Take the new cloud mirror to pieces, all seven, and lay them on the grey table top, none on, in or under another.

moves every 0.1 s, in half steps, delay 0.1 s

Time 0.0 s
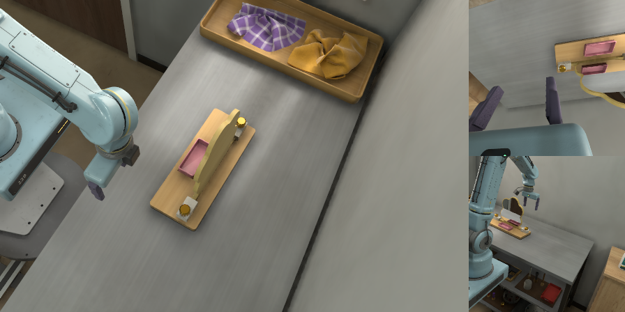C564 R473711345500600500542500591072e403626372

hold
R504506499499498498500
R512514500499496496495
R520524501498492494500
R527534501497488492494
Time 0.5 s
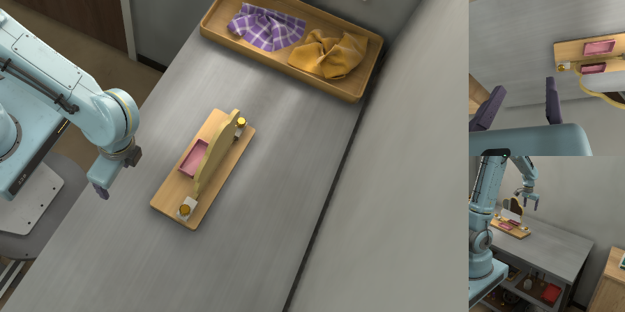C564 R474713345502600500540499591067e404627372

R538544499498484489500
R544552498498480487495
R548558497497478485500
R547560498496478483495
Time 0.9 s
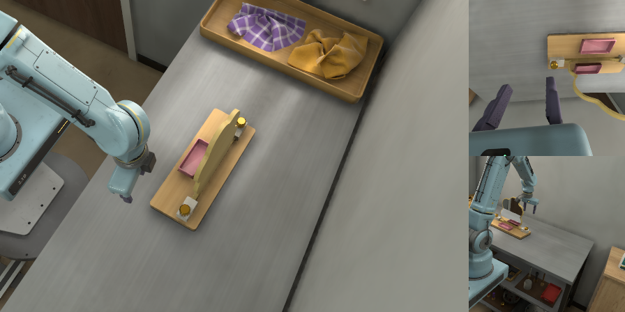C564 R483723345510599499528498596056e411629369

R547562498496480483500
R548562497496478483494
R551560498496478483500
R551560498497478485495
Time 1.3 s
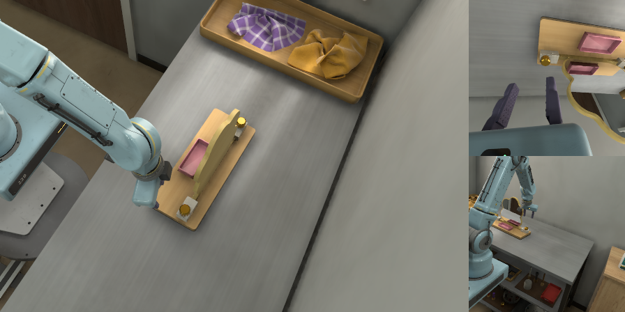C564 R492735345521598499513498599045e420634363

R547554498497480485500
R541546497498484487500
R531534499498488489500
R522528500497490492500
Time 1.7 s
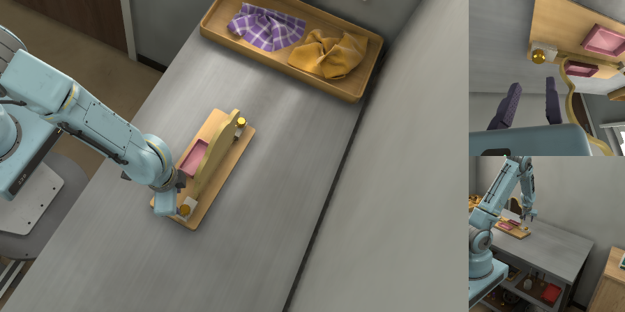C564 R503747344531595502497499600040e429641356

R513516501
R506506498501498497500
hold
hold
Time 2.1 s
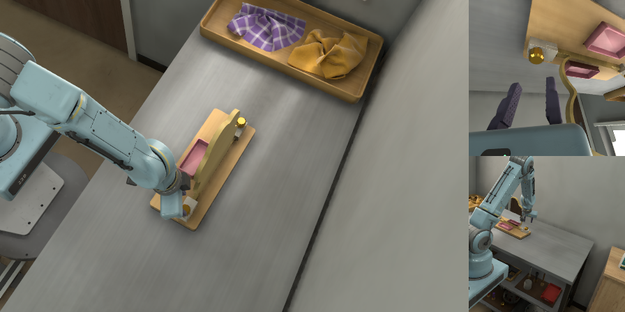C564 R505750344534594502493500600040e432644353

hold
R499506503
R499514503500498500500
R502522503500496500500
R504528502500496500500
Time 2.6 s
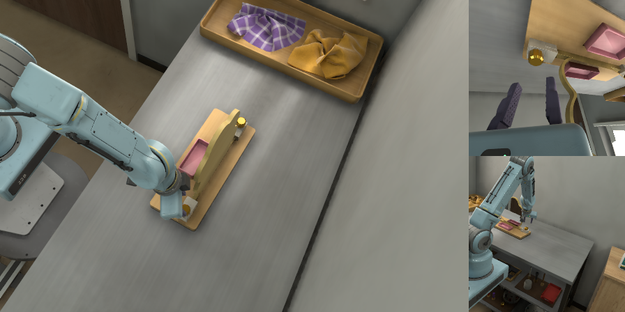C564 R505752345534594503493500600040e432645352

R505538504500496500500
R502544503500496500500
R501540502500496500500
R500534500
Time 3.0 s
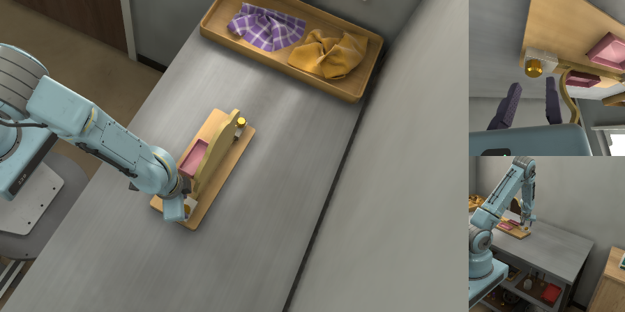C564 R506760345534594504490500599040e437649350

R500526500
R500518500500500500490
R499508498
R498502494
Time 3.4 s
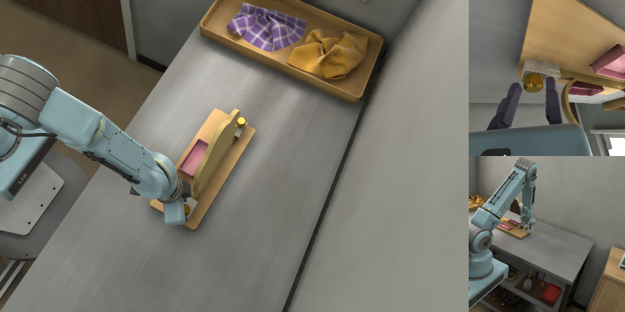C564 R506765345534594504488500599040e440652348

hold
hold
R500500500500500500488
hold
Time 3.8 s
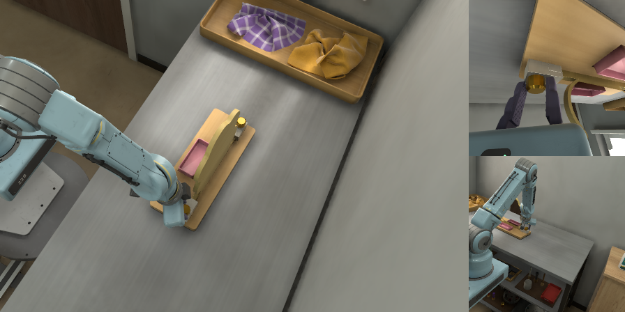C564 R506766344534594504488500599031e440653348

hold
hold
hold
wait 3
R497500507500492500500
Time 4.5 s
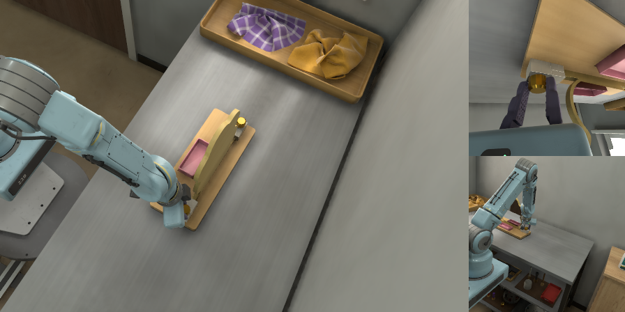C564 R506766343534594504489500599027e440653347

R496500505500484500500
R496500505500474500500
R493500504501466502500
R493500504501462502500
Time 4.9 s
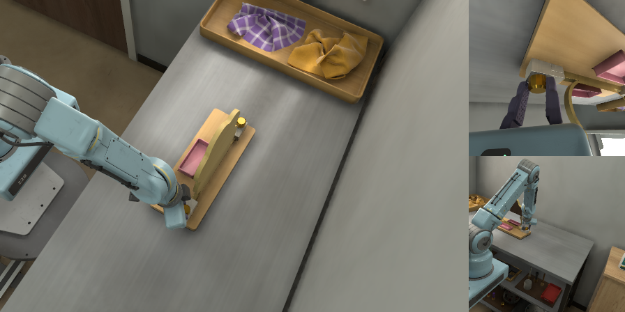C564 R506766343534594507479500598027e438654344

R493500504500462500500
R493500504500462500500
R495500503500462500500
R495500503501462502500
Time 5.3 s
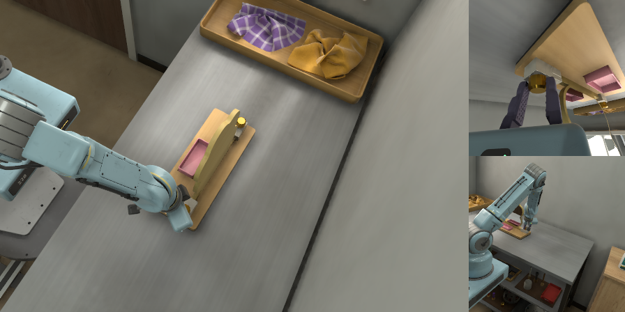C564 R505766343531594516453501588027e435657335

R495498503501462502500
R495498503500462500500
R495498503502460499500
R497500502503460501500
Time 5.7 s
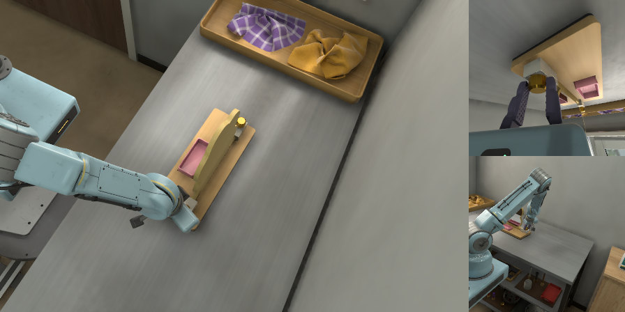C564 R504766343525594523431501572027e433661328

R497500502501464502500
R499500503500470500500
R499498503502478499500
R501498504502488499500
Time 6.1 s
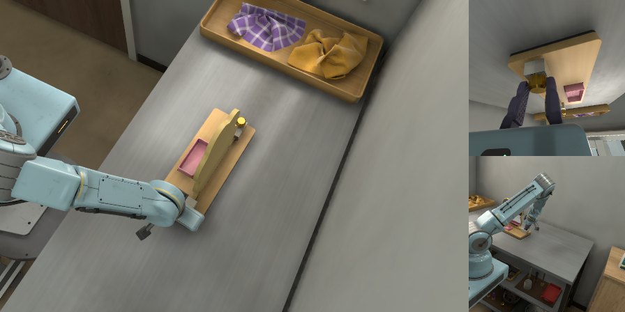C564 R503766342518594529415500553027e432665322

hold
hold
R501498504500490500500
R499498503500482500500
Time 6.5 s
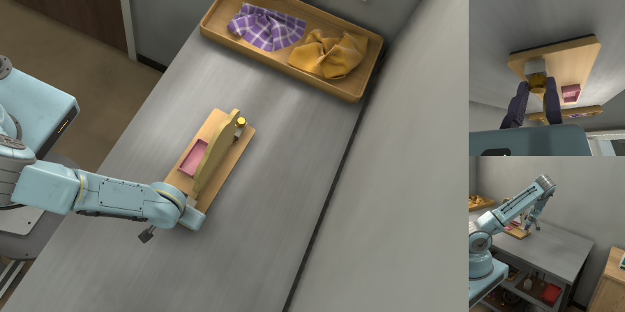C564 R503766342517594530413500549027e432666321

R499500503502474499500
R498500501502466499500
R500500500500462500500
R500498500500462500500
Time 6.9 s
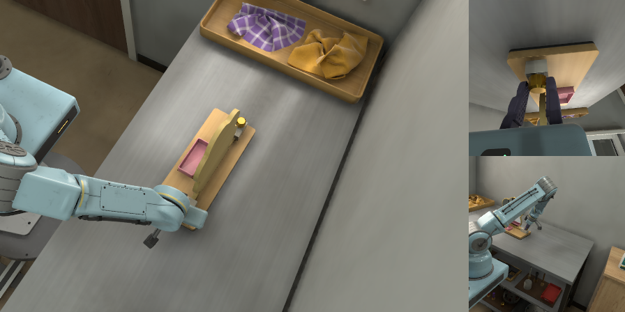C564 R503766341511594532405500532027e432669319

R500498500500464500500
R500498500503464501500
R501498502503462501500
R501498502500462500500
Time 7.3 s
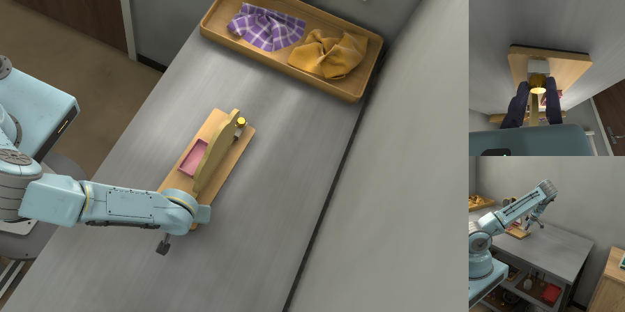C564 R503766340502594534400500506027e434673317

R501498502500464500500
R501498502502464499500
R501498502502462499500
R501498502502462499500
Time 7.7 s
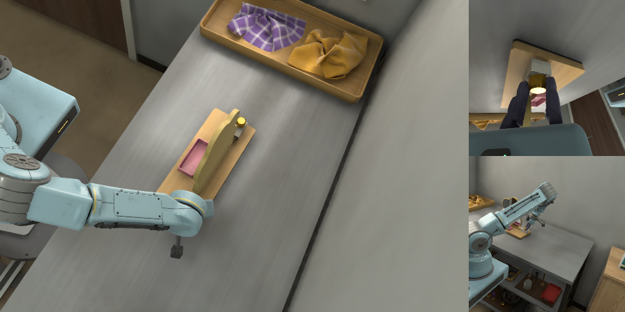C564 R503766339493594533402500479027e437676318

R501498502502462499500
R499498503500464500500
R499498503501472502500
R501498504503478501500
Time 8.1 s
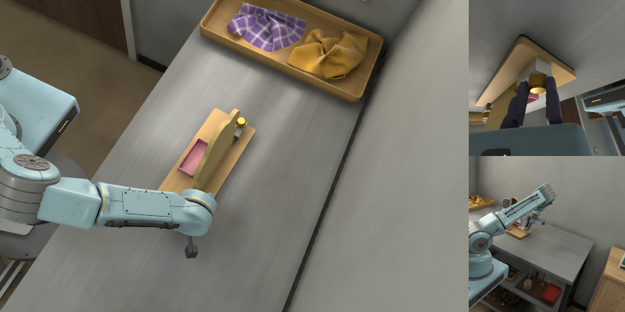C564 R504766339485594530411500454027e440679319

hold
hold
hold
R498498504500498500515
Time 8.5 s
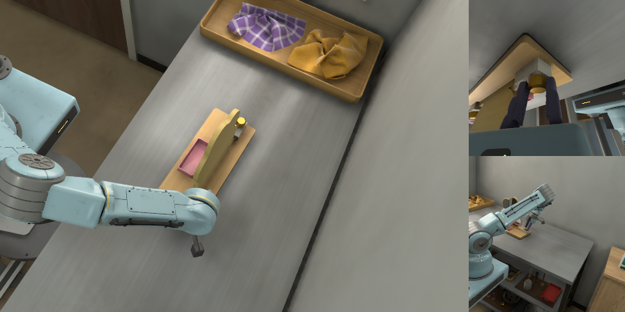C564 R504766338482594528416500446027e441679319

R498498504500498500510
R496500501502502499500
R494500499503508501500
R494500499501514502500
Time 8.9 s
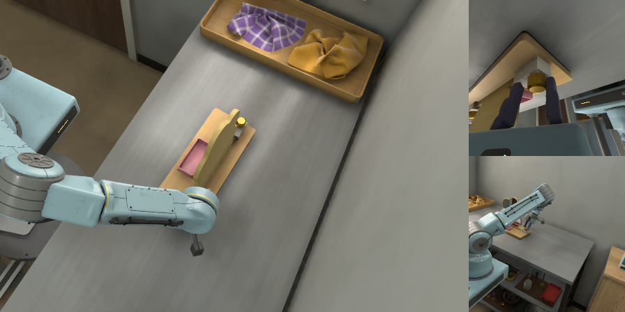C564 R503766339482594528416500446037e441679319

R498500501500518500500
R499500503500526500500
R498498504500534500500
R498500504500538500500
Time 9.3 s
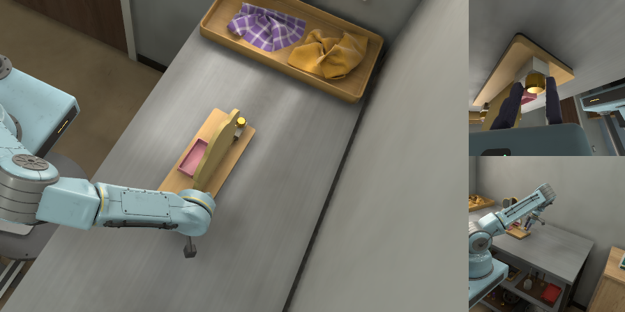C564 R502766339485594531409500458037e439678318

R499500506500538500500
R499500506500536500500
R499500506500536500500
R499500506500538500500e483488496
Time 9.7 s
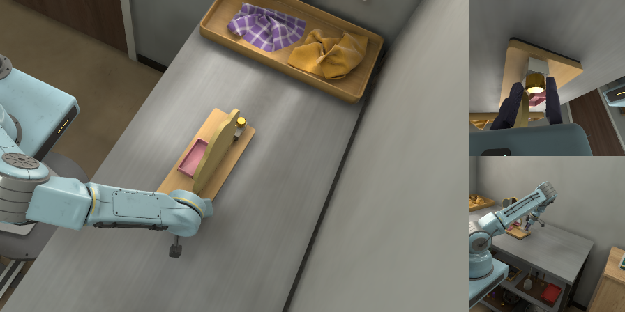C564 R502766340495594534401500485037e435675317

R502500506500538500500
R501500504499536498500
R501500504499536498500
R499498506500538500500
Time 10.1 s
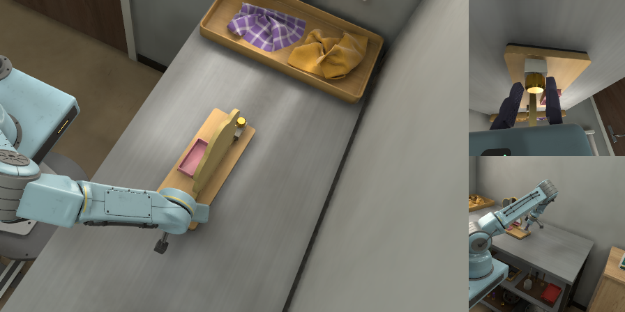C564 R502766341505594534401500514037e433672318

R502500506500538500500
R503500508500536500500
R503500505500536500500
R503498505500538500500
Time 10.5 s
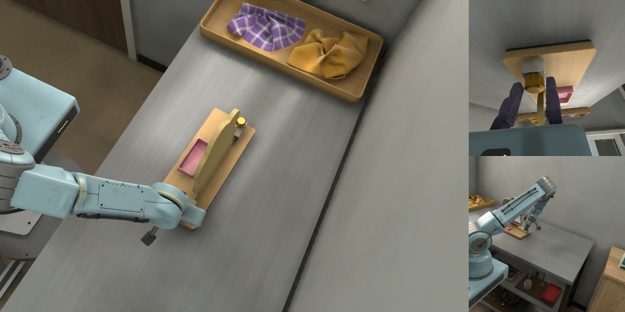C564 R502766343514594531409500541037e431667320

R503500505500538500500
R503500505500536500500
R503500505500538500500
R503500505500538500500
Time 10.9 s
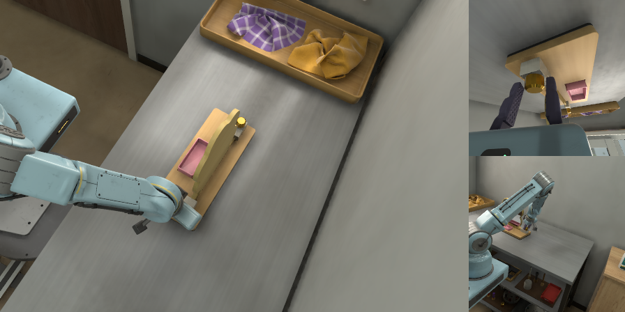C564 R503766344522594526424500565037e432663325

R505500504500536500500
R504500502500536500500
R502500503500536500500
R505500504500536500500
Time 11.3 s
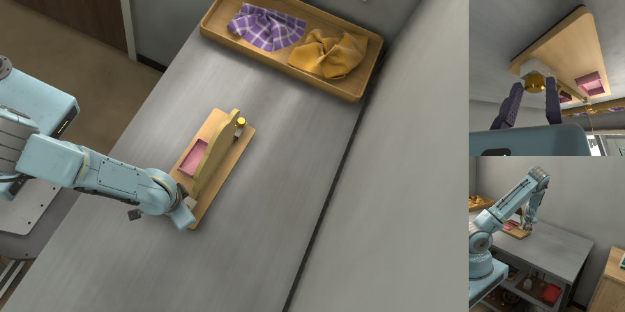C564 R504766344529594519445500584037e434658332

R507500503500538500500
R507500503498538501500
R506500501498536501500
R506500501500528500500
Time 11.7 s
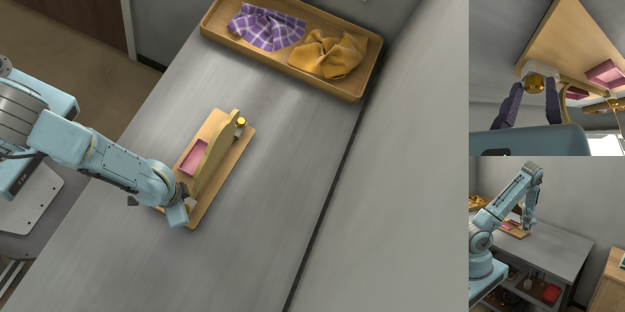C564 R505766345533594510471500596037e437654341

R503500498500520500493
R502500496500514500500
R501500494500510500500
R501500494500506500500
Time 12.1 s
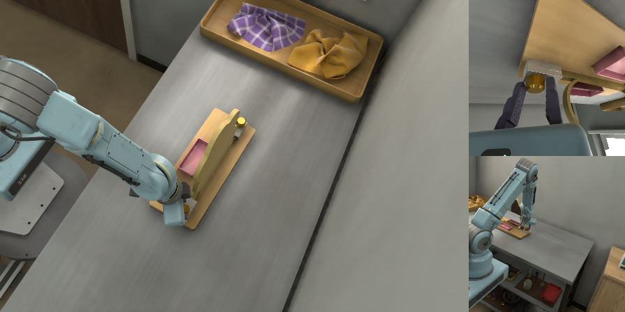C564 R506766345534594505488499599030e439653347

hold
hold
R500502500500500500489
hold
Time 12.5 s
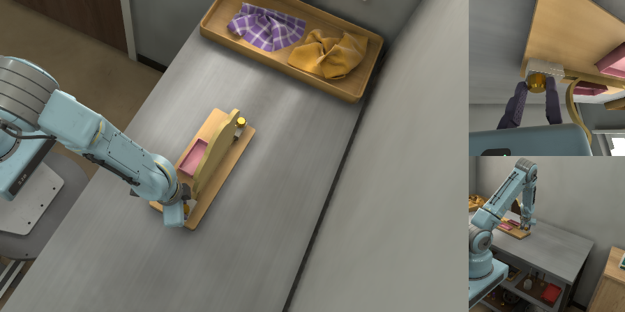C564 R506766344534594504491499600030e439653348

R500500500
hold
hold
hold
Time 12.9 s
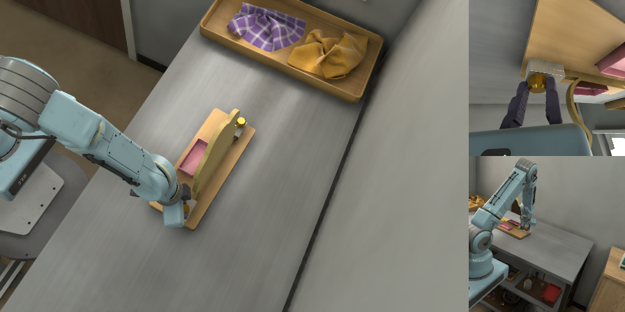C564 R506766344534594504491500600027e440653348

R498500501500492500500
R497500502500482500490
R496500501500474500500
R494498502500468500500
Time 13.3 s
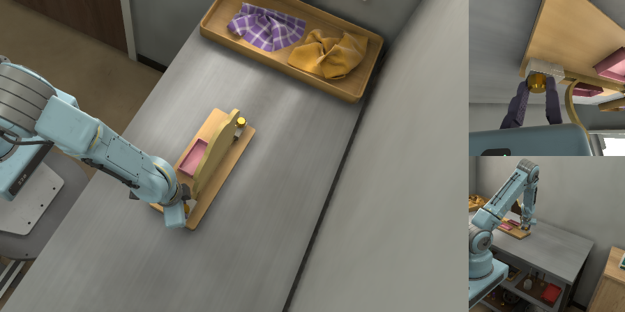C564 R506766344534594507482500598027e439653345

R494498502500464500500
R494498499500462500500
R494498499500462500500
R496498498500462500500
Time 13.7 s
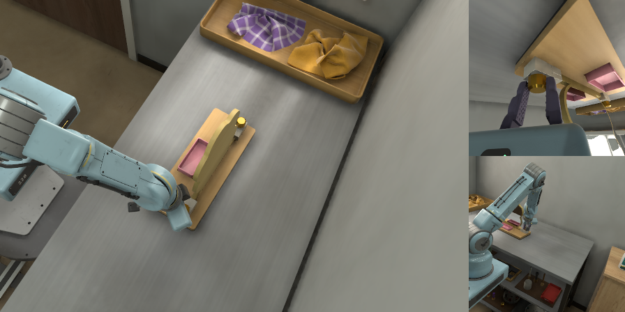C564 R505766344531594515456500590027e435656336

R496498498500462500500
R497498499499464498500
R497498499499464498500
R497498499500464500500
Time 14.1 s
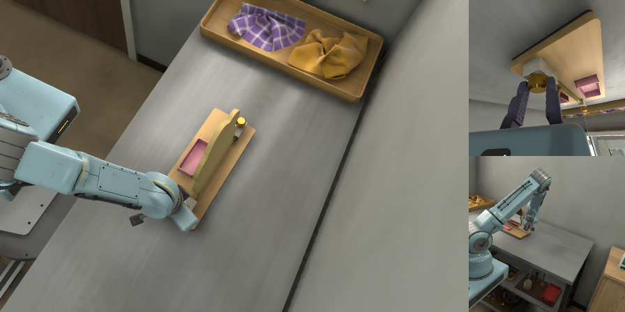C564 R504766343525594523433500574027e433660328

R497498499502464499500
R499498498502462499500
R499498498500462500500
R499498498500464500500
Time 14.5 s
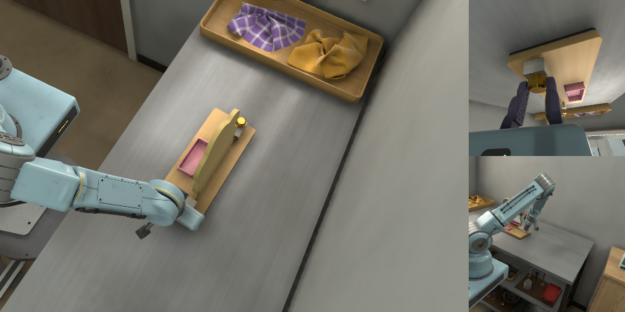C564 R503766342518594529415500553027e431665322

R499498498502464499500
R498498497502464499500
R499498496500464500500
R499498496500464500500
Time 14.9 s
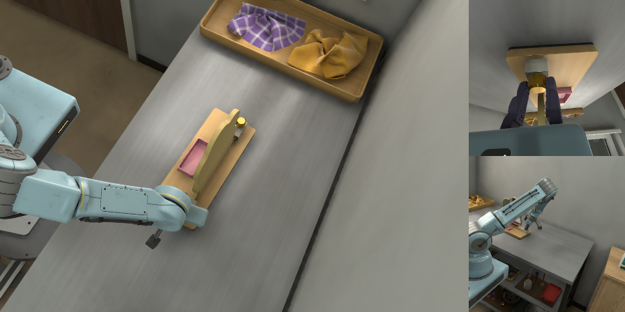C564 R503766342509594533404500528026e432670319

R501498497500464500500
R501498497500464500500
R502496496500462500500
R502496496500462500500
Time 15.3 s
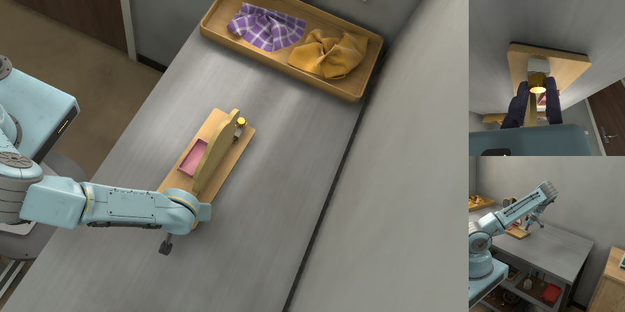C564 R503766341500594534400500500026e434674317

R502496496502464499500
R502496496502464499500
R502496496500464500500
R503496498500464500500
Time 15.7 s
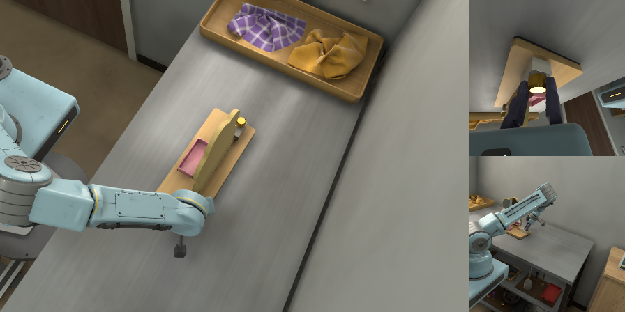C564 R503766340490594533404500472026e437677317

R503496498500464500500
R503496498500466500500
R503496498500472500500
R503496498500480500500
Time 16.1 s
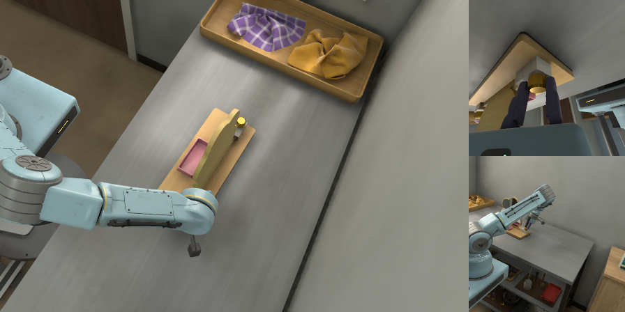C564 R503766339482594529415500448026e440680319

R503496501500490500500
R503494501
hold
hold
R501496502500500500515
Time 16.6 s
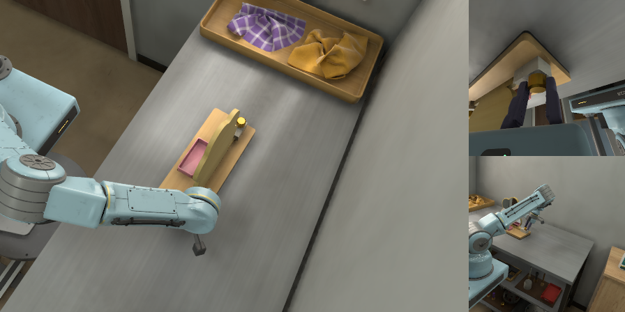C564 R503766339480594528419500442026e441680319

R500498500500500500510
R497500499500504500500
R496502498500510500500
R496500498500514500500
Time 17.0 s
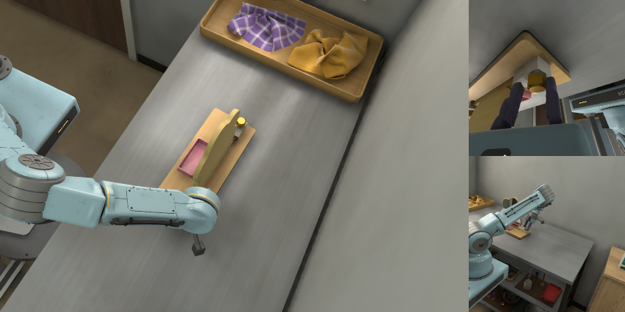C564 R503765339480594528418500443036e441680319

R497500499500518500500
R498500504500528500500
R498500504500536500500
R498500504500538500500
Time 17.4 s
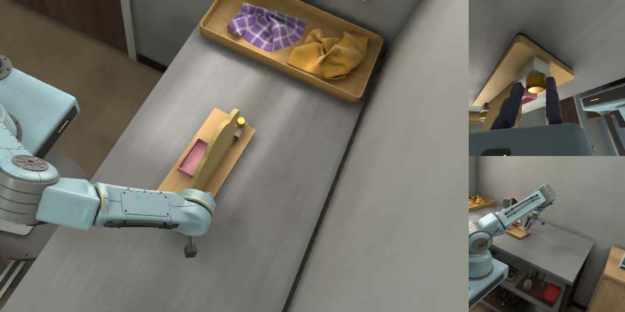C564 R503765339484594531411500455037e439679318

R496500505500536500500e481490489
R497500507500538500500
R499500506500538500500
R499500506500538500500
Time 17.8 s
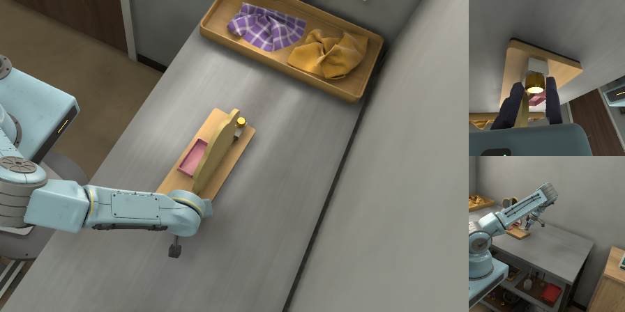C564 R502766340495594534401500486036e435676316

R498500504499538498500
R501500504499538498500
R502500506500538500500
R502500506500538500500
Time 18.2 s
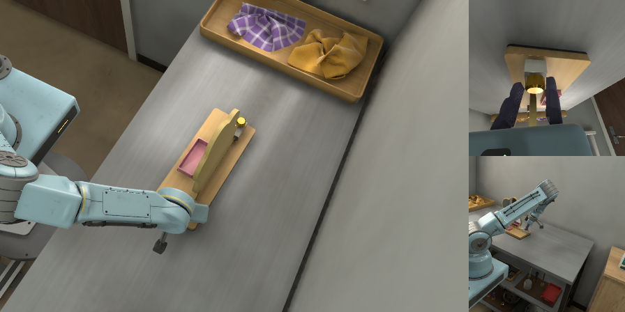C564 R502766341505594534401500515037e432672317

R502500506500536500500
R502500506502538499500
R502500506500538500500
R502500503500538500500
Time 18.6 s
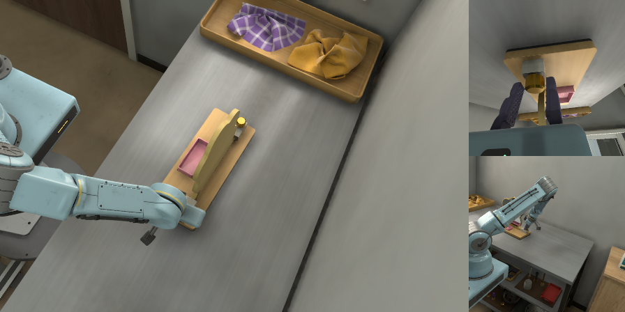C564 R502766342513594532408500539037e431668319

R504500507500538500500
R502500503500538500500
R503498505500538500500
R503500505500538500500
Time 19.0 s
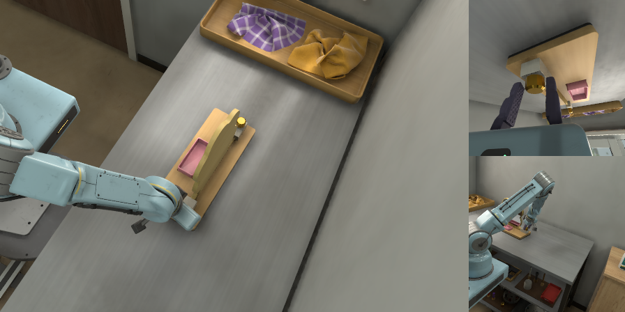C564 R503766343523594526425500567037e431663324

R505500504500538500500
R505500504500536500500
R505498504500536500500
R503500505498538501500
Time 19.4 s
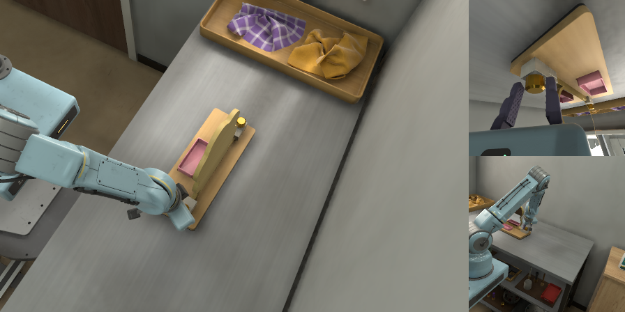C564 R504766344529594519447499585037e433658331

R505500504498538501500
R505500504500538500500
R506500501500536500500
R506500501500530500500
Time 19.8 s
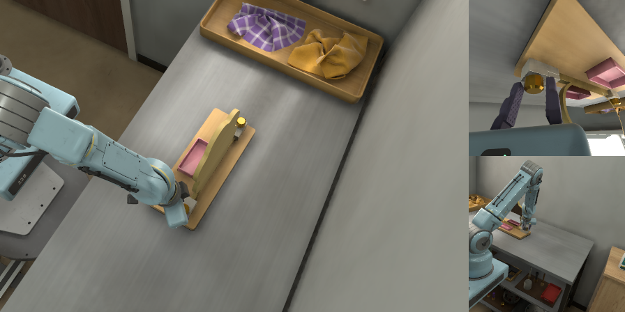C564 R505766345533594510474499596036e437654340

R503500501500522500493
R501500494498516501500
R502500492498510501500
R501500497500504500500
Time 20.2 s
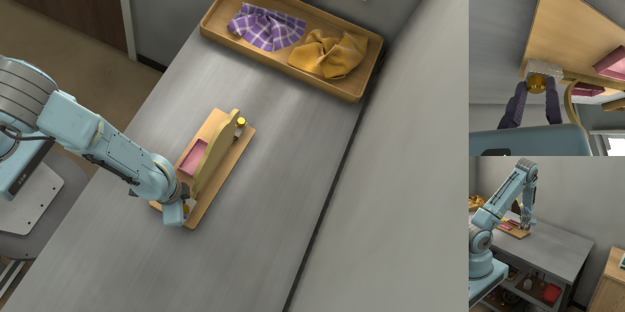C564 R506766344534594504489500599029e439652347

hold
hold
R500500500500500500489
hold
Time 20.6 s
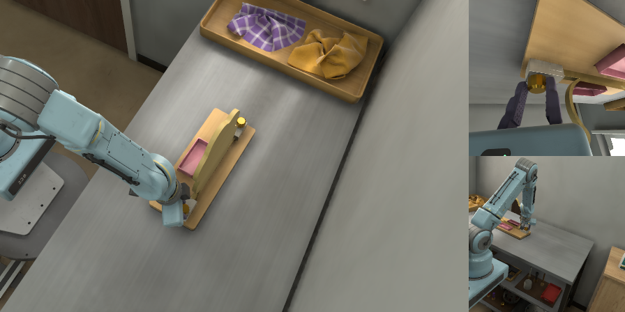C564 R506766344534594504490500600029e439652347

hold
hold
hold
hold
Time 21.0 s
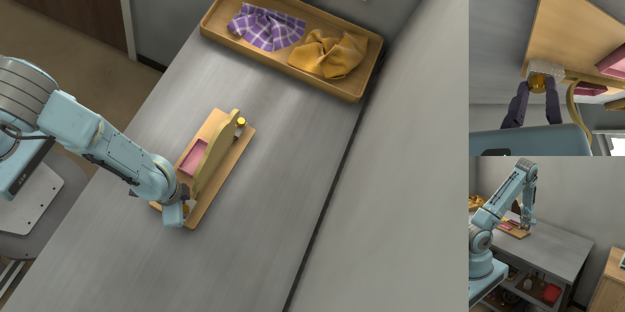C564 R506766344534594503491500600026e439652347

R499500503500500500490
hold
hold
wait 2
R499500503500492500500
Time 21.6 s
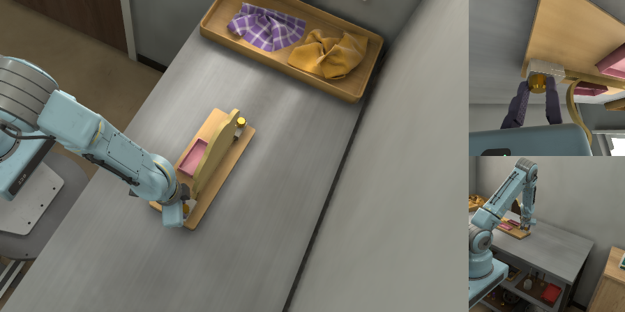C564 R506766344534594503491500600026e439652347

R499500503500482500500
R498500501500472500500
R498498501500466500500
R497498499500464500500
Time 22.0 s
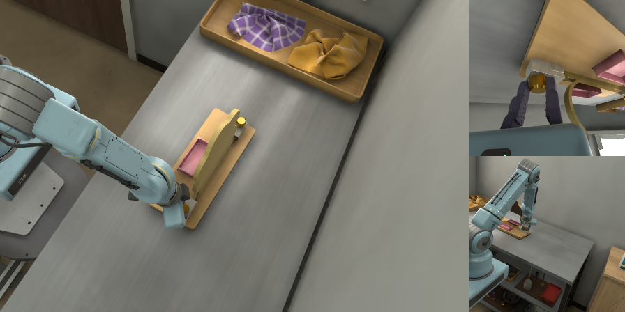C564 R505766344533594507479500598026e438653343

R497498499500462500500
R497498499500462500500
R497498499500462500500
R497498499502462499500
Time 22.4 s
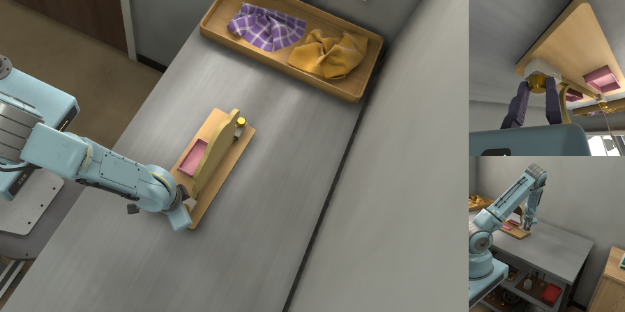C564 R504766343530594516453500588026e434657334

R497498499502462499500
R497498499502464499500
R497498499502464499500
R497498499502464499500
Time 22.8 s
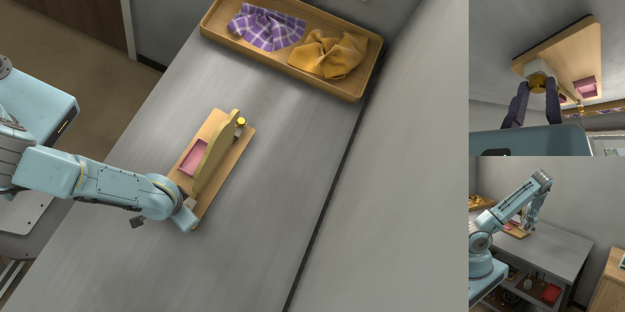C564 R504766343524594524430500572026e432662326

R499498498500464500500
R499498498500462500500
R499498498502462499500
R499498498502464499500
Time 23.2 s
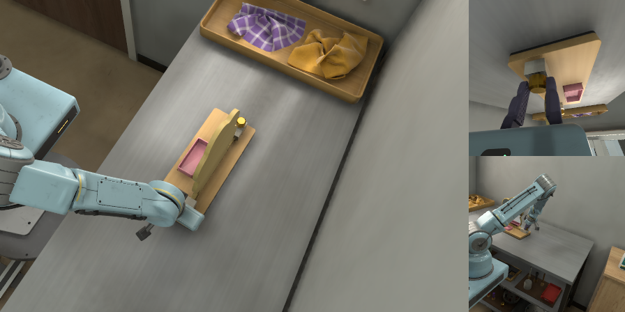C564 R503766342517594529413500550026e431666320

R498498497502464499500
R499498498502462499500
R499498498500462500500
R499498498500464500500
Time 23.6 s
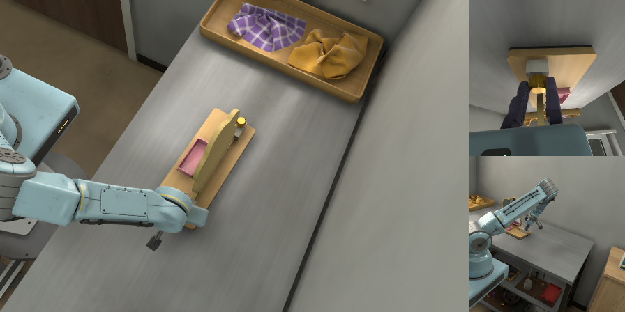C564 R503766341508594533403500524026e432671317

R499498498502464499500
R500496500502462499500
R502496499502462499500
R502496499500464500500
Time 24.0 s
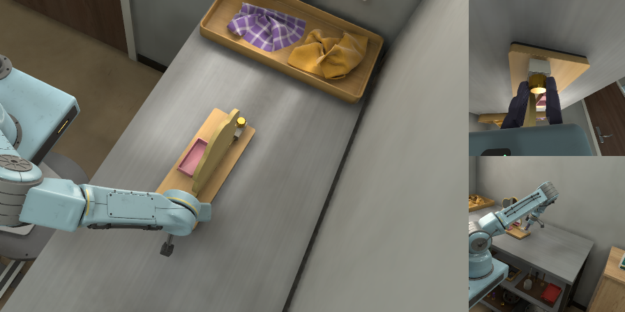C564 R503766340499594534400500496026e434675316

R502498499500464500500
R502498499502462499500
R502498499502462499500
R502498499502464499500
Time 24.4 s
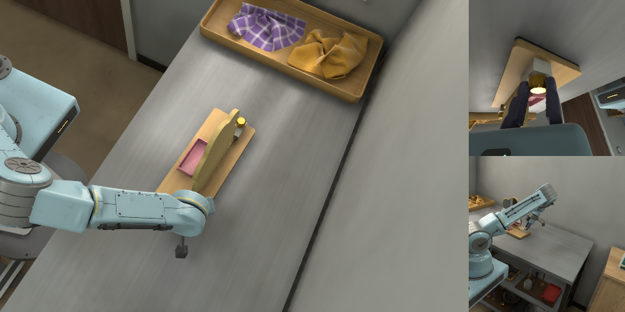C564 R503765339489594532405500469026e437678317

R502496499502466499500
R502496499500472500500
R501496502500478500500
hold
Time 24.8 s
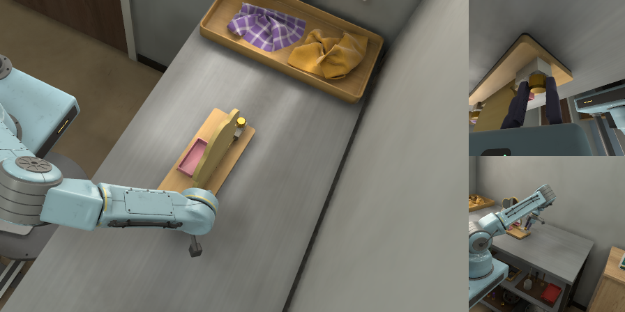C564 R503765339481594529416500446026e440680318

hold
R499496503
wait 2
R498498501500500500514
R497498499500500500511
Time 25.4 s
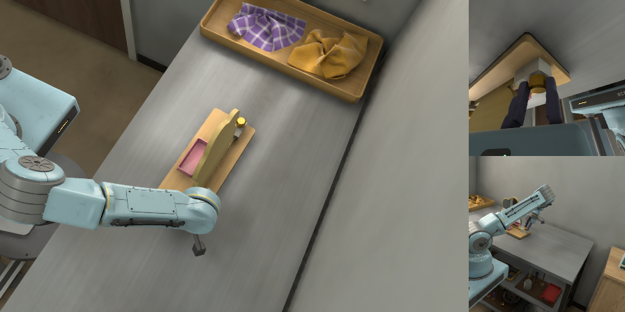C564 R503765339480594528418500442026e441680319

R494500499500504500500
R493502497500508500500
R494502499500514500500
R497500502500518500500
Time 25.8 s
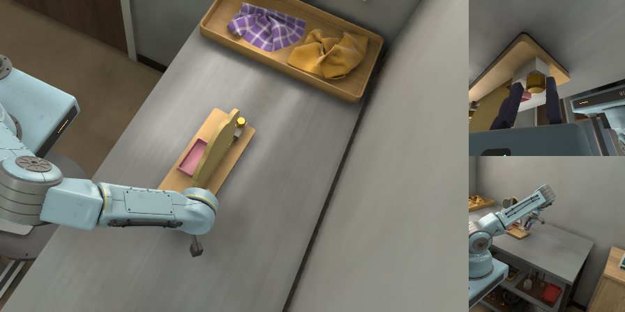C564 R502765338481594528416500445037e440680318

R498500504500526500500e485498488
R498500504502534499500
R496500505502538499500
R498500504500540500500
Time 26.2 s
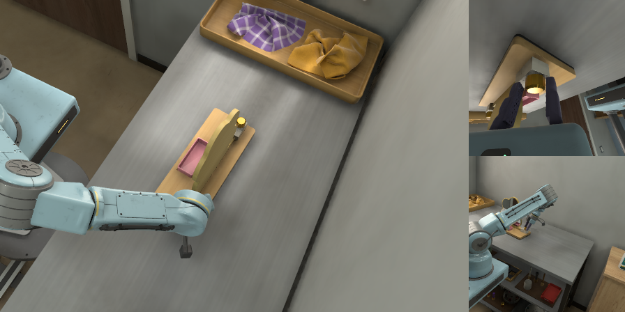C564 R502766339488594532406500465037e437679316

R499500506500538500500
R501498504500538500500
R499498506500538500500
R500500507500538500500
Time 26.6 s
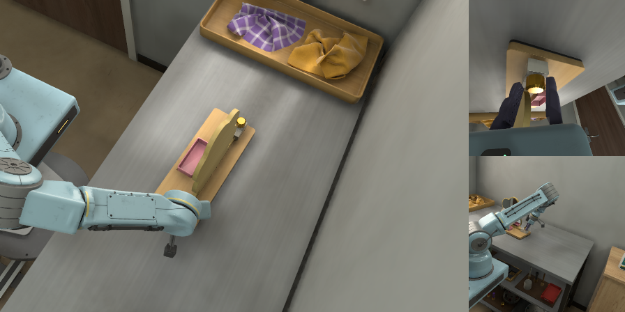C564 R502765340498594534400500493037e434676315

R502500506500538500500
R501500504500538500500
R499500506500536500500
R501500504500536500500
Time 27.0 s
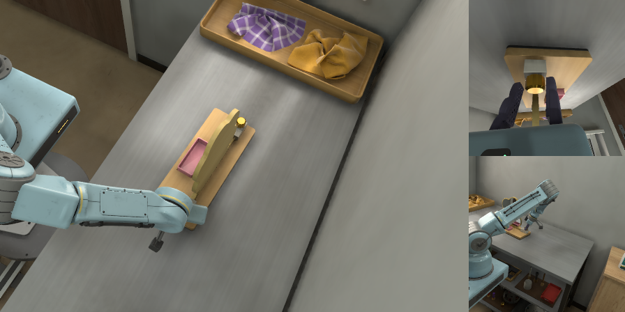C564 R502766341507594534402500522037e431672316

R502500506500538500500
R503500505500538500500
R503500505500538500500
R503502505500538500500
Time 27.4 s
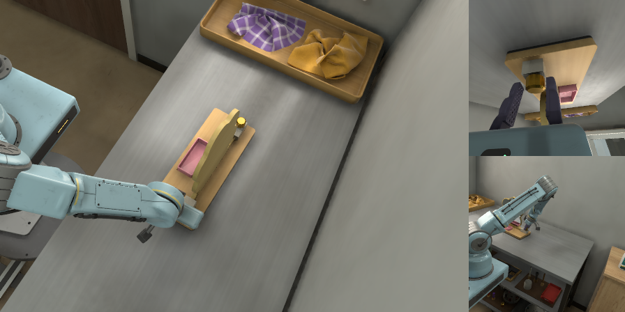C564 R502765343517594530413500549037e430667319

R504500507500538500500
R503500505500538500500
R503500505500538500500
R504498502498538501500
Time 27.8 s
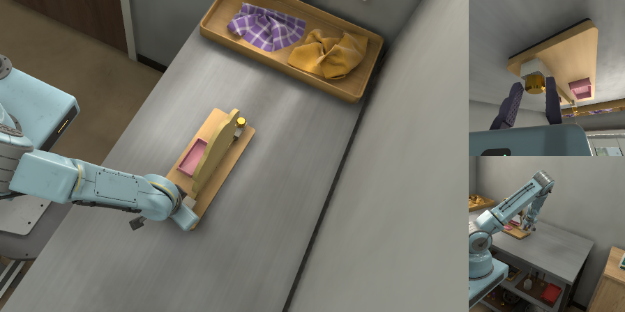C564 R503766344525594525431499572037e431662325

R505498504498538501500
R505500504500538500500
R505500504500536500500
R507498503500536500500
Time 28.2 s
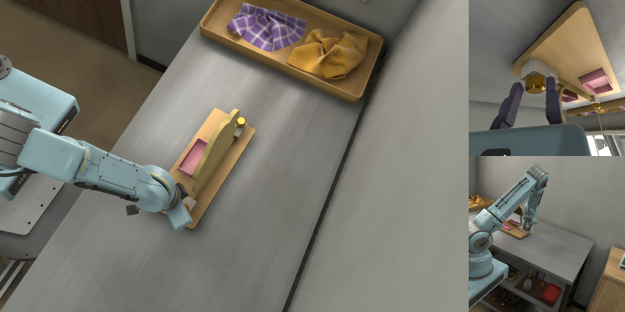C564 R504766344530594516454499589037e434657333

R505500504500538500500
R506500501500536500500
R506500501498530501500
R503500501498522501493
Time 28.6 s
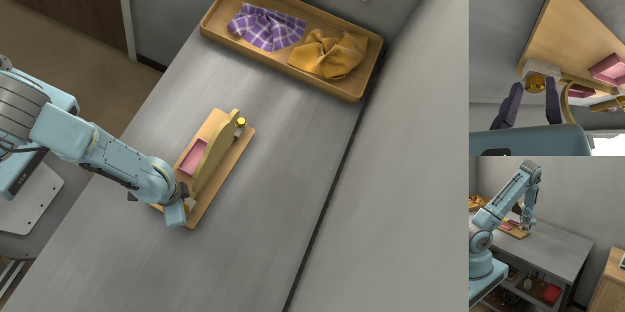C564 R505765345533594508480499598037e437654342

R502500496500514500500
R502500492500510500500
R501500494
hold
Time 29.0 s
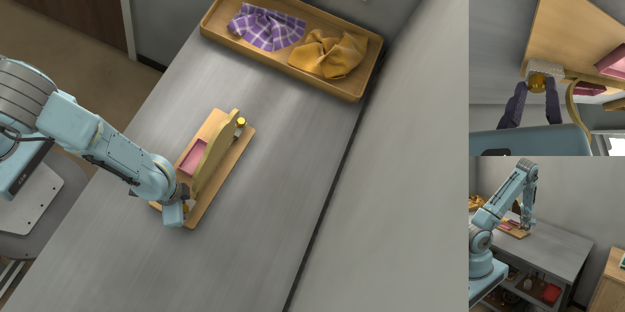C564 R506765344534594504490499600030e439652347

hold
R500500500500500500489
hold
hold
hold
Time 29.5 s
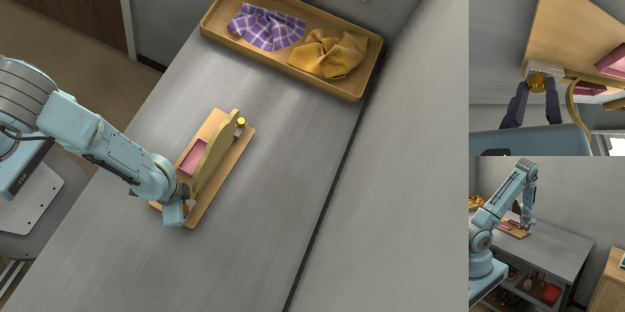C564 R506765344534594504490499600028e439652347

hold
hold
R499500498500492500490
R497500499500484500500
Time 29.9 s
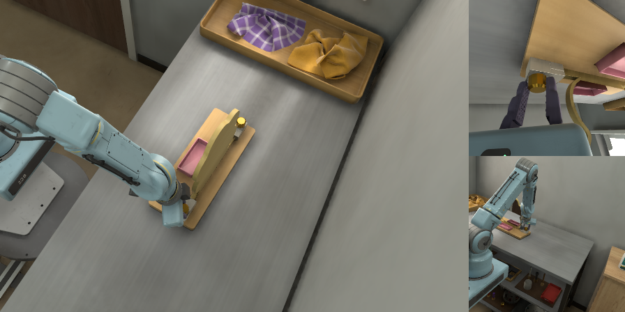C564 R506765344534594504490499599027e439652347

R497500499500474500500
R496500498500466500500
R496500498499464498500
R496500498499464498500
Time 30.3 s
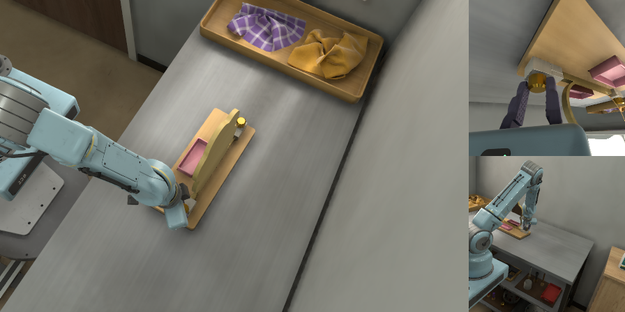C564 R505765344532594511469500595027e436654340

R496500498500464500500
R496500498500464500500
R496498498500464500500
R495498496500464500500
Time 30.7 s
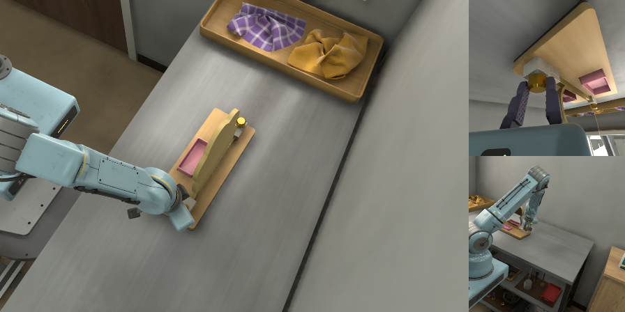C564 R504765343528594519444500583027e433658331

R498498497500464500500
R498498497502462499500
R498498497502464499500
R498498497500464500500
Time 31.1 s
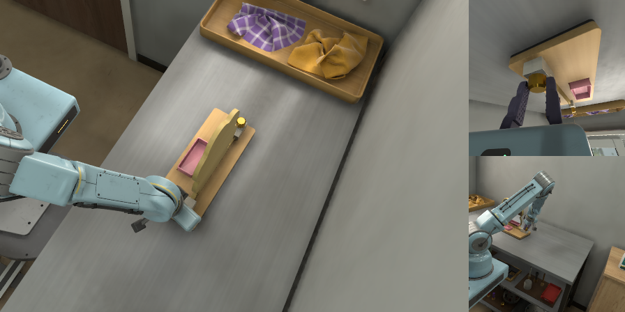C564 R503765343522594527423499564027e431663324

R499498496500464500500
R499498496500464500500
R499498496502464499500
R499498496502464499500
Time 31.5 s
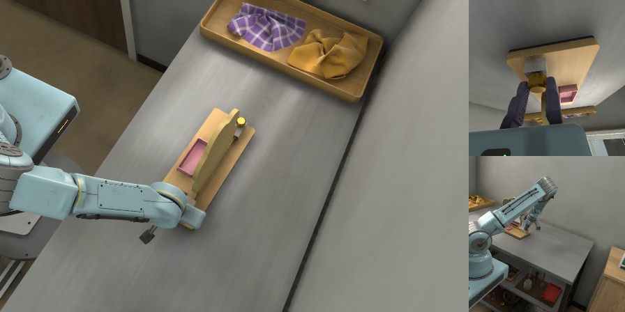C564 R503765342513594531409499541027e431668319

R499500496500462500500
R501500494499464498500
R501500494499464498500
R501500494500464500500
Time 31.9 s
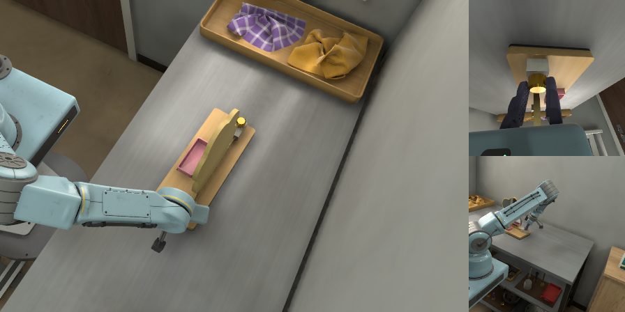C564 R502765341504594534401499514027e432673316

R501498494502464499500
R502498496502464499500
R502498496499464498500
R502500496499464498500
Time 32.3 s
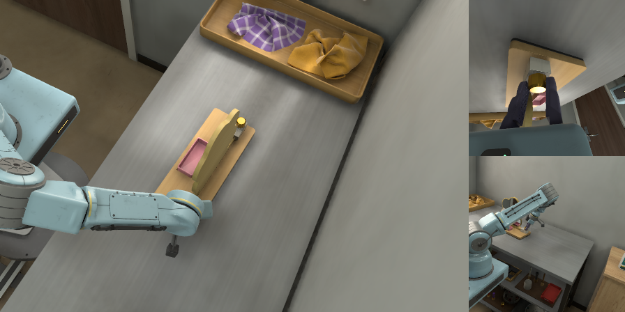C564 R502765340494594534401499486027e434676316

R502498496500464500500
R502498496500464500500
R502498496500464500500
R502498496502464499500
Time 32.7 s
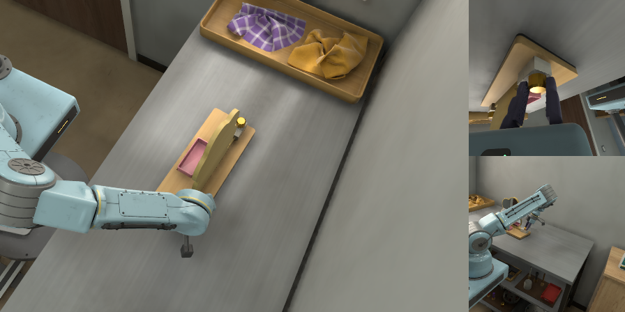C564 R503765339485594531409499459027e438679317

R503498498502470499500
R502498499500480500500
R502498499499490498500
R500496500
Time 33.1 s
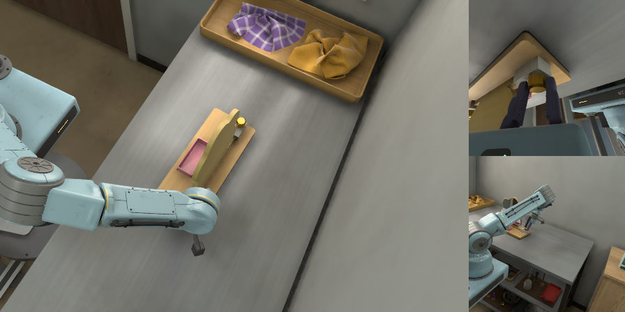C564 R503765339480594528418500442027e441681318

hold
hold
R500498500500500500514
R497500499502500499510
R494500499502504499500e491504489
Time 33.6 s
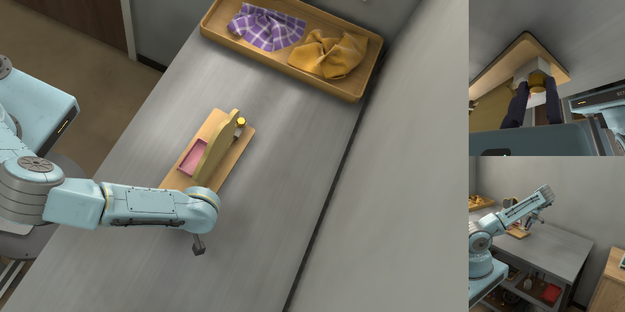C564 R503765339480594528419500442027e441680319

R493500497500508500500
R494500499498514501500
R497500502500518500500
R498502501500526500500
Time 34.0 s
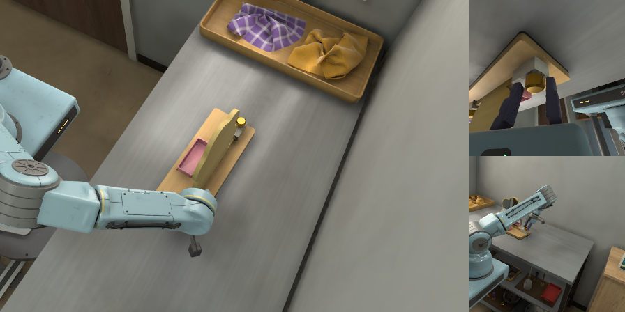C564 R502765339482594529415500447037e439680317

R498500501500536500500
R499500506500538500500
R497500507500538500500
R497500507500538500500
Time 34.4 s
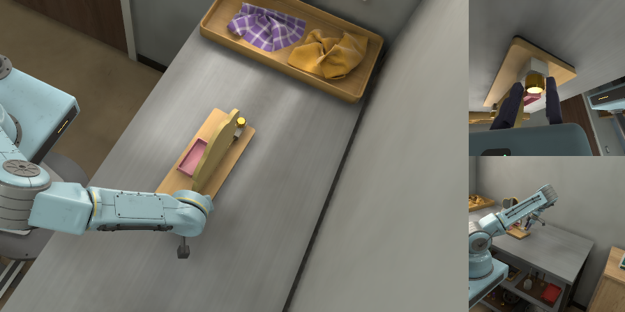C564 R502765339489594532405500468037e436678316

R499500506500538500500
R499500506500538500500
R500500507500538500500
R501500504500538500500
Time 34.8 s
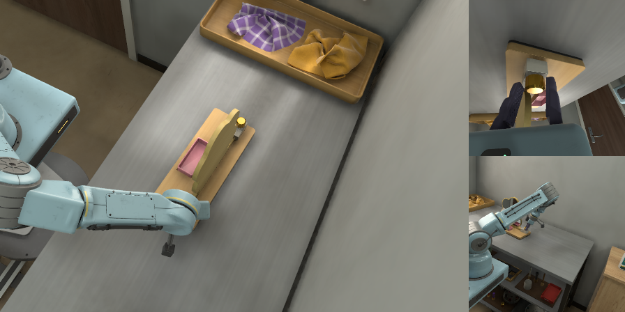C564 R501765341499594534400500497037e433675315

R501500504500538500500
R501500504500538500500
R502498506500536500500
R502500506500536500500
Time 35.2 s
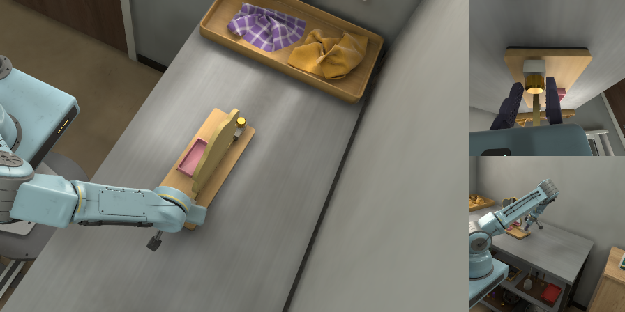C564 R501765342508594533403500526037e431671317

R502500506500538500500
R503500505500538500500
R506500506500538500500
R503500505500538500500
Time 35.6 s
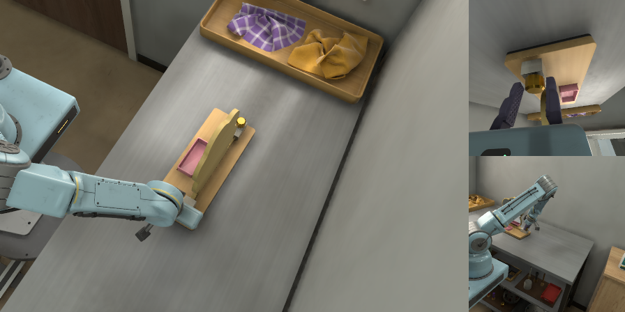C564 R502765343517594530415499552037e430666320

R503500505499538498500
R503500505500538500500
R505500504500538500500
R504500502500536500500
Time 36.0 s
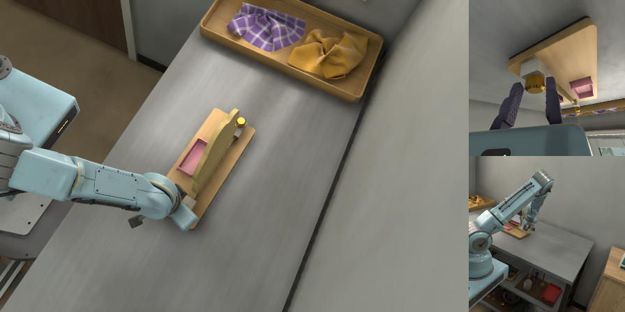C564 R503765344525594523433499575037e431661326

R504500502498536501500
R505500504498538501500
R505500504500538500500
R504500502500538500500
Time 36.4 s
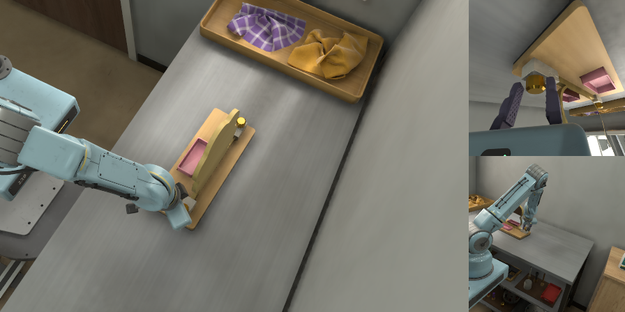C564 R504765345530594515457500590037e434656335

R504500499500536500500
R504500502500530500500
R504500499498522501493
R505500497498514501500
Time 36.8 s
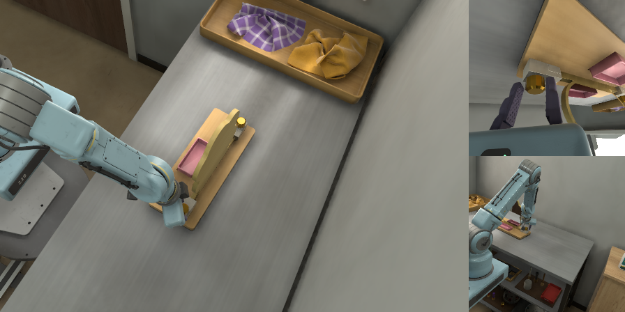C564 R505766345534594507482499598037e437653344

R503500493500510500500
hold
hold
hold
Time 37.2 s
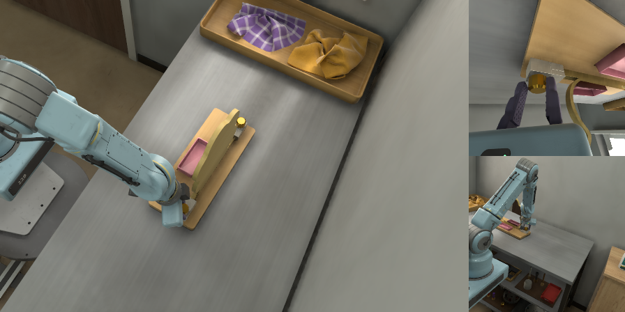C564 R505765344534594504490499600030e439653347

R500500500500500500489
hold
hold
hold
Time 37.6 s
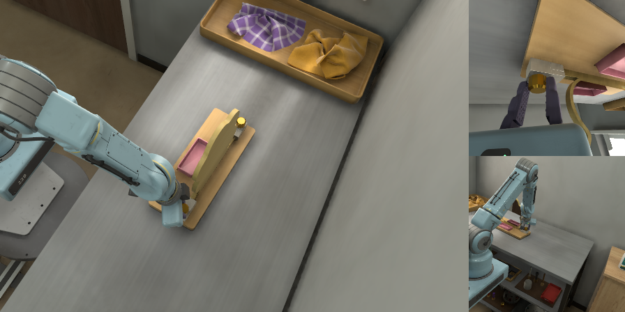C564 R505765344534594504490499600027e439652347

hold
hold
R500500500500500500490
hold
hold
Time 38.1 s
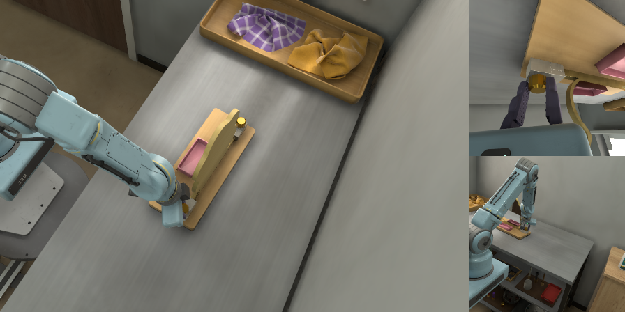C564 R505765344534594504490499600026e439653347

hold
hold
R499500498500492500500
R497500499500484500500
R497500499500474500500
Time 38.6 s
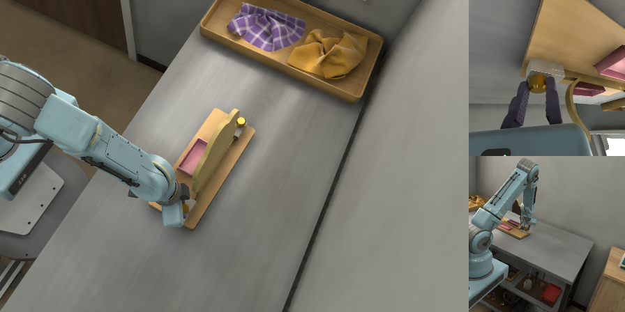C564 R505765344534594505486499599026e438653346

R497500499500466500500
R496500498500464500500
R496500498500464500500
R496500498500464500500
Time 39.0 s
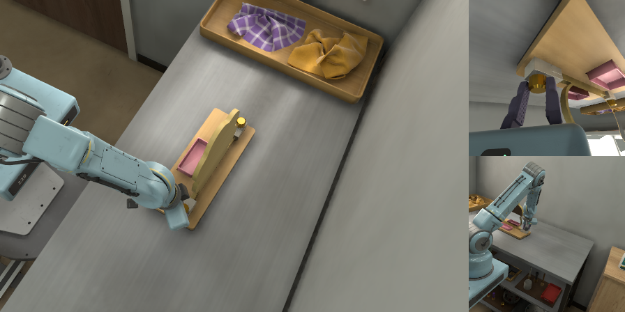C564 R504765344532594512466499594026e435655337

R496500498500462500500
R496500498500462500500
R496498498502464499500
R496498498502464499500
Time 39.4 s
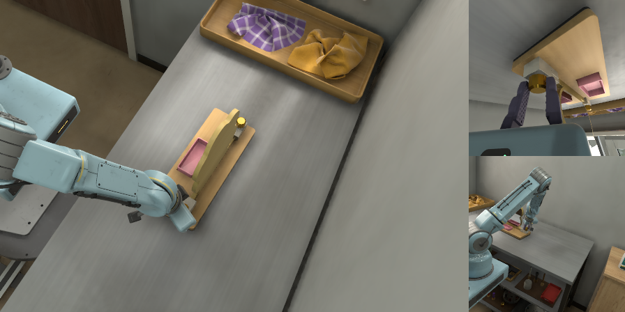C564 R504765343526594521438499578026e432660329

R496498498500464500500
R496498498500464500500
R496498498502464499500e491528468
R498498497502464499500
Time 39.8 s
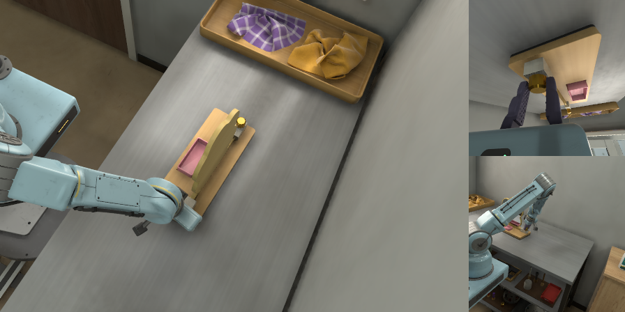C564 R503765342519594528419499559026e431664322

R498498497502464499500
R498498497500464500500
R498498497500464500500
R499498498502464499500
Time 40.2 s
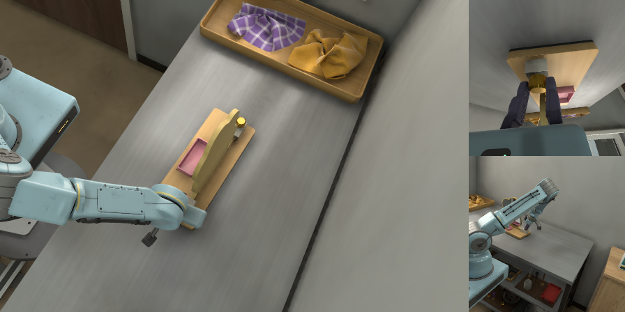C564 R502765342511594532406499534026e430670317

R499498498502462499500
R499498498500462500500
R499498498500462500500
R499498498502464499500
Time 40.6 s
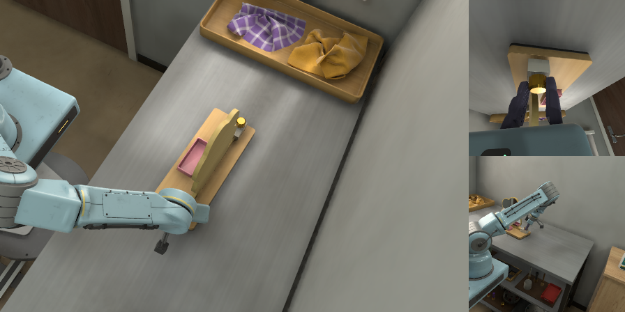C564 R502765341502594534400500507026e432674315

R501498497502464499500
R501498497500464500500
R502498499500464500500
R501498497500462500500
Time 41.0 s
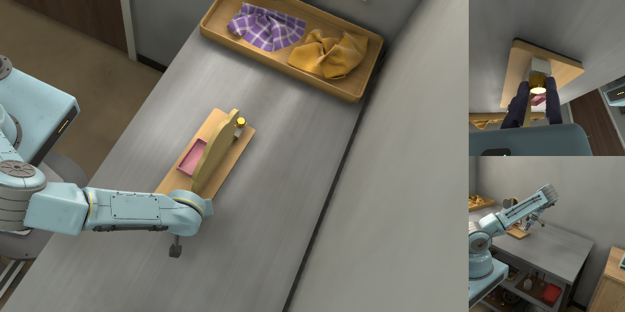C564 R502765340493594533402500479026e435678315

R501498497502462499500
R501496497502464499500
R501496497500466500500
R502496499500472500500
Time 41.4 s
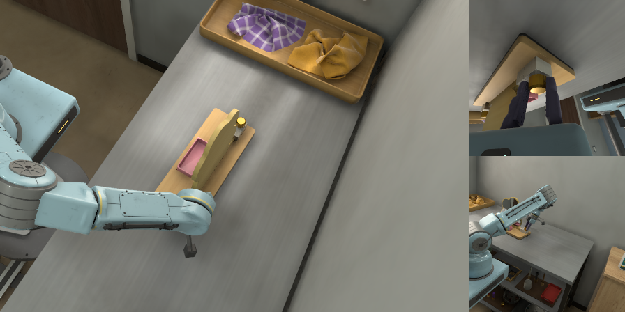C564 R503765339484594530412500453026e438680316

R502496499500480500500
R502496499500488500500
hold
hold
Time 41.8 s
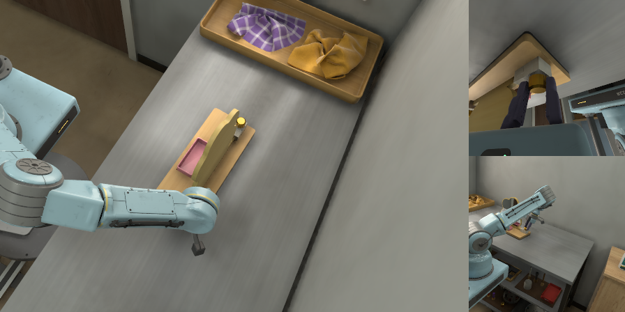C564 R503765339480594528419500442026e440681318

R499498498502502499514
R496498498502502499511
R495500496500504500500
R494502499500508500500
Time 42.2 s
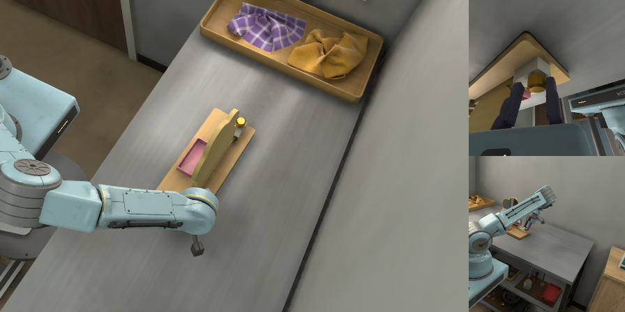C564 R502765338480594528418500443037e440681317

R496502501500514500500
R496500501500518500500
R498500504500526500500e484498487
R498500504500534500500
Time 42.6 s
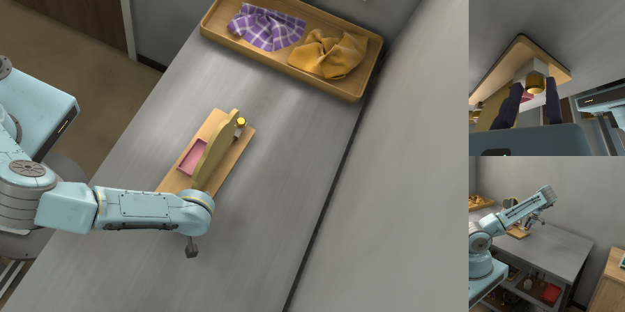C564 R502765339484594530412500452037e438680316

R498500504500538500500
R499500506500540500500
R497500507500538500500
R499500506500538500500
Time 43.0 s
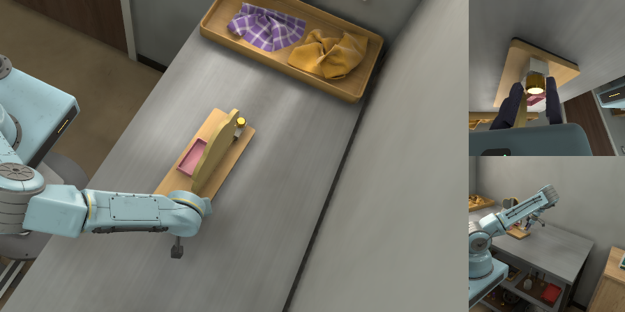C564 R501765340493594534402500479037e434678314

R499500506500538500500
R499500506500538500500
R500500507500538500500
R502498506500538500500
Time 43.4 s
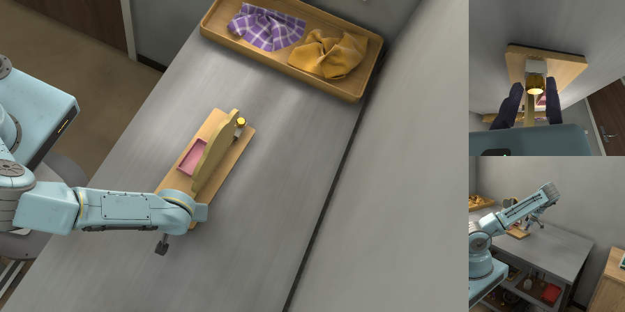C564 R501765341503594534400500508037e431675314

R501498504500538500500
R501500504500538500500
R503500508500538500500
R503502508500538500500
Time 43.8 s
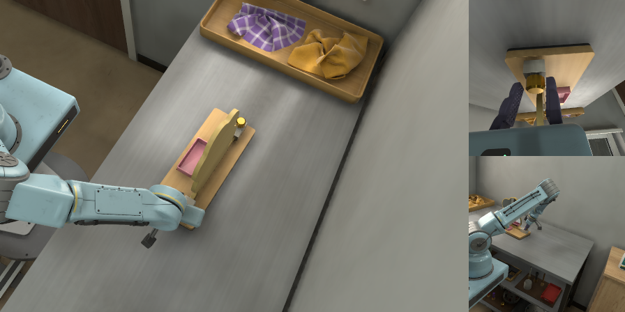C564 R501765342512594532407500536037e429670316

R503500505500538500500
R503500505500538500500
R503498505500536500500
R503500505500536500500
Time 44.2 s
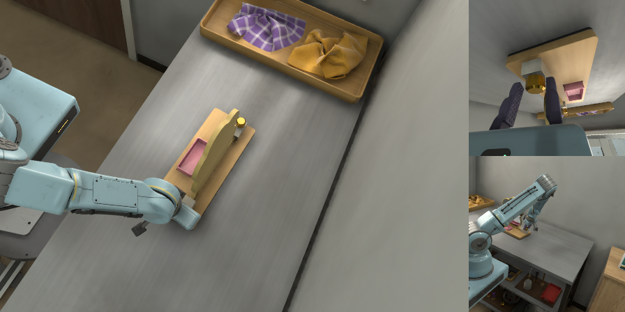C564 R502765343521594528421499562037e429665320

R504500502500538500500
R505500504500538500500
R505498504500538500500
R505500504500538500500
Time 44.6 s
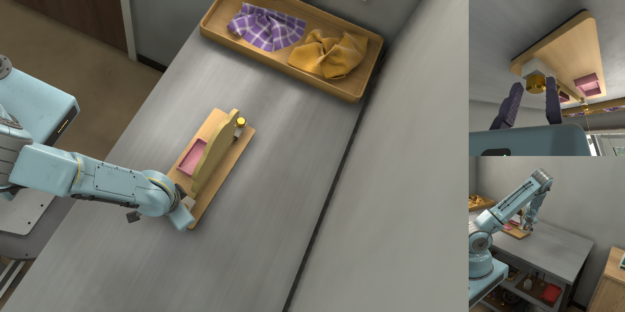C564 R503765344527594522439499579037e431660327

R506500501500538500500
R504500502498536501500
R504498502498536501500
R507498503500536500500
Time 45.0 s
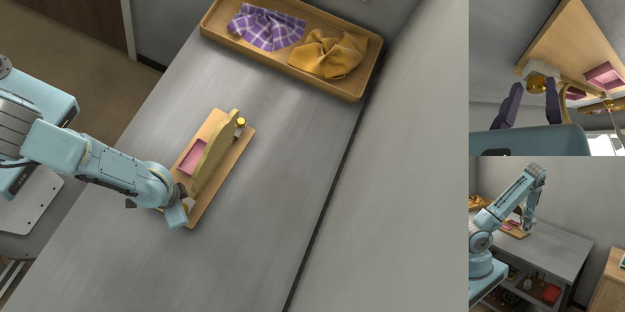C564 R504765345532594512467499594037e434655336

R506500501500530500500
R504500499500522500493
R502500496500516500500
R502502492498510501500
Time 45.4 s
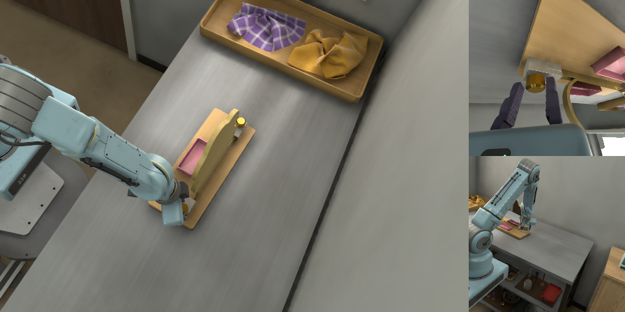C564 R505765345534594506486499599037e438653344

hold
R502500496500502500500
hold
R501500497500500500489
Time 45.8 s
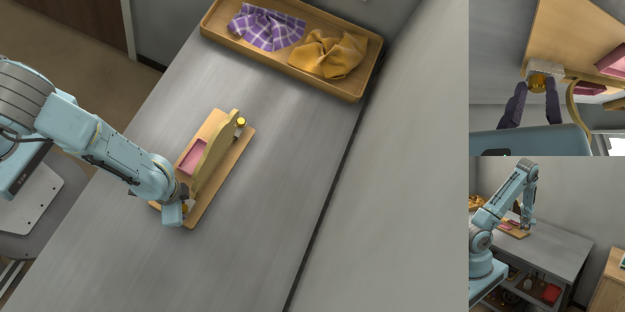C564 R505765344534594504491499600030e438652346

hold
hold
hold
hold
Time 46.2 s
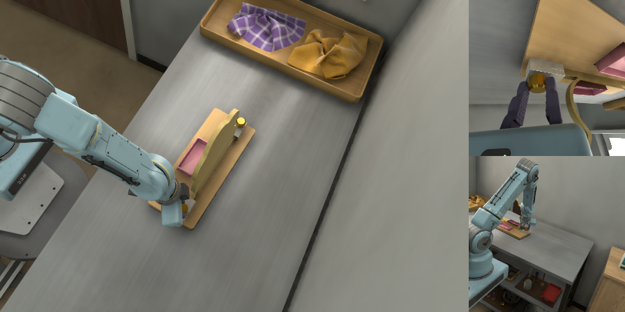C564 R505765344534594504491499600027e438652346

hold
R501500497499500498490
hold
hold
hold
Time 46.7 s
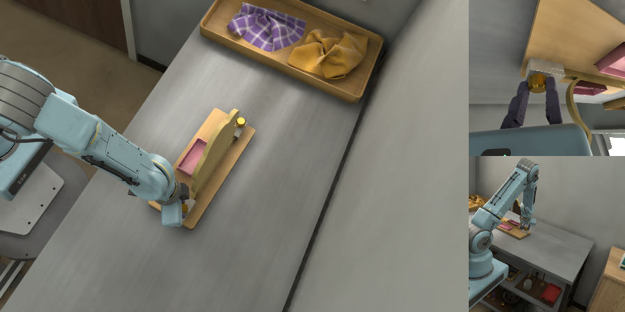C564 R505765344534594504491499600026e438652346

hold
R499498496500492500500
R499498496498482501500
R498498497500472500500
R497498495499466498500
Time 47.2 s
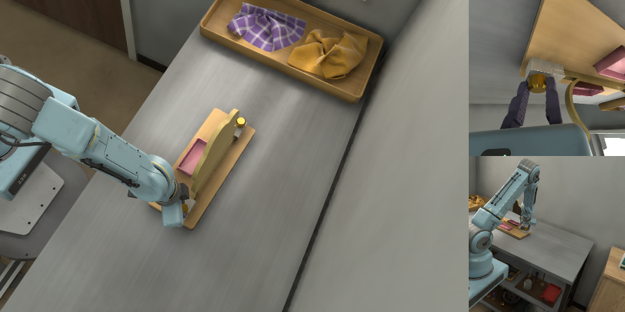C564 R505765344533594506485499599026e438653343

R497498495499464498500
R497498495499464498500
R497498495499462498500
R497496495499462498500
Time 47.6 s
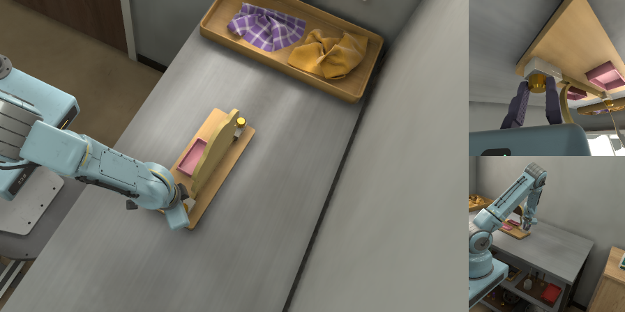C564 R504765344531594514460499592026e434656334

R497496495499462498500
R497498495499464498500
R496496493499462498500
R497496492502462499500
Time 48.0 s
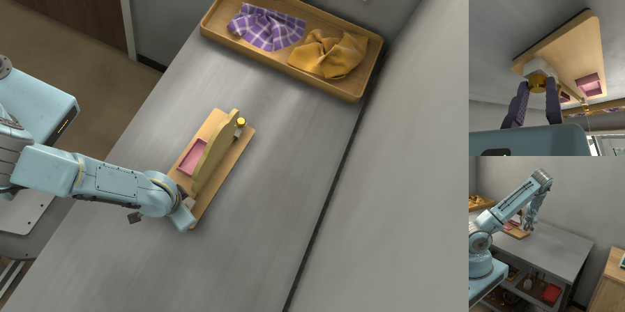C564 R503765343526594522436499577026e431661326

R498496494502462499500
R500498493499464498500
R500498493499462498500
R500498493499462498500
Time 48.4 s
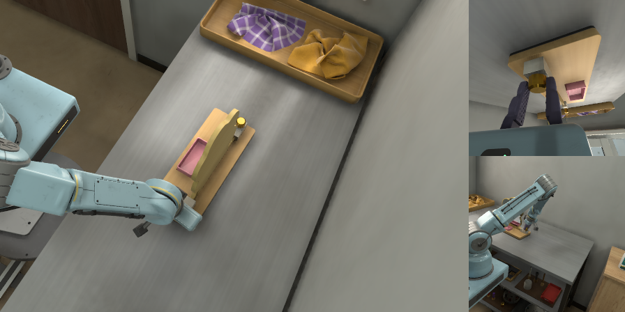C564 R503765343519594529417499556026e430666319

R500498493499462498500
R500498493501464497500
R500498493502462499500
R500498493502462499500
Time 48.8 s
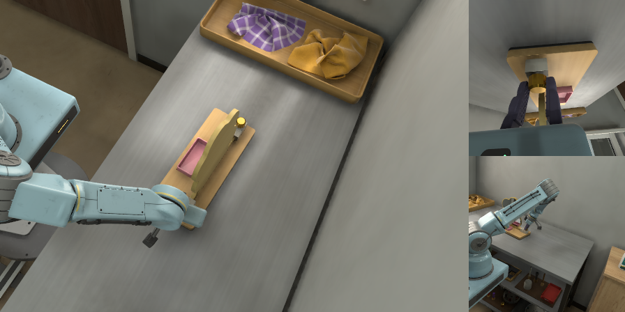C564 R502765342511594532406499534026e430671316

R500498493499464498500
R500498493499464498500
R500498493501462497500
R500498493502462499500
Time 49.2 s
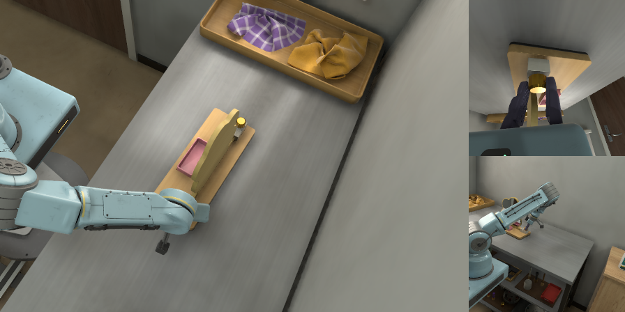C564 R502765341501594535400499504026e432675315

R500498493500462500500
R501498494499464498500
R501498494499464498500
R501498494502462499500
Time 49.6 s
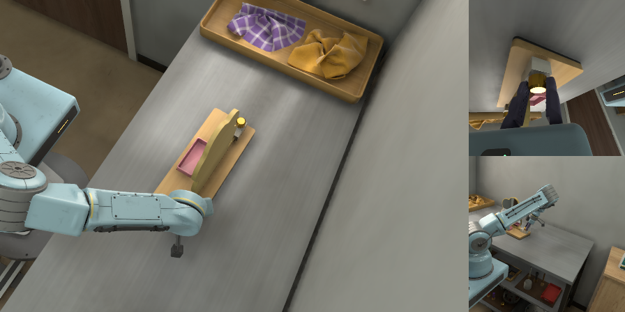C564 R502765340491594534403499476026e435678315

R501498494502462499500e513516501
R501498494502464499500
R501498494502472499500
R502496496499480498500
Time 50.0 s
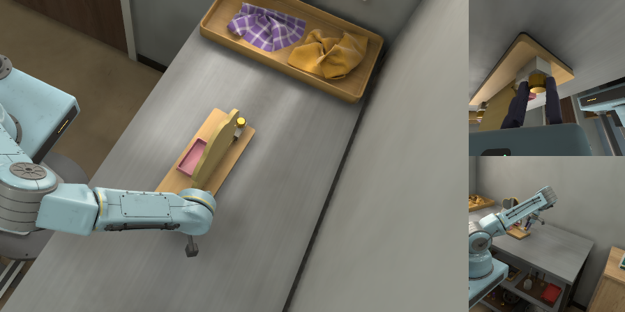C564 R503765339482594530414500450026e439681316

hold
R501496497
R501494497502500499500
hold
hold
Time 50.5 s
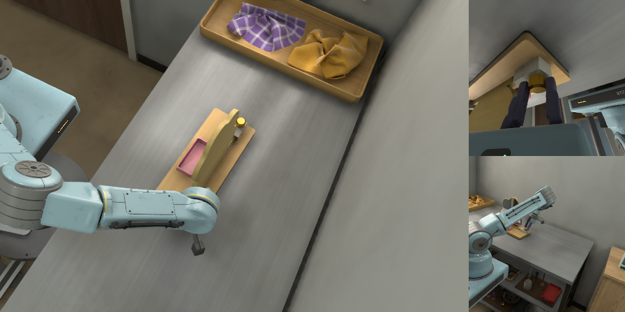C564 R503765339479594528419500442026e440682317

R501498497499500498514
R499500496499502498510
R498500497500504500500
R494502499500508500500
R496500501500514500500
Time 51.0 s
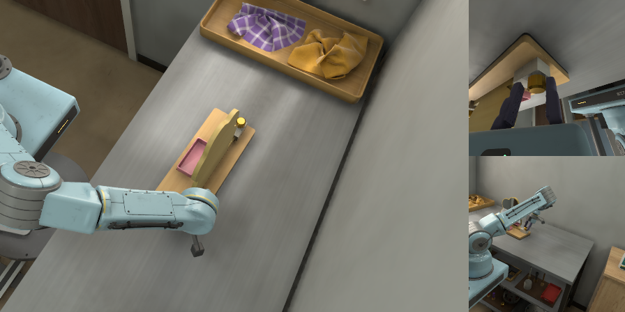C564 R502765338480594528418500443036e440681317

R497500502502520499500
R498500504502528499500
R498500504500534500500
R497500507500536500500
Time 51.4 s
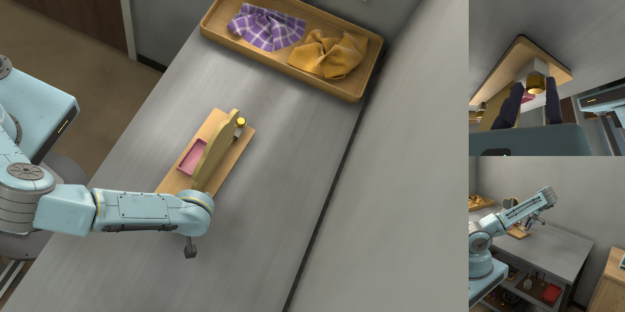C564 R502765338485594531410500456036e437680315

R499500506500538500500
R499500506500538500500
R500500507500538500500
R498500508500538500500e482488495
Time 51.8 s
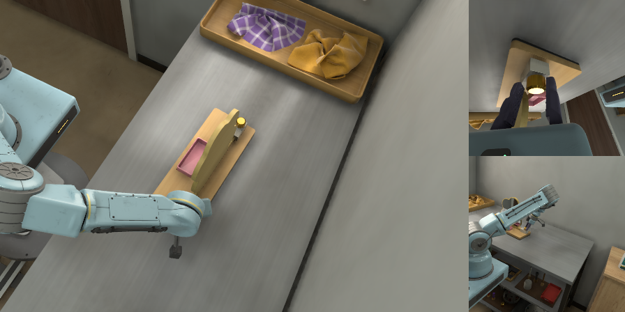C564 R501765340494594534402500482036e434678314

R499498506500538500500
R501500504500538500500
R500500507500538500500
R500500507500538500500
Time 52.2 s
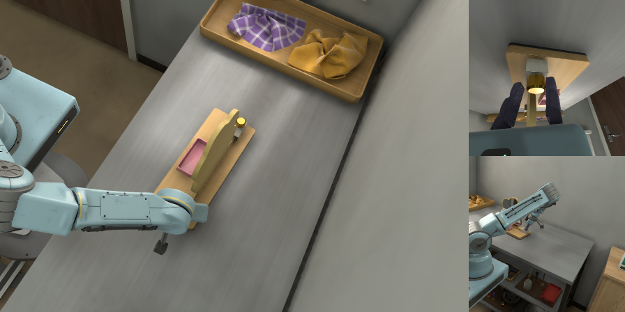C564 R501765341504594534401500511036e431675314

R502500503500538500500
R502500503500538500500
R502500506500538500500
R502500506499538498500
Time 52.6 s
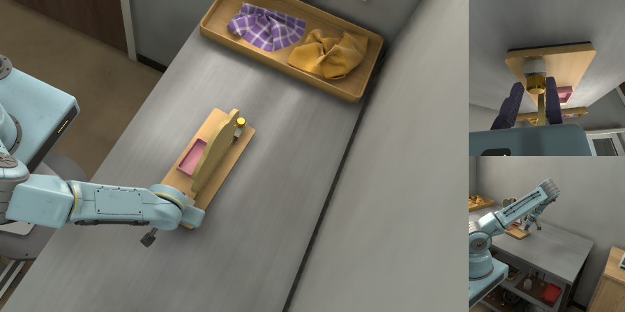C564 R502765342513594532408499539036e429670316

R503500505500536500500
R503498505500536500500
R505498504500538500500
R503500505500538500500
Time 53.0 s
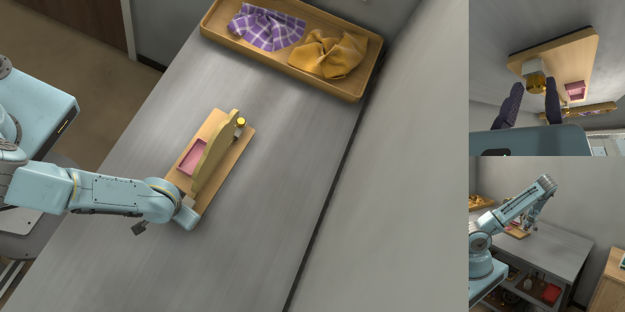C564 R502765343522594527423500564036e429665321

R503500505498538501500
R505498504498538501500
R505500504500538500500
R506502501500538500500
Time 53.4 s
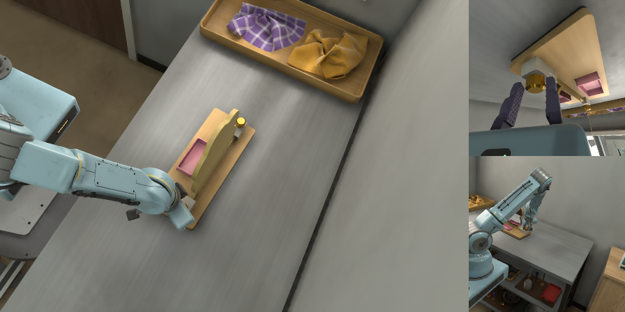C564 R503765344528594519445500583036e432659329

R506500501500536500500
R504500502500536500500
R504500502498536501500
R504500502498530501500
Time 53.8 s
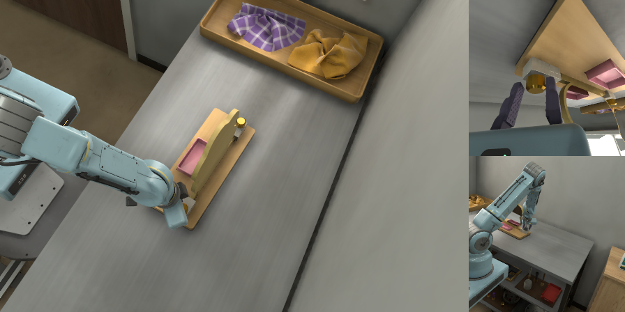C564 R504765345533594511470499595036e435655338

R503500501500522500493
R503500493500516500500
R502500492500510500500
hold
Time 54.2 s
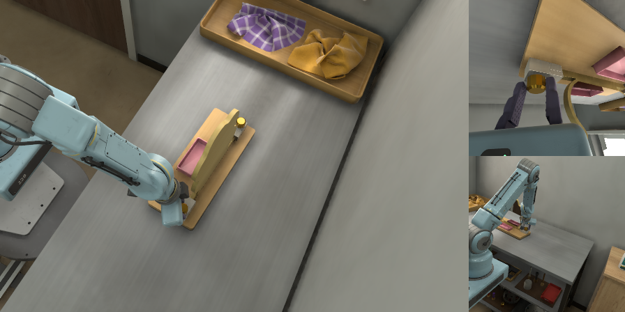C564 R505765344534594504489499599029e438653345

hold
R501500497498500501489
hold
R501500497499500498500
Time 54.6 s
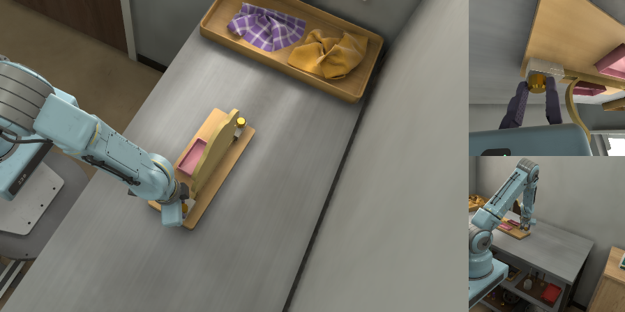C564 R505765344534594504490499600028e438652346

hold
hold
hold
R499500496500492500500
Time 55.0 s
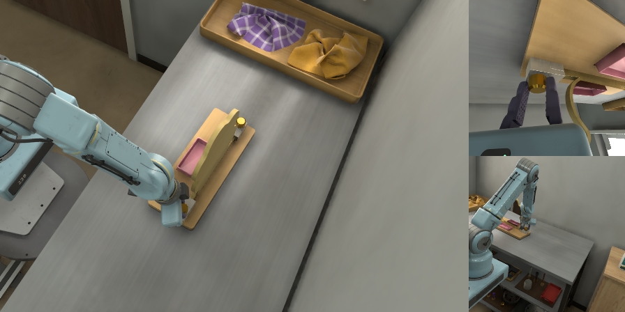C564 R505765344534594504490500600027e438652346

R499500496500484500500
R499500496500474500500
R498500494500466500500
R498498494500464500500
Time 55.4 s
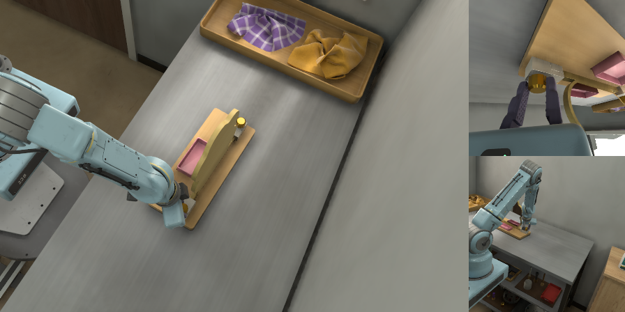C564 R504765344533594509476500597027e437654341

R498498494500464500500
R498498494499462498500
R500498493499462498500
R500498493501462497500
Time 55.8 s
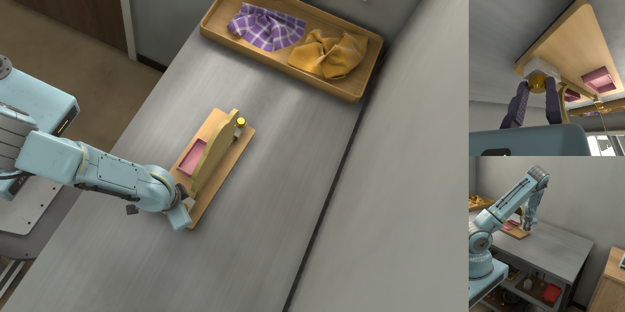C564 R504765344529594517450499587027e433658331

R500498493501462497500
R500498493499462498500
R500498493500462500500
R500498493500462500500
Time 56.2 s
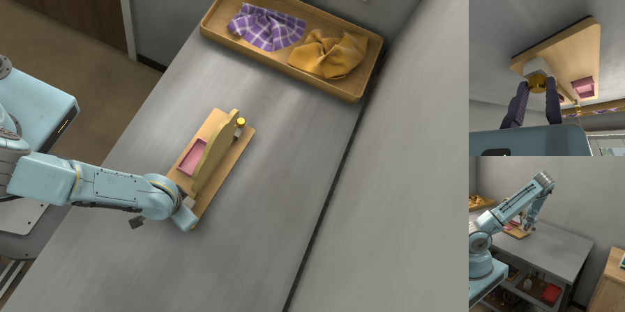C564 R503765343523594525428499569027e430663323

R500498493499464498500
R500498493501464497500
R500498493501464497500
R500498493499462498500
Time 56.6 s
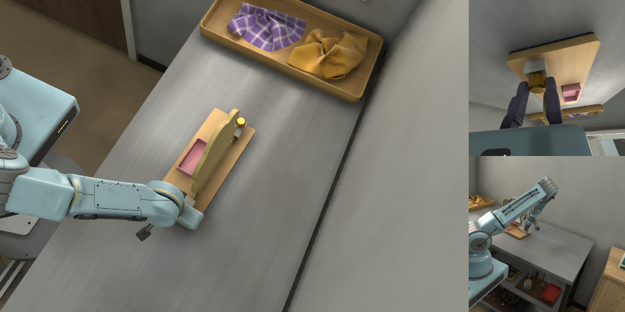C564 R502765342516594531412499547027e429668318

R502498492500462500500
R502498492500462500500
R502500492499464498500
R502500492499462498500
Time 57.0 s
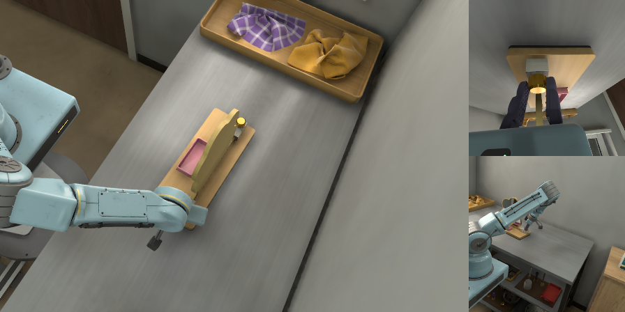C564 R502765341506594534402499521027e430673315

R502500492499462498500
R503500493501462497500
R503500493502464499500
R503500493500464500500
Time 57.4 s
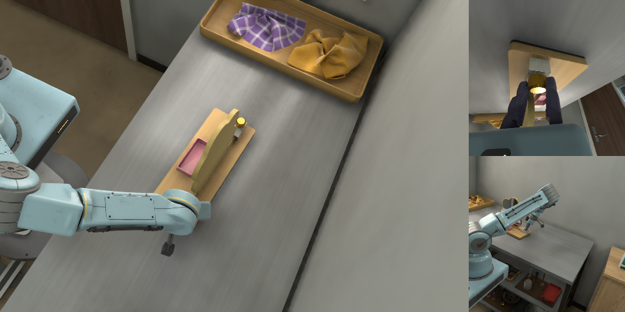C564 R502765340497594535400499493027e433677314

R503500493499462498500e513518498
R503500493499462498500
R503500493499464498500
R504500495501462497500
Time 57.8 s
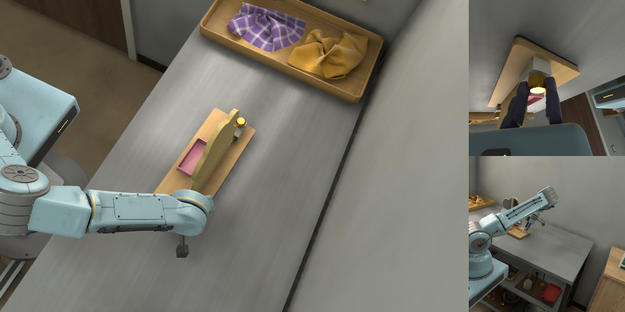C564 R502765340488594532406499466027e436680314

R504500495502464499500
R504500495500470500500
R502500496499478498500
hold
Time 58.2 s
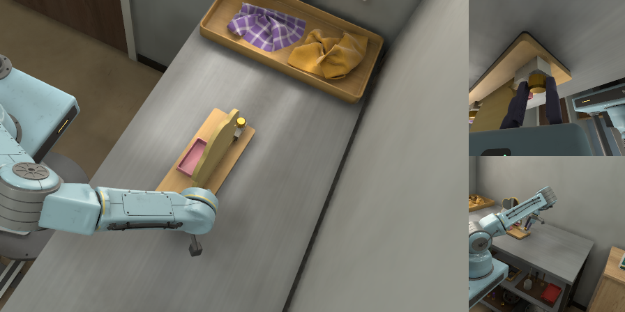C564 R503765339481594529416499446027e439682316

R502498499500496500500
hold
hold
R501498497501500497515
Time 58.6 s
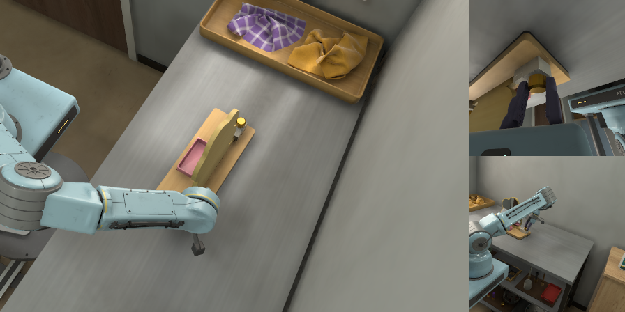C564 R503765339479594528419499442027e440682317

R498498497501502497510
R496498498500504500500
R494500499500508500500
R494500499500514500500
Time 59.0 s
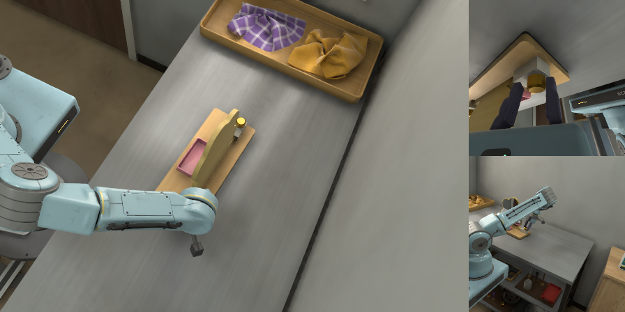C564 R502765338481594528417500444037e439682316

R496500501500518500500
R499500503500526500500
R501500504500534500500
R499500506500538500500
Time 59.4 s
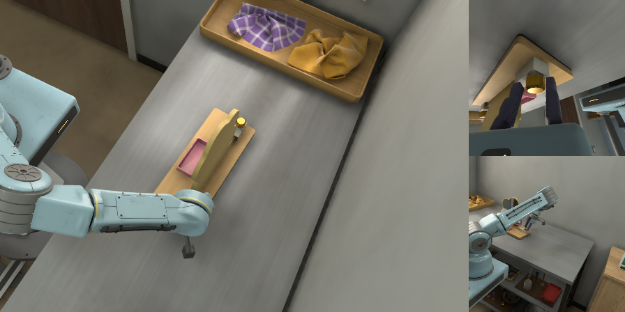C564 R502765338485594531411500455037e437680315

R497500507500538500500
R497500507500538500500
R499500506500538500500e480492491
R501500504500538500500
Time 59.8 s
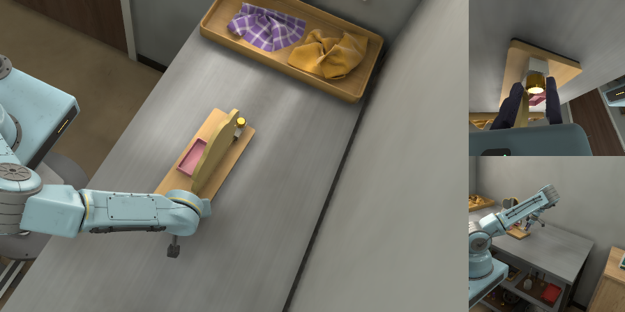C564 R501765340495594534401500486037e433678314

R501500504500538500500
R501500504500538500500
R501500504502538499500
R501500504500538500500
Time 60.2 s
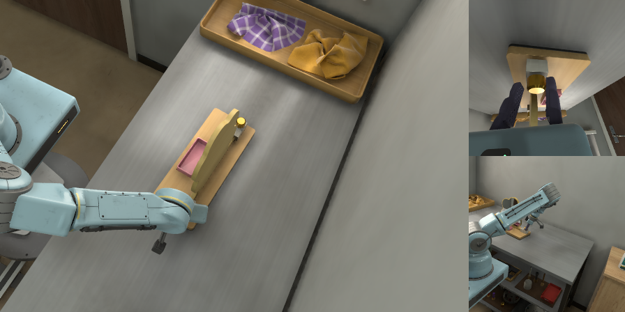C564 R501765341505594534401500515037e430675313

R501500504500538500500
R502500506500536500500
R502500506500538500500
R502500506500538500500
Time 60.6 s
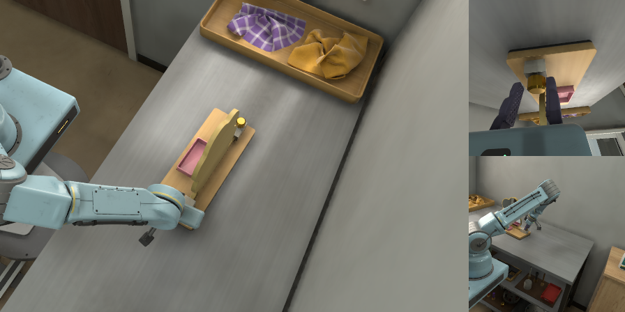C564 R502765342513594532408500539037e428671315

R503500505499536498500
R503500505500538500500
R503498505500538500500
R504500502500538500500
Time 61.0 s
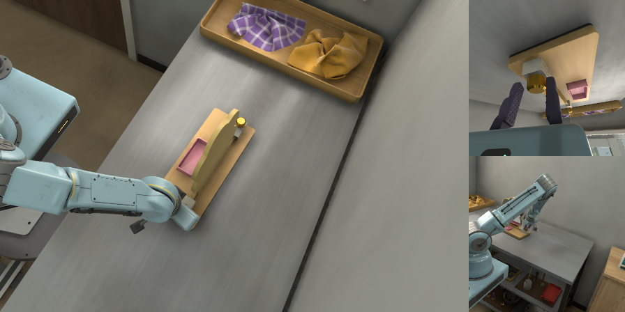C564 R502765343523594526426500567037e429665320

R505500504500538500500
R505500504500538500500
R505498504500538500500
R505498504498536501500
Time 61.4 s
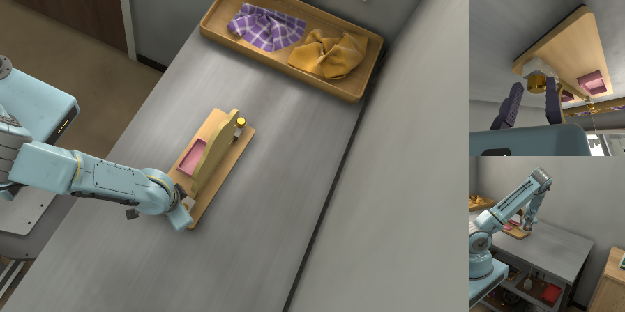C564 R503765344529594518448500585037e431660327

R505500504498536501500
R505500504500538500500
R506500501500536500500
R503500501500530500500
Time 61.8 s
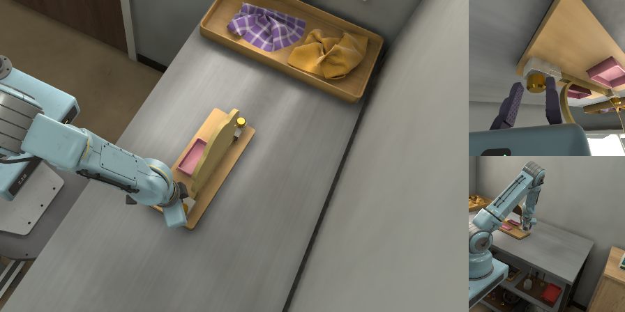C564 R504765344533594509474499597037e435655337

R503500501500522500493
R502500496500514500500
R503502493498510501500
R501500494
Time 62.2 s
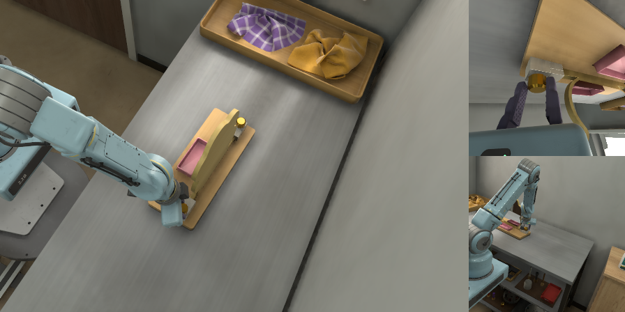C564 R505765344534594504489499599030e437653344

R501500494
hold
R502500496499500498489
hold
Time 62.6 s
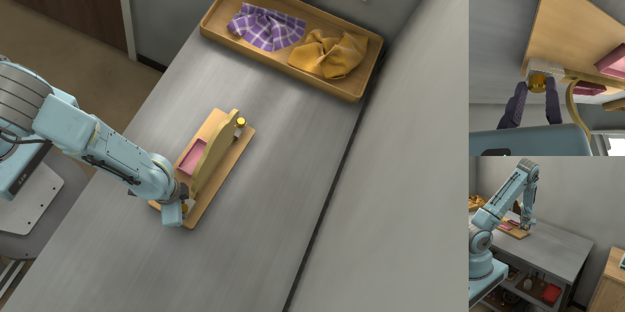C564 R505765344534594504490500600030e438653345

hold
R501500494500500500500
hold
R499500496500500500490
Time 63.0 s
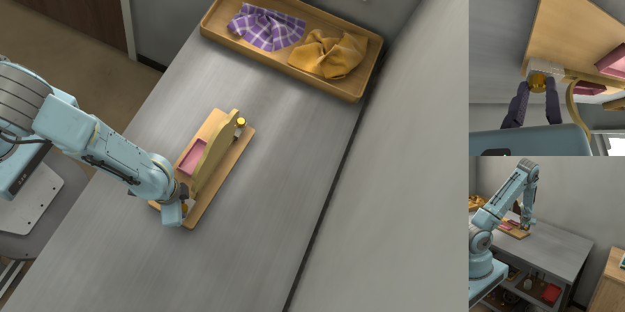C564 R505765344534594503490500600026e438652345

hold
hold
R501500494500492500500
R501500494498484501500
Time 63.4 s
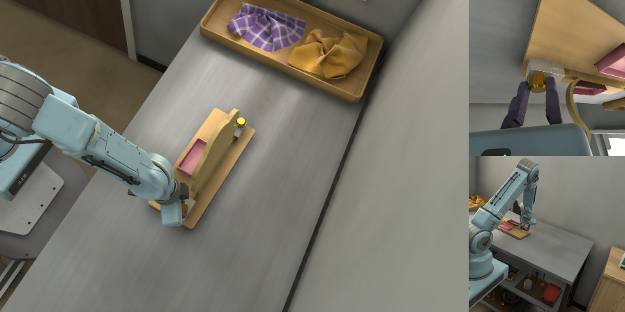C564 R505765344534594504490500599026e438652345

R501500494498474501500
R499500496499466498500
R501500494499462498500
R501498494499462498500
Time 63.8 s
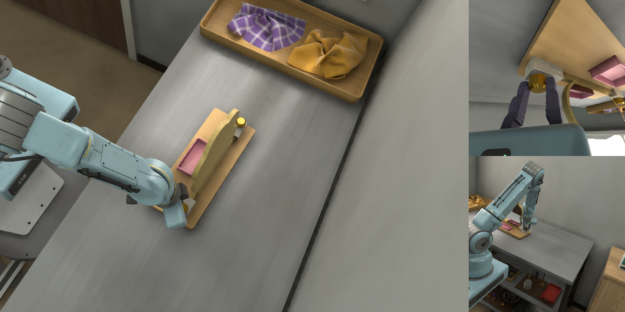C564 R504765344532594510470500595026e435655338

R501498494499462498500
R501498494499462498500
R500498493499462498500
R500498493499462498500
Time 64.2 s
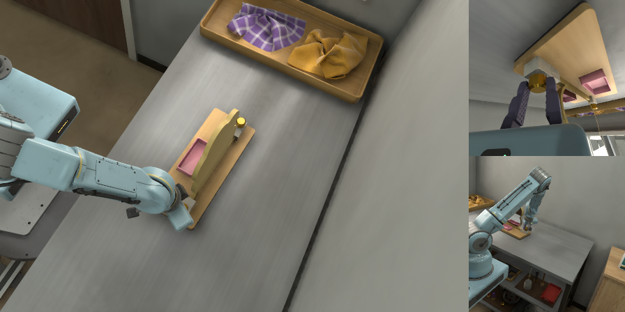C564 R503765343528594519445500583026e432659329

R502500492499462498500
R502500492499462498500
R502500492499462498500
R502500492499462498500
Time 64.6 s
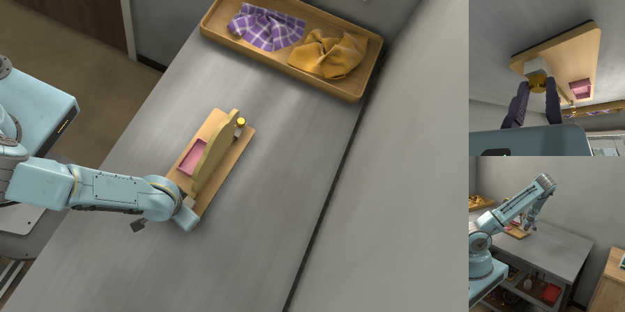C564 R503765343522594526424500565026e430664321

R502500492500462500500
R503500493499462498500
R503500493500462500500
R503500493502464499500
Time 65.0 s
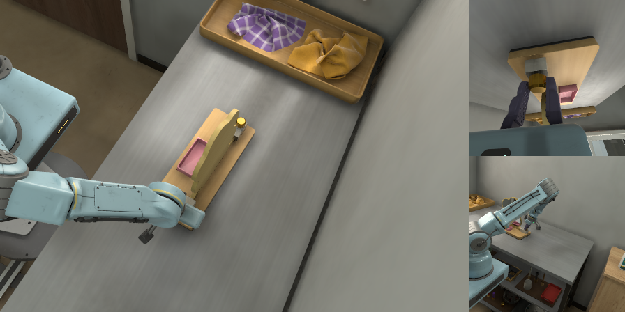C564 R502765342513594531409500541026e429670316

R503500493502464499500
R503500493499462498500
R503500493500462500500
R503500493502462499500
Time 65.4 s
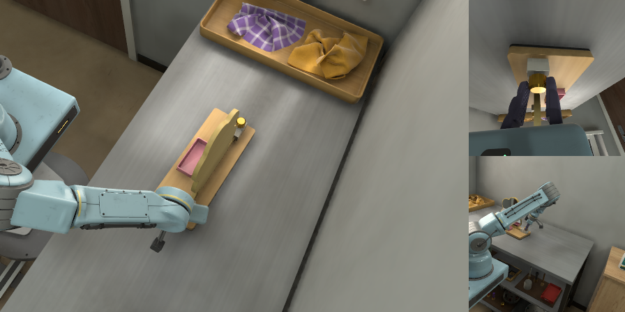C564 R502765341504594533401499514026e431674314

R503500493500462500500
R503500493500462500500
R505500492500464500500
R505500492500464500500e513520498
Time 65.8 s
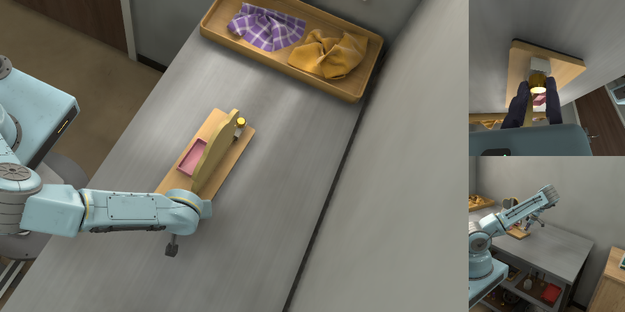C564 R502765340495594533401499486026e433678314

R506500494500462500500
R506500494500462500500
R506500494502464499500
R506500494500464500500
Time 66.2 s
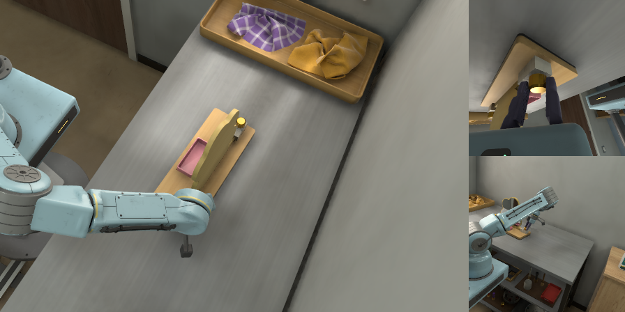C564 R502765339485594531409499459026e437681314

R504500495499470498500
R504500495499480498500
R505500497500488500500
R503498498
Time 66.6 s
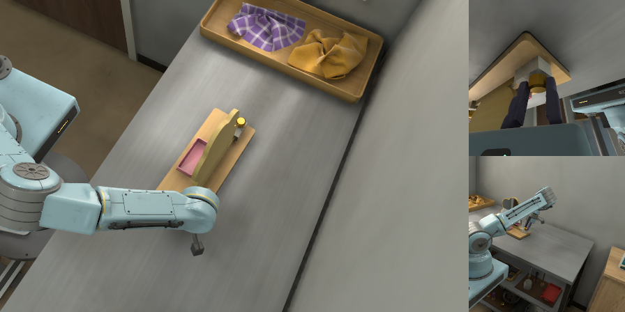C564 R503765339480594528418499443026e440682316

hold
hold
R503496498
hold
hold
R503494498
R502492496
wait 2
R501496497501500497514
R497500495501500497511
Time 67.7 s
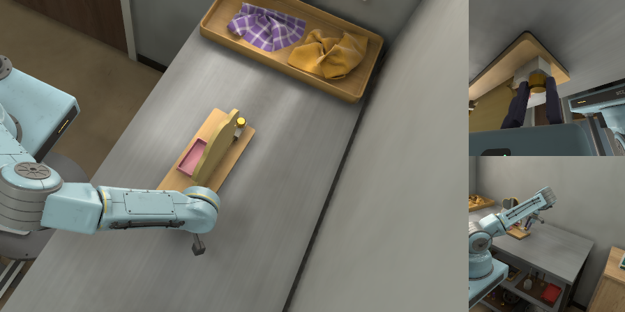C564 R503765339479594527419499442026e440682317

R494502494499504498500
R493502497500508500500
R496500501500514500500
R498500501500518500500
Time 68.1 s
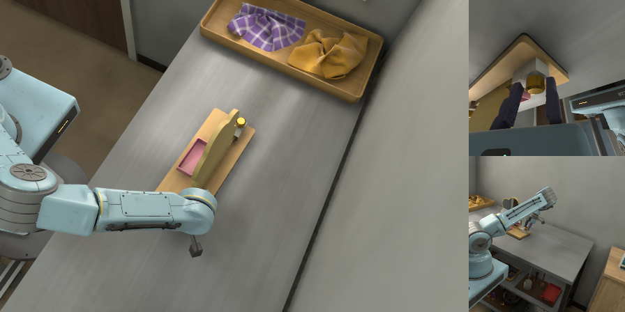C564 R502765338481594528417500444037e438682315

R498500504500526500500
R498500504502534499500
R497500507502538499500
R499500506500538500500
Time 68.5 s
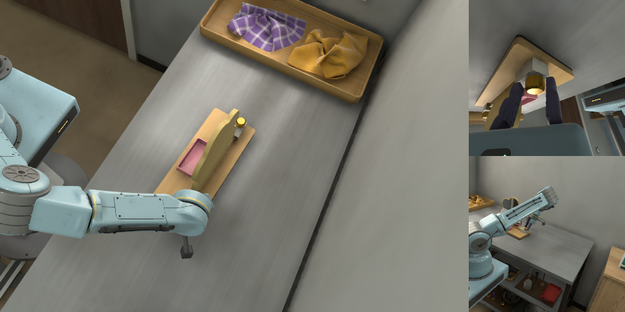C564 R501765339487594531408500461037e436680314

R500500507500538500500e483490492
R499500506500538500500
R499500506500538500500
R500500507500538500500
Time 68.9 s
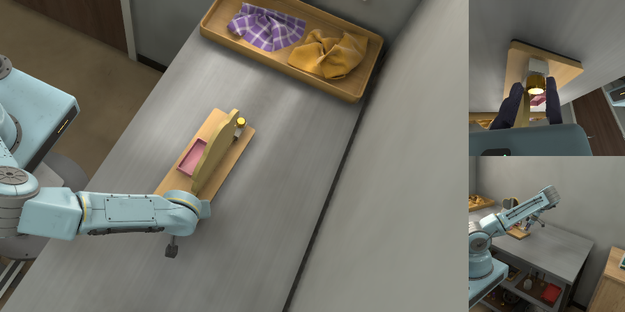C564 R501765340497594534401500490037e432678312

R499500506500538500500
R501498504500538500500
R502500506500538500500
R501500504500538500500
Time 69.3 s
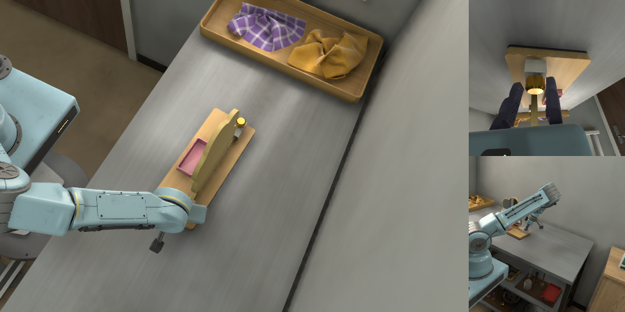C564 R501765341506594533402500518037e429674313

R501500504502538499500
R502498506499538498500
R503500505500538500500
R503500505500538500500
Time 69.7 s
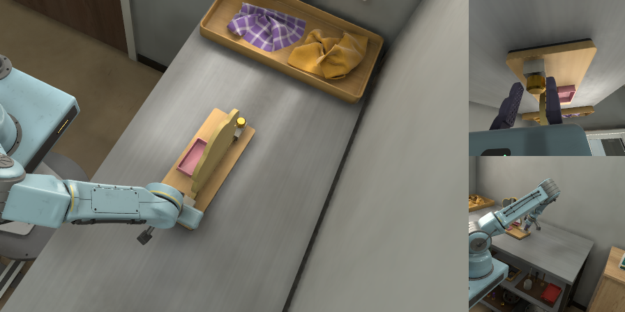C564 R501765342516594530411501546037e428669316

R502500503500538500500
R504498507500536500500
R505500504500536500500
R504500502500538500500
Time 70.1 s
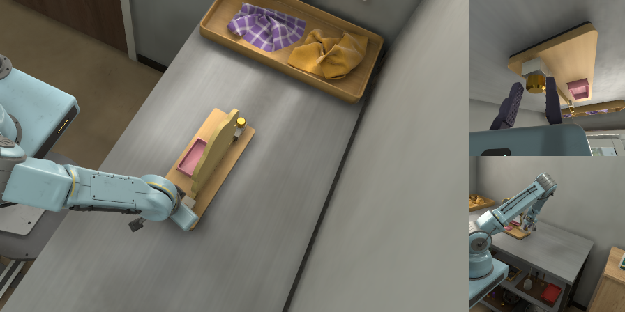C564 R502765343524594525428500569037e429664321

R505498504500538500500
R505500504500538500500
R505500504500538500500
R505500504500538500500
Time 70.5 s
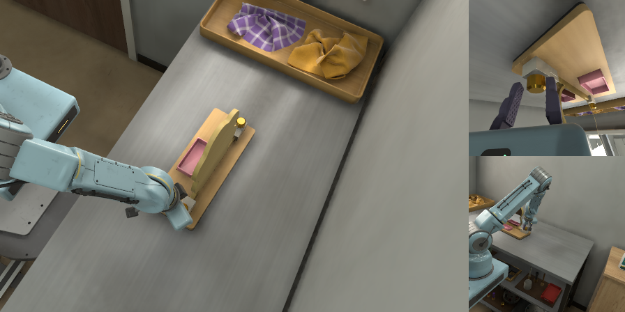C564 R503765344529594518447500585037e432658329

R507500503500538500500
R506500501500536500500
R504500502498530501500
R503500501498522501493
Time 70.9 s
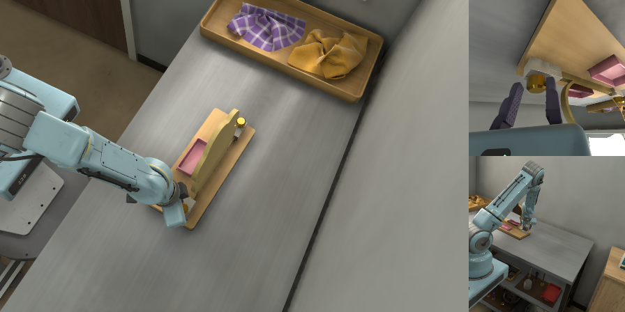C564 R504765345534594508477500597037e436654340

R502500496499514498500
R502500492500510500500
R501500494500506500500
R502500496
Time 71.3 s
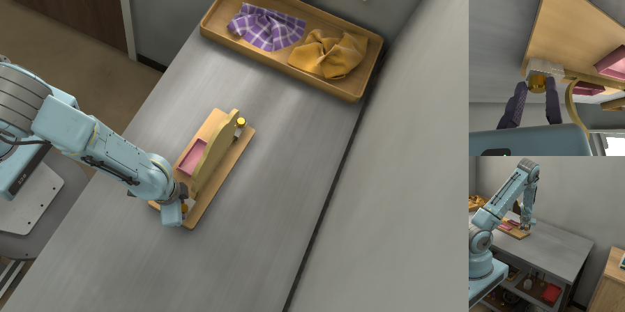C564 R505765344535594504489500599030e438652345

hold
R501500497500500500489
hold
hold
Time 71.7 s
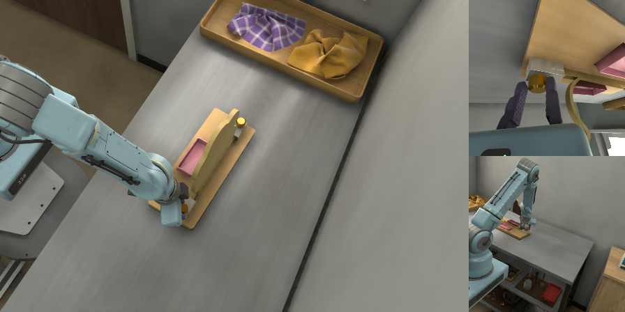C564 R505765344535594503491500600028e438652345

hold
hold
hold
R501500497498492501490
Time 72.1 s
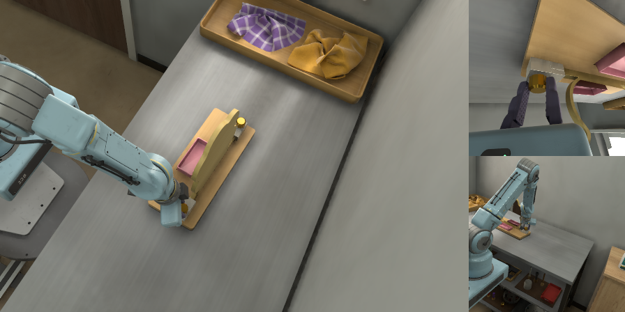C564 R505765344535594503491500600026e438652345

R498500497498482501500
R498500497500472500500
R497500495500466500500
R497500495499464498500
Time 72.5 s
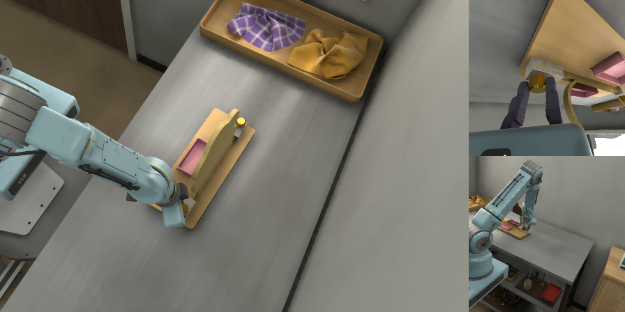C564 R504765344533594508476500597026e436654340

R497500495499462498500
R497500495500462500500
R497500495499462498500
R497500495499462498500
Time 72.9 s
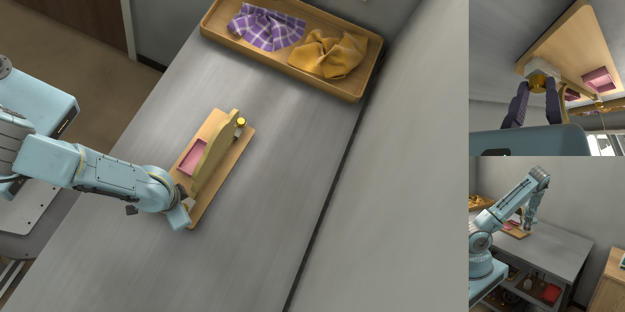C564 R504765343530594517450500587026e432658330

R497500495500462500500
R498498494499462498500e487530461
R498498494499462498500
R498498494499462498500
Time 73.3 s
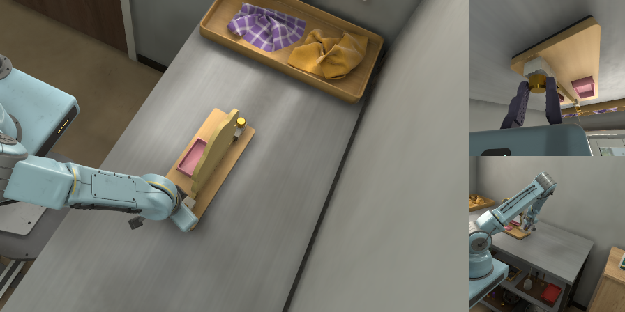C564 R503765343524594525428500569026e429664322

R498500494499464498500
R498500494499464498500
R499500496499462498500
R499498496499462498500
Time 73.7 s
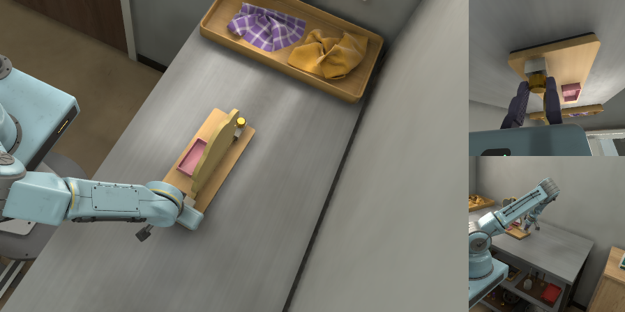C564 R502765342516594530412500547026e428669316

R499498496499462498500
R499498496500462500500
R499498496499464498500
R499498496499464498500
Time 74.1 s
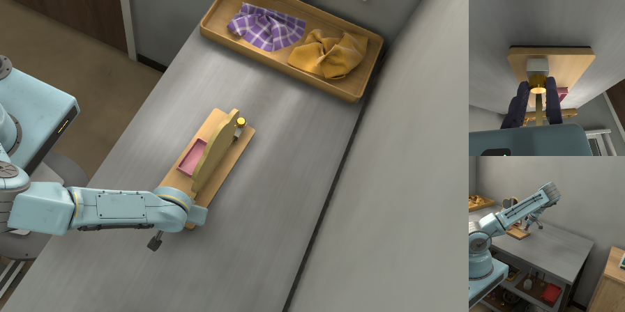C564 R502765341507594534402500521026e429674313

R501498494500462500500
R501498494500462500500
R501498494499464498500
R501498494500464500500
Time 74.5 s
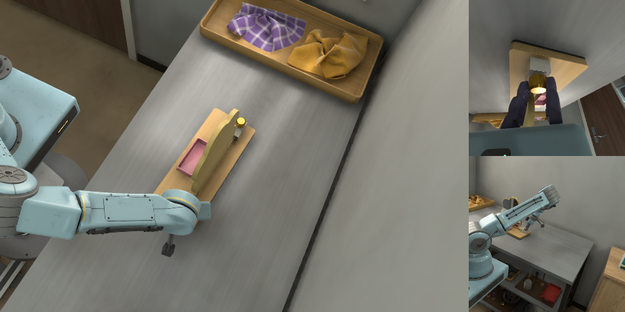C564 R502765340497594534400500492026e432678313

R501498494500464500500
R501498494500464500500
R501498494500464500500
R501498494500464500500e511512502
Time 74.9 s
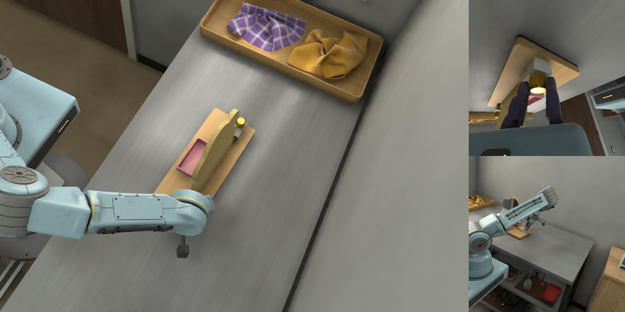C564 R502765339489594532405500468026e435681314

R501498494500466500500
R499498496500472500500
R501498497500480500500
R499496498500488500500
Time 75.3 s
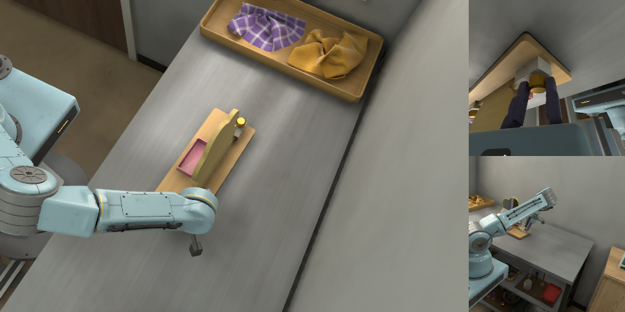C564 R503765339481594528417500444026e438683315

hold
hold
R497498499500502500514
R496498498500502500510
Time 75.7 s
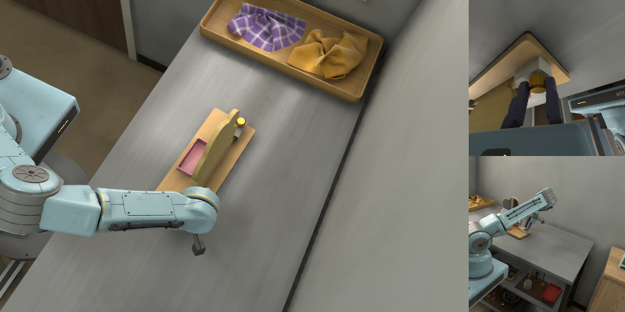C564 R503765339480594528419500441026e439683316

R495500496500504500500
R494502499500508500500
R496502501500514500500
R497500502500518500500
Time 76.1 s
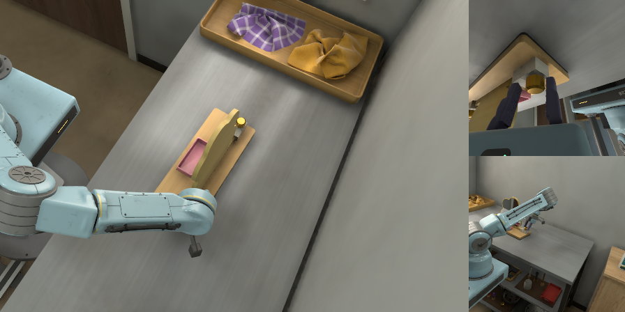C564 R502765338481594528416500445040e438682315

R498500504500526500500
R496500505500534500500
R496500505500538500500
R499500506502538499500
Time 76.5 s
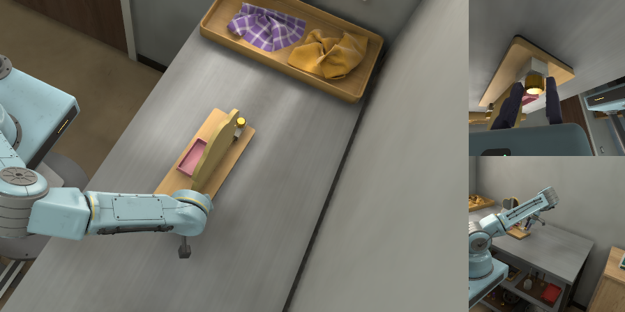C564 R501765339488594532406500465036e435681313

R499498506502538499500
R498498504500538500500
R499498506500538500500e482488495
R502500506500538500500
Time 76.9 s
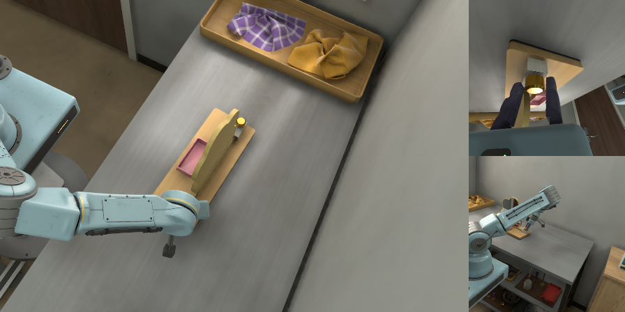C564 R501765340498594534400500493036e432678312

R502500506500538500500
R502500506499538498500
R501502504499538498500
R501502504500538500500
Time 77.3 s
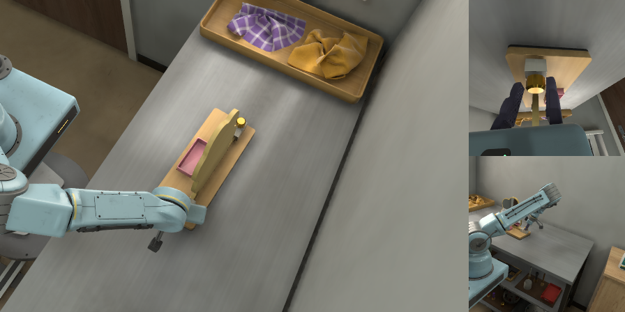C564 R501765341508594533402501522036e429675312

R503500508500538500500
R502500506500538500500
R502498506500538500500
R503498505500538500500
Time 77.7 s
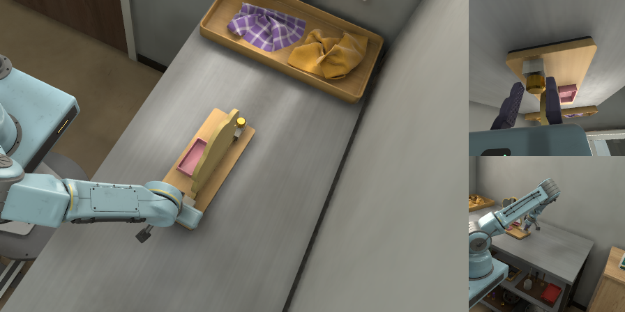C564 R501765342517594530413500549036e428670315

R503500505500538500500
R502502503500536500500
R503500505500538500500
R503500505500538500500
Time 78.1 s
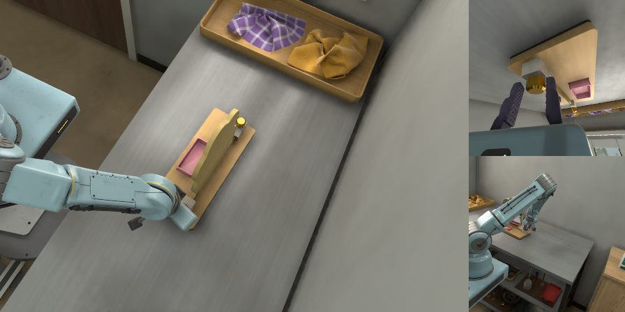C564 R502765343525594524430500572036e429664321

R505500504500538500500
R504500502500538500500
R504500502500538500500
R506500501500536500500
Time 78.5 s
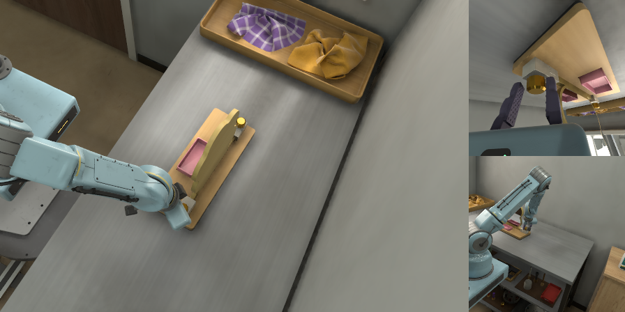C564 R503765344531594516454500589036e431658329

R507500503500538500500
R505500504500536500500
R504498502500530500500
R503500498498522501493
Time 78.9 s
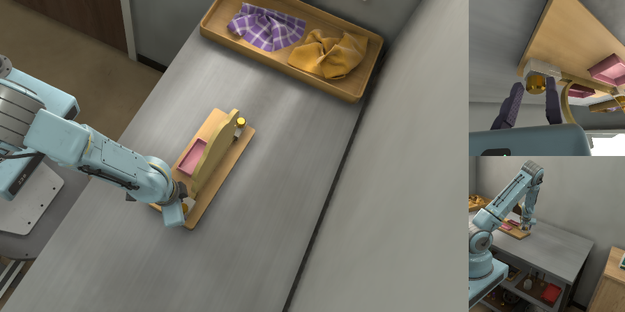C564 R504765345534594507480500598036e435654339

R503500493498514501500
R503500493500510500500
hold
R499500496
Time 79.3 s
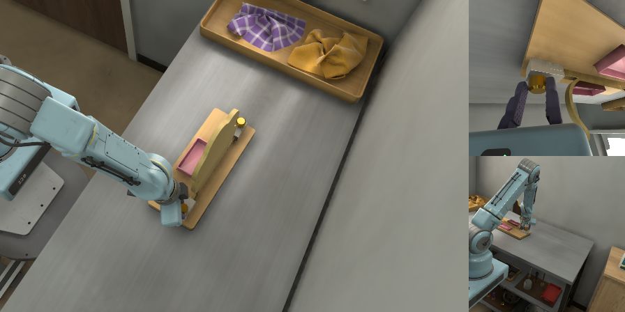C564 R505765344534594504490500600029e437653344

hold
R499500496499500498489
hold
hold
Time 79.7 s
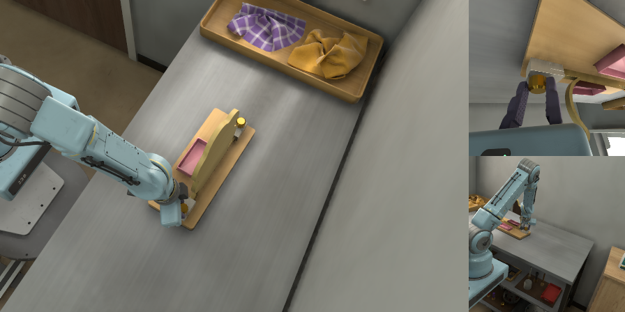C564 R505765344535594504490500600028e437652344

R499500496498500501500
hold
hold
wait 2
R499500496500492500500
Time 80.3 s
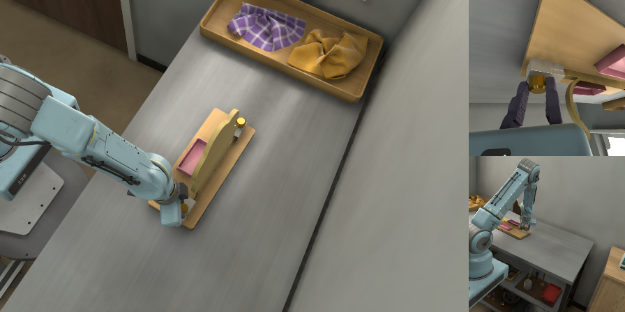C564 R505765344534594503490500600027e437652344

R498500497500484500500
R498500497498474501500
R498500497498466501500
R498500497500462500500
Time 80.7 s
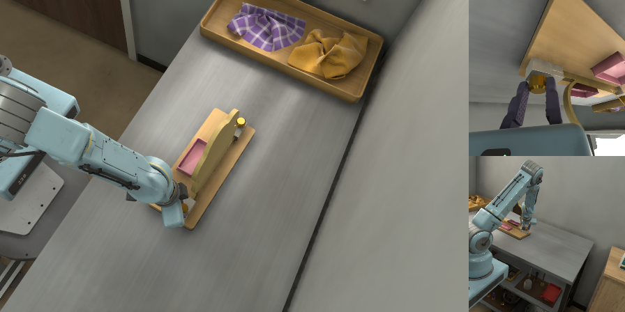C564 R504765344533594508476500597027e436654340

R498500497499462498500
R499498496499462498500
R499498496499462498500
R499498496499462498500
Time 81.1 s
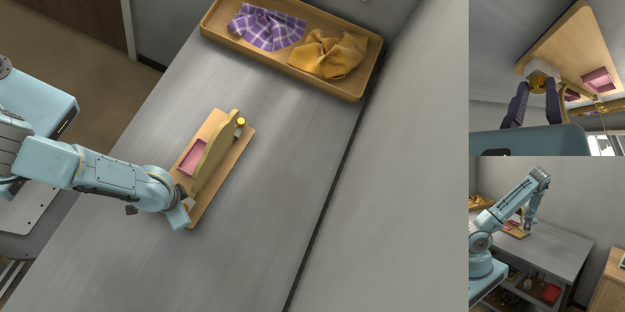C564 R503765343529594517450500587027e432658329

R499498496499462498500
R499498496499462498500
R499498496499462498500
R499498496501462497500e489532464
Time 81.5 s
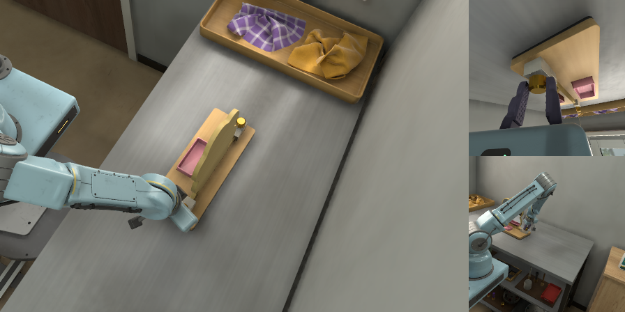C564 R503765343523594524428500570027e429664321

R499498496501462497500
R499498496499462498500
R499498496500462500500
R499498496500462500500
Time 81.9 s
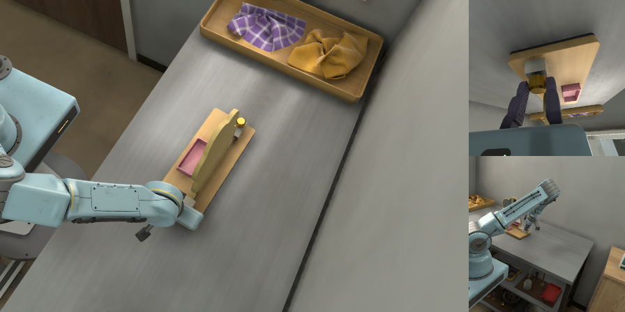C564 R502765342516594530412500547027e428670315

R499498496501462497500
R499498496501462497500
R499498496500462500500
R499498496500464500500
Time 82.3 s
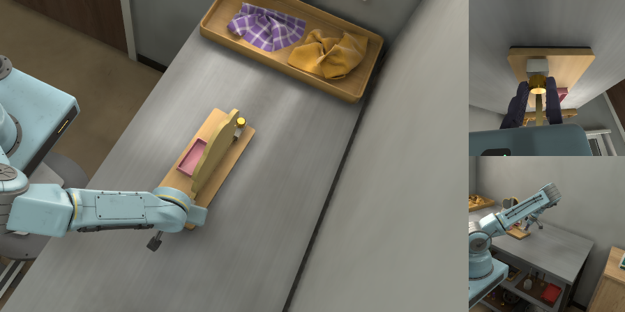C564 R502765341507594533402500520027e429675312

R501498497499464498500
R501498497502462499500
R501498497502462499500
R501498497502464499500
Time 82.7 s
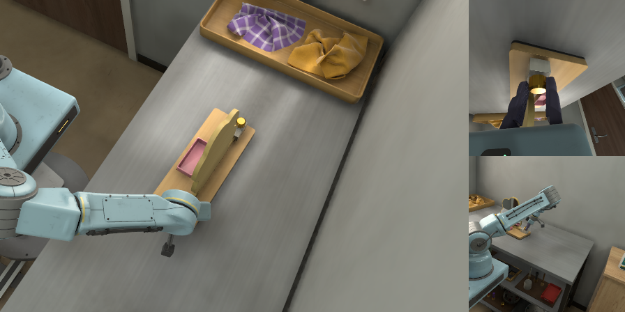C564 R502765340497594534400500492027e432678312

R501498497500464500500
R501498497500464500500
R499498498500464500500
R499498498502462499500e513514501
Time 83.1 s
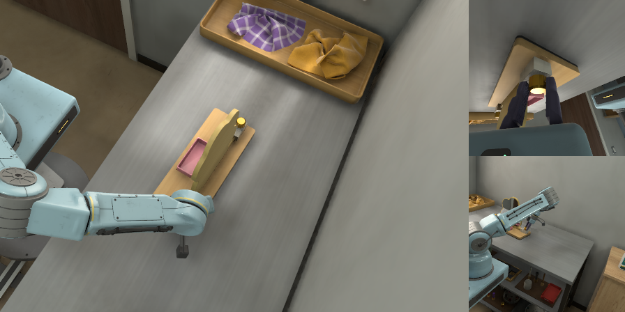C564 R502765339488594532406500466027e435681313

R499498498502464499500
R499498498500470500500
R499498498500478500500
R498496501
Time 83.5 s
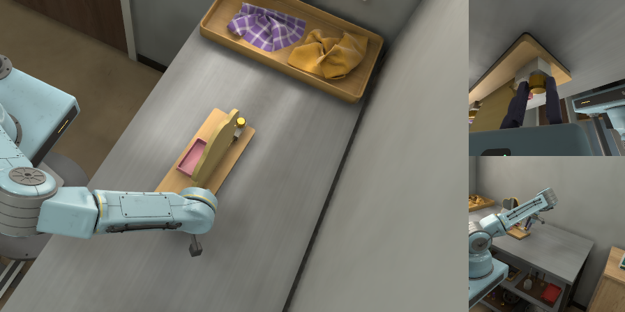C564 R503765338481594528417500444027e438683314

R498494501
hold
hold
R497496499500498500515
R494498499500500500510
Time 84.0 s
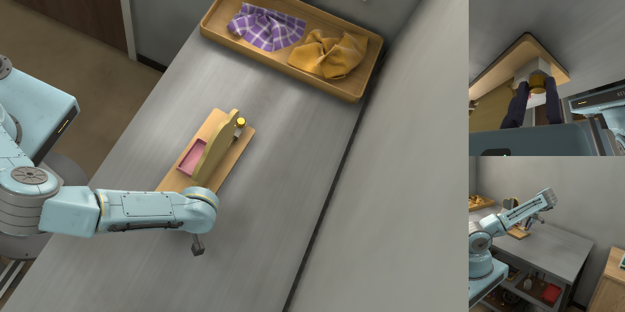C564 R503765338480594527418500442027e439683315

R493500497500504500500
R493502497502508499500
R496500501502514499500
R498500501500520500500
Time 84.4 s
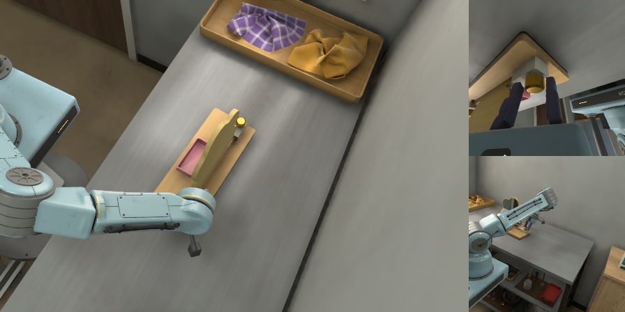C564 R501765338482594529416501445037e437683314

R498500501500526500500
R496500505500534500500
R497500507500538500500
R497500507501538502500
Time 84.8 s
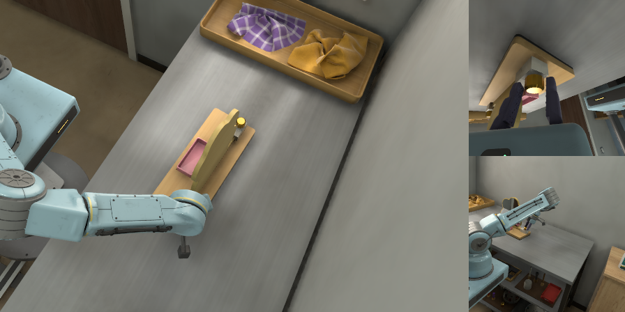C564 R501765339488594532406500465037e435681313

R498500504500538500500
R499500506500538500500
R499500506500538500500e483492492
R501500504500538500500
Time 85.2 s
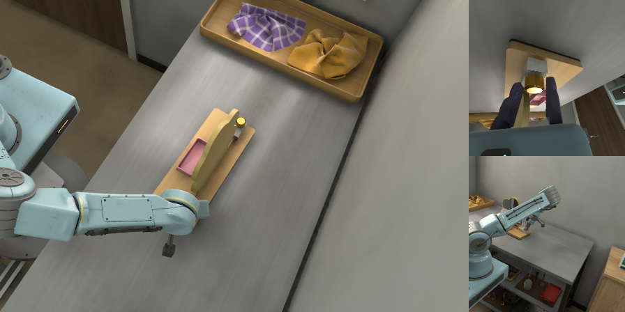C564 R501765340497594534400500493037e431678312

R501500504500538500500
R502500506500538500500
R501500504500538500500
R502500506500538500500
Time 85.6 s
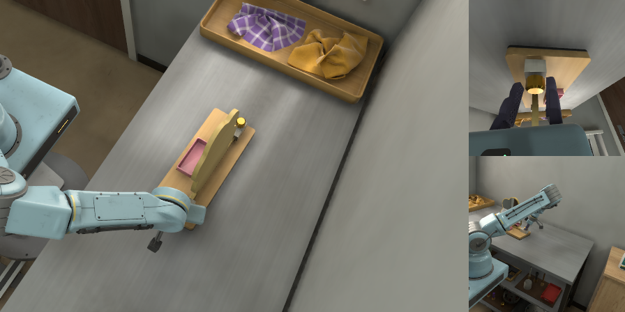C564 R501765341507594533402500522037e428676311

R502500506499538498500
R502498506499538498500
R503498505502538499500
R503500505502538499500
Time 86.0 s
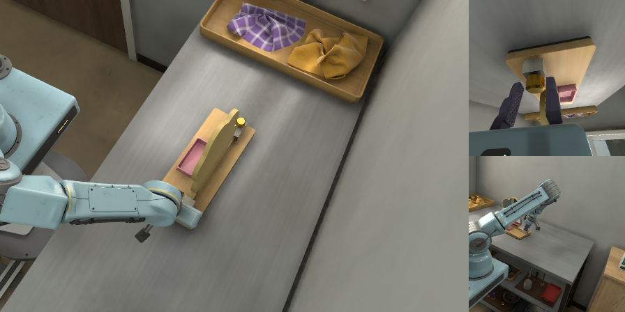C564 R501765342516594530411501546037e427670314

R503500505500536500500
R503500505500536500500
R505500504500538500500
R505500504500538500500
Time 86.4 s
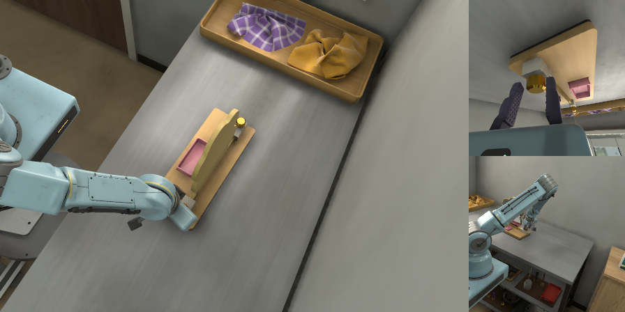C564 R502765343525594524430500571037e428665319

R505500504500538500500
R504500502500538500500
R504500502498538501500
R505500504498538501500
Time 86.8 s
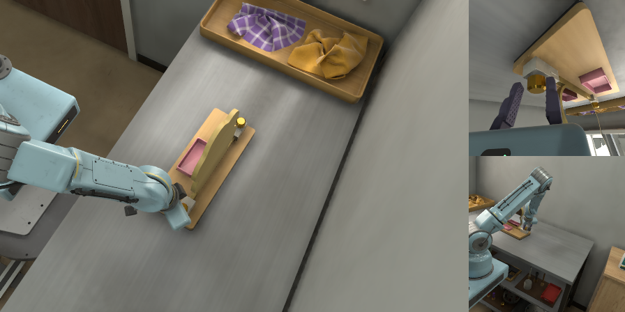C564 R503765344531594516454500589037e430659327

R507500503500538500500
R506500501500536500500
R503500501500528500500
R503500501500522500493
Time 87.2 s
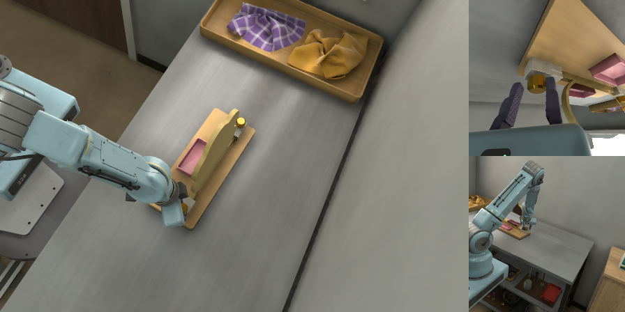C564 R504765345534594507480500598037e435654338

R502500496500516500500
R503500493500510500500
hold
hold
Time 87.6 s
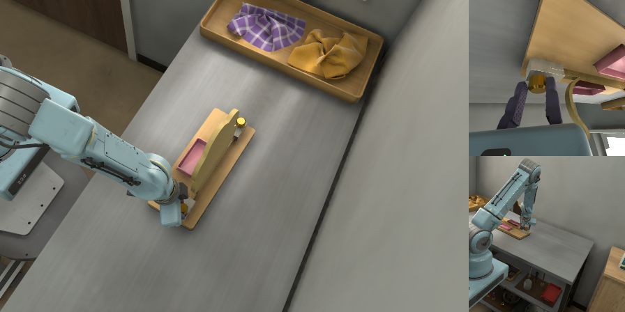C564 R504765344534594504490500599030e437653343

hold
R502500496498500501489
hold
hold
hold
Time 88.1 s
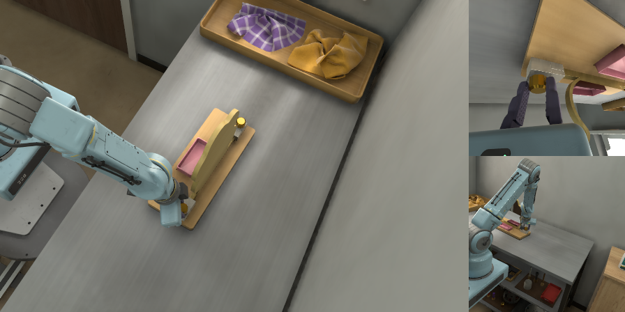C564 R504765344534594503490500599027e437653344

hold
R502500496499500498490
hold
hold
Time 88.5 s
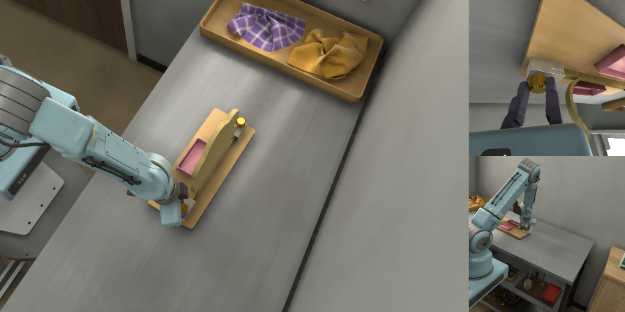C564 R504765344534594503490500600026e437653344

R501500497500492500500
R498500497500484500500
R498500497499474498500
R498500497500466500500
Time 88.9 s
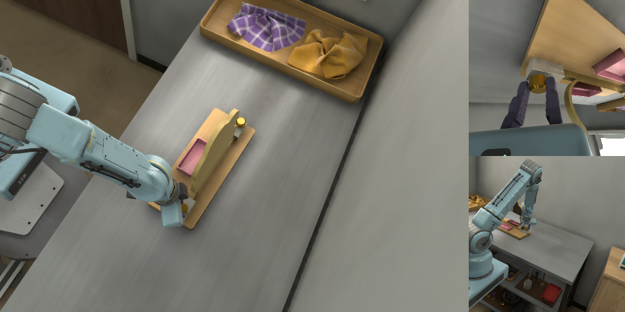C564 R504765344534594506482500598026e436653341

R498500497500462500500
R498500497499462498500
R498498497499462498500
R498498497500462500500
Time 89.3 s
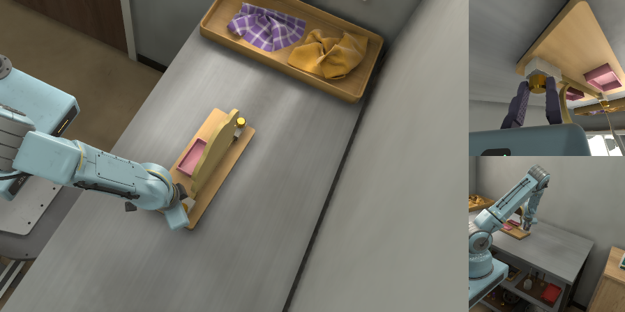C564 R503765343531594515456500590026e432657331

R498498497499462498500
R498500497499462498500
R496498498500464500500
R495498496500462500500
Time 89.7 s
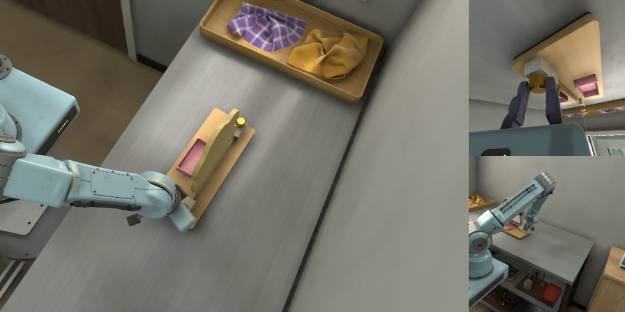C564 R503765343525594523433500574026e429663322

R497498495500462500500
R497498495500464500500
R498498497502464499500
R498498497502464499500
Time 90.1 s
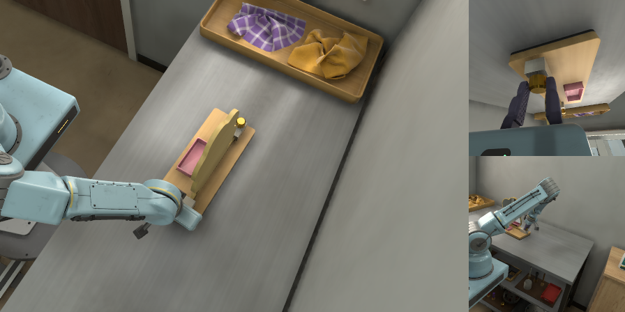C564 R502765342518594529415500553026e428669316

R498498497500462500500e499528479
R498498497500464500500
R498498497500464500500
R498498497500464500500
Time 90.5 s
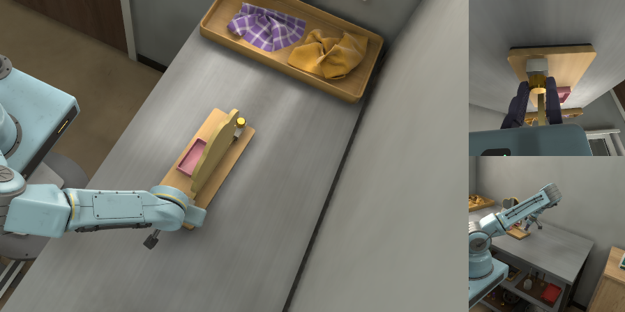C564 R502765341509594533404500527026e428675312

R499498496502462499500
R499498496502462499500
R499498496500464500500
R501498497500464500500
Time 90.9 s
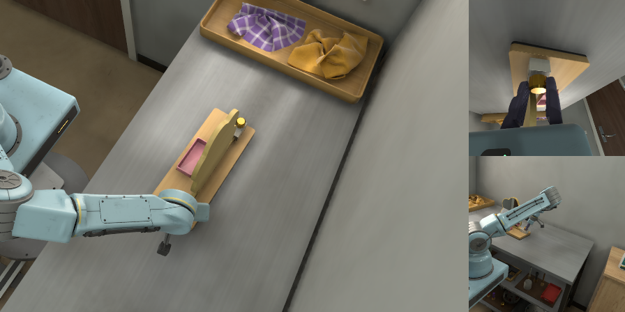C564 R502765340500594534400500499026e430679311

R499498496500464500500
R499498496500464500500
R499498496500464500500
R499498496500464500500
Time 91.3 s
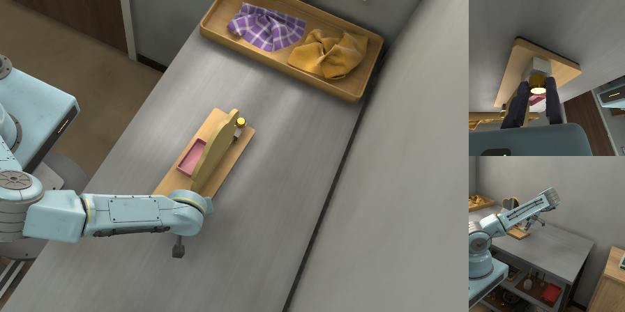C564 R502765339490594533404500472026e434681312

R498498497500464500500
R499498498500464500500
R499498498500470500500
R499496498500480500500
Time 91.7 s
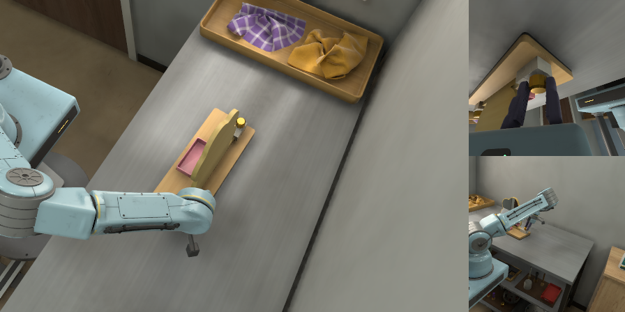C564 R502765339482594529415500448026e437683314

R499496498500488500500
R497494499
hold
hold
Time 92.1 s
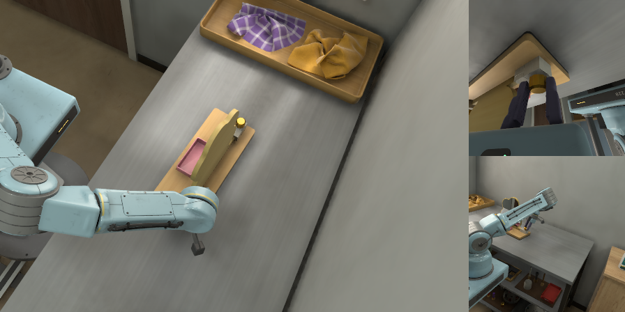C564 R502765339480594527419500441026e439683315

R497496499502502499514
R497498499502504499511
R496500498500506500500
R496502498500510500500e492504491
R494500499500514500500e488504489
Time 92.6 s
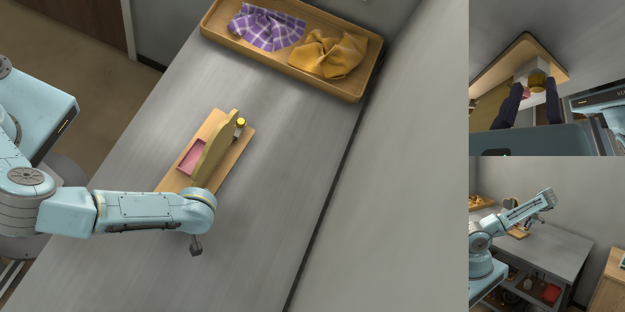C564 R502765338481594528418500443037e438683314

R496500501500518500500
R499500506500526500500
R499500506500534500500
R498498504500538500500
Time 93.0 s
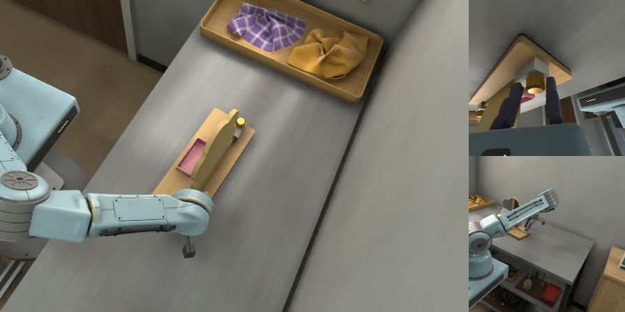C564 R501765339485594531410500456037e435683312

R498498504500540500500
R499500506500538500500
R497502507502538499500
R499500506502538499500
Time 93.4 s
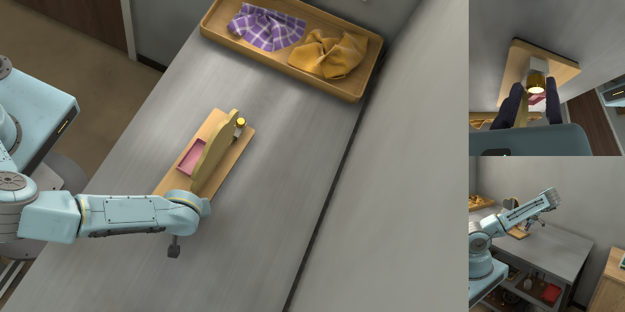C564 R501765340494594534401500483037e431680311

R499498506500538500500
R501500504500538500500
R501502504500538500500
R502500503500538500500
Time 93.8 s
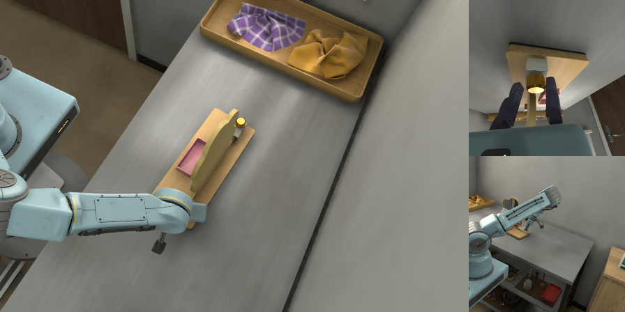C564 R500765341504594534401500512037e428677311

R502498506500538500500
R501498504500538500500
R502500506500538500500e495480510
R503500505500536500500
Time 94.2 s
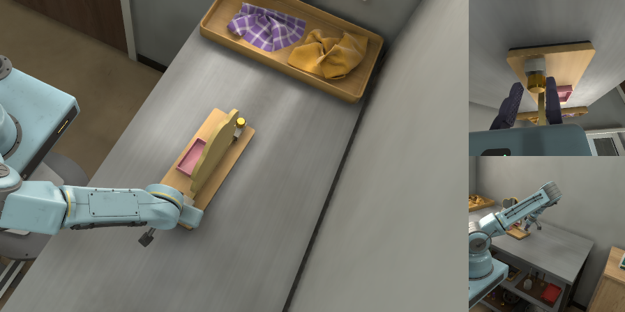C564 R501764342514594532409500540037e427672313

R503500505500536500500
R503500505500538500500
R503500505500538500500
R503500505500538500500
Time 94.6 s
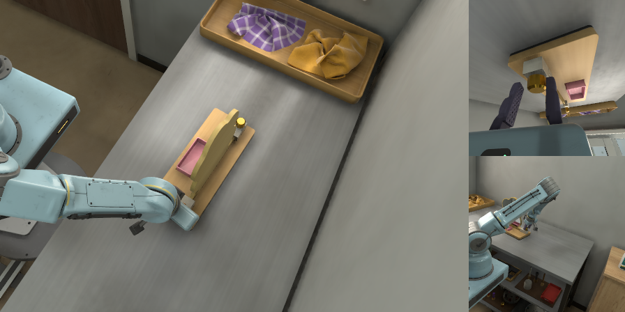C564 R501765343522594527424500564037e427667317

R503500505500538500500
R505498504500538500500
R505500504500538500500
R505500504498538501500
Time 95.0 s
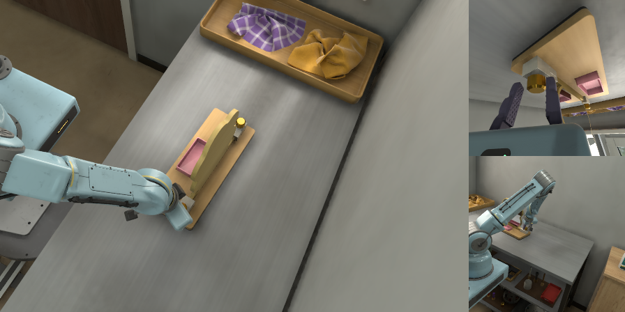C564 R502765344529594519445500584037e429661324

R505500504498538501500
R506500501500538500500
R506500501500536500500
R506500501500530500500
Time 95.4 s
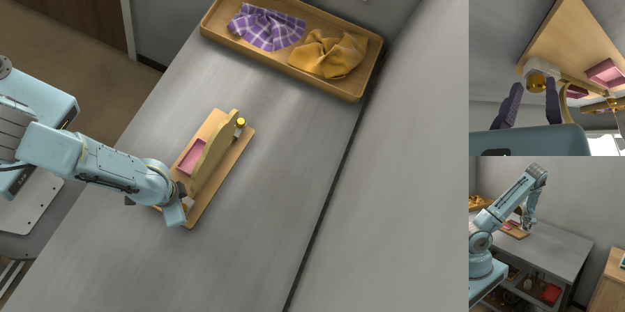C564 R503765345533594510472500596037e433655335

R506500501500522500493
R504500495500514500500
R503498493500510500500
R501500494
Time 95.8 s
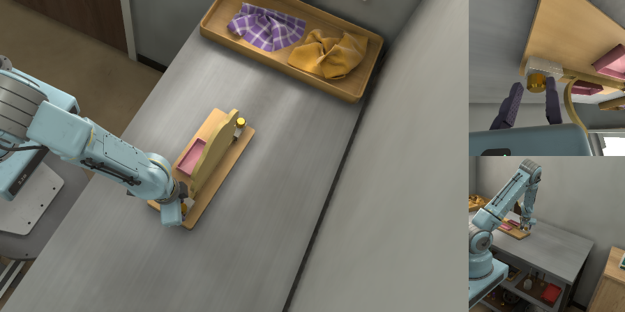C564 R504765345534594505488499599037e436653342

hold
hold
R501500494498500501486
hold
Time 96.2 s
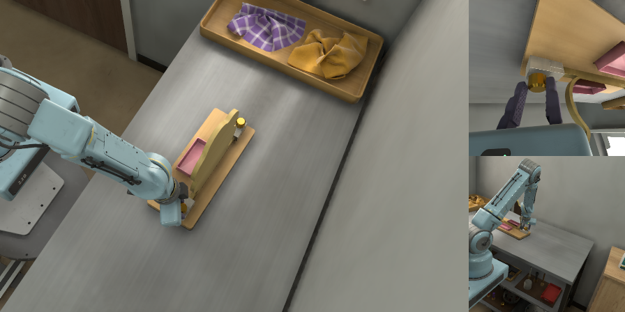C564 R505765344534594504491499600030e436653343

hold
hold
hold
R501500497499500498490
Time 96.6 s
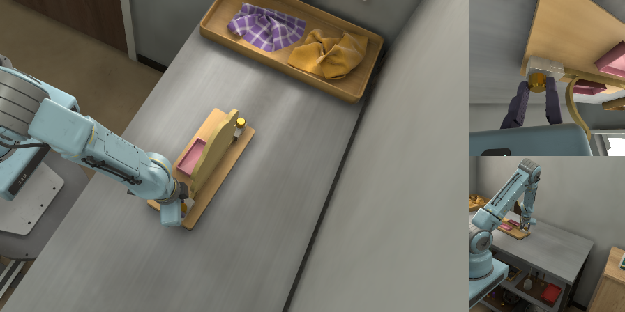C564 R505765344534594504491499600026e437653343

hold
hold
R499500496500492500500
R497500495500484500500
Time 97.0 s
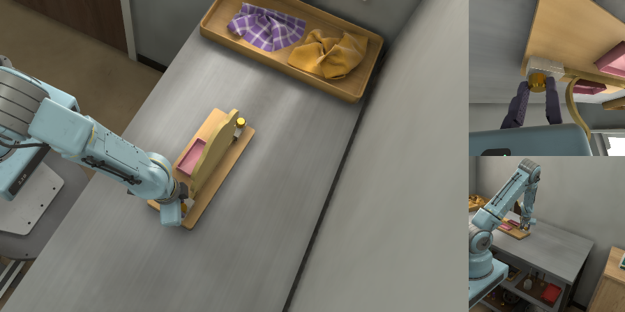C564 R505765344534594504491499600026e437653343

R497502495500474500500
R494502494500466500500
R496502493500462500500
R496500493500462500500
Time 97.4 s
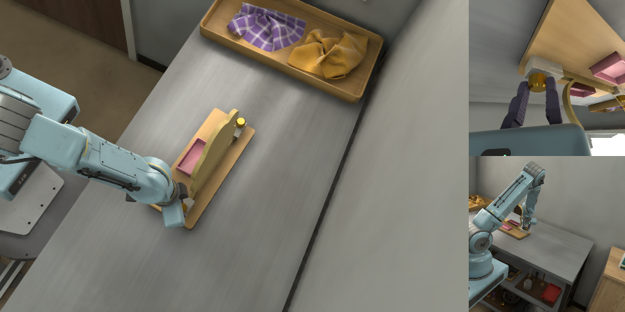C564 R504765344533594509477499597026e433655335

R497500492499464498500
R497500492499464498500
R497500492499464498500
R497500492499462498500
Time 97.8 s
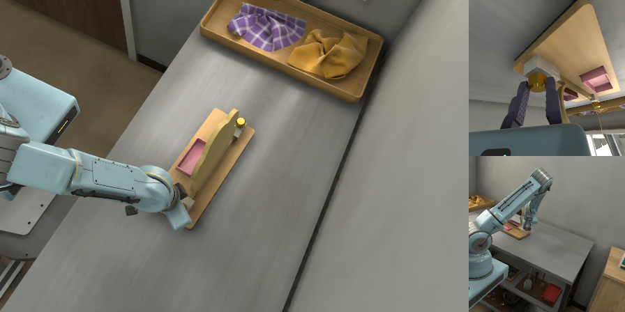C564 R503765344529594518448499585026e430660325

R496500491499462498500
R496500491499464498500
R498498489499464498500
R498498489499462498500
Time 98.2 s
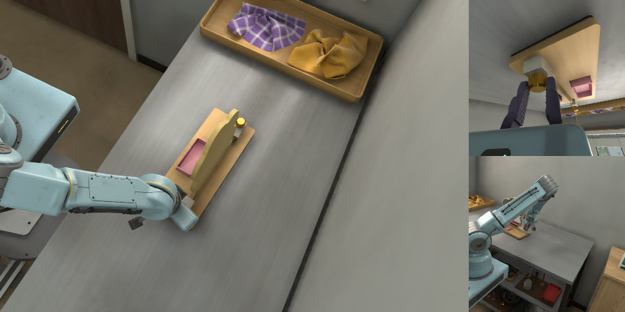C564 R502765343523594526426499568026e427666318

R498498489499462498500
R498498489499464498500
R498498489499464498500
R498500489499464498500e500528481
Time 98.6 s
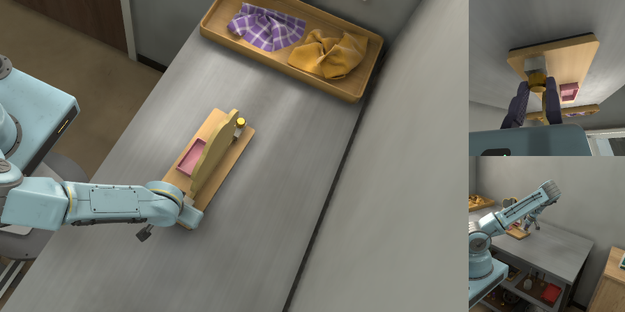C564 R502765342515594531411499545026e427672313

R498500489499464498500
R498500489499462498500
R498500489499462498500
R498500489501464497500
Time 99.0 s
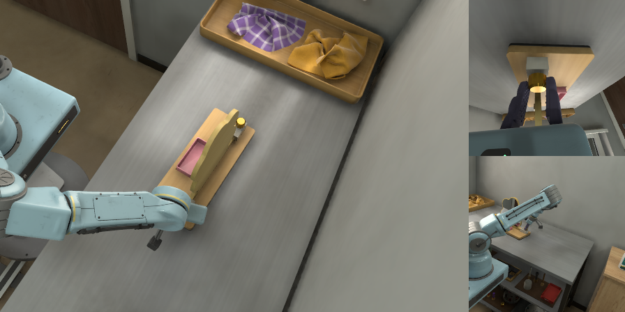C564 R501765342506594534402499518026e428677311

R498500489502464499500
R499500491500462500500
R499500491499462498500
R499498491499464498500
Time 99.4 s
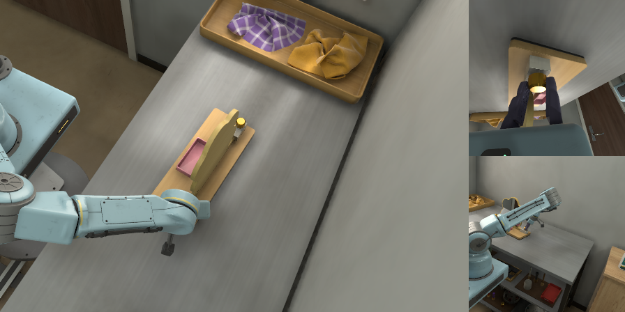C564 R501764341496594535400499490026e431681311

R501498490499464498500
R501498490499462498500
R501498490499462498500
R502498492499464498500
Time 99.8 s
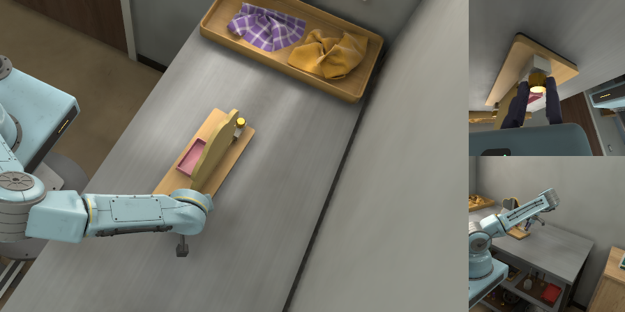C564 R502764340487594532407500464026e435683312

R502498492499470498500
R502498492500478500500
R501496494500488500500
R501496494
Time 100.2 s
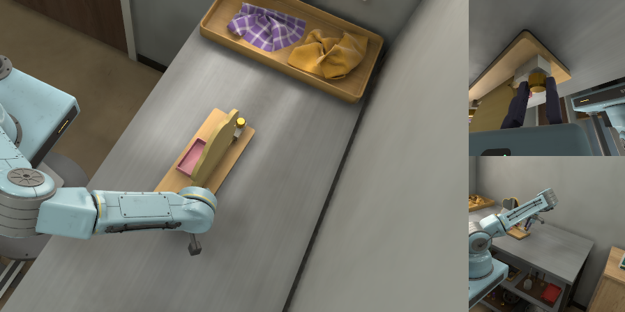C564 R502764339480594529417500444026e438684314

hold
hold
R501494494
R501492494
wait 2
R498496494499500498514
R497500495501500497510
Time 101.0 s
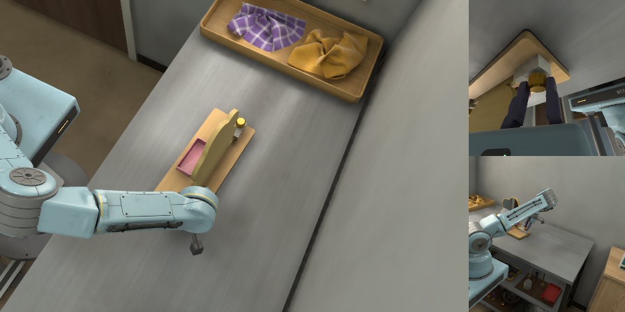C564 R502764339480594528418500443026e438684315

R495500496502504499500
R494502499500508500500
R494500499500514500500e491502489
R498500501500518500500
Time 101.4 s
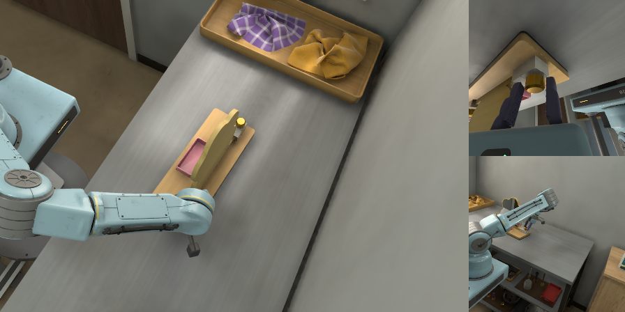C564 R501765338481594529416500445036e437683313

R499502503500526500500
R499500506500534500500
R497498507500538500500
R497500507500538500500
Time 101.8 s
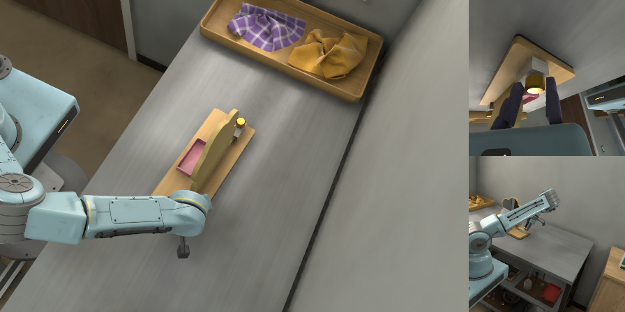C564 R501765339488594533406500466036e434683311

R499500506500538500500
R499500506500538500500
R500500507500538500500e484492494
R500500507500538500500
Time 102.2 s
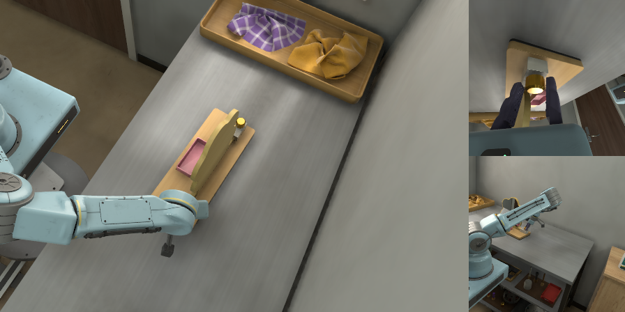C564 R500765340498594534400500494036e430680310

R499500503500538500500
R499500506500538500500
R501500504500538500500
R503500505500538500500
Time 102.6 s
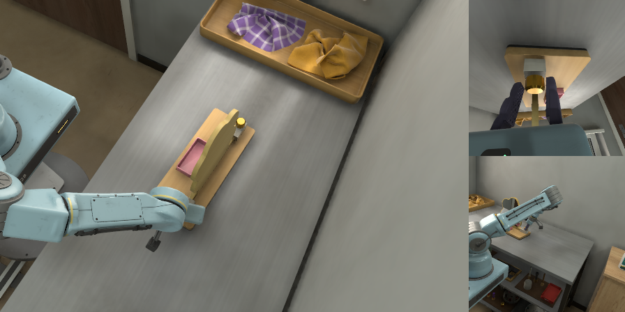C564 R500765342508594534403500523036e427677310

R502498506500538500500
R502500506500538500500
R503498505500536500500
R502500503500536500500
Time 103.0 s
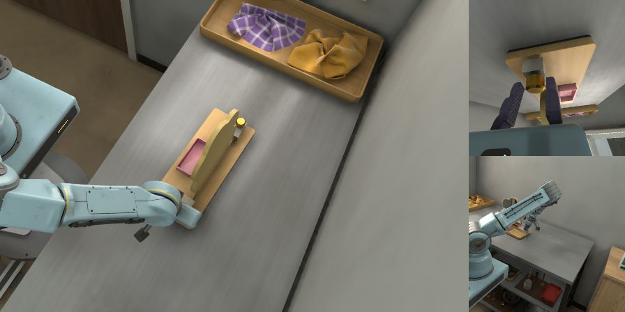C564 R501765343517594530413500550036e426672313

R503500505500538500500
R503500505500538500500
R505500504500538500500
R504498502500538500500
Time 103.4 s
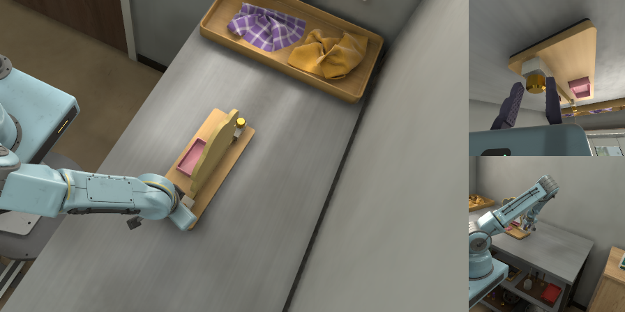C564 R502765344525594524431499572036e427666318

R505498504500538500500
R505500504498538501500
R505500504498536501500
R505500504500538500500
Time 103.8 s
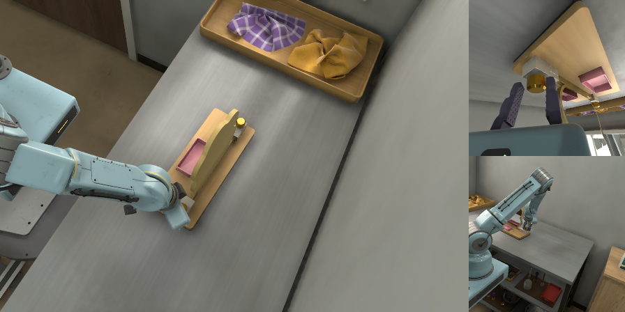C564 R503765344530594516454500589036e430659327

R504500502500538500500
R506500501500536500500
R506500501500530500500
R503500501498522501493
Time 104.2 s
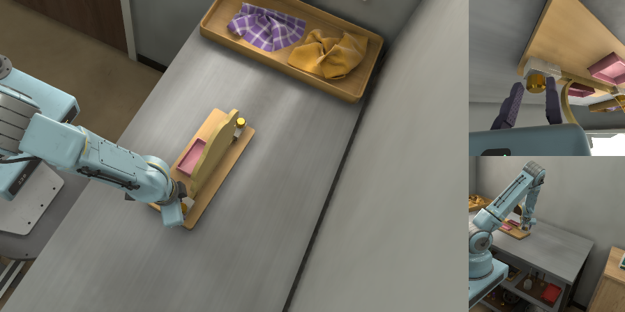C564 R504765345534594508481499598036e434654337

R502500496498514501500
R502500492500510500500
R502500492500506500500
hold
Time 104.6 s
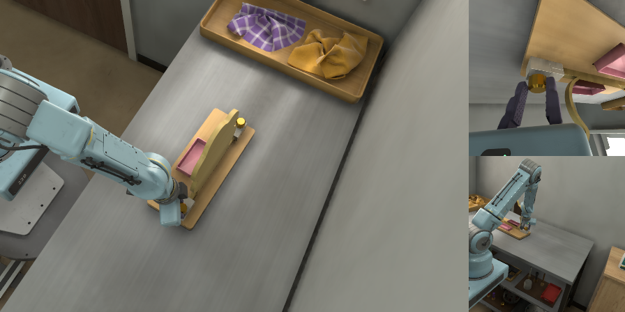C564 R504765344534594504491499600029e436653342

hold
R499500496499500498489
hold
hold
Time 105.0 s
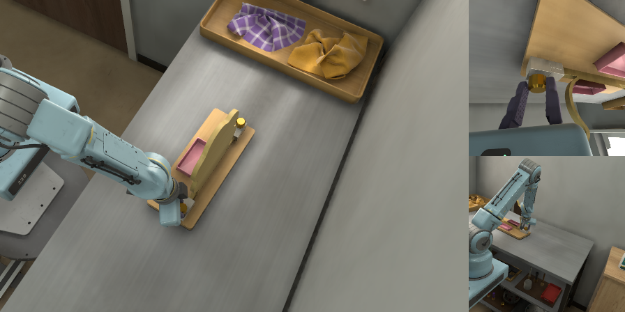C564 R504765344534594504491499600028e436652343

hold
hold
hold
R499500496498492501500
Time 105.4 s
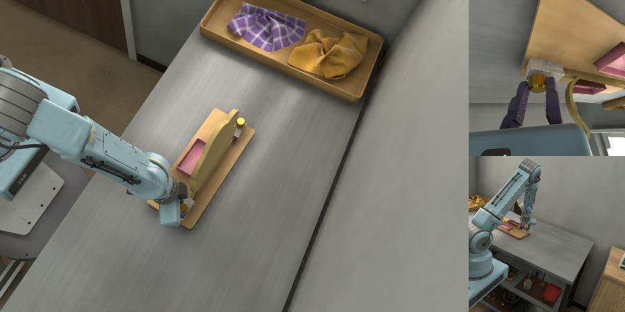C564 R504765344534594504491499600027e436652343

R498500497498482501500
R498500497500474500500
R497500495500468500500
R497500495500462500500
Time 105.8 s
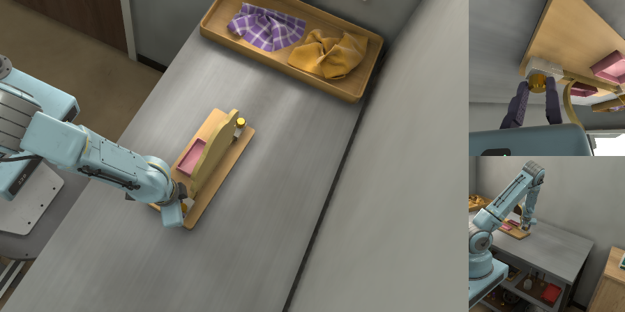C564 R504765344533594508477499597027e434654338

R497500495500462500500
R497500495499464498500
R495500496499462498500
R495498496500462500500
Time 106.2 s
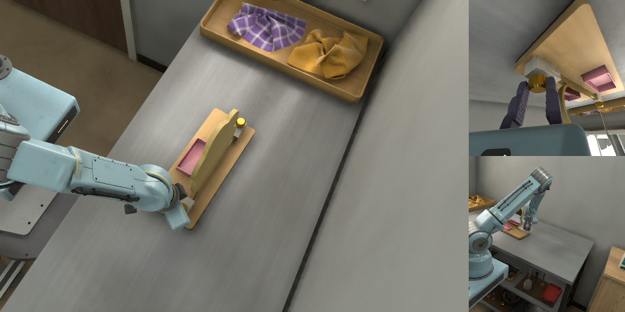C564 R503765344530594517451500587027e430659327

R498498497500462500500e481534453
R498498497502462499500
R497500495502462499500
R498500497500464500500
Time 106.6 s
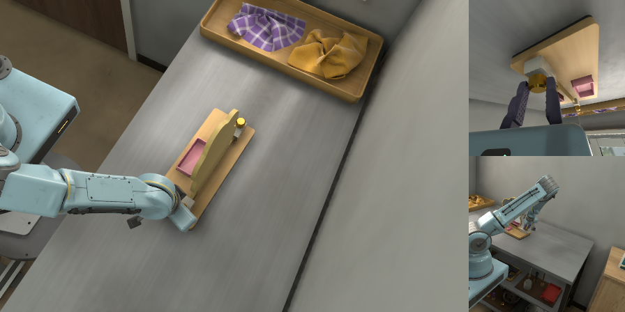C564 R502764343524594525429499570027e427666318

R498500497500464500500
R498500497500464500500
R497500495500464500500
R498500497500462500500
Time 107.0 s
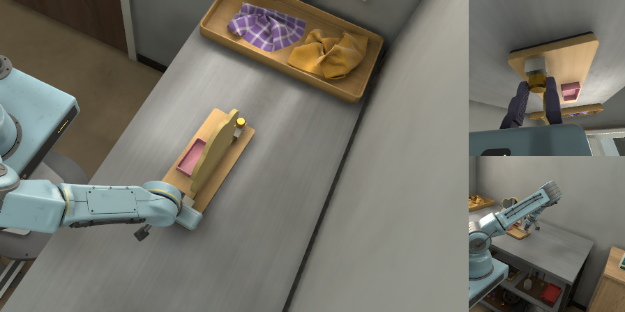C564 R502764342516594530412500548027e426672313

R498500497500462500500
R499500496500464500500
R498500497500464500500
R499500496502464499500
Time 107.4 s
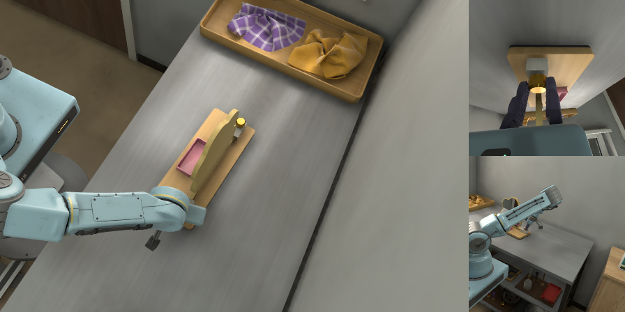C564 R501765341507594534402500522027e427677310

R499500496500464500500
R499500496500464500500
R499498496500464500500
R499498496500464500500
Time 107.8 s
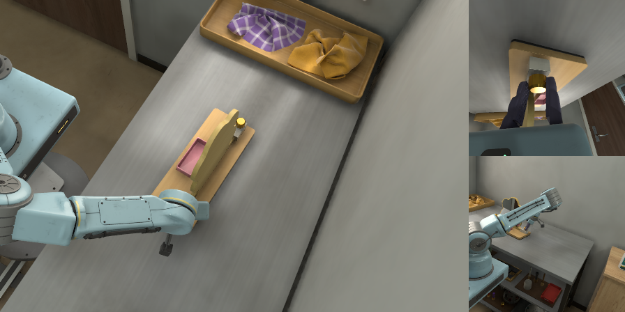C564 R501764340498594535400500494027e430680310

R501500497500462500500
R501500497500464500500
R499500496500464500500
R499498496500464500500
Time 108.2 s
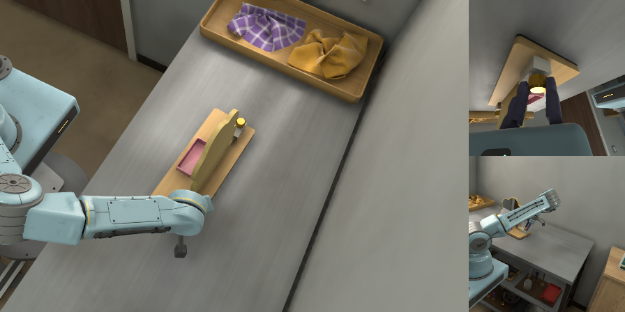C564 R502764339489594533406500467027e433683311

R501498497500464500500
R499500498500470500500e513508506
R499500498501478502500
hold
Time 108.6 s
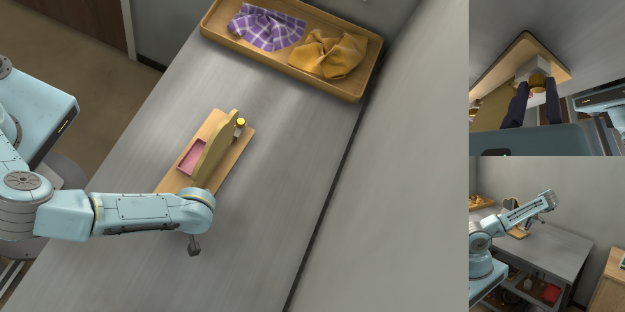C564 R502764339482594529416501445027e437684313

hold
R498498501500500500500
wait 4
R500498500
hold
hold
hold
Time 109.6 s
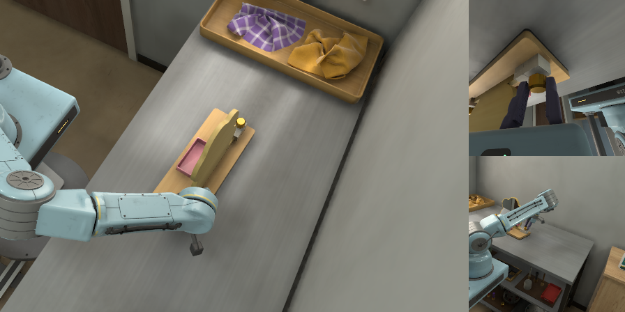C564 R502764339480594529418500443027e438684313

R497496499
R497494499
hold
hold
R500500500
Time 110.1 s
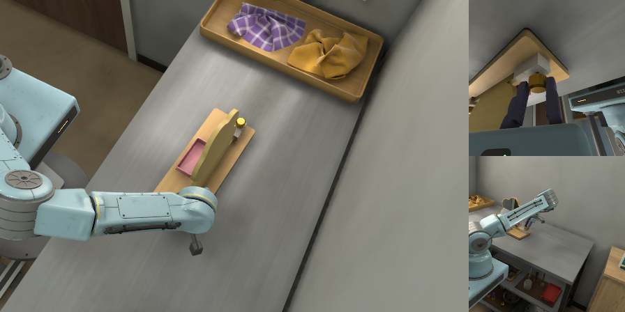C564 R502763339480594529418500443027e437684313

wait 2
R500496500498504501500
R500490500498508501500
R499488503500512500500
R498486501502516499500
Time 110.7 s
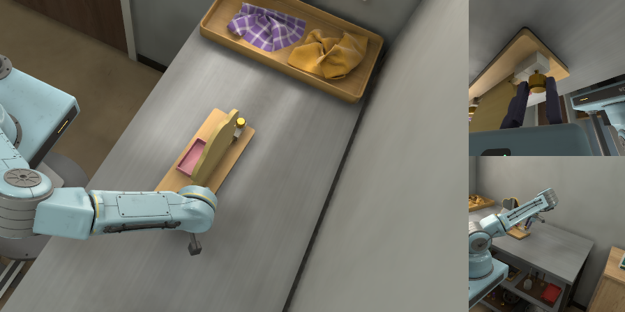C564 R502762339481594529416500446027e437683314

R498484501500520500500
R499482503500522500500
R499484503500524500500
R498484501500524500500
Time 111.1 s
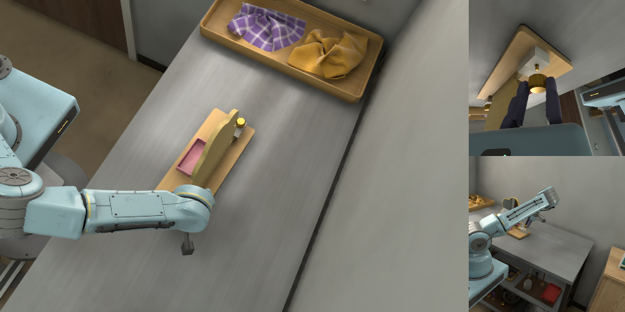C564 R502759339486594532408500460027e434680313

R499484503500520500500
R499486503500518500500e487492494
R498488501500514500500
R497490499500510500500
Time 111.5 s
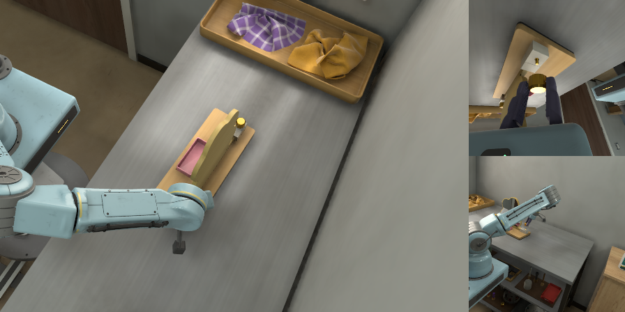C564 R501756340491594533403500474027e431678312

hold
hold
hold
R492500503500506500500
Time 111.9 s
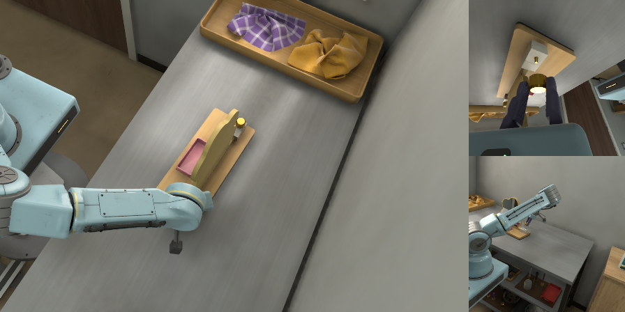C564 R501755340492594534403500477027e430677312

R484500508500510500500
R472502511500514500500
R464504514500520500500
R454506518502526499500
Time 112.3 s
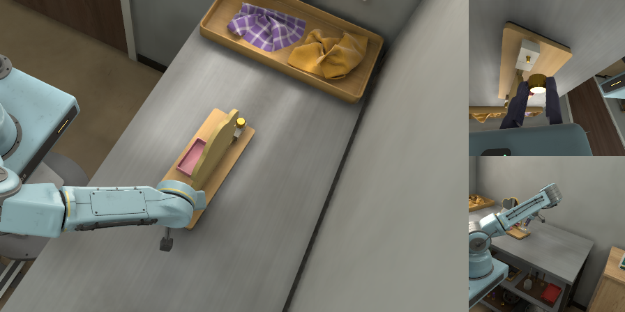C564 R497755341495594534401499486027e427674311

R448508522500530500500
R443510523500530500500
R442508521500530500500
R443508523500532500500
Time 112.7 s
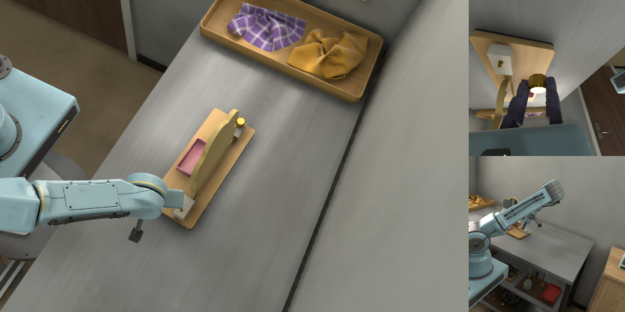C564 R485757346503594535400500508027e418668310

R444510527500532500500e462466511
R446518530500530500500e471470514
R446526530500530500500e484470520
R450536533500528500500
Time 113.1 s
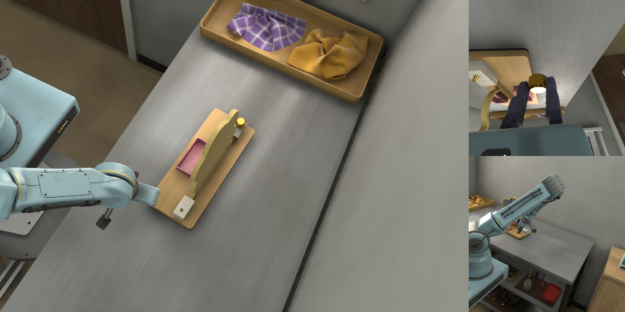C564 R473761352511594533405500531027e410661312

R456544531500524500500
R471548521500516500500
R487546509500508500500
R494540502
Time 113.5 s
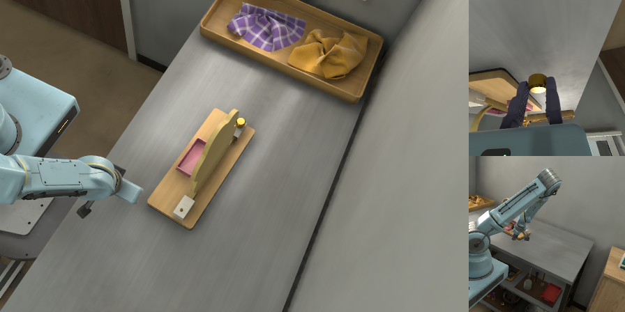C564 R465770357516594531411500545027e413657318

R497530499
R500516500
R500504500
hold
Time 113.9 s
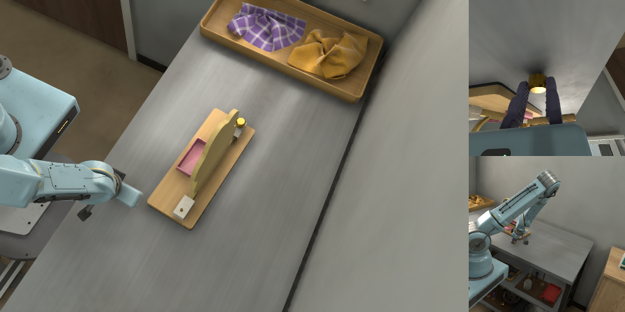C564 R464776357516594531411500546027e419659318

hold
hold
R500502500
R500504500
R501504502
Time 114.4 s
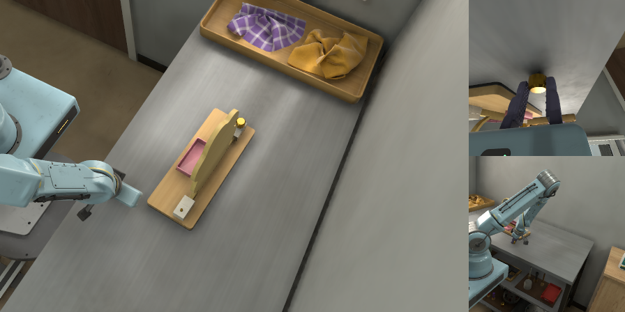C564 R464776357516594531411500546027e419659319

R501504502
R500504500
R501504497
hold
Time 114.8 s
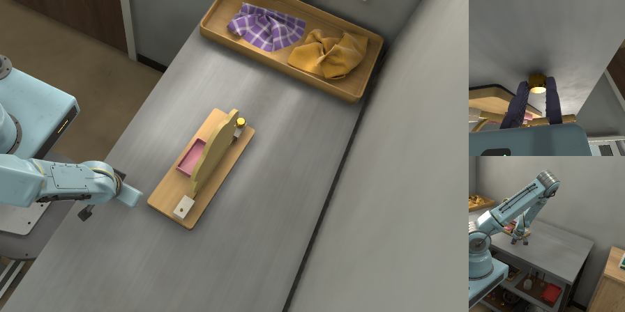C564 R464777357516594531411500546027e420660319

R500500500
hold
hold
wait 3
R500500500500500500514
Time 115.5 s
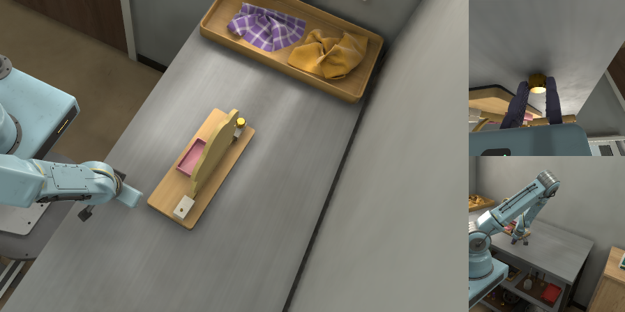C564 R464777357516594531411500546027e420660319

R498500501500500500511
hold
R497498502
R495496503
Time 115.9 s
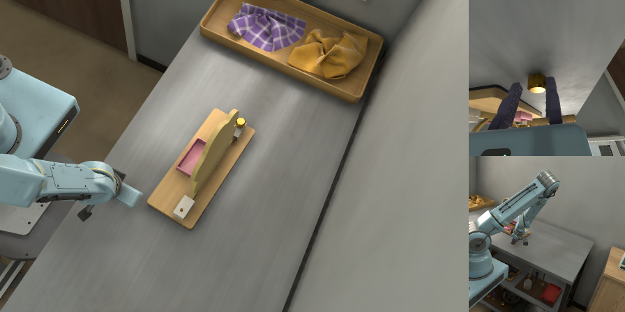C564 R464777358516594531411500546038e420660319

hold
hold
hold
R500488500
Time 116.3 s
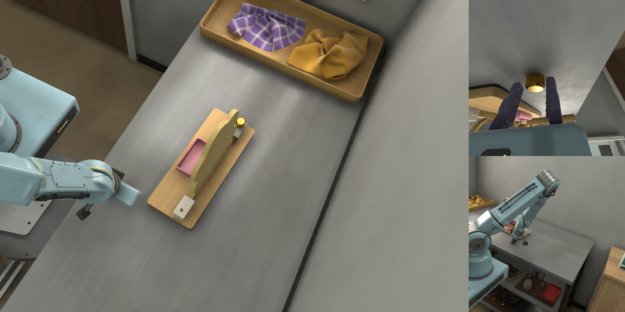C564 R464776358516594531411500546038e420659319

R500472500
R500454500498502501500
R505448504498508501500
R513456513499520503500
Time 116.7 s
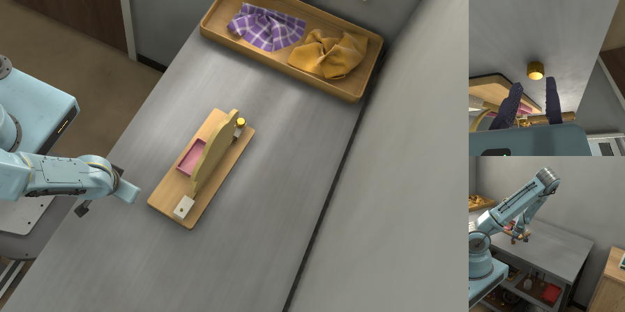C564 R464769358516594530412500547038e415656320

R522474519498532504500
R527484523498536504500
R525488524498538504500
R524488522499538506500
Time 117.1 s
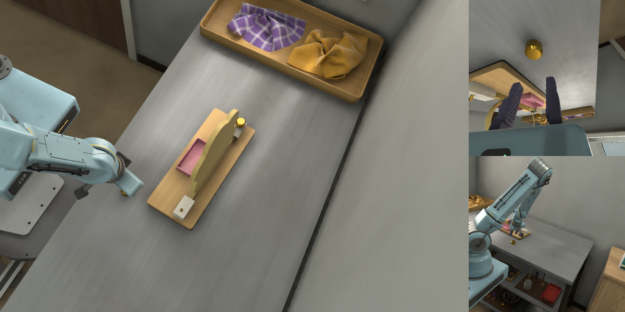C564 R468764362520595524425499567038e416648330

R525488524497538507500
R525488524496538505500
R527486523498536504500
R524486522498536504500
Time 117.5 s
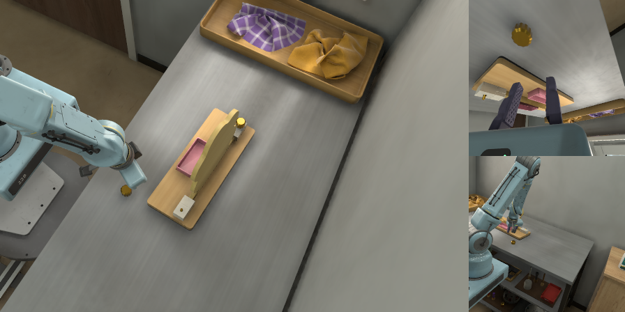C564 R474761368522596516448497585038e422642345

R524488522496538505500
R526488526496538505500
R525488524499538506500
R524488522499538506500
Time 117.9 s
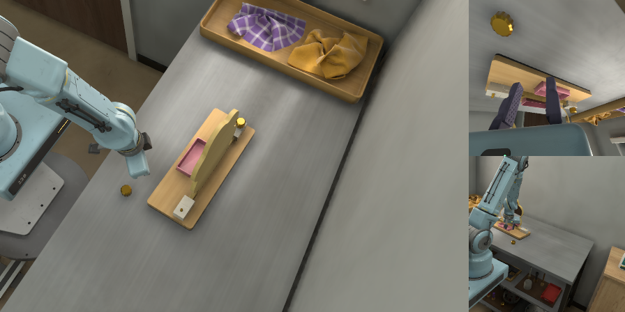C564 R479758373522597508474498596038e427639359

R522490524496536505500
R524490522496536505500
R526488521498538504500
R526488521498538504500
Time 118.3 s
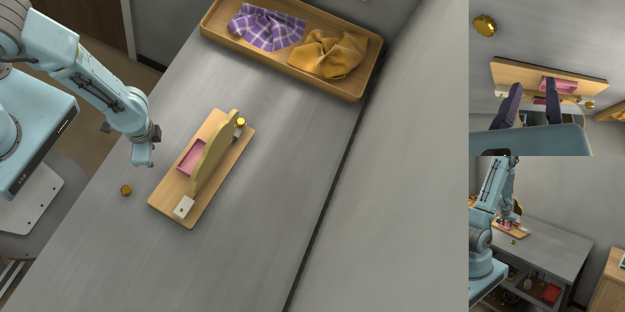C564 R484756378520598501502499600038e430637372

R525490524498538504500
R528494525499538503500
R529498526500538500500
R529498526500538500500
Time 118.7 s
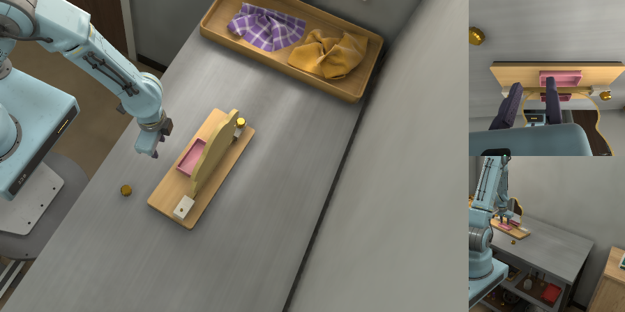C564 R490754383517598495531500595038e432638382

R529498526500536500500
R531498525500536500500
R530498528500538500500
R529498526500538500500
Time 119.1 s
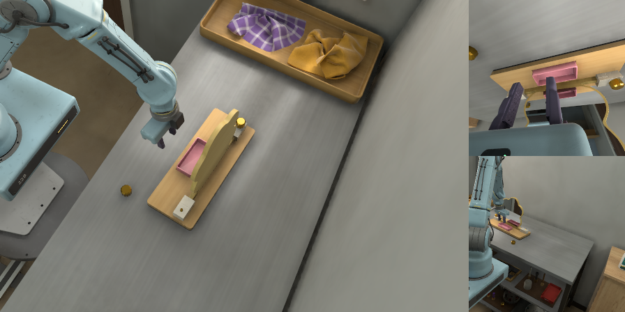C564 R497753389515598490556500583038e436641391

R529498526500538500500
R529498526500538500500
R528498525500538500500
R528498525500538500500
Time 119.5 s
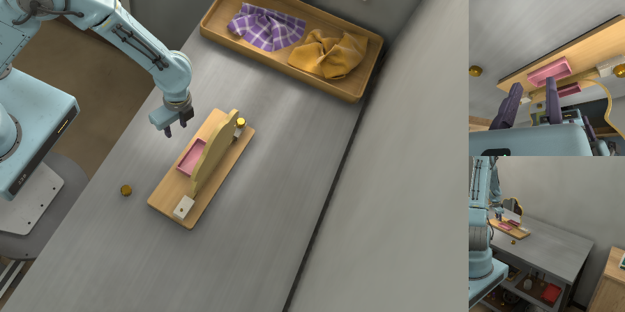C564 R503753395511598486578500563038e439644399

R528498525500536500500
R529498526500538500500e518520524
R527498527500538500500
R526498526500538500500
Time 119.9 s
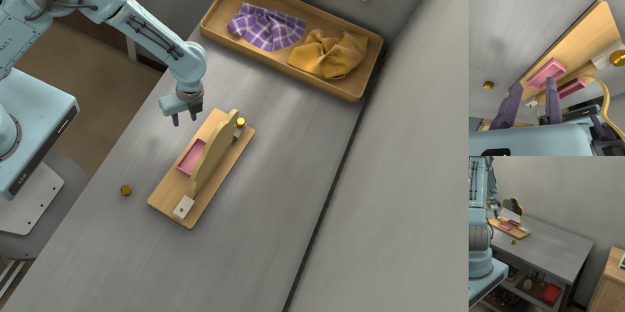C564 R508752400507598484591500541038e443649406

R529496526500536500500
R530498524500538500500
R530500521499538498500
R531500515497538499500
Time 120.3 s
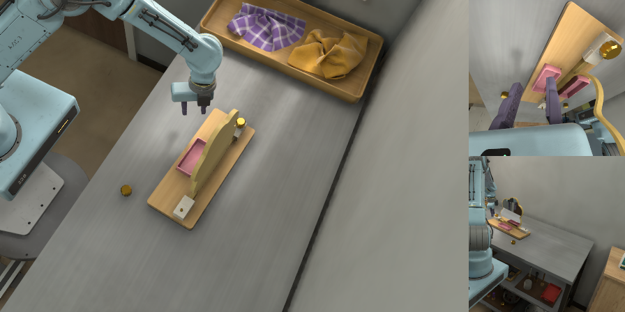C564 R515752406501598482600500510038e447654412

R531500511498536501500
R531500511497538502500
R528500510497536502500
R519500507497522499500
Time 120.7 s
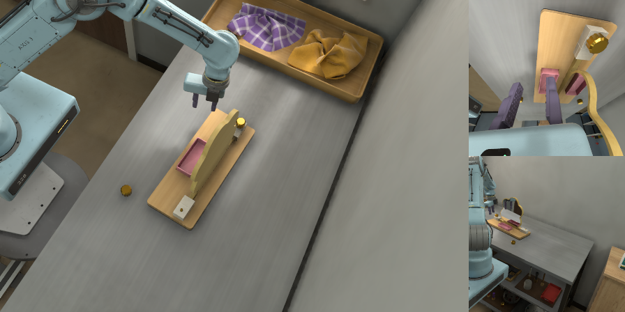C564 R522752408495598480598501481038e452662416

R506500501
hold
hold
R512500504498514501500
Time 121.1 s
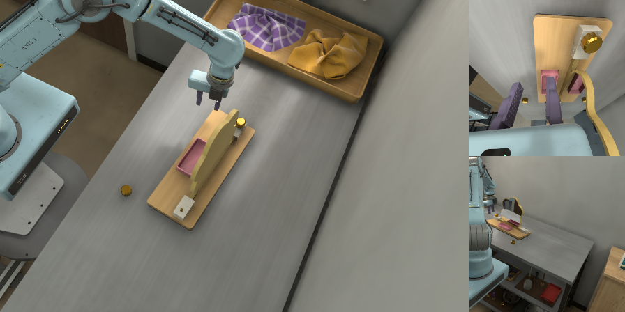C564 R523752409494598480597500475038e454664418

R524500508498532501500
R532502513497538502500
R531500511497538502500
R530502514497538499500
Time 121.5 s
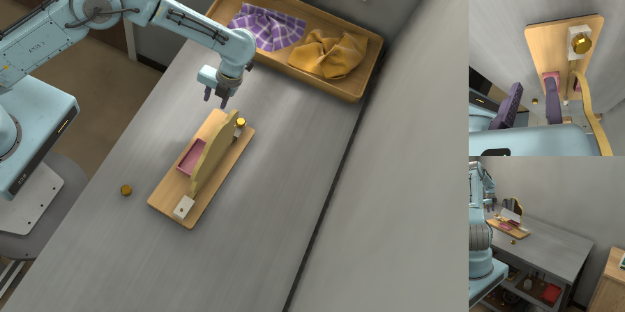C564 R528752411489597480589501454038e458671419

R531502511497538499500
R530502509497536502500
R528502503497536502500
R525504491498538501500
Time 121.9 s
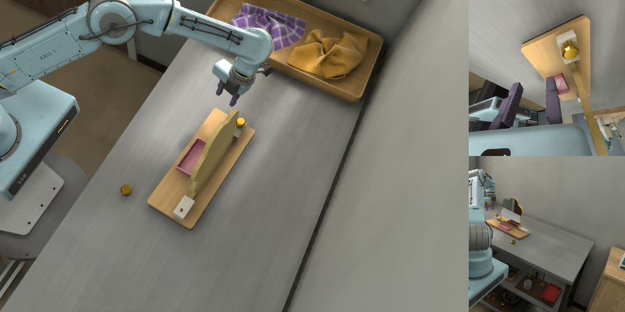C564 R535752413482597481572500431038e464682419

R525508479498538501500
R526512471498538501500
R525512469500538500500
R520510472500532500500
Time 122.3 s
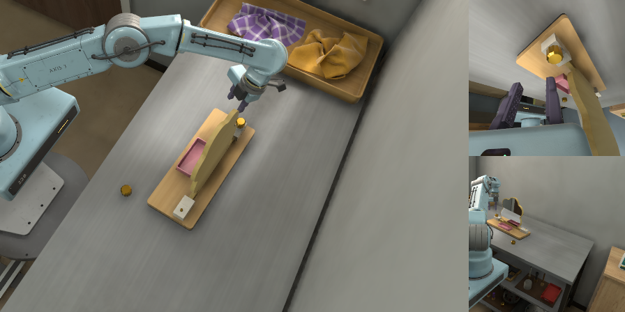C564 R541754409477596486550500413038e471694413

R518508476500526500500
R513506484500520500500
R510504489500514500500
R506502494
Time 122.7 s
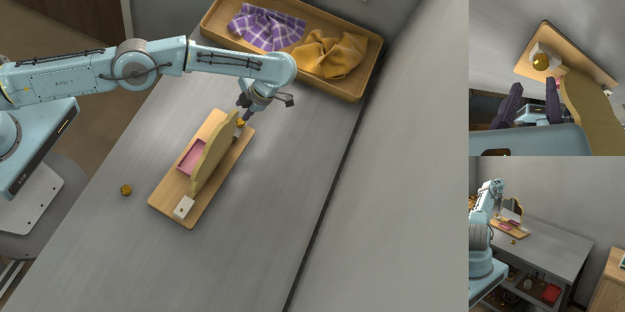C564 R544755405474596491532500405038e475704405

R502502496500502500500
hold
hold
R500506500
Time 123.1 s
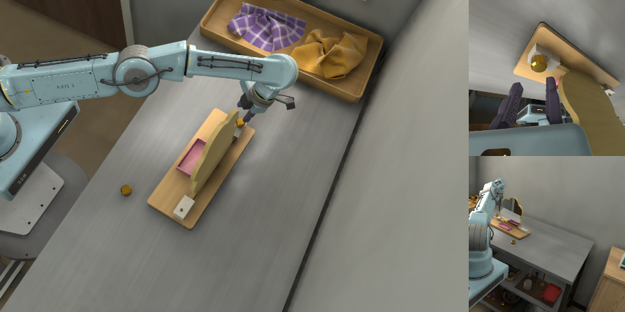C564 R544755404474596491531500405038e476707402

R499514498
R498524494
R499528491
R500530493
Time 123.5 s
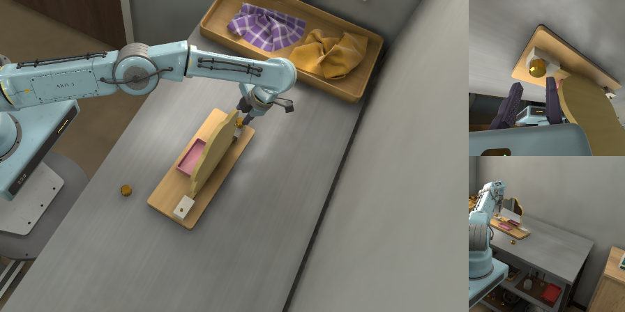C564 R544759403474596491531500405038e476706403

R501532497
R500528500
R499518503501500502492
R497510507
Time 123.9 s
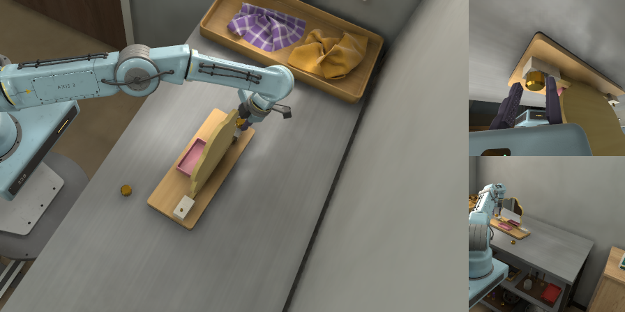C564 R544765403474596491531500405038e476708404

R497504507
hold
R501498504
hold
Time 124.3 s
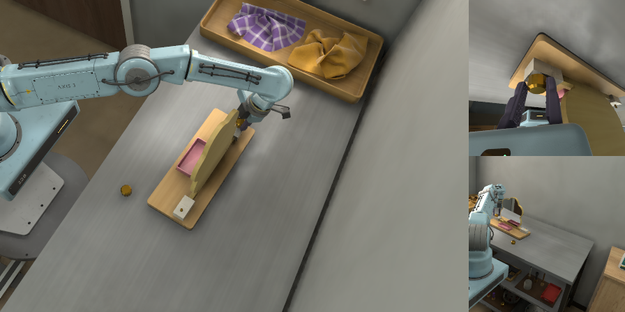C564 R544766403474596492531500405030e476709404

R499498503500500500489
hold
hold
hold
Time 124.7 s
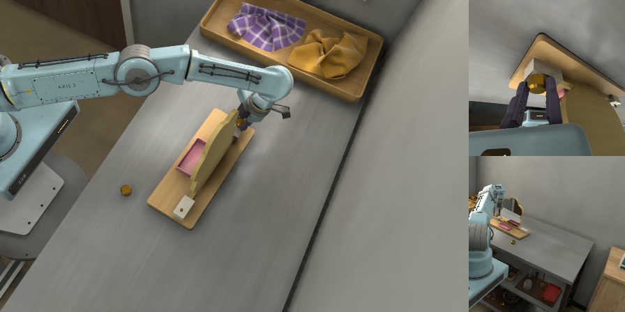C564 R544766403474596491531500405027e476709404

hold
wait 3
R501498504500494500500
R502498503500484500500
R502498503500474500500
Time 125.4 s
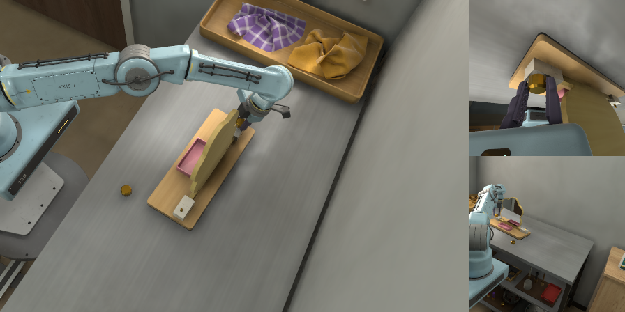C564 R544766403474596491532500405027e476709404

R503498505500466500500
R503498505500464500500
R503498505500462500500
R503498505500462500500
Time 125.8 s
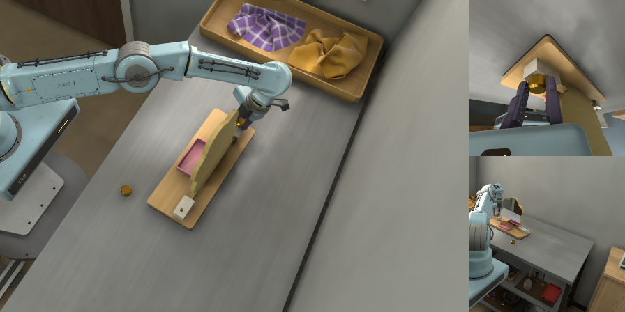C564 R545766404476596485552500415027e476708406

R503498505500464500500
R502498506500464500500
R502498506500462500500
R502498506500464500500
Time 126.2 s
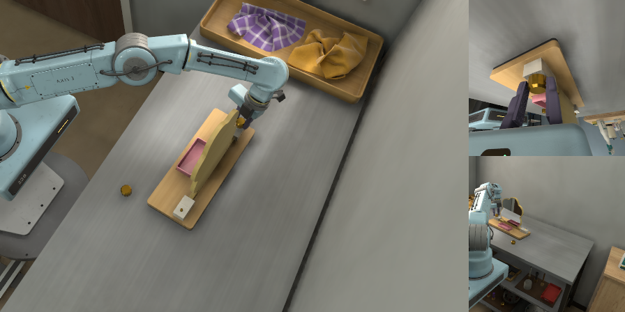C564 R545766404481596479574500432027e474704410

R502498506500464500500
R502498506501464502500
R500498507501464502500
R500498507500462500500
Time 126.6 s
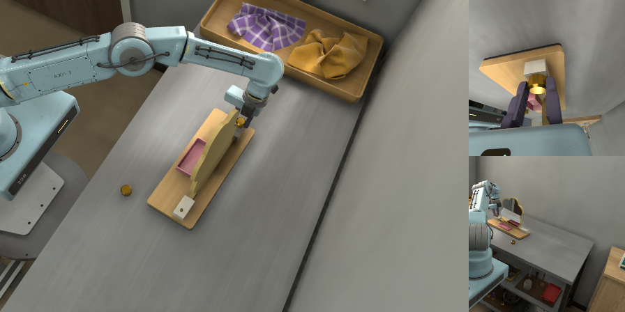C564 R546766405488596475589500454027e473700412

R500498507500462500500
R499498506500464500500
R499498506500464500500
R499498506501464502500
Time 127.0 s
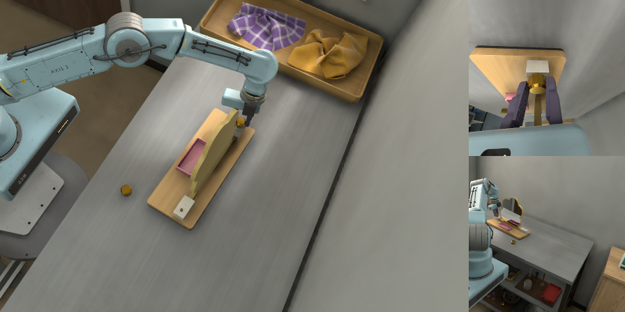C564 R546766406495596473598500480027e470695415

R499498506500462500500
R497498507500462500500
R497498507500464500500
R497498507500464500500
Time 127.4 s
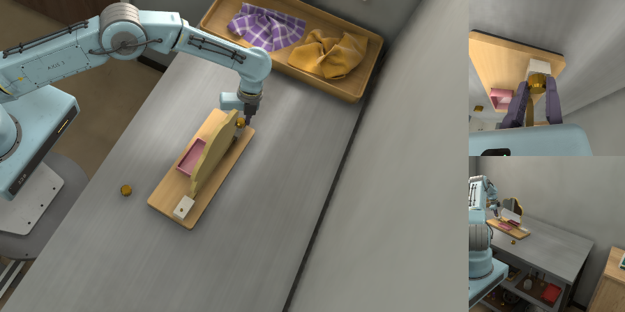C564 R546766407503596473600500508027e468689415

R497498507500464500500
R498498504500464500500
R498498504498466501500
R498498504498472501500
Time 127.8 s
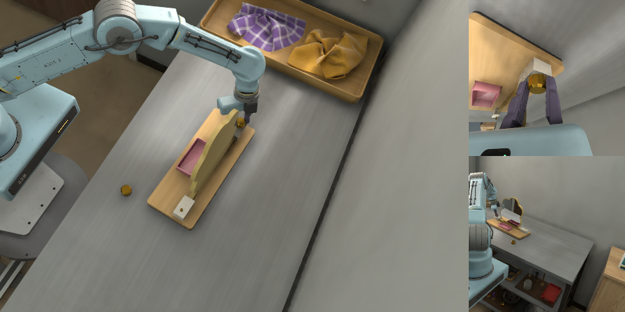C564 R546766408510596474594499535027e466684415

R498496504501480502500
R498496501501488502500
R498496501
hold
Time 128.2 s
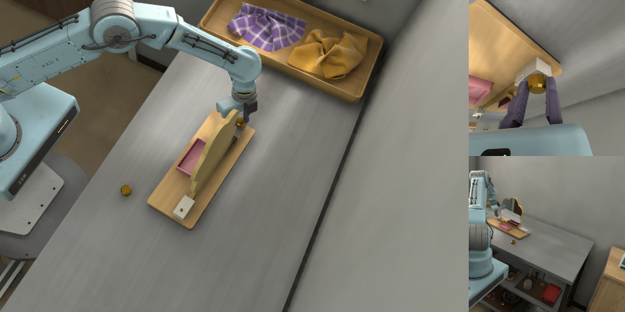C564 R546766408514596476587500549027e466681414

hold
R501496502498500501514
R503496501498502501510
R503498501500504500500
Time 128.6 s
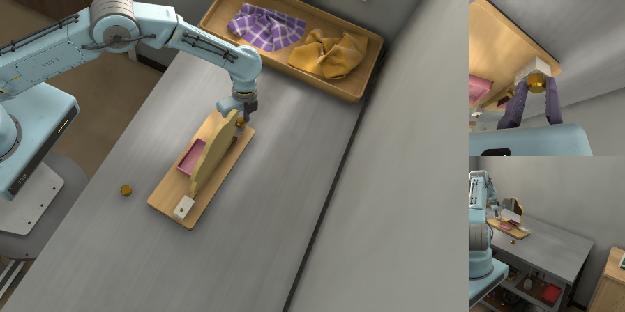C564 R546765408514596476587500550035e466681414

R506502501500508500500
R504502499500514500500
R502502499500518500500
R501500497500526500500
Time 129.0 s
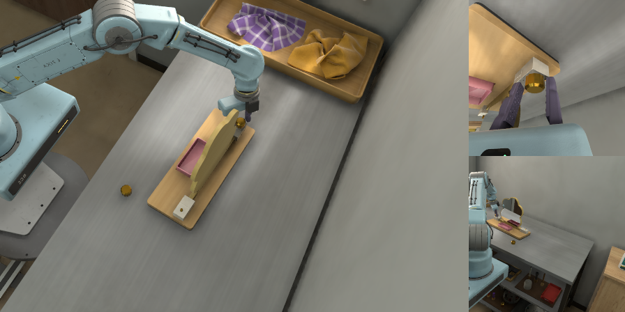C564 R547765408512596475591500542037e466683414

R502500496500536500500
R501502494500540500500
R500498493500538500500
R500500493500538500500
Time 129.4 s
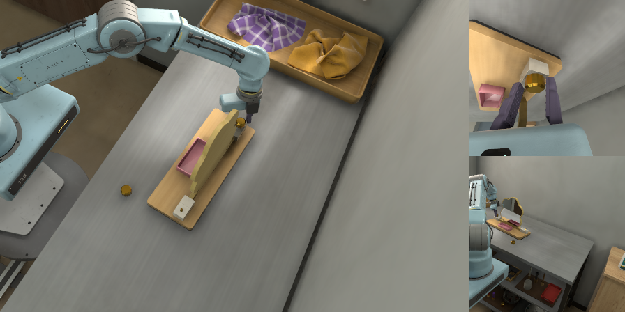C564 R547765407505596473598500517037e468688415

R503500493500538500500
R501502494500538500500
R500500493500538500500
R498502494500538500500
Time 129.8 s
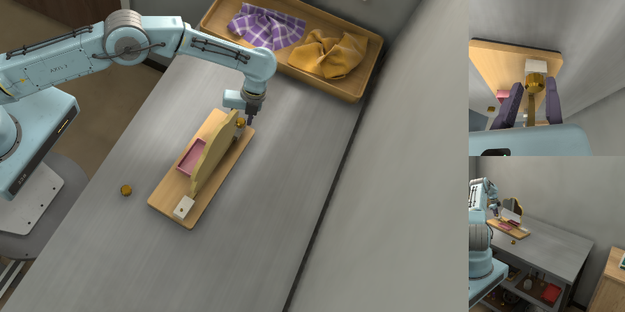C564 R547765406498596472600500492037e470694415

R498500494500538500500
R497502495500538500500
R498500494500538500500
R497500495500540500500
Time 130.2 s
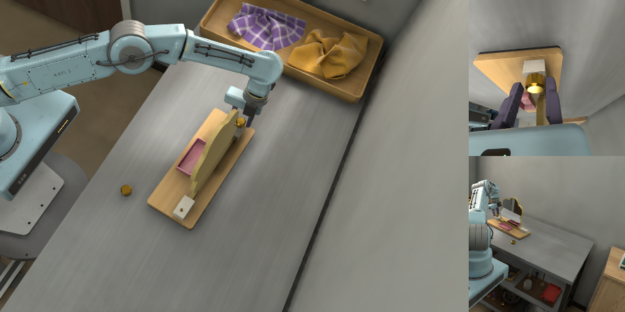C564 R547765405489596474592500460037e472699413

R497500495500538500500
R497500495500538500500
R497500495500538500500
R494500494500538500500
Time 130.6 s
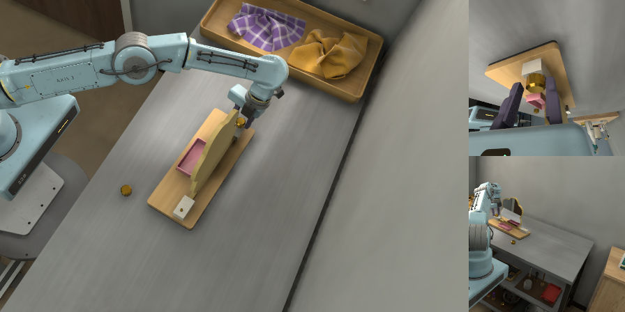C564 R546765404483596478579500438037e474705410

R495500496502538499500
R496500498502538499500
R495500496500538500500
R495500496500538500500
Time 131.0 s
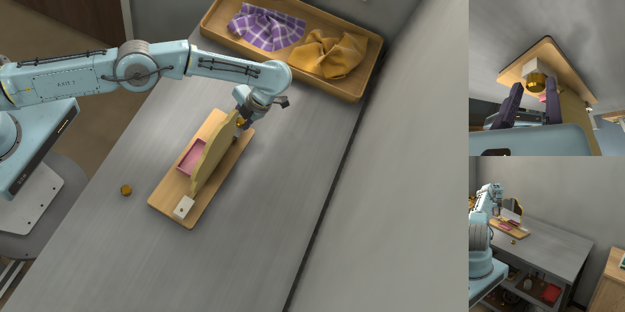C564 R545765403477596485554500416037e476708406

R496500498500538500500
R497500499500530500500
R497500499501522502493
R497500502500516500500
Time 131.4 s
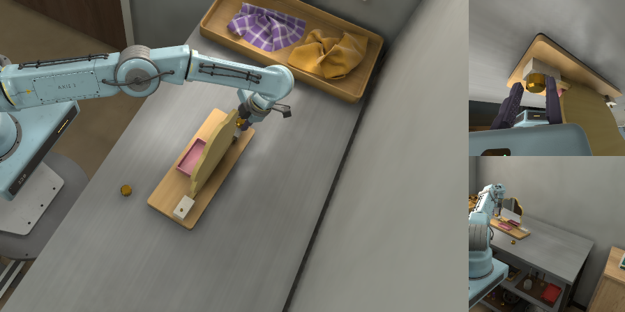C564 R544765403474596491532500405037e476709404

R497502507500510500500
hold
hold
R499500503500500500500
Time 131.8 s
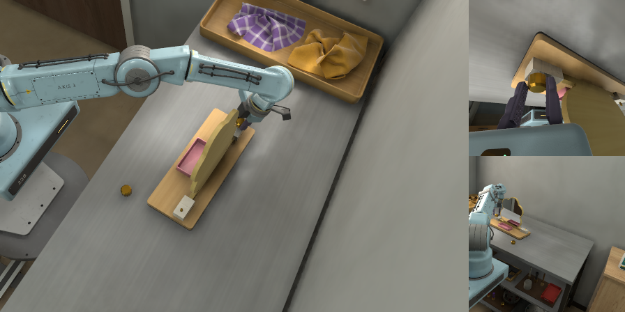C564 R544765403473596493525500403030e476709404

R499500503500500500489
hold
hold
hold
hold
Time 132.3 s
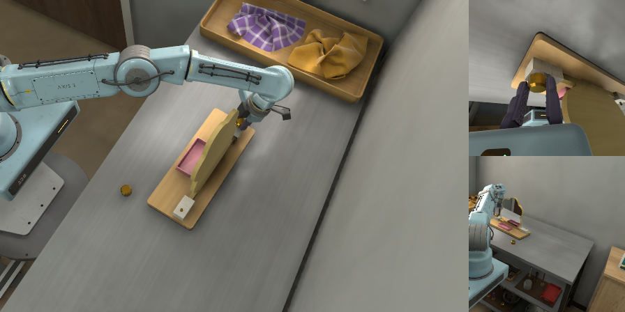C564 R544765403473596493525500403027e476709404

hold
R499500503500500500490
hold
hold
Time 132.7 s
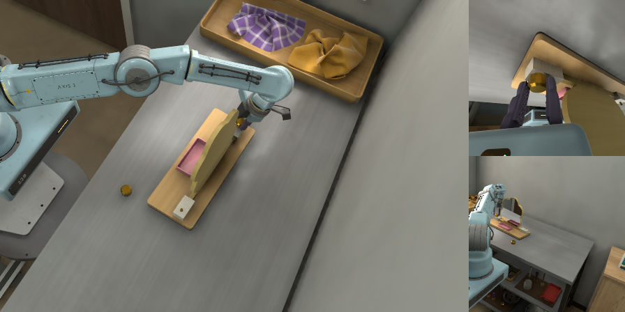C564 R544765403473596493525500403027e476709404

hold
hold
R499498503500492500500
R499498503500484500500
R502498503500474500500
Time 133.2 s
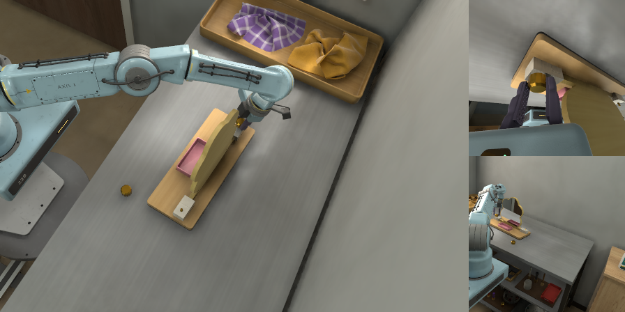C564 R544765403473596492529500404027e476709404

R502500503500464500500
R502500503500462500500
R502498503500462500500
R502500503500462500500
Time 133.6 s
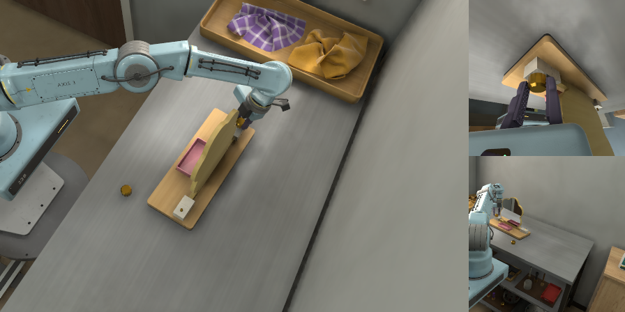C564 R545765404476596486548500412027e476708406

R502500503501460502500
R502500503501462502500
R502500503500462500500
R501500504500462500500
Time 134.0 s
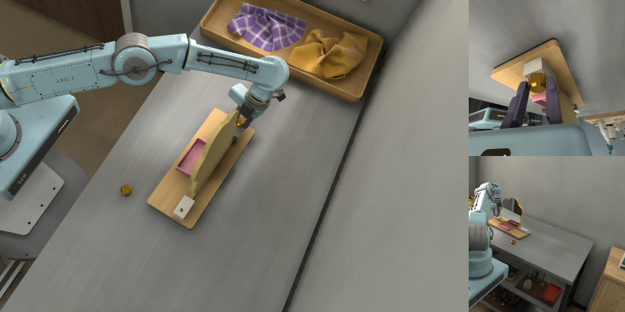C564 R545765404481596480573500432027e475705409

R501500504500462500500
R501500504500462500500
R501500504500462500500
R501500504500464500500
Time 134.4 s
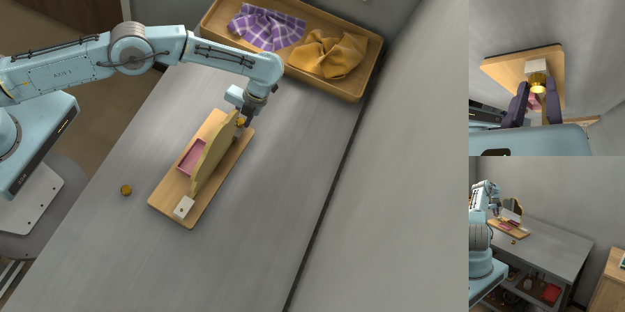C564 R546765405488596475590500456027e473700412

R501500504500464500500
R501500504500462500500
R499502506498462501500
R499500506498462501500
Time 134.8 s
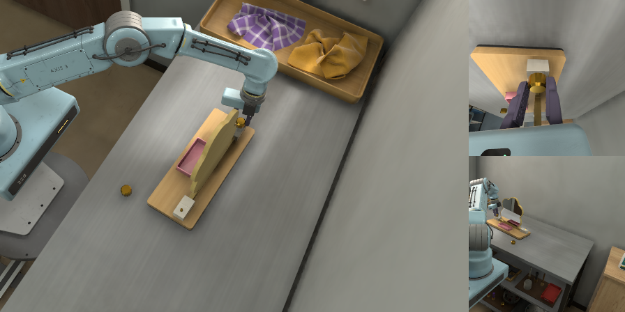C564 R546765406496596473598500482027e470695415

R499500506501462502500
R499500506501464502500
R498500504500464500500
R498500504500462500500
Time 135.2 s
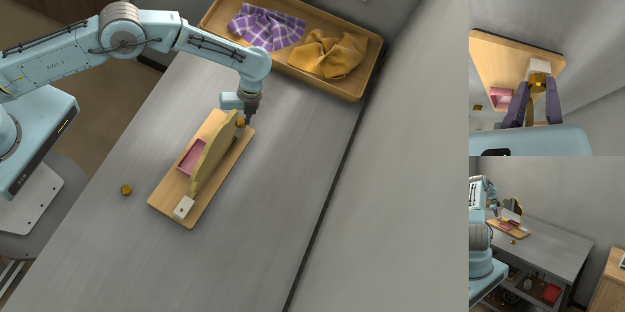C564 R546765407503596473600500510027e468689416

R498500504500462500500
R498500504500464500500
R498500504500466500500
R498500504500470500500
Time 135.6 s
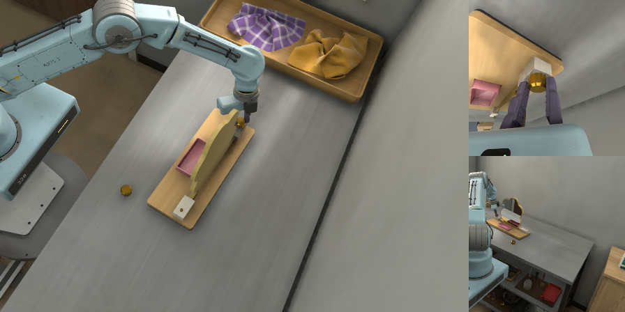C564 R546765408511596474593499537027e466684415

R498500504500478500500
hold
hold
R501500502500500500515
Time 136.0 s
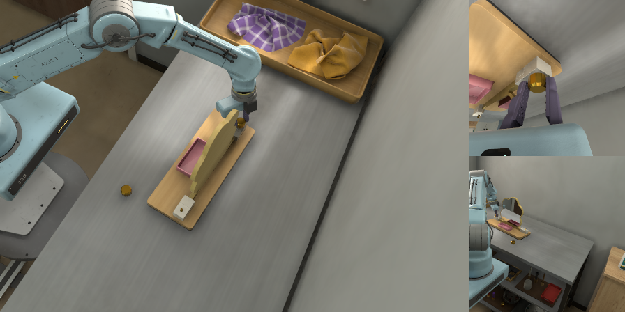C564 R546765408514596476587499549027e465681414

R503500501500500500510
R506500501500504500500
R506502501499508503500
R504502499500512500500
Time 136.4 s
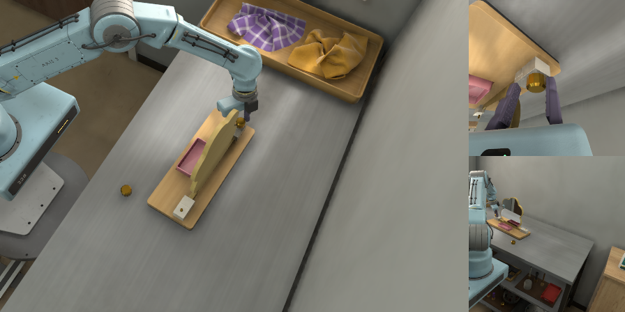C564 R546765409513596476588500547042e466682414

R503500498500518500500
R502498496500528500500
R504500495500536500500
R503500493500538500500
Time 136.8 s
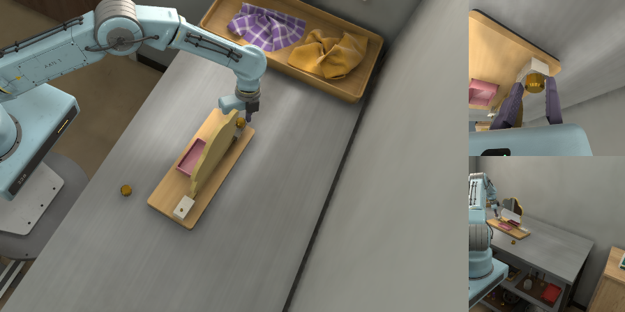C564 R547765408509596474595500532037e467685415

R500498493500540500500
R500500493500538500500
R499500496500538500500
R500502493500538500500
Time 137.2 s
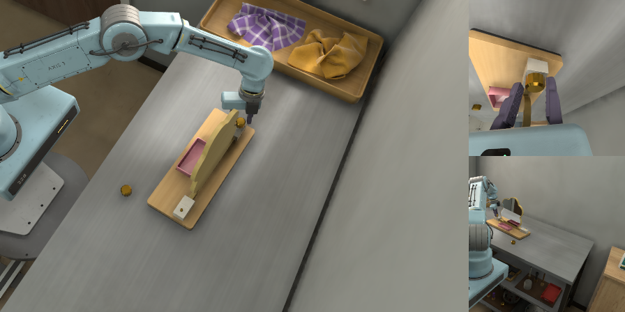C564 R547765407501596472600500503037e469691415

R500502493500538500500
R500502493500538500500
R498502494500538500500
R497500495500540500500
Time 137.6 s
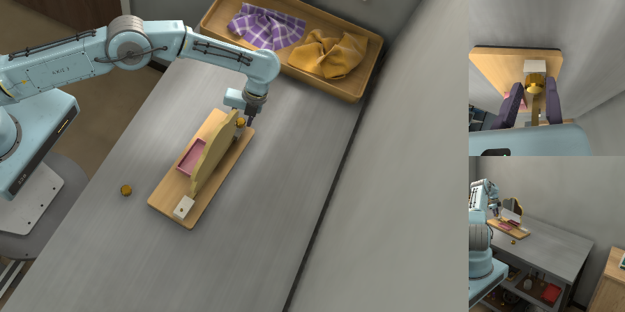C564 R547765406493596473597500474037e471697414

R498500494500538500500
R498502494500538500500
R497500495500538500500
R497500495500538500500
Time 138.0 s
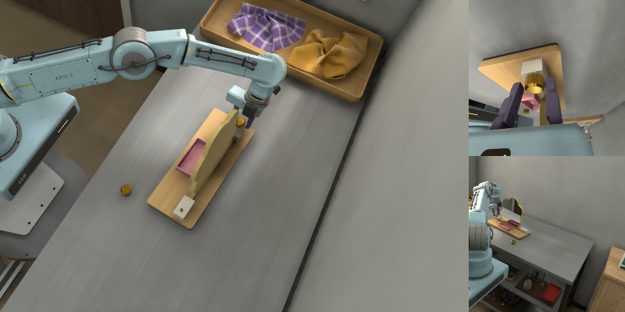C564 R547765404485596476585500447037e474703411

R497498495500538500500
R497500495500538500500
R496500498500538500500
R495502496500538500500
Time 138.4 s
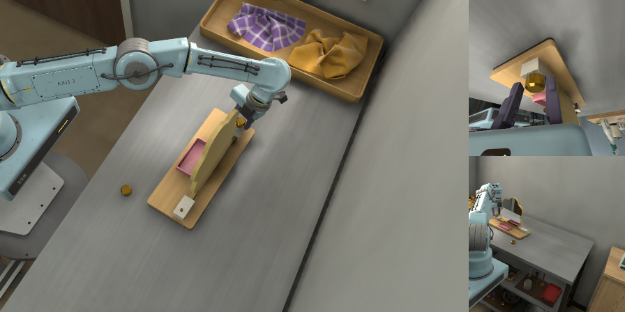C564 R546765403479596481566500425037e475707408

R495502496500538500500
R493500497500540500500
R493500497500538500500
R494498499502530499500
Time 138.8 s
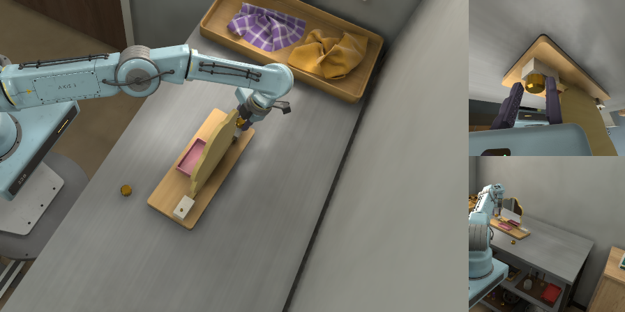C564 R545766403475596488541500409037e476710404

R497500499502522499493
R498500504500514500500
R497502507500510500500
hold
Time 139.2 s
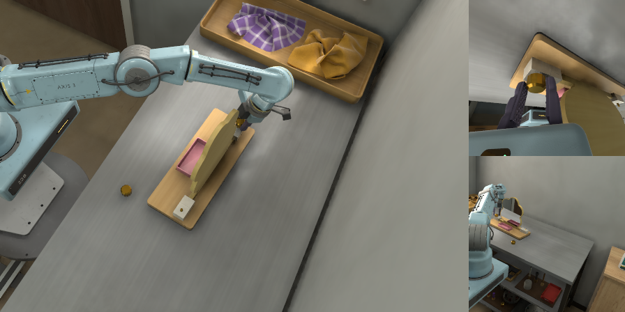C564 R544765403473596493527500404030e476709404

R498500501500502500500
hold
R501500502500500500489
hold
hold
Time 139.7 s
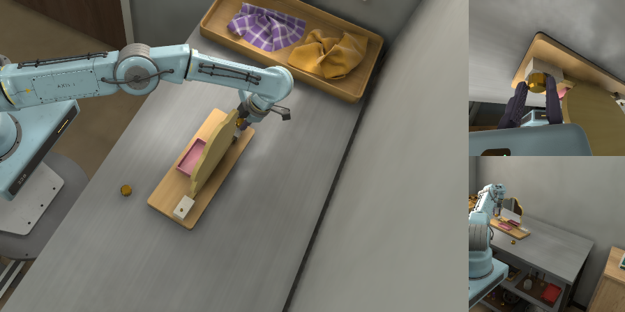C564 R544765403473596493525500403030e476708404

hold
hold
hold
R498500501500500500490
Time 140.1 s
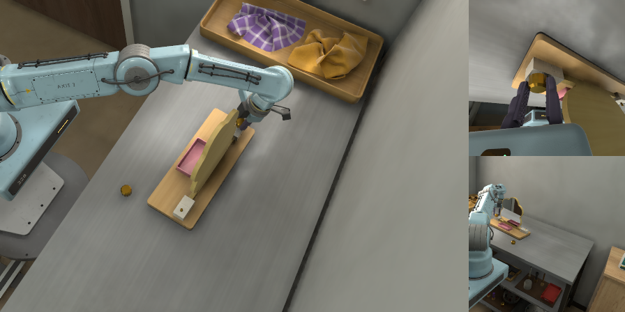C564 R544765403473596493525500403026e476708404

hold
hold
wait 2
R500500500500492500500
R501500502500482500500
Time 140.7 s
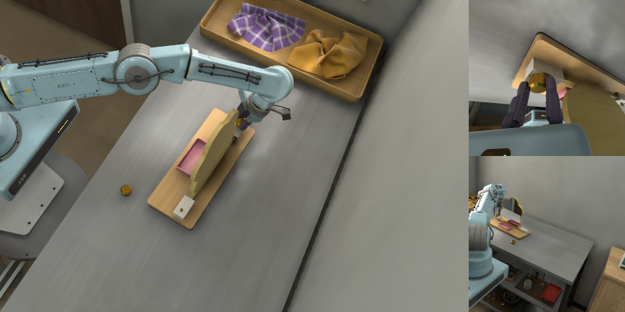C564 R544765403474596493525500403026e476708404

R503498501500472500500
R504498502500466500500
R504498502500464500500
R504498502500462500500
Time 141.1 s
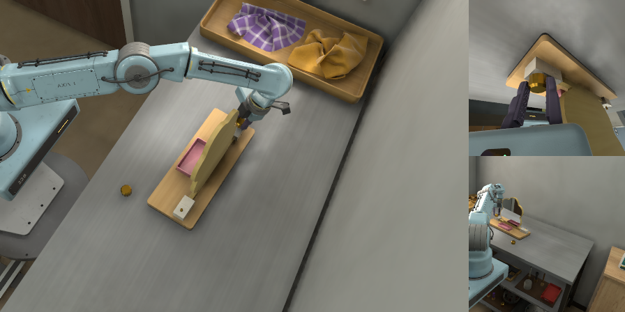C564 R544765404475596489539500408026e476708406

R504498502500462500500
R502500503500464500500
R502498503500464500500
R502498503500462500500
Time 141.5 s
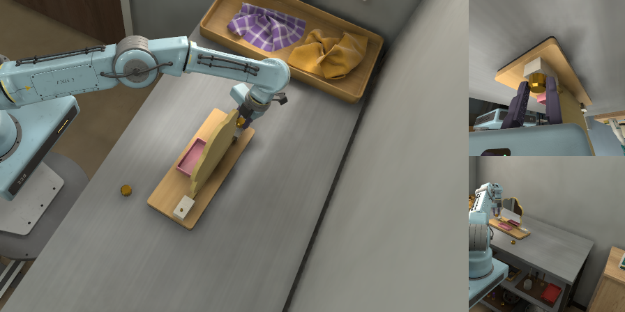C564 R545765404479596482566500425026e475706409

R502498503500462500500
R502498503500464500500
R502498503500464500500
R502498503500462500500
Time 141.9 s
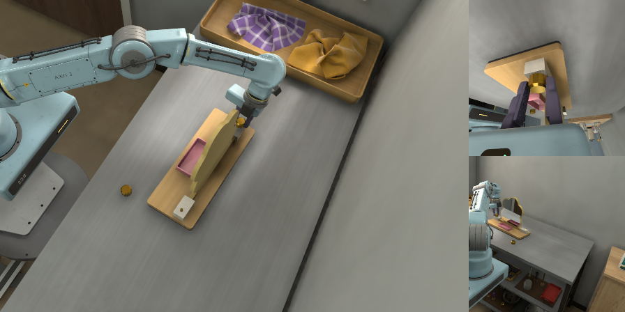C564 R546765405485596477584500446026e473701412

R502498503498462501500
R501498504498462501500
R501498504500464500500
R501498504500464500500
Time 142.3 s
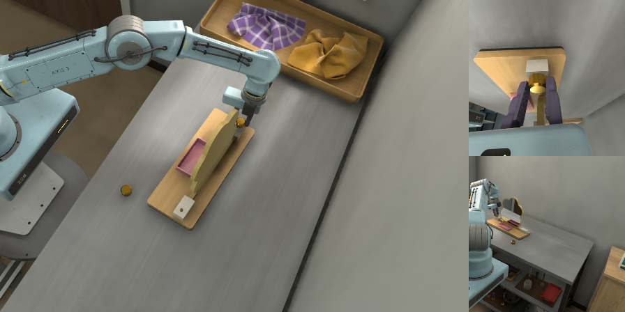C564 R546765406492596473596500472026e471696414

R501498504500464500500
R501500504500464500500
R501500504500464500500
R501500504500462500500
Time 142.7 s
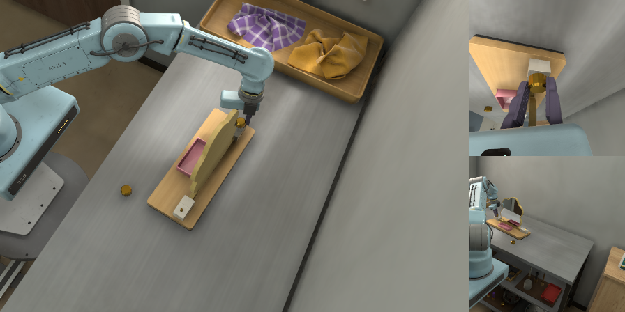C564 R546765407500596472600500499026e469691416

R501500504500462500500
R501500504500464500500
R501500504500464500500
R499500503500464500500
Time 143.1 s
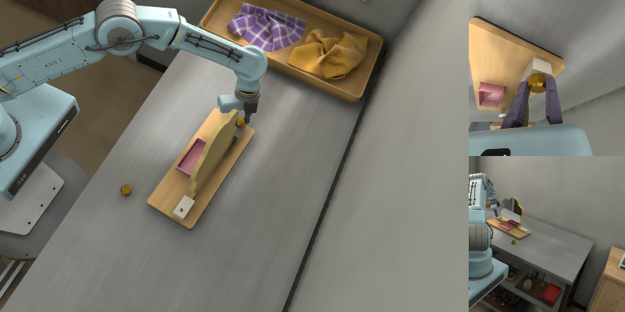C564 R546765408508596473596500528026e467686415

R499500503500470500500
R499500503500480500500
R499500503500490500500
hold
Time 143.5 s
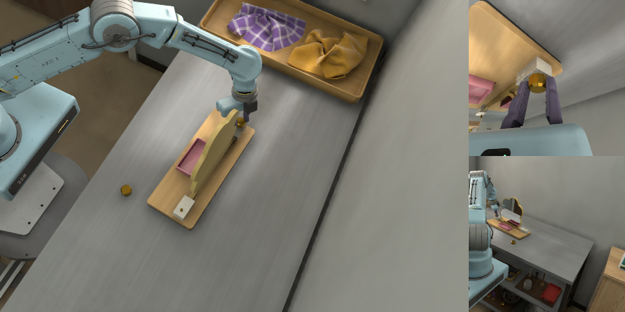C564 R546765408513596476588500548026e465682414

hold
R503500501500500500515
R504500502500500500511
R506500501500504500500
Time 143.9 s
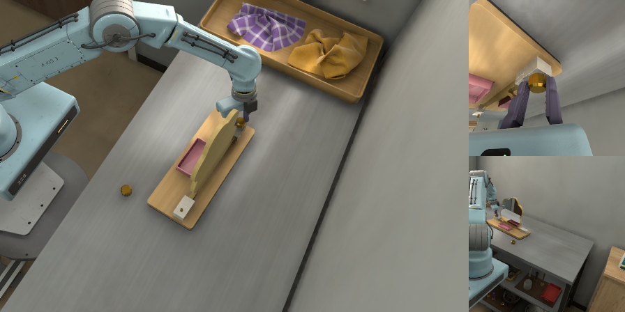C564 R546765408514596476587500549030e465681414

R506500501500508500500
R504500499500514500500
R502500499500520500500
R502500496500528500500
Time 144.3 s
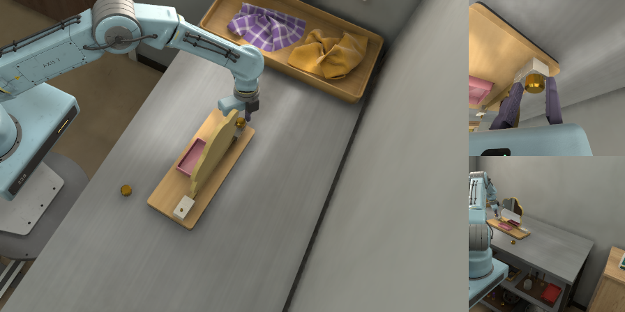C564 R547765409512596475590500544037e466684415

R501500494500534500500
R503500493500538500500
R501500494500538500500
R501502494500538500500
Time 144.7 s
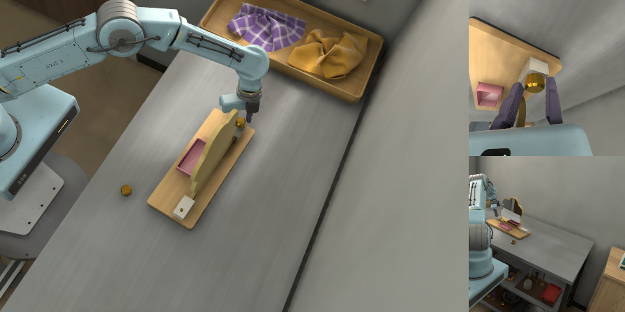C564 R547765408506596473598500521037e468688416

R500500493500540500500
R500500493500538500500
R500500493500538500500
R498500494500538500500
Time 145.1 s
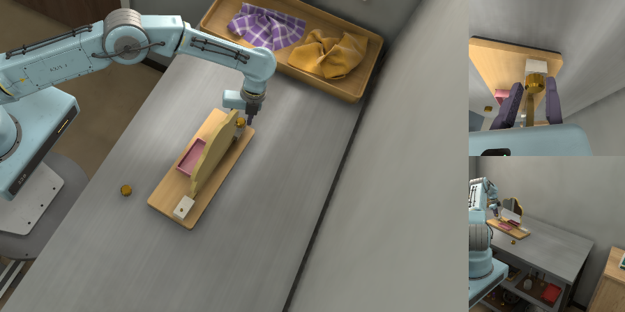C564 R547765406498596473600500492037e470694415

R498502494500538500500
R497500495500538500500
R497500495500538500500
R497500495500538500500
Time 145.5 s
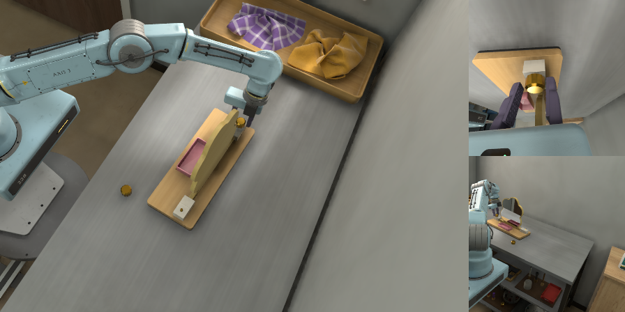C564 R547765405491596474594500467037e472700413

R497500495500538500500
R497500495500538500500
R498500494500538500500
R497500495500538500500
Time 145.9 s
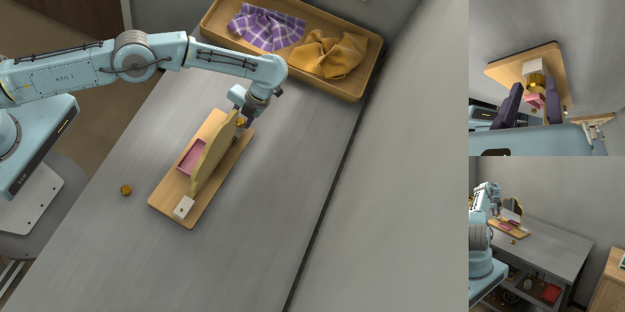C564 R546765404483596478578500438037e474705410

R495502496500538500500
R496500498500538500500
R495502496500538500500
R495500496500540500500
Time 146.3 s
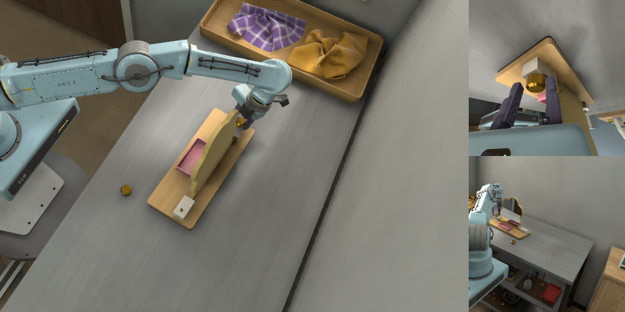C564 R545765403477596484557500418037e476709406

R494498499502538499500
R496500498500530500500
R497500499500522500493
R497502502500514500500
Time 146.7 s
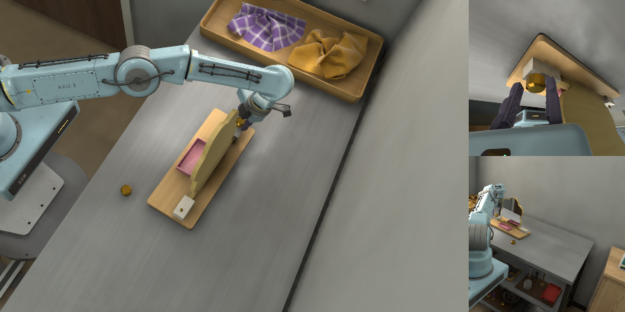C564 R544765403474596491533500406037e476709404

R497500507500510500500
R497498507
hold
hold
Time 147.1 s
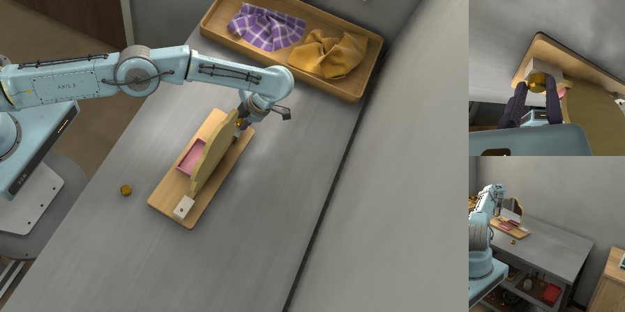C564 R544765403473596493525500403030e476709404

R499500503500500500489
hold
hold
hold
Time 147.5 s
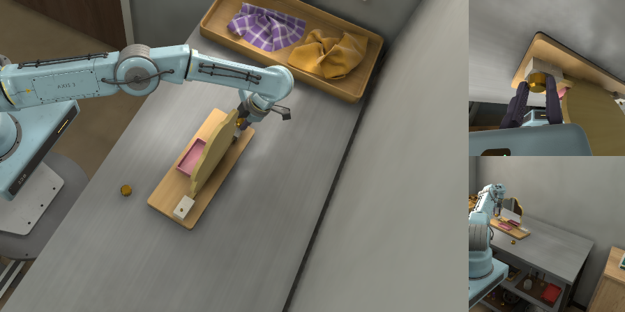C564 R544765403473596492525499403028e476708404

hold
hold
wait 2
R501500504502492499490
R502500503502484499500
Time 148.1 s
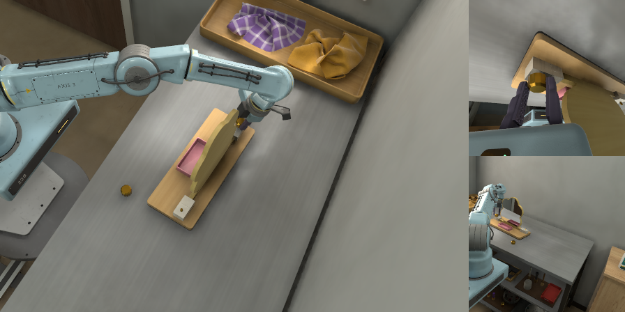C564 R544765403473596492525499403027e476708404

R503500505501474502500
R503500505501464502500
R503500505500462500500
R503500505502462499500
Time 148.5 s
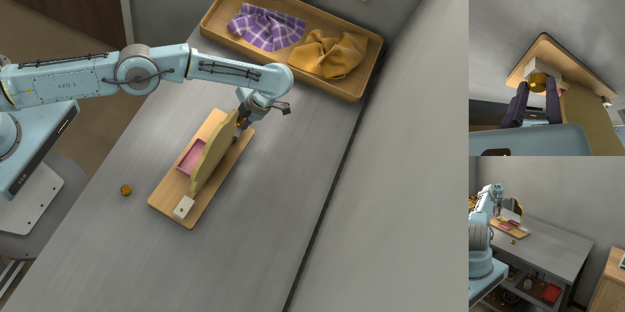C564 R544765404475596488542500409027e476709405

R503500505500462500500
R503500505500462500500
R503500505500462500500
R503500505500462500500
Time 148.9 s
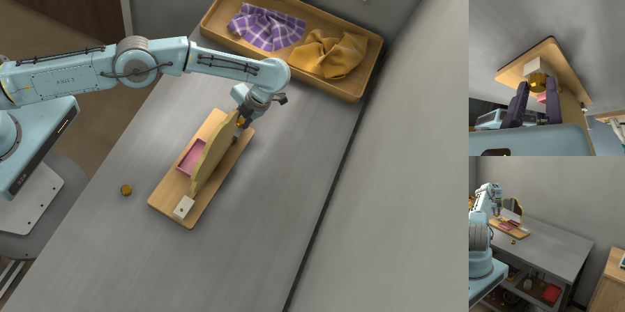C564 R545765404479596482565500424027e475706409

R503500505500462500500
R503500505500460500500
R503500505500462500500
R503500505500462500500
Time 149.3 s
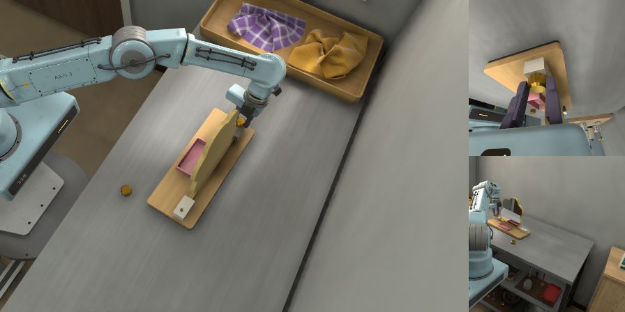C564 R546765405486596477584500446027e473701412

R502500506500462500500
R502500506500462500500
R502500506500462500500
R502500506500462500500
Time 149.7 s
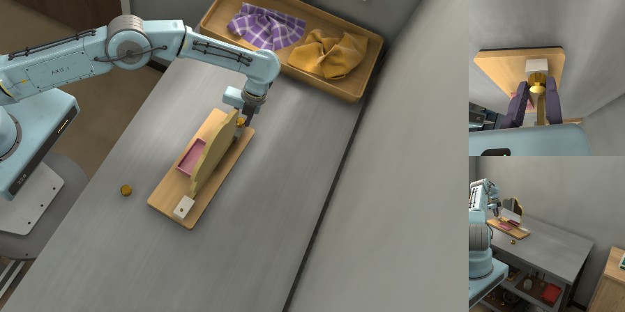C564 R546765406493596474596500472027e471696414

R502500506500464500500
R501500504500464500500
R501500504498462501500
R501500504498462501500
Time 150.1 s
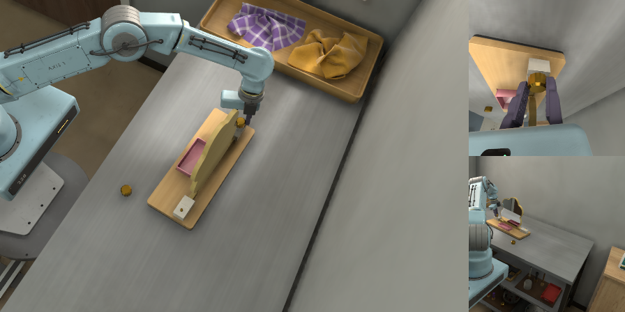C564 R546765407500596473600499499027e469691416

R501500504500462500500
R501500504500464500500
R499500506500464500500
R499500506500464500500
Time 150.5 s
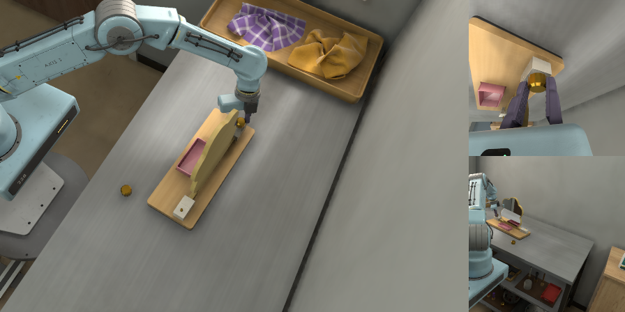C564 R546765408508596473596500527027e467686416

R498500504500470500500
R499500503501480502500e497488488
R499500503501490502500
R498500501500496500500
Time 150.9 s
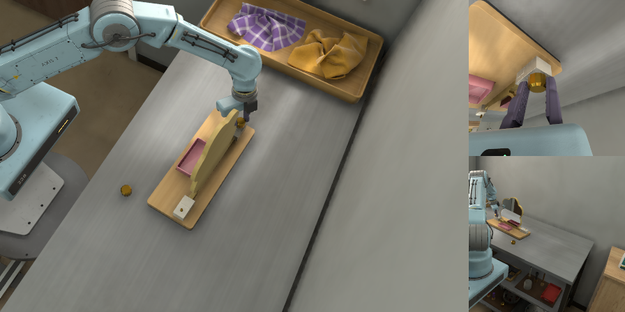C564 R546765408514596476588500548027e465681414

hold
hold
R501500502500502500515
R504500502500502500510
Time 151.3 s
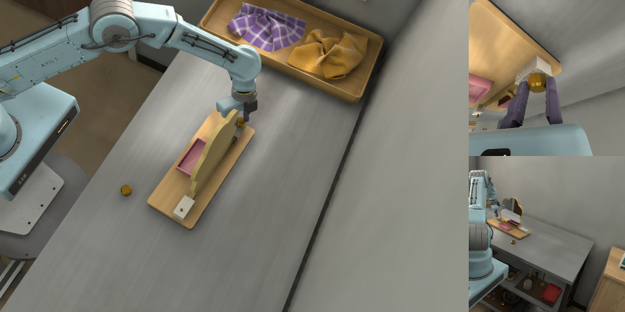C564 R546765408514596476587500550027e465681414

R506500501500504500500
R506500501500508500500
R504500499500514500500
R502500499500518500500
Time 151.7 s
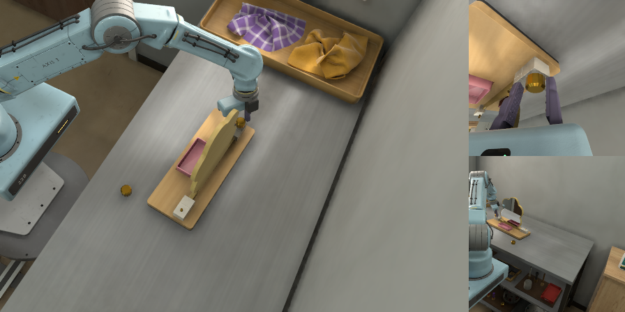C564 R547765409513596476588500547037e466683414

R502500496500528500500
R503500493500536500500
R503502493500538500500
R501500494500538500500
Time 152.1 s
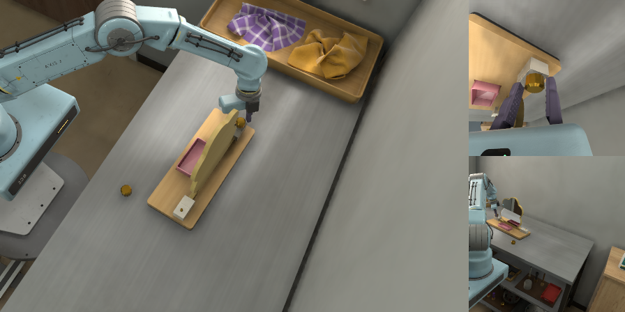C564 R547765408508596473596500528037e467687415

R501500494500538500500
R500500493500538500500
R500500493500538500500
R500500493500538500500
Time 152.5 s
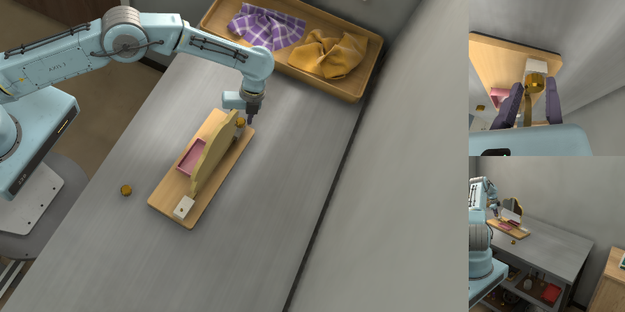C564 R547765407500596472600500499037e470692415

R498502494500540500500
R498500494500538500500
R498500494500538500500
R498500494500538500500
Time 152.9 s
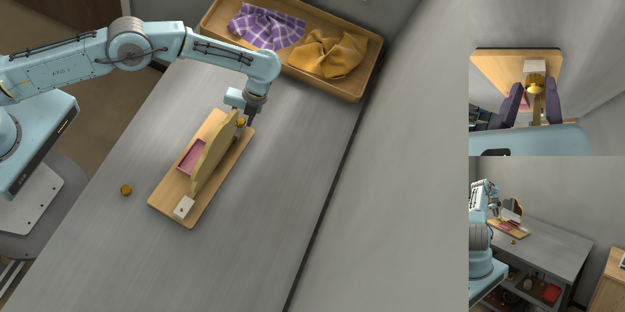C564 R547765406493596473596500474037e472698413

R497502495500538500500
R497502495500538500500
R497502495500538500500
R497500495500538500500
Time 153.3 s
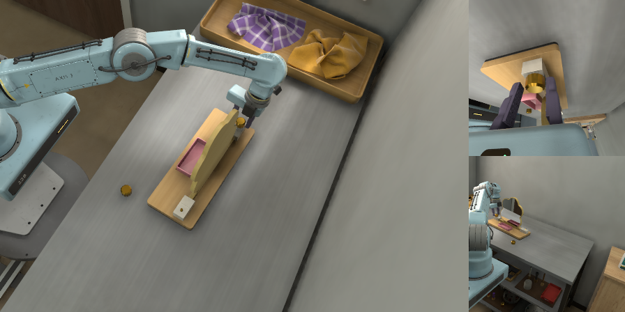C564 R547765404485596477583500444037e474704410

R495500496500538500500
R495500496502538499500
R495500496502538499500
R497500495500538500500
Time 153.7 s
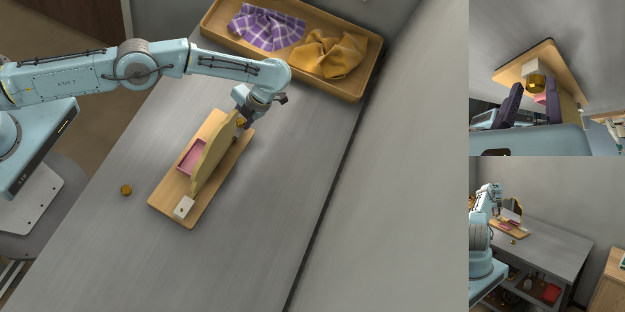C564 R546765403479596482563500422037e476708407

R496500498500538500500
R494500499500538500500
R494498499500530500500
R496502498500522500493
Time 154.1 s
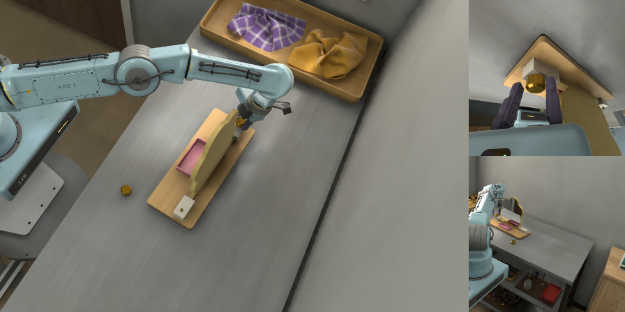C564 R545765403475596488541500409037e476709404

R498500504500516500500
R497498509500510500500
hold
hold
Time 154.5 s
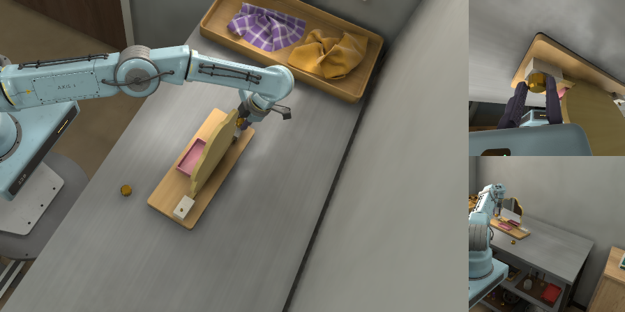C564 R544765403474596492526499403030e476709404

hold
R499500503501500502489
hold
hold
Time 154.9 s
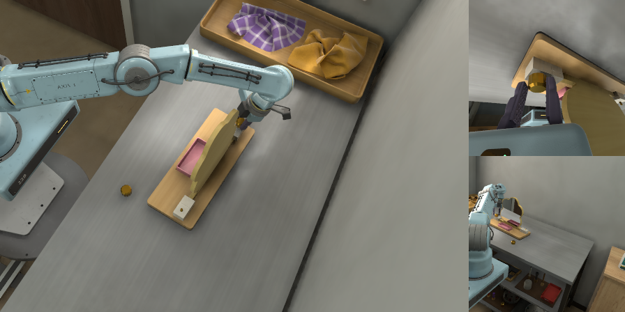C564 R544765403473596493525499403027e476709404

hold
hold
R499500503502500499490
hold
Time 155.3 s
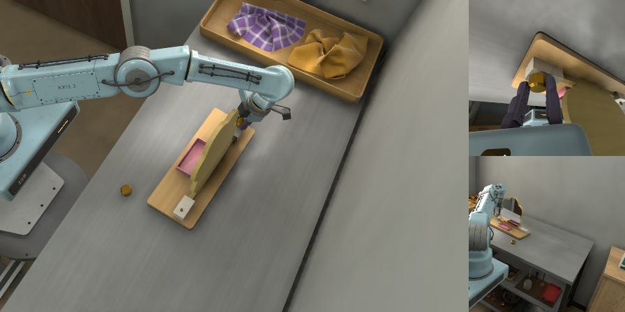C564 R544765403473596493525500403026e476709404

hold
R501500502500492500500
R502500503500482500500
R502500503500472500500
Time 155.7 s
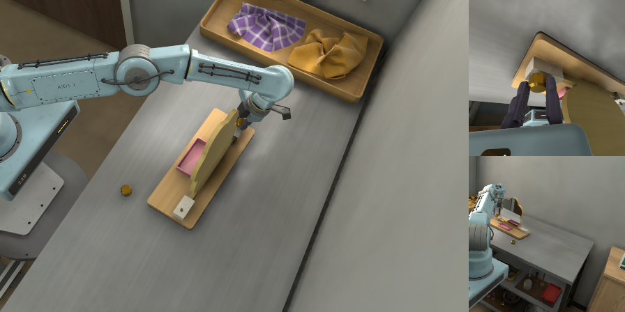C564 R544765403474596492527500404026e476708404

R503500505500466500500
R503500505500464500500
R503500505500462500500
R503500505500462500500
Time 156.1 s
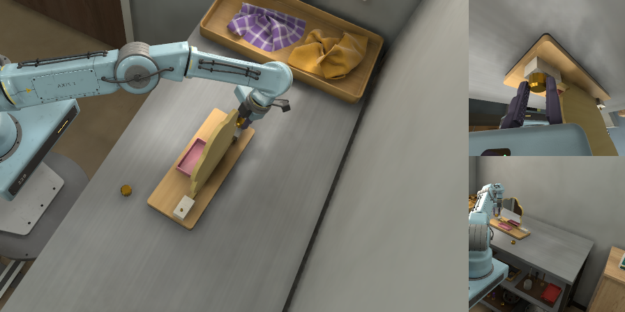C564 R545765404476596487548500412026e476708406

R503500505500462500500
R503500505500462500500
R503502505500460500500
R503500505500460500500
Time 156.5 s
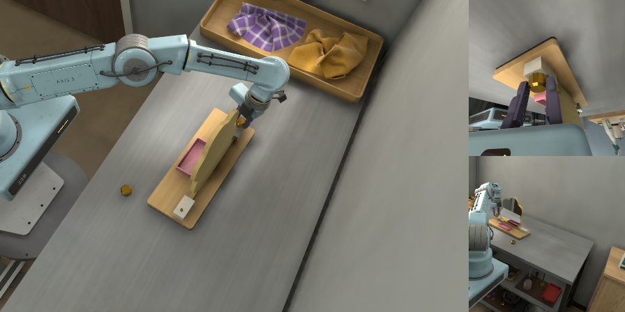C564 R545765404481596480570500429026e475705409

R503500505500462500500
R503500505500462500500
R503500505500462500500
R503502505500462500500
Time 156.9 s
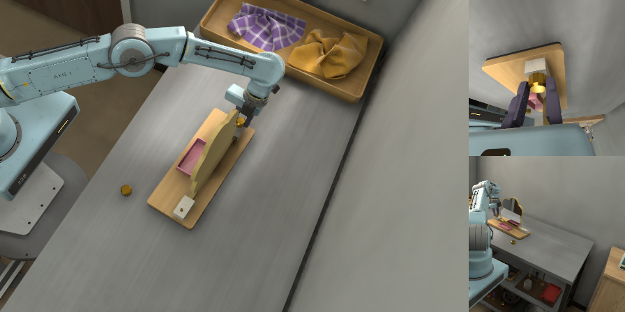C564 R546765405487596476588500452026e473700412

R503502505500462500500
R501502504500462500500
R501502504500462500500
R501502504500462500500
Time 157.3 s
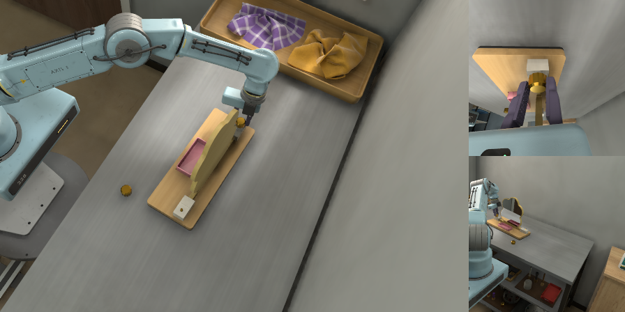C564 R546765406493596473597500475026e470695415

R502502506500462500500
R501502504500462500500
R501502504500464500500
R501502504500464500500
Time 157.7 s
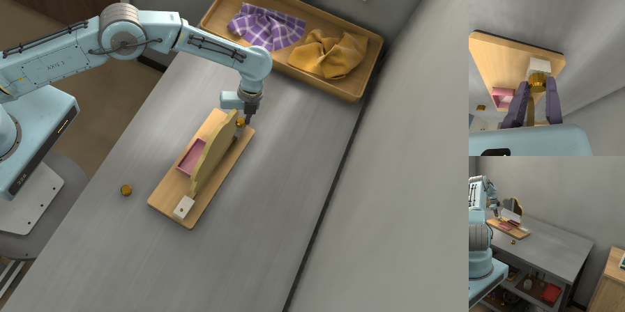C564 R546765407502596473600500507026e468689416

R501502504500464500500
R501502504500462500500
R501502504500464500500
R502502503500472500500
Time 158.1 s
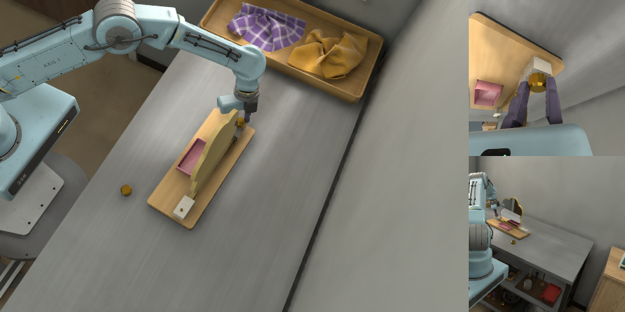C564 R546765408510596474594500534026e466684415

R501502502500480500500
R501502502500488500500
hold
hold
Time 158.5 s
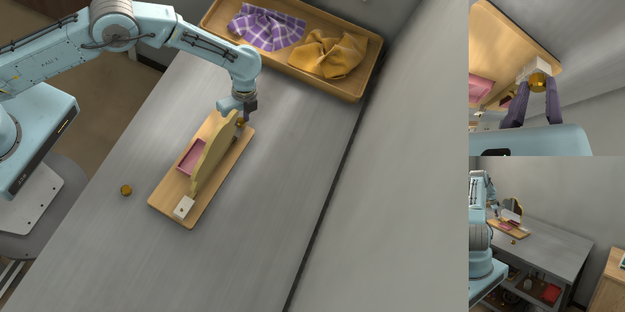C564 R546765408514596476587500549026e465681414

R503502501500500500514
R504502502500500500510
R506500501500504500500
R506498501500510500500
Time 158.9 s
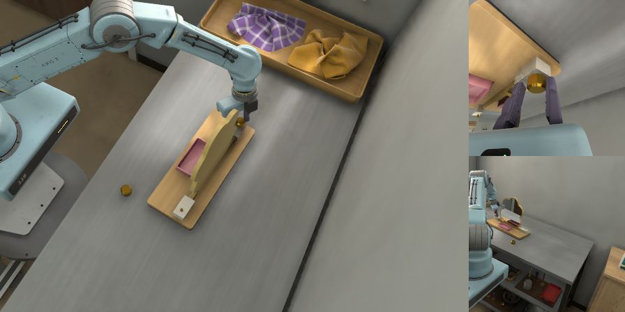C564 R546765409514596476587500549037e465682414

R504500499500514500500
R503500498500518500500
R502500496500528500500
R502500496500536500500
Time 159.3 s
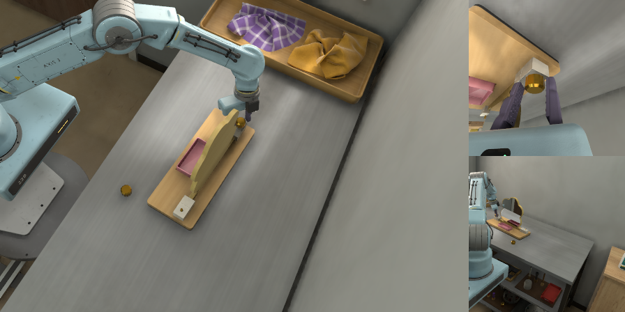C564 R547765409512596475591500542036e466684415

R501502494500538500500
R502500492500538500500
R500500493500538500500
R501500494500538500500
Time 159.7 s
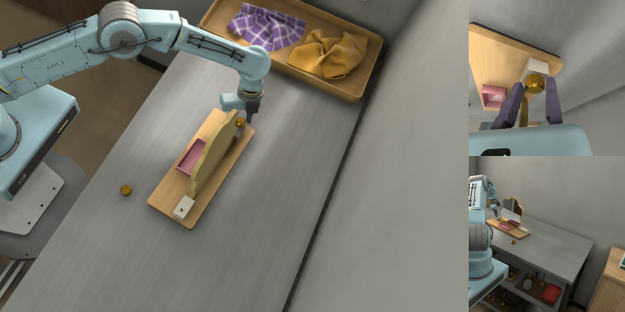C564 R547765407504596473599500514036e468690415

R501500494500538500500
R500500493500540500500
R498500494500538500500
R499500496500538500500
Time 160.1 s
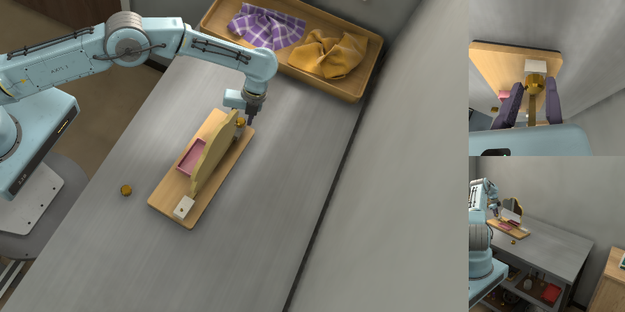C564 R548765406497596473599500488036e471696414

R498502494500538500500
R497500492500538500500
R496500493500538500500
R497500495500540500500
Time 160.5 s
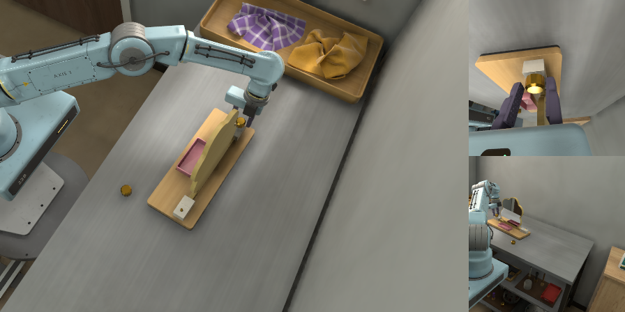C564 R547765405488596475590500457036e473701412

R498502497500538500500
R497500495500538500500
R495500496500538500500
R495500496500538500500
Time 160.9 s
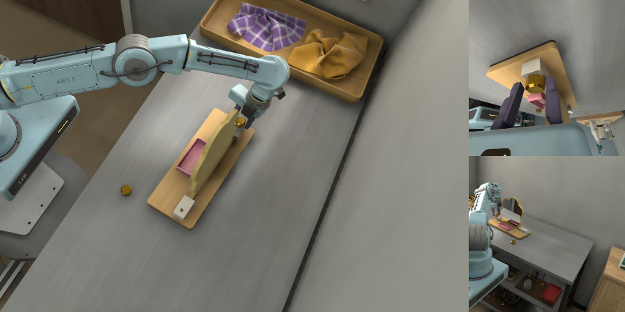C564 R546765404481596479574500432036e475706409

R495500496500538500500
R495500496500538500500
R496500498500538500500
R496500498502538499500
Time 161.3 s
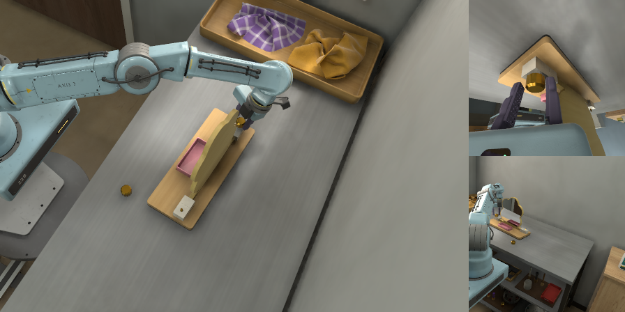C564 R545765403476596485551499414036e476709405

R496500498502530499500
R494500499500522500493
R495502503500516500500
R495500508500510500500
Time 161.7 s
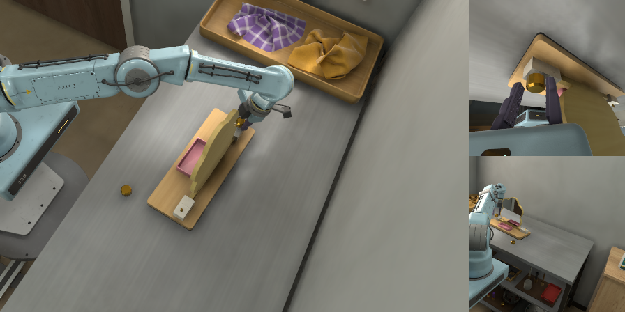C564 R544765403474596492530500405036e476709404

R497500507500504500500
hold
hold
R499500503500500500489
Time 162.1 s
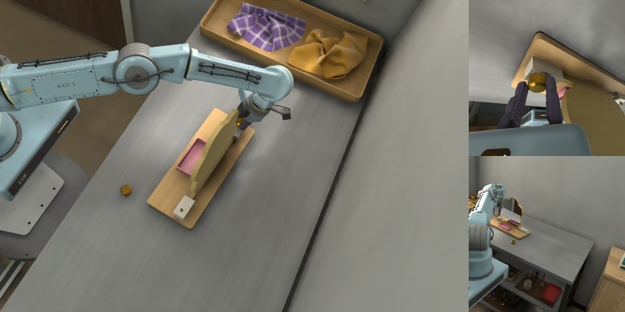C564 R544765403474596493525499403029e476708404

hold
hold
hold
hold
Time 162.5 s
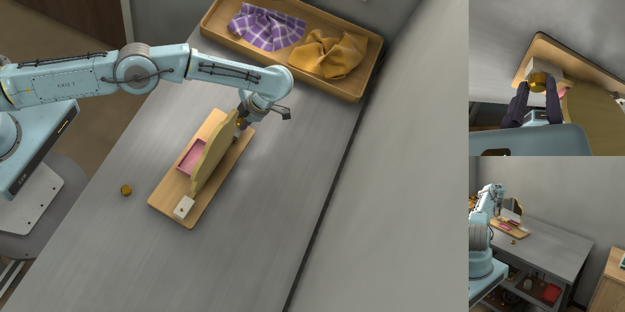C564 R544765403474596492525499403027e476708405

hold
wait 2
R501500504501492502500
R502500503501482502500
R503500505502474499500
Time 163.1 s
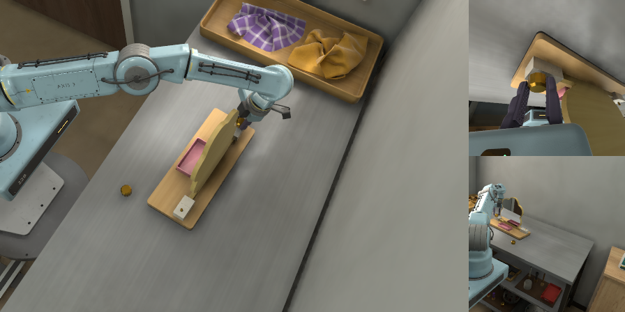C564 R544765403474596491529499404027e476708404

R505500504502466499500
R505502504500462500500
R506502506500462500500
R503502505500462500500
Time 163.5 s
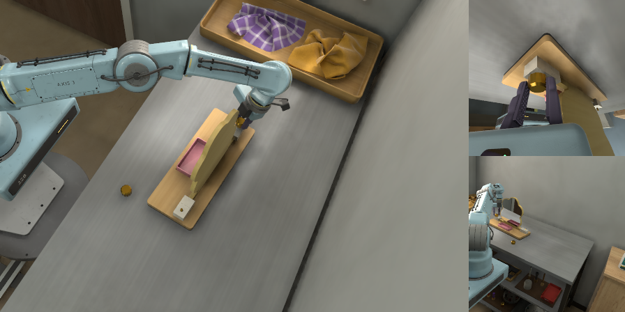C564 R545765404477596485551499414027e476708406

R503500505500462500500
R503500505501462502500
R503500505501462502500
R503500505500462500500
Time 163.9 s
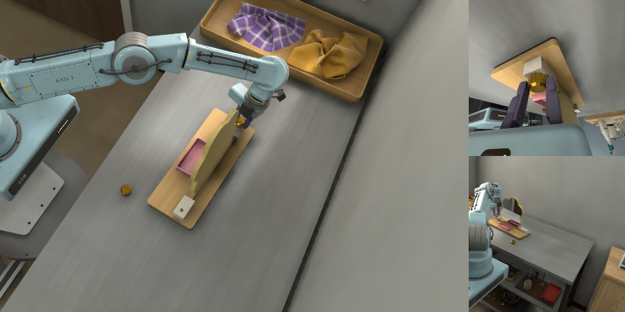C564 R545765404482596480573499432027e474705409

R503500505500462500500
R503500505500462500500
R503500505500462500500
R503500505500462500500
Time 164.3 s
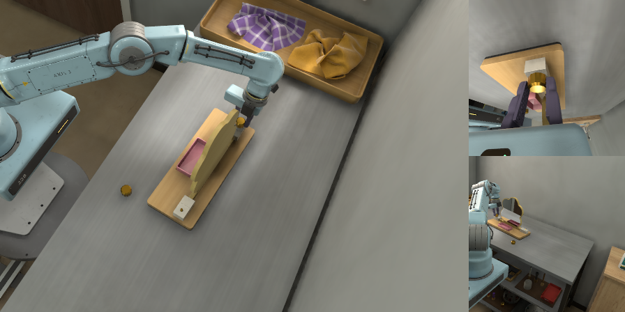C564 R546765405488596475589499455027e473700412

R502500506500462500500
R502500506500462500500
R502500506500462500500
R502500506498462501500
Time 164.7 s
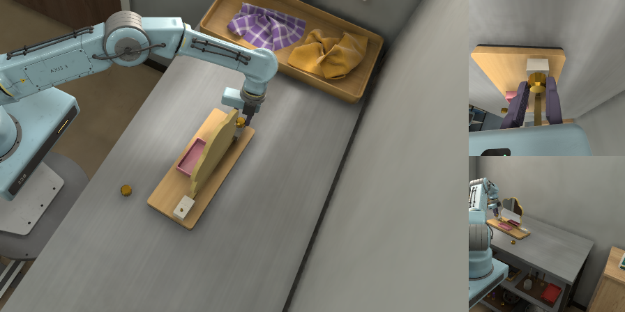C564 R546765406494596473598499478027e470695415

R502500506498462501500
R500500507500462500500
R500500507500462500500
R500500507500462500500
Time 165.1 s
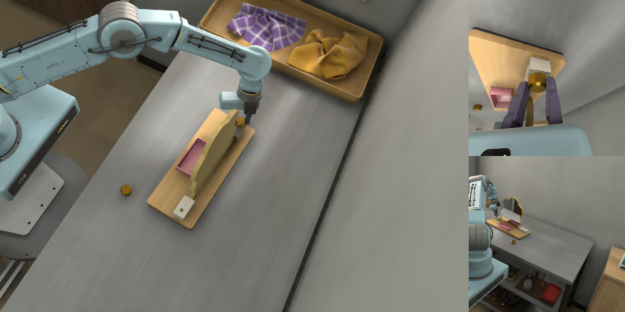C564 R546765407502596472600499506027e468689416

R500498507500462500500
R499498506501464502500
R499500506501464502500
R499500506500470500500
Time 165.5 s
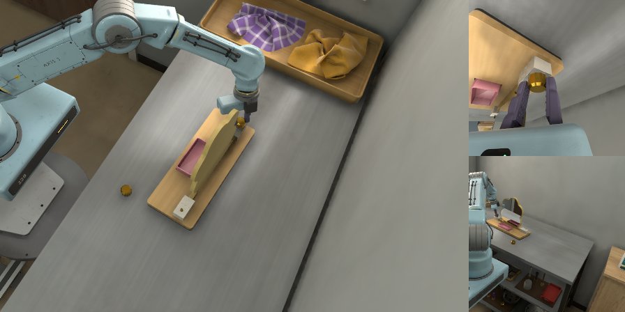C564 R546765408511596474593500537027e466684415

R499500503500480500500
R499500503500488500500
hold
hold
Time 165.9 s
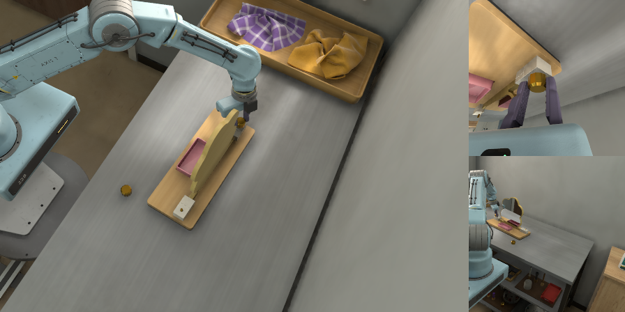C564 R546765408514596476587500549027e465681414

R501502502500500500514
R503502501500502500510
R506502501500504500500
R506502501500508500500
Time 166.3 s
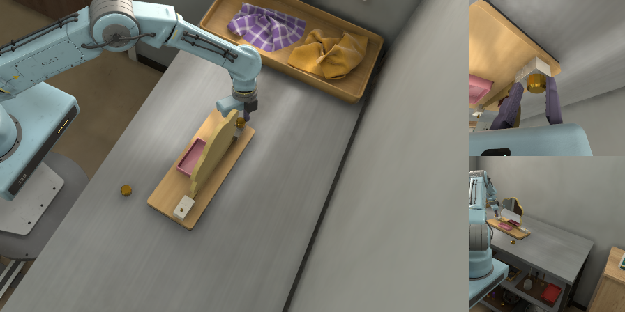C564 R546765409514596476587499549037e465681414

R504502499500514500500
R503500498500520500500
R502498496500528500500
R501500494500534500500
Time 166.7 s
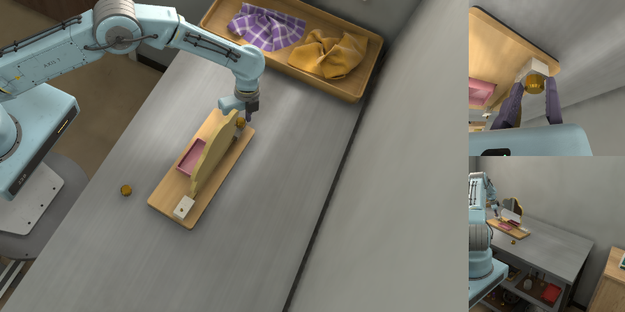C564 R547765408511596474593499538037e466684415

R501502494500538500500
R501502494500538500500
R501502494500538500500
R501500494500538500500
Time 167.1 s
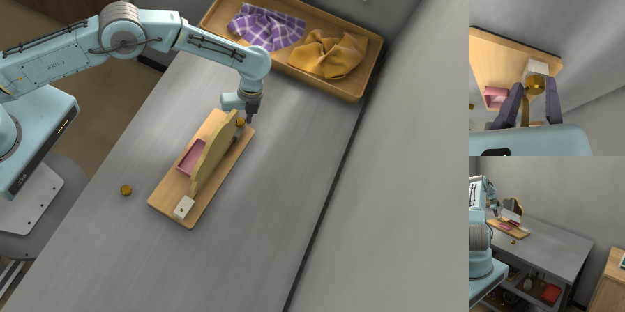C564 R547765407503596472599500510037e468690416

R500500493500540500500
R500500493500540500500
R499500491500538500500
R498500494500538500500
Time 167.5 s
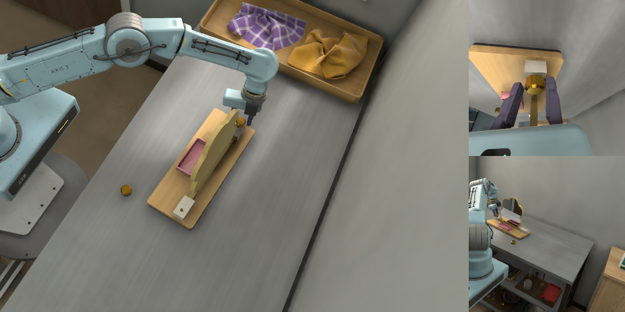C564 R547765406495596472598499480037e471696415

R497500495500538500500
R497500495500538500500
R497500495500538500500
R497500495502538499500
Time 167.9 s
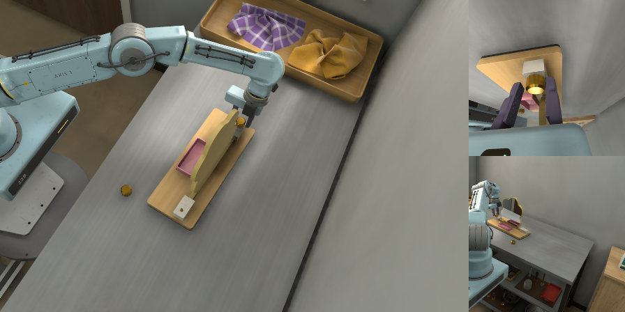C564 R547765405487596475588499453037e473701413

R497502495502538499500
R497500495500538500500
R497500495500538500500
R497502495500538500500
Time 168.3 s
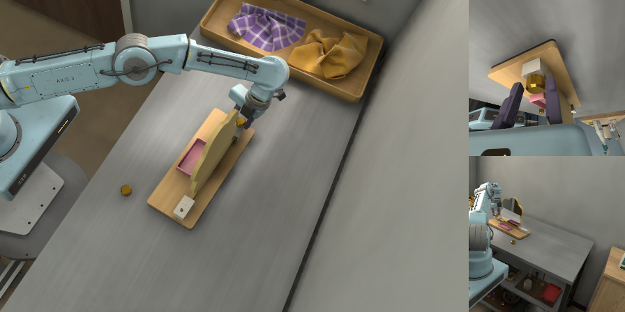C564 R546765404481596480571499430037e475705409

R496500498500538500500
R496500498500538500500
R495500496500538500500
R495500496501538502500
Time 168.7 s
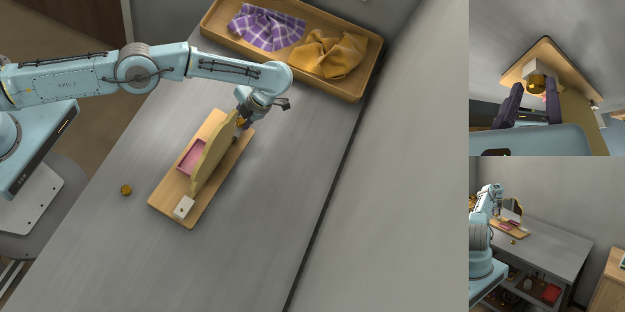C564 R545765403476596486548499412037e476709406

R494500499500530500500
R497500499502522499493
R496498505502516499500
R498500504500510500500
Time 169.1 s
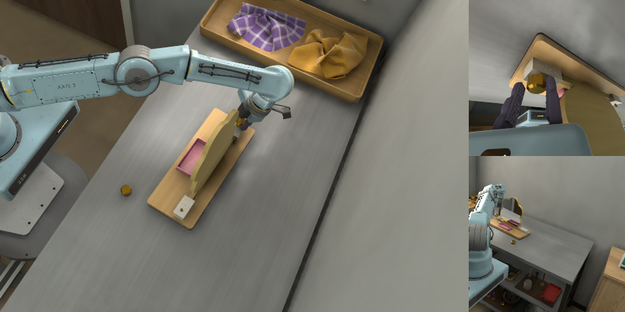C564 R544765403474596492528500404031e476709404

R497500507500504500500
hold
hold
R499500503500500500489
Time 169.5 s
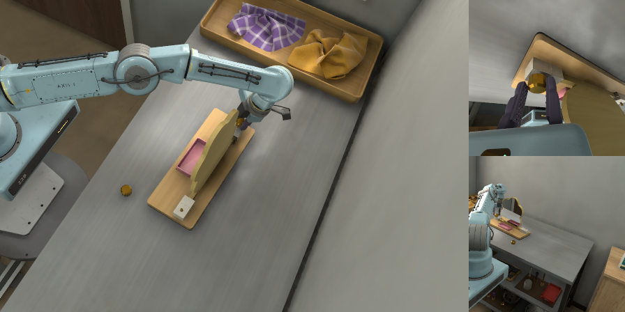C564 R544765403474596493525500403030e476708404

hold
hold
hold
hold
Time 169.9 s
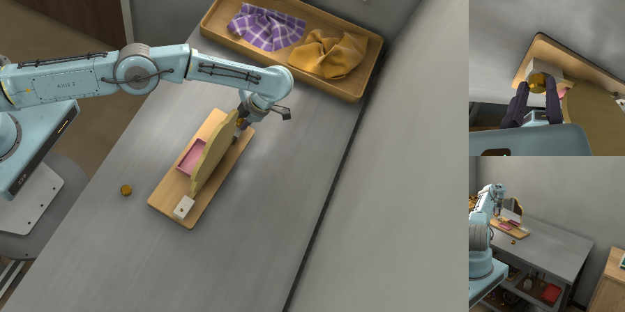C564 R544765403474596493525499403027e476708405

hold
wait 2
R499500503501492502500
R502500503501482502500
R502502503500472500500
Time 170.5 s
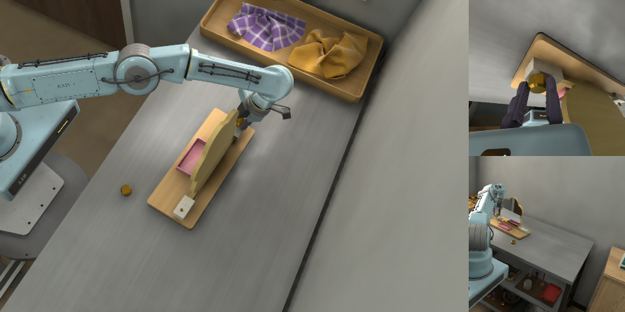C564 R544765403474596492528499404027e476708405

R503502505500466500500
R503502505500462500500
R503502505500462500500
R503500505500462500500
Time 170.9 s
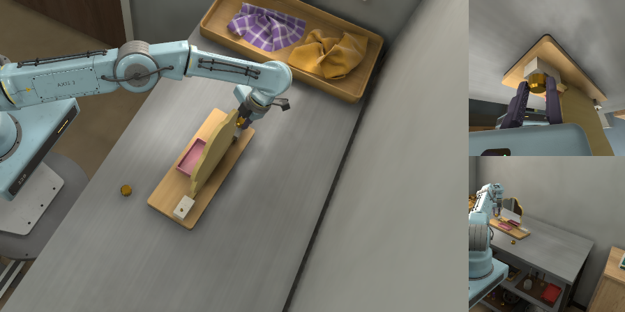C564 R545765404477596485551499414027e476708406

R503500505500462500500
R502500506500462500500
R502500506500462500500
R502500506500462500500
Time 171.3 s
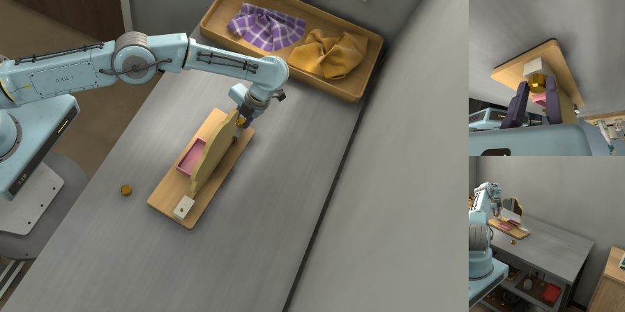C564 R545765404482596480573499432027e474705410

R501500504500462500500
R502502506498462501500
R502502506498462501500
R502502506500460500500
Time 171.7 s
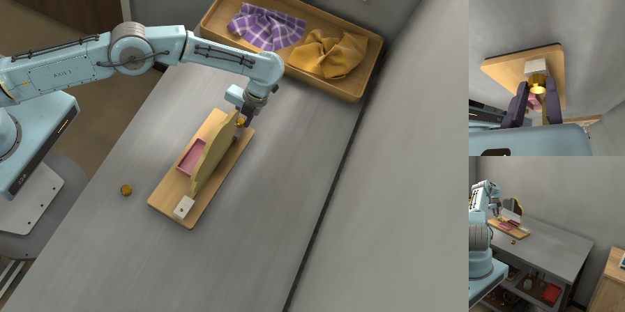C564 R546765405488596475589499455027e473700413

R501502504500462500500
R501502504500462500500
R501500504500462500500
R501500504500462500500
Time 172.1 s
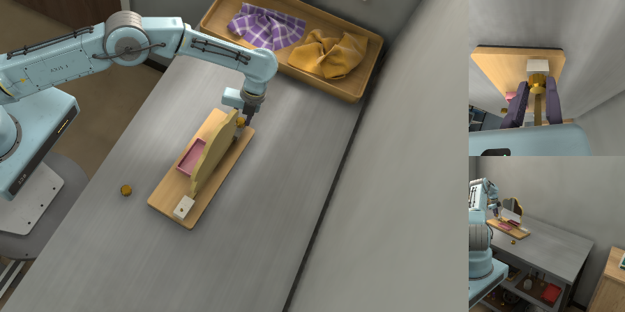C564 R546765406496596473598499482027e470695415

R501500504500462500500
R499500506498462501500
R499500506498464501500
R501500504500462500500e493474493
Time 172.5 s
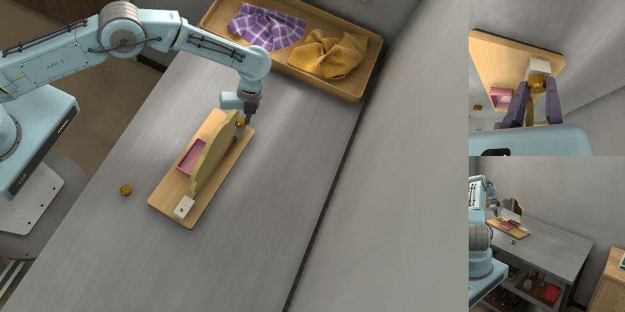C564 R546765407503596472600499510027e468689416

R501500504501462502500
R499500503501464502500
R499500503500464500500
R499500503500470500500
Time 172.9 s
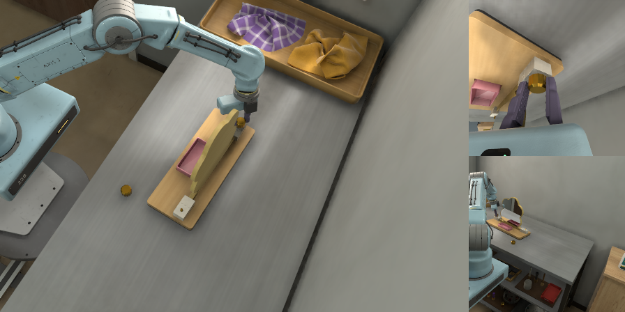C564 R546765408511596474593500537027e466684415

R499500503500480500500
R501500502500490500500
hold
hold
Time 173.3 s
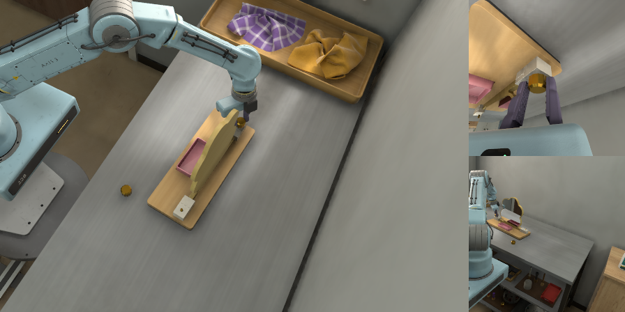C564 R546765408514596476587500549027e465681414

R501500502500500500514
R503502501500500500510
R506502501500504500500
R506502501500508500500
R504500502500514500500
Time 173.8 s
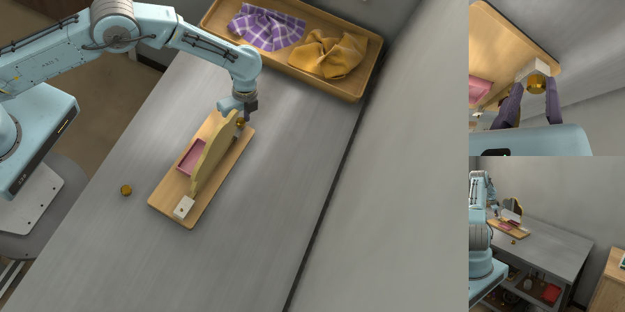C564 R546765409514596476588500548037e466682414

R502500499500520500500
R502500496500528500500
R502500496500534500500
R501500494500536500500
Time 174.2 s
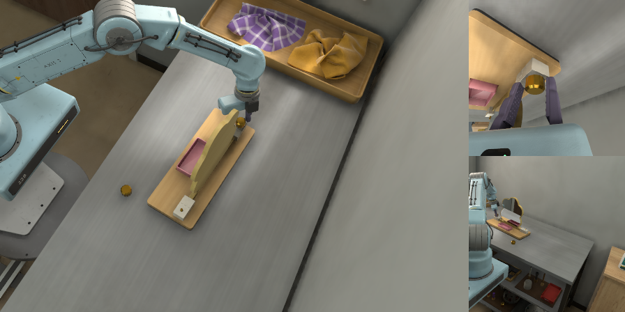C564 R547765408510596474594499534037e467685415

R500500493500538500500
R500502493500540500500
R503500493500540500500
R501500494500538500500
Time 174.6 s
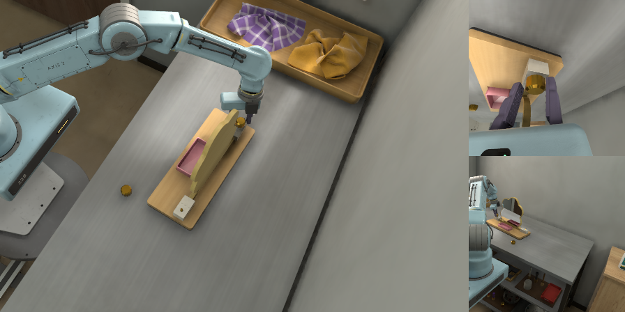C564 R547765407502596472600499506037e469691415

R500500493500538500500
R498500494500538500500
R498500494500538500500
R497500495500538500500
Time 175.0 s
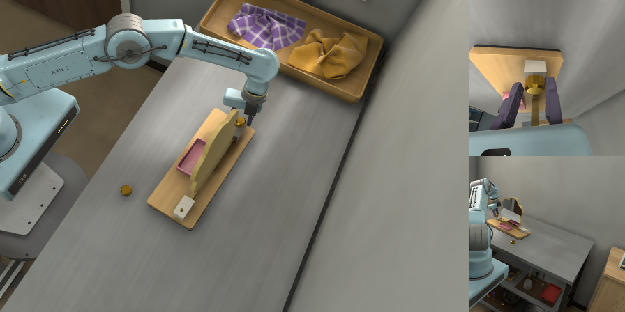C564 R547765406494596473597499477037e471697414

R498500494500538500500
R498500494500538500500
R497502495500538500500
R495500496500538500500
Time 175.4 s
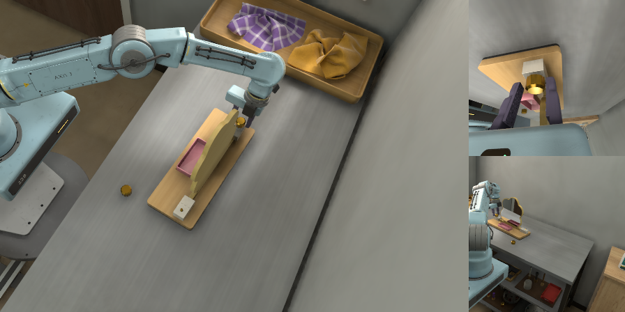C564 R547765405486596476586499450037e473702411

R497500495500538500500
R497500495500538500500
R495502496502538499500
R495500496502538499500
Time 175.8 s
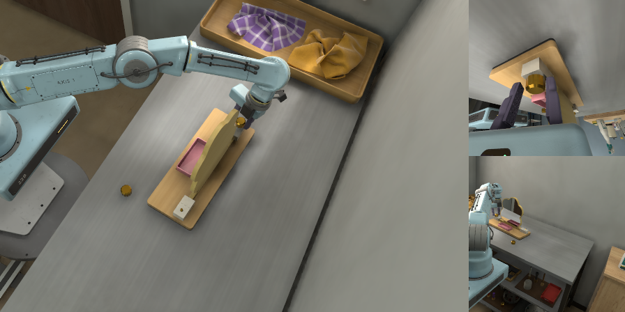C564 R546765404480596480568499427037e475707408

R495498496500538500500
R495500496500538500500
R494502499500538500500
R496500498500530500500
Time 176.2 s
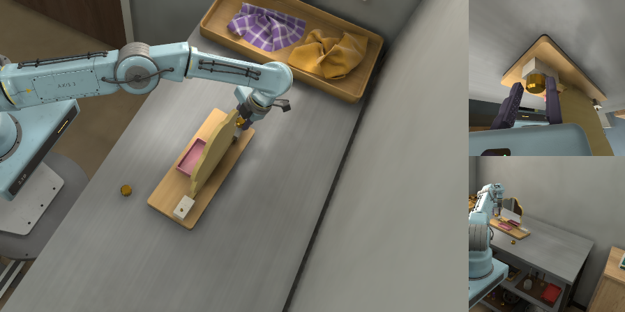C564 R545765403476596487544499410037e476708405

R497500499500522500493
R496498505500516500500
R495500508500510500500
R497500507
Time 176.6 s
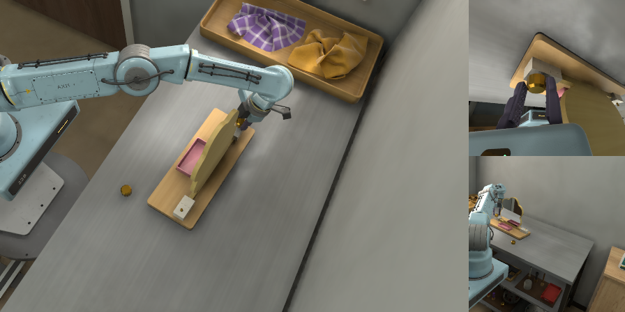C564 R544765403474596492527499404030e476708404

hold
hold
R501500504503500501489
hold
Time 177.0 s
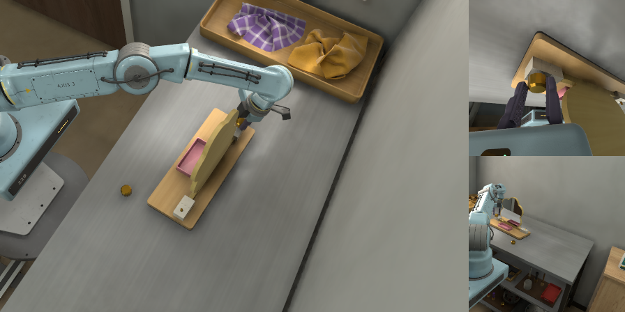C564 R544765403474596492525499403030e476707405

hold
hold
hold
hold
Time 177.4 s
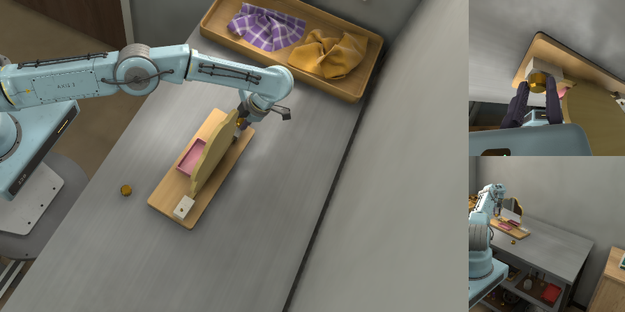C564 R544765403474596493524500403027e476708404

R499500506500498500490
hold
R499500506500500500500
hold
hold
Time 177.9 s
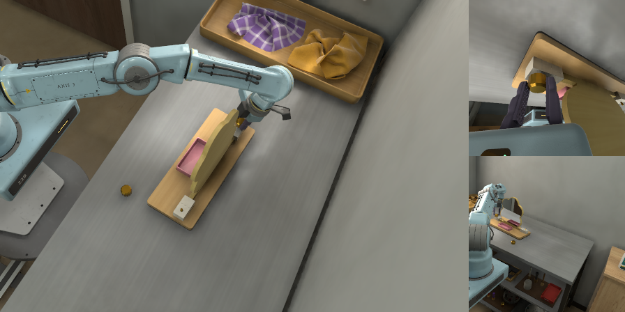C564 R544765403474596493524500403027e476708404

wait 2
R501500504500492500500
R501500504500482500500
R503500505500472500500
R503500505500466500500
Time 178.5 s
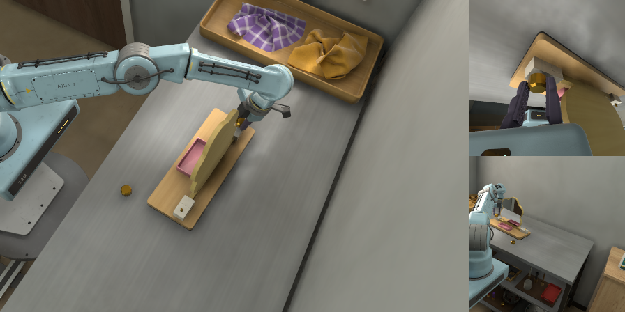C564 R544765403474596491533500405027e476708405

R504502507500462500500
R504502507500460500500
R503502508500462500500
R502502506500462500500
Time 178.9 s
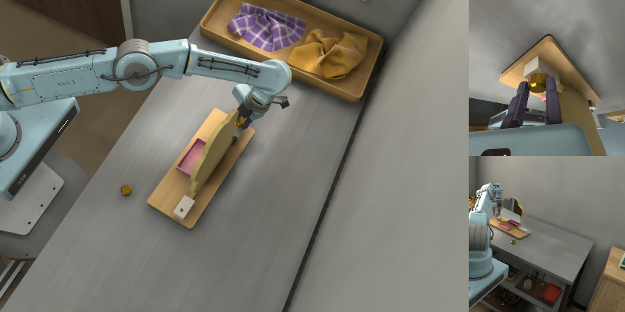C564 R545765404478596484557500418027e476707407

R502502506500462500500
R503502508500462500500
R503502508500462500500
R502502506500462500500
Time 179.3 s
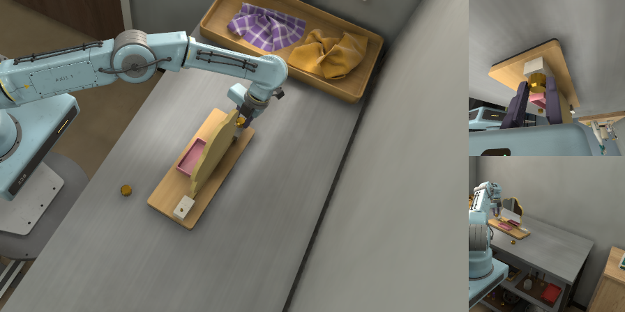C564 R545765405483596479577500437027e474704410

R500502507500460500500
R500502507500460500500
R500502507498462501500
R500502507498462501500
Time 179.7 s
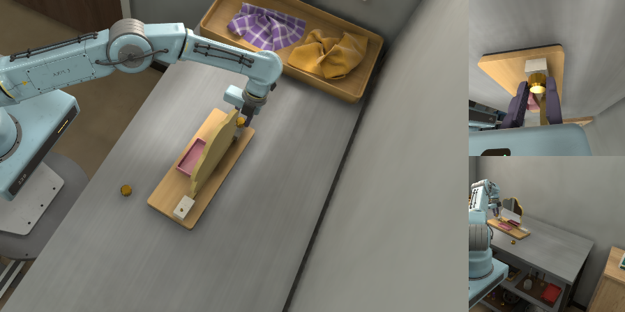C564 R546765405490596475592499461027e472698413

R500502507500462500500
R500502507500462500500
R500502507500462500500
R500502507500460500500
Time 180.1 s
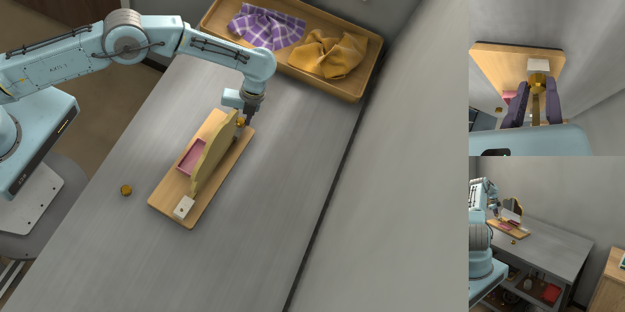C564 R546765406497596472599499488027e470693415

R500502507500460500500
R500502507500462500500
R500502507500462500500
R500502507500462500500
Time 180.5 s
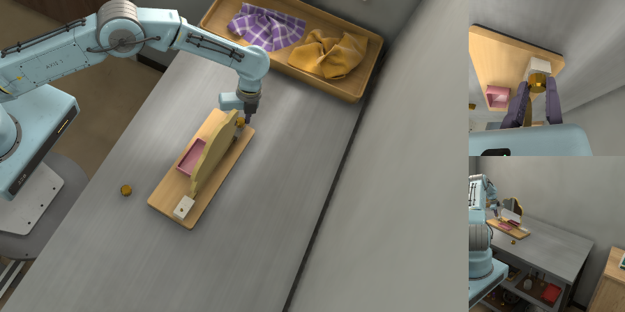C564 R546765407505596473599499516027e468688416

R499502506500462500500
R499502506500462500500
R499502506498470501500
R498502504500478500500
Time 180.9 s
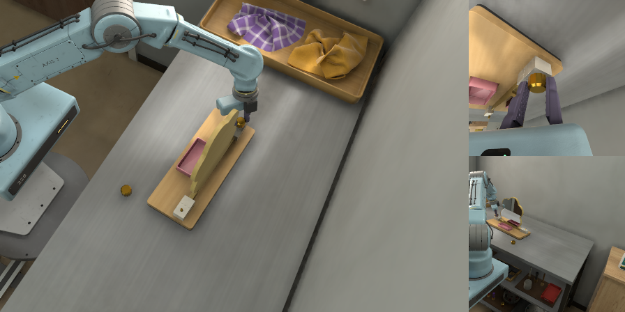C564 R546765408513596475591499542027e466683415

R499502503500488500500
hold
hold
R501502502501498502515
R504502502501500502510
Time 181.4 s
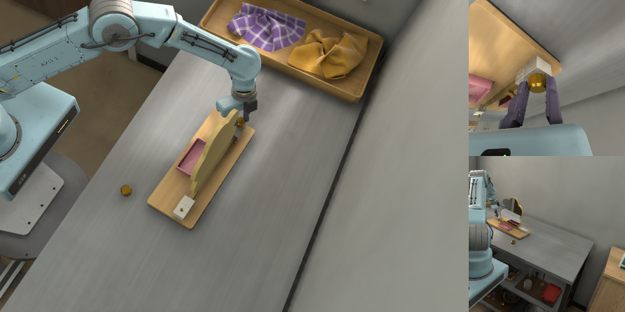C564 R546765408514596475587499549027e465681414

R507502503500504500500
R506500501500508500500
R504500499500512500500
R503500498500518500500
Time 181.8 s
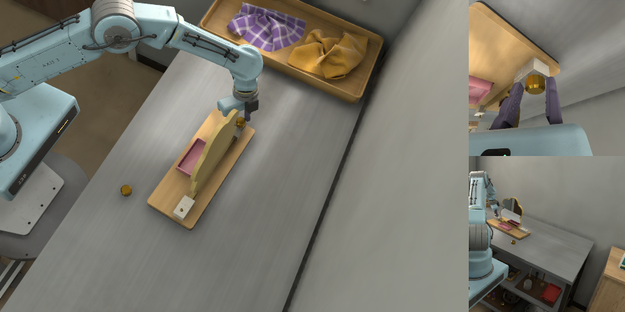C564 R547765409513596476589500546037e466683414

R502500496500528500500
R501500494500536500500
R501500494500538500500
R501500494500538500500
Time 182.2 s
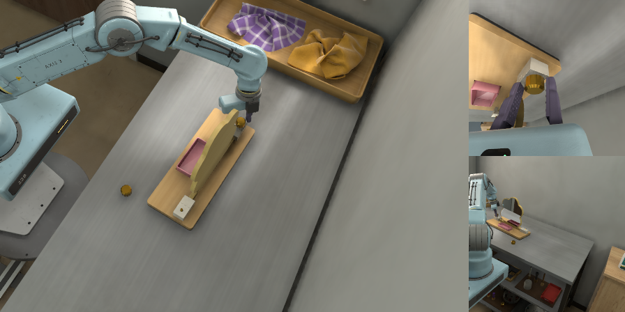C564 R547765408508596474596500528037e467687415

R501502494500538500500
R501500494500538500500
R500500493500538500500
R500500493500538500500
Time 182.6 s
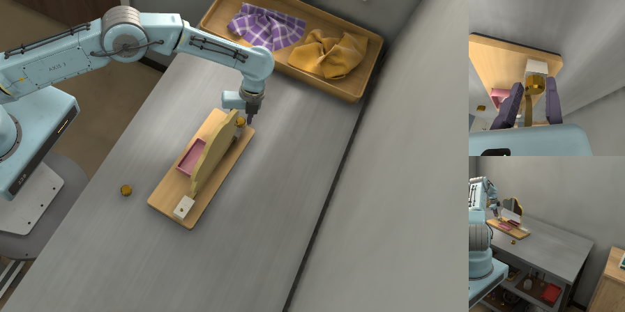C564 R547765407500596472600500499037e470693415

R498500494500538500500
R498500494500538500500
R498500494500538500500
R498500494500538500500
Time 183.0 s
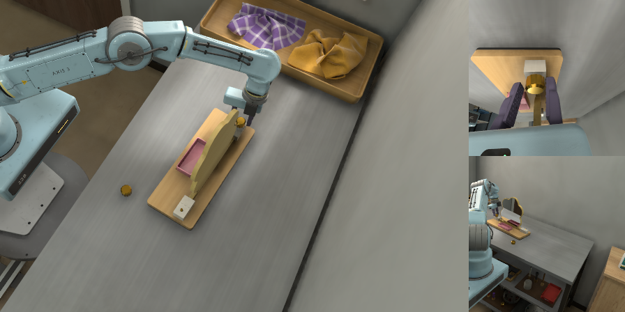C564 R547765406492596473595500470037e472698414

R497500495500538500500
R497500495500538500500
R497502495500540500500
R497502495500538500500
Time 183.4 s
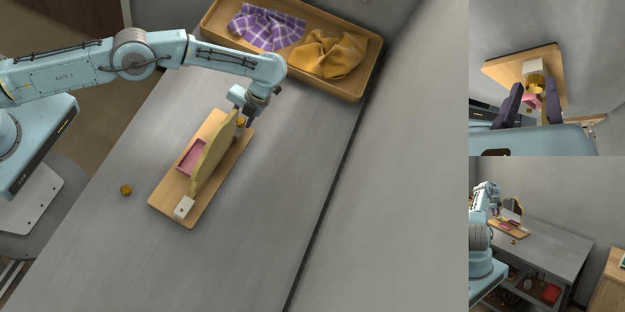C564 R547765404485596477583500444037e474704411

R496502493500538500500
R495500496502538499500
R495500496502538499500
R495498496500538500500
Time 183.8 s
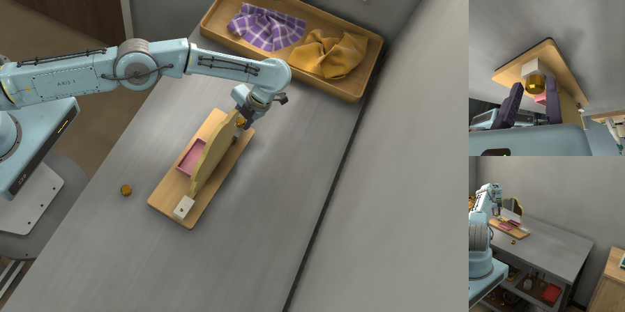C564 R546765403479596483563500422037e475708407

R495500496500538500500
R494500499500538500500
R496500501500530500500
R497502502500522500493
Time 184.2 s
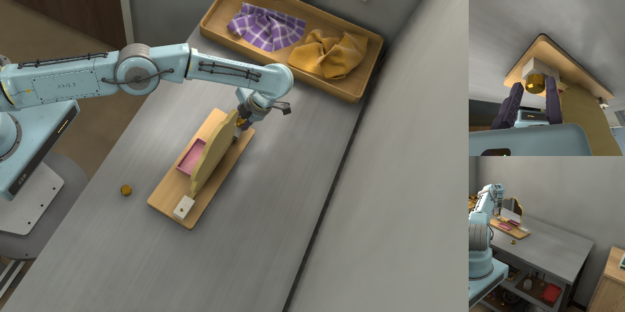C564 R545765403475596489537499407037e476709404

R496500505500516500500
R497500507500510500500
R499500506
hold
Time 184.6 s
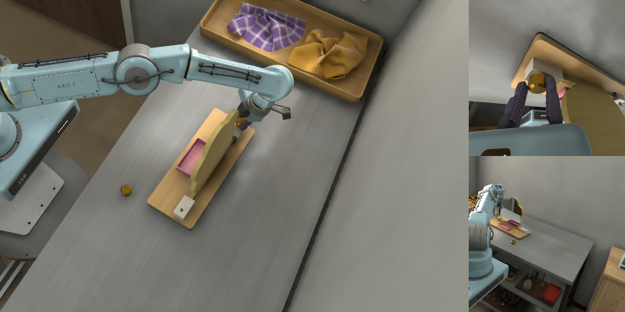C564 R544765403474596492526499403030e476708404

hold
R499500503500500500489
hold
hold
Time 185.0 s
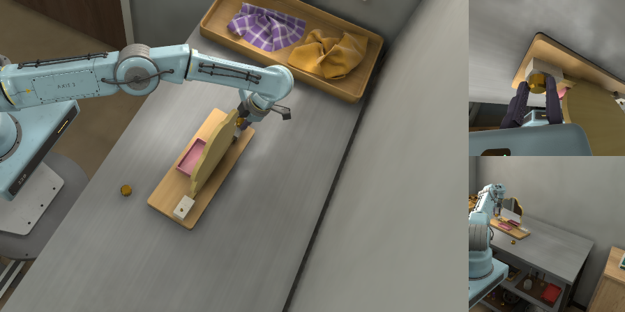C564 R544765403474596492524499403027e476708404

hold
hold
R501500504502500499490
hold
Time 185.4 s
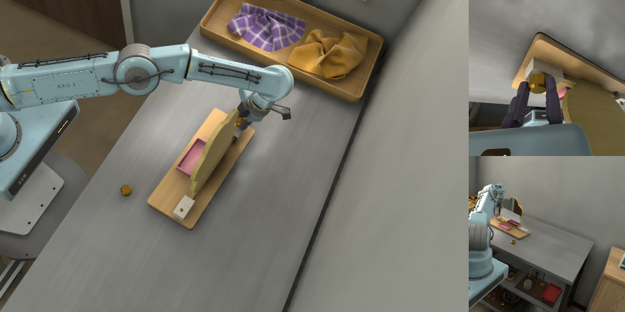C564 R544765403474596492524499403026e476708404

hold
R501500504501490502500
R501500504501482502500
R502500503500474500500
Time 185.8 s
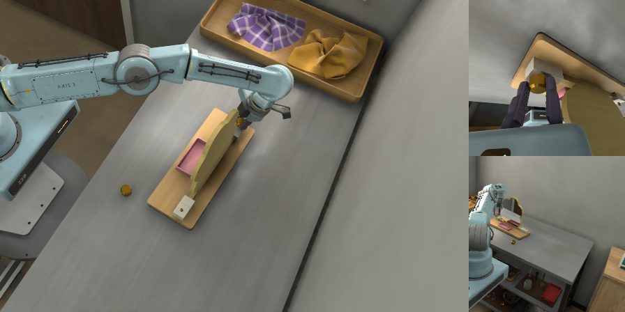C564 R544765404474596492527499404026e476708404

R503500505500466500500
R503500505501462502500
R503500505500462500500
R503500505500462500500
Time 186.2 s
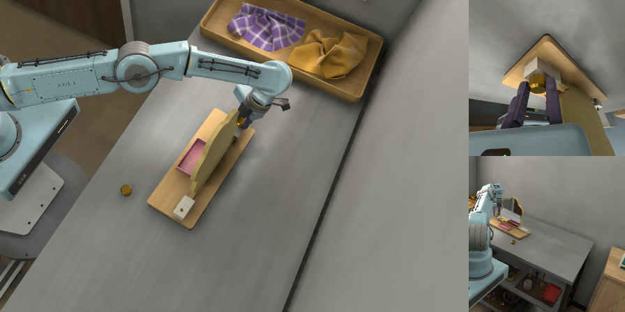C564 R545765404477596485551499414026e476708406

R503500505501460502500
R503500505500460500500
R503500505500462500500
R503500505501462502500
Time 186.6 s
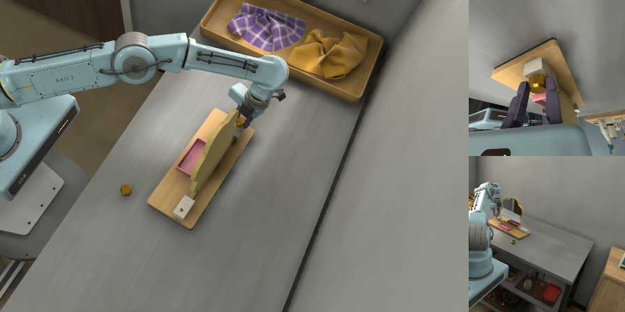C564 R545765405482596479573499432026e474705410

R502500506500462500500
R502500506500462500500
R502500506501462502500
R502500506500462500500
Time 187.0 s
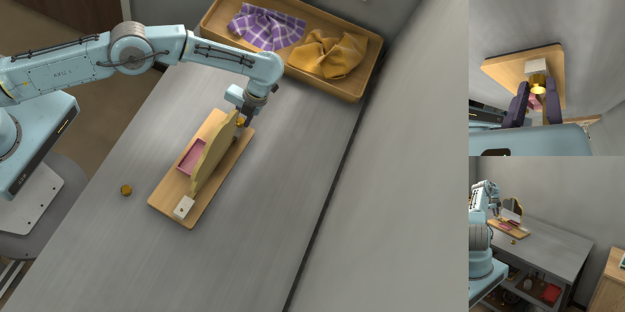C564 R546765405488596475589499454026e473700413

R501500504500462500500
R501500504500462500500
R501500504500460500500
R501500504500462500500
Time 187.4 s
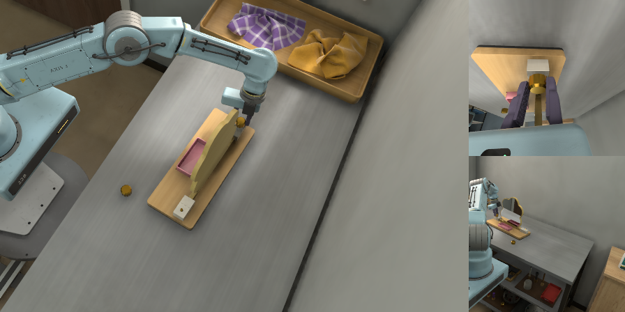C564 R546765406496596473598499481026e470695415

R501500504498462501500
R501500504498462501500
R501500504500464500500
R499500506501464502500
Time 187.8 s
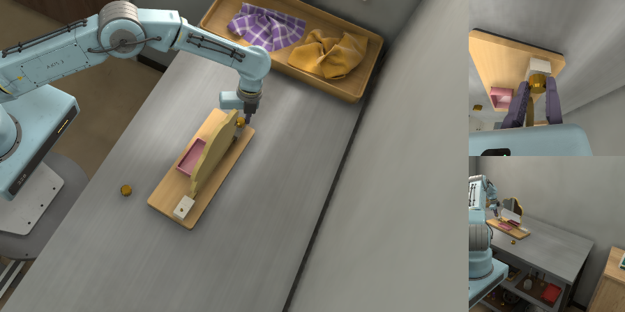C564 R546765407504596472600499510026e468689416

R499500506500462500500
R499500506500462500500
R499500503498464501500
R499500503500472500500
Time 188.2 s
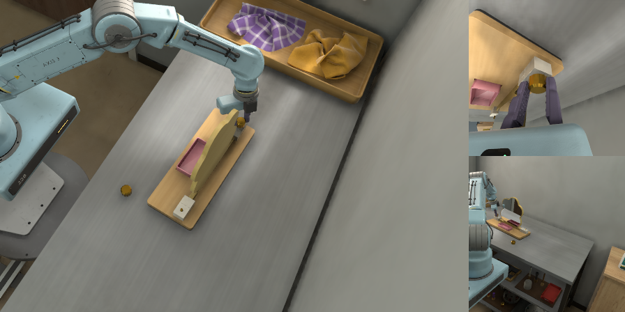C564 R546765408511596474593499537026e466684415

R499500503501480502500
R501500502498490501500
R500500500500496500500
hold
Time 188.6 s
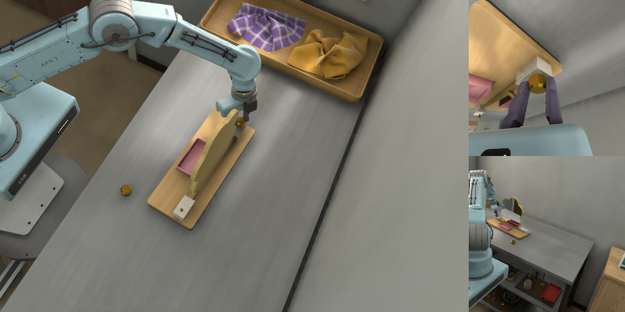C564 R546765408514596476587499549026e465681414

hold
R503500501500500500515
R504500502500502500511
R504500502500504500500
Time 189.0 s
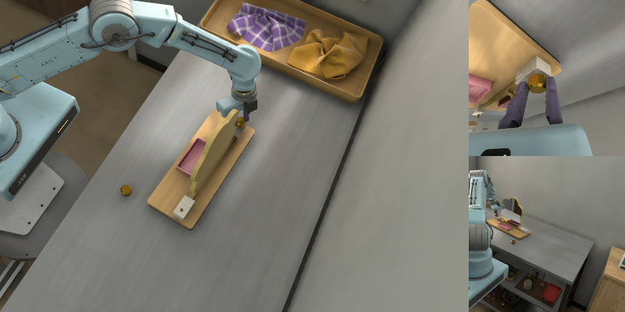C564 R546765409514596476587499549033e465681414

R506500501500508500500
R504500499500514500500
R503500498500520500500
R501500497500526500500
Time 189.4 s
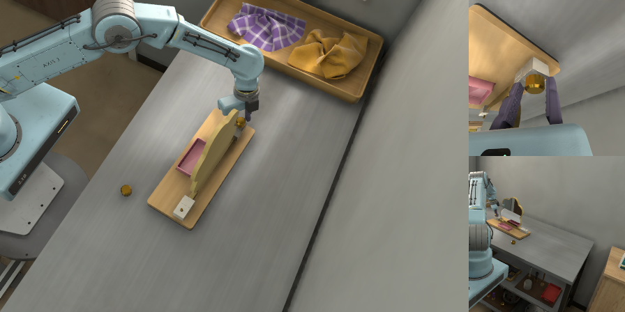C564 R547765409512596475591499542037e466683415

R501500494500534500500
R501502494500538500500
R501500494500538500500
R501502494500540500500
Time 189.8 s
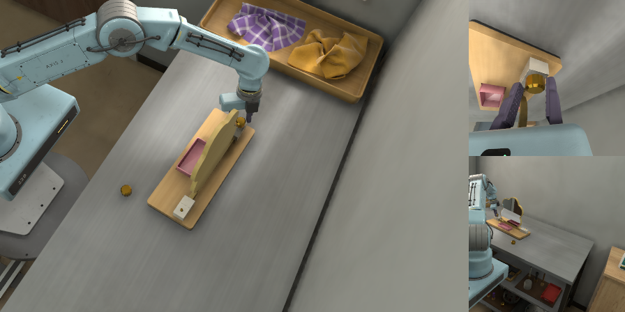C564 R547765408505596472599499517037e468688416

R501500494500538500500
R500500493500538500500
R500500493500538500500
R498502494500538500500
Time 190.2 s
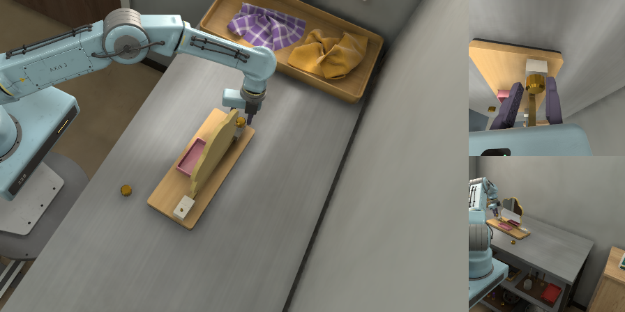C564 R547765406497596472599499488037e470694415

R499502496502538499500
R498500494502540499500
R497500492500538500500
R497500495500538500500
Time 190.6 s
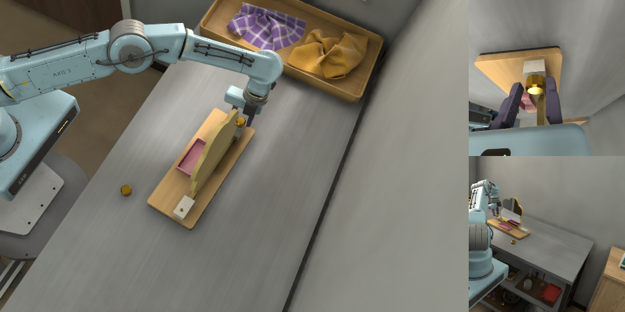C564 R547765405491596474593499463037e472699413

R497500495500538500500
R497502495500538500500
R497502495500538500500
R497500495500538500500
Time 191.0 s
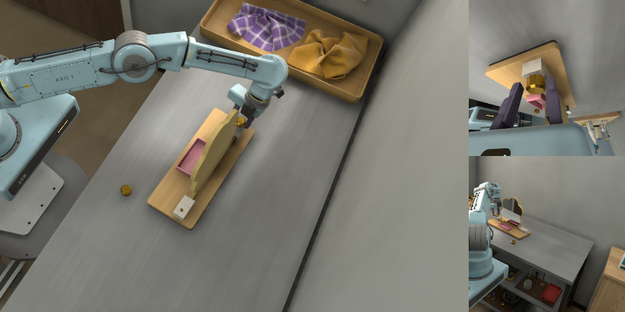C564 R546765404483596478576499435037e474704410

R495500496501538502500
R496500498502538499500
R495500496502540499500
R495500496500540500500
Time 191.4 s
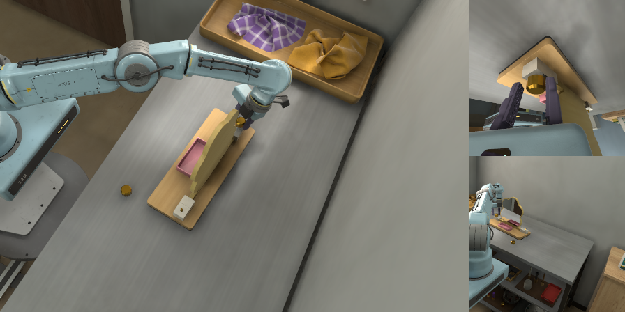C564 R545765403478596485554499416037e476708407

R496502498500536500500
R496500501500530500500
R496498501500522500493
R498500504500514500500
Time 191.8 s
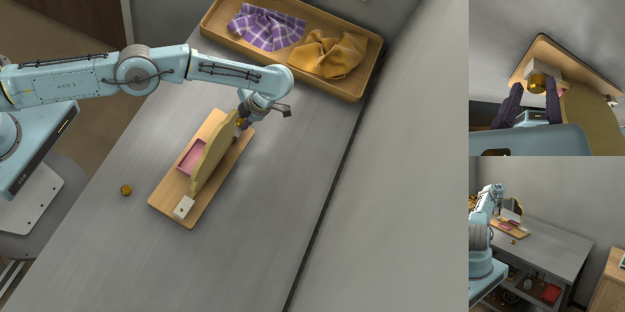C564 R544765403474596491531499405037e476709404

R497500507500510500500
hold
hold
hold
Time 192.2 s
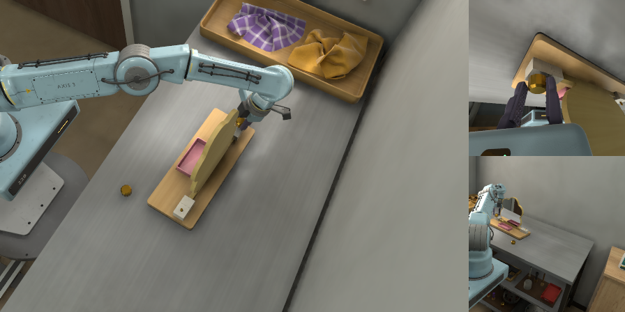C564 R544765403474596492525499403030e476708404

R499500506500500500489
hold
hold
hold
hold
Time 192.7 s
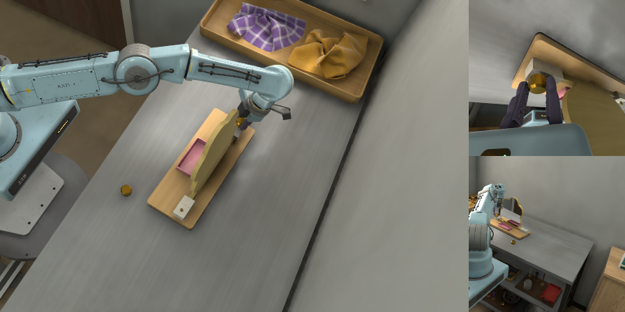C564 R544765403474596492524499403027e476708405

R499500506503500501490
hold
hold
R501500504502492499500
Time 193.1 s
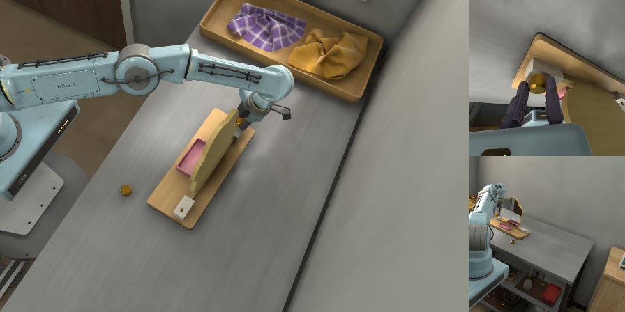C564 R544765403474596492524499403027e476708404

R502500506500482500500
R502500506501472502500
R502500506501466502500
R502500506500462500500
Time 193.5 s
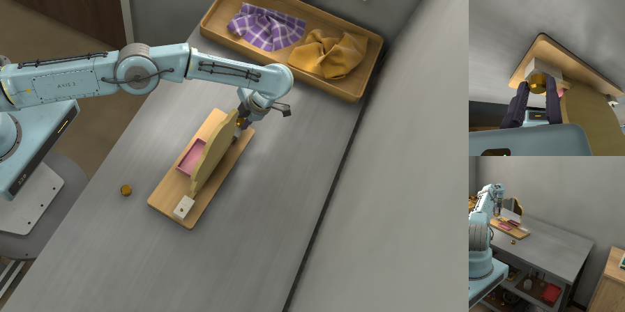C564 R544765404475596489536499407027e476708405

R502500506501460502500
R502500506501462502500
R502500506500462500500
R502500506500462500500
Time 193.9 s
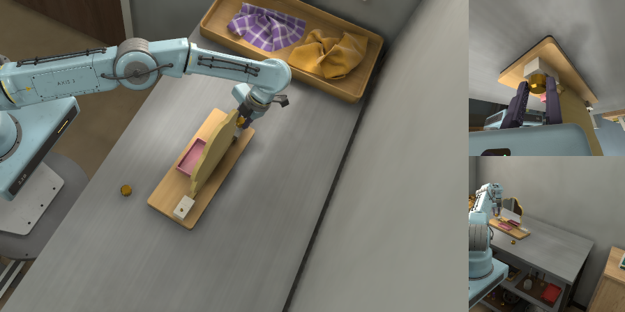C564 R545765404479596483560499420027e475707408

R502500506501462502500
R502500506501462502500
R502500506500460500500
R502500506500460500500
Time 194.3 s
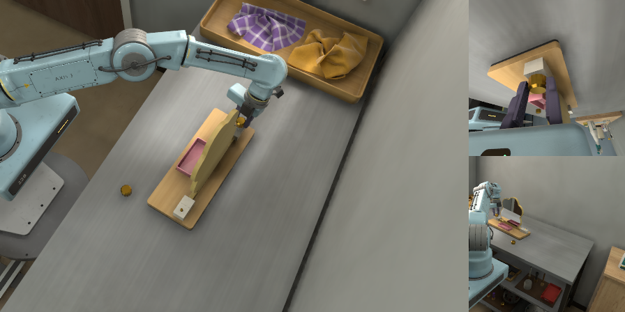C564 R546765405484596478579499439027e474703411

R502500506501462502500
R502500506501462502500
R502500506500462500500
R502500506500462500500
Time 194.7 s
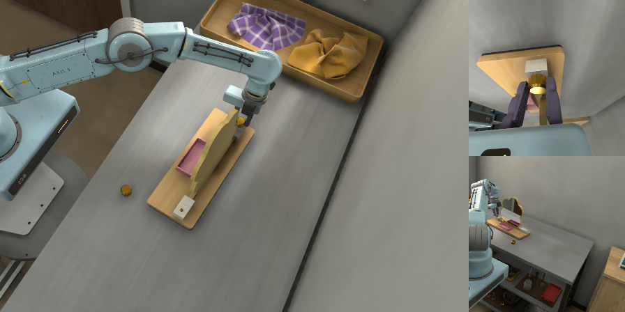C564 R546765406491596474593499464027e471698414

R502500506498462501500
R499500506498462501500
R499500506500462500500
R499500506500462500500
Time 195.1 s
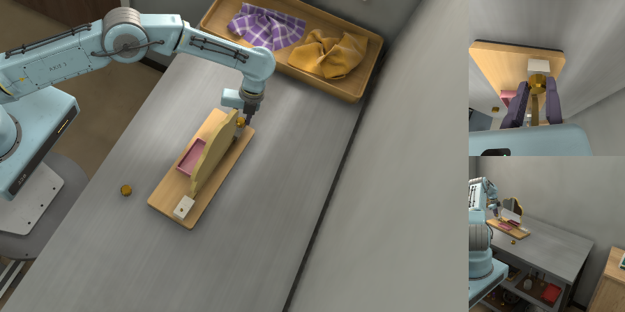C564 R546765407499596472600499492027e469692416

R499500506500464500500e494474494
R499500506501462502500
R499500506501462502500
R499500506500462500500
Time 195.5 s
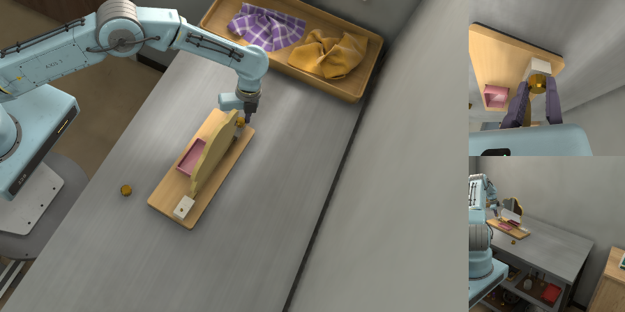C564 R546765408506596473598499520027e467686415

R499500506500466500500
R498500504498472501500
R499500503498478501500
R499500503
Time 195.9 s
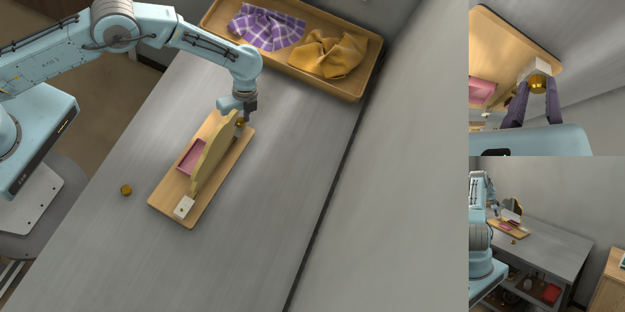C564 R546765408513596475590499544027e465682414

hold
hold
R501500502500500500515
R504500502500500500510
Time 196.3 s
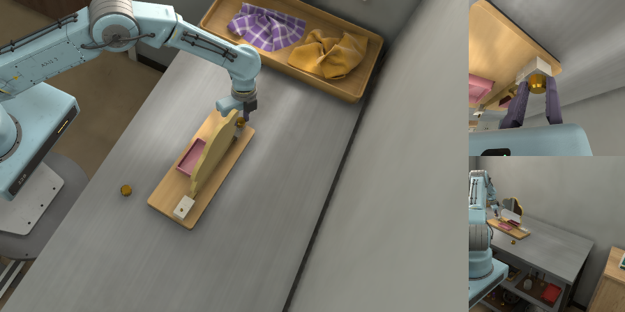C564 R546765409514596475587500549027e465681414

R507500503501504502500
R507500500501508502500
R505500497500514500500
R502500496500520500500
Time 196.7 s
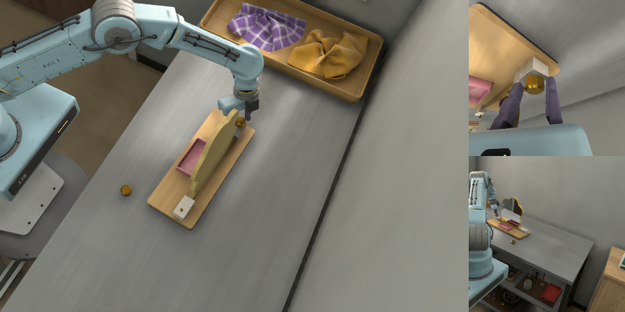C564 R547765409513596475589500545037e466683414

R501500497500528500500
R502502496500534500500
R501500494500538500500
R501498494500538500500
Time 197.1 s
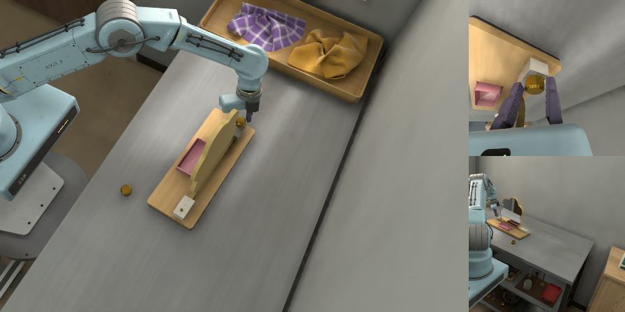C564 R547765408507596473597500524037e467687415

R501500494500538500500
R500502493500538500500
R499502491500538500500
R498498494500538500500
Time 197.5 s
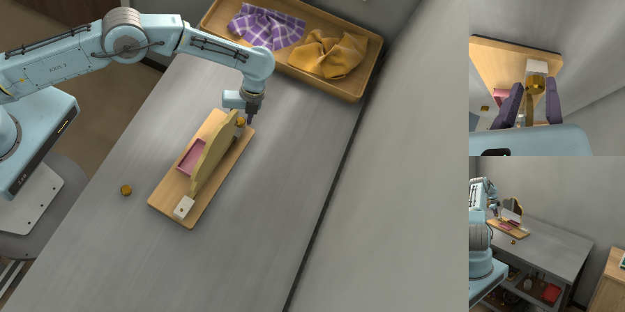C564 R547765407499596472600500495037e470692415

R498500494500540500500
R498500494500540500500
R498502494500538500500
R498502497502538499500
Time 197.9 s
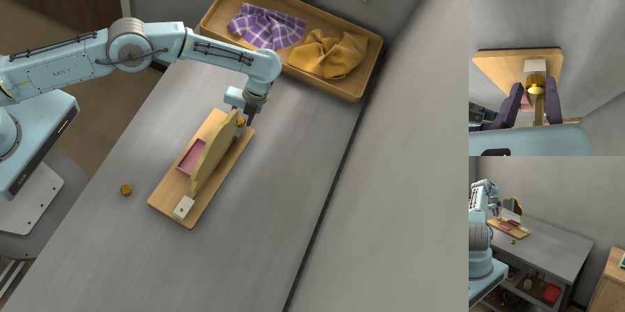C564 R547765406491596474594500466037e472698413

R497500495500538500500
R497500495500538500500
R497500495500538500500
R497500495500538500500
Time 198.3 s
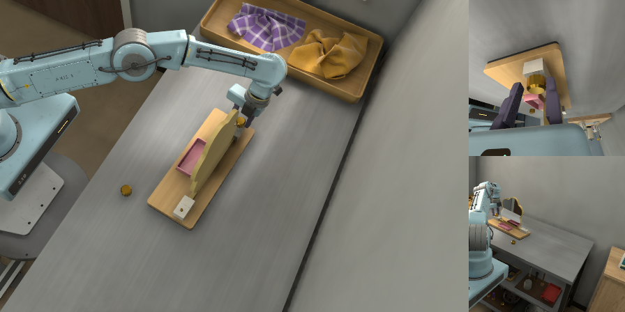C564 R546765405484596478580500440037e474703411

R497500495500538500500
R497502495500538500500
R495500496500538500500
R495500496502538499500
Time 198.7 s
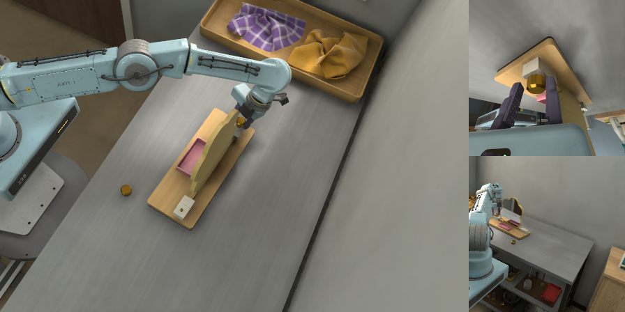C564 R546765404478596483560499420037e476708407

R496500498502538499500
R496500498500536500500
R496500498500530500500
R494500499500522500493
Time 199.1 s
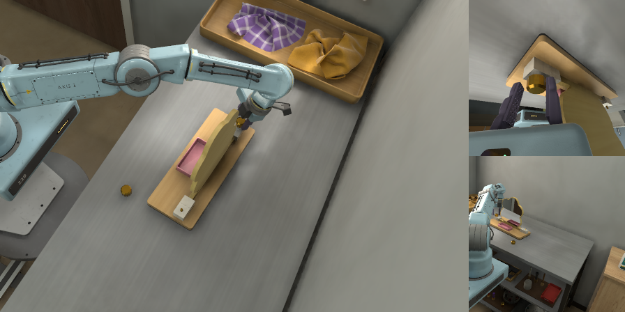C564 R545765403475596490535500406037e476709404

R497500502500516500500
R497500507500510500500
R499500506500506500500
R498500504
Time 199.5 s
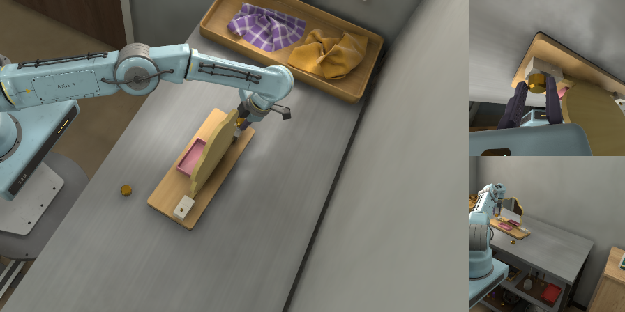C564 R544765403474596493525499403030e476708404

hold
R498500504500498500489
hold
R501500504
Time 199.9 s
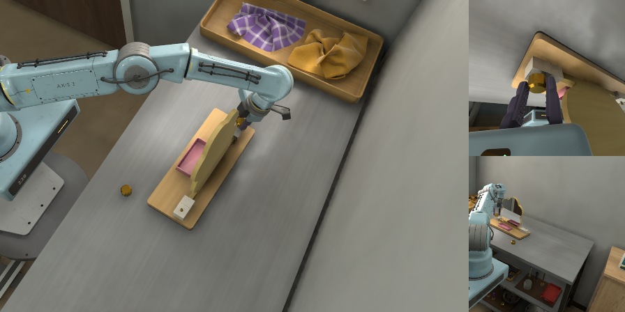C564 R544765403474596492525499403027e476707405

hold
hold
hold
R501500504500492500500
R503500505500482500490
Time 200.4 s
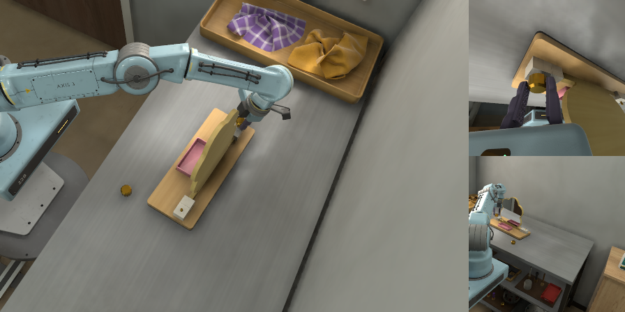C564 R544765403474596492525499403027e476707404

R503500505500474500500
R503500505500466500500
R504500507500462500500
R504500507500462500500
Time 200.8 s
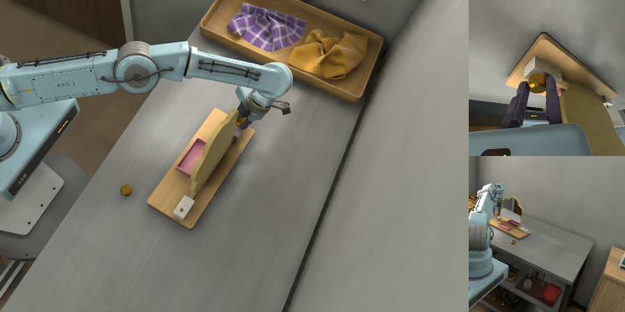C564 R544765404475596488541499409027e476707406

R504500507500462500500
R504500507500462500500
R504500507500462500500
R504500507500460500500
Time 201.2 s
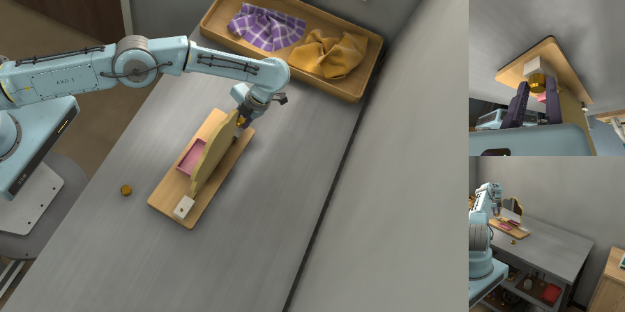C564 R545765404480596481565499424027e475705408

R503500508500460500500
R503500508500462500500
R503500508500462500500
R501500509500462500500
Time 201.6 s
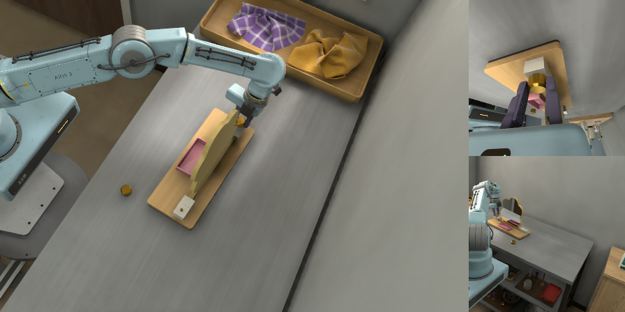C564 R546765405486596476584499445027e473701412

R501500509500462500500
R501500509500462500500
R501500509500462500500
R500500507500460500500
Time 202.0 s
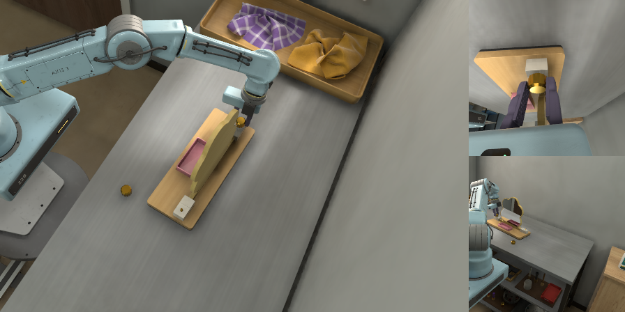C564 R546765406493596473596499471027e471696414

R500500507500460500500
R500500507500462500500
R500500507498462501500
R500502507498462501500
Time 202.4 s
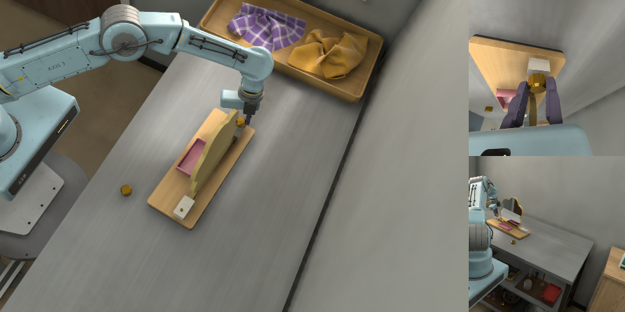C564 R546765407501596472600499499027e469690415

R498502508501462502500
R498502508501462502500
R498502508500462500500
R498502508500462500500
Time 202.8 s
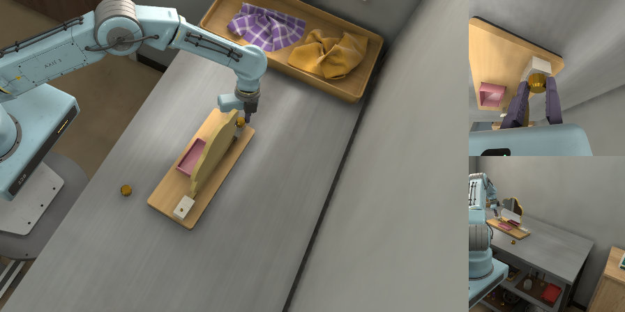C564 R546765407507596473597499523027e467685415

R499502506499470503500
R499502506501478502500
R499502503500488500500
R499502503
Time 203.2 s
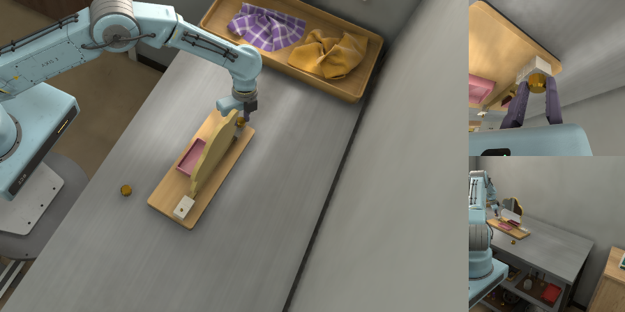C564 R546765408514596475588499547027e465681414

hold
hold
R502502503500498500515
R502500503500500500510
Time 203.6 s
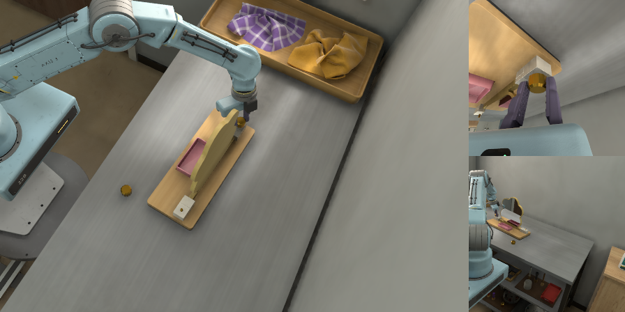C564 R546765408514596475587499549027e465681414

R504500502500504500500
R506500501500508500500
R506500501500512500500
R503498498500518500500
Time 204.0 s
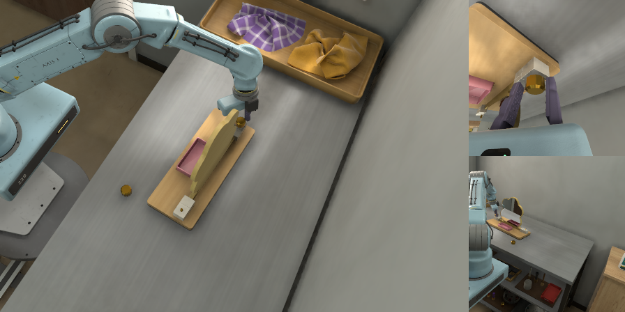C564 R547765409513596475589500545037e466682414

R501498494500528500500
R501500494500536500500
R501502494500538500500
R503500493500538500500
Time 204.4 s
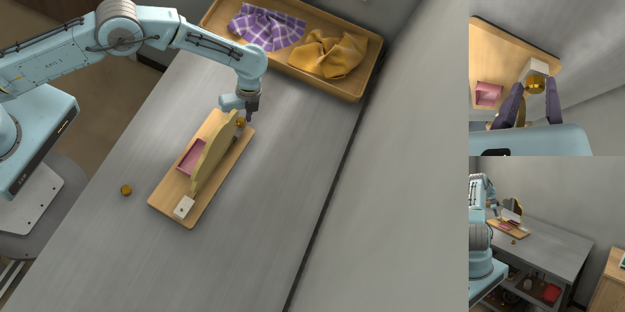C564 R547765408508596473596500528037e467686415

R500502493500538500500
R500500493502538499500
R500500493502540499500
R500500493500540500500
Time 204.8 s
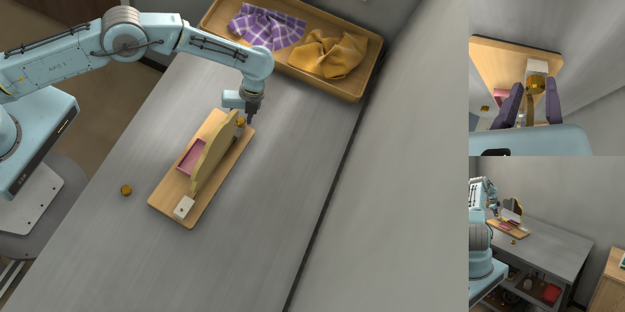C564 R547765407500596472600499499037e469692415

R499502496500538500500
R499500496500536500500
R497500495500538500500
R498500494500538500500
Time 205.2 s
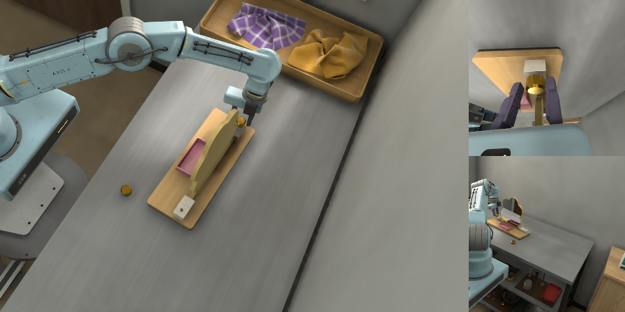C564 R547765406491596473594499467037e472698414

R498500494500538500500
R498500494500538500500
R495500496502538499500
R495500496502538499500
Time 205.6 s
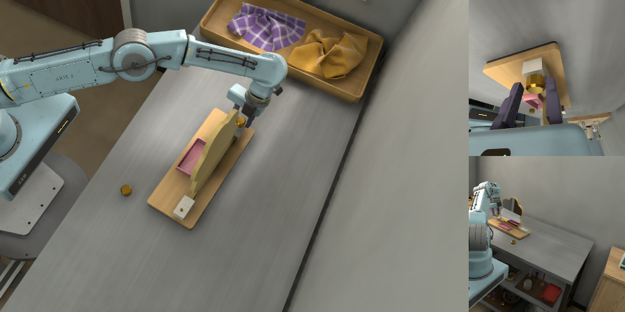C564 R547765405484596477580499441037e474703411

R496500493500540500500
R497500495500538500500
R496502498500538500500
R495500496500538500500
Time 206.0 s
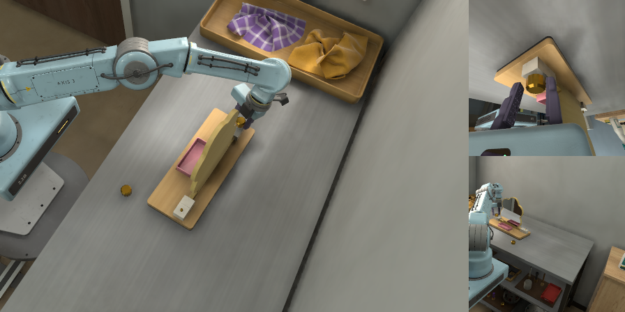C564 R546765404479596483560499420037e475707407

R494502494501538502500
R493500497502538499500
R496500501502530499500
R497498502500520500493
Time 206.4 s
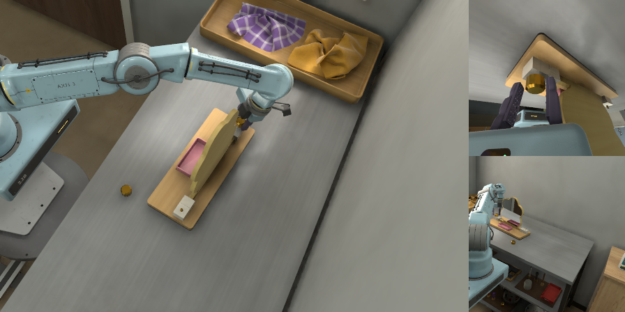C564 R544765403475596490534499406037e476708405

R499502503500514500500
R497502507500510500500
R497500507500506500500
hold
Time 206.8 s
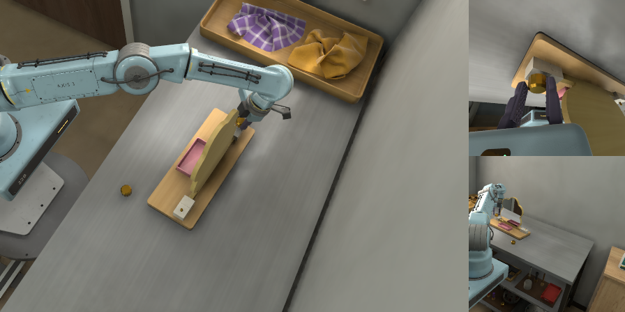C564 R544765403474596492525499403030e476708404

hold
R501500504500500500489
hold
hold
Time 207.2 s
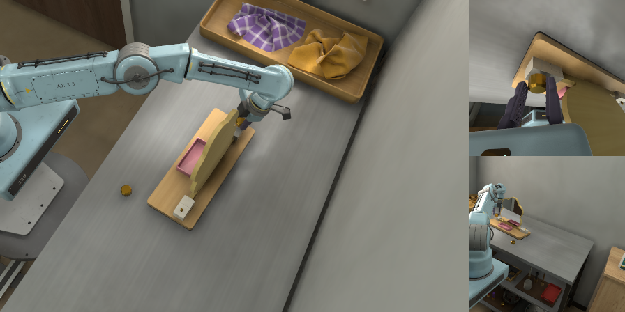C564 R544765403474596492524499403028e476708405

hold
hold
hold
R499500503503498501490
hold
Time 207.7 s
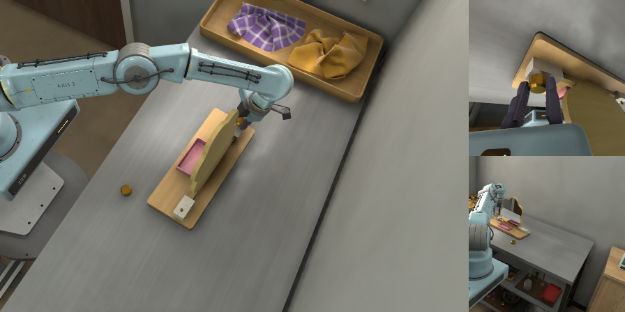C564 R544765403474596492524499403026e476708405

hold
hold
hold
R501500504500492500500
R501500504500484500500
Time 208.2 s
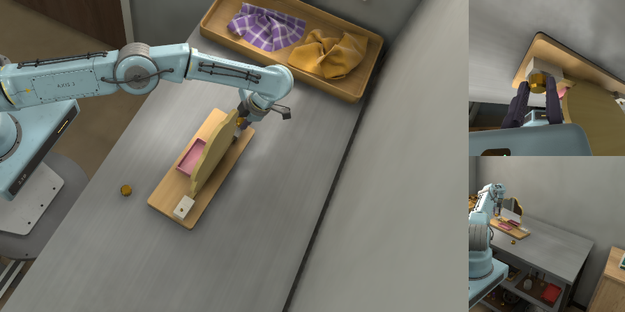C564 R544765404474596492525499403026e476708405

R502500503501474502500
R502500503501466502500
R503500505500462500500
R503500505500462500500
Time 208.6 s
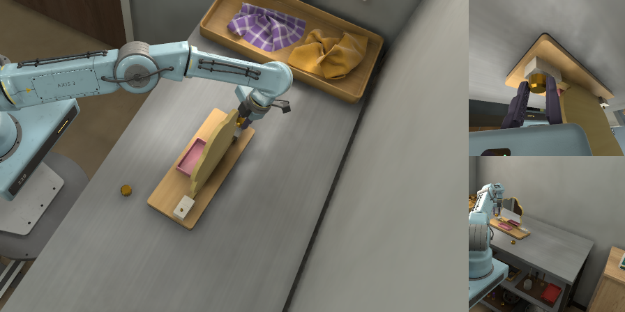C564 R545765404476596487545499411026e476708406

R503500505500462500500
R503500505500462500500
R502500503500462500500
R502500506500462500500
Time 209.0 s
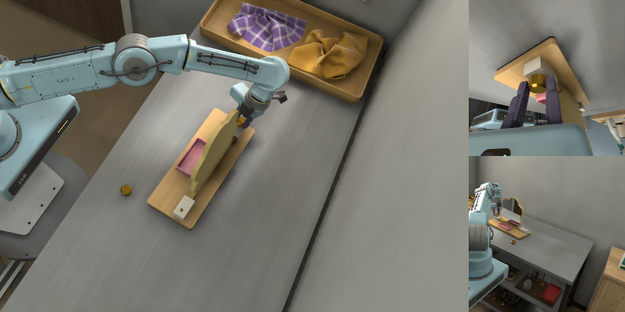C564 R545765404481596481568499427026e475705409

R502500506500462500500
R502498506500462500500
R502500506500462500500
R501500504500462500500
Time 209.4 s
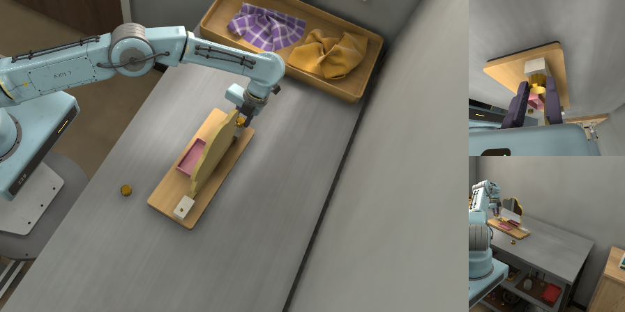C564 R546765405487596476586499448026e473701412

R501500504498462501500
R500500507498462501500
R500500507500462500500
R500500507500462500500
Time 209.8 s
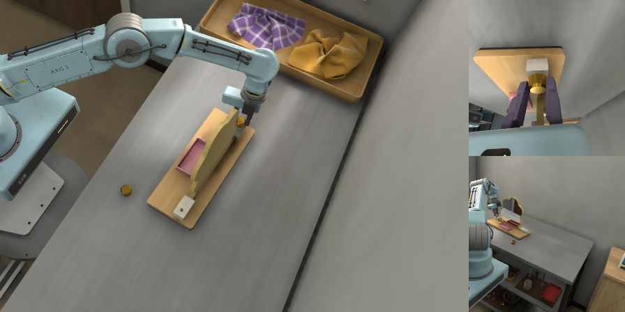C564 R546765406494596473597499474026e471696415

R499500506500462500500
R499500506500462500500
R501498504498462501500
R502498506498462501500
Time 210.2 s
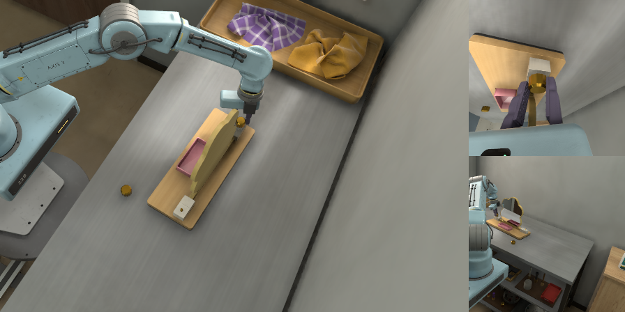C564 R546765407502596472600499502026e468690416

R502498506500462500500
R500498507500462500500
R499498506500462500500
R499498506500464500500
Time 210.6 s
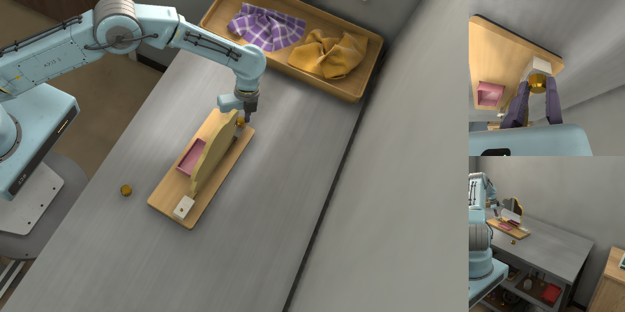C564 R546765408509596473595499530026e466685416

R499498506498470501500
R501498504500478500500
R501498504500488500500
R501496504
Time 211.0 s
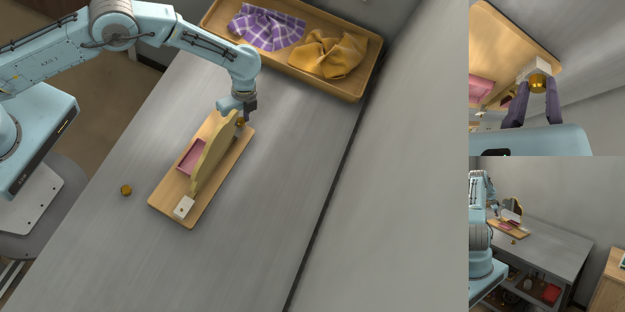C564 R546765408514596475588499548026e465681414

hold
hold
R502494503
hold
hold
R502492503
R501490502
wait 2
R504494502500500500515
R504500502500500500511
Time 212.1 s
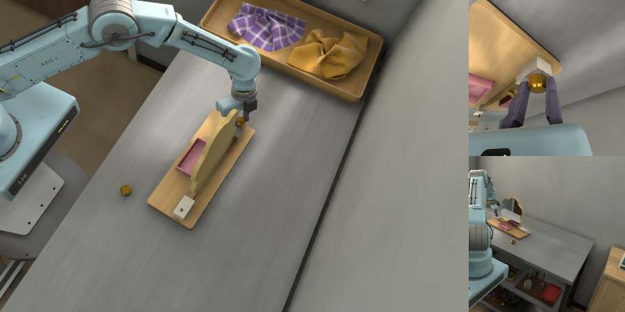C564 R546765408514596476587499549026e465681414

R507500503500504500500
R506504501499508503500
R504502499500512500500
R503500498500518500500
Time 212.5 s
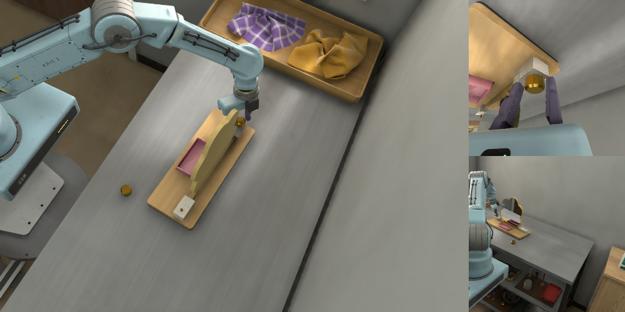C564 R547765409513596475589500545037e466683415

R502498496500528500500
R501502494500536500500
R500502493500538500500
R500498493500538500500
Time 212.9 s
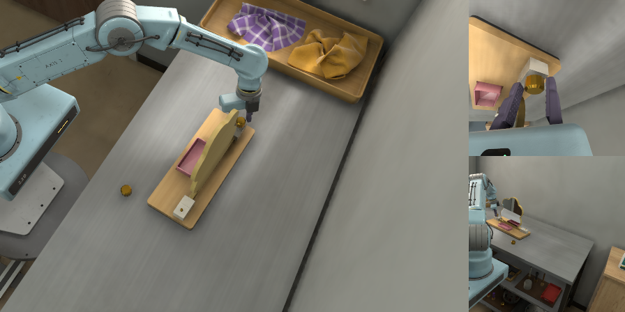C564 R547765408507596473597499524037e467687416

R499500496500538500500
R499500496500538500500
R498502494500540500500
R500500493502538499500
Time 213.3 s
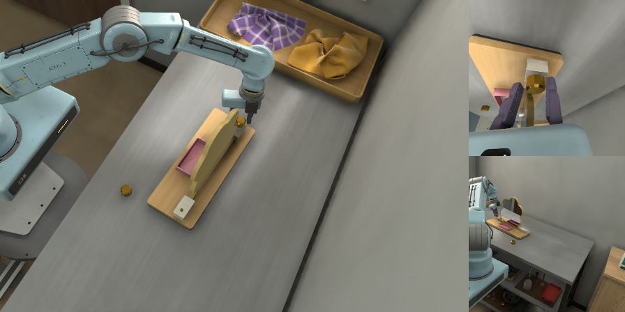C564 R547765407500596472600499499037e469692416

R498500494502538499500
R498500494500538500500
R498502494500538500500
R498502494500538500500
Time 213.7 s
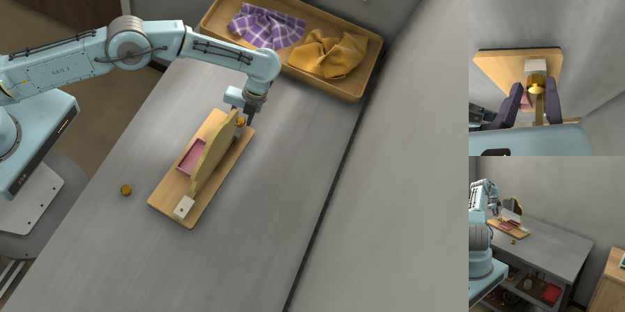C564 R547765406492596473594499466037e471697414

R498500494500540500500
R498500494500540500500
R497500495500538500500
R495500496502538499500
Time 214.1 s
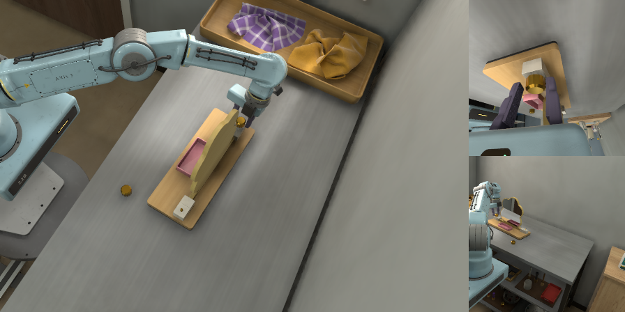C564 R546765404484596477580499440037e474703411

R496500498502538499500
R498500497501538502500
R498502497501538502500
R496502493500538500500
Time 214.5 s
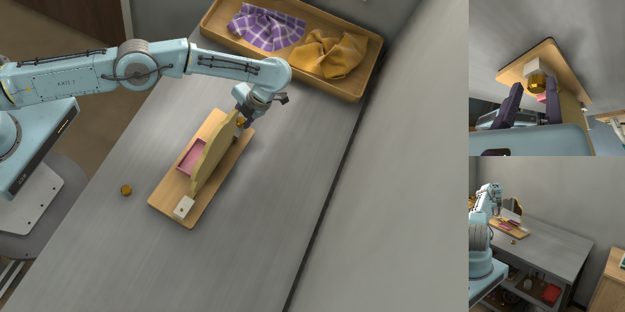C564 R546765404478596483560500420037e476708407

R492498495500538500500
R493498497500536500500
R496500498500530500500
R497500499500522500493
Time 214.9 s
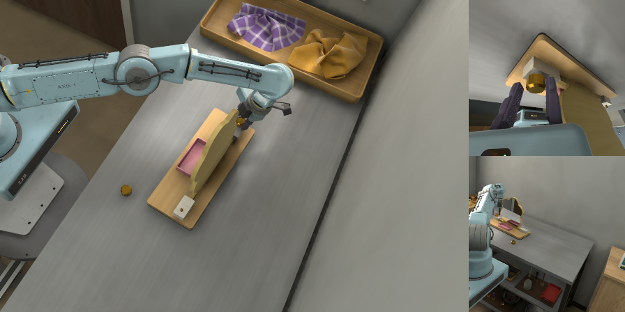C564 R544765403475596490535499406037e476709404

R498502504500516500500
R497500507500510500500
R497500507
R498498504502502499500
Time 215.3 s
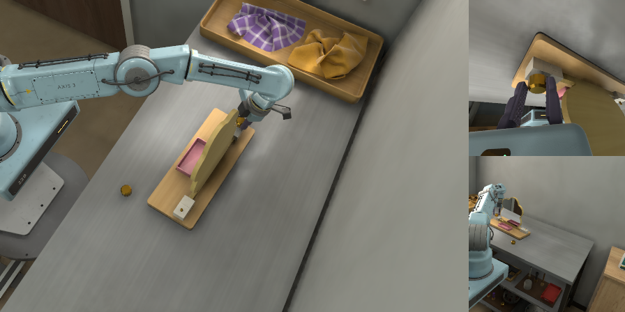C564 R544765403474596492525499403030e476709404

hold
R499500503500500500489
R501500504
hold
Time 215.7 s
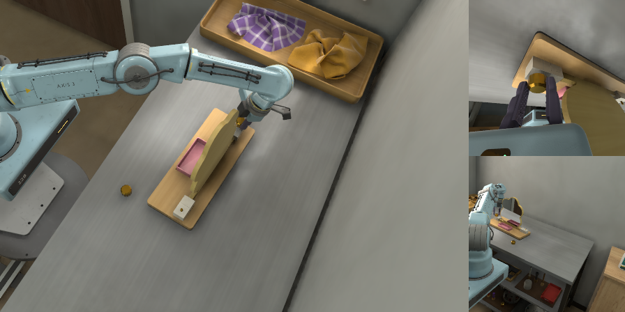C564 R544765403474596493524499403027e476708404

hold
hold
R501500504500498500490
hold
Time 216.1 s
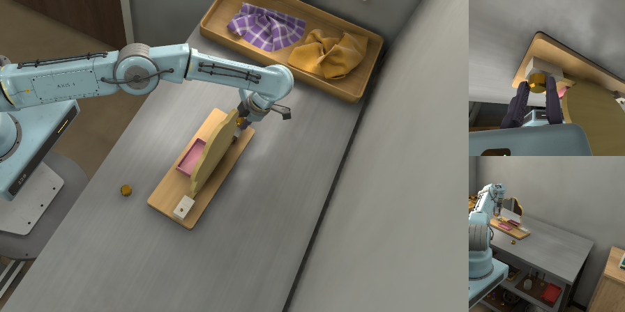C564 R544765403474596493524499403027e476708404

hold
R501500504500492500500
R501500504500484500500
R502502506500474500500
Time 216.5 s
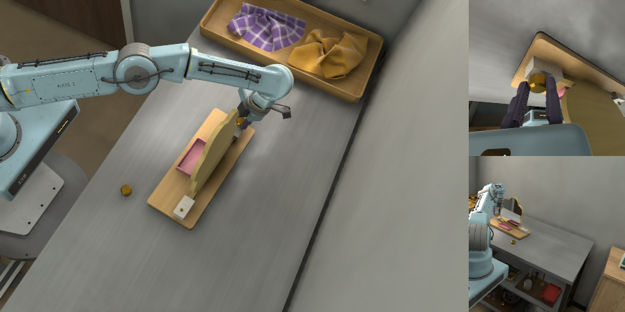C564 R544765403474596491528499404027e476708405

R503502508500464500500
R503502508500460500500
R503502508500462500500
R503502508500462500500
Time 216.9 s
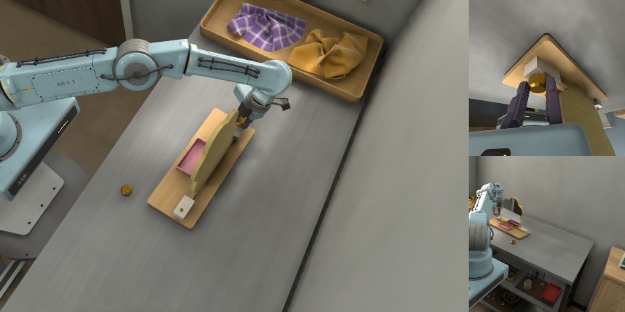C564 R545765404477596485551499414027e475707407

R502502506500462500500
R502502506500462500500
R500502507500462500500
R500502507498462501500
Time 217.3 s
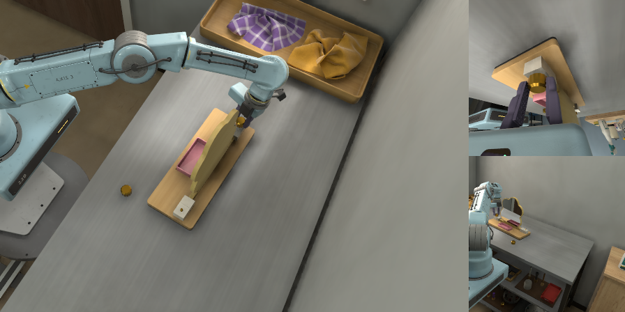C564 R545765404482596480572499431027e474704410

R500500507498460501500
R500500507498460501500
R500500507500462500500
R500500507501462502500
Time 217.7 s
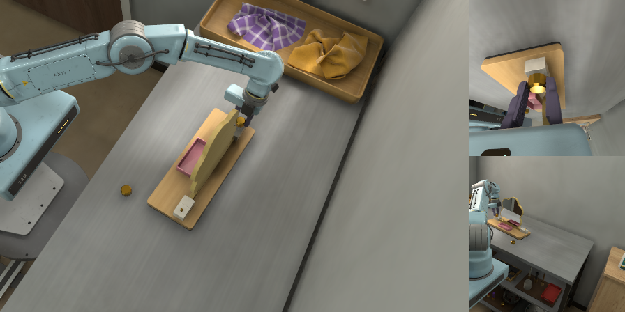C564 R546765405489596475589499454027e472699413

R500500507498462501500
R500500507498460501500
R500500507501462502500
R500500507501462502500
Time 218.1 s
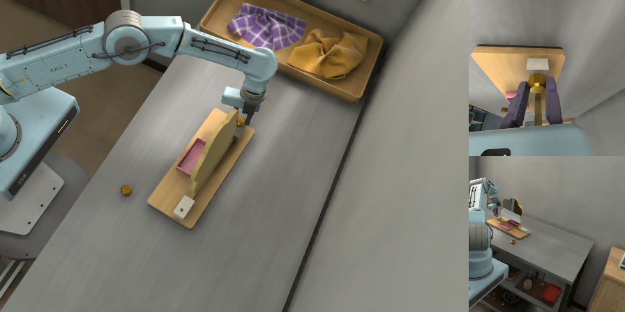C564 R546765406496596472598499481027e470694415

R498500508500462500500
R498500508498462501500
R498500508499462503500
R500500507501462502500
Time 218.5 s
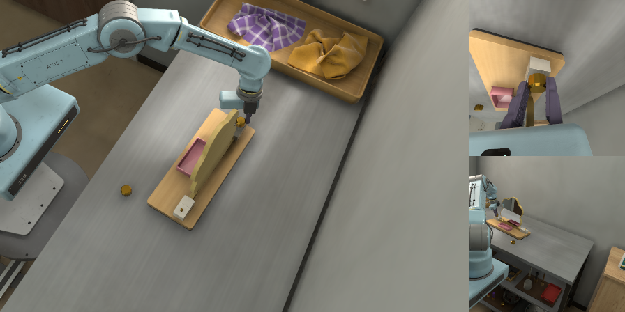C564 R546765407504596472600499509027e468689416

R499500506501462502500
R498500508500462500500
R498500508500462500500
R499500506498470501500e496482486
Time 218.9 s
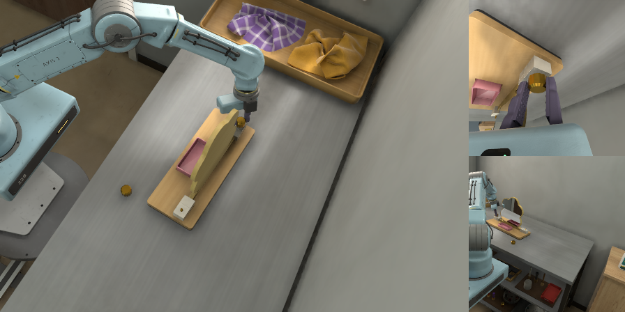C564 R546765408511596474593499536027e466684416

R499500506500478500500
R499498506501488502500
R499498503
hold
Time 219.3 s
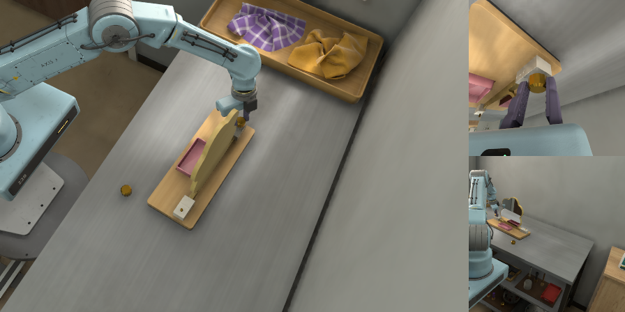C564 R546765408514596475588499548027e465681413

hold
R499496503
hold
R499494503
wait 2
R501498502500500500515
R502500503500500500510
R504502502500504500500
R507502500500508500500
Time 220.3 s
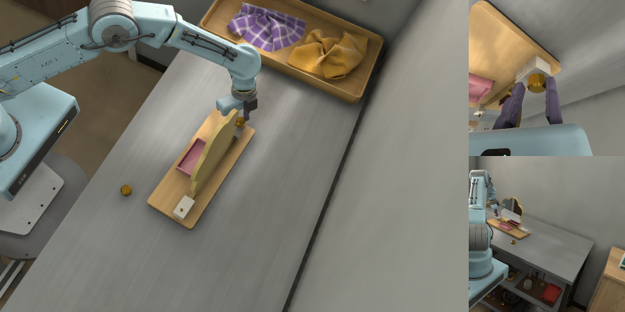C564 R546764409515596476587499549037e465681413

R504500499500512500500
R503500498500518500500
R502500496500528500500
R501500494500536500500
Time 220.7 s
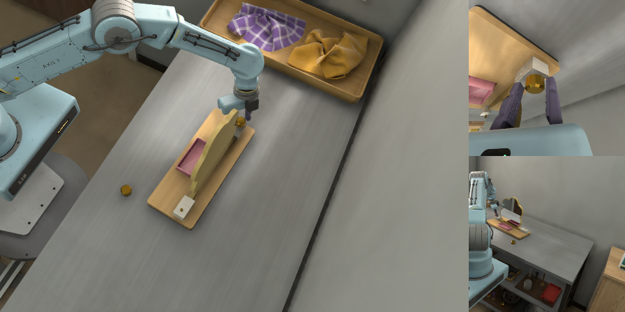C564 R547765409512596474592499540037e466683414

R501500494500538500500
R501500494500538500500
R501502494500538500500
R499500496500538500500
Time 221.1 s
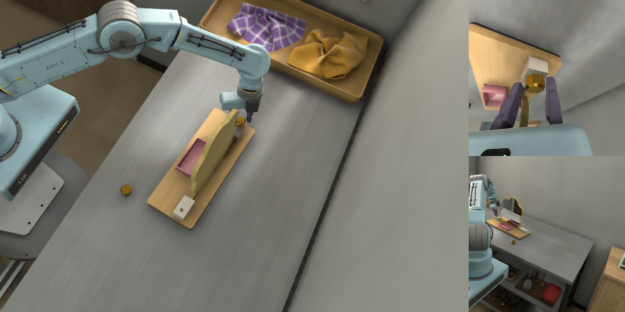C564 R547764408505596472599499513037e468689415

R498500494500538500500
R498500494502538499500
R500500493502538499500
R500500493501538502500
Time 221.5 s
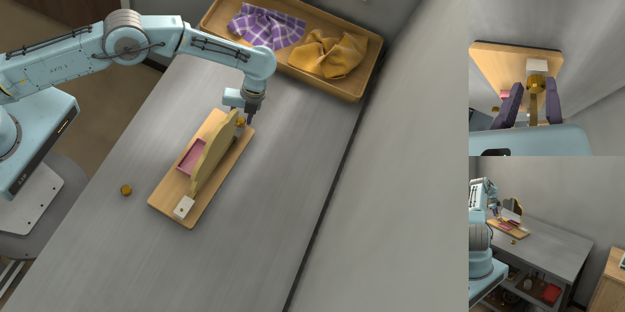C564 R547764407497596472599499484037e470694414

R498500494501538502500
R497502492500538500500
R497500495500540500500
R497502495500540500500
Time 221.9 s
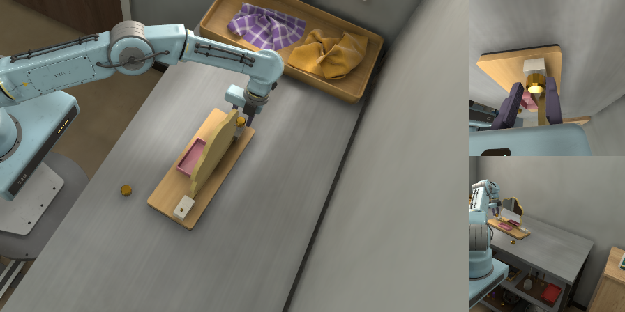C564 R547764405489596475590499456037e473700412

R497502495500538500500
R497502495500538500500
R498500497500538500500
R496500498502538499500
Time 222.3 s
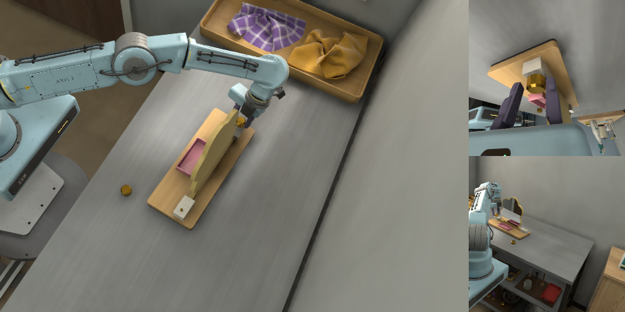C564 R546765404482596479573499432037e475705409

R495500496502538499500
R494500494500538500500
R493500497500538500500
R494500499500538500500
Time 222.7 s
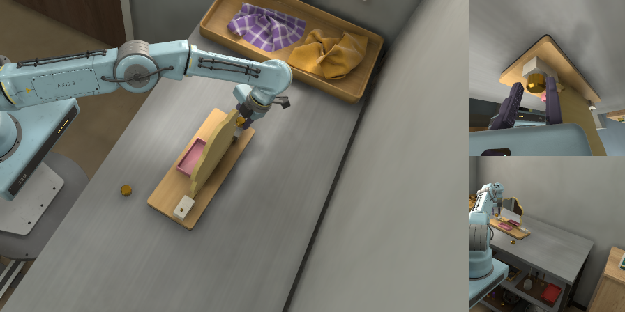C564 R545765403477596486550499414037e476708406

R496500498500530500500
R497502499500522500493
R497500502500516500500
R497500507500510500500
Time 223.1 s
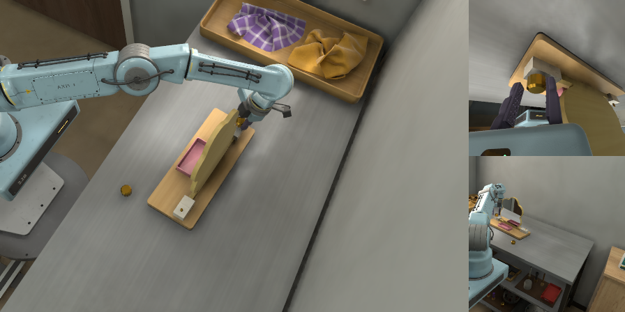C564 R544765403474596491529499404036e476708404

hold
R499502506502502499500
R498502504502500499489
hold
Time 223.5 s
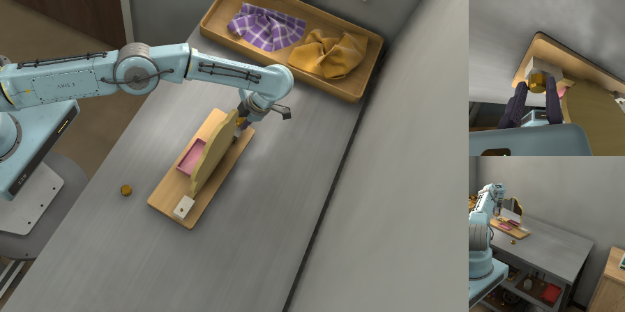C564 R544765403474596493524499403030e476707404

hold
R499500506501500502500
hold
hold
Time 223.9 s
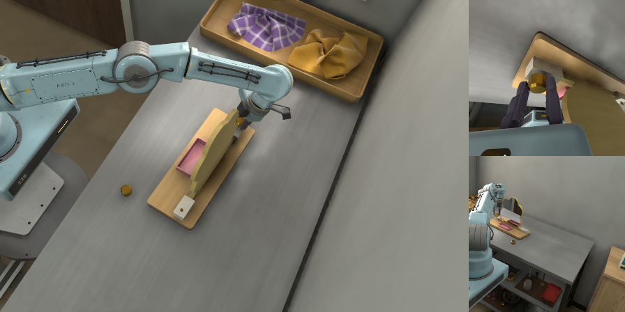C564 R544765403474596493524499403027e476707404

R501500504500492500500
R502500506500482500500
R503500505500472500500
R503500505500466500500
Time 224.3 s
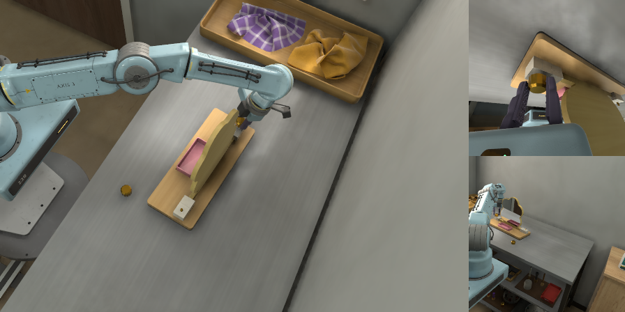C564 R544765404475596491530499405027e476707405

R504500507500462500500
R504500507500460500500
R503500508500462500500
R503500508500462500500
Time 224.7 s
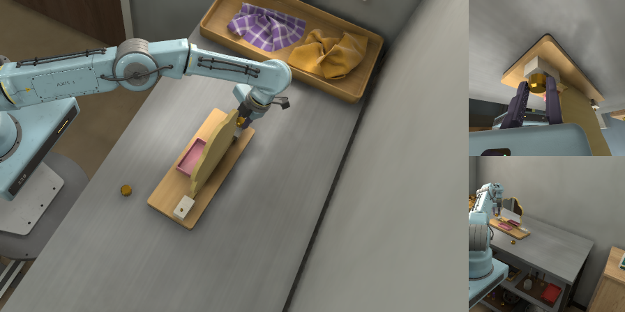C564 R545765404478596485554499416027e475706407

R503500508500462500500
R503500508500460500500
R503498508498462501500
R503498508498462501500
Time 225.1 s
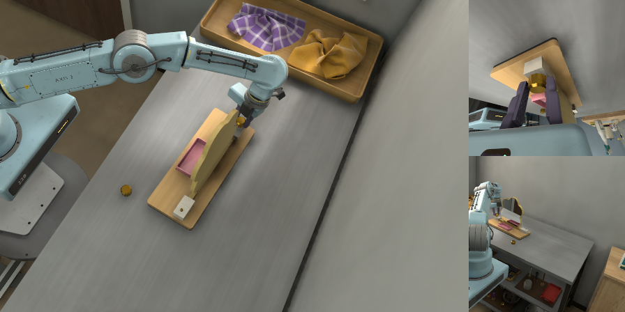C564 R546765405483596479575499434027e474703410

R503498508500462500500
R503498508500460500500
R503498508500460500500
R503498508500462500500
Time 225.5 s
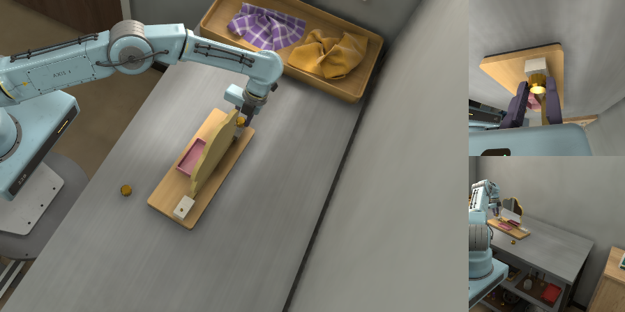C564 R546765405489596474590499457027e472698413

R501498509500462500500
R501498509500462500500
R501498509500462500500
R500498507500460500500
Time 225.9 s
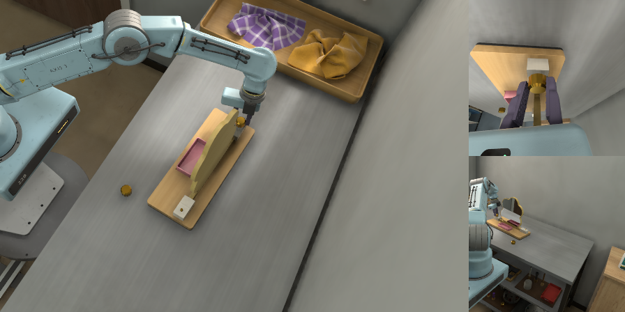C564 R546765406497596472599499484027e470693415

R500498507500460500500
R500498507498462501500
R500498507498462501500
R500498507500462500500
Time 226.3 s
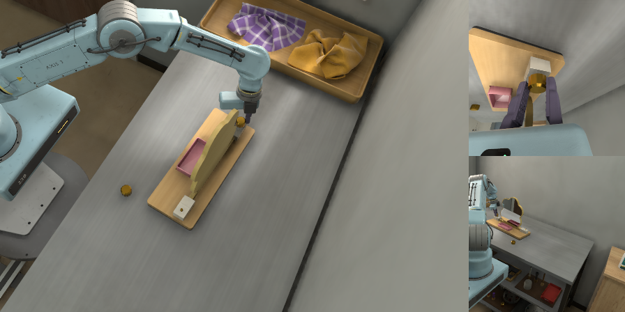C564 R546765407505596472599499512027e468688415

R500498507501462502500
R500498507498462501500
R499498506500470500500
R501498504500478500500
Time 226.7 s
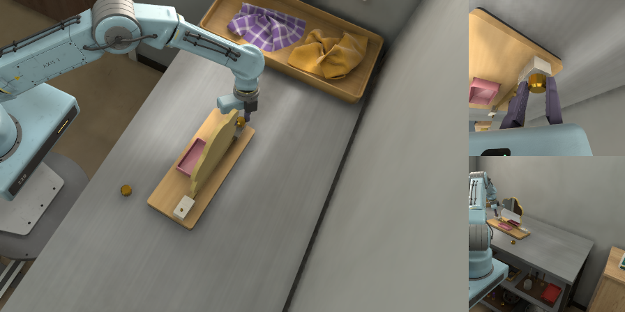C564 R546765408511596474592500539027e466683414

R501498504500488500500
R502496503
hold
hold
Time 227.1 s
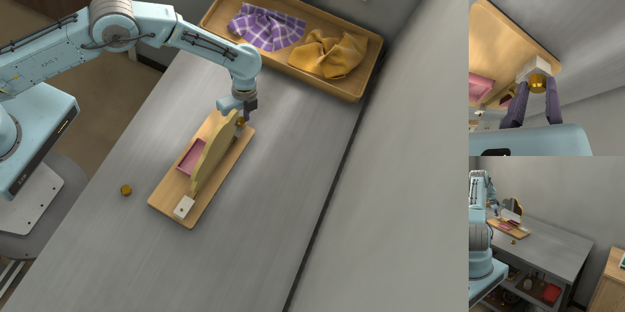C564 R546764409514596475588500548027e465681414

hold
R501496502
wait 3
R501496502
R501494502
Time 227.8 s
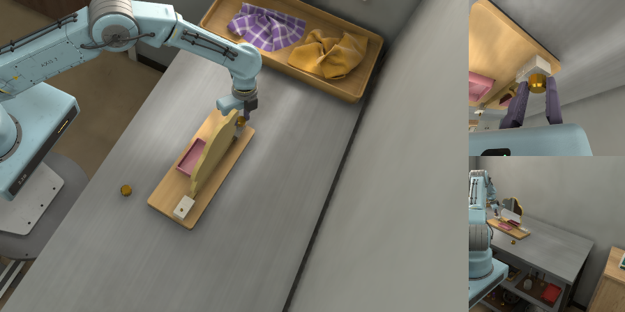C564 R546764409514596475588500548027e465681414

R501494502
hold
hold
R501496502
R501494502
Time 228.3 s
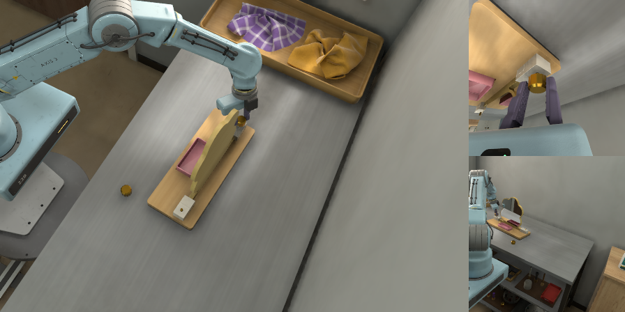C564 R546763409514596475587500548027e465680414

R501490502
R499490498
R499490498
R499490498
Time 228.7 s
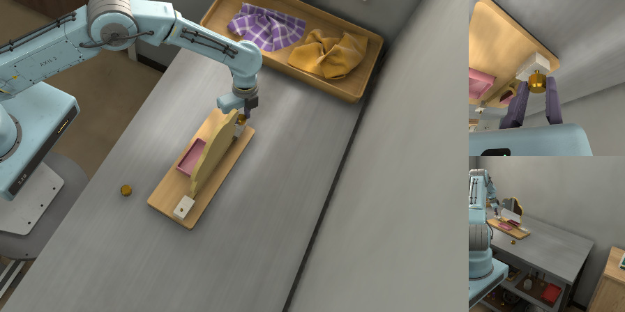C564 R546762409514596475587499548027e465680414

R500492500
hold
hold
hold
R495490508500504500500
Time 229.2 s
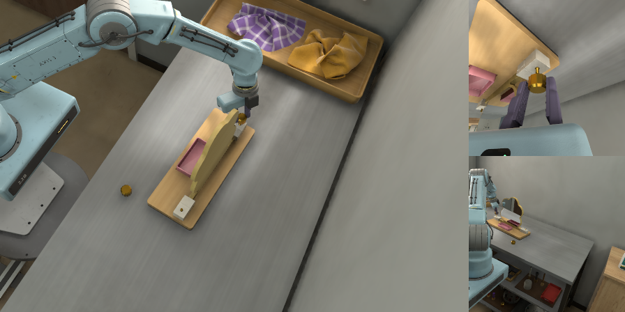C564 R546760409514596475588500548027e464679413

R492482517501508502500
R484480534501514502500
R477488546501520502500
R468494561500524500500
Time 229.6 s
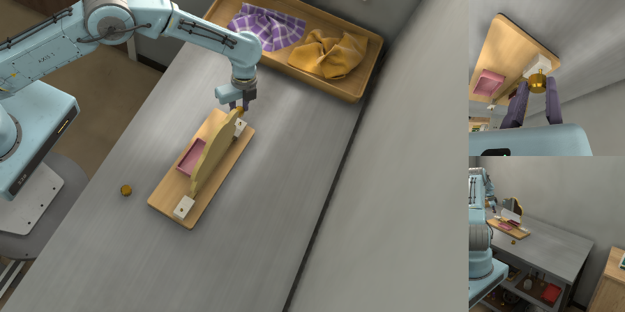C564 R543757414511596475591500541027e463678416

R462498570500526500500
R459500577500528500500
R461504576500528500500
R457514573500526500500
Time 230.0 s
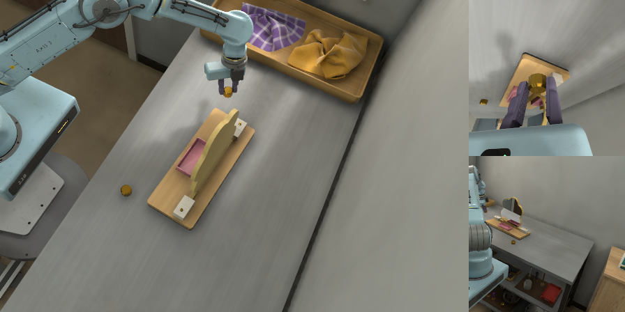C564 R535757429506596473598500522027e458677426

R453524567500524500500
R452538555500522500500
R455548544501518502500
R468554528501512502500
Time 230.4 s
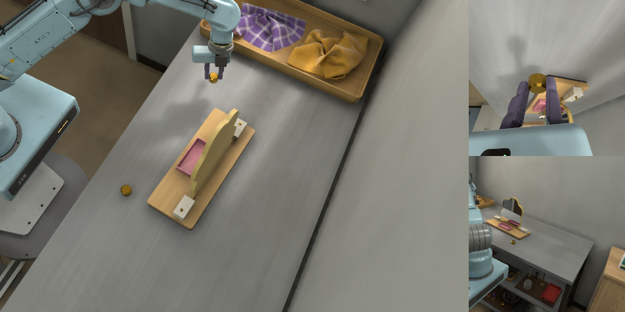C564 R525764442502596472600499505027e454679436

R484552515500506500500
R495544508500502500500
R499532506
R501516502
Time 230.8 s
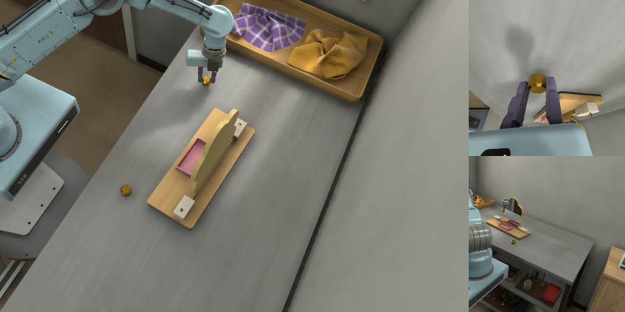C564 R522774446500596472600500500027e453684440

hold
hold
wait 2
R498502501
R498504501
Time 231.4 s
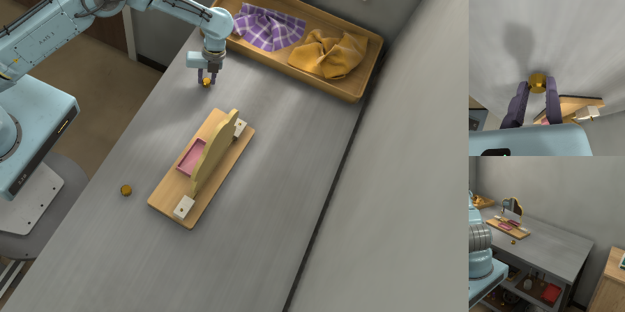C564 R522775446500596473600500500027e454685440

R498504501
R500504500
R500504500
R501504502
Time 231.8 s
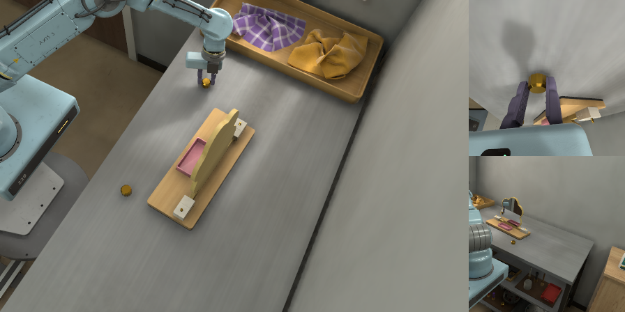C564 R522776446500596473600500500027e454686440

R501504502
hold
R500502500
R500500500
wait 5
R500500500500500500517
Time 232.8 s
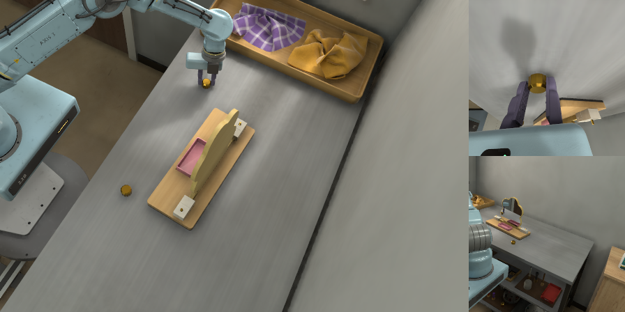C564 R522777446500596473600500500027e454686440

R503500501
R507498500
R510496501
hold
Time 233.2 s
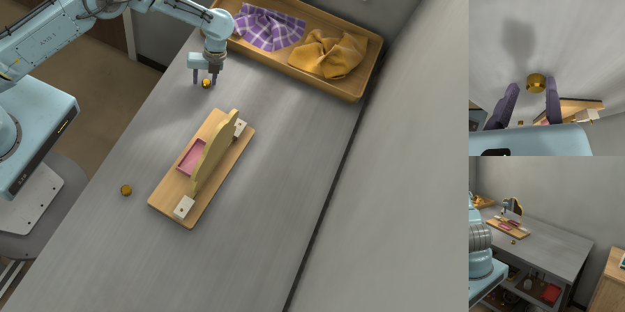C564 R523777446500596473600500500044e455687440

hold
hold
R502488499
R502474499
R502458499
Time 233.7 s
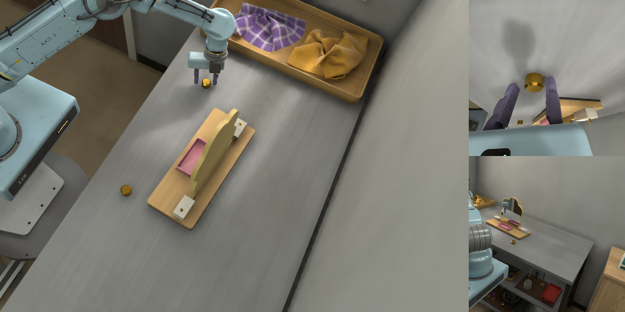C564 R523776446500596473600500500044e455687440

R502450496500502500500
R511450476500510500500
R523454454500516500500
R533466438502522499500
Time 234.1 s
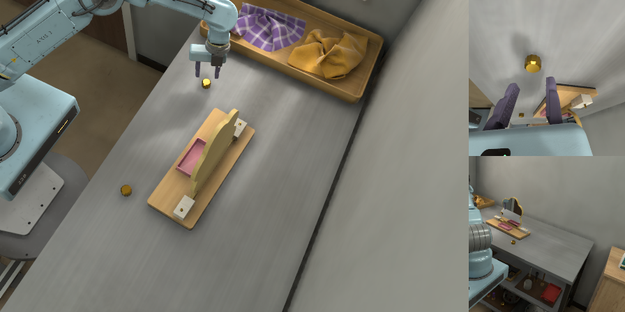C564 R524766444500596473600500497044e454682438

R537476433503526501500
R539484432503526501500
R540486429502526499500
R538482430502526499500
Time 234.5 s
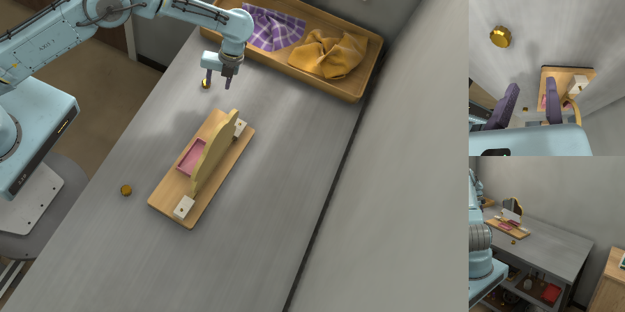C564 R531760432495597474598500482044e460683429

R538484430502526499500
R539494427502526499500
R535504429502522499500
R532514439500518500500
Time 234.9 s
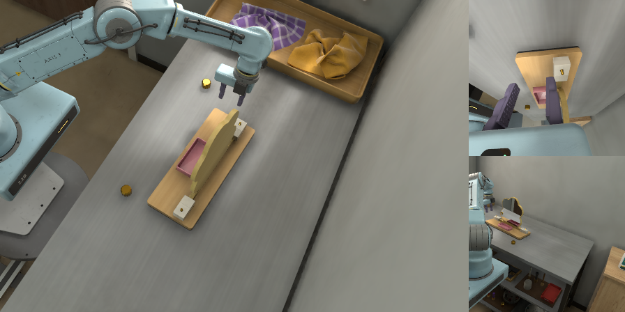C564 R541757415491597478592500460044e467688419

R524518453500514500500
R519516466500510500500
R514510474500506500500
R507506486
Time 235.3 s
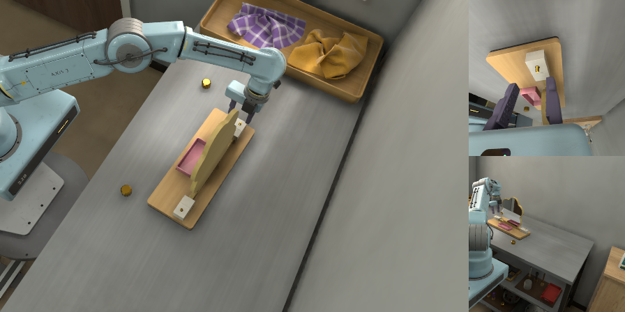C564 R546760404488597479587500450044e472697411

hold
hold
hold
R501508502
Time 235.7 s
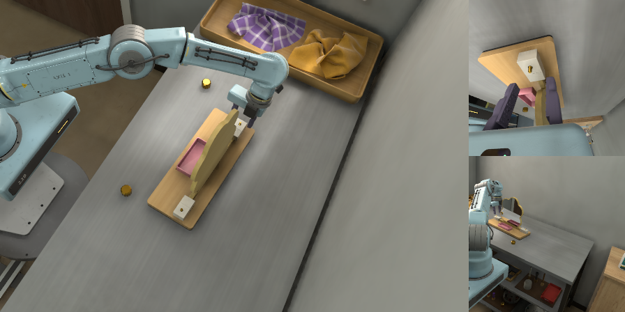C564 R547761402488597479586500449044e473699409

R499516503
R498526504
R498530504
R499534503
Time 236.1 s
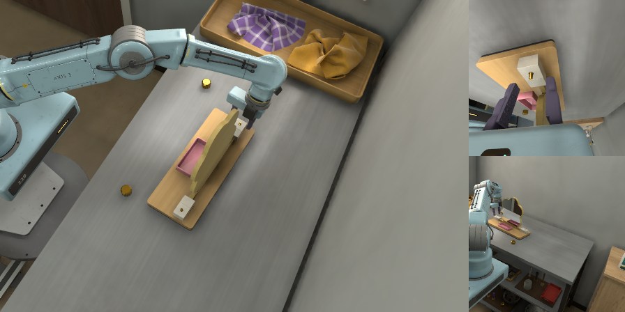C564 R547765403488597479586500450044e473700410

R499532503
R499524503
R498518501500500500492
R497510502
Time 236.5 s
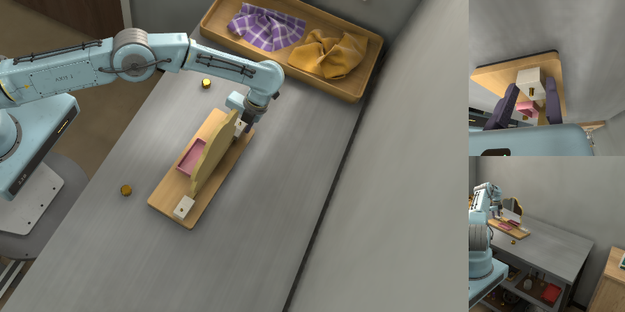C564 R547771403488597479586500450044e474703410

R493502504500500500491
R495498503
R497498502
hold
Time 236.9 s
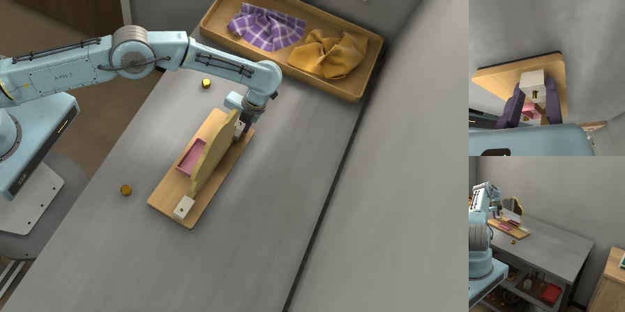C564 R546771404488597479586500450032e473702411

R498500501500500500490
R500500500500500500490
R500500500500500500490
hold
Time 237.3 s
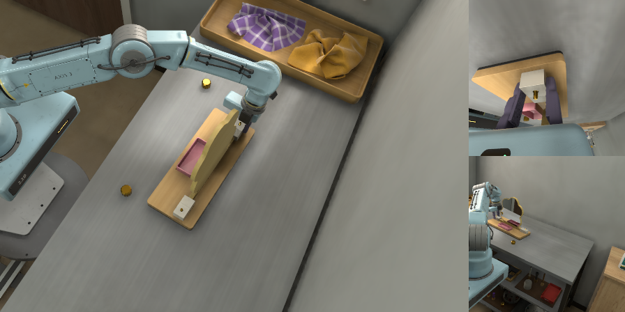C564 R546772404488597479586500450031e473701412

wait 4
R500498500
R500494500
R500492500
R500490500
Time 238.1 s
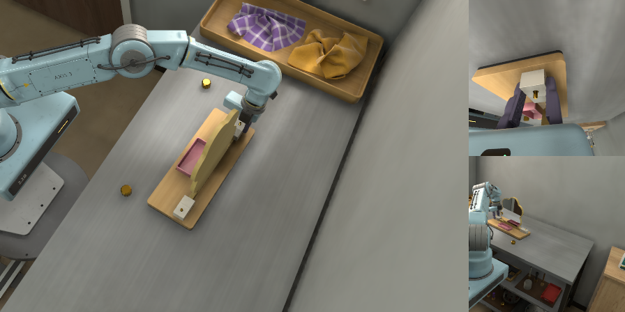C564 R546771404488597479586500450031e473701412

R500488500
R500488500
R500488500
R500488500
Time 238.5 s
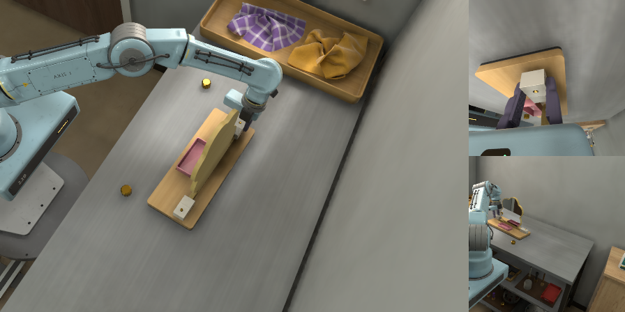C564 R546769404488597479586500450031e473700412

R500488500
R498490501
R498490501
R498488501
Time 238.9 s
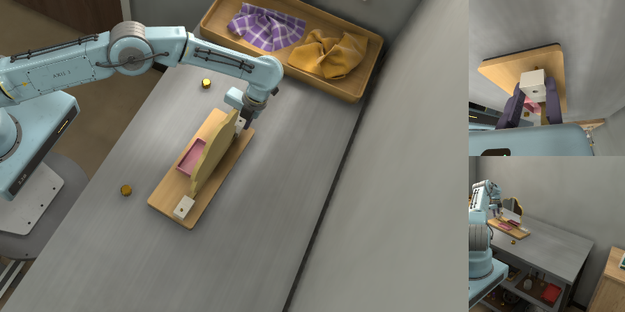C564 R546766404488597479586500450032e472698412

R498486501
R500488500
R501488502
R500488500
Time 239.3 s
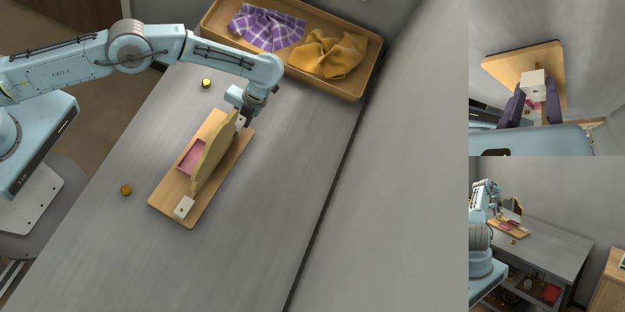C564 R546764404488597479586500450031e472697412

R499488498
R499488498
R502492499
R502496499
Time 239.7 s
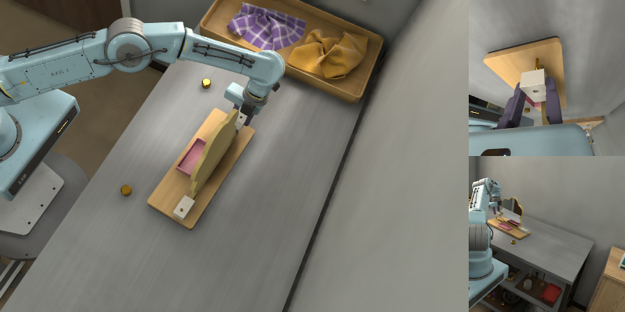C564 R545761404488597479586500450031e472696411

hold
hold
hold
R498496511
R493492522500498500500
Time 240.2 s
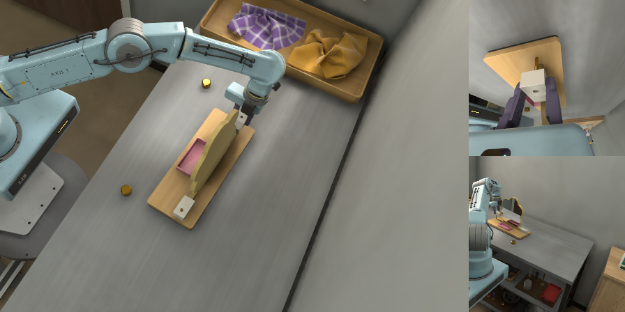C564 R546761404488597479586500450031e472696411

R485490531500492500500
R477490534500486500500
R462492534500478500500
R450496530500470500500
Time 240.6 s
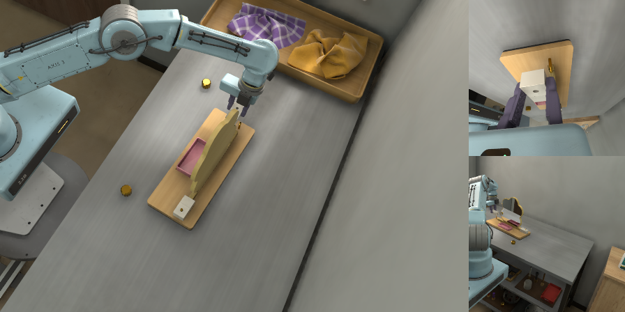C564 R542759411490597478590500456031e469691416

R444498527500468500500
R443498525500468500500
R443498525501468502500
R444498527501468502500
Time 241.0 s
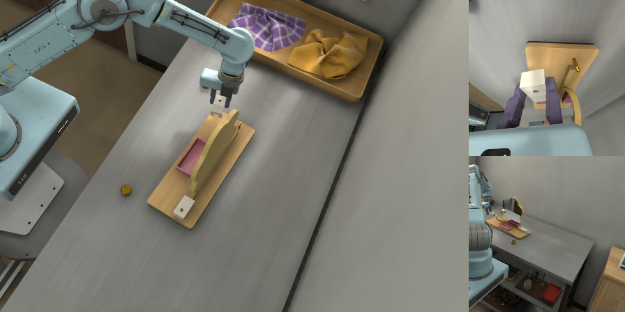C564 R531758416495597476597499477031e459676423

R446500528500468500500
R446502528500468500500
R442514521498470501500
R438530514498470501500
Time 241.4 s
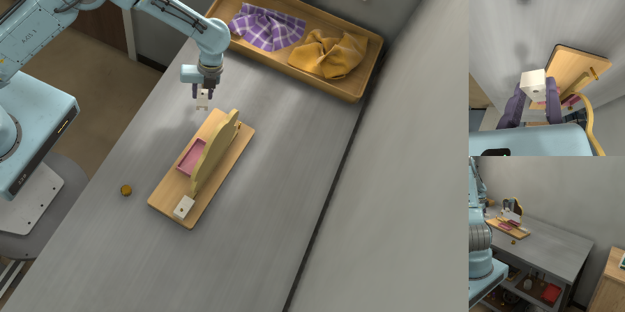C564 R517759422501597476600499504031e450665426

R438540511500470500500
R441544508500474500500
R462546503500484500500
R485548503
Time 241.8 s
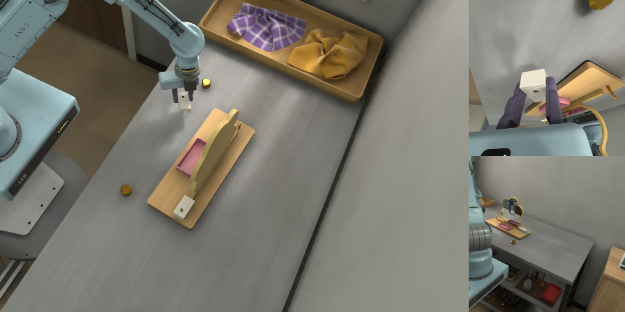C564 R504768424506597476597499524031e444660429

R497544499
R498532501
R500514500
R500504500
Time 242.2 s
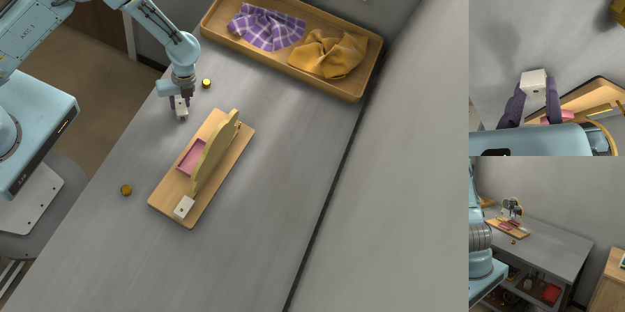C564 R503776424507597477597500525031e447665431

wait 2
R500502500
hold
R500504500
R498504501
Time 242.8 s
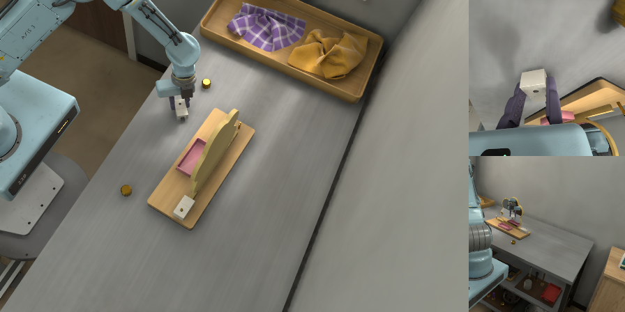C564 R503776424507597477597500525031e447665431

R498504501
R500500500
hold
hold
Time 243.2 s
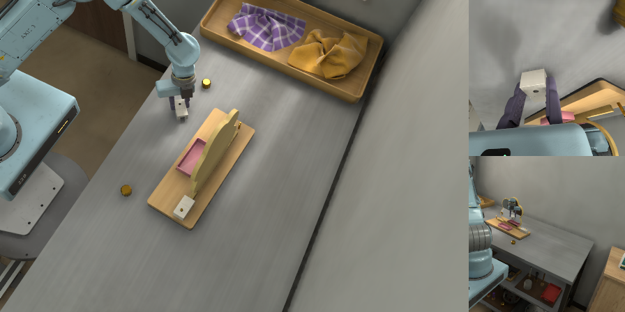C564 R503777424507597476597500525031e447665431

hold
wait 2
R500500500500500500515
R503500501500500500513
R506498501
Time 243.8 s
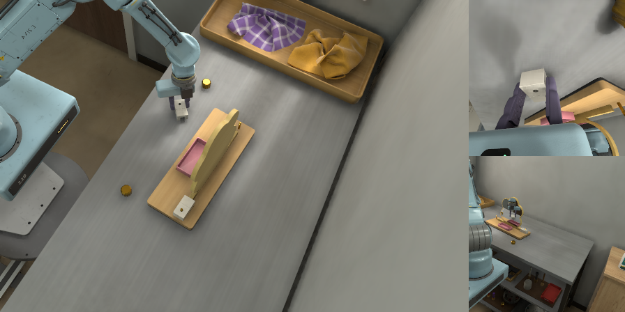C564 R503777424506597477597500525035e447665431

R508498502
R506498501
hold
hold
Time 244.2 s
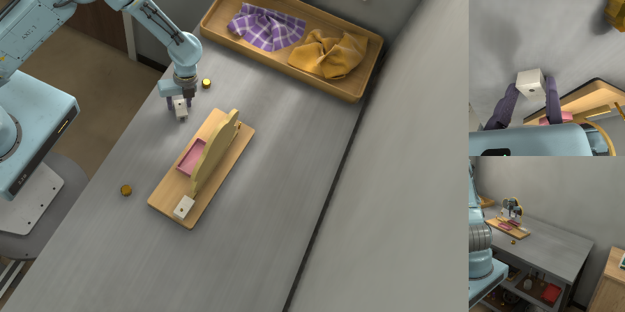C564 R505776425506597477597500525044e447666431

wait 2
R500488500
R500476500
R498462501
R499452498500498500500
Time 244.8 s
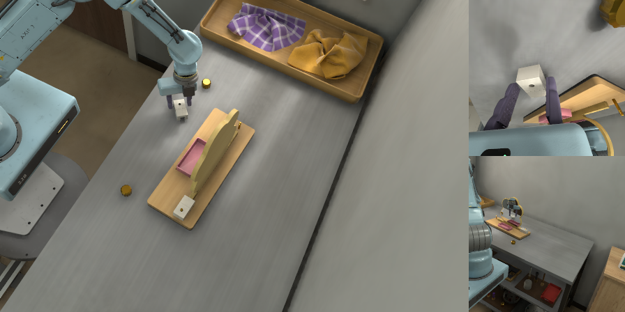C564 R505774425507597477597499525044e446664430

R495448489500490500500
R491454479500480500500
R486470471500474500500
R484486465500470500500
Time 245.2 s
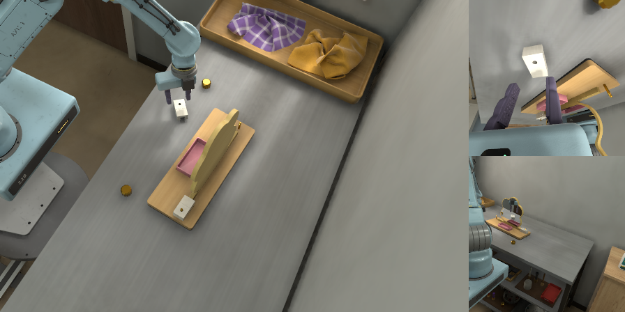C564 R504763422509597477594499533044e442656426

R485494462500466500500
R485496462500466500500
R484496465500468500500
R486494464498468501500
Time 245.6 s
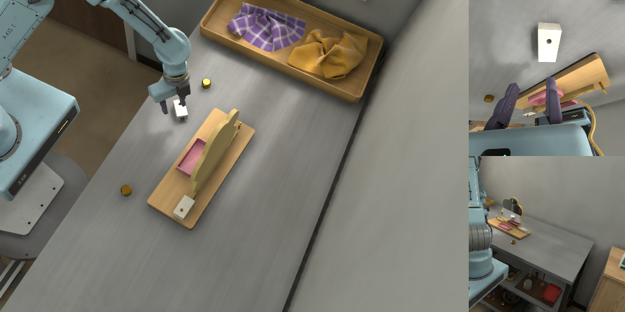C564 R500761414514597480584499555044e439651419

R485492462500468500500
R483492463500466500500
R484492465500466500500
R486494464500468500500
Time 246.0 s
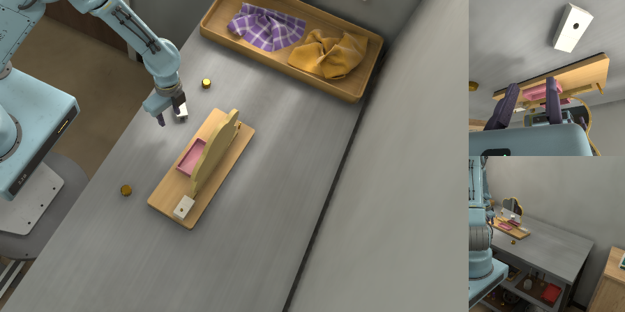C564 R497760407518597483570499572044e438646410

R485494462500468500500
R483494463500468500500
R483492463500468500500
R483492463500466500500
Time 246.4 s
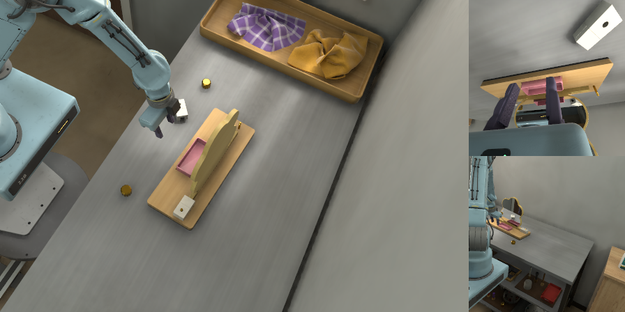C564 R494758398522597489547499588044e436642400

R483492463500466500500
R483496463500468500500
R488496460500468500500
R493498459500466500500
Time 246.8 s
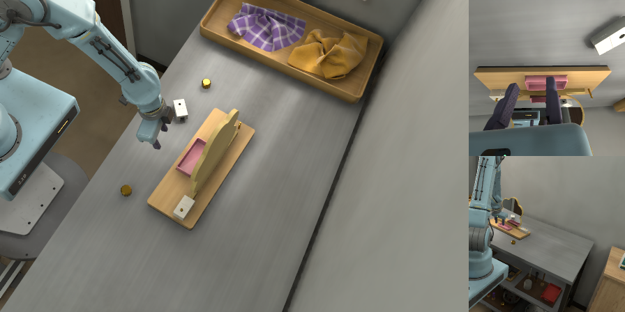C564 R490757390524597495523500597044e433639389

R496500457500466500500
R498500456500468500500
R499502455501468502500
R499502455500468500500
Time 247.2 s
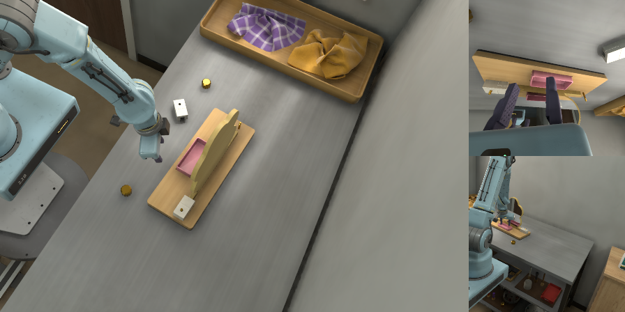C564 R489757381525597501498500600044e432639374

R499502455500468500500
R498500456500466500500
R499502455500466500500
R499500455500468500500
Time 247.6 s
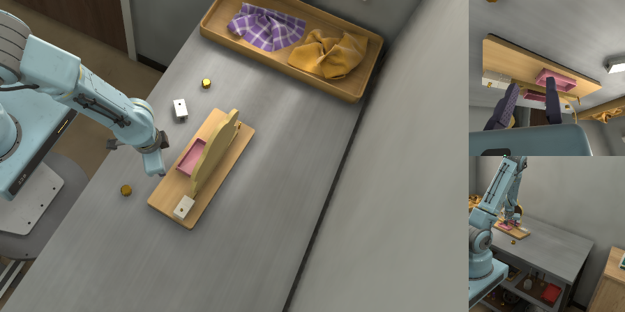C564 R489757371523597507473500596044e430641359

R499500458500468500500
R499502455500466500500
R499502455502466499500
R500500457502468499500
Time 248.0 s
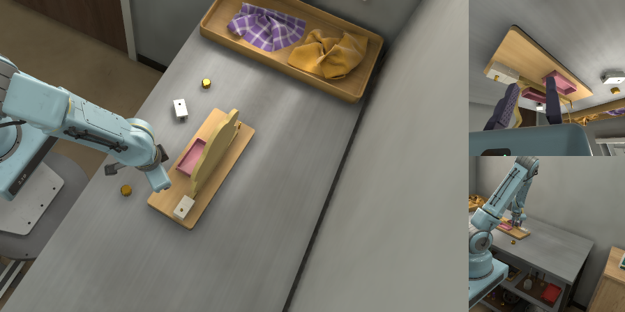C564 R489757362521597512450500587044e427645344

R499500455500468500500
R502502456500466500500
R517506460500466500500
R535510463500468500500
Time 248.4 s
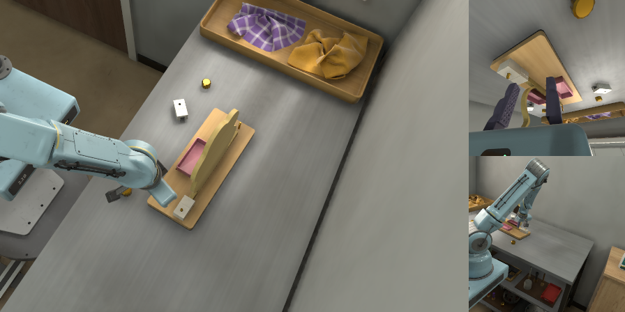C564 R489757352517597517430500571044e423651331

R545514473500472500500
R545512481500478500500
R537508488500482500500
R527506490500488500500
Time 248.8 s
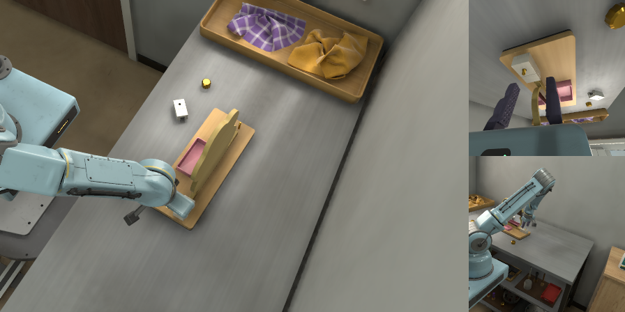C564 R498760346513597521416500555044e427660324

R515504493500494500500
hold
hold
hold
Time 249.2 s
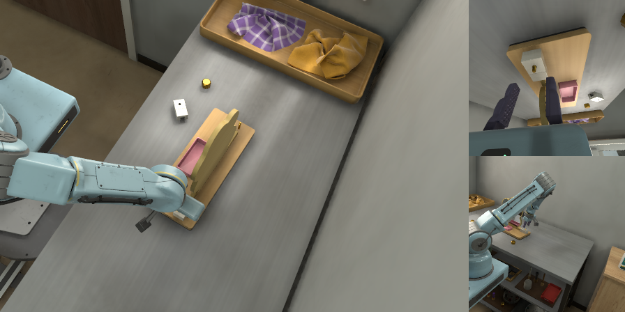C564 R502761344512597522413499550044e430664322

R500508500
R498516501
R498524501
R497528499499502498500
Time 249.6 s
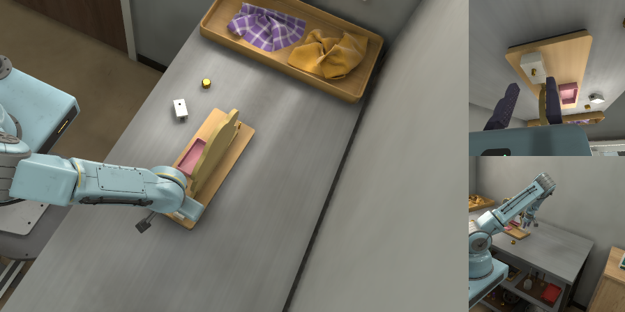C564 R501763344512597522413499550044e431664322

R496532501
R496532501
R498526501e507516493
R498516501498500501492e504510495
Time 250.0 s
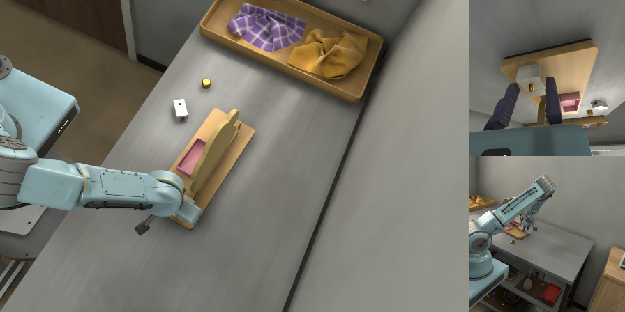C564 R501770345512597521414500551044e433667321

R501508497
R505502497500500500491
R505500497
R502500499
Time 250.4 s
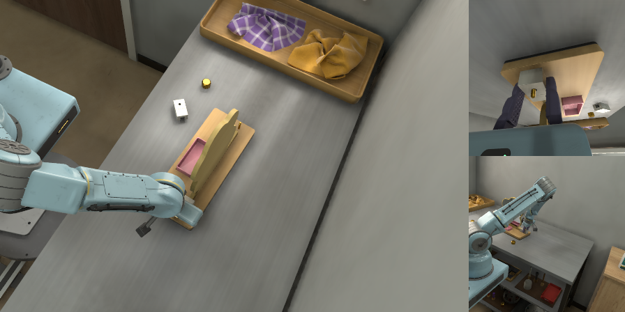C564 R501771344512597520414500551033e433669320

hold
hold
R500500500500500500492
hold
hold
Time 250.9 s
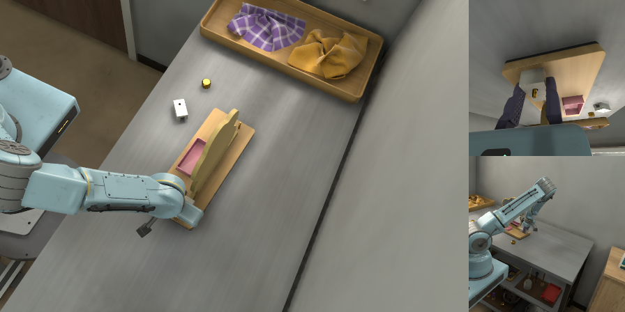C564 R502771344512597521414500551032e434670320

R498500501500500500490
hold
hold
R500498500
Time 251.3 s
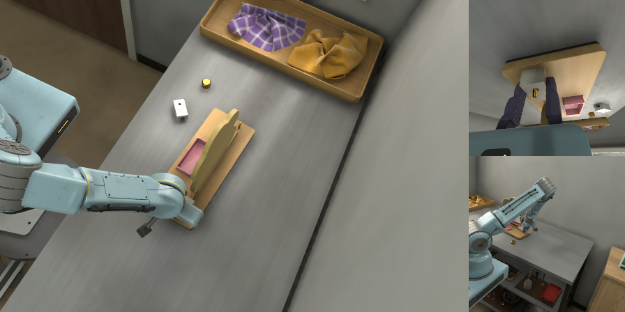C564 R502771344513597520414500551031e434669320

R500496500
R500494500
R502490499
R500488500
R500488500
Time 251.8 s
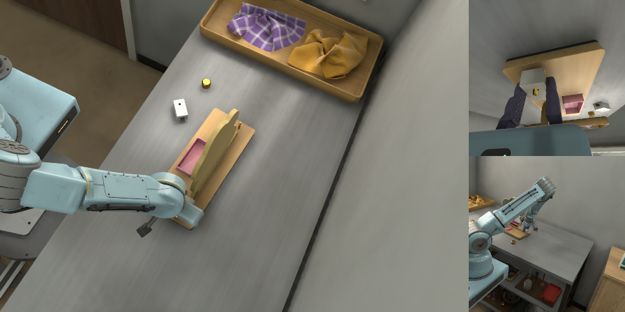C564 R502770344512597521414500551031e433669320

R501488502
R501488502
R500488500
R500490500
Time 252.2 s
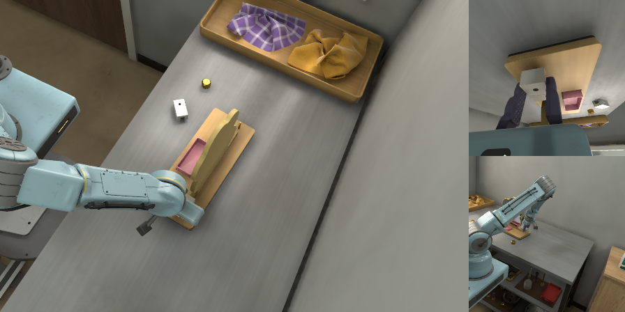C564 R502767344512597520414500551031e432667321

R500490500
R500488500
R500488500
R500488500
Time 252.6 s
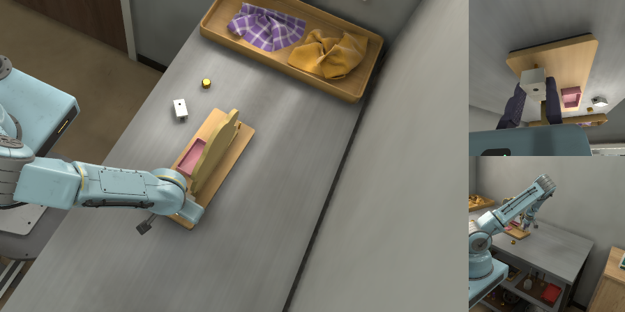C564 R502765344512597521414500551031e431666321

R500488500
R500488500
R500488500
R501488497
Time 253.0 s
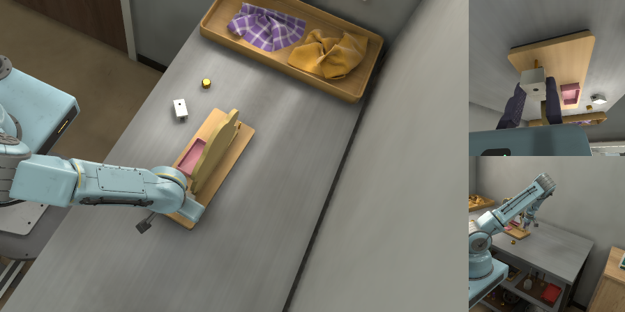C564 R502762344512597521414500551031e430665322

R501488497
hold
R500498500
hold
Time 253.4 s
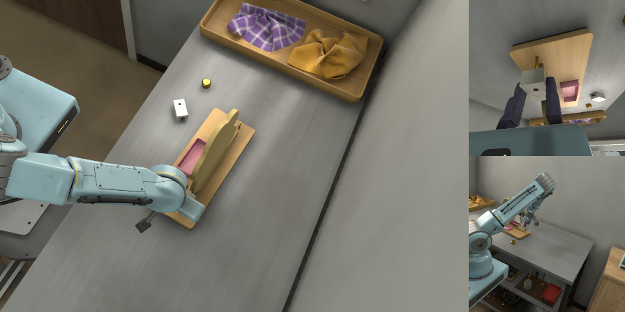C564 R502760344512597521414500551031e430664322

hold
R490494499
R478490500
R466488506500506500500
R458490513500512500500
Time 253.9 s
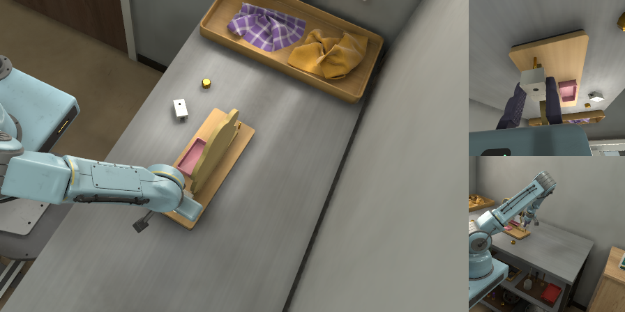C564 R500759343512597520414500551031e428662322

R451492524500522500500
R452496536500530500500
R457500544500532500500
R467502548500532500500
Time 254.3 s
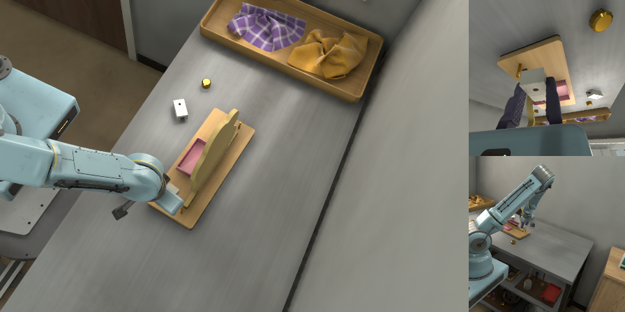C564 R490757348516597518423501564031e422653327

R473506551500532500500
R477508553500532500500
R477508553500532500500
R476508551500532500500
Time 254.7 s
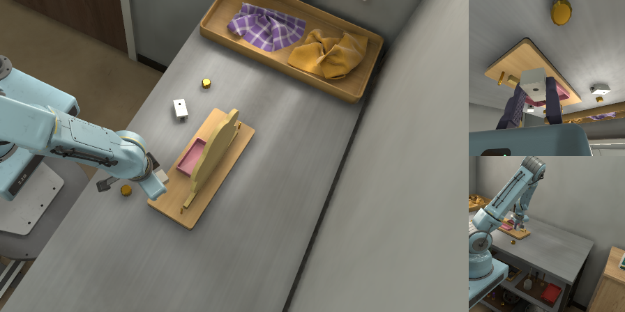C564 R483759359520597514441501580031e424645340

R477508549500532500500
R477510549500532500500
R480524542500528500500
R484540534500524500500
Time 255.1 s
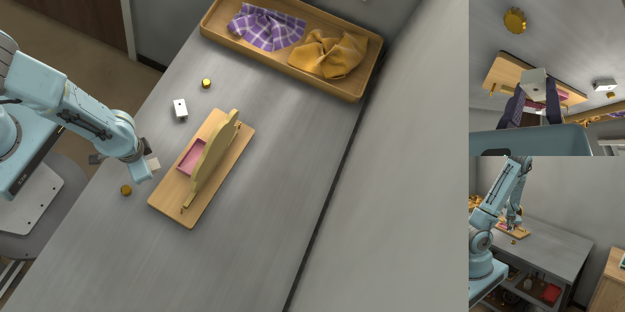C564 R478761370523597509462500592031e427640357

R490550521500516500500
R493552512498508501500
R498544504
R498534501
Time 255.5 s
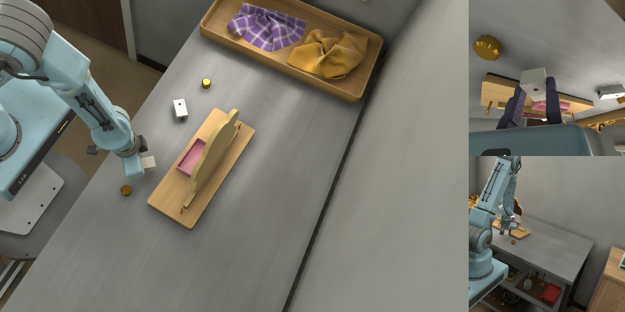C564 R476771375524597506474500597031e438644370

R497520499
hold
hold
hold
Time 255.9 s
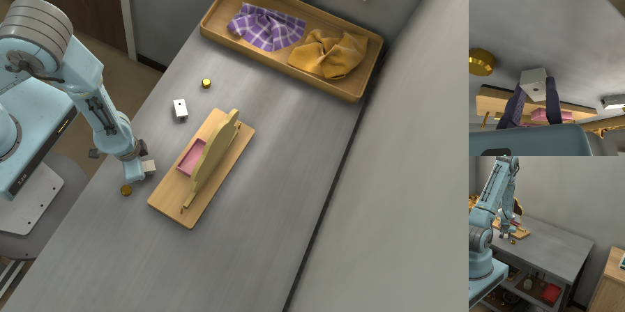C564 R475775375523597506474501597031e443647372

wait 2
R501502502
R501504502
R500506500
hold
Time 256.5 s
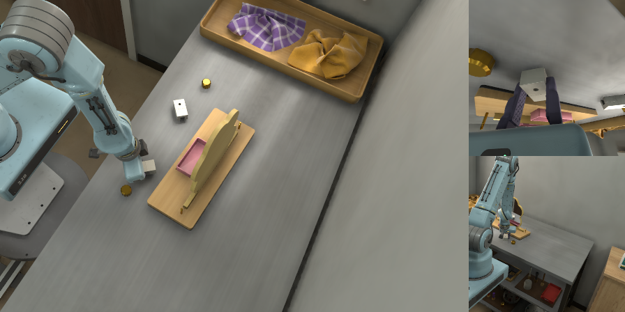C564 R475776376523597506474501597031e443647373

R500504500
R500504500
R500500500
hold
hold
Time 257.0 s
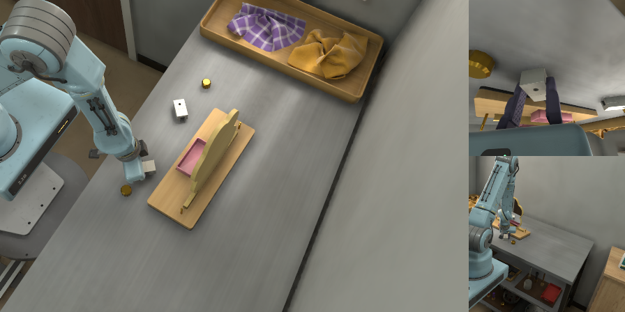C564 R475776375523597506474501597031e444648373

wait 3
R498500501500500500514
R498500504500500500513
R497498507
R498496508
hold
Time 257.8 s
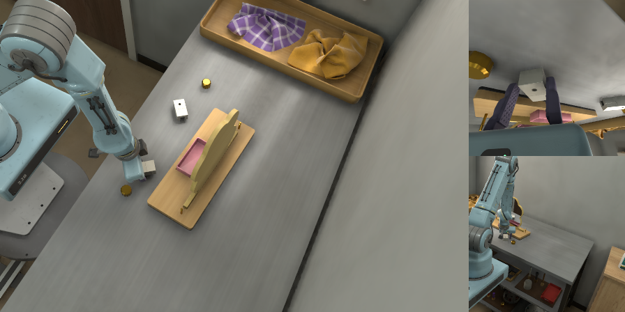C564 R475776376523597506474501597044e443647373

hold
hold
hold
hold
R500488500
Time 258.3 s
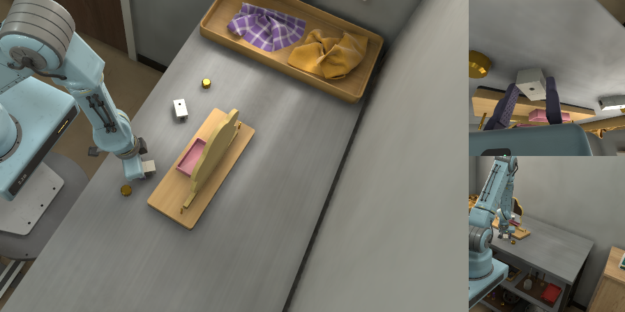C564 R475776377523597506474501597044e443647374

R500474500
R498460501
R501450502500502500500
R505436504501508502500
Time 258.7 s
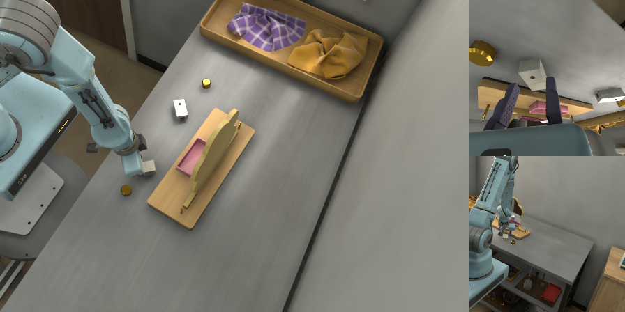C564 R475770377523597505474501597044e438643373

R509428503501516502500
R513436501502524503500
R516450502503530505500
R516458502503532505500
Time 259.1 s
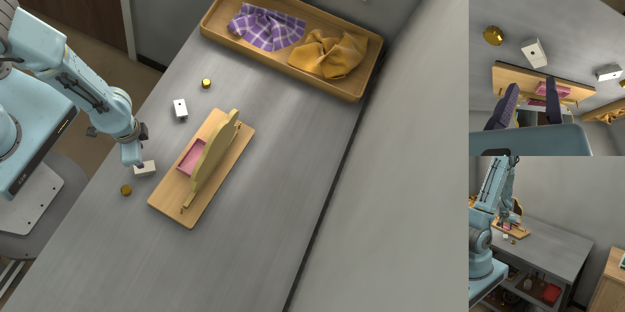C564 R477755377522597503488499599044e426636370

R517458504502534503500
R516460502502534503500
R514460503503532505500
R514460503503532505500
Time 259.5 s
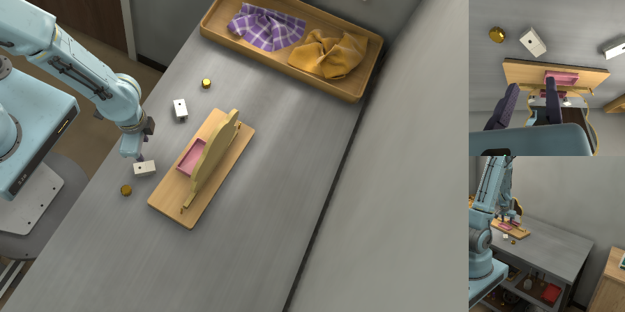C564 R480747378520598500511498599044e420632374

R518460502501532504500
R518460502501534504500
R517460504503534505500
R517460504503532505500
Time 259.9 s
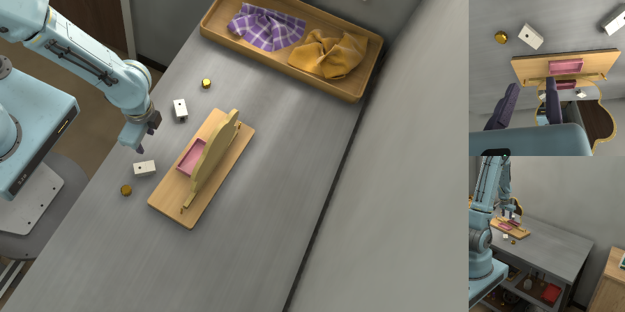C564 R484737379516599496539497592044e417631378

R517460504502532503500
R515460505501532504500
R514458503502534506500
R514460503503534505500
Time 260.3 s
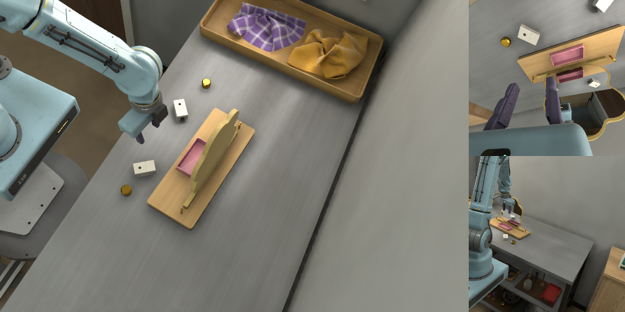C564 R487728380511599494560498580044e415630380

R514458503502534503497
R514458503502532503500
R517460504503532505500
R518462502503532505500
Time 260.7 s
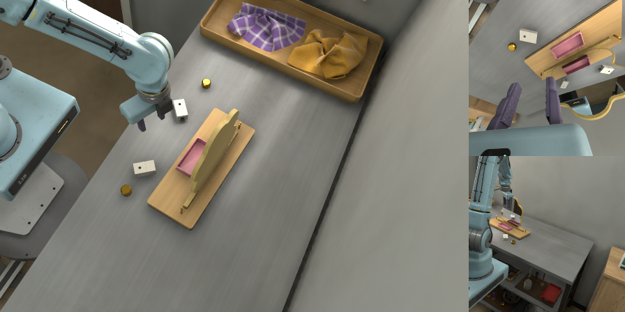C564 R490719380507600494578498562041e415629382

R520466501502534503495
R523472499502534503500
R529476498504534502500
R533480495503532501500
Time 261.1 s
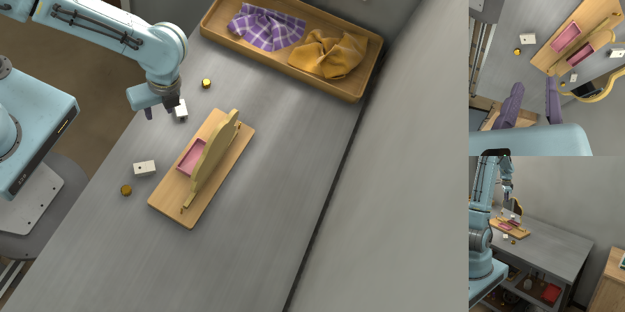C564 R495712380502600495592500540036e417630383

R533480495503532501500
R533478495504534499500
R531478496504534499500
R531478496503532501500
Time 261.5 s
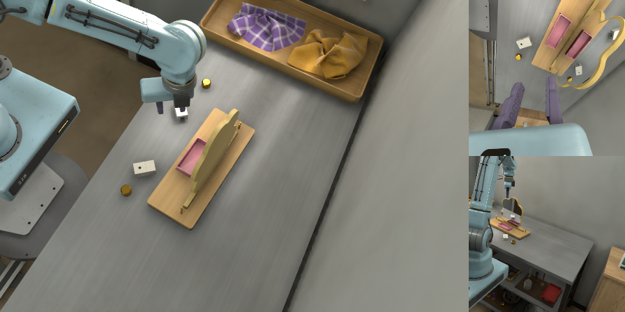C564 R502707380501600498599499515036e422633383

R534482494503532501500
R535486492503534501500
R537488488503534501500
R542496480503534501500
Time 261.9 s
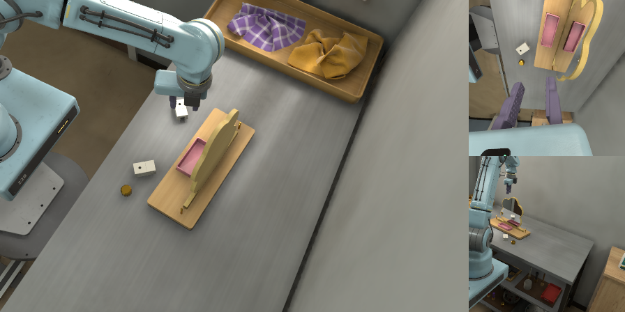C564 R509703378500600499600500490036e428636383

R546506475502534499500
R546512472500532500500
R546512475500532500500
R541510476500528500500
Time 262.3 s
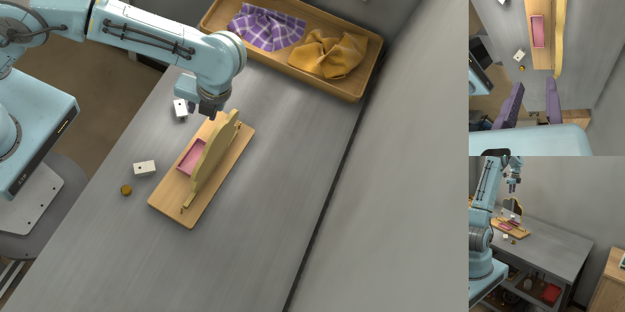C564 R519705373499600500594501465036e438642382

R534508478499524498500
R525506484499518498500
R516504492500512500500
R508502495502506499500
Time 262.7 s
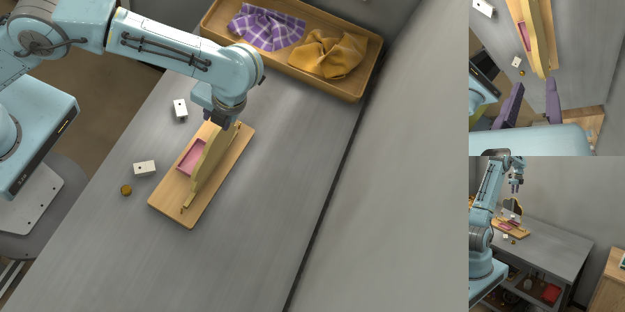C564 R526706369500600500587500451036e445648381

hold
R500500500500500500500
hold
R500500500
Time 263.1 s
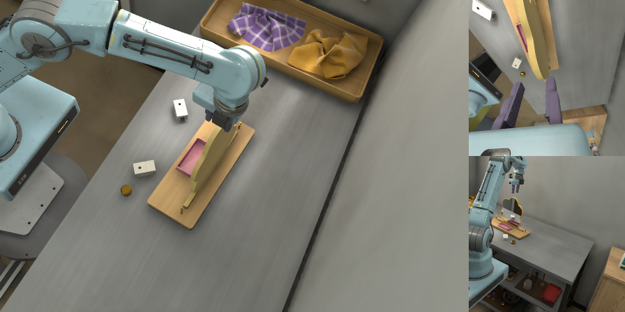C564 R526706369500600501586500449036e446649381

hold
R500508500
R500516500
R498526501
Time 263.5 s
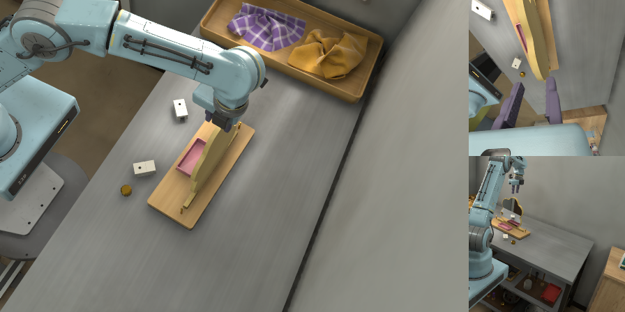C564 R526707369500600500586500449036e446649381

R497536502500500500496
R496544505
R496550505497500499495
R498544504
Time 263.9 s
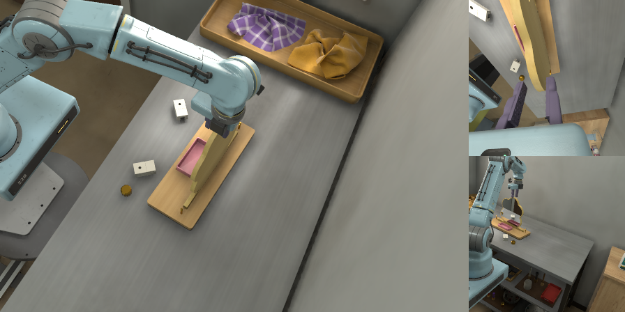C564 R526716369500600500586500449030e446649381

R498538504500500500500e503504493
R497528502
R496518501500500500489
R495510503
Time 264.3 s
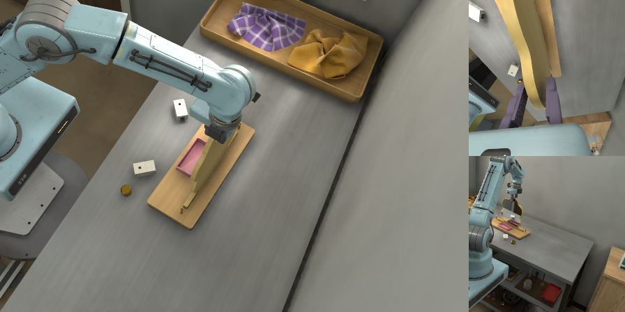C564 R525723370500600500586500449026e447650381

R495504503500500500491
R495500503
hold
R498500501
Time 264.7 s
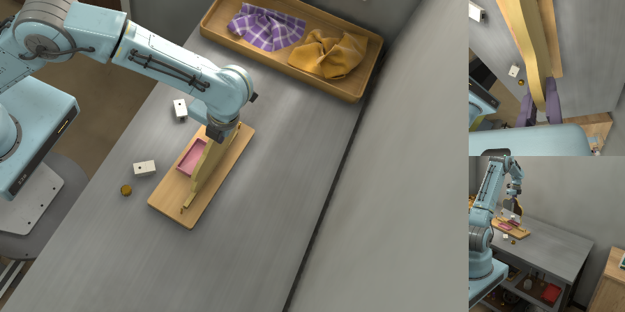C564 R524724371500600499586500449013e447650381

R498500501500498500487
hold
hold
hold
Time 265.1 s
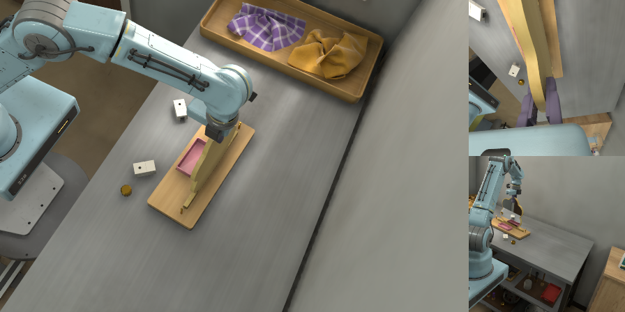C564 R524724371500600500586500450012e446649381

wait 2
R500498500
R500494500
R500490500
R500486500
R500484500
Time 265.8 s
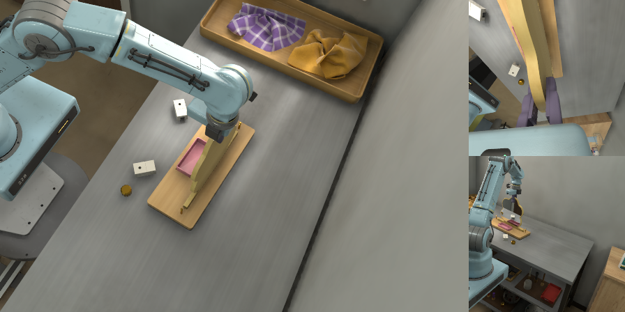C564 R524724371500600499586500450011e446649381

R500484500
R501482502
R501482502
R500484500
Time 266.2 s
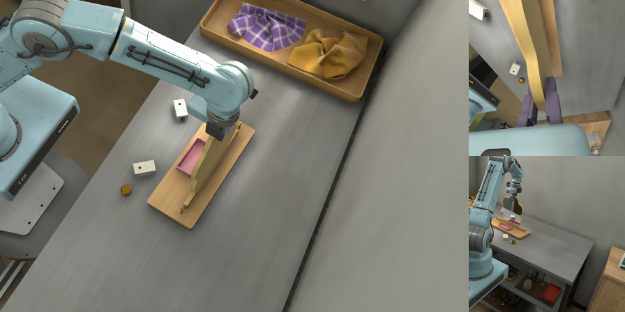C564 R524721371500600499586500450011e446649381

R500486500
R500486500
hold
hold
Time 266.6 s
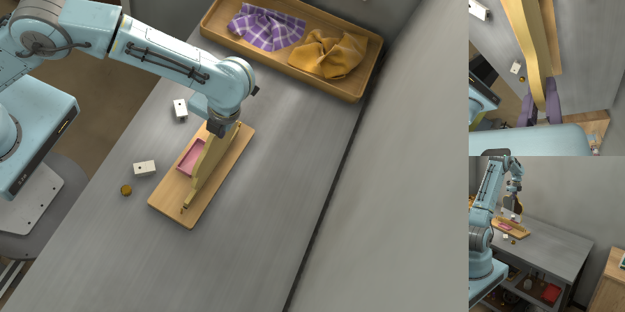C564 R524718371500600499586500450011e445648382

hold
R498490501
R497480499
R499468498
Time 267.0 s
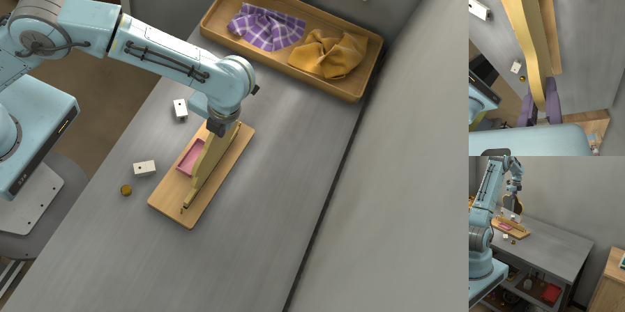C564 R524717371500600499586500450011e445648382

R500462500
R501460502
R501462502
R500470500
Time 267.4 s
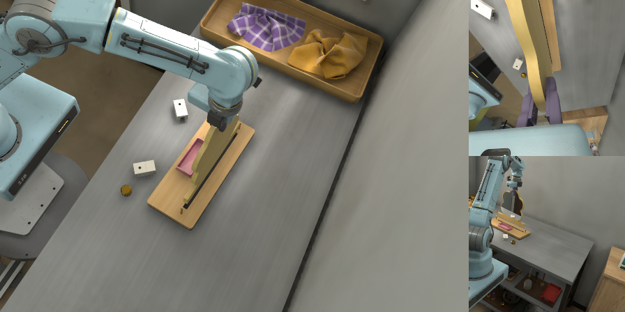C564 R524710371500600499586500450011e444647382

R500478500
R500486500
hold
hold
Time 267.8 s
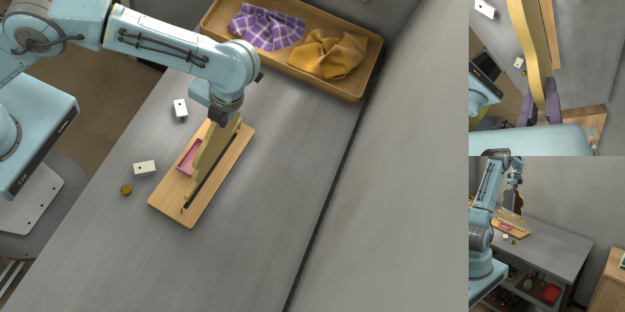C564 R524706371500600499586500450011e443647382

R498498501
hold
R496496493
R490494485502496499500
R484492475502494499500
R479490468501492502500
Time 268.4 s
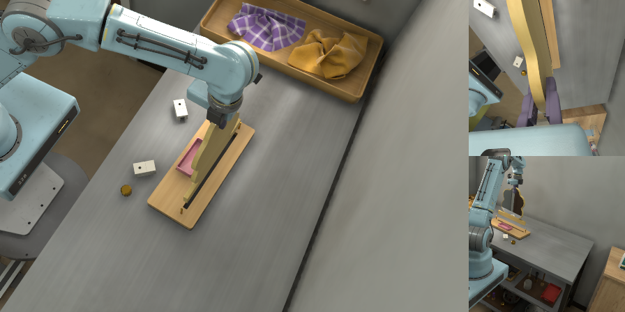C564 R523706369500600500587500451011e443646381

R476488463500490500500
R472488456500488500500
R463486447500484500500
R464486440501480502500
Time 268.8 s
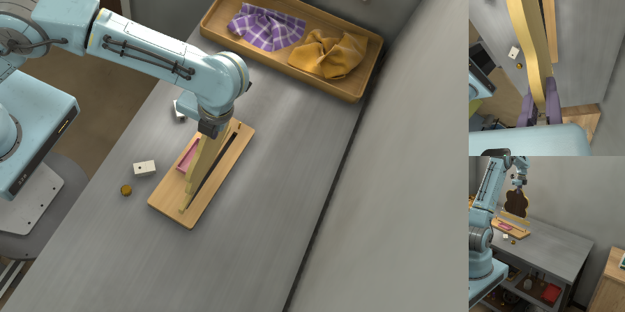C564 R518704361500600500591500458011e438643377

R464488437499476503500
R469494441501474504500
R472498446501472504500
R476500449502470506500
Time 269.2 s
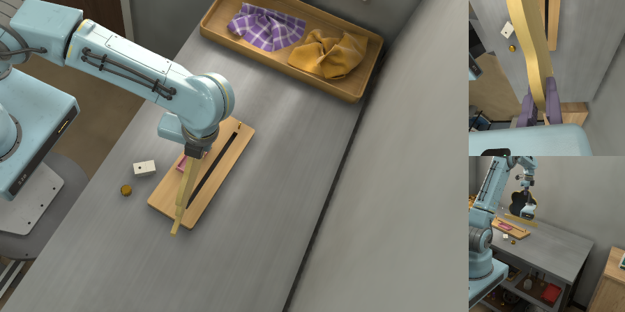C564 R511703348498600500597502474011e434641372

R476500449500470507500
R479502449499472506500
R476502451501472504500
R474500453502470506500
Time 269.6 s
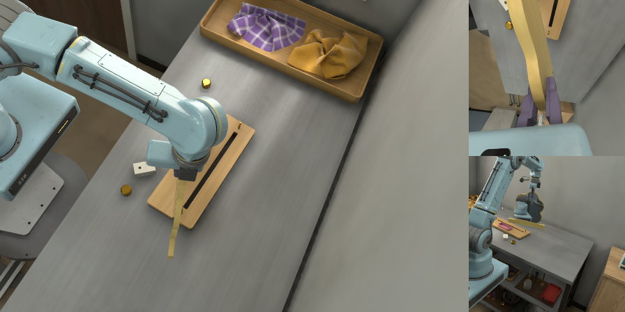C564 R506703337494600499600506497011e433641366

R475500450500470507500
R476500449499472506500
R476500451499472506500
R474502453498472508500
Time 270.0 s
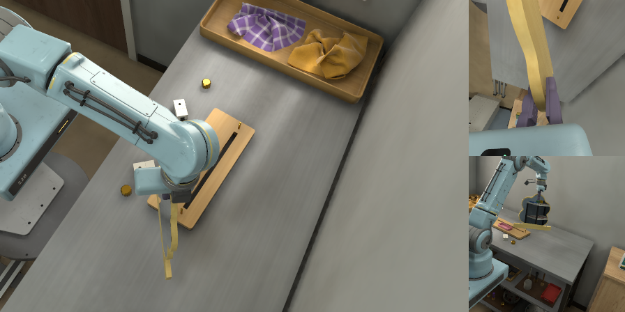C564 R500704326490599497598511519011e432642361

R474508460497472509500
R474512467495472510500
R474514474493474512500
R476518478492474513500
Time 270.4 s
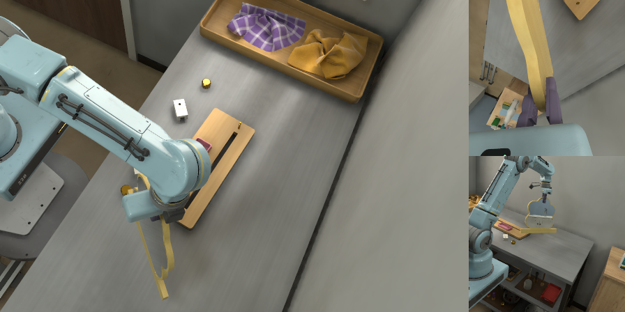C564 R495706318485599493591516537011e431642358

R477520479492474513500
R477518479492474513500
R477518479490474514500
R476518478490476514500
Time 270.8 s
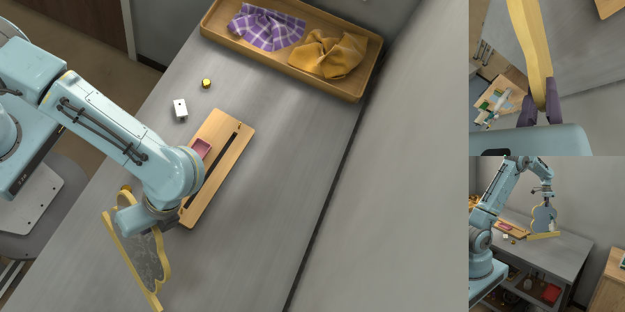C564 R490711312479596482579528555011e431642358

R476520478492476513500
R475520476492474513500
R475520480490474514500
R475522480488476515500
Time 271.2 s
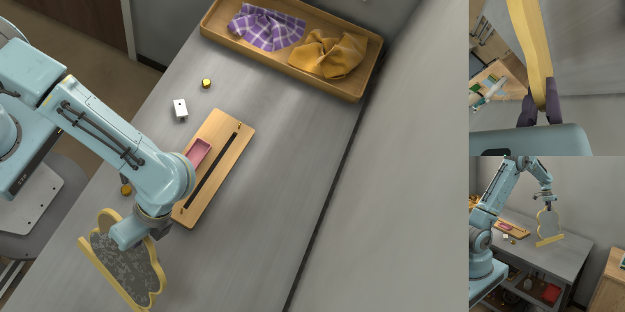C564 R485716307475592470564539567011e430641358

R475528480484480515500
R474534481480482518500
R473538484478486517500
R474540486477488515500e516508506
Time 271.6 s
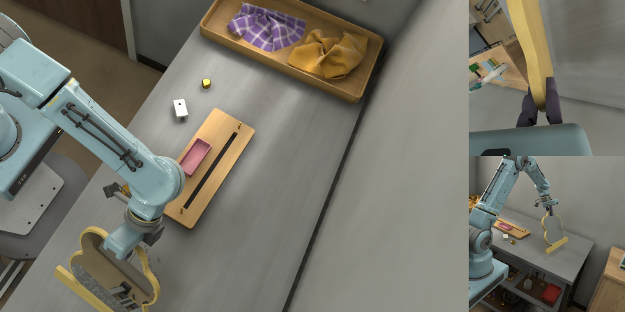C564 R479723302472585455547553571011e431641360

R474542486477488515500
R478542488477488515500
R482546490475492516500
R485546491473494517500
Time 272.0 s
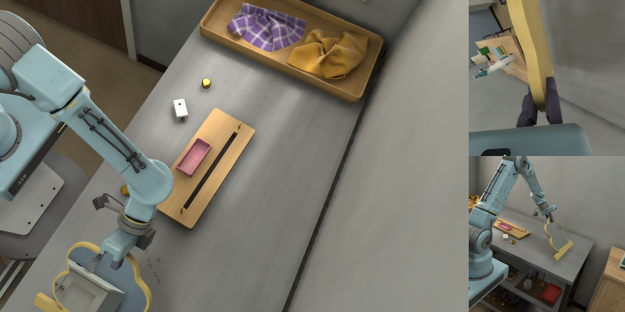C564 R474732299469573439534569564011e435643361

R490550495472496516500
R494550502472498516500
R500546507474500515500
R504542509476500511500
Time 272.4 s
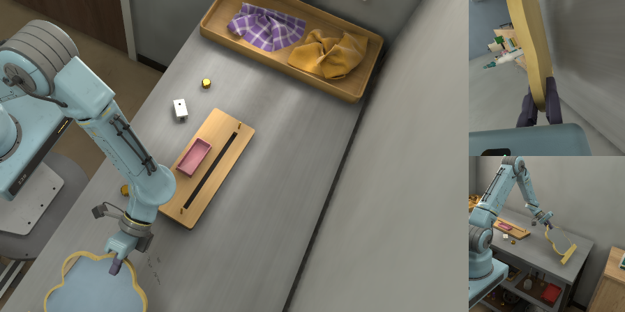C564 R472744297465556425524583550011e447652365

R504534507479500509500
R502528503484500508500
R499520503488502508500
R499514503490500507500
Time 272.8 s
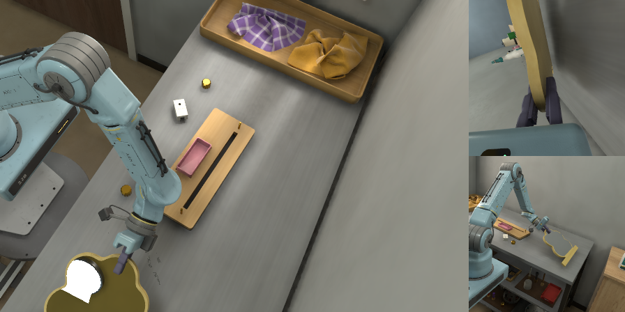C564 R472752299462543418518590539011e457662369

R499506503491500504500
R499500503492500503500
hold
hold
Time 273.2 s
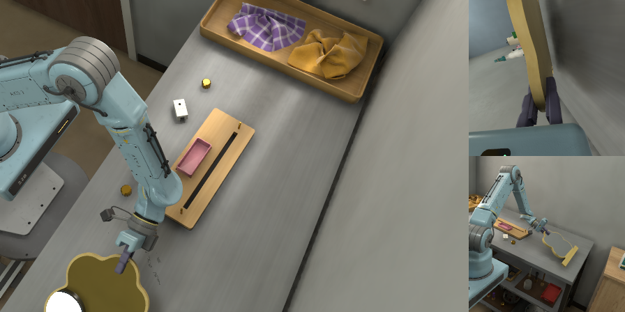C564 R472754299461538416517592534011e459665370

R500500500
R500504500
R500508500495500503500
R498508501
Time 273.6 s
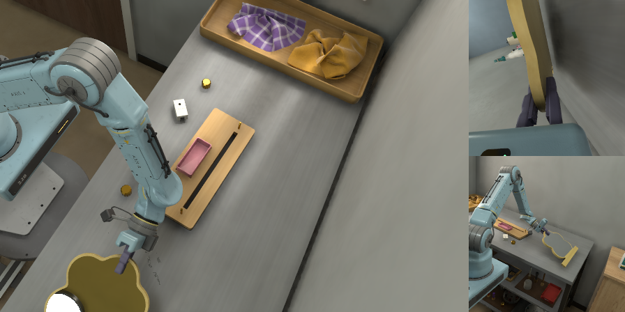C564 R472755299461538416517592534011e460666370

R498506501
R500506500
R500506500
R500504500
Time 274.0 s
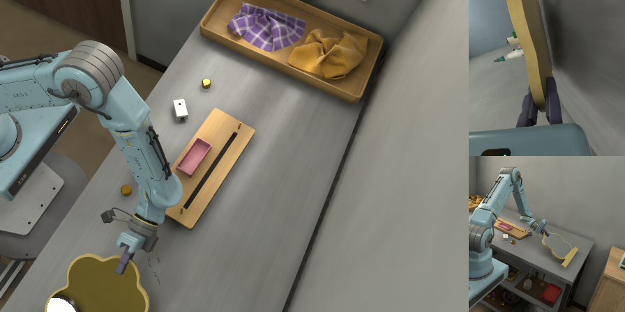C564 R472757299461538416516593534011e461668370

R500502500
hold
R500500500
R498502501
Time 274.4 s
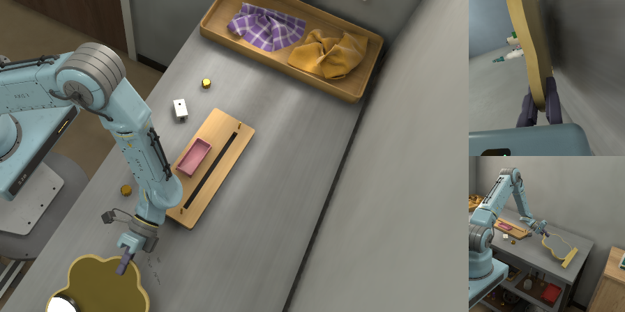C564 R472758299461538416516593534011e461669370

hold
R500500500
R500500500
R500502500
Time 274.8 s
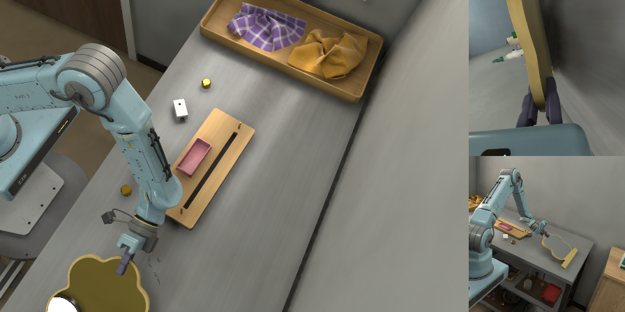C564 R472759299461538416516593534011e462669370

R498502501
hold
R499500498498500501500
hold
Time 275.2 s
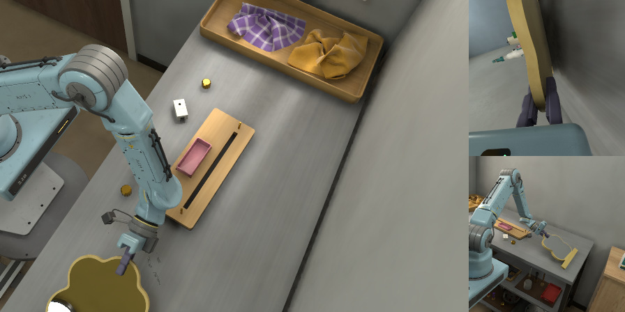C564 R472760299461537416516593533011e462670370

hold
R501498502498500501500
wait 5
R498500501502500499518
hold
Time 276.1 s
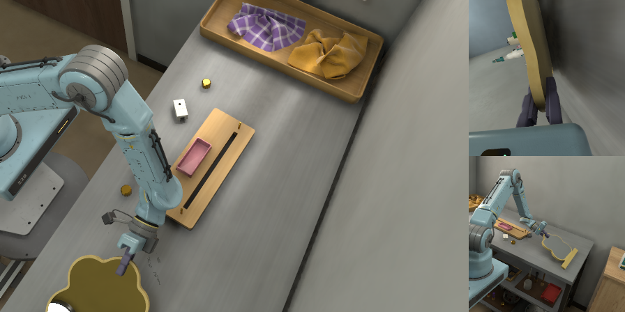C564 R472760299461537416516593533011e463670370

hold
hold
R500500500500500500540
R500500500502500499540
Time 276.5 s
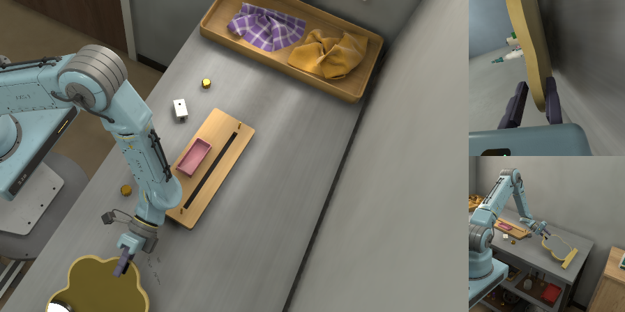C564 R472760299461538416516593534030e462670370

R500504500503500501536
R501506502504500499500
R502510503505500497500
R502512506507500496500
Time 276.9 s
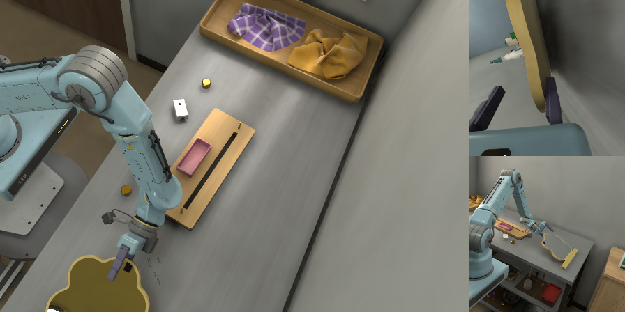C564 R472761299461539417516592536072e462670369

R502514506509500496500
R503516505511500495500
R503516505511500495500
R504518507511500495500
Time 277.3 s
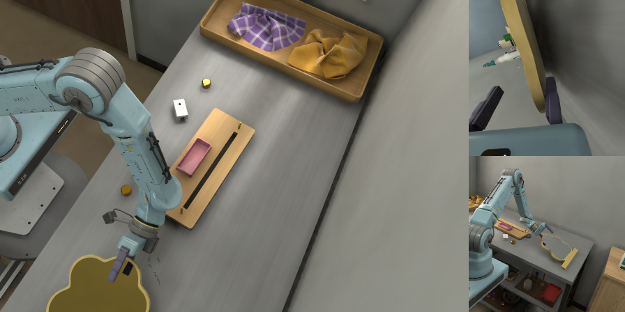C564 R473763300462544419519590540072e461669367

R503520508510500493500
R502520506512500492500
R502518506513500494500
R502518506511500495500
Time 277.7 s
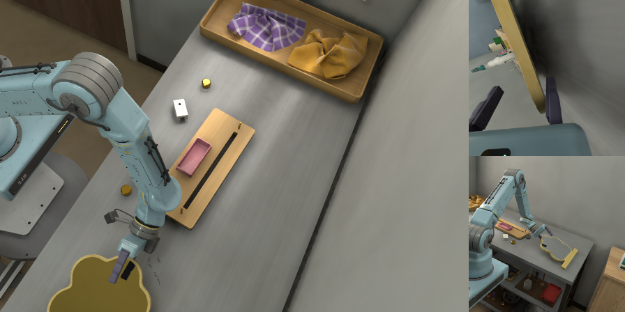C564 R473768302464554424523584548072e461669364

R502518506511500495500
R501516504511500495500
R501514502508500495500
R501512502507500496500
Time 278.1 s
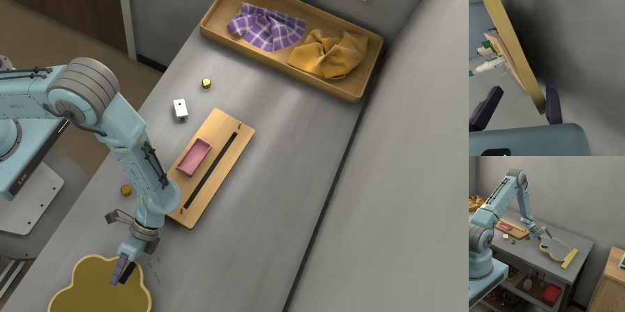C564 R474772303466561428526579555072e459669361

R502510503506500498500
hold
R500502500502500499500
R500500500
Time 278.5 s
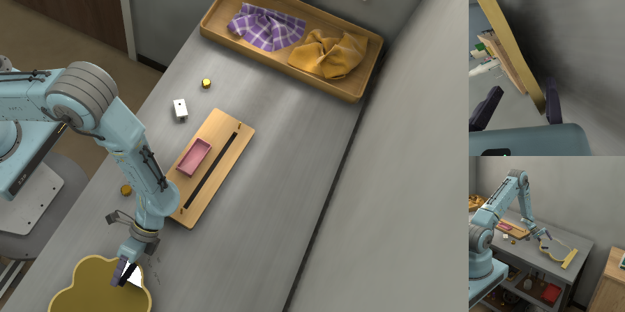C564 R474774304467564431527577558072e459669359

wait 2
R500500500
R501500502503500498500
R501502502508500497500
R502504503511500495500
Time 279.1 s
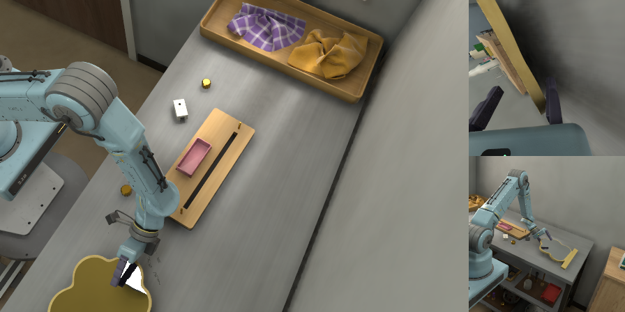C564 R474775304468566432528576559072e459669359

R503506505513500494500
R503504508513500494500
R503504508513500494500
R503504508512500492500
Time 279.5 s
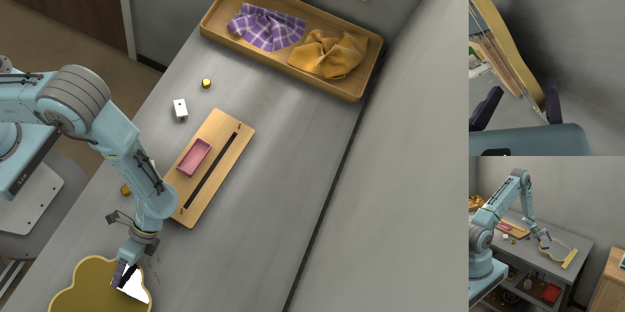C564 R475776305470572438531569566072e456667356

R504502507512500492500
R504500507513500494500
R504500507511500495500
R504502509509500496500
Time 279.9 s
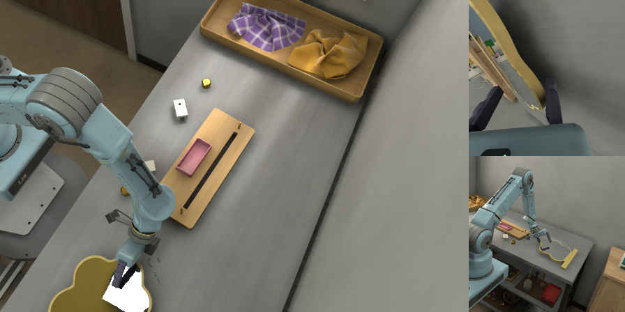C564 R476776307474579445534561571072e453665352

R504500509508500497500
R503498508507500496500
R502498506505500497500
hold
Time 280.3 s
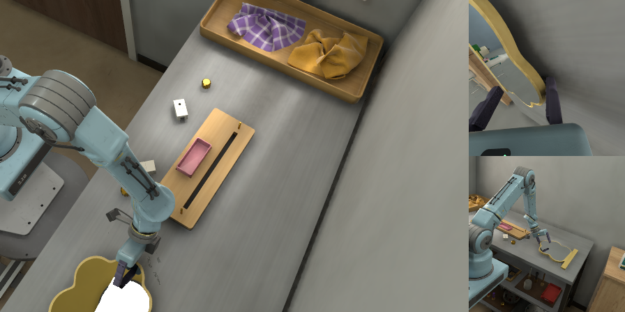C564 R476777309476583450535556575072e451663350

hold
hold
hold
hold
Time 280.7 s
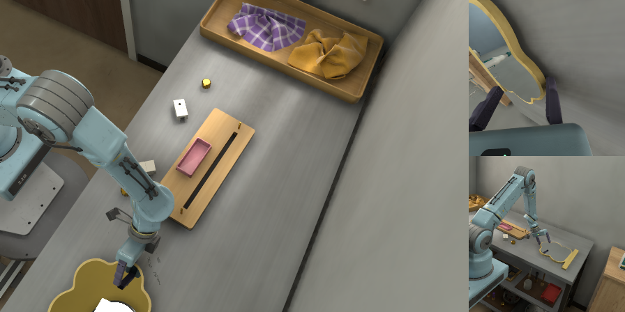C564 R477777309477584450536555576072e451663350

hold
R502502503503500498500
R503502505505500497500
R503502505506500498500
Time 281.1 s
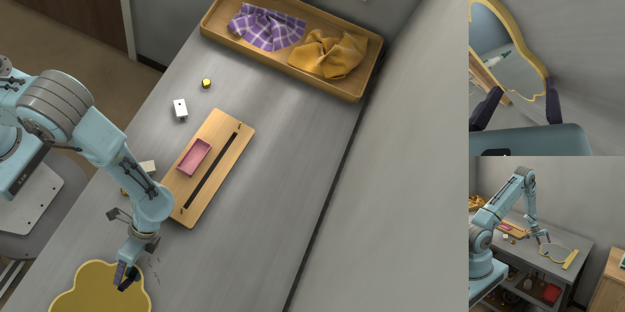C564 R477777309477584451536554576072e451663349

R503502505506500498500
R503502505505500497500
R501500504505500497500
R501500504506500498500
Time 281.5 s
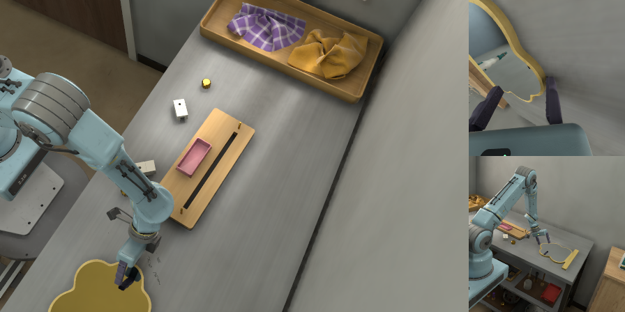C564 R477777310479587455537550578072e449663348

R503500505
R503500505502500499500
R502500506
R503500508
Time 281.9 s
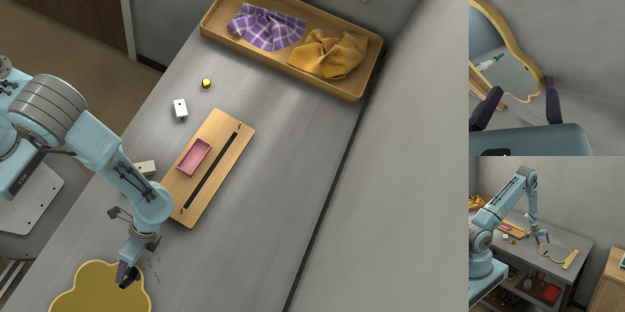C564 R478777311480588457538547580072e449662347

R507500510
R507500510
R505498508
R504498507
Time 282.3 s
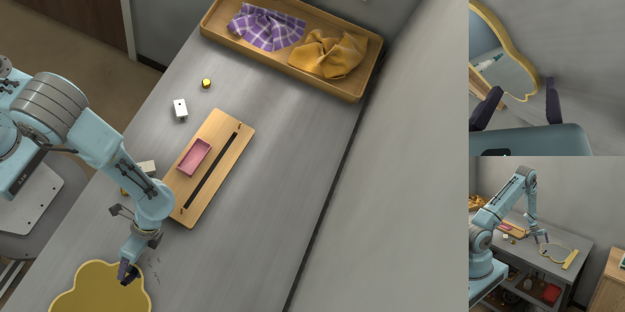C564 R479777313480588457538547580072e449662348

hold
hold
hold
R499490503
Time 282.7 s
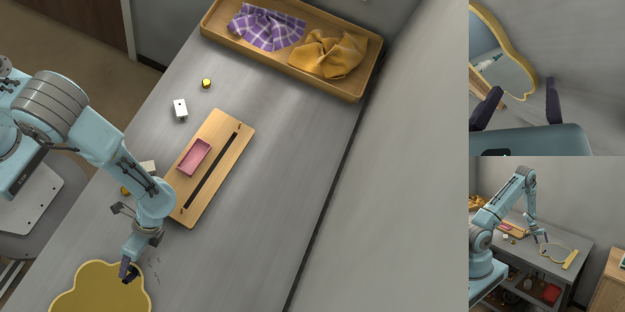C564 R479777314480588457538547580072e449662349

R502476506
R503462508
R506454513502498499500
R509450528507490500500
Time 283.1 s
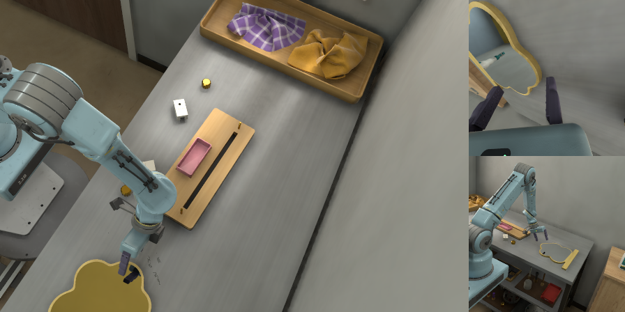C564 R480771315480588457537547580072e447659350

R512456540513482498500
R513470546518478498500e466472496
R513480549518474498500e470480491
R516482550521472499500e475482490
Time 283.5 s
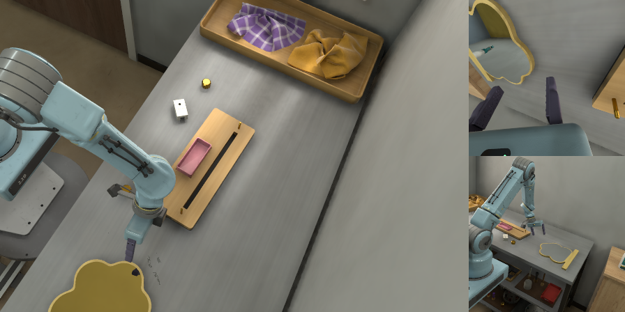C564 R482763324486592464526538589072e440652351

R516484550521472499500e477486491
R514486548519474497500
R514484551519474497496
R514482551521474499500
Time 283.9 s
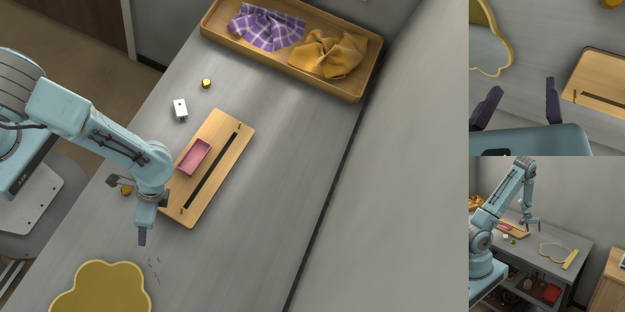C564 R485759335494597476507524597072e435648349

R514484548521474499500
R514486548521474499500
R516486550519472497500
R517486551519472497500
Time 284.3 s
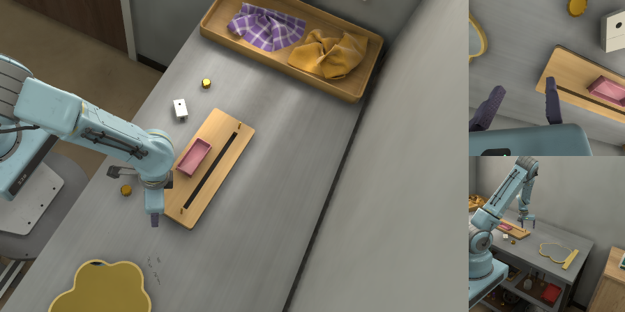C564 R488756346498599490488510599068e432647346

R517488551516472499494
R518494550510470501500
R522502548504468499500
R522506548502466499500
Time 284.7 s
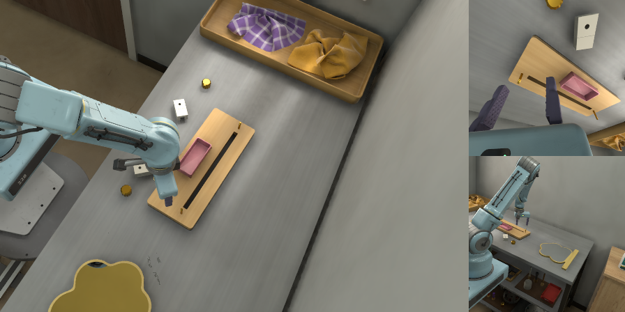C564 R492754357500600500466500594062e432648345

R521506546502466499500
R522506548500468500500
R523508550500468500500e529518508
R523508550500466500500
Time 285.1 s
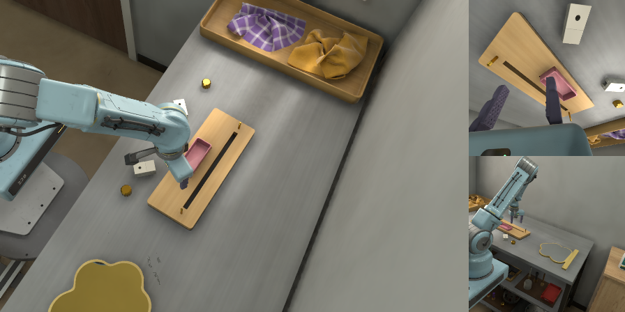C564 R496755366500600500446500584062e437651347

R524508544500466500500
R526508547500466500500
R522512545500468500500
R518516538500472500500
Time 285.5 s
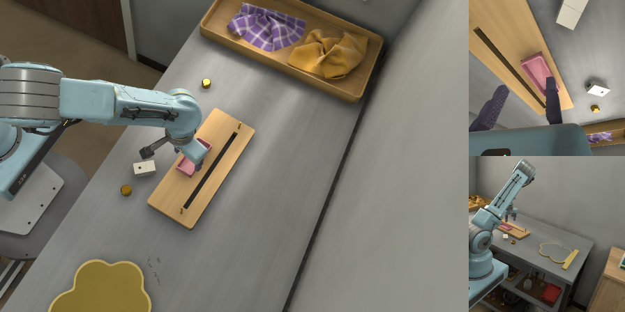C564 R502757378500600500424500565062e443655349

R515518531500478500500
R511516521500484500500
R507514515500488500500
hold
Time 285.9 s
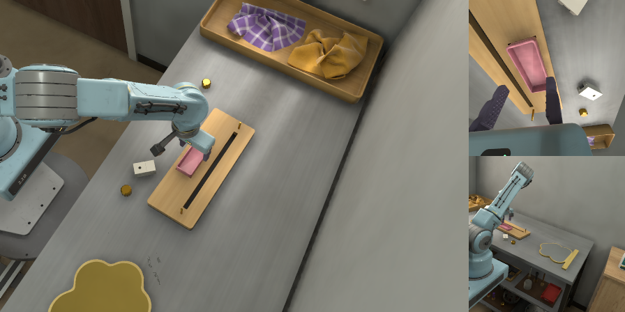C564 R505760384500600500415500552062e448659352

R501502502502498499500
hold
R500500500
hold
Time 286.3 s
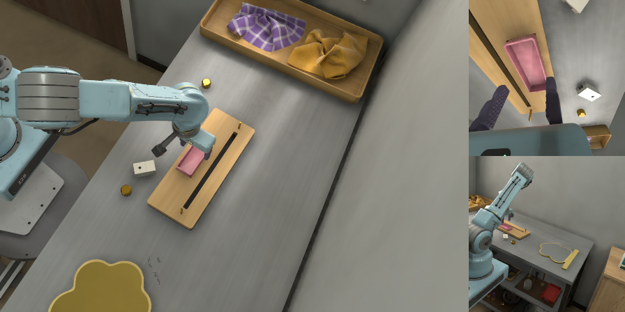C564 R505761385500600501414500551062e449660352

R500506500
R498514501
R498524501
R498530501497500499500
R498532501
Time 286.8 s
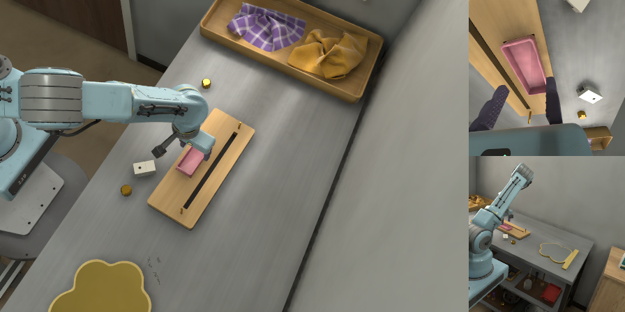C564 R505764385500600501414500551062e450661352

R499530503
R499526498
R500518500500500500491
R502508499
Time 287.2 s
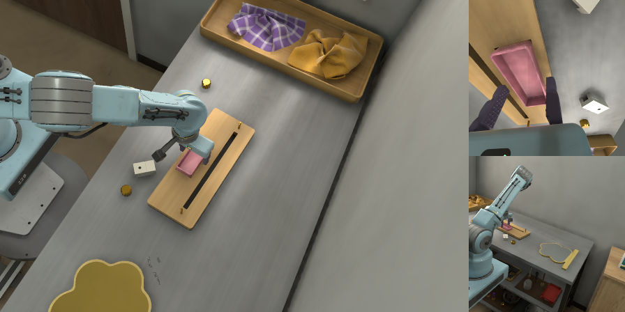C564 R505771385500600500414500551062e453664353

R507504496500500500488
R507502496
hold
hold
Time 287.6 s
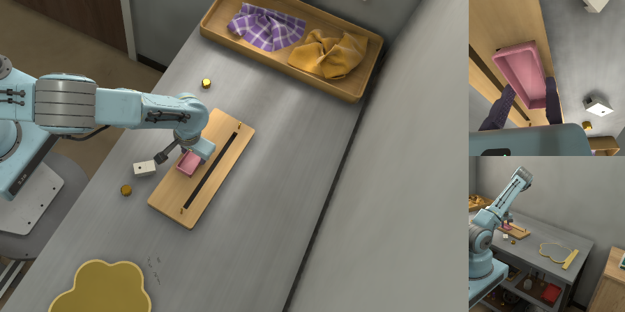C564 R506772384501600500414501551049e454666353

R500502500500500500494
hold
R498500501500500500494
hold
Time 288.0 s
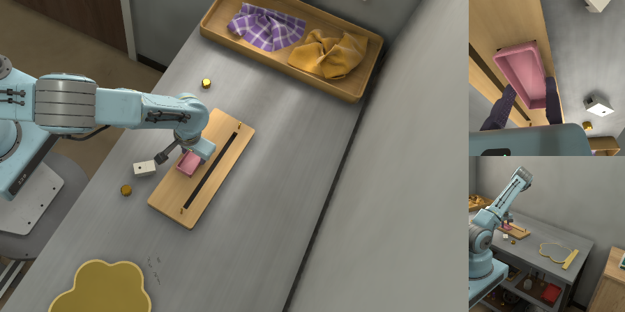C564 R506772384501600499414501551047e454666353

hold
R498500501501500502500
hold
hold
hold
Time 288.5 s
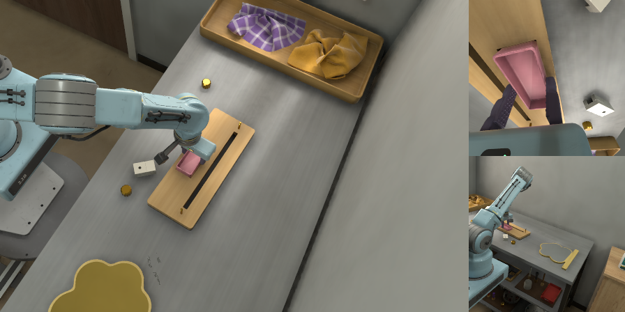C564 R506772384501600499414501551047e454666353

R498498501
R499494498
R499490498
R500488500
R498488501
R500488500e494498494
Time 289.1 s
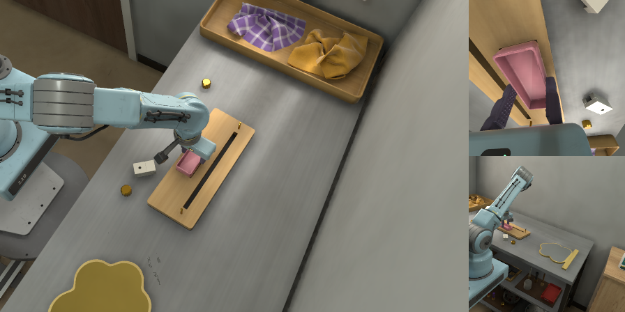C564 R506770384500600500414500551047e454665352

R500488500
R500488500
R500488500
R500490500
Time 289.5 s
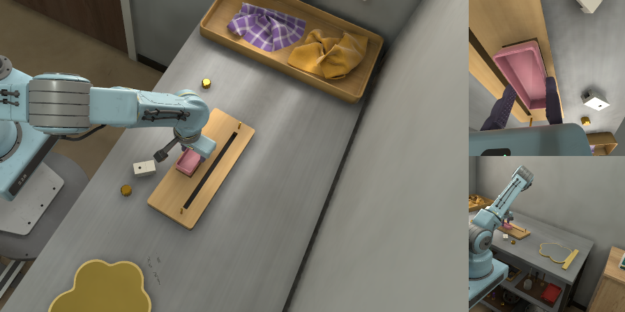C564 R506767384500600500414501551047e452664352

R500490500
R501488502
R500488500
hold
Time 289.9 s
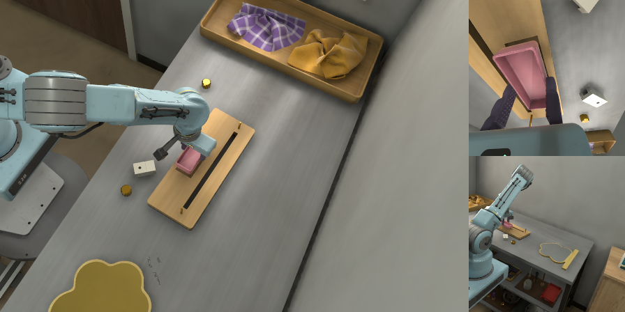C564 R506765384500600500414501551047e451663352

hold
hold
R492500505
R483500514500498500500
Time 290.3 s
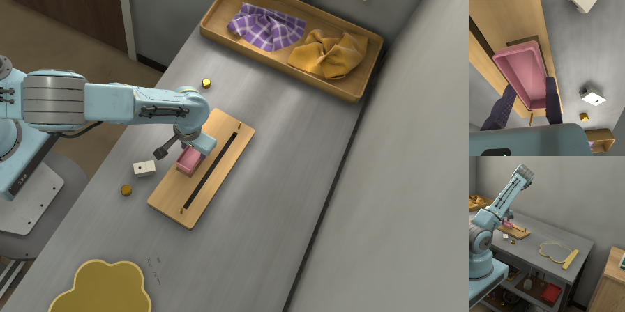C564 R506764384500600500414500551047e451662352

R471498521
R462500530500496500500
R450500537
R442500543499496503500
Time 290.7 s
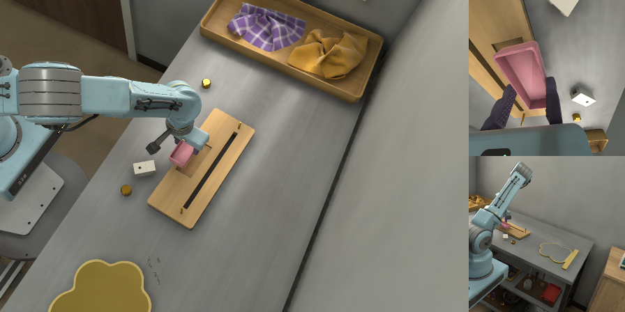C564 R500764388501600500413501549047e449659354

R436500544499496503500
R435502543500496500500e488478522
R437508539500496500500
R442514535
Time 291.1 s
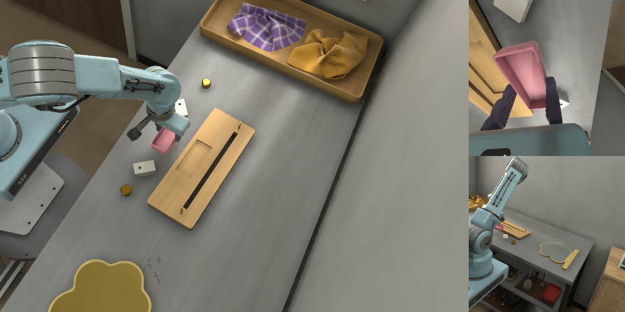C564 R488764396500600499412500547047e446654360

R458528527
R475538514
R491538504
R498526501
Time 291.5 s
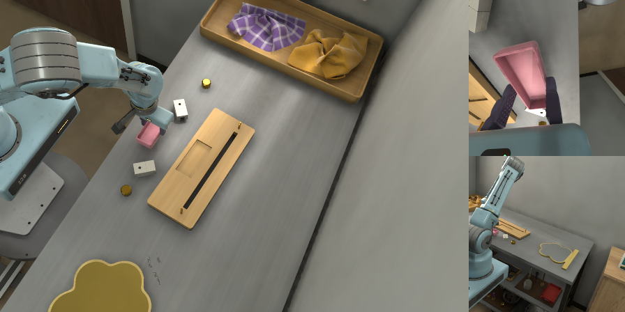C564 R477770403500600499411500546047e448653365

R500512500
R500504500
hold
hold
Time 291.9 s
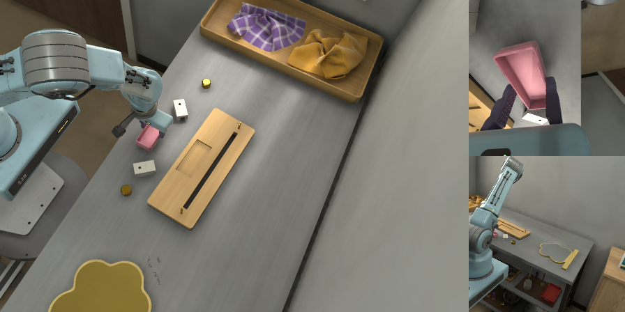C564 R477774403500600499411500546047e450655366

hold
R500502500
R502504499
R503506501
hold
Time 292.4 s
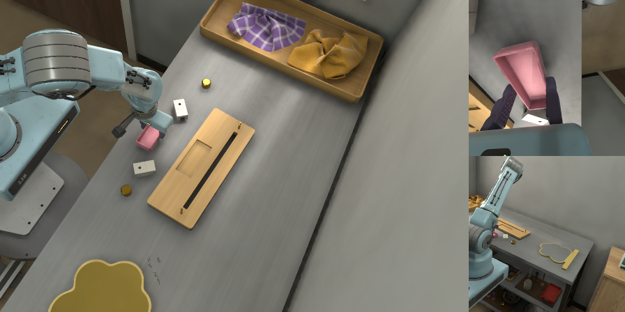C564 R477774403500600499411500546047e450656366

R500504500
R500504500
R501506502
R501504502
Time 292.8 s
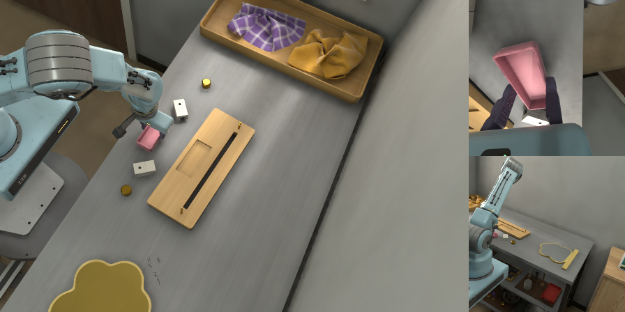C564 R477775403500600499411500546047e451656367

R500500500
hold
hold
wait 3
R498500501500498500515
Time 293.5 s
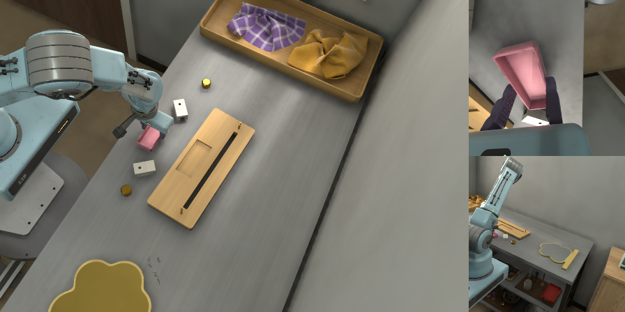C564 R477775403500600499411500546047e451656367

R496500501
R492498503
R491494504
R492486503
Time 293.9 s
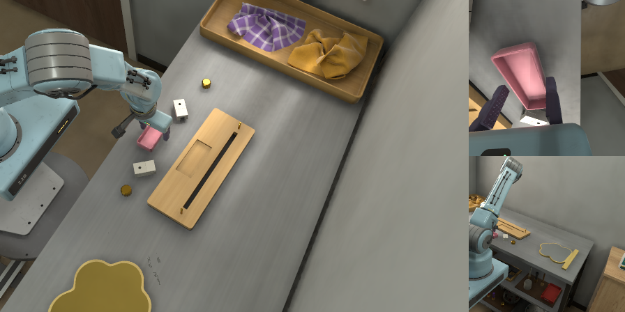C564 R476775404500600499411500545062e451656367

R496476501500500500510
R500464500
R500452500
R503438501
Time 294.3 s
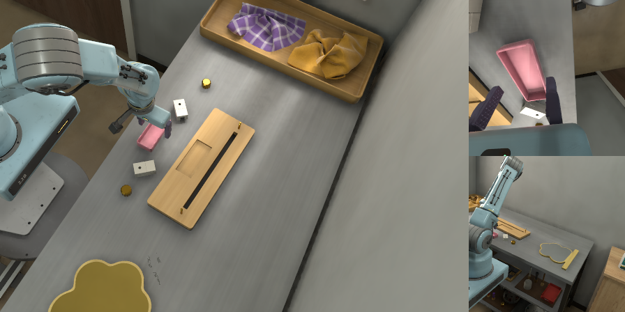C564 R475769404500600499411500545072e447653366

R503428501
R504424499
R506424498
R508426497
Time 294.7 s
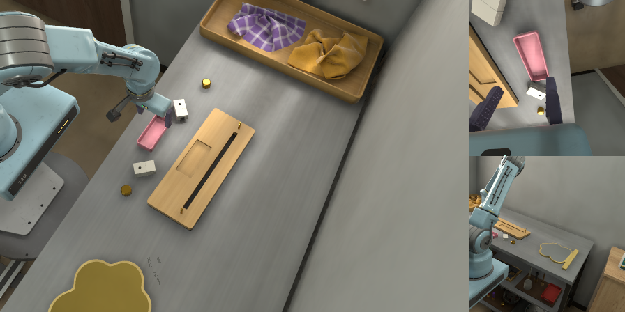C564 R476753404500600499411500545072e437645364

R507426496
R505426497e455474493
R503428498e458478494
R503436498
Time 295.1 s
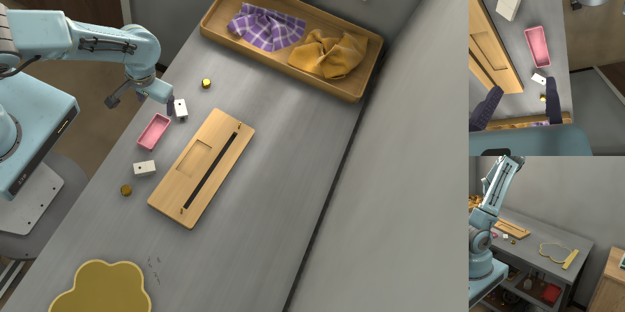C564 R477737403500600499411500545072e427638363

R502448499
R502462499
R502474499
R501486497
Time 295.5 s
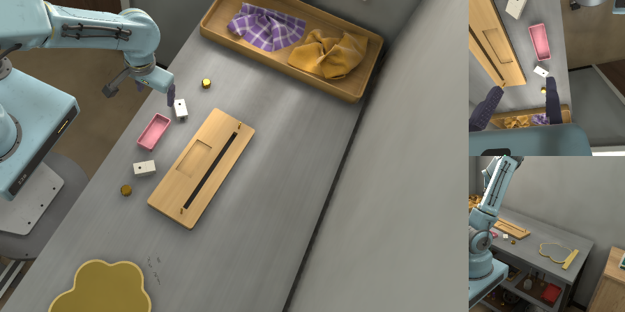C564 R478727403500600499411500545072e420634363

hold
hold
hold
hold
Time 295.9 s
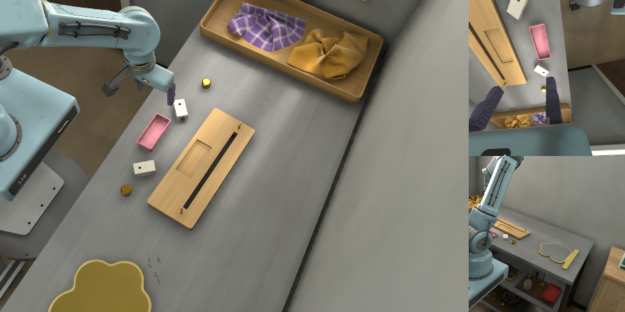C564 R478725403500600499411500545072e419634363

hold
hold
hold
hold
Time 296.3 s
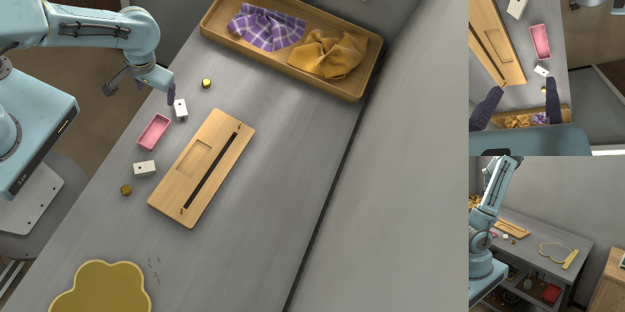C564 R478725403500600499411500545072e419634363

hold
hold
hold
hold
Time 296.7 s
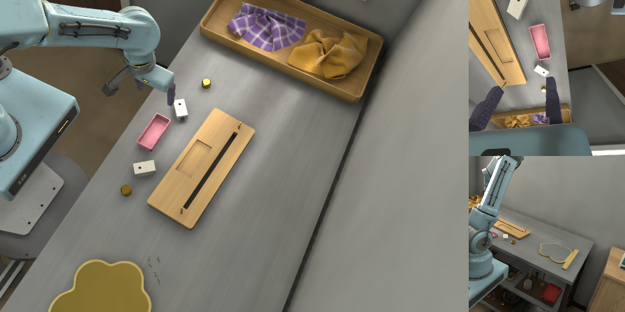C564 R478725403500600499411500545072e419634363

done
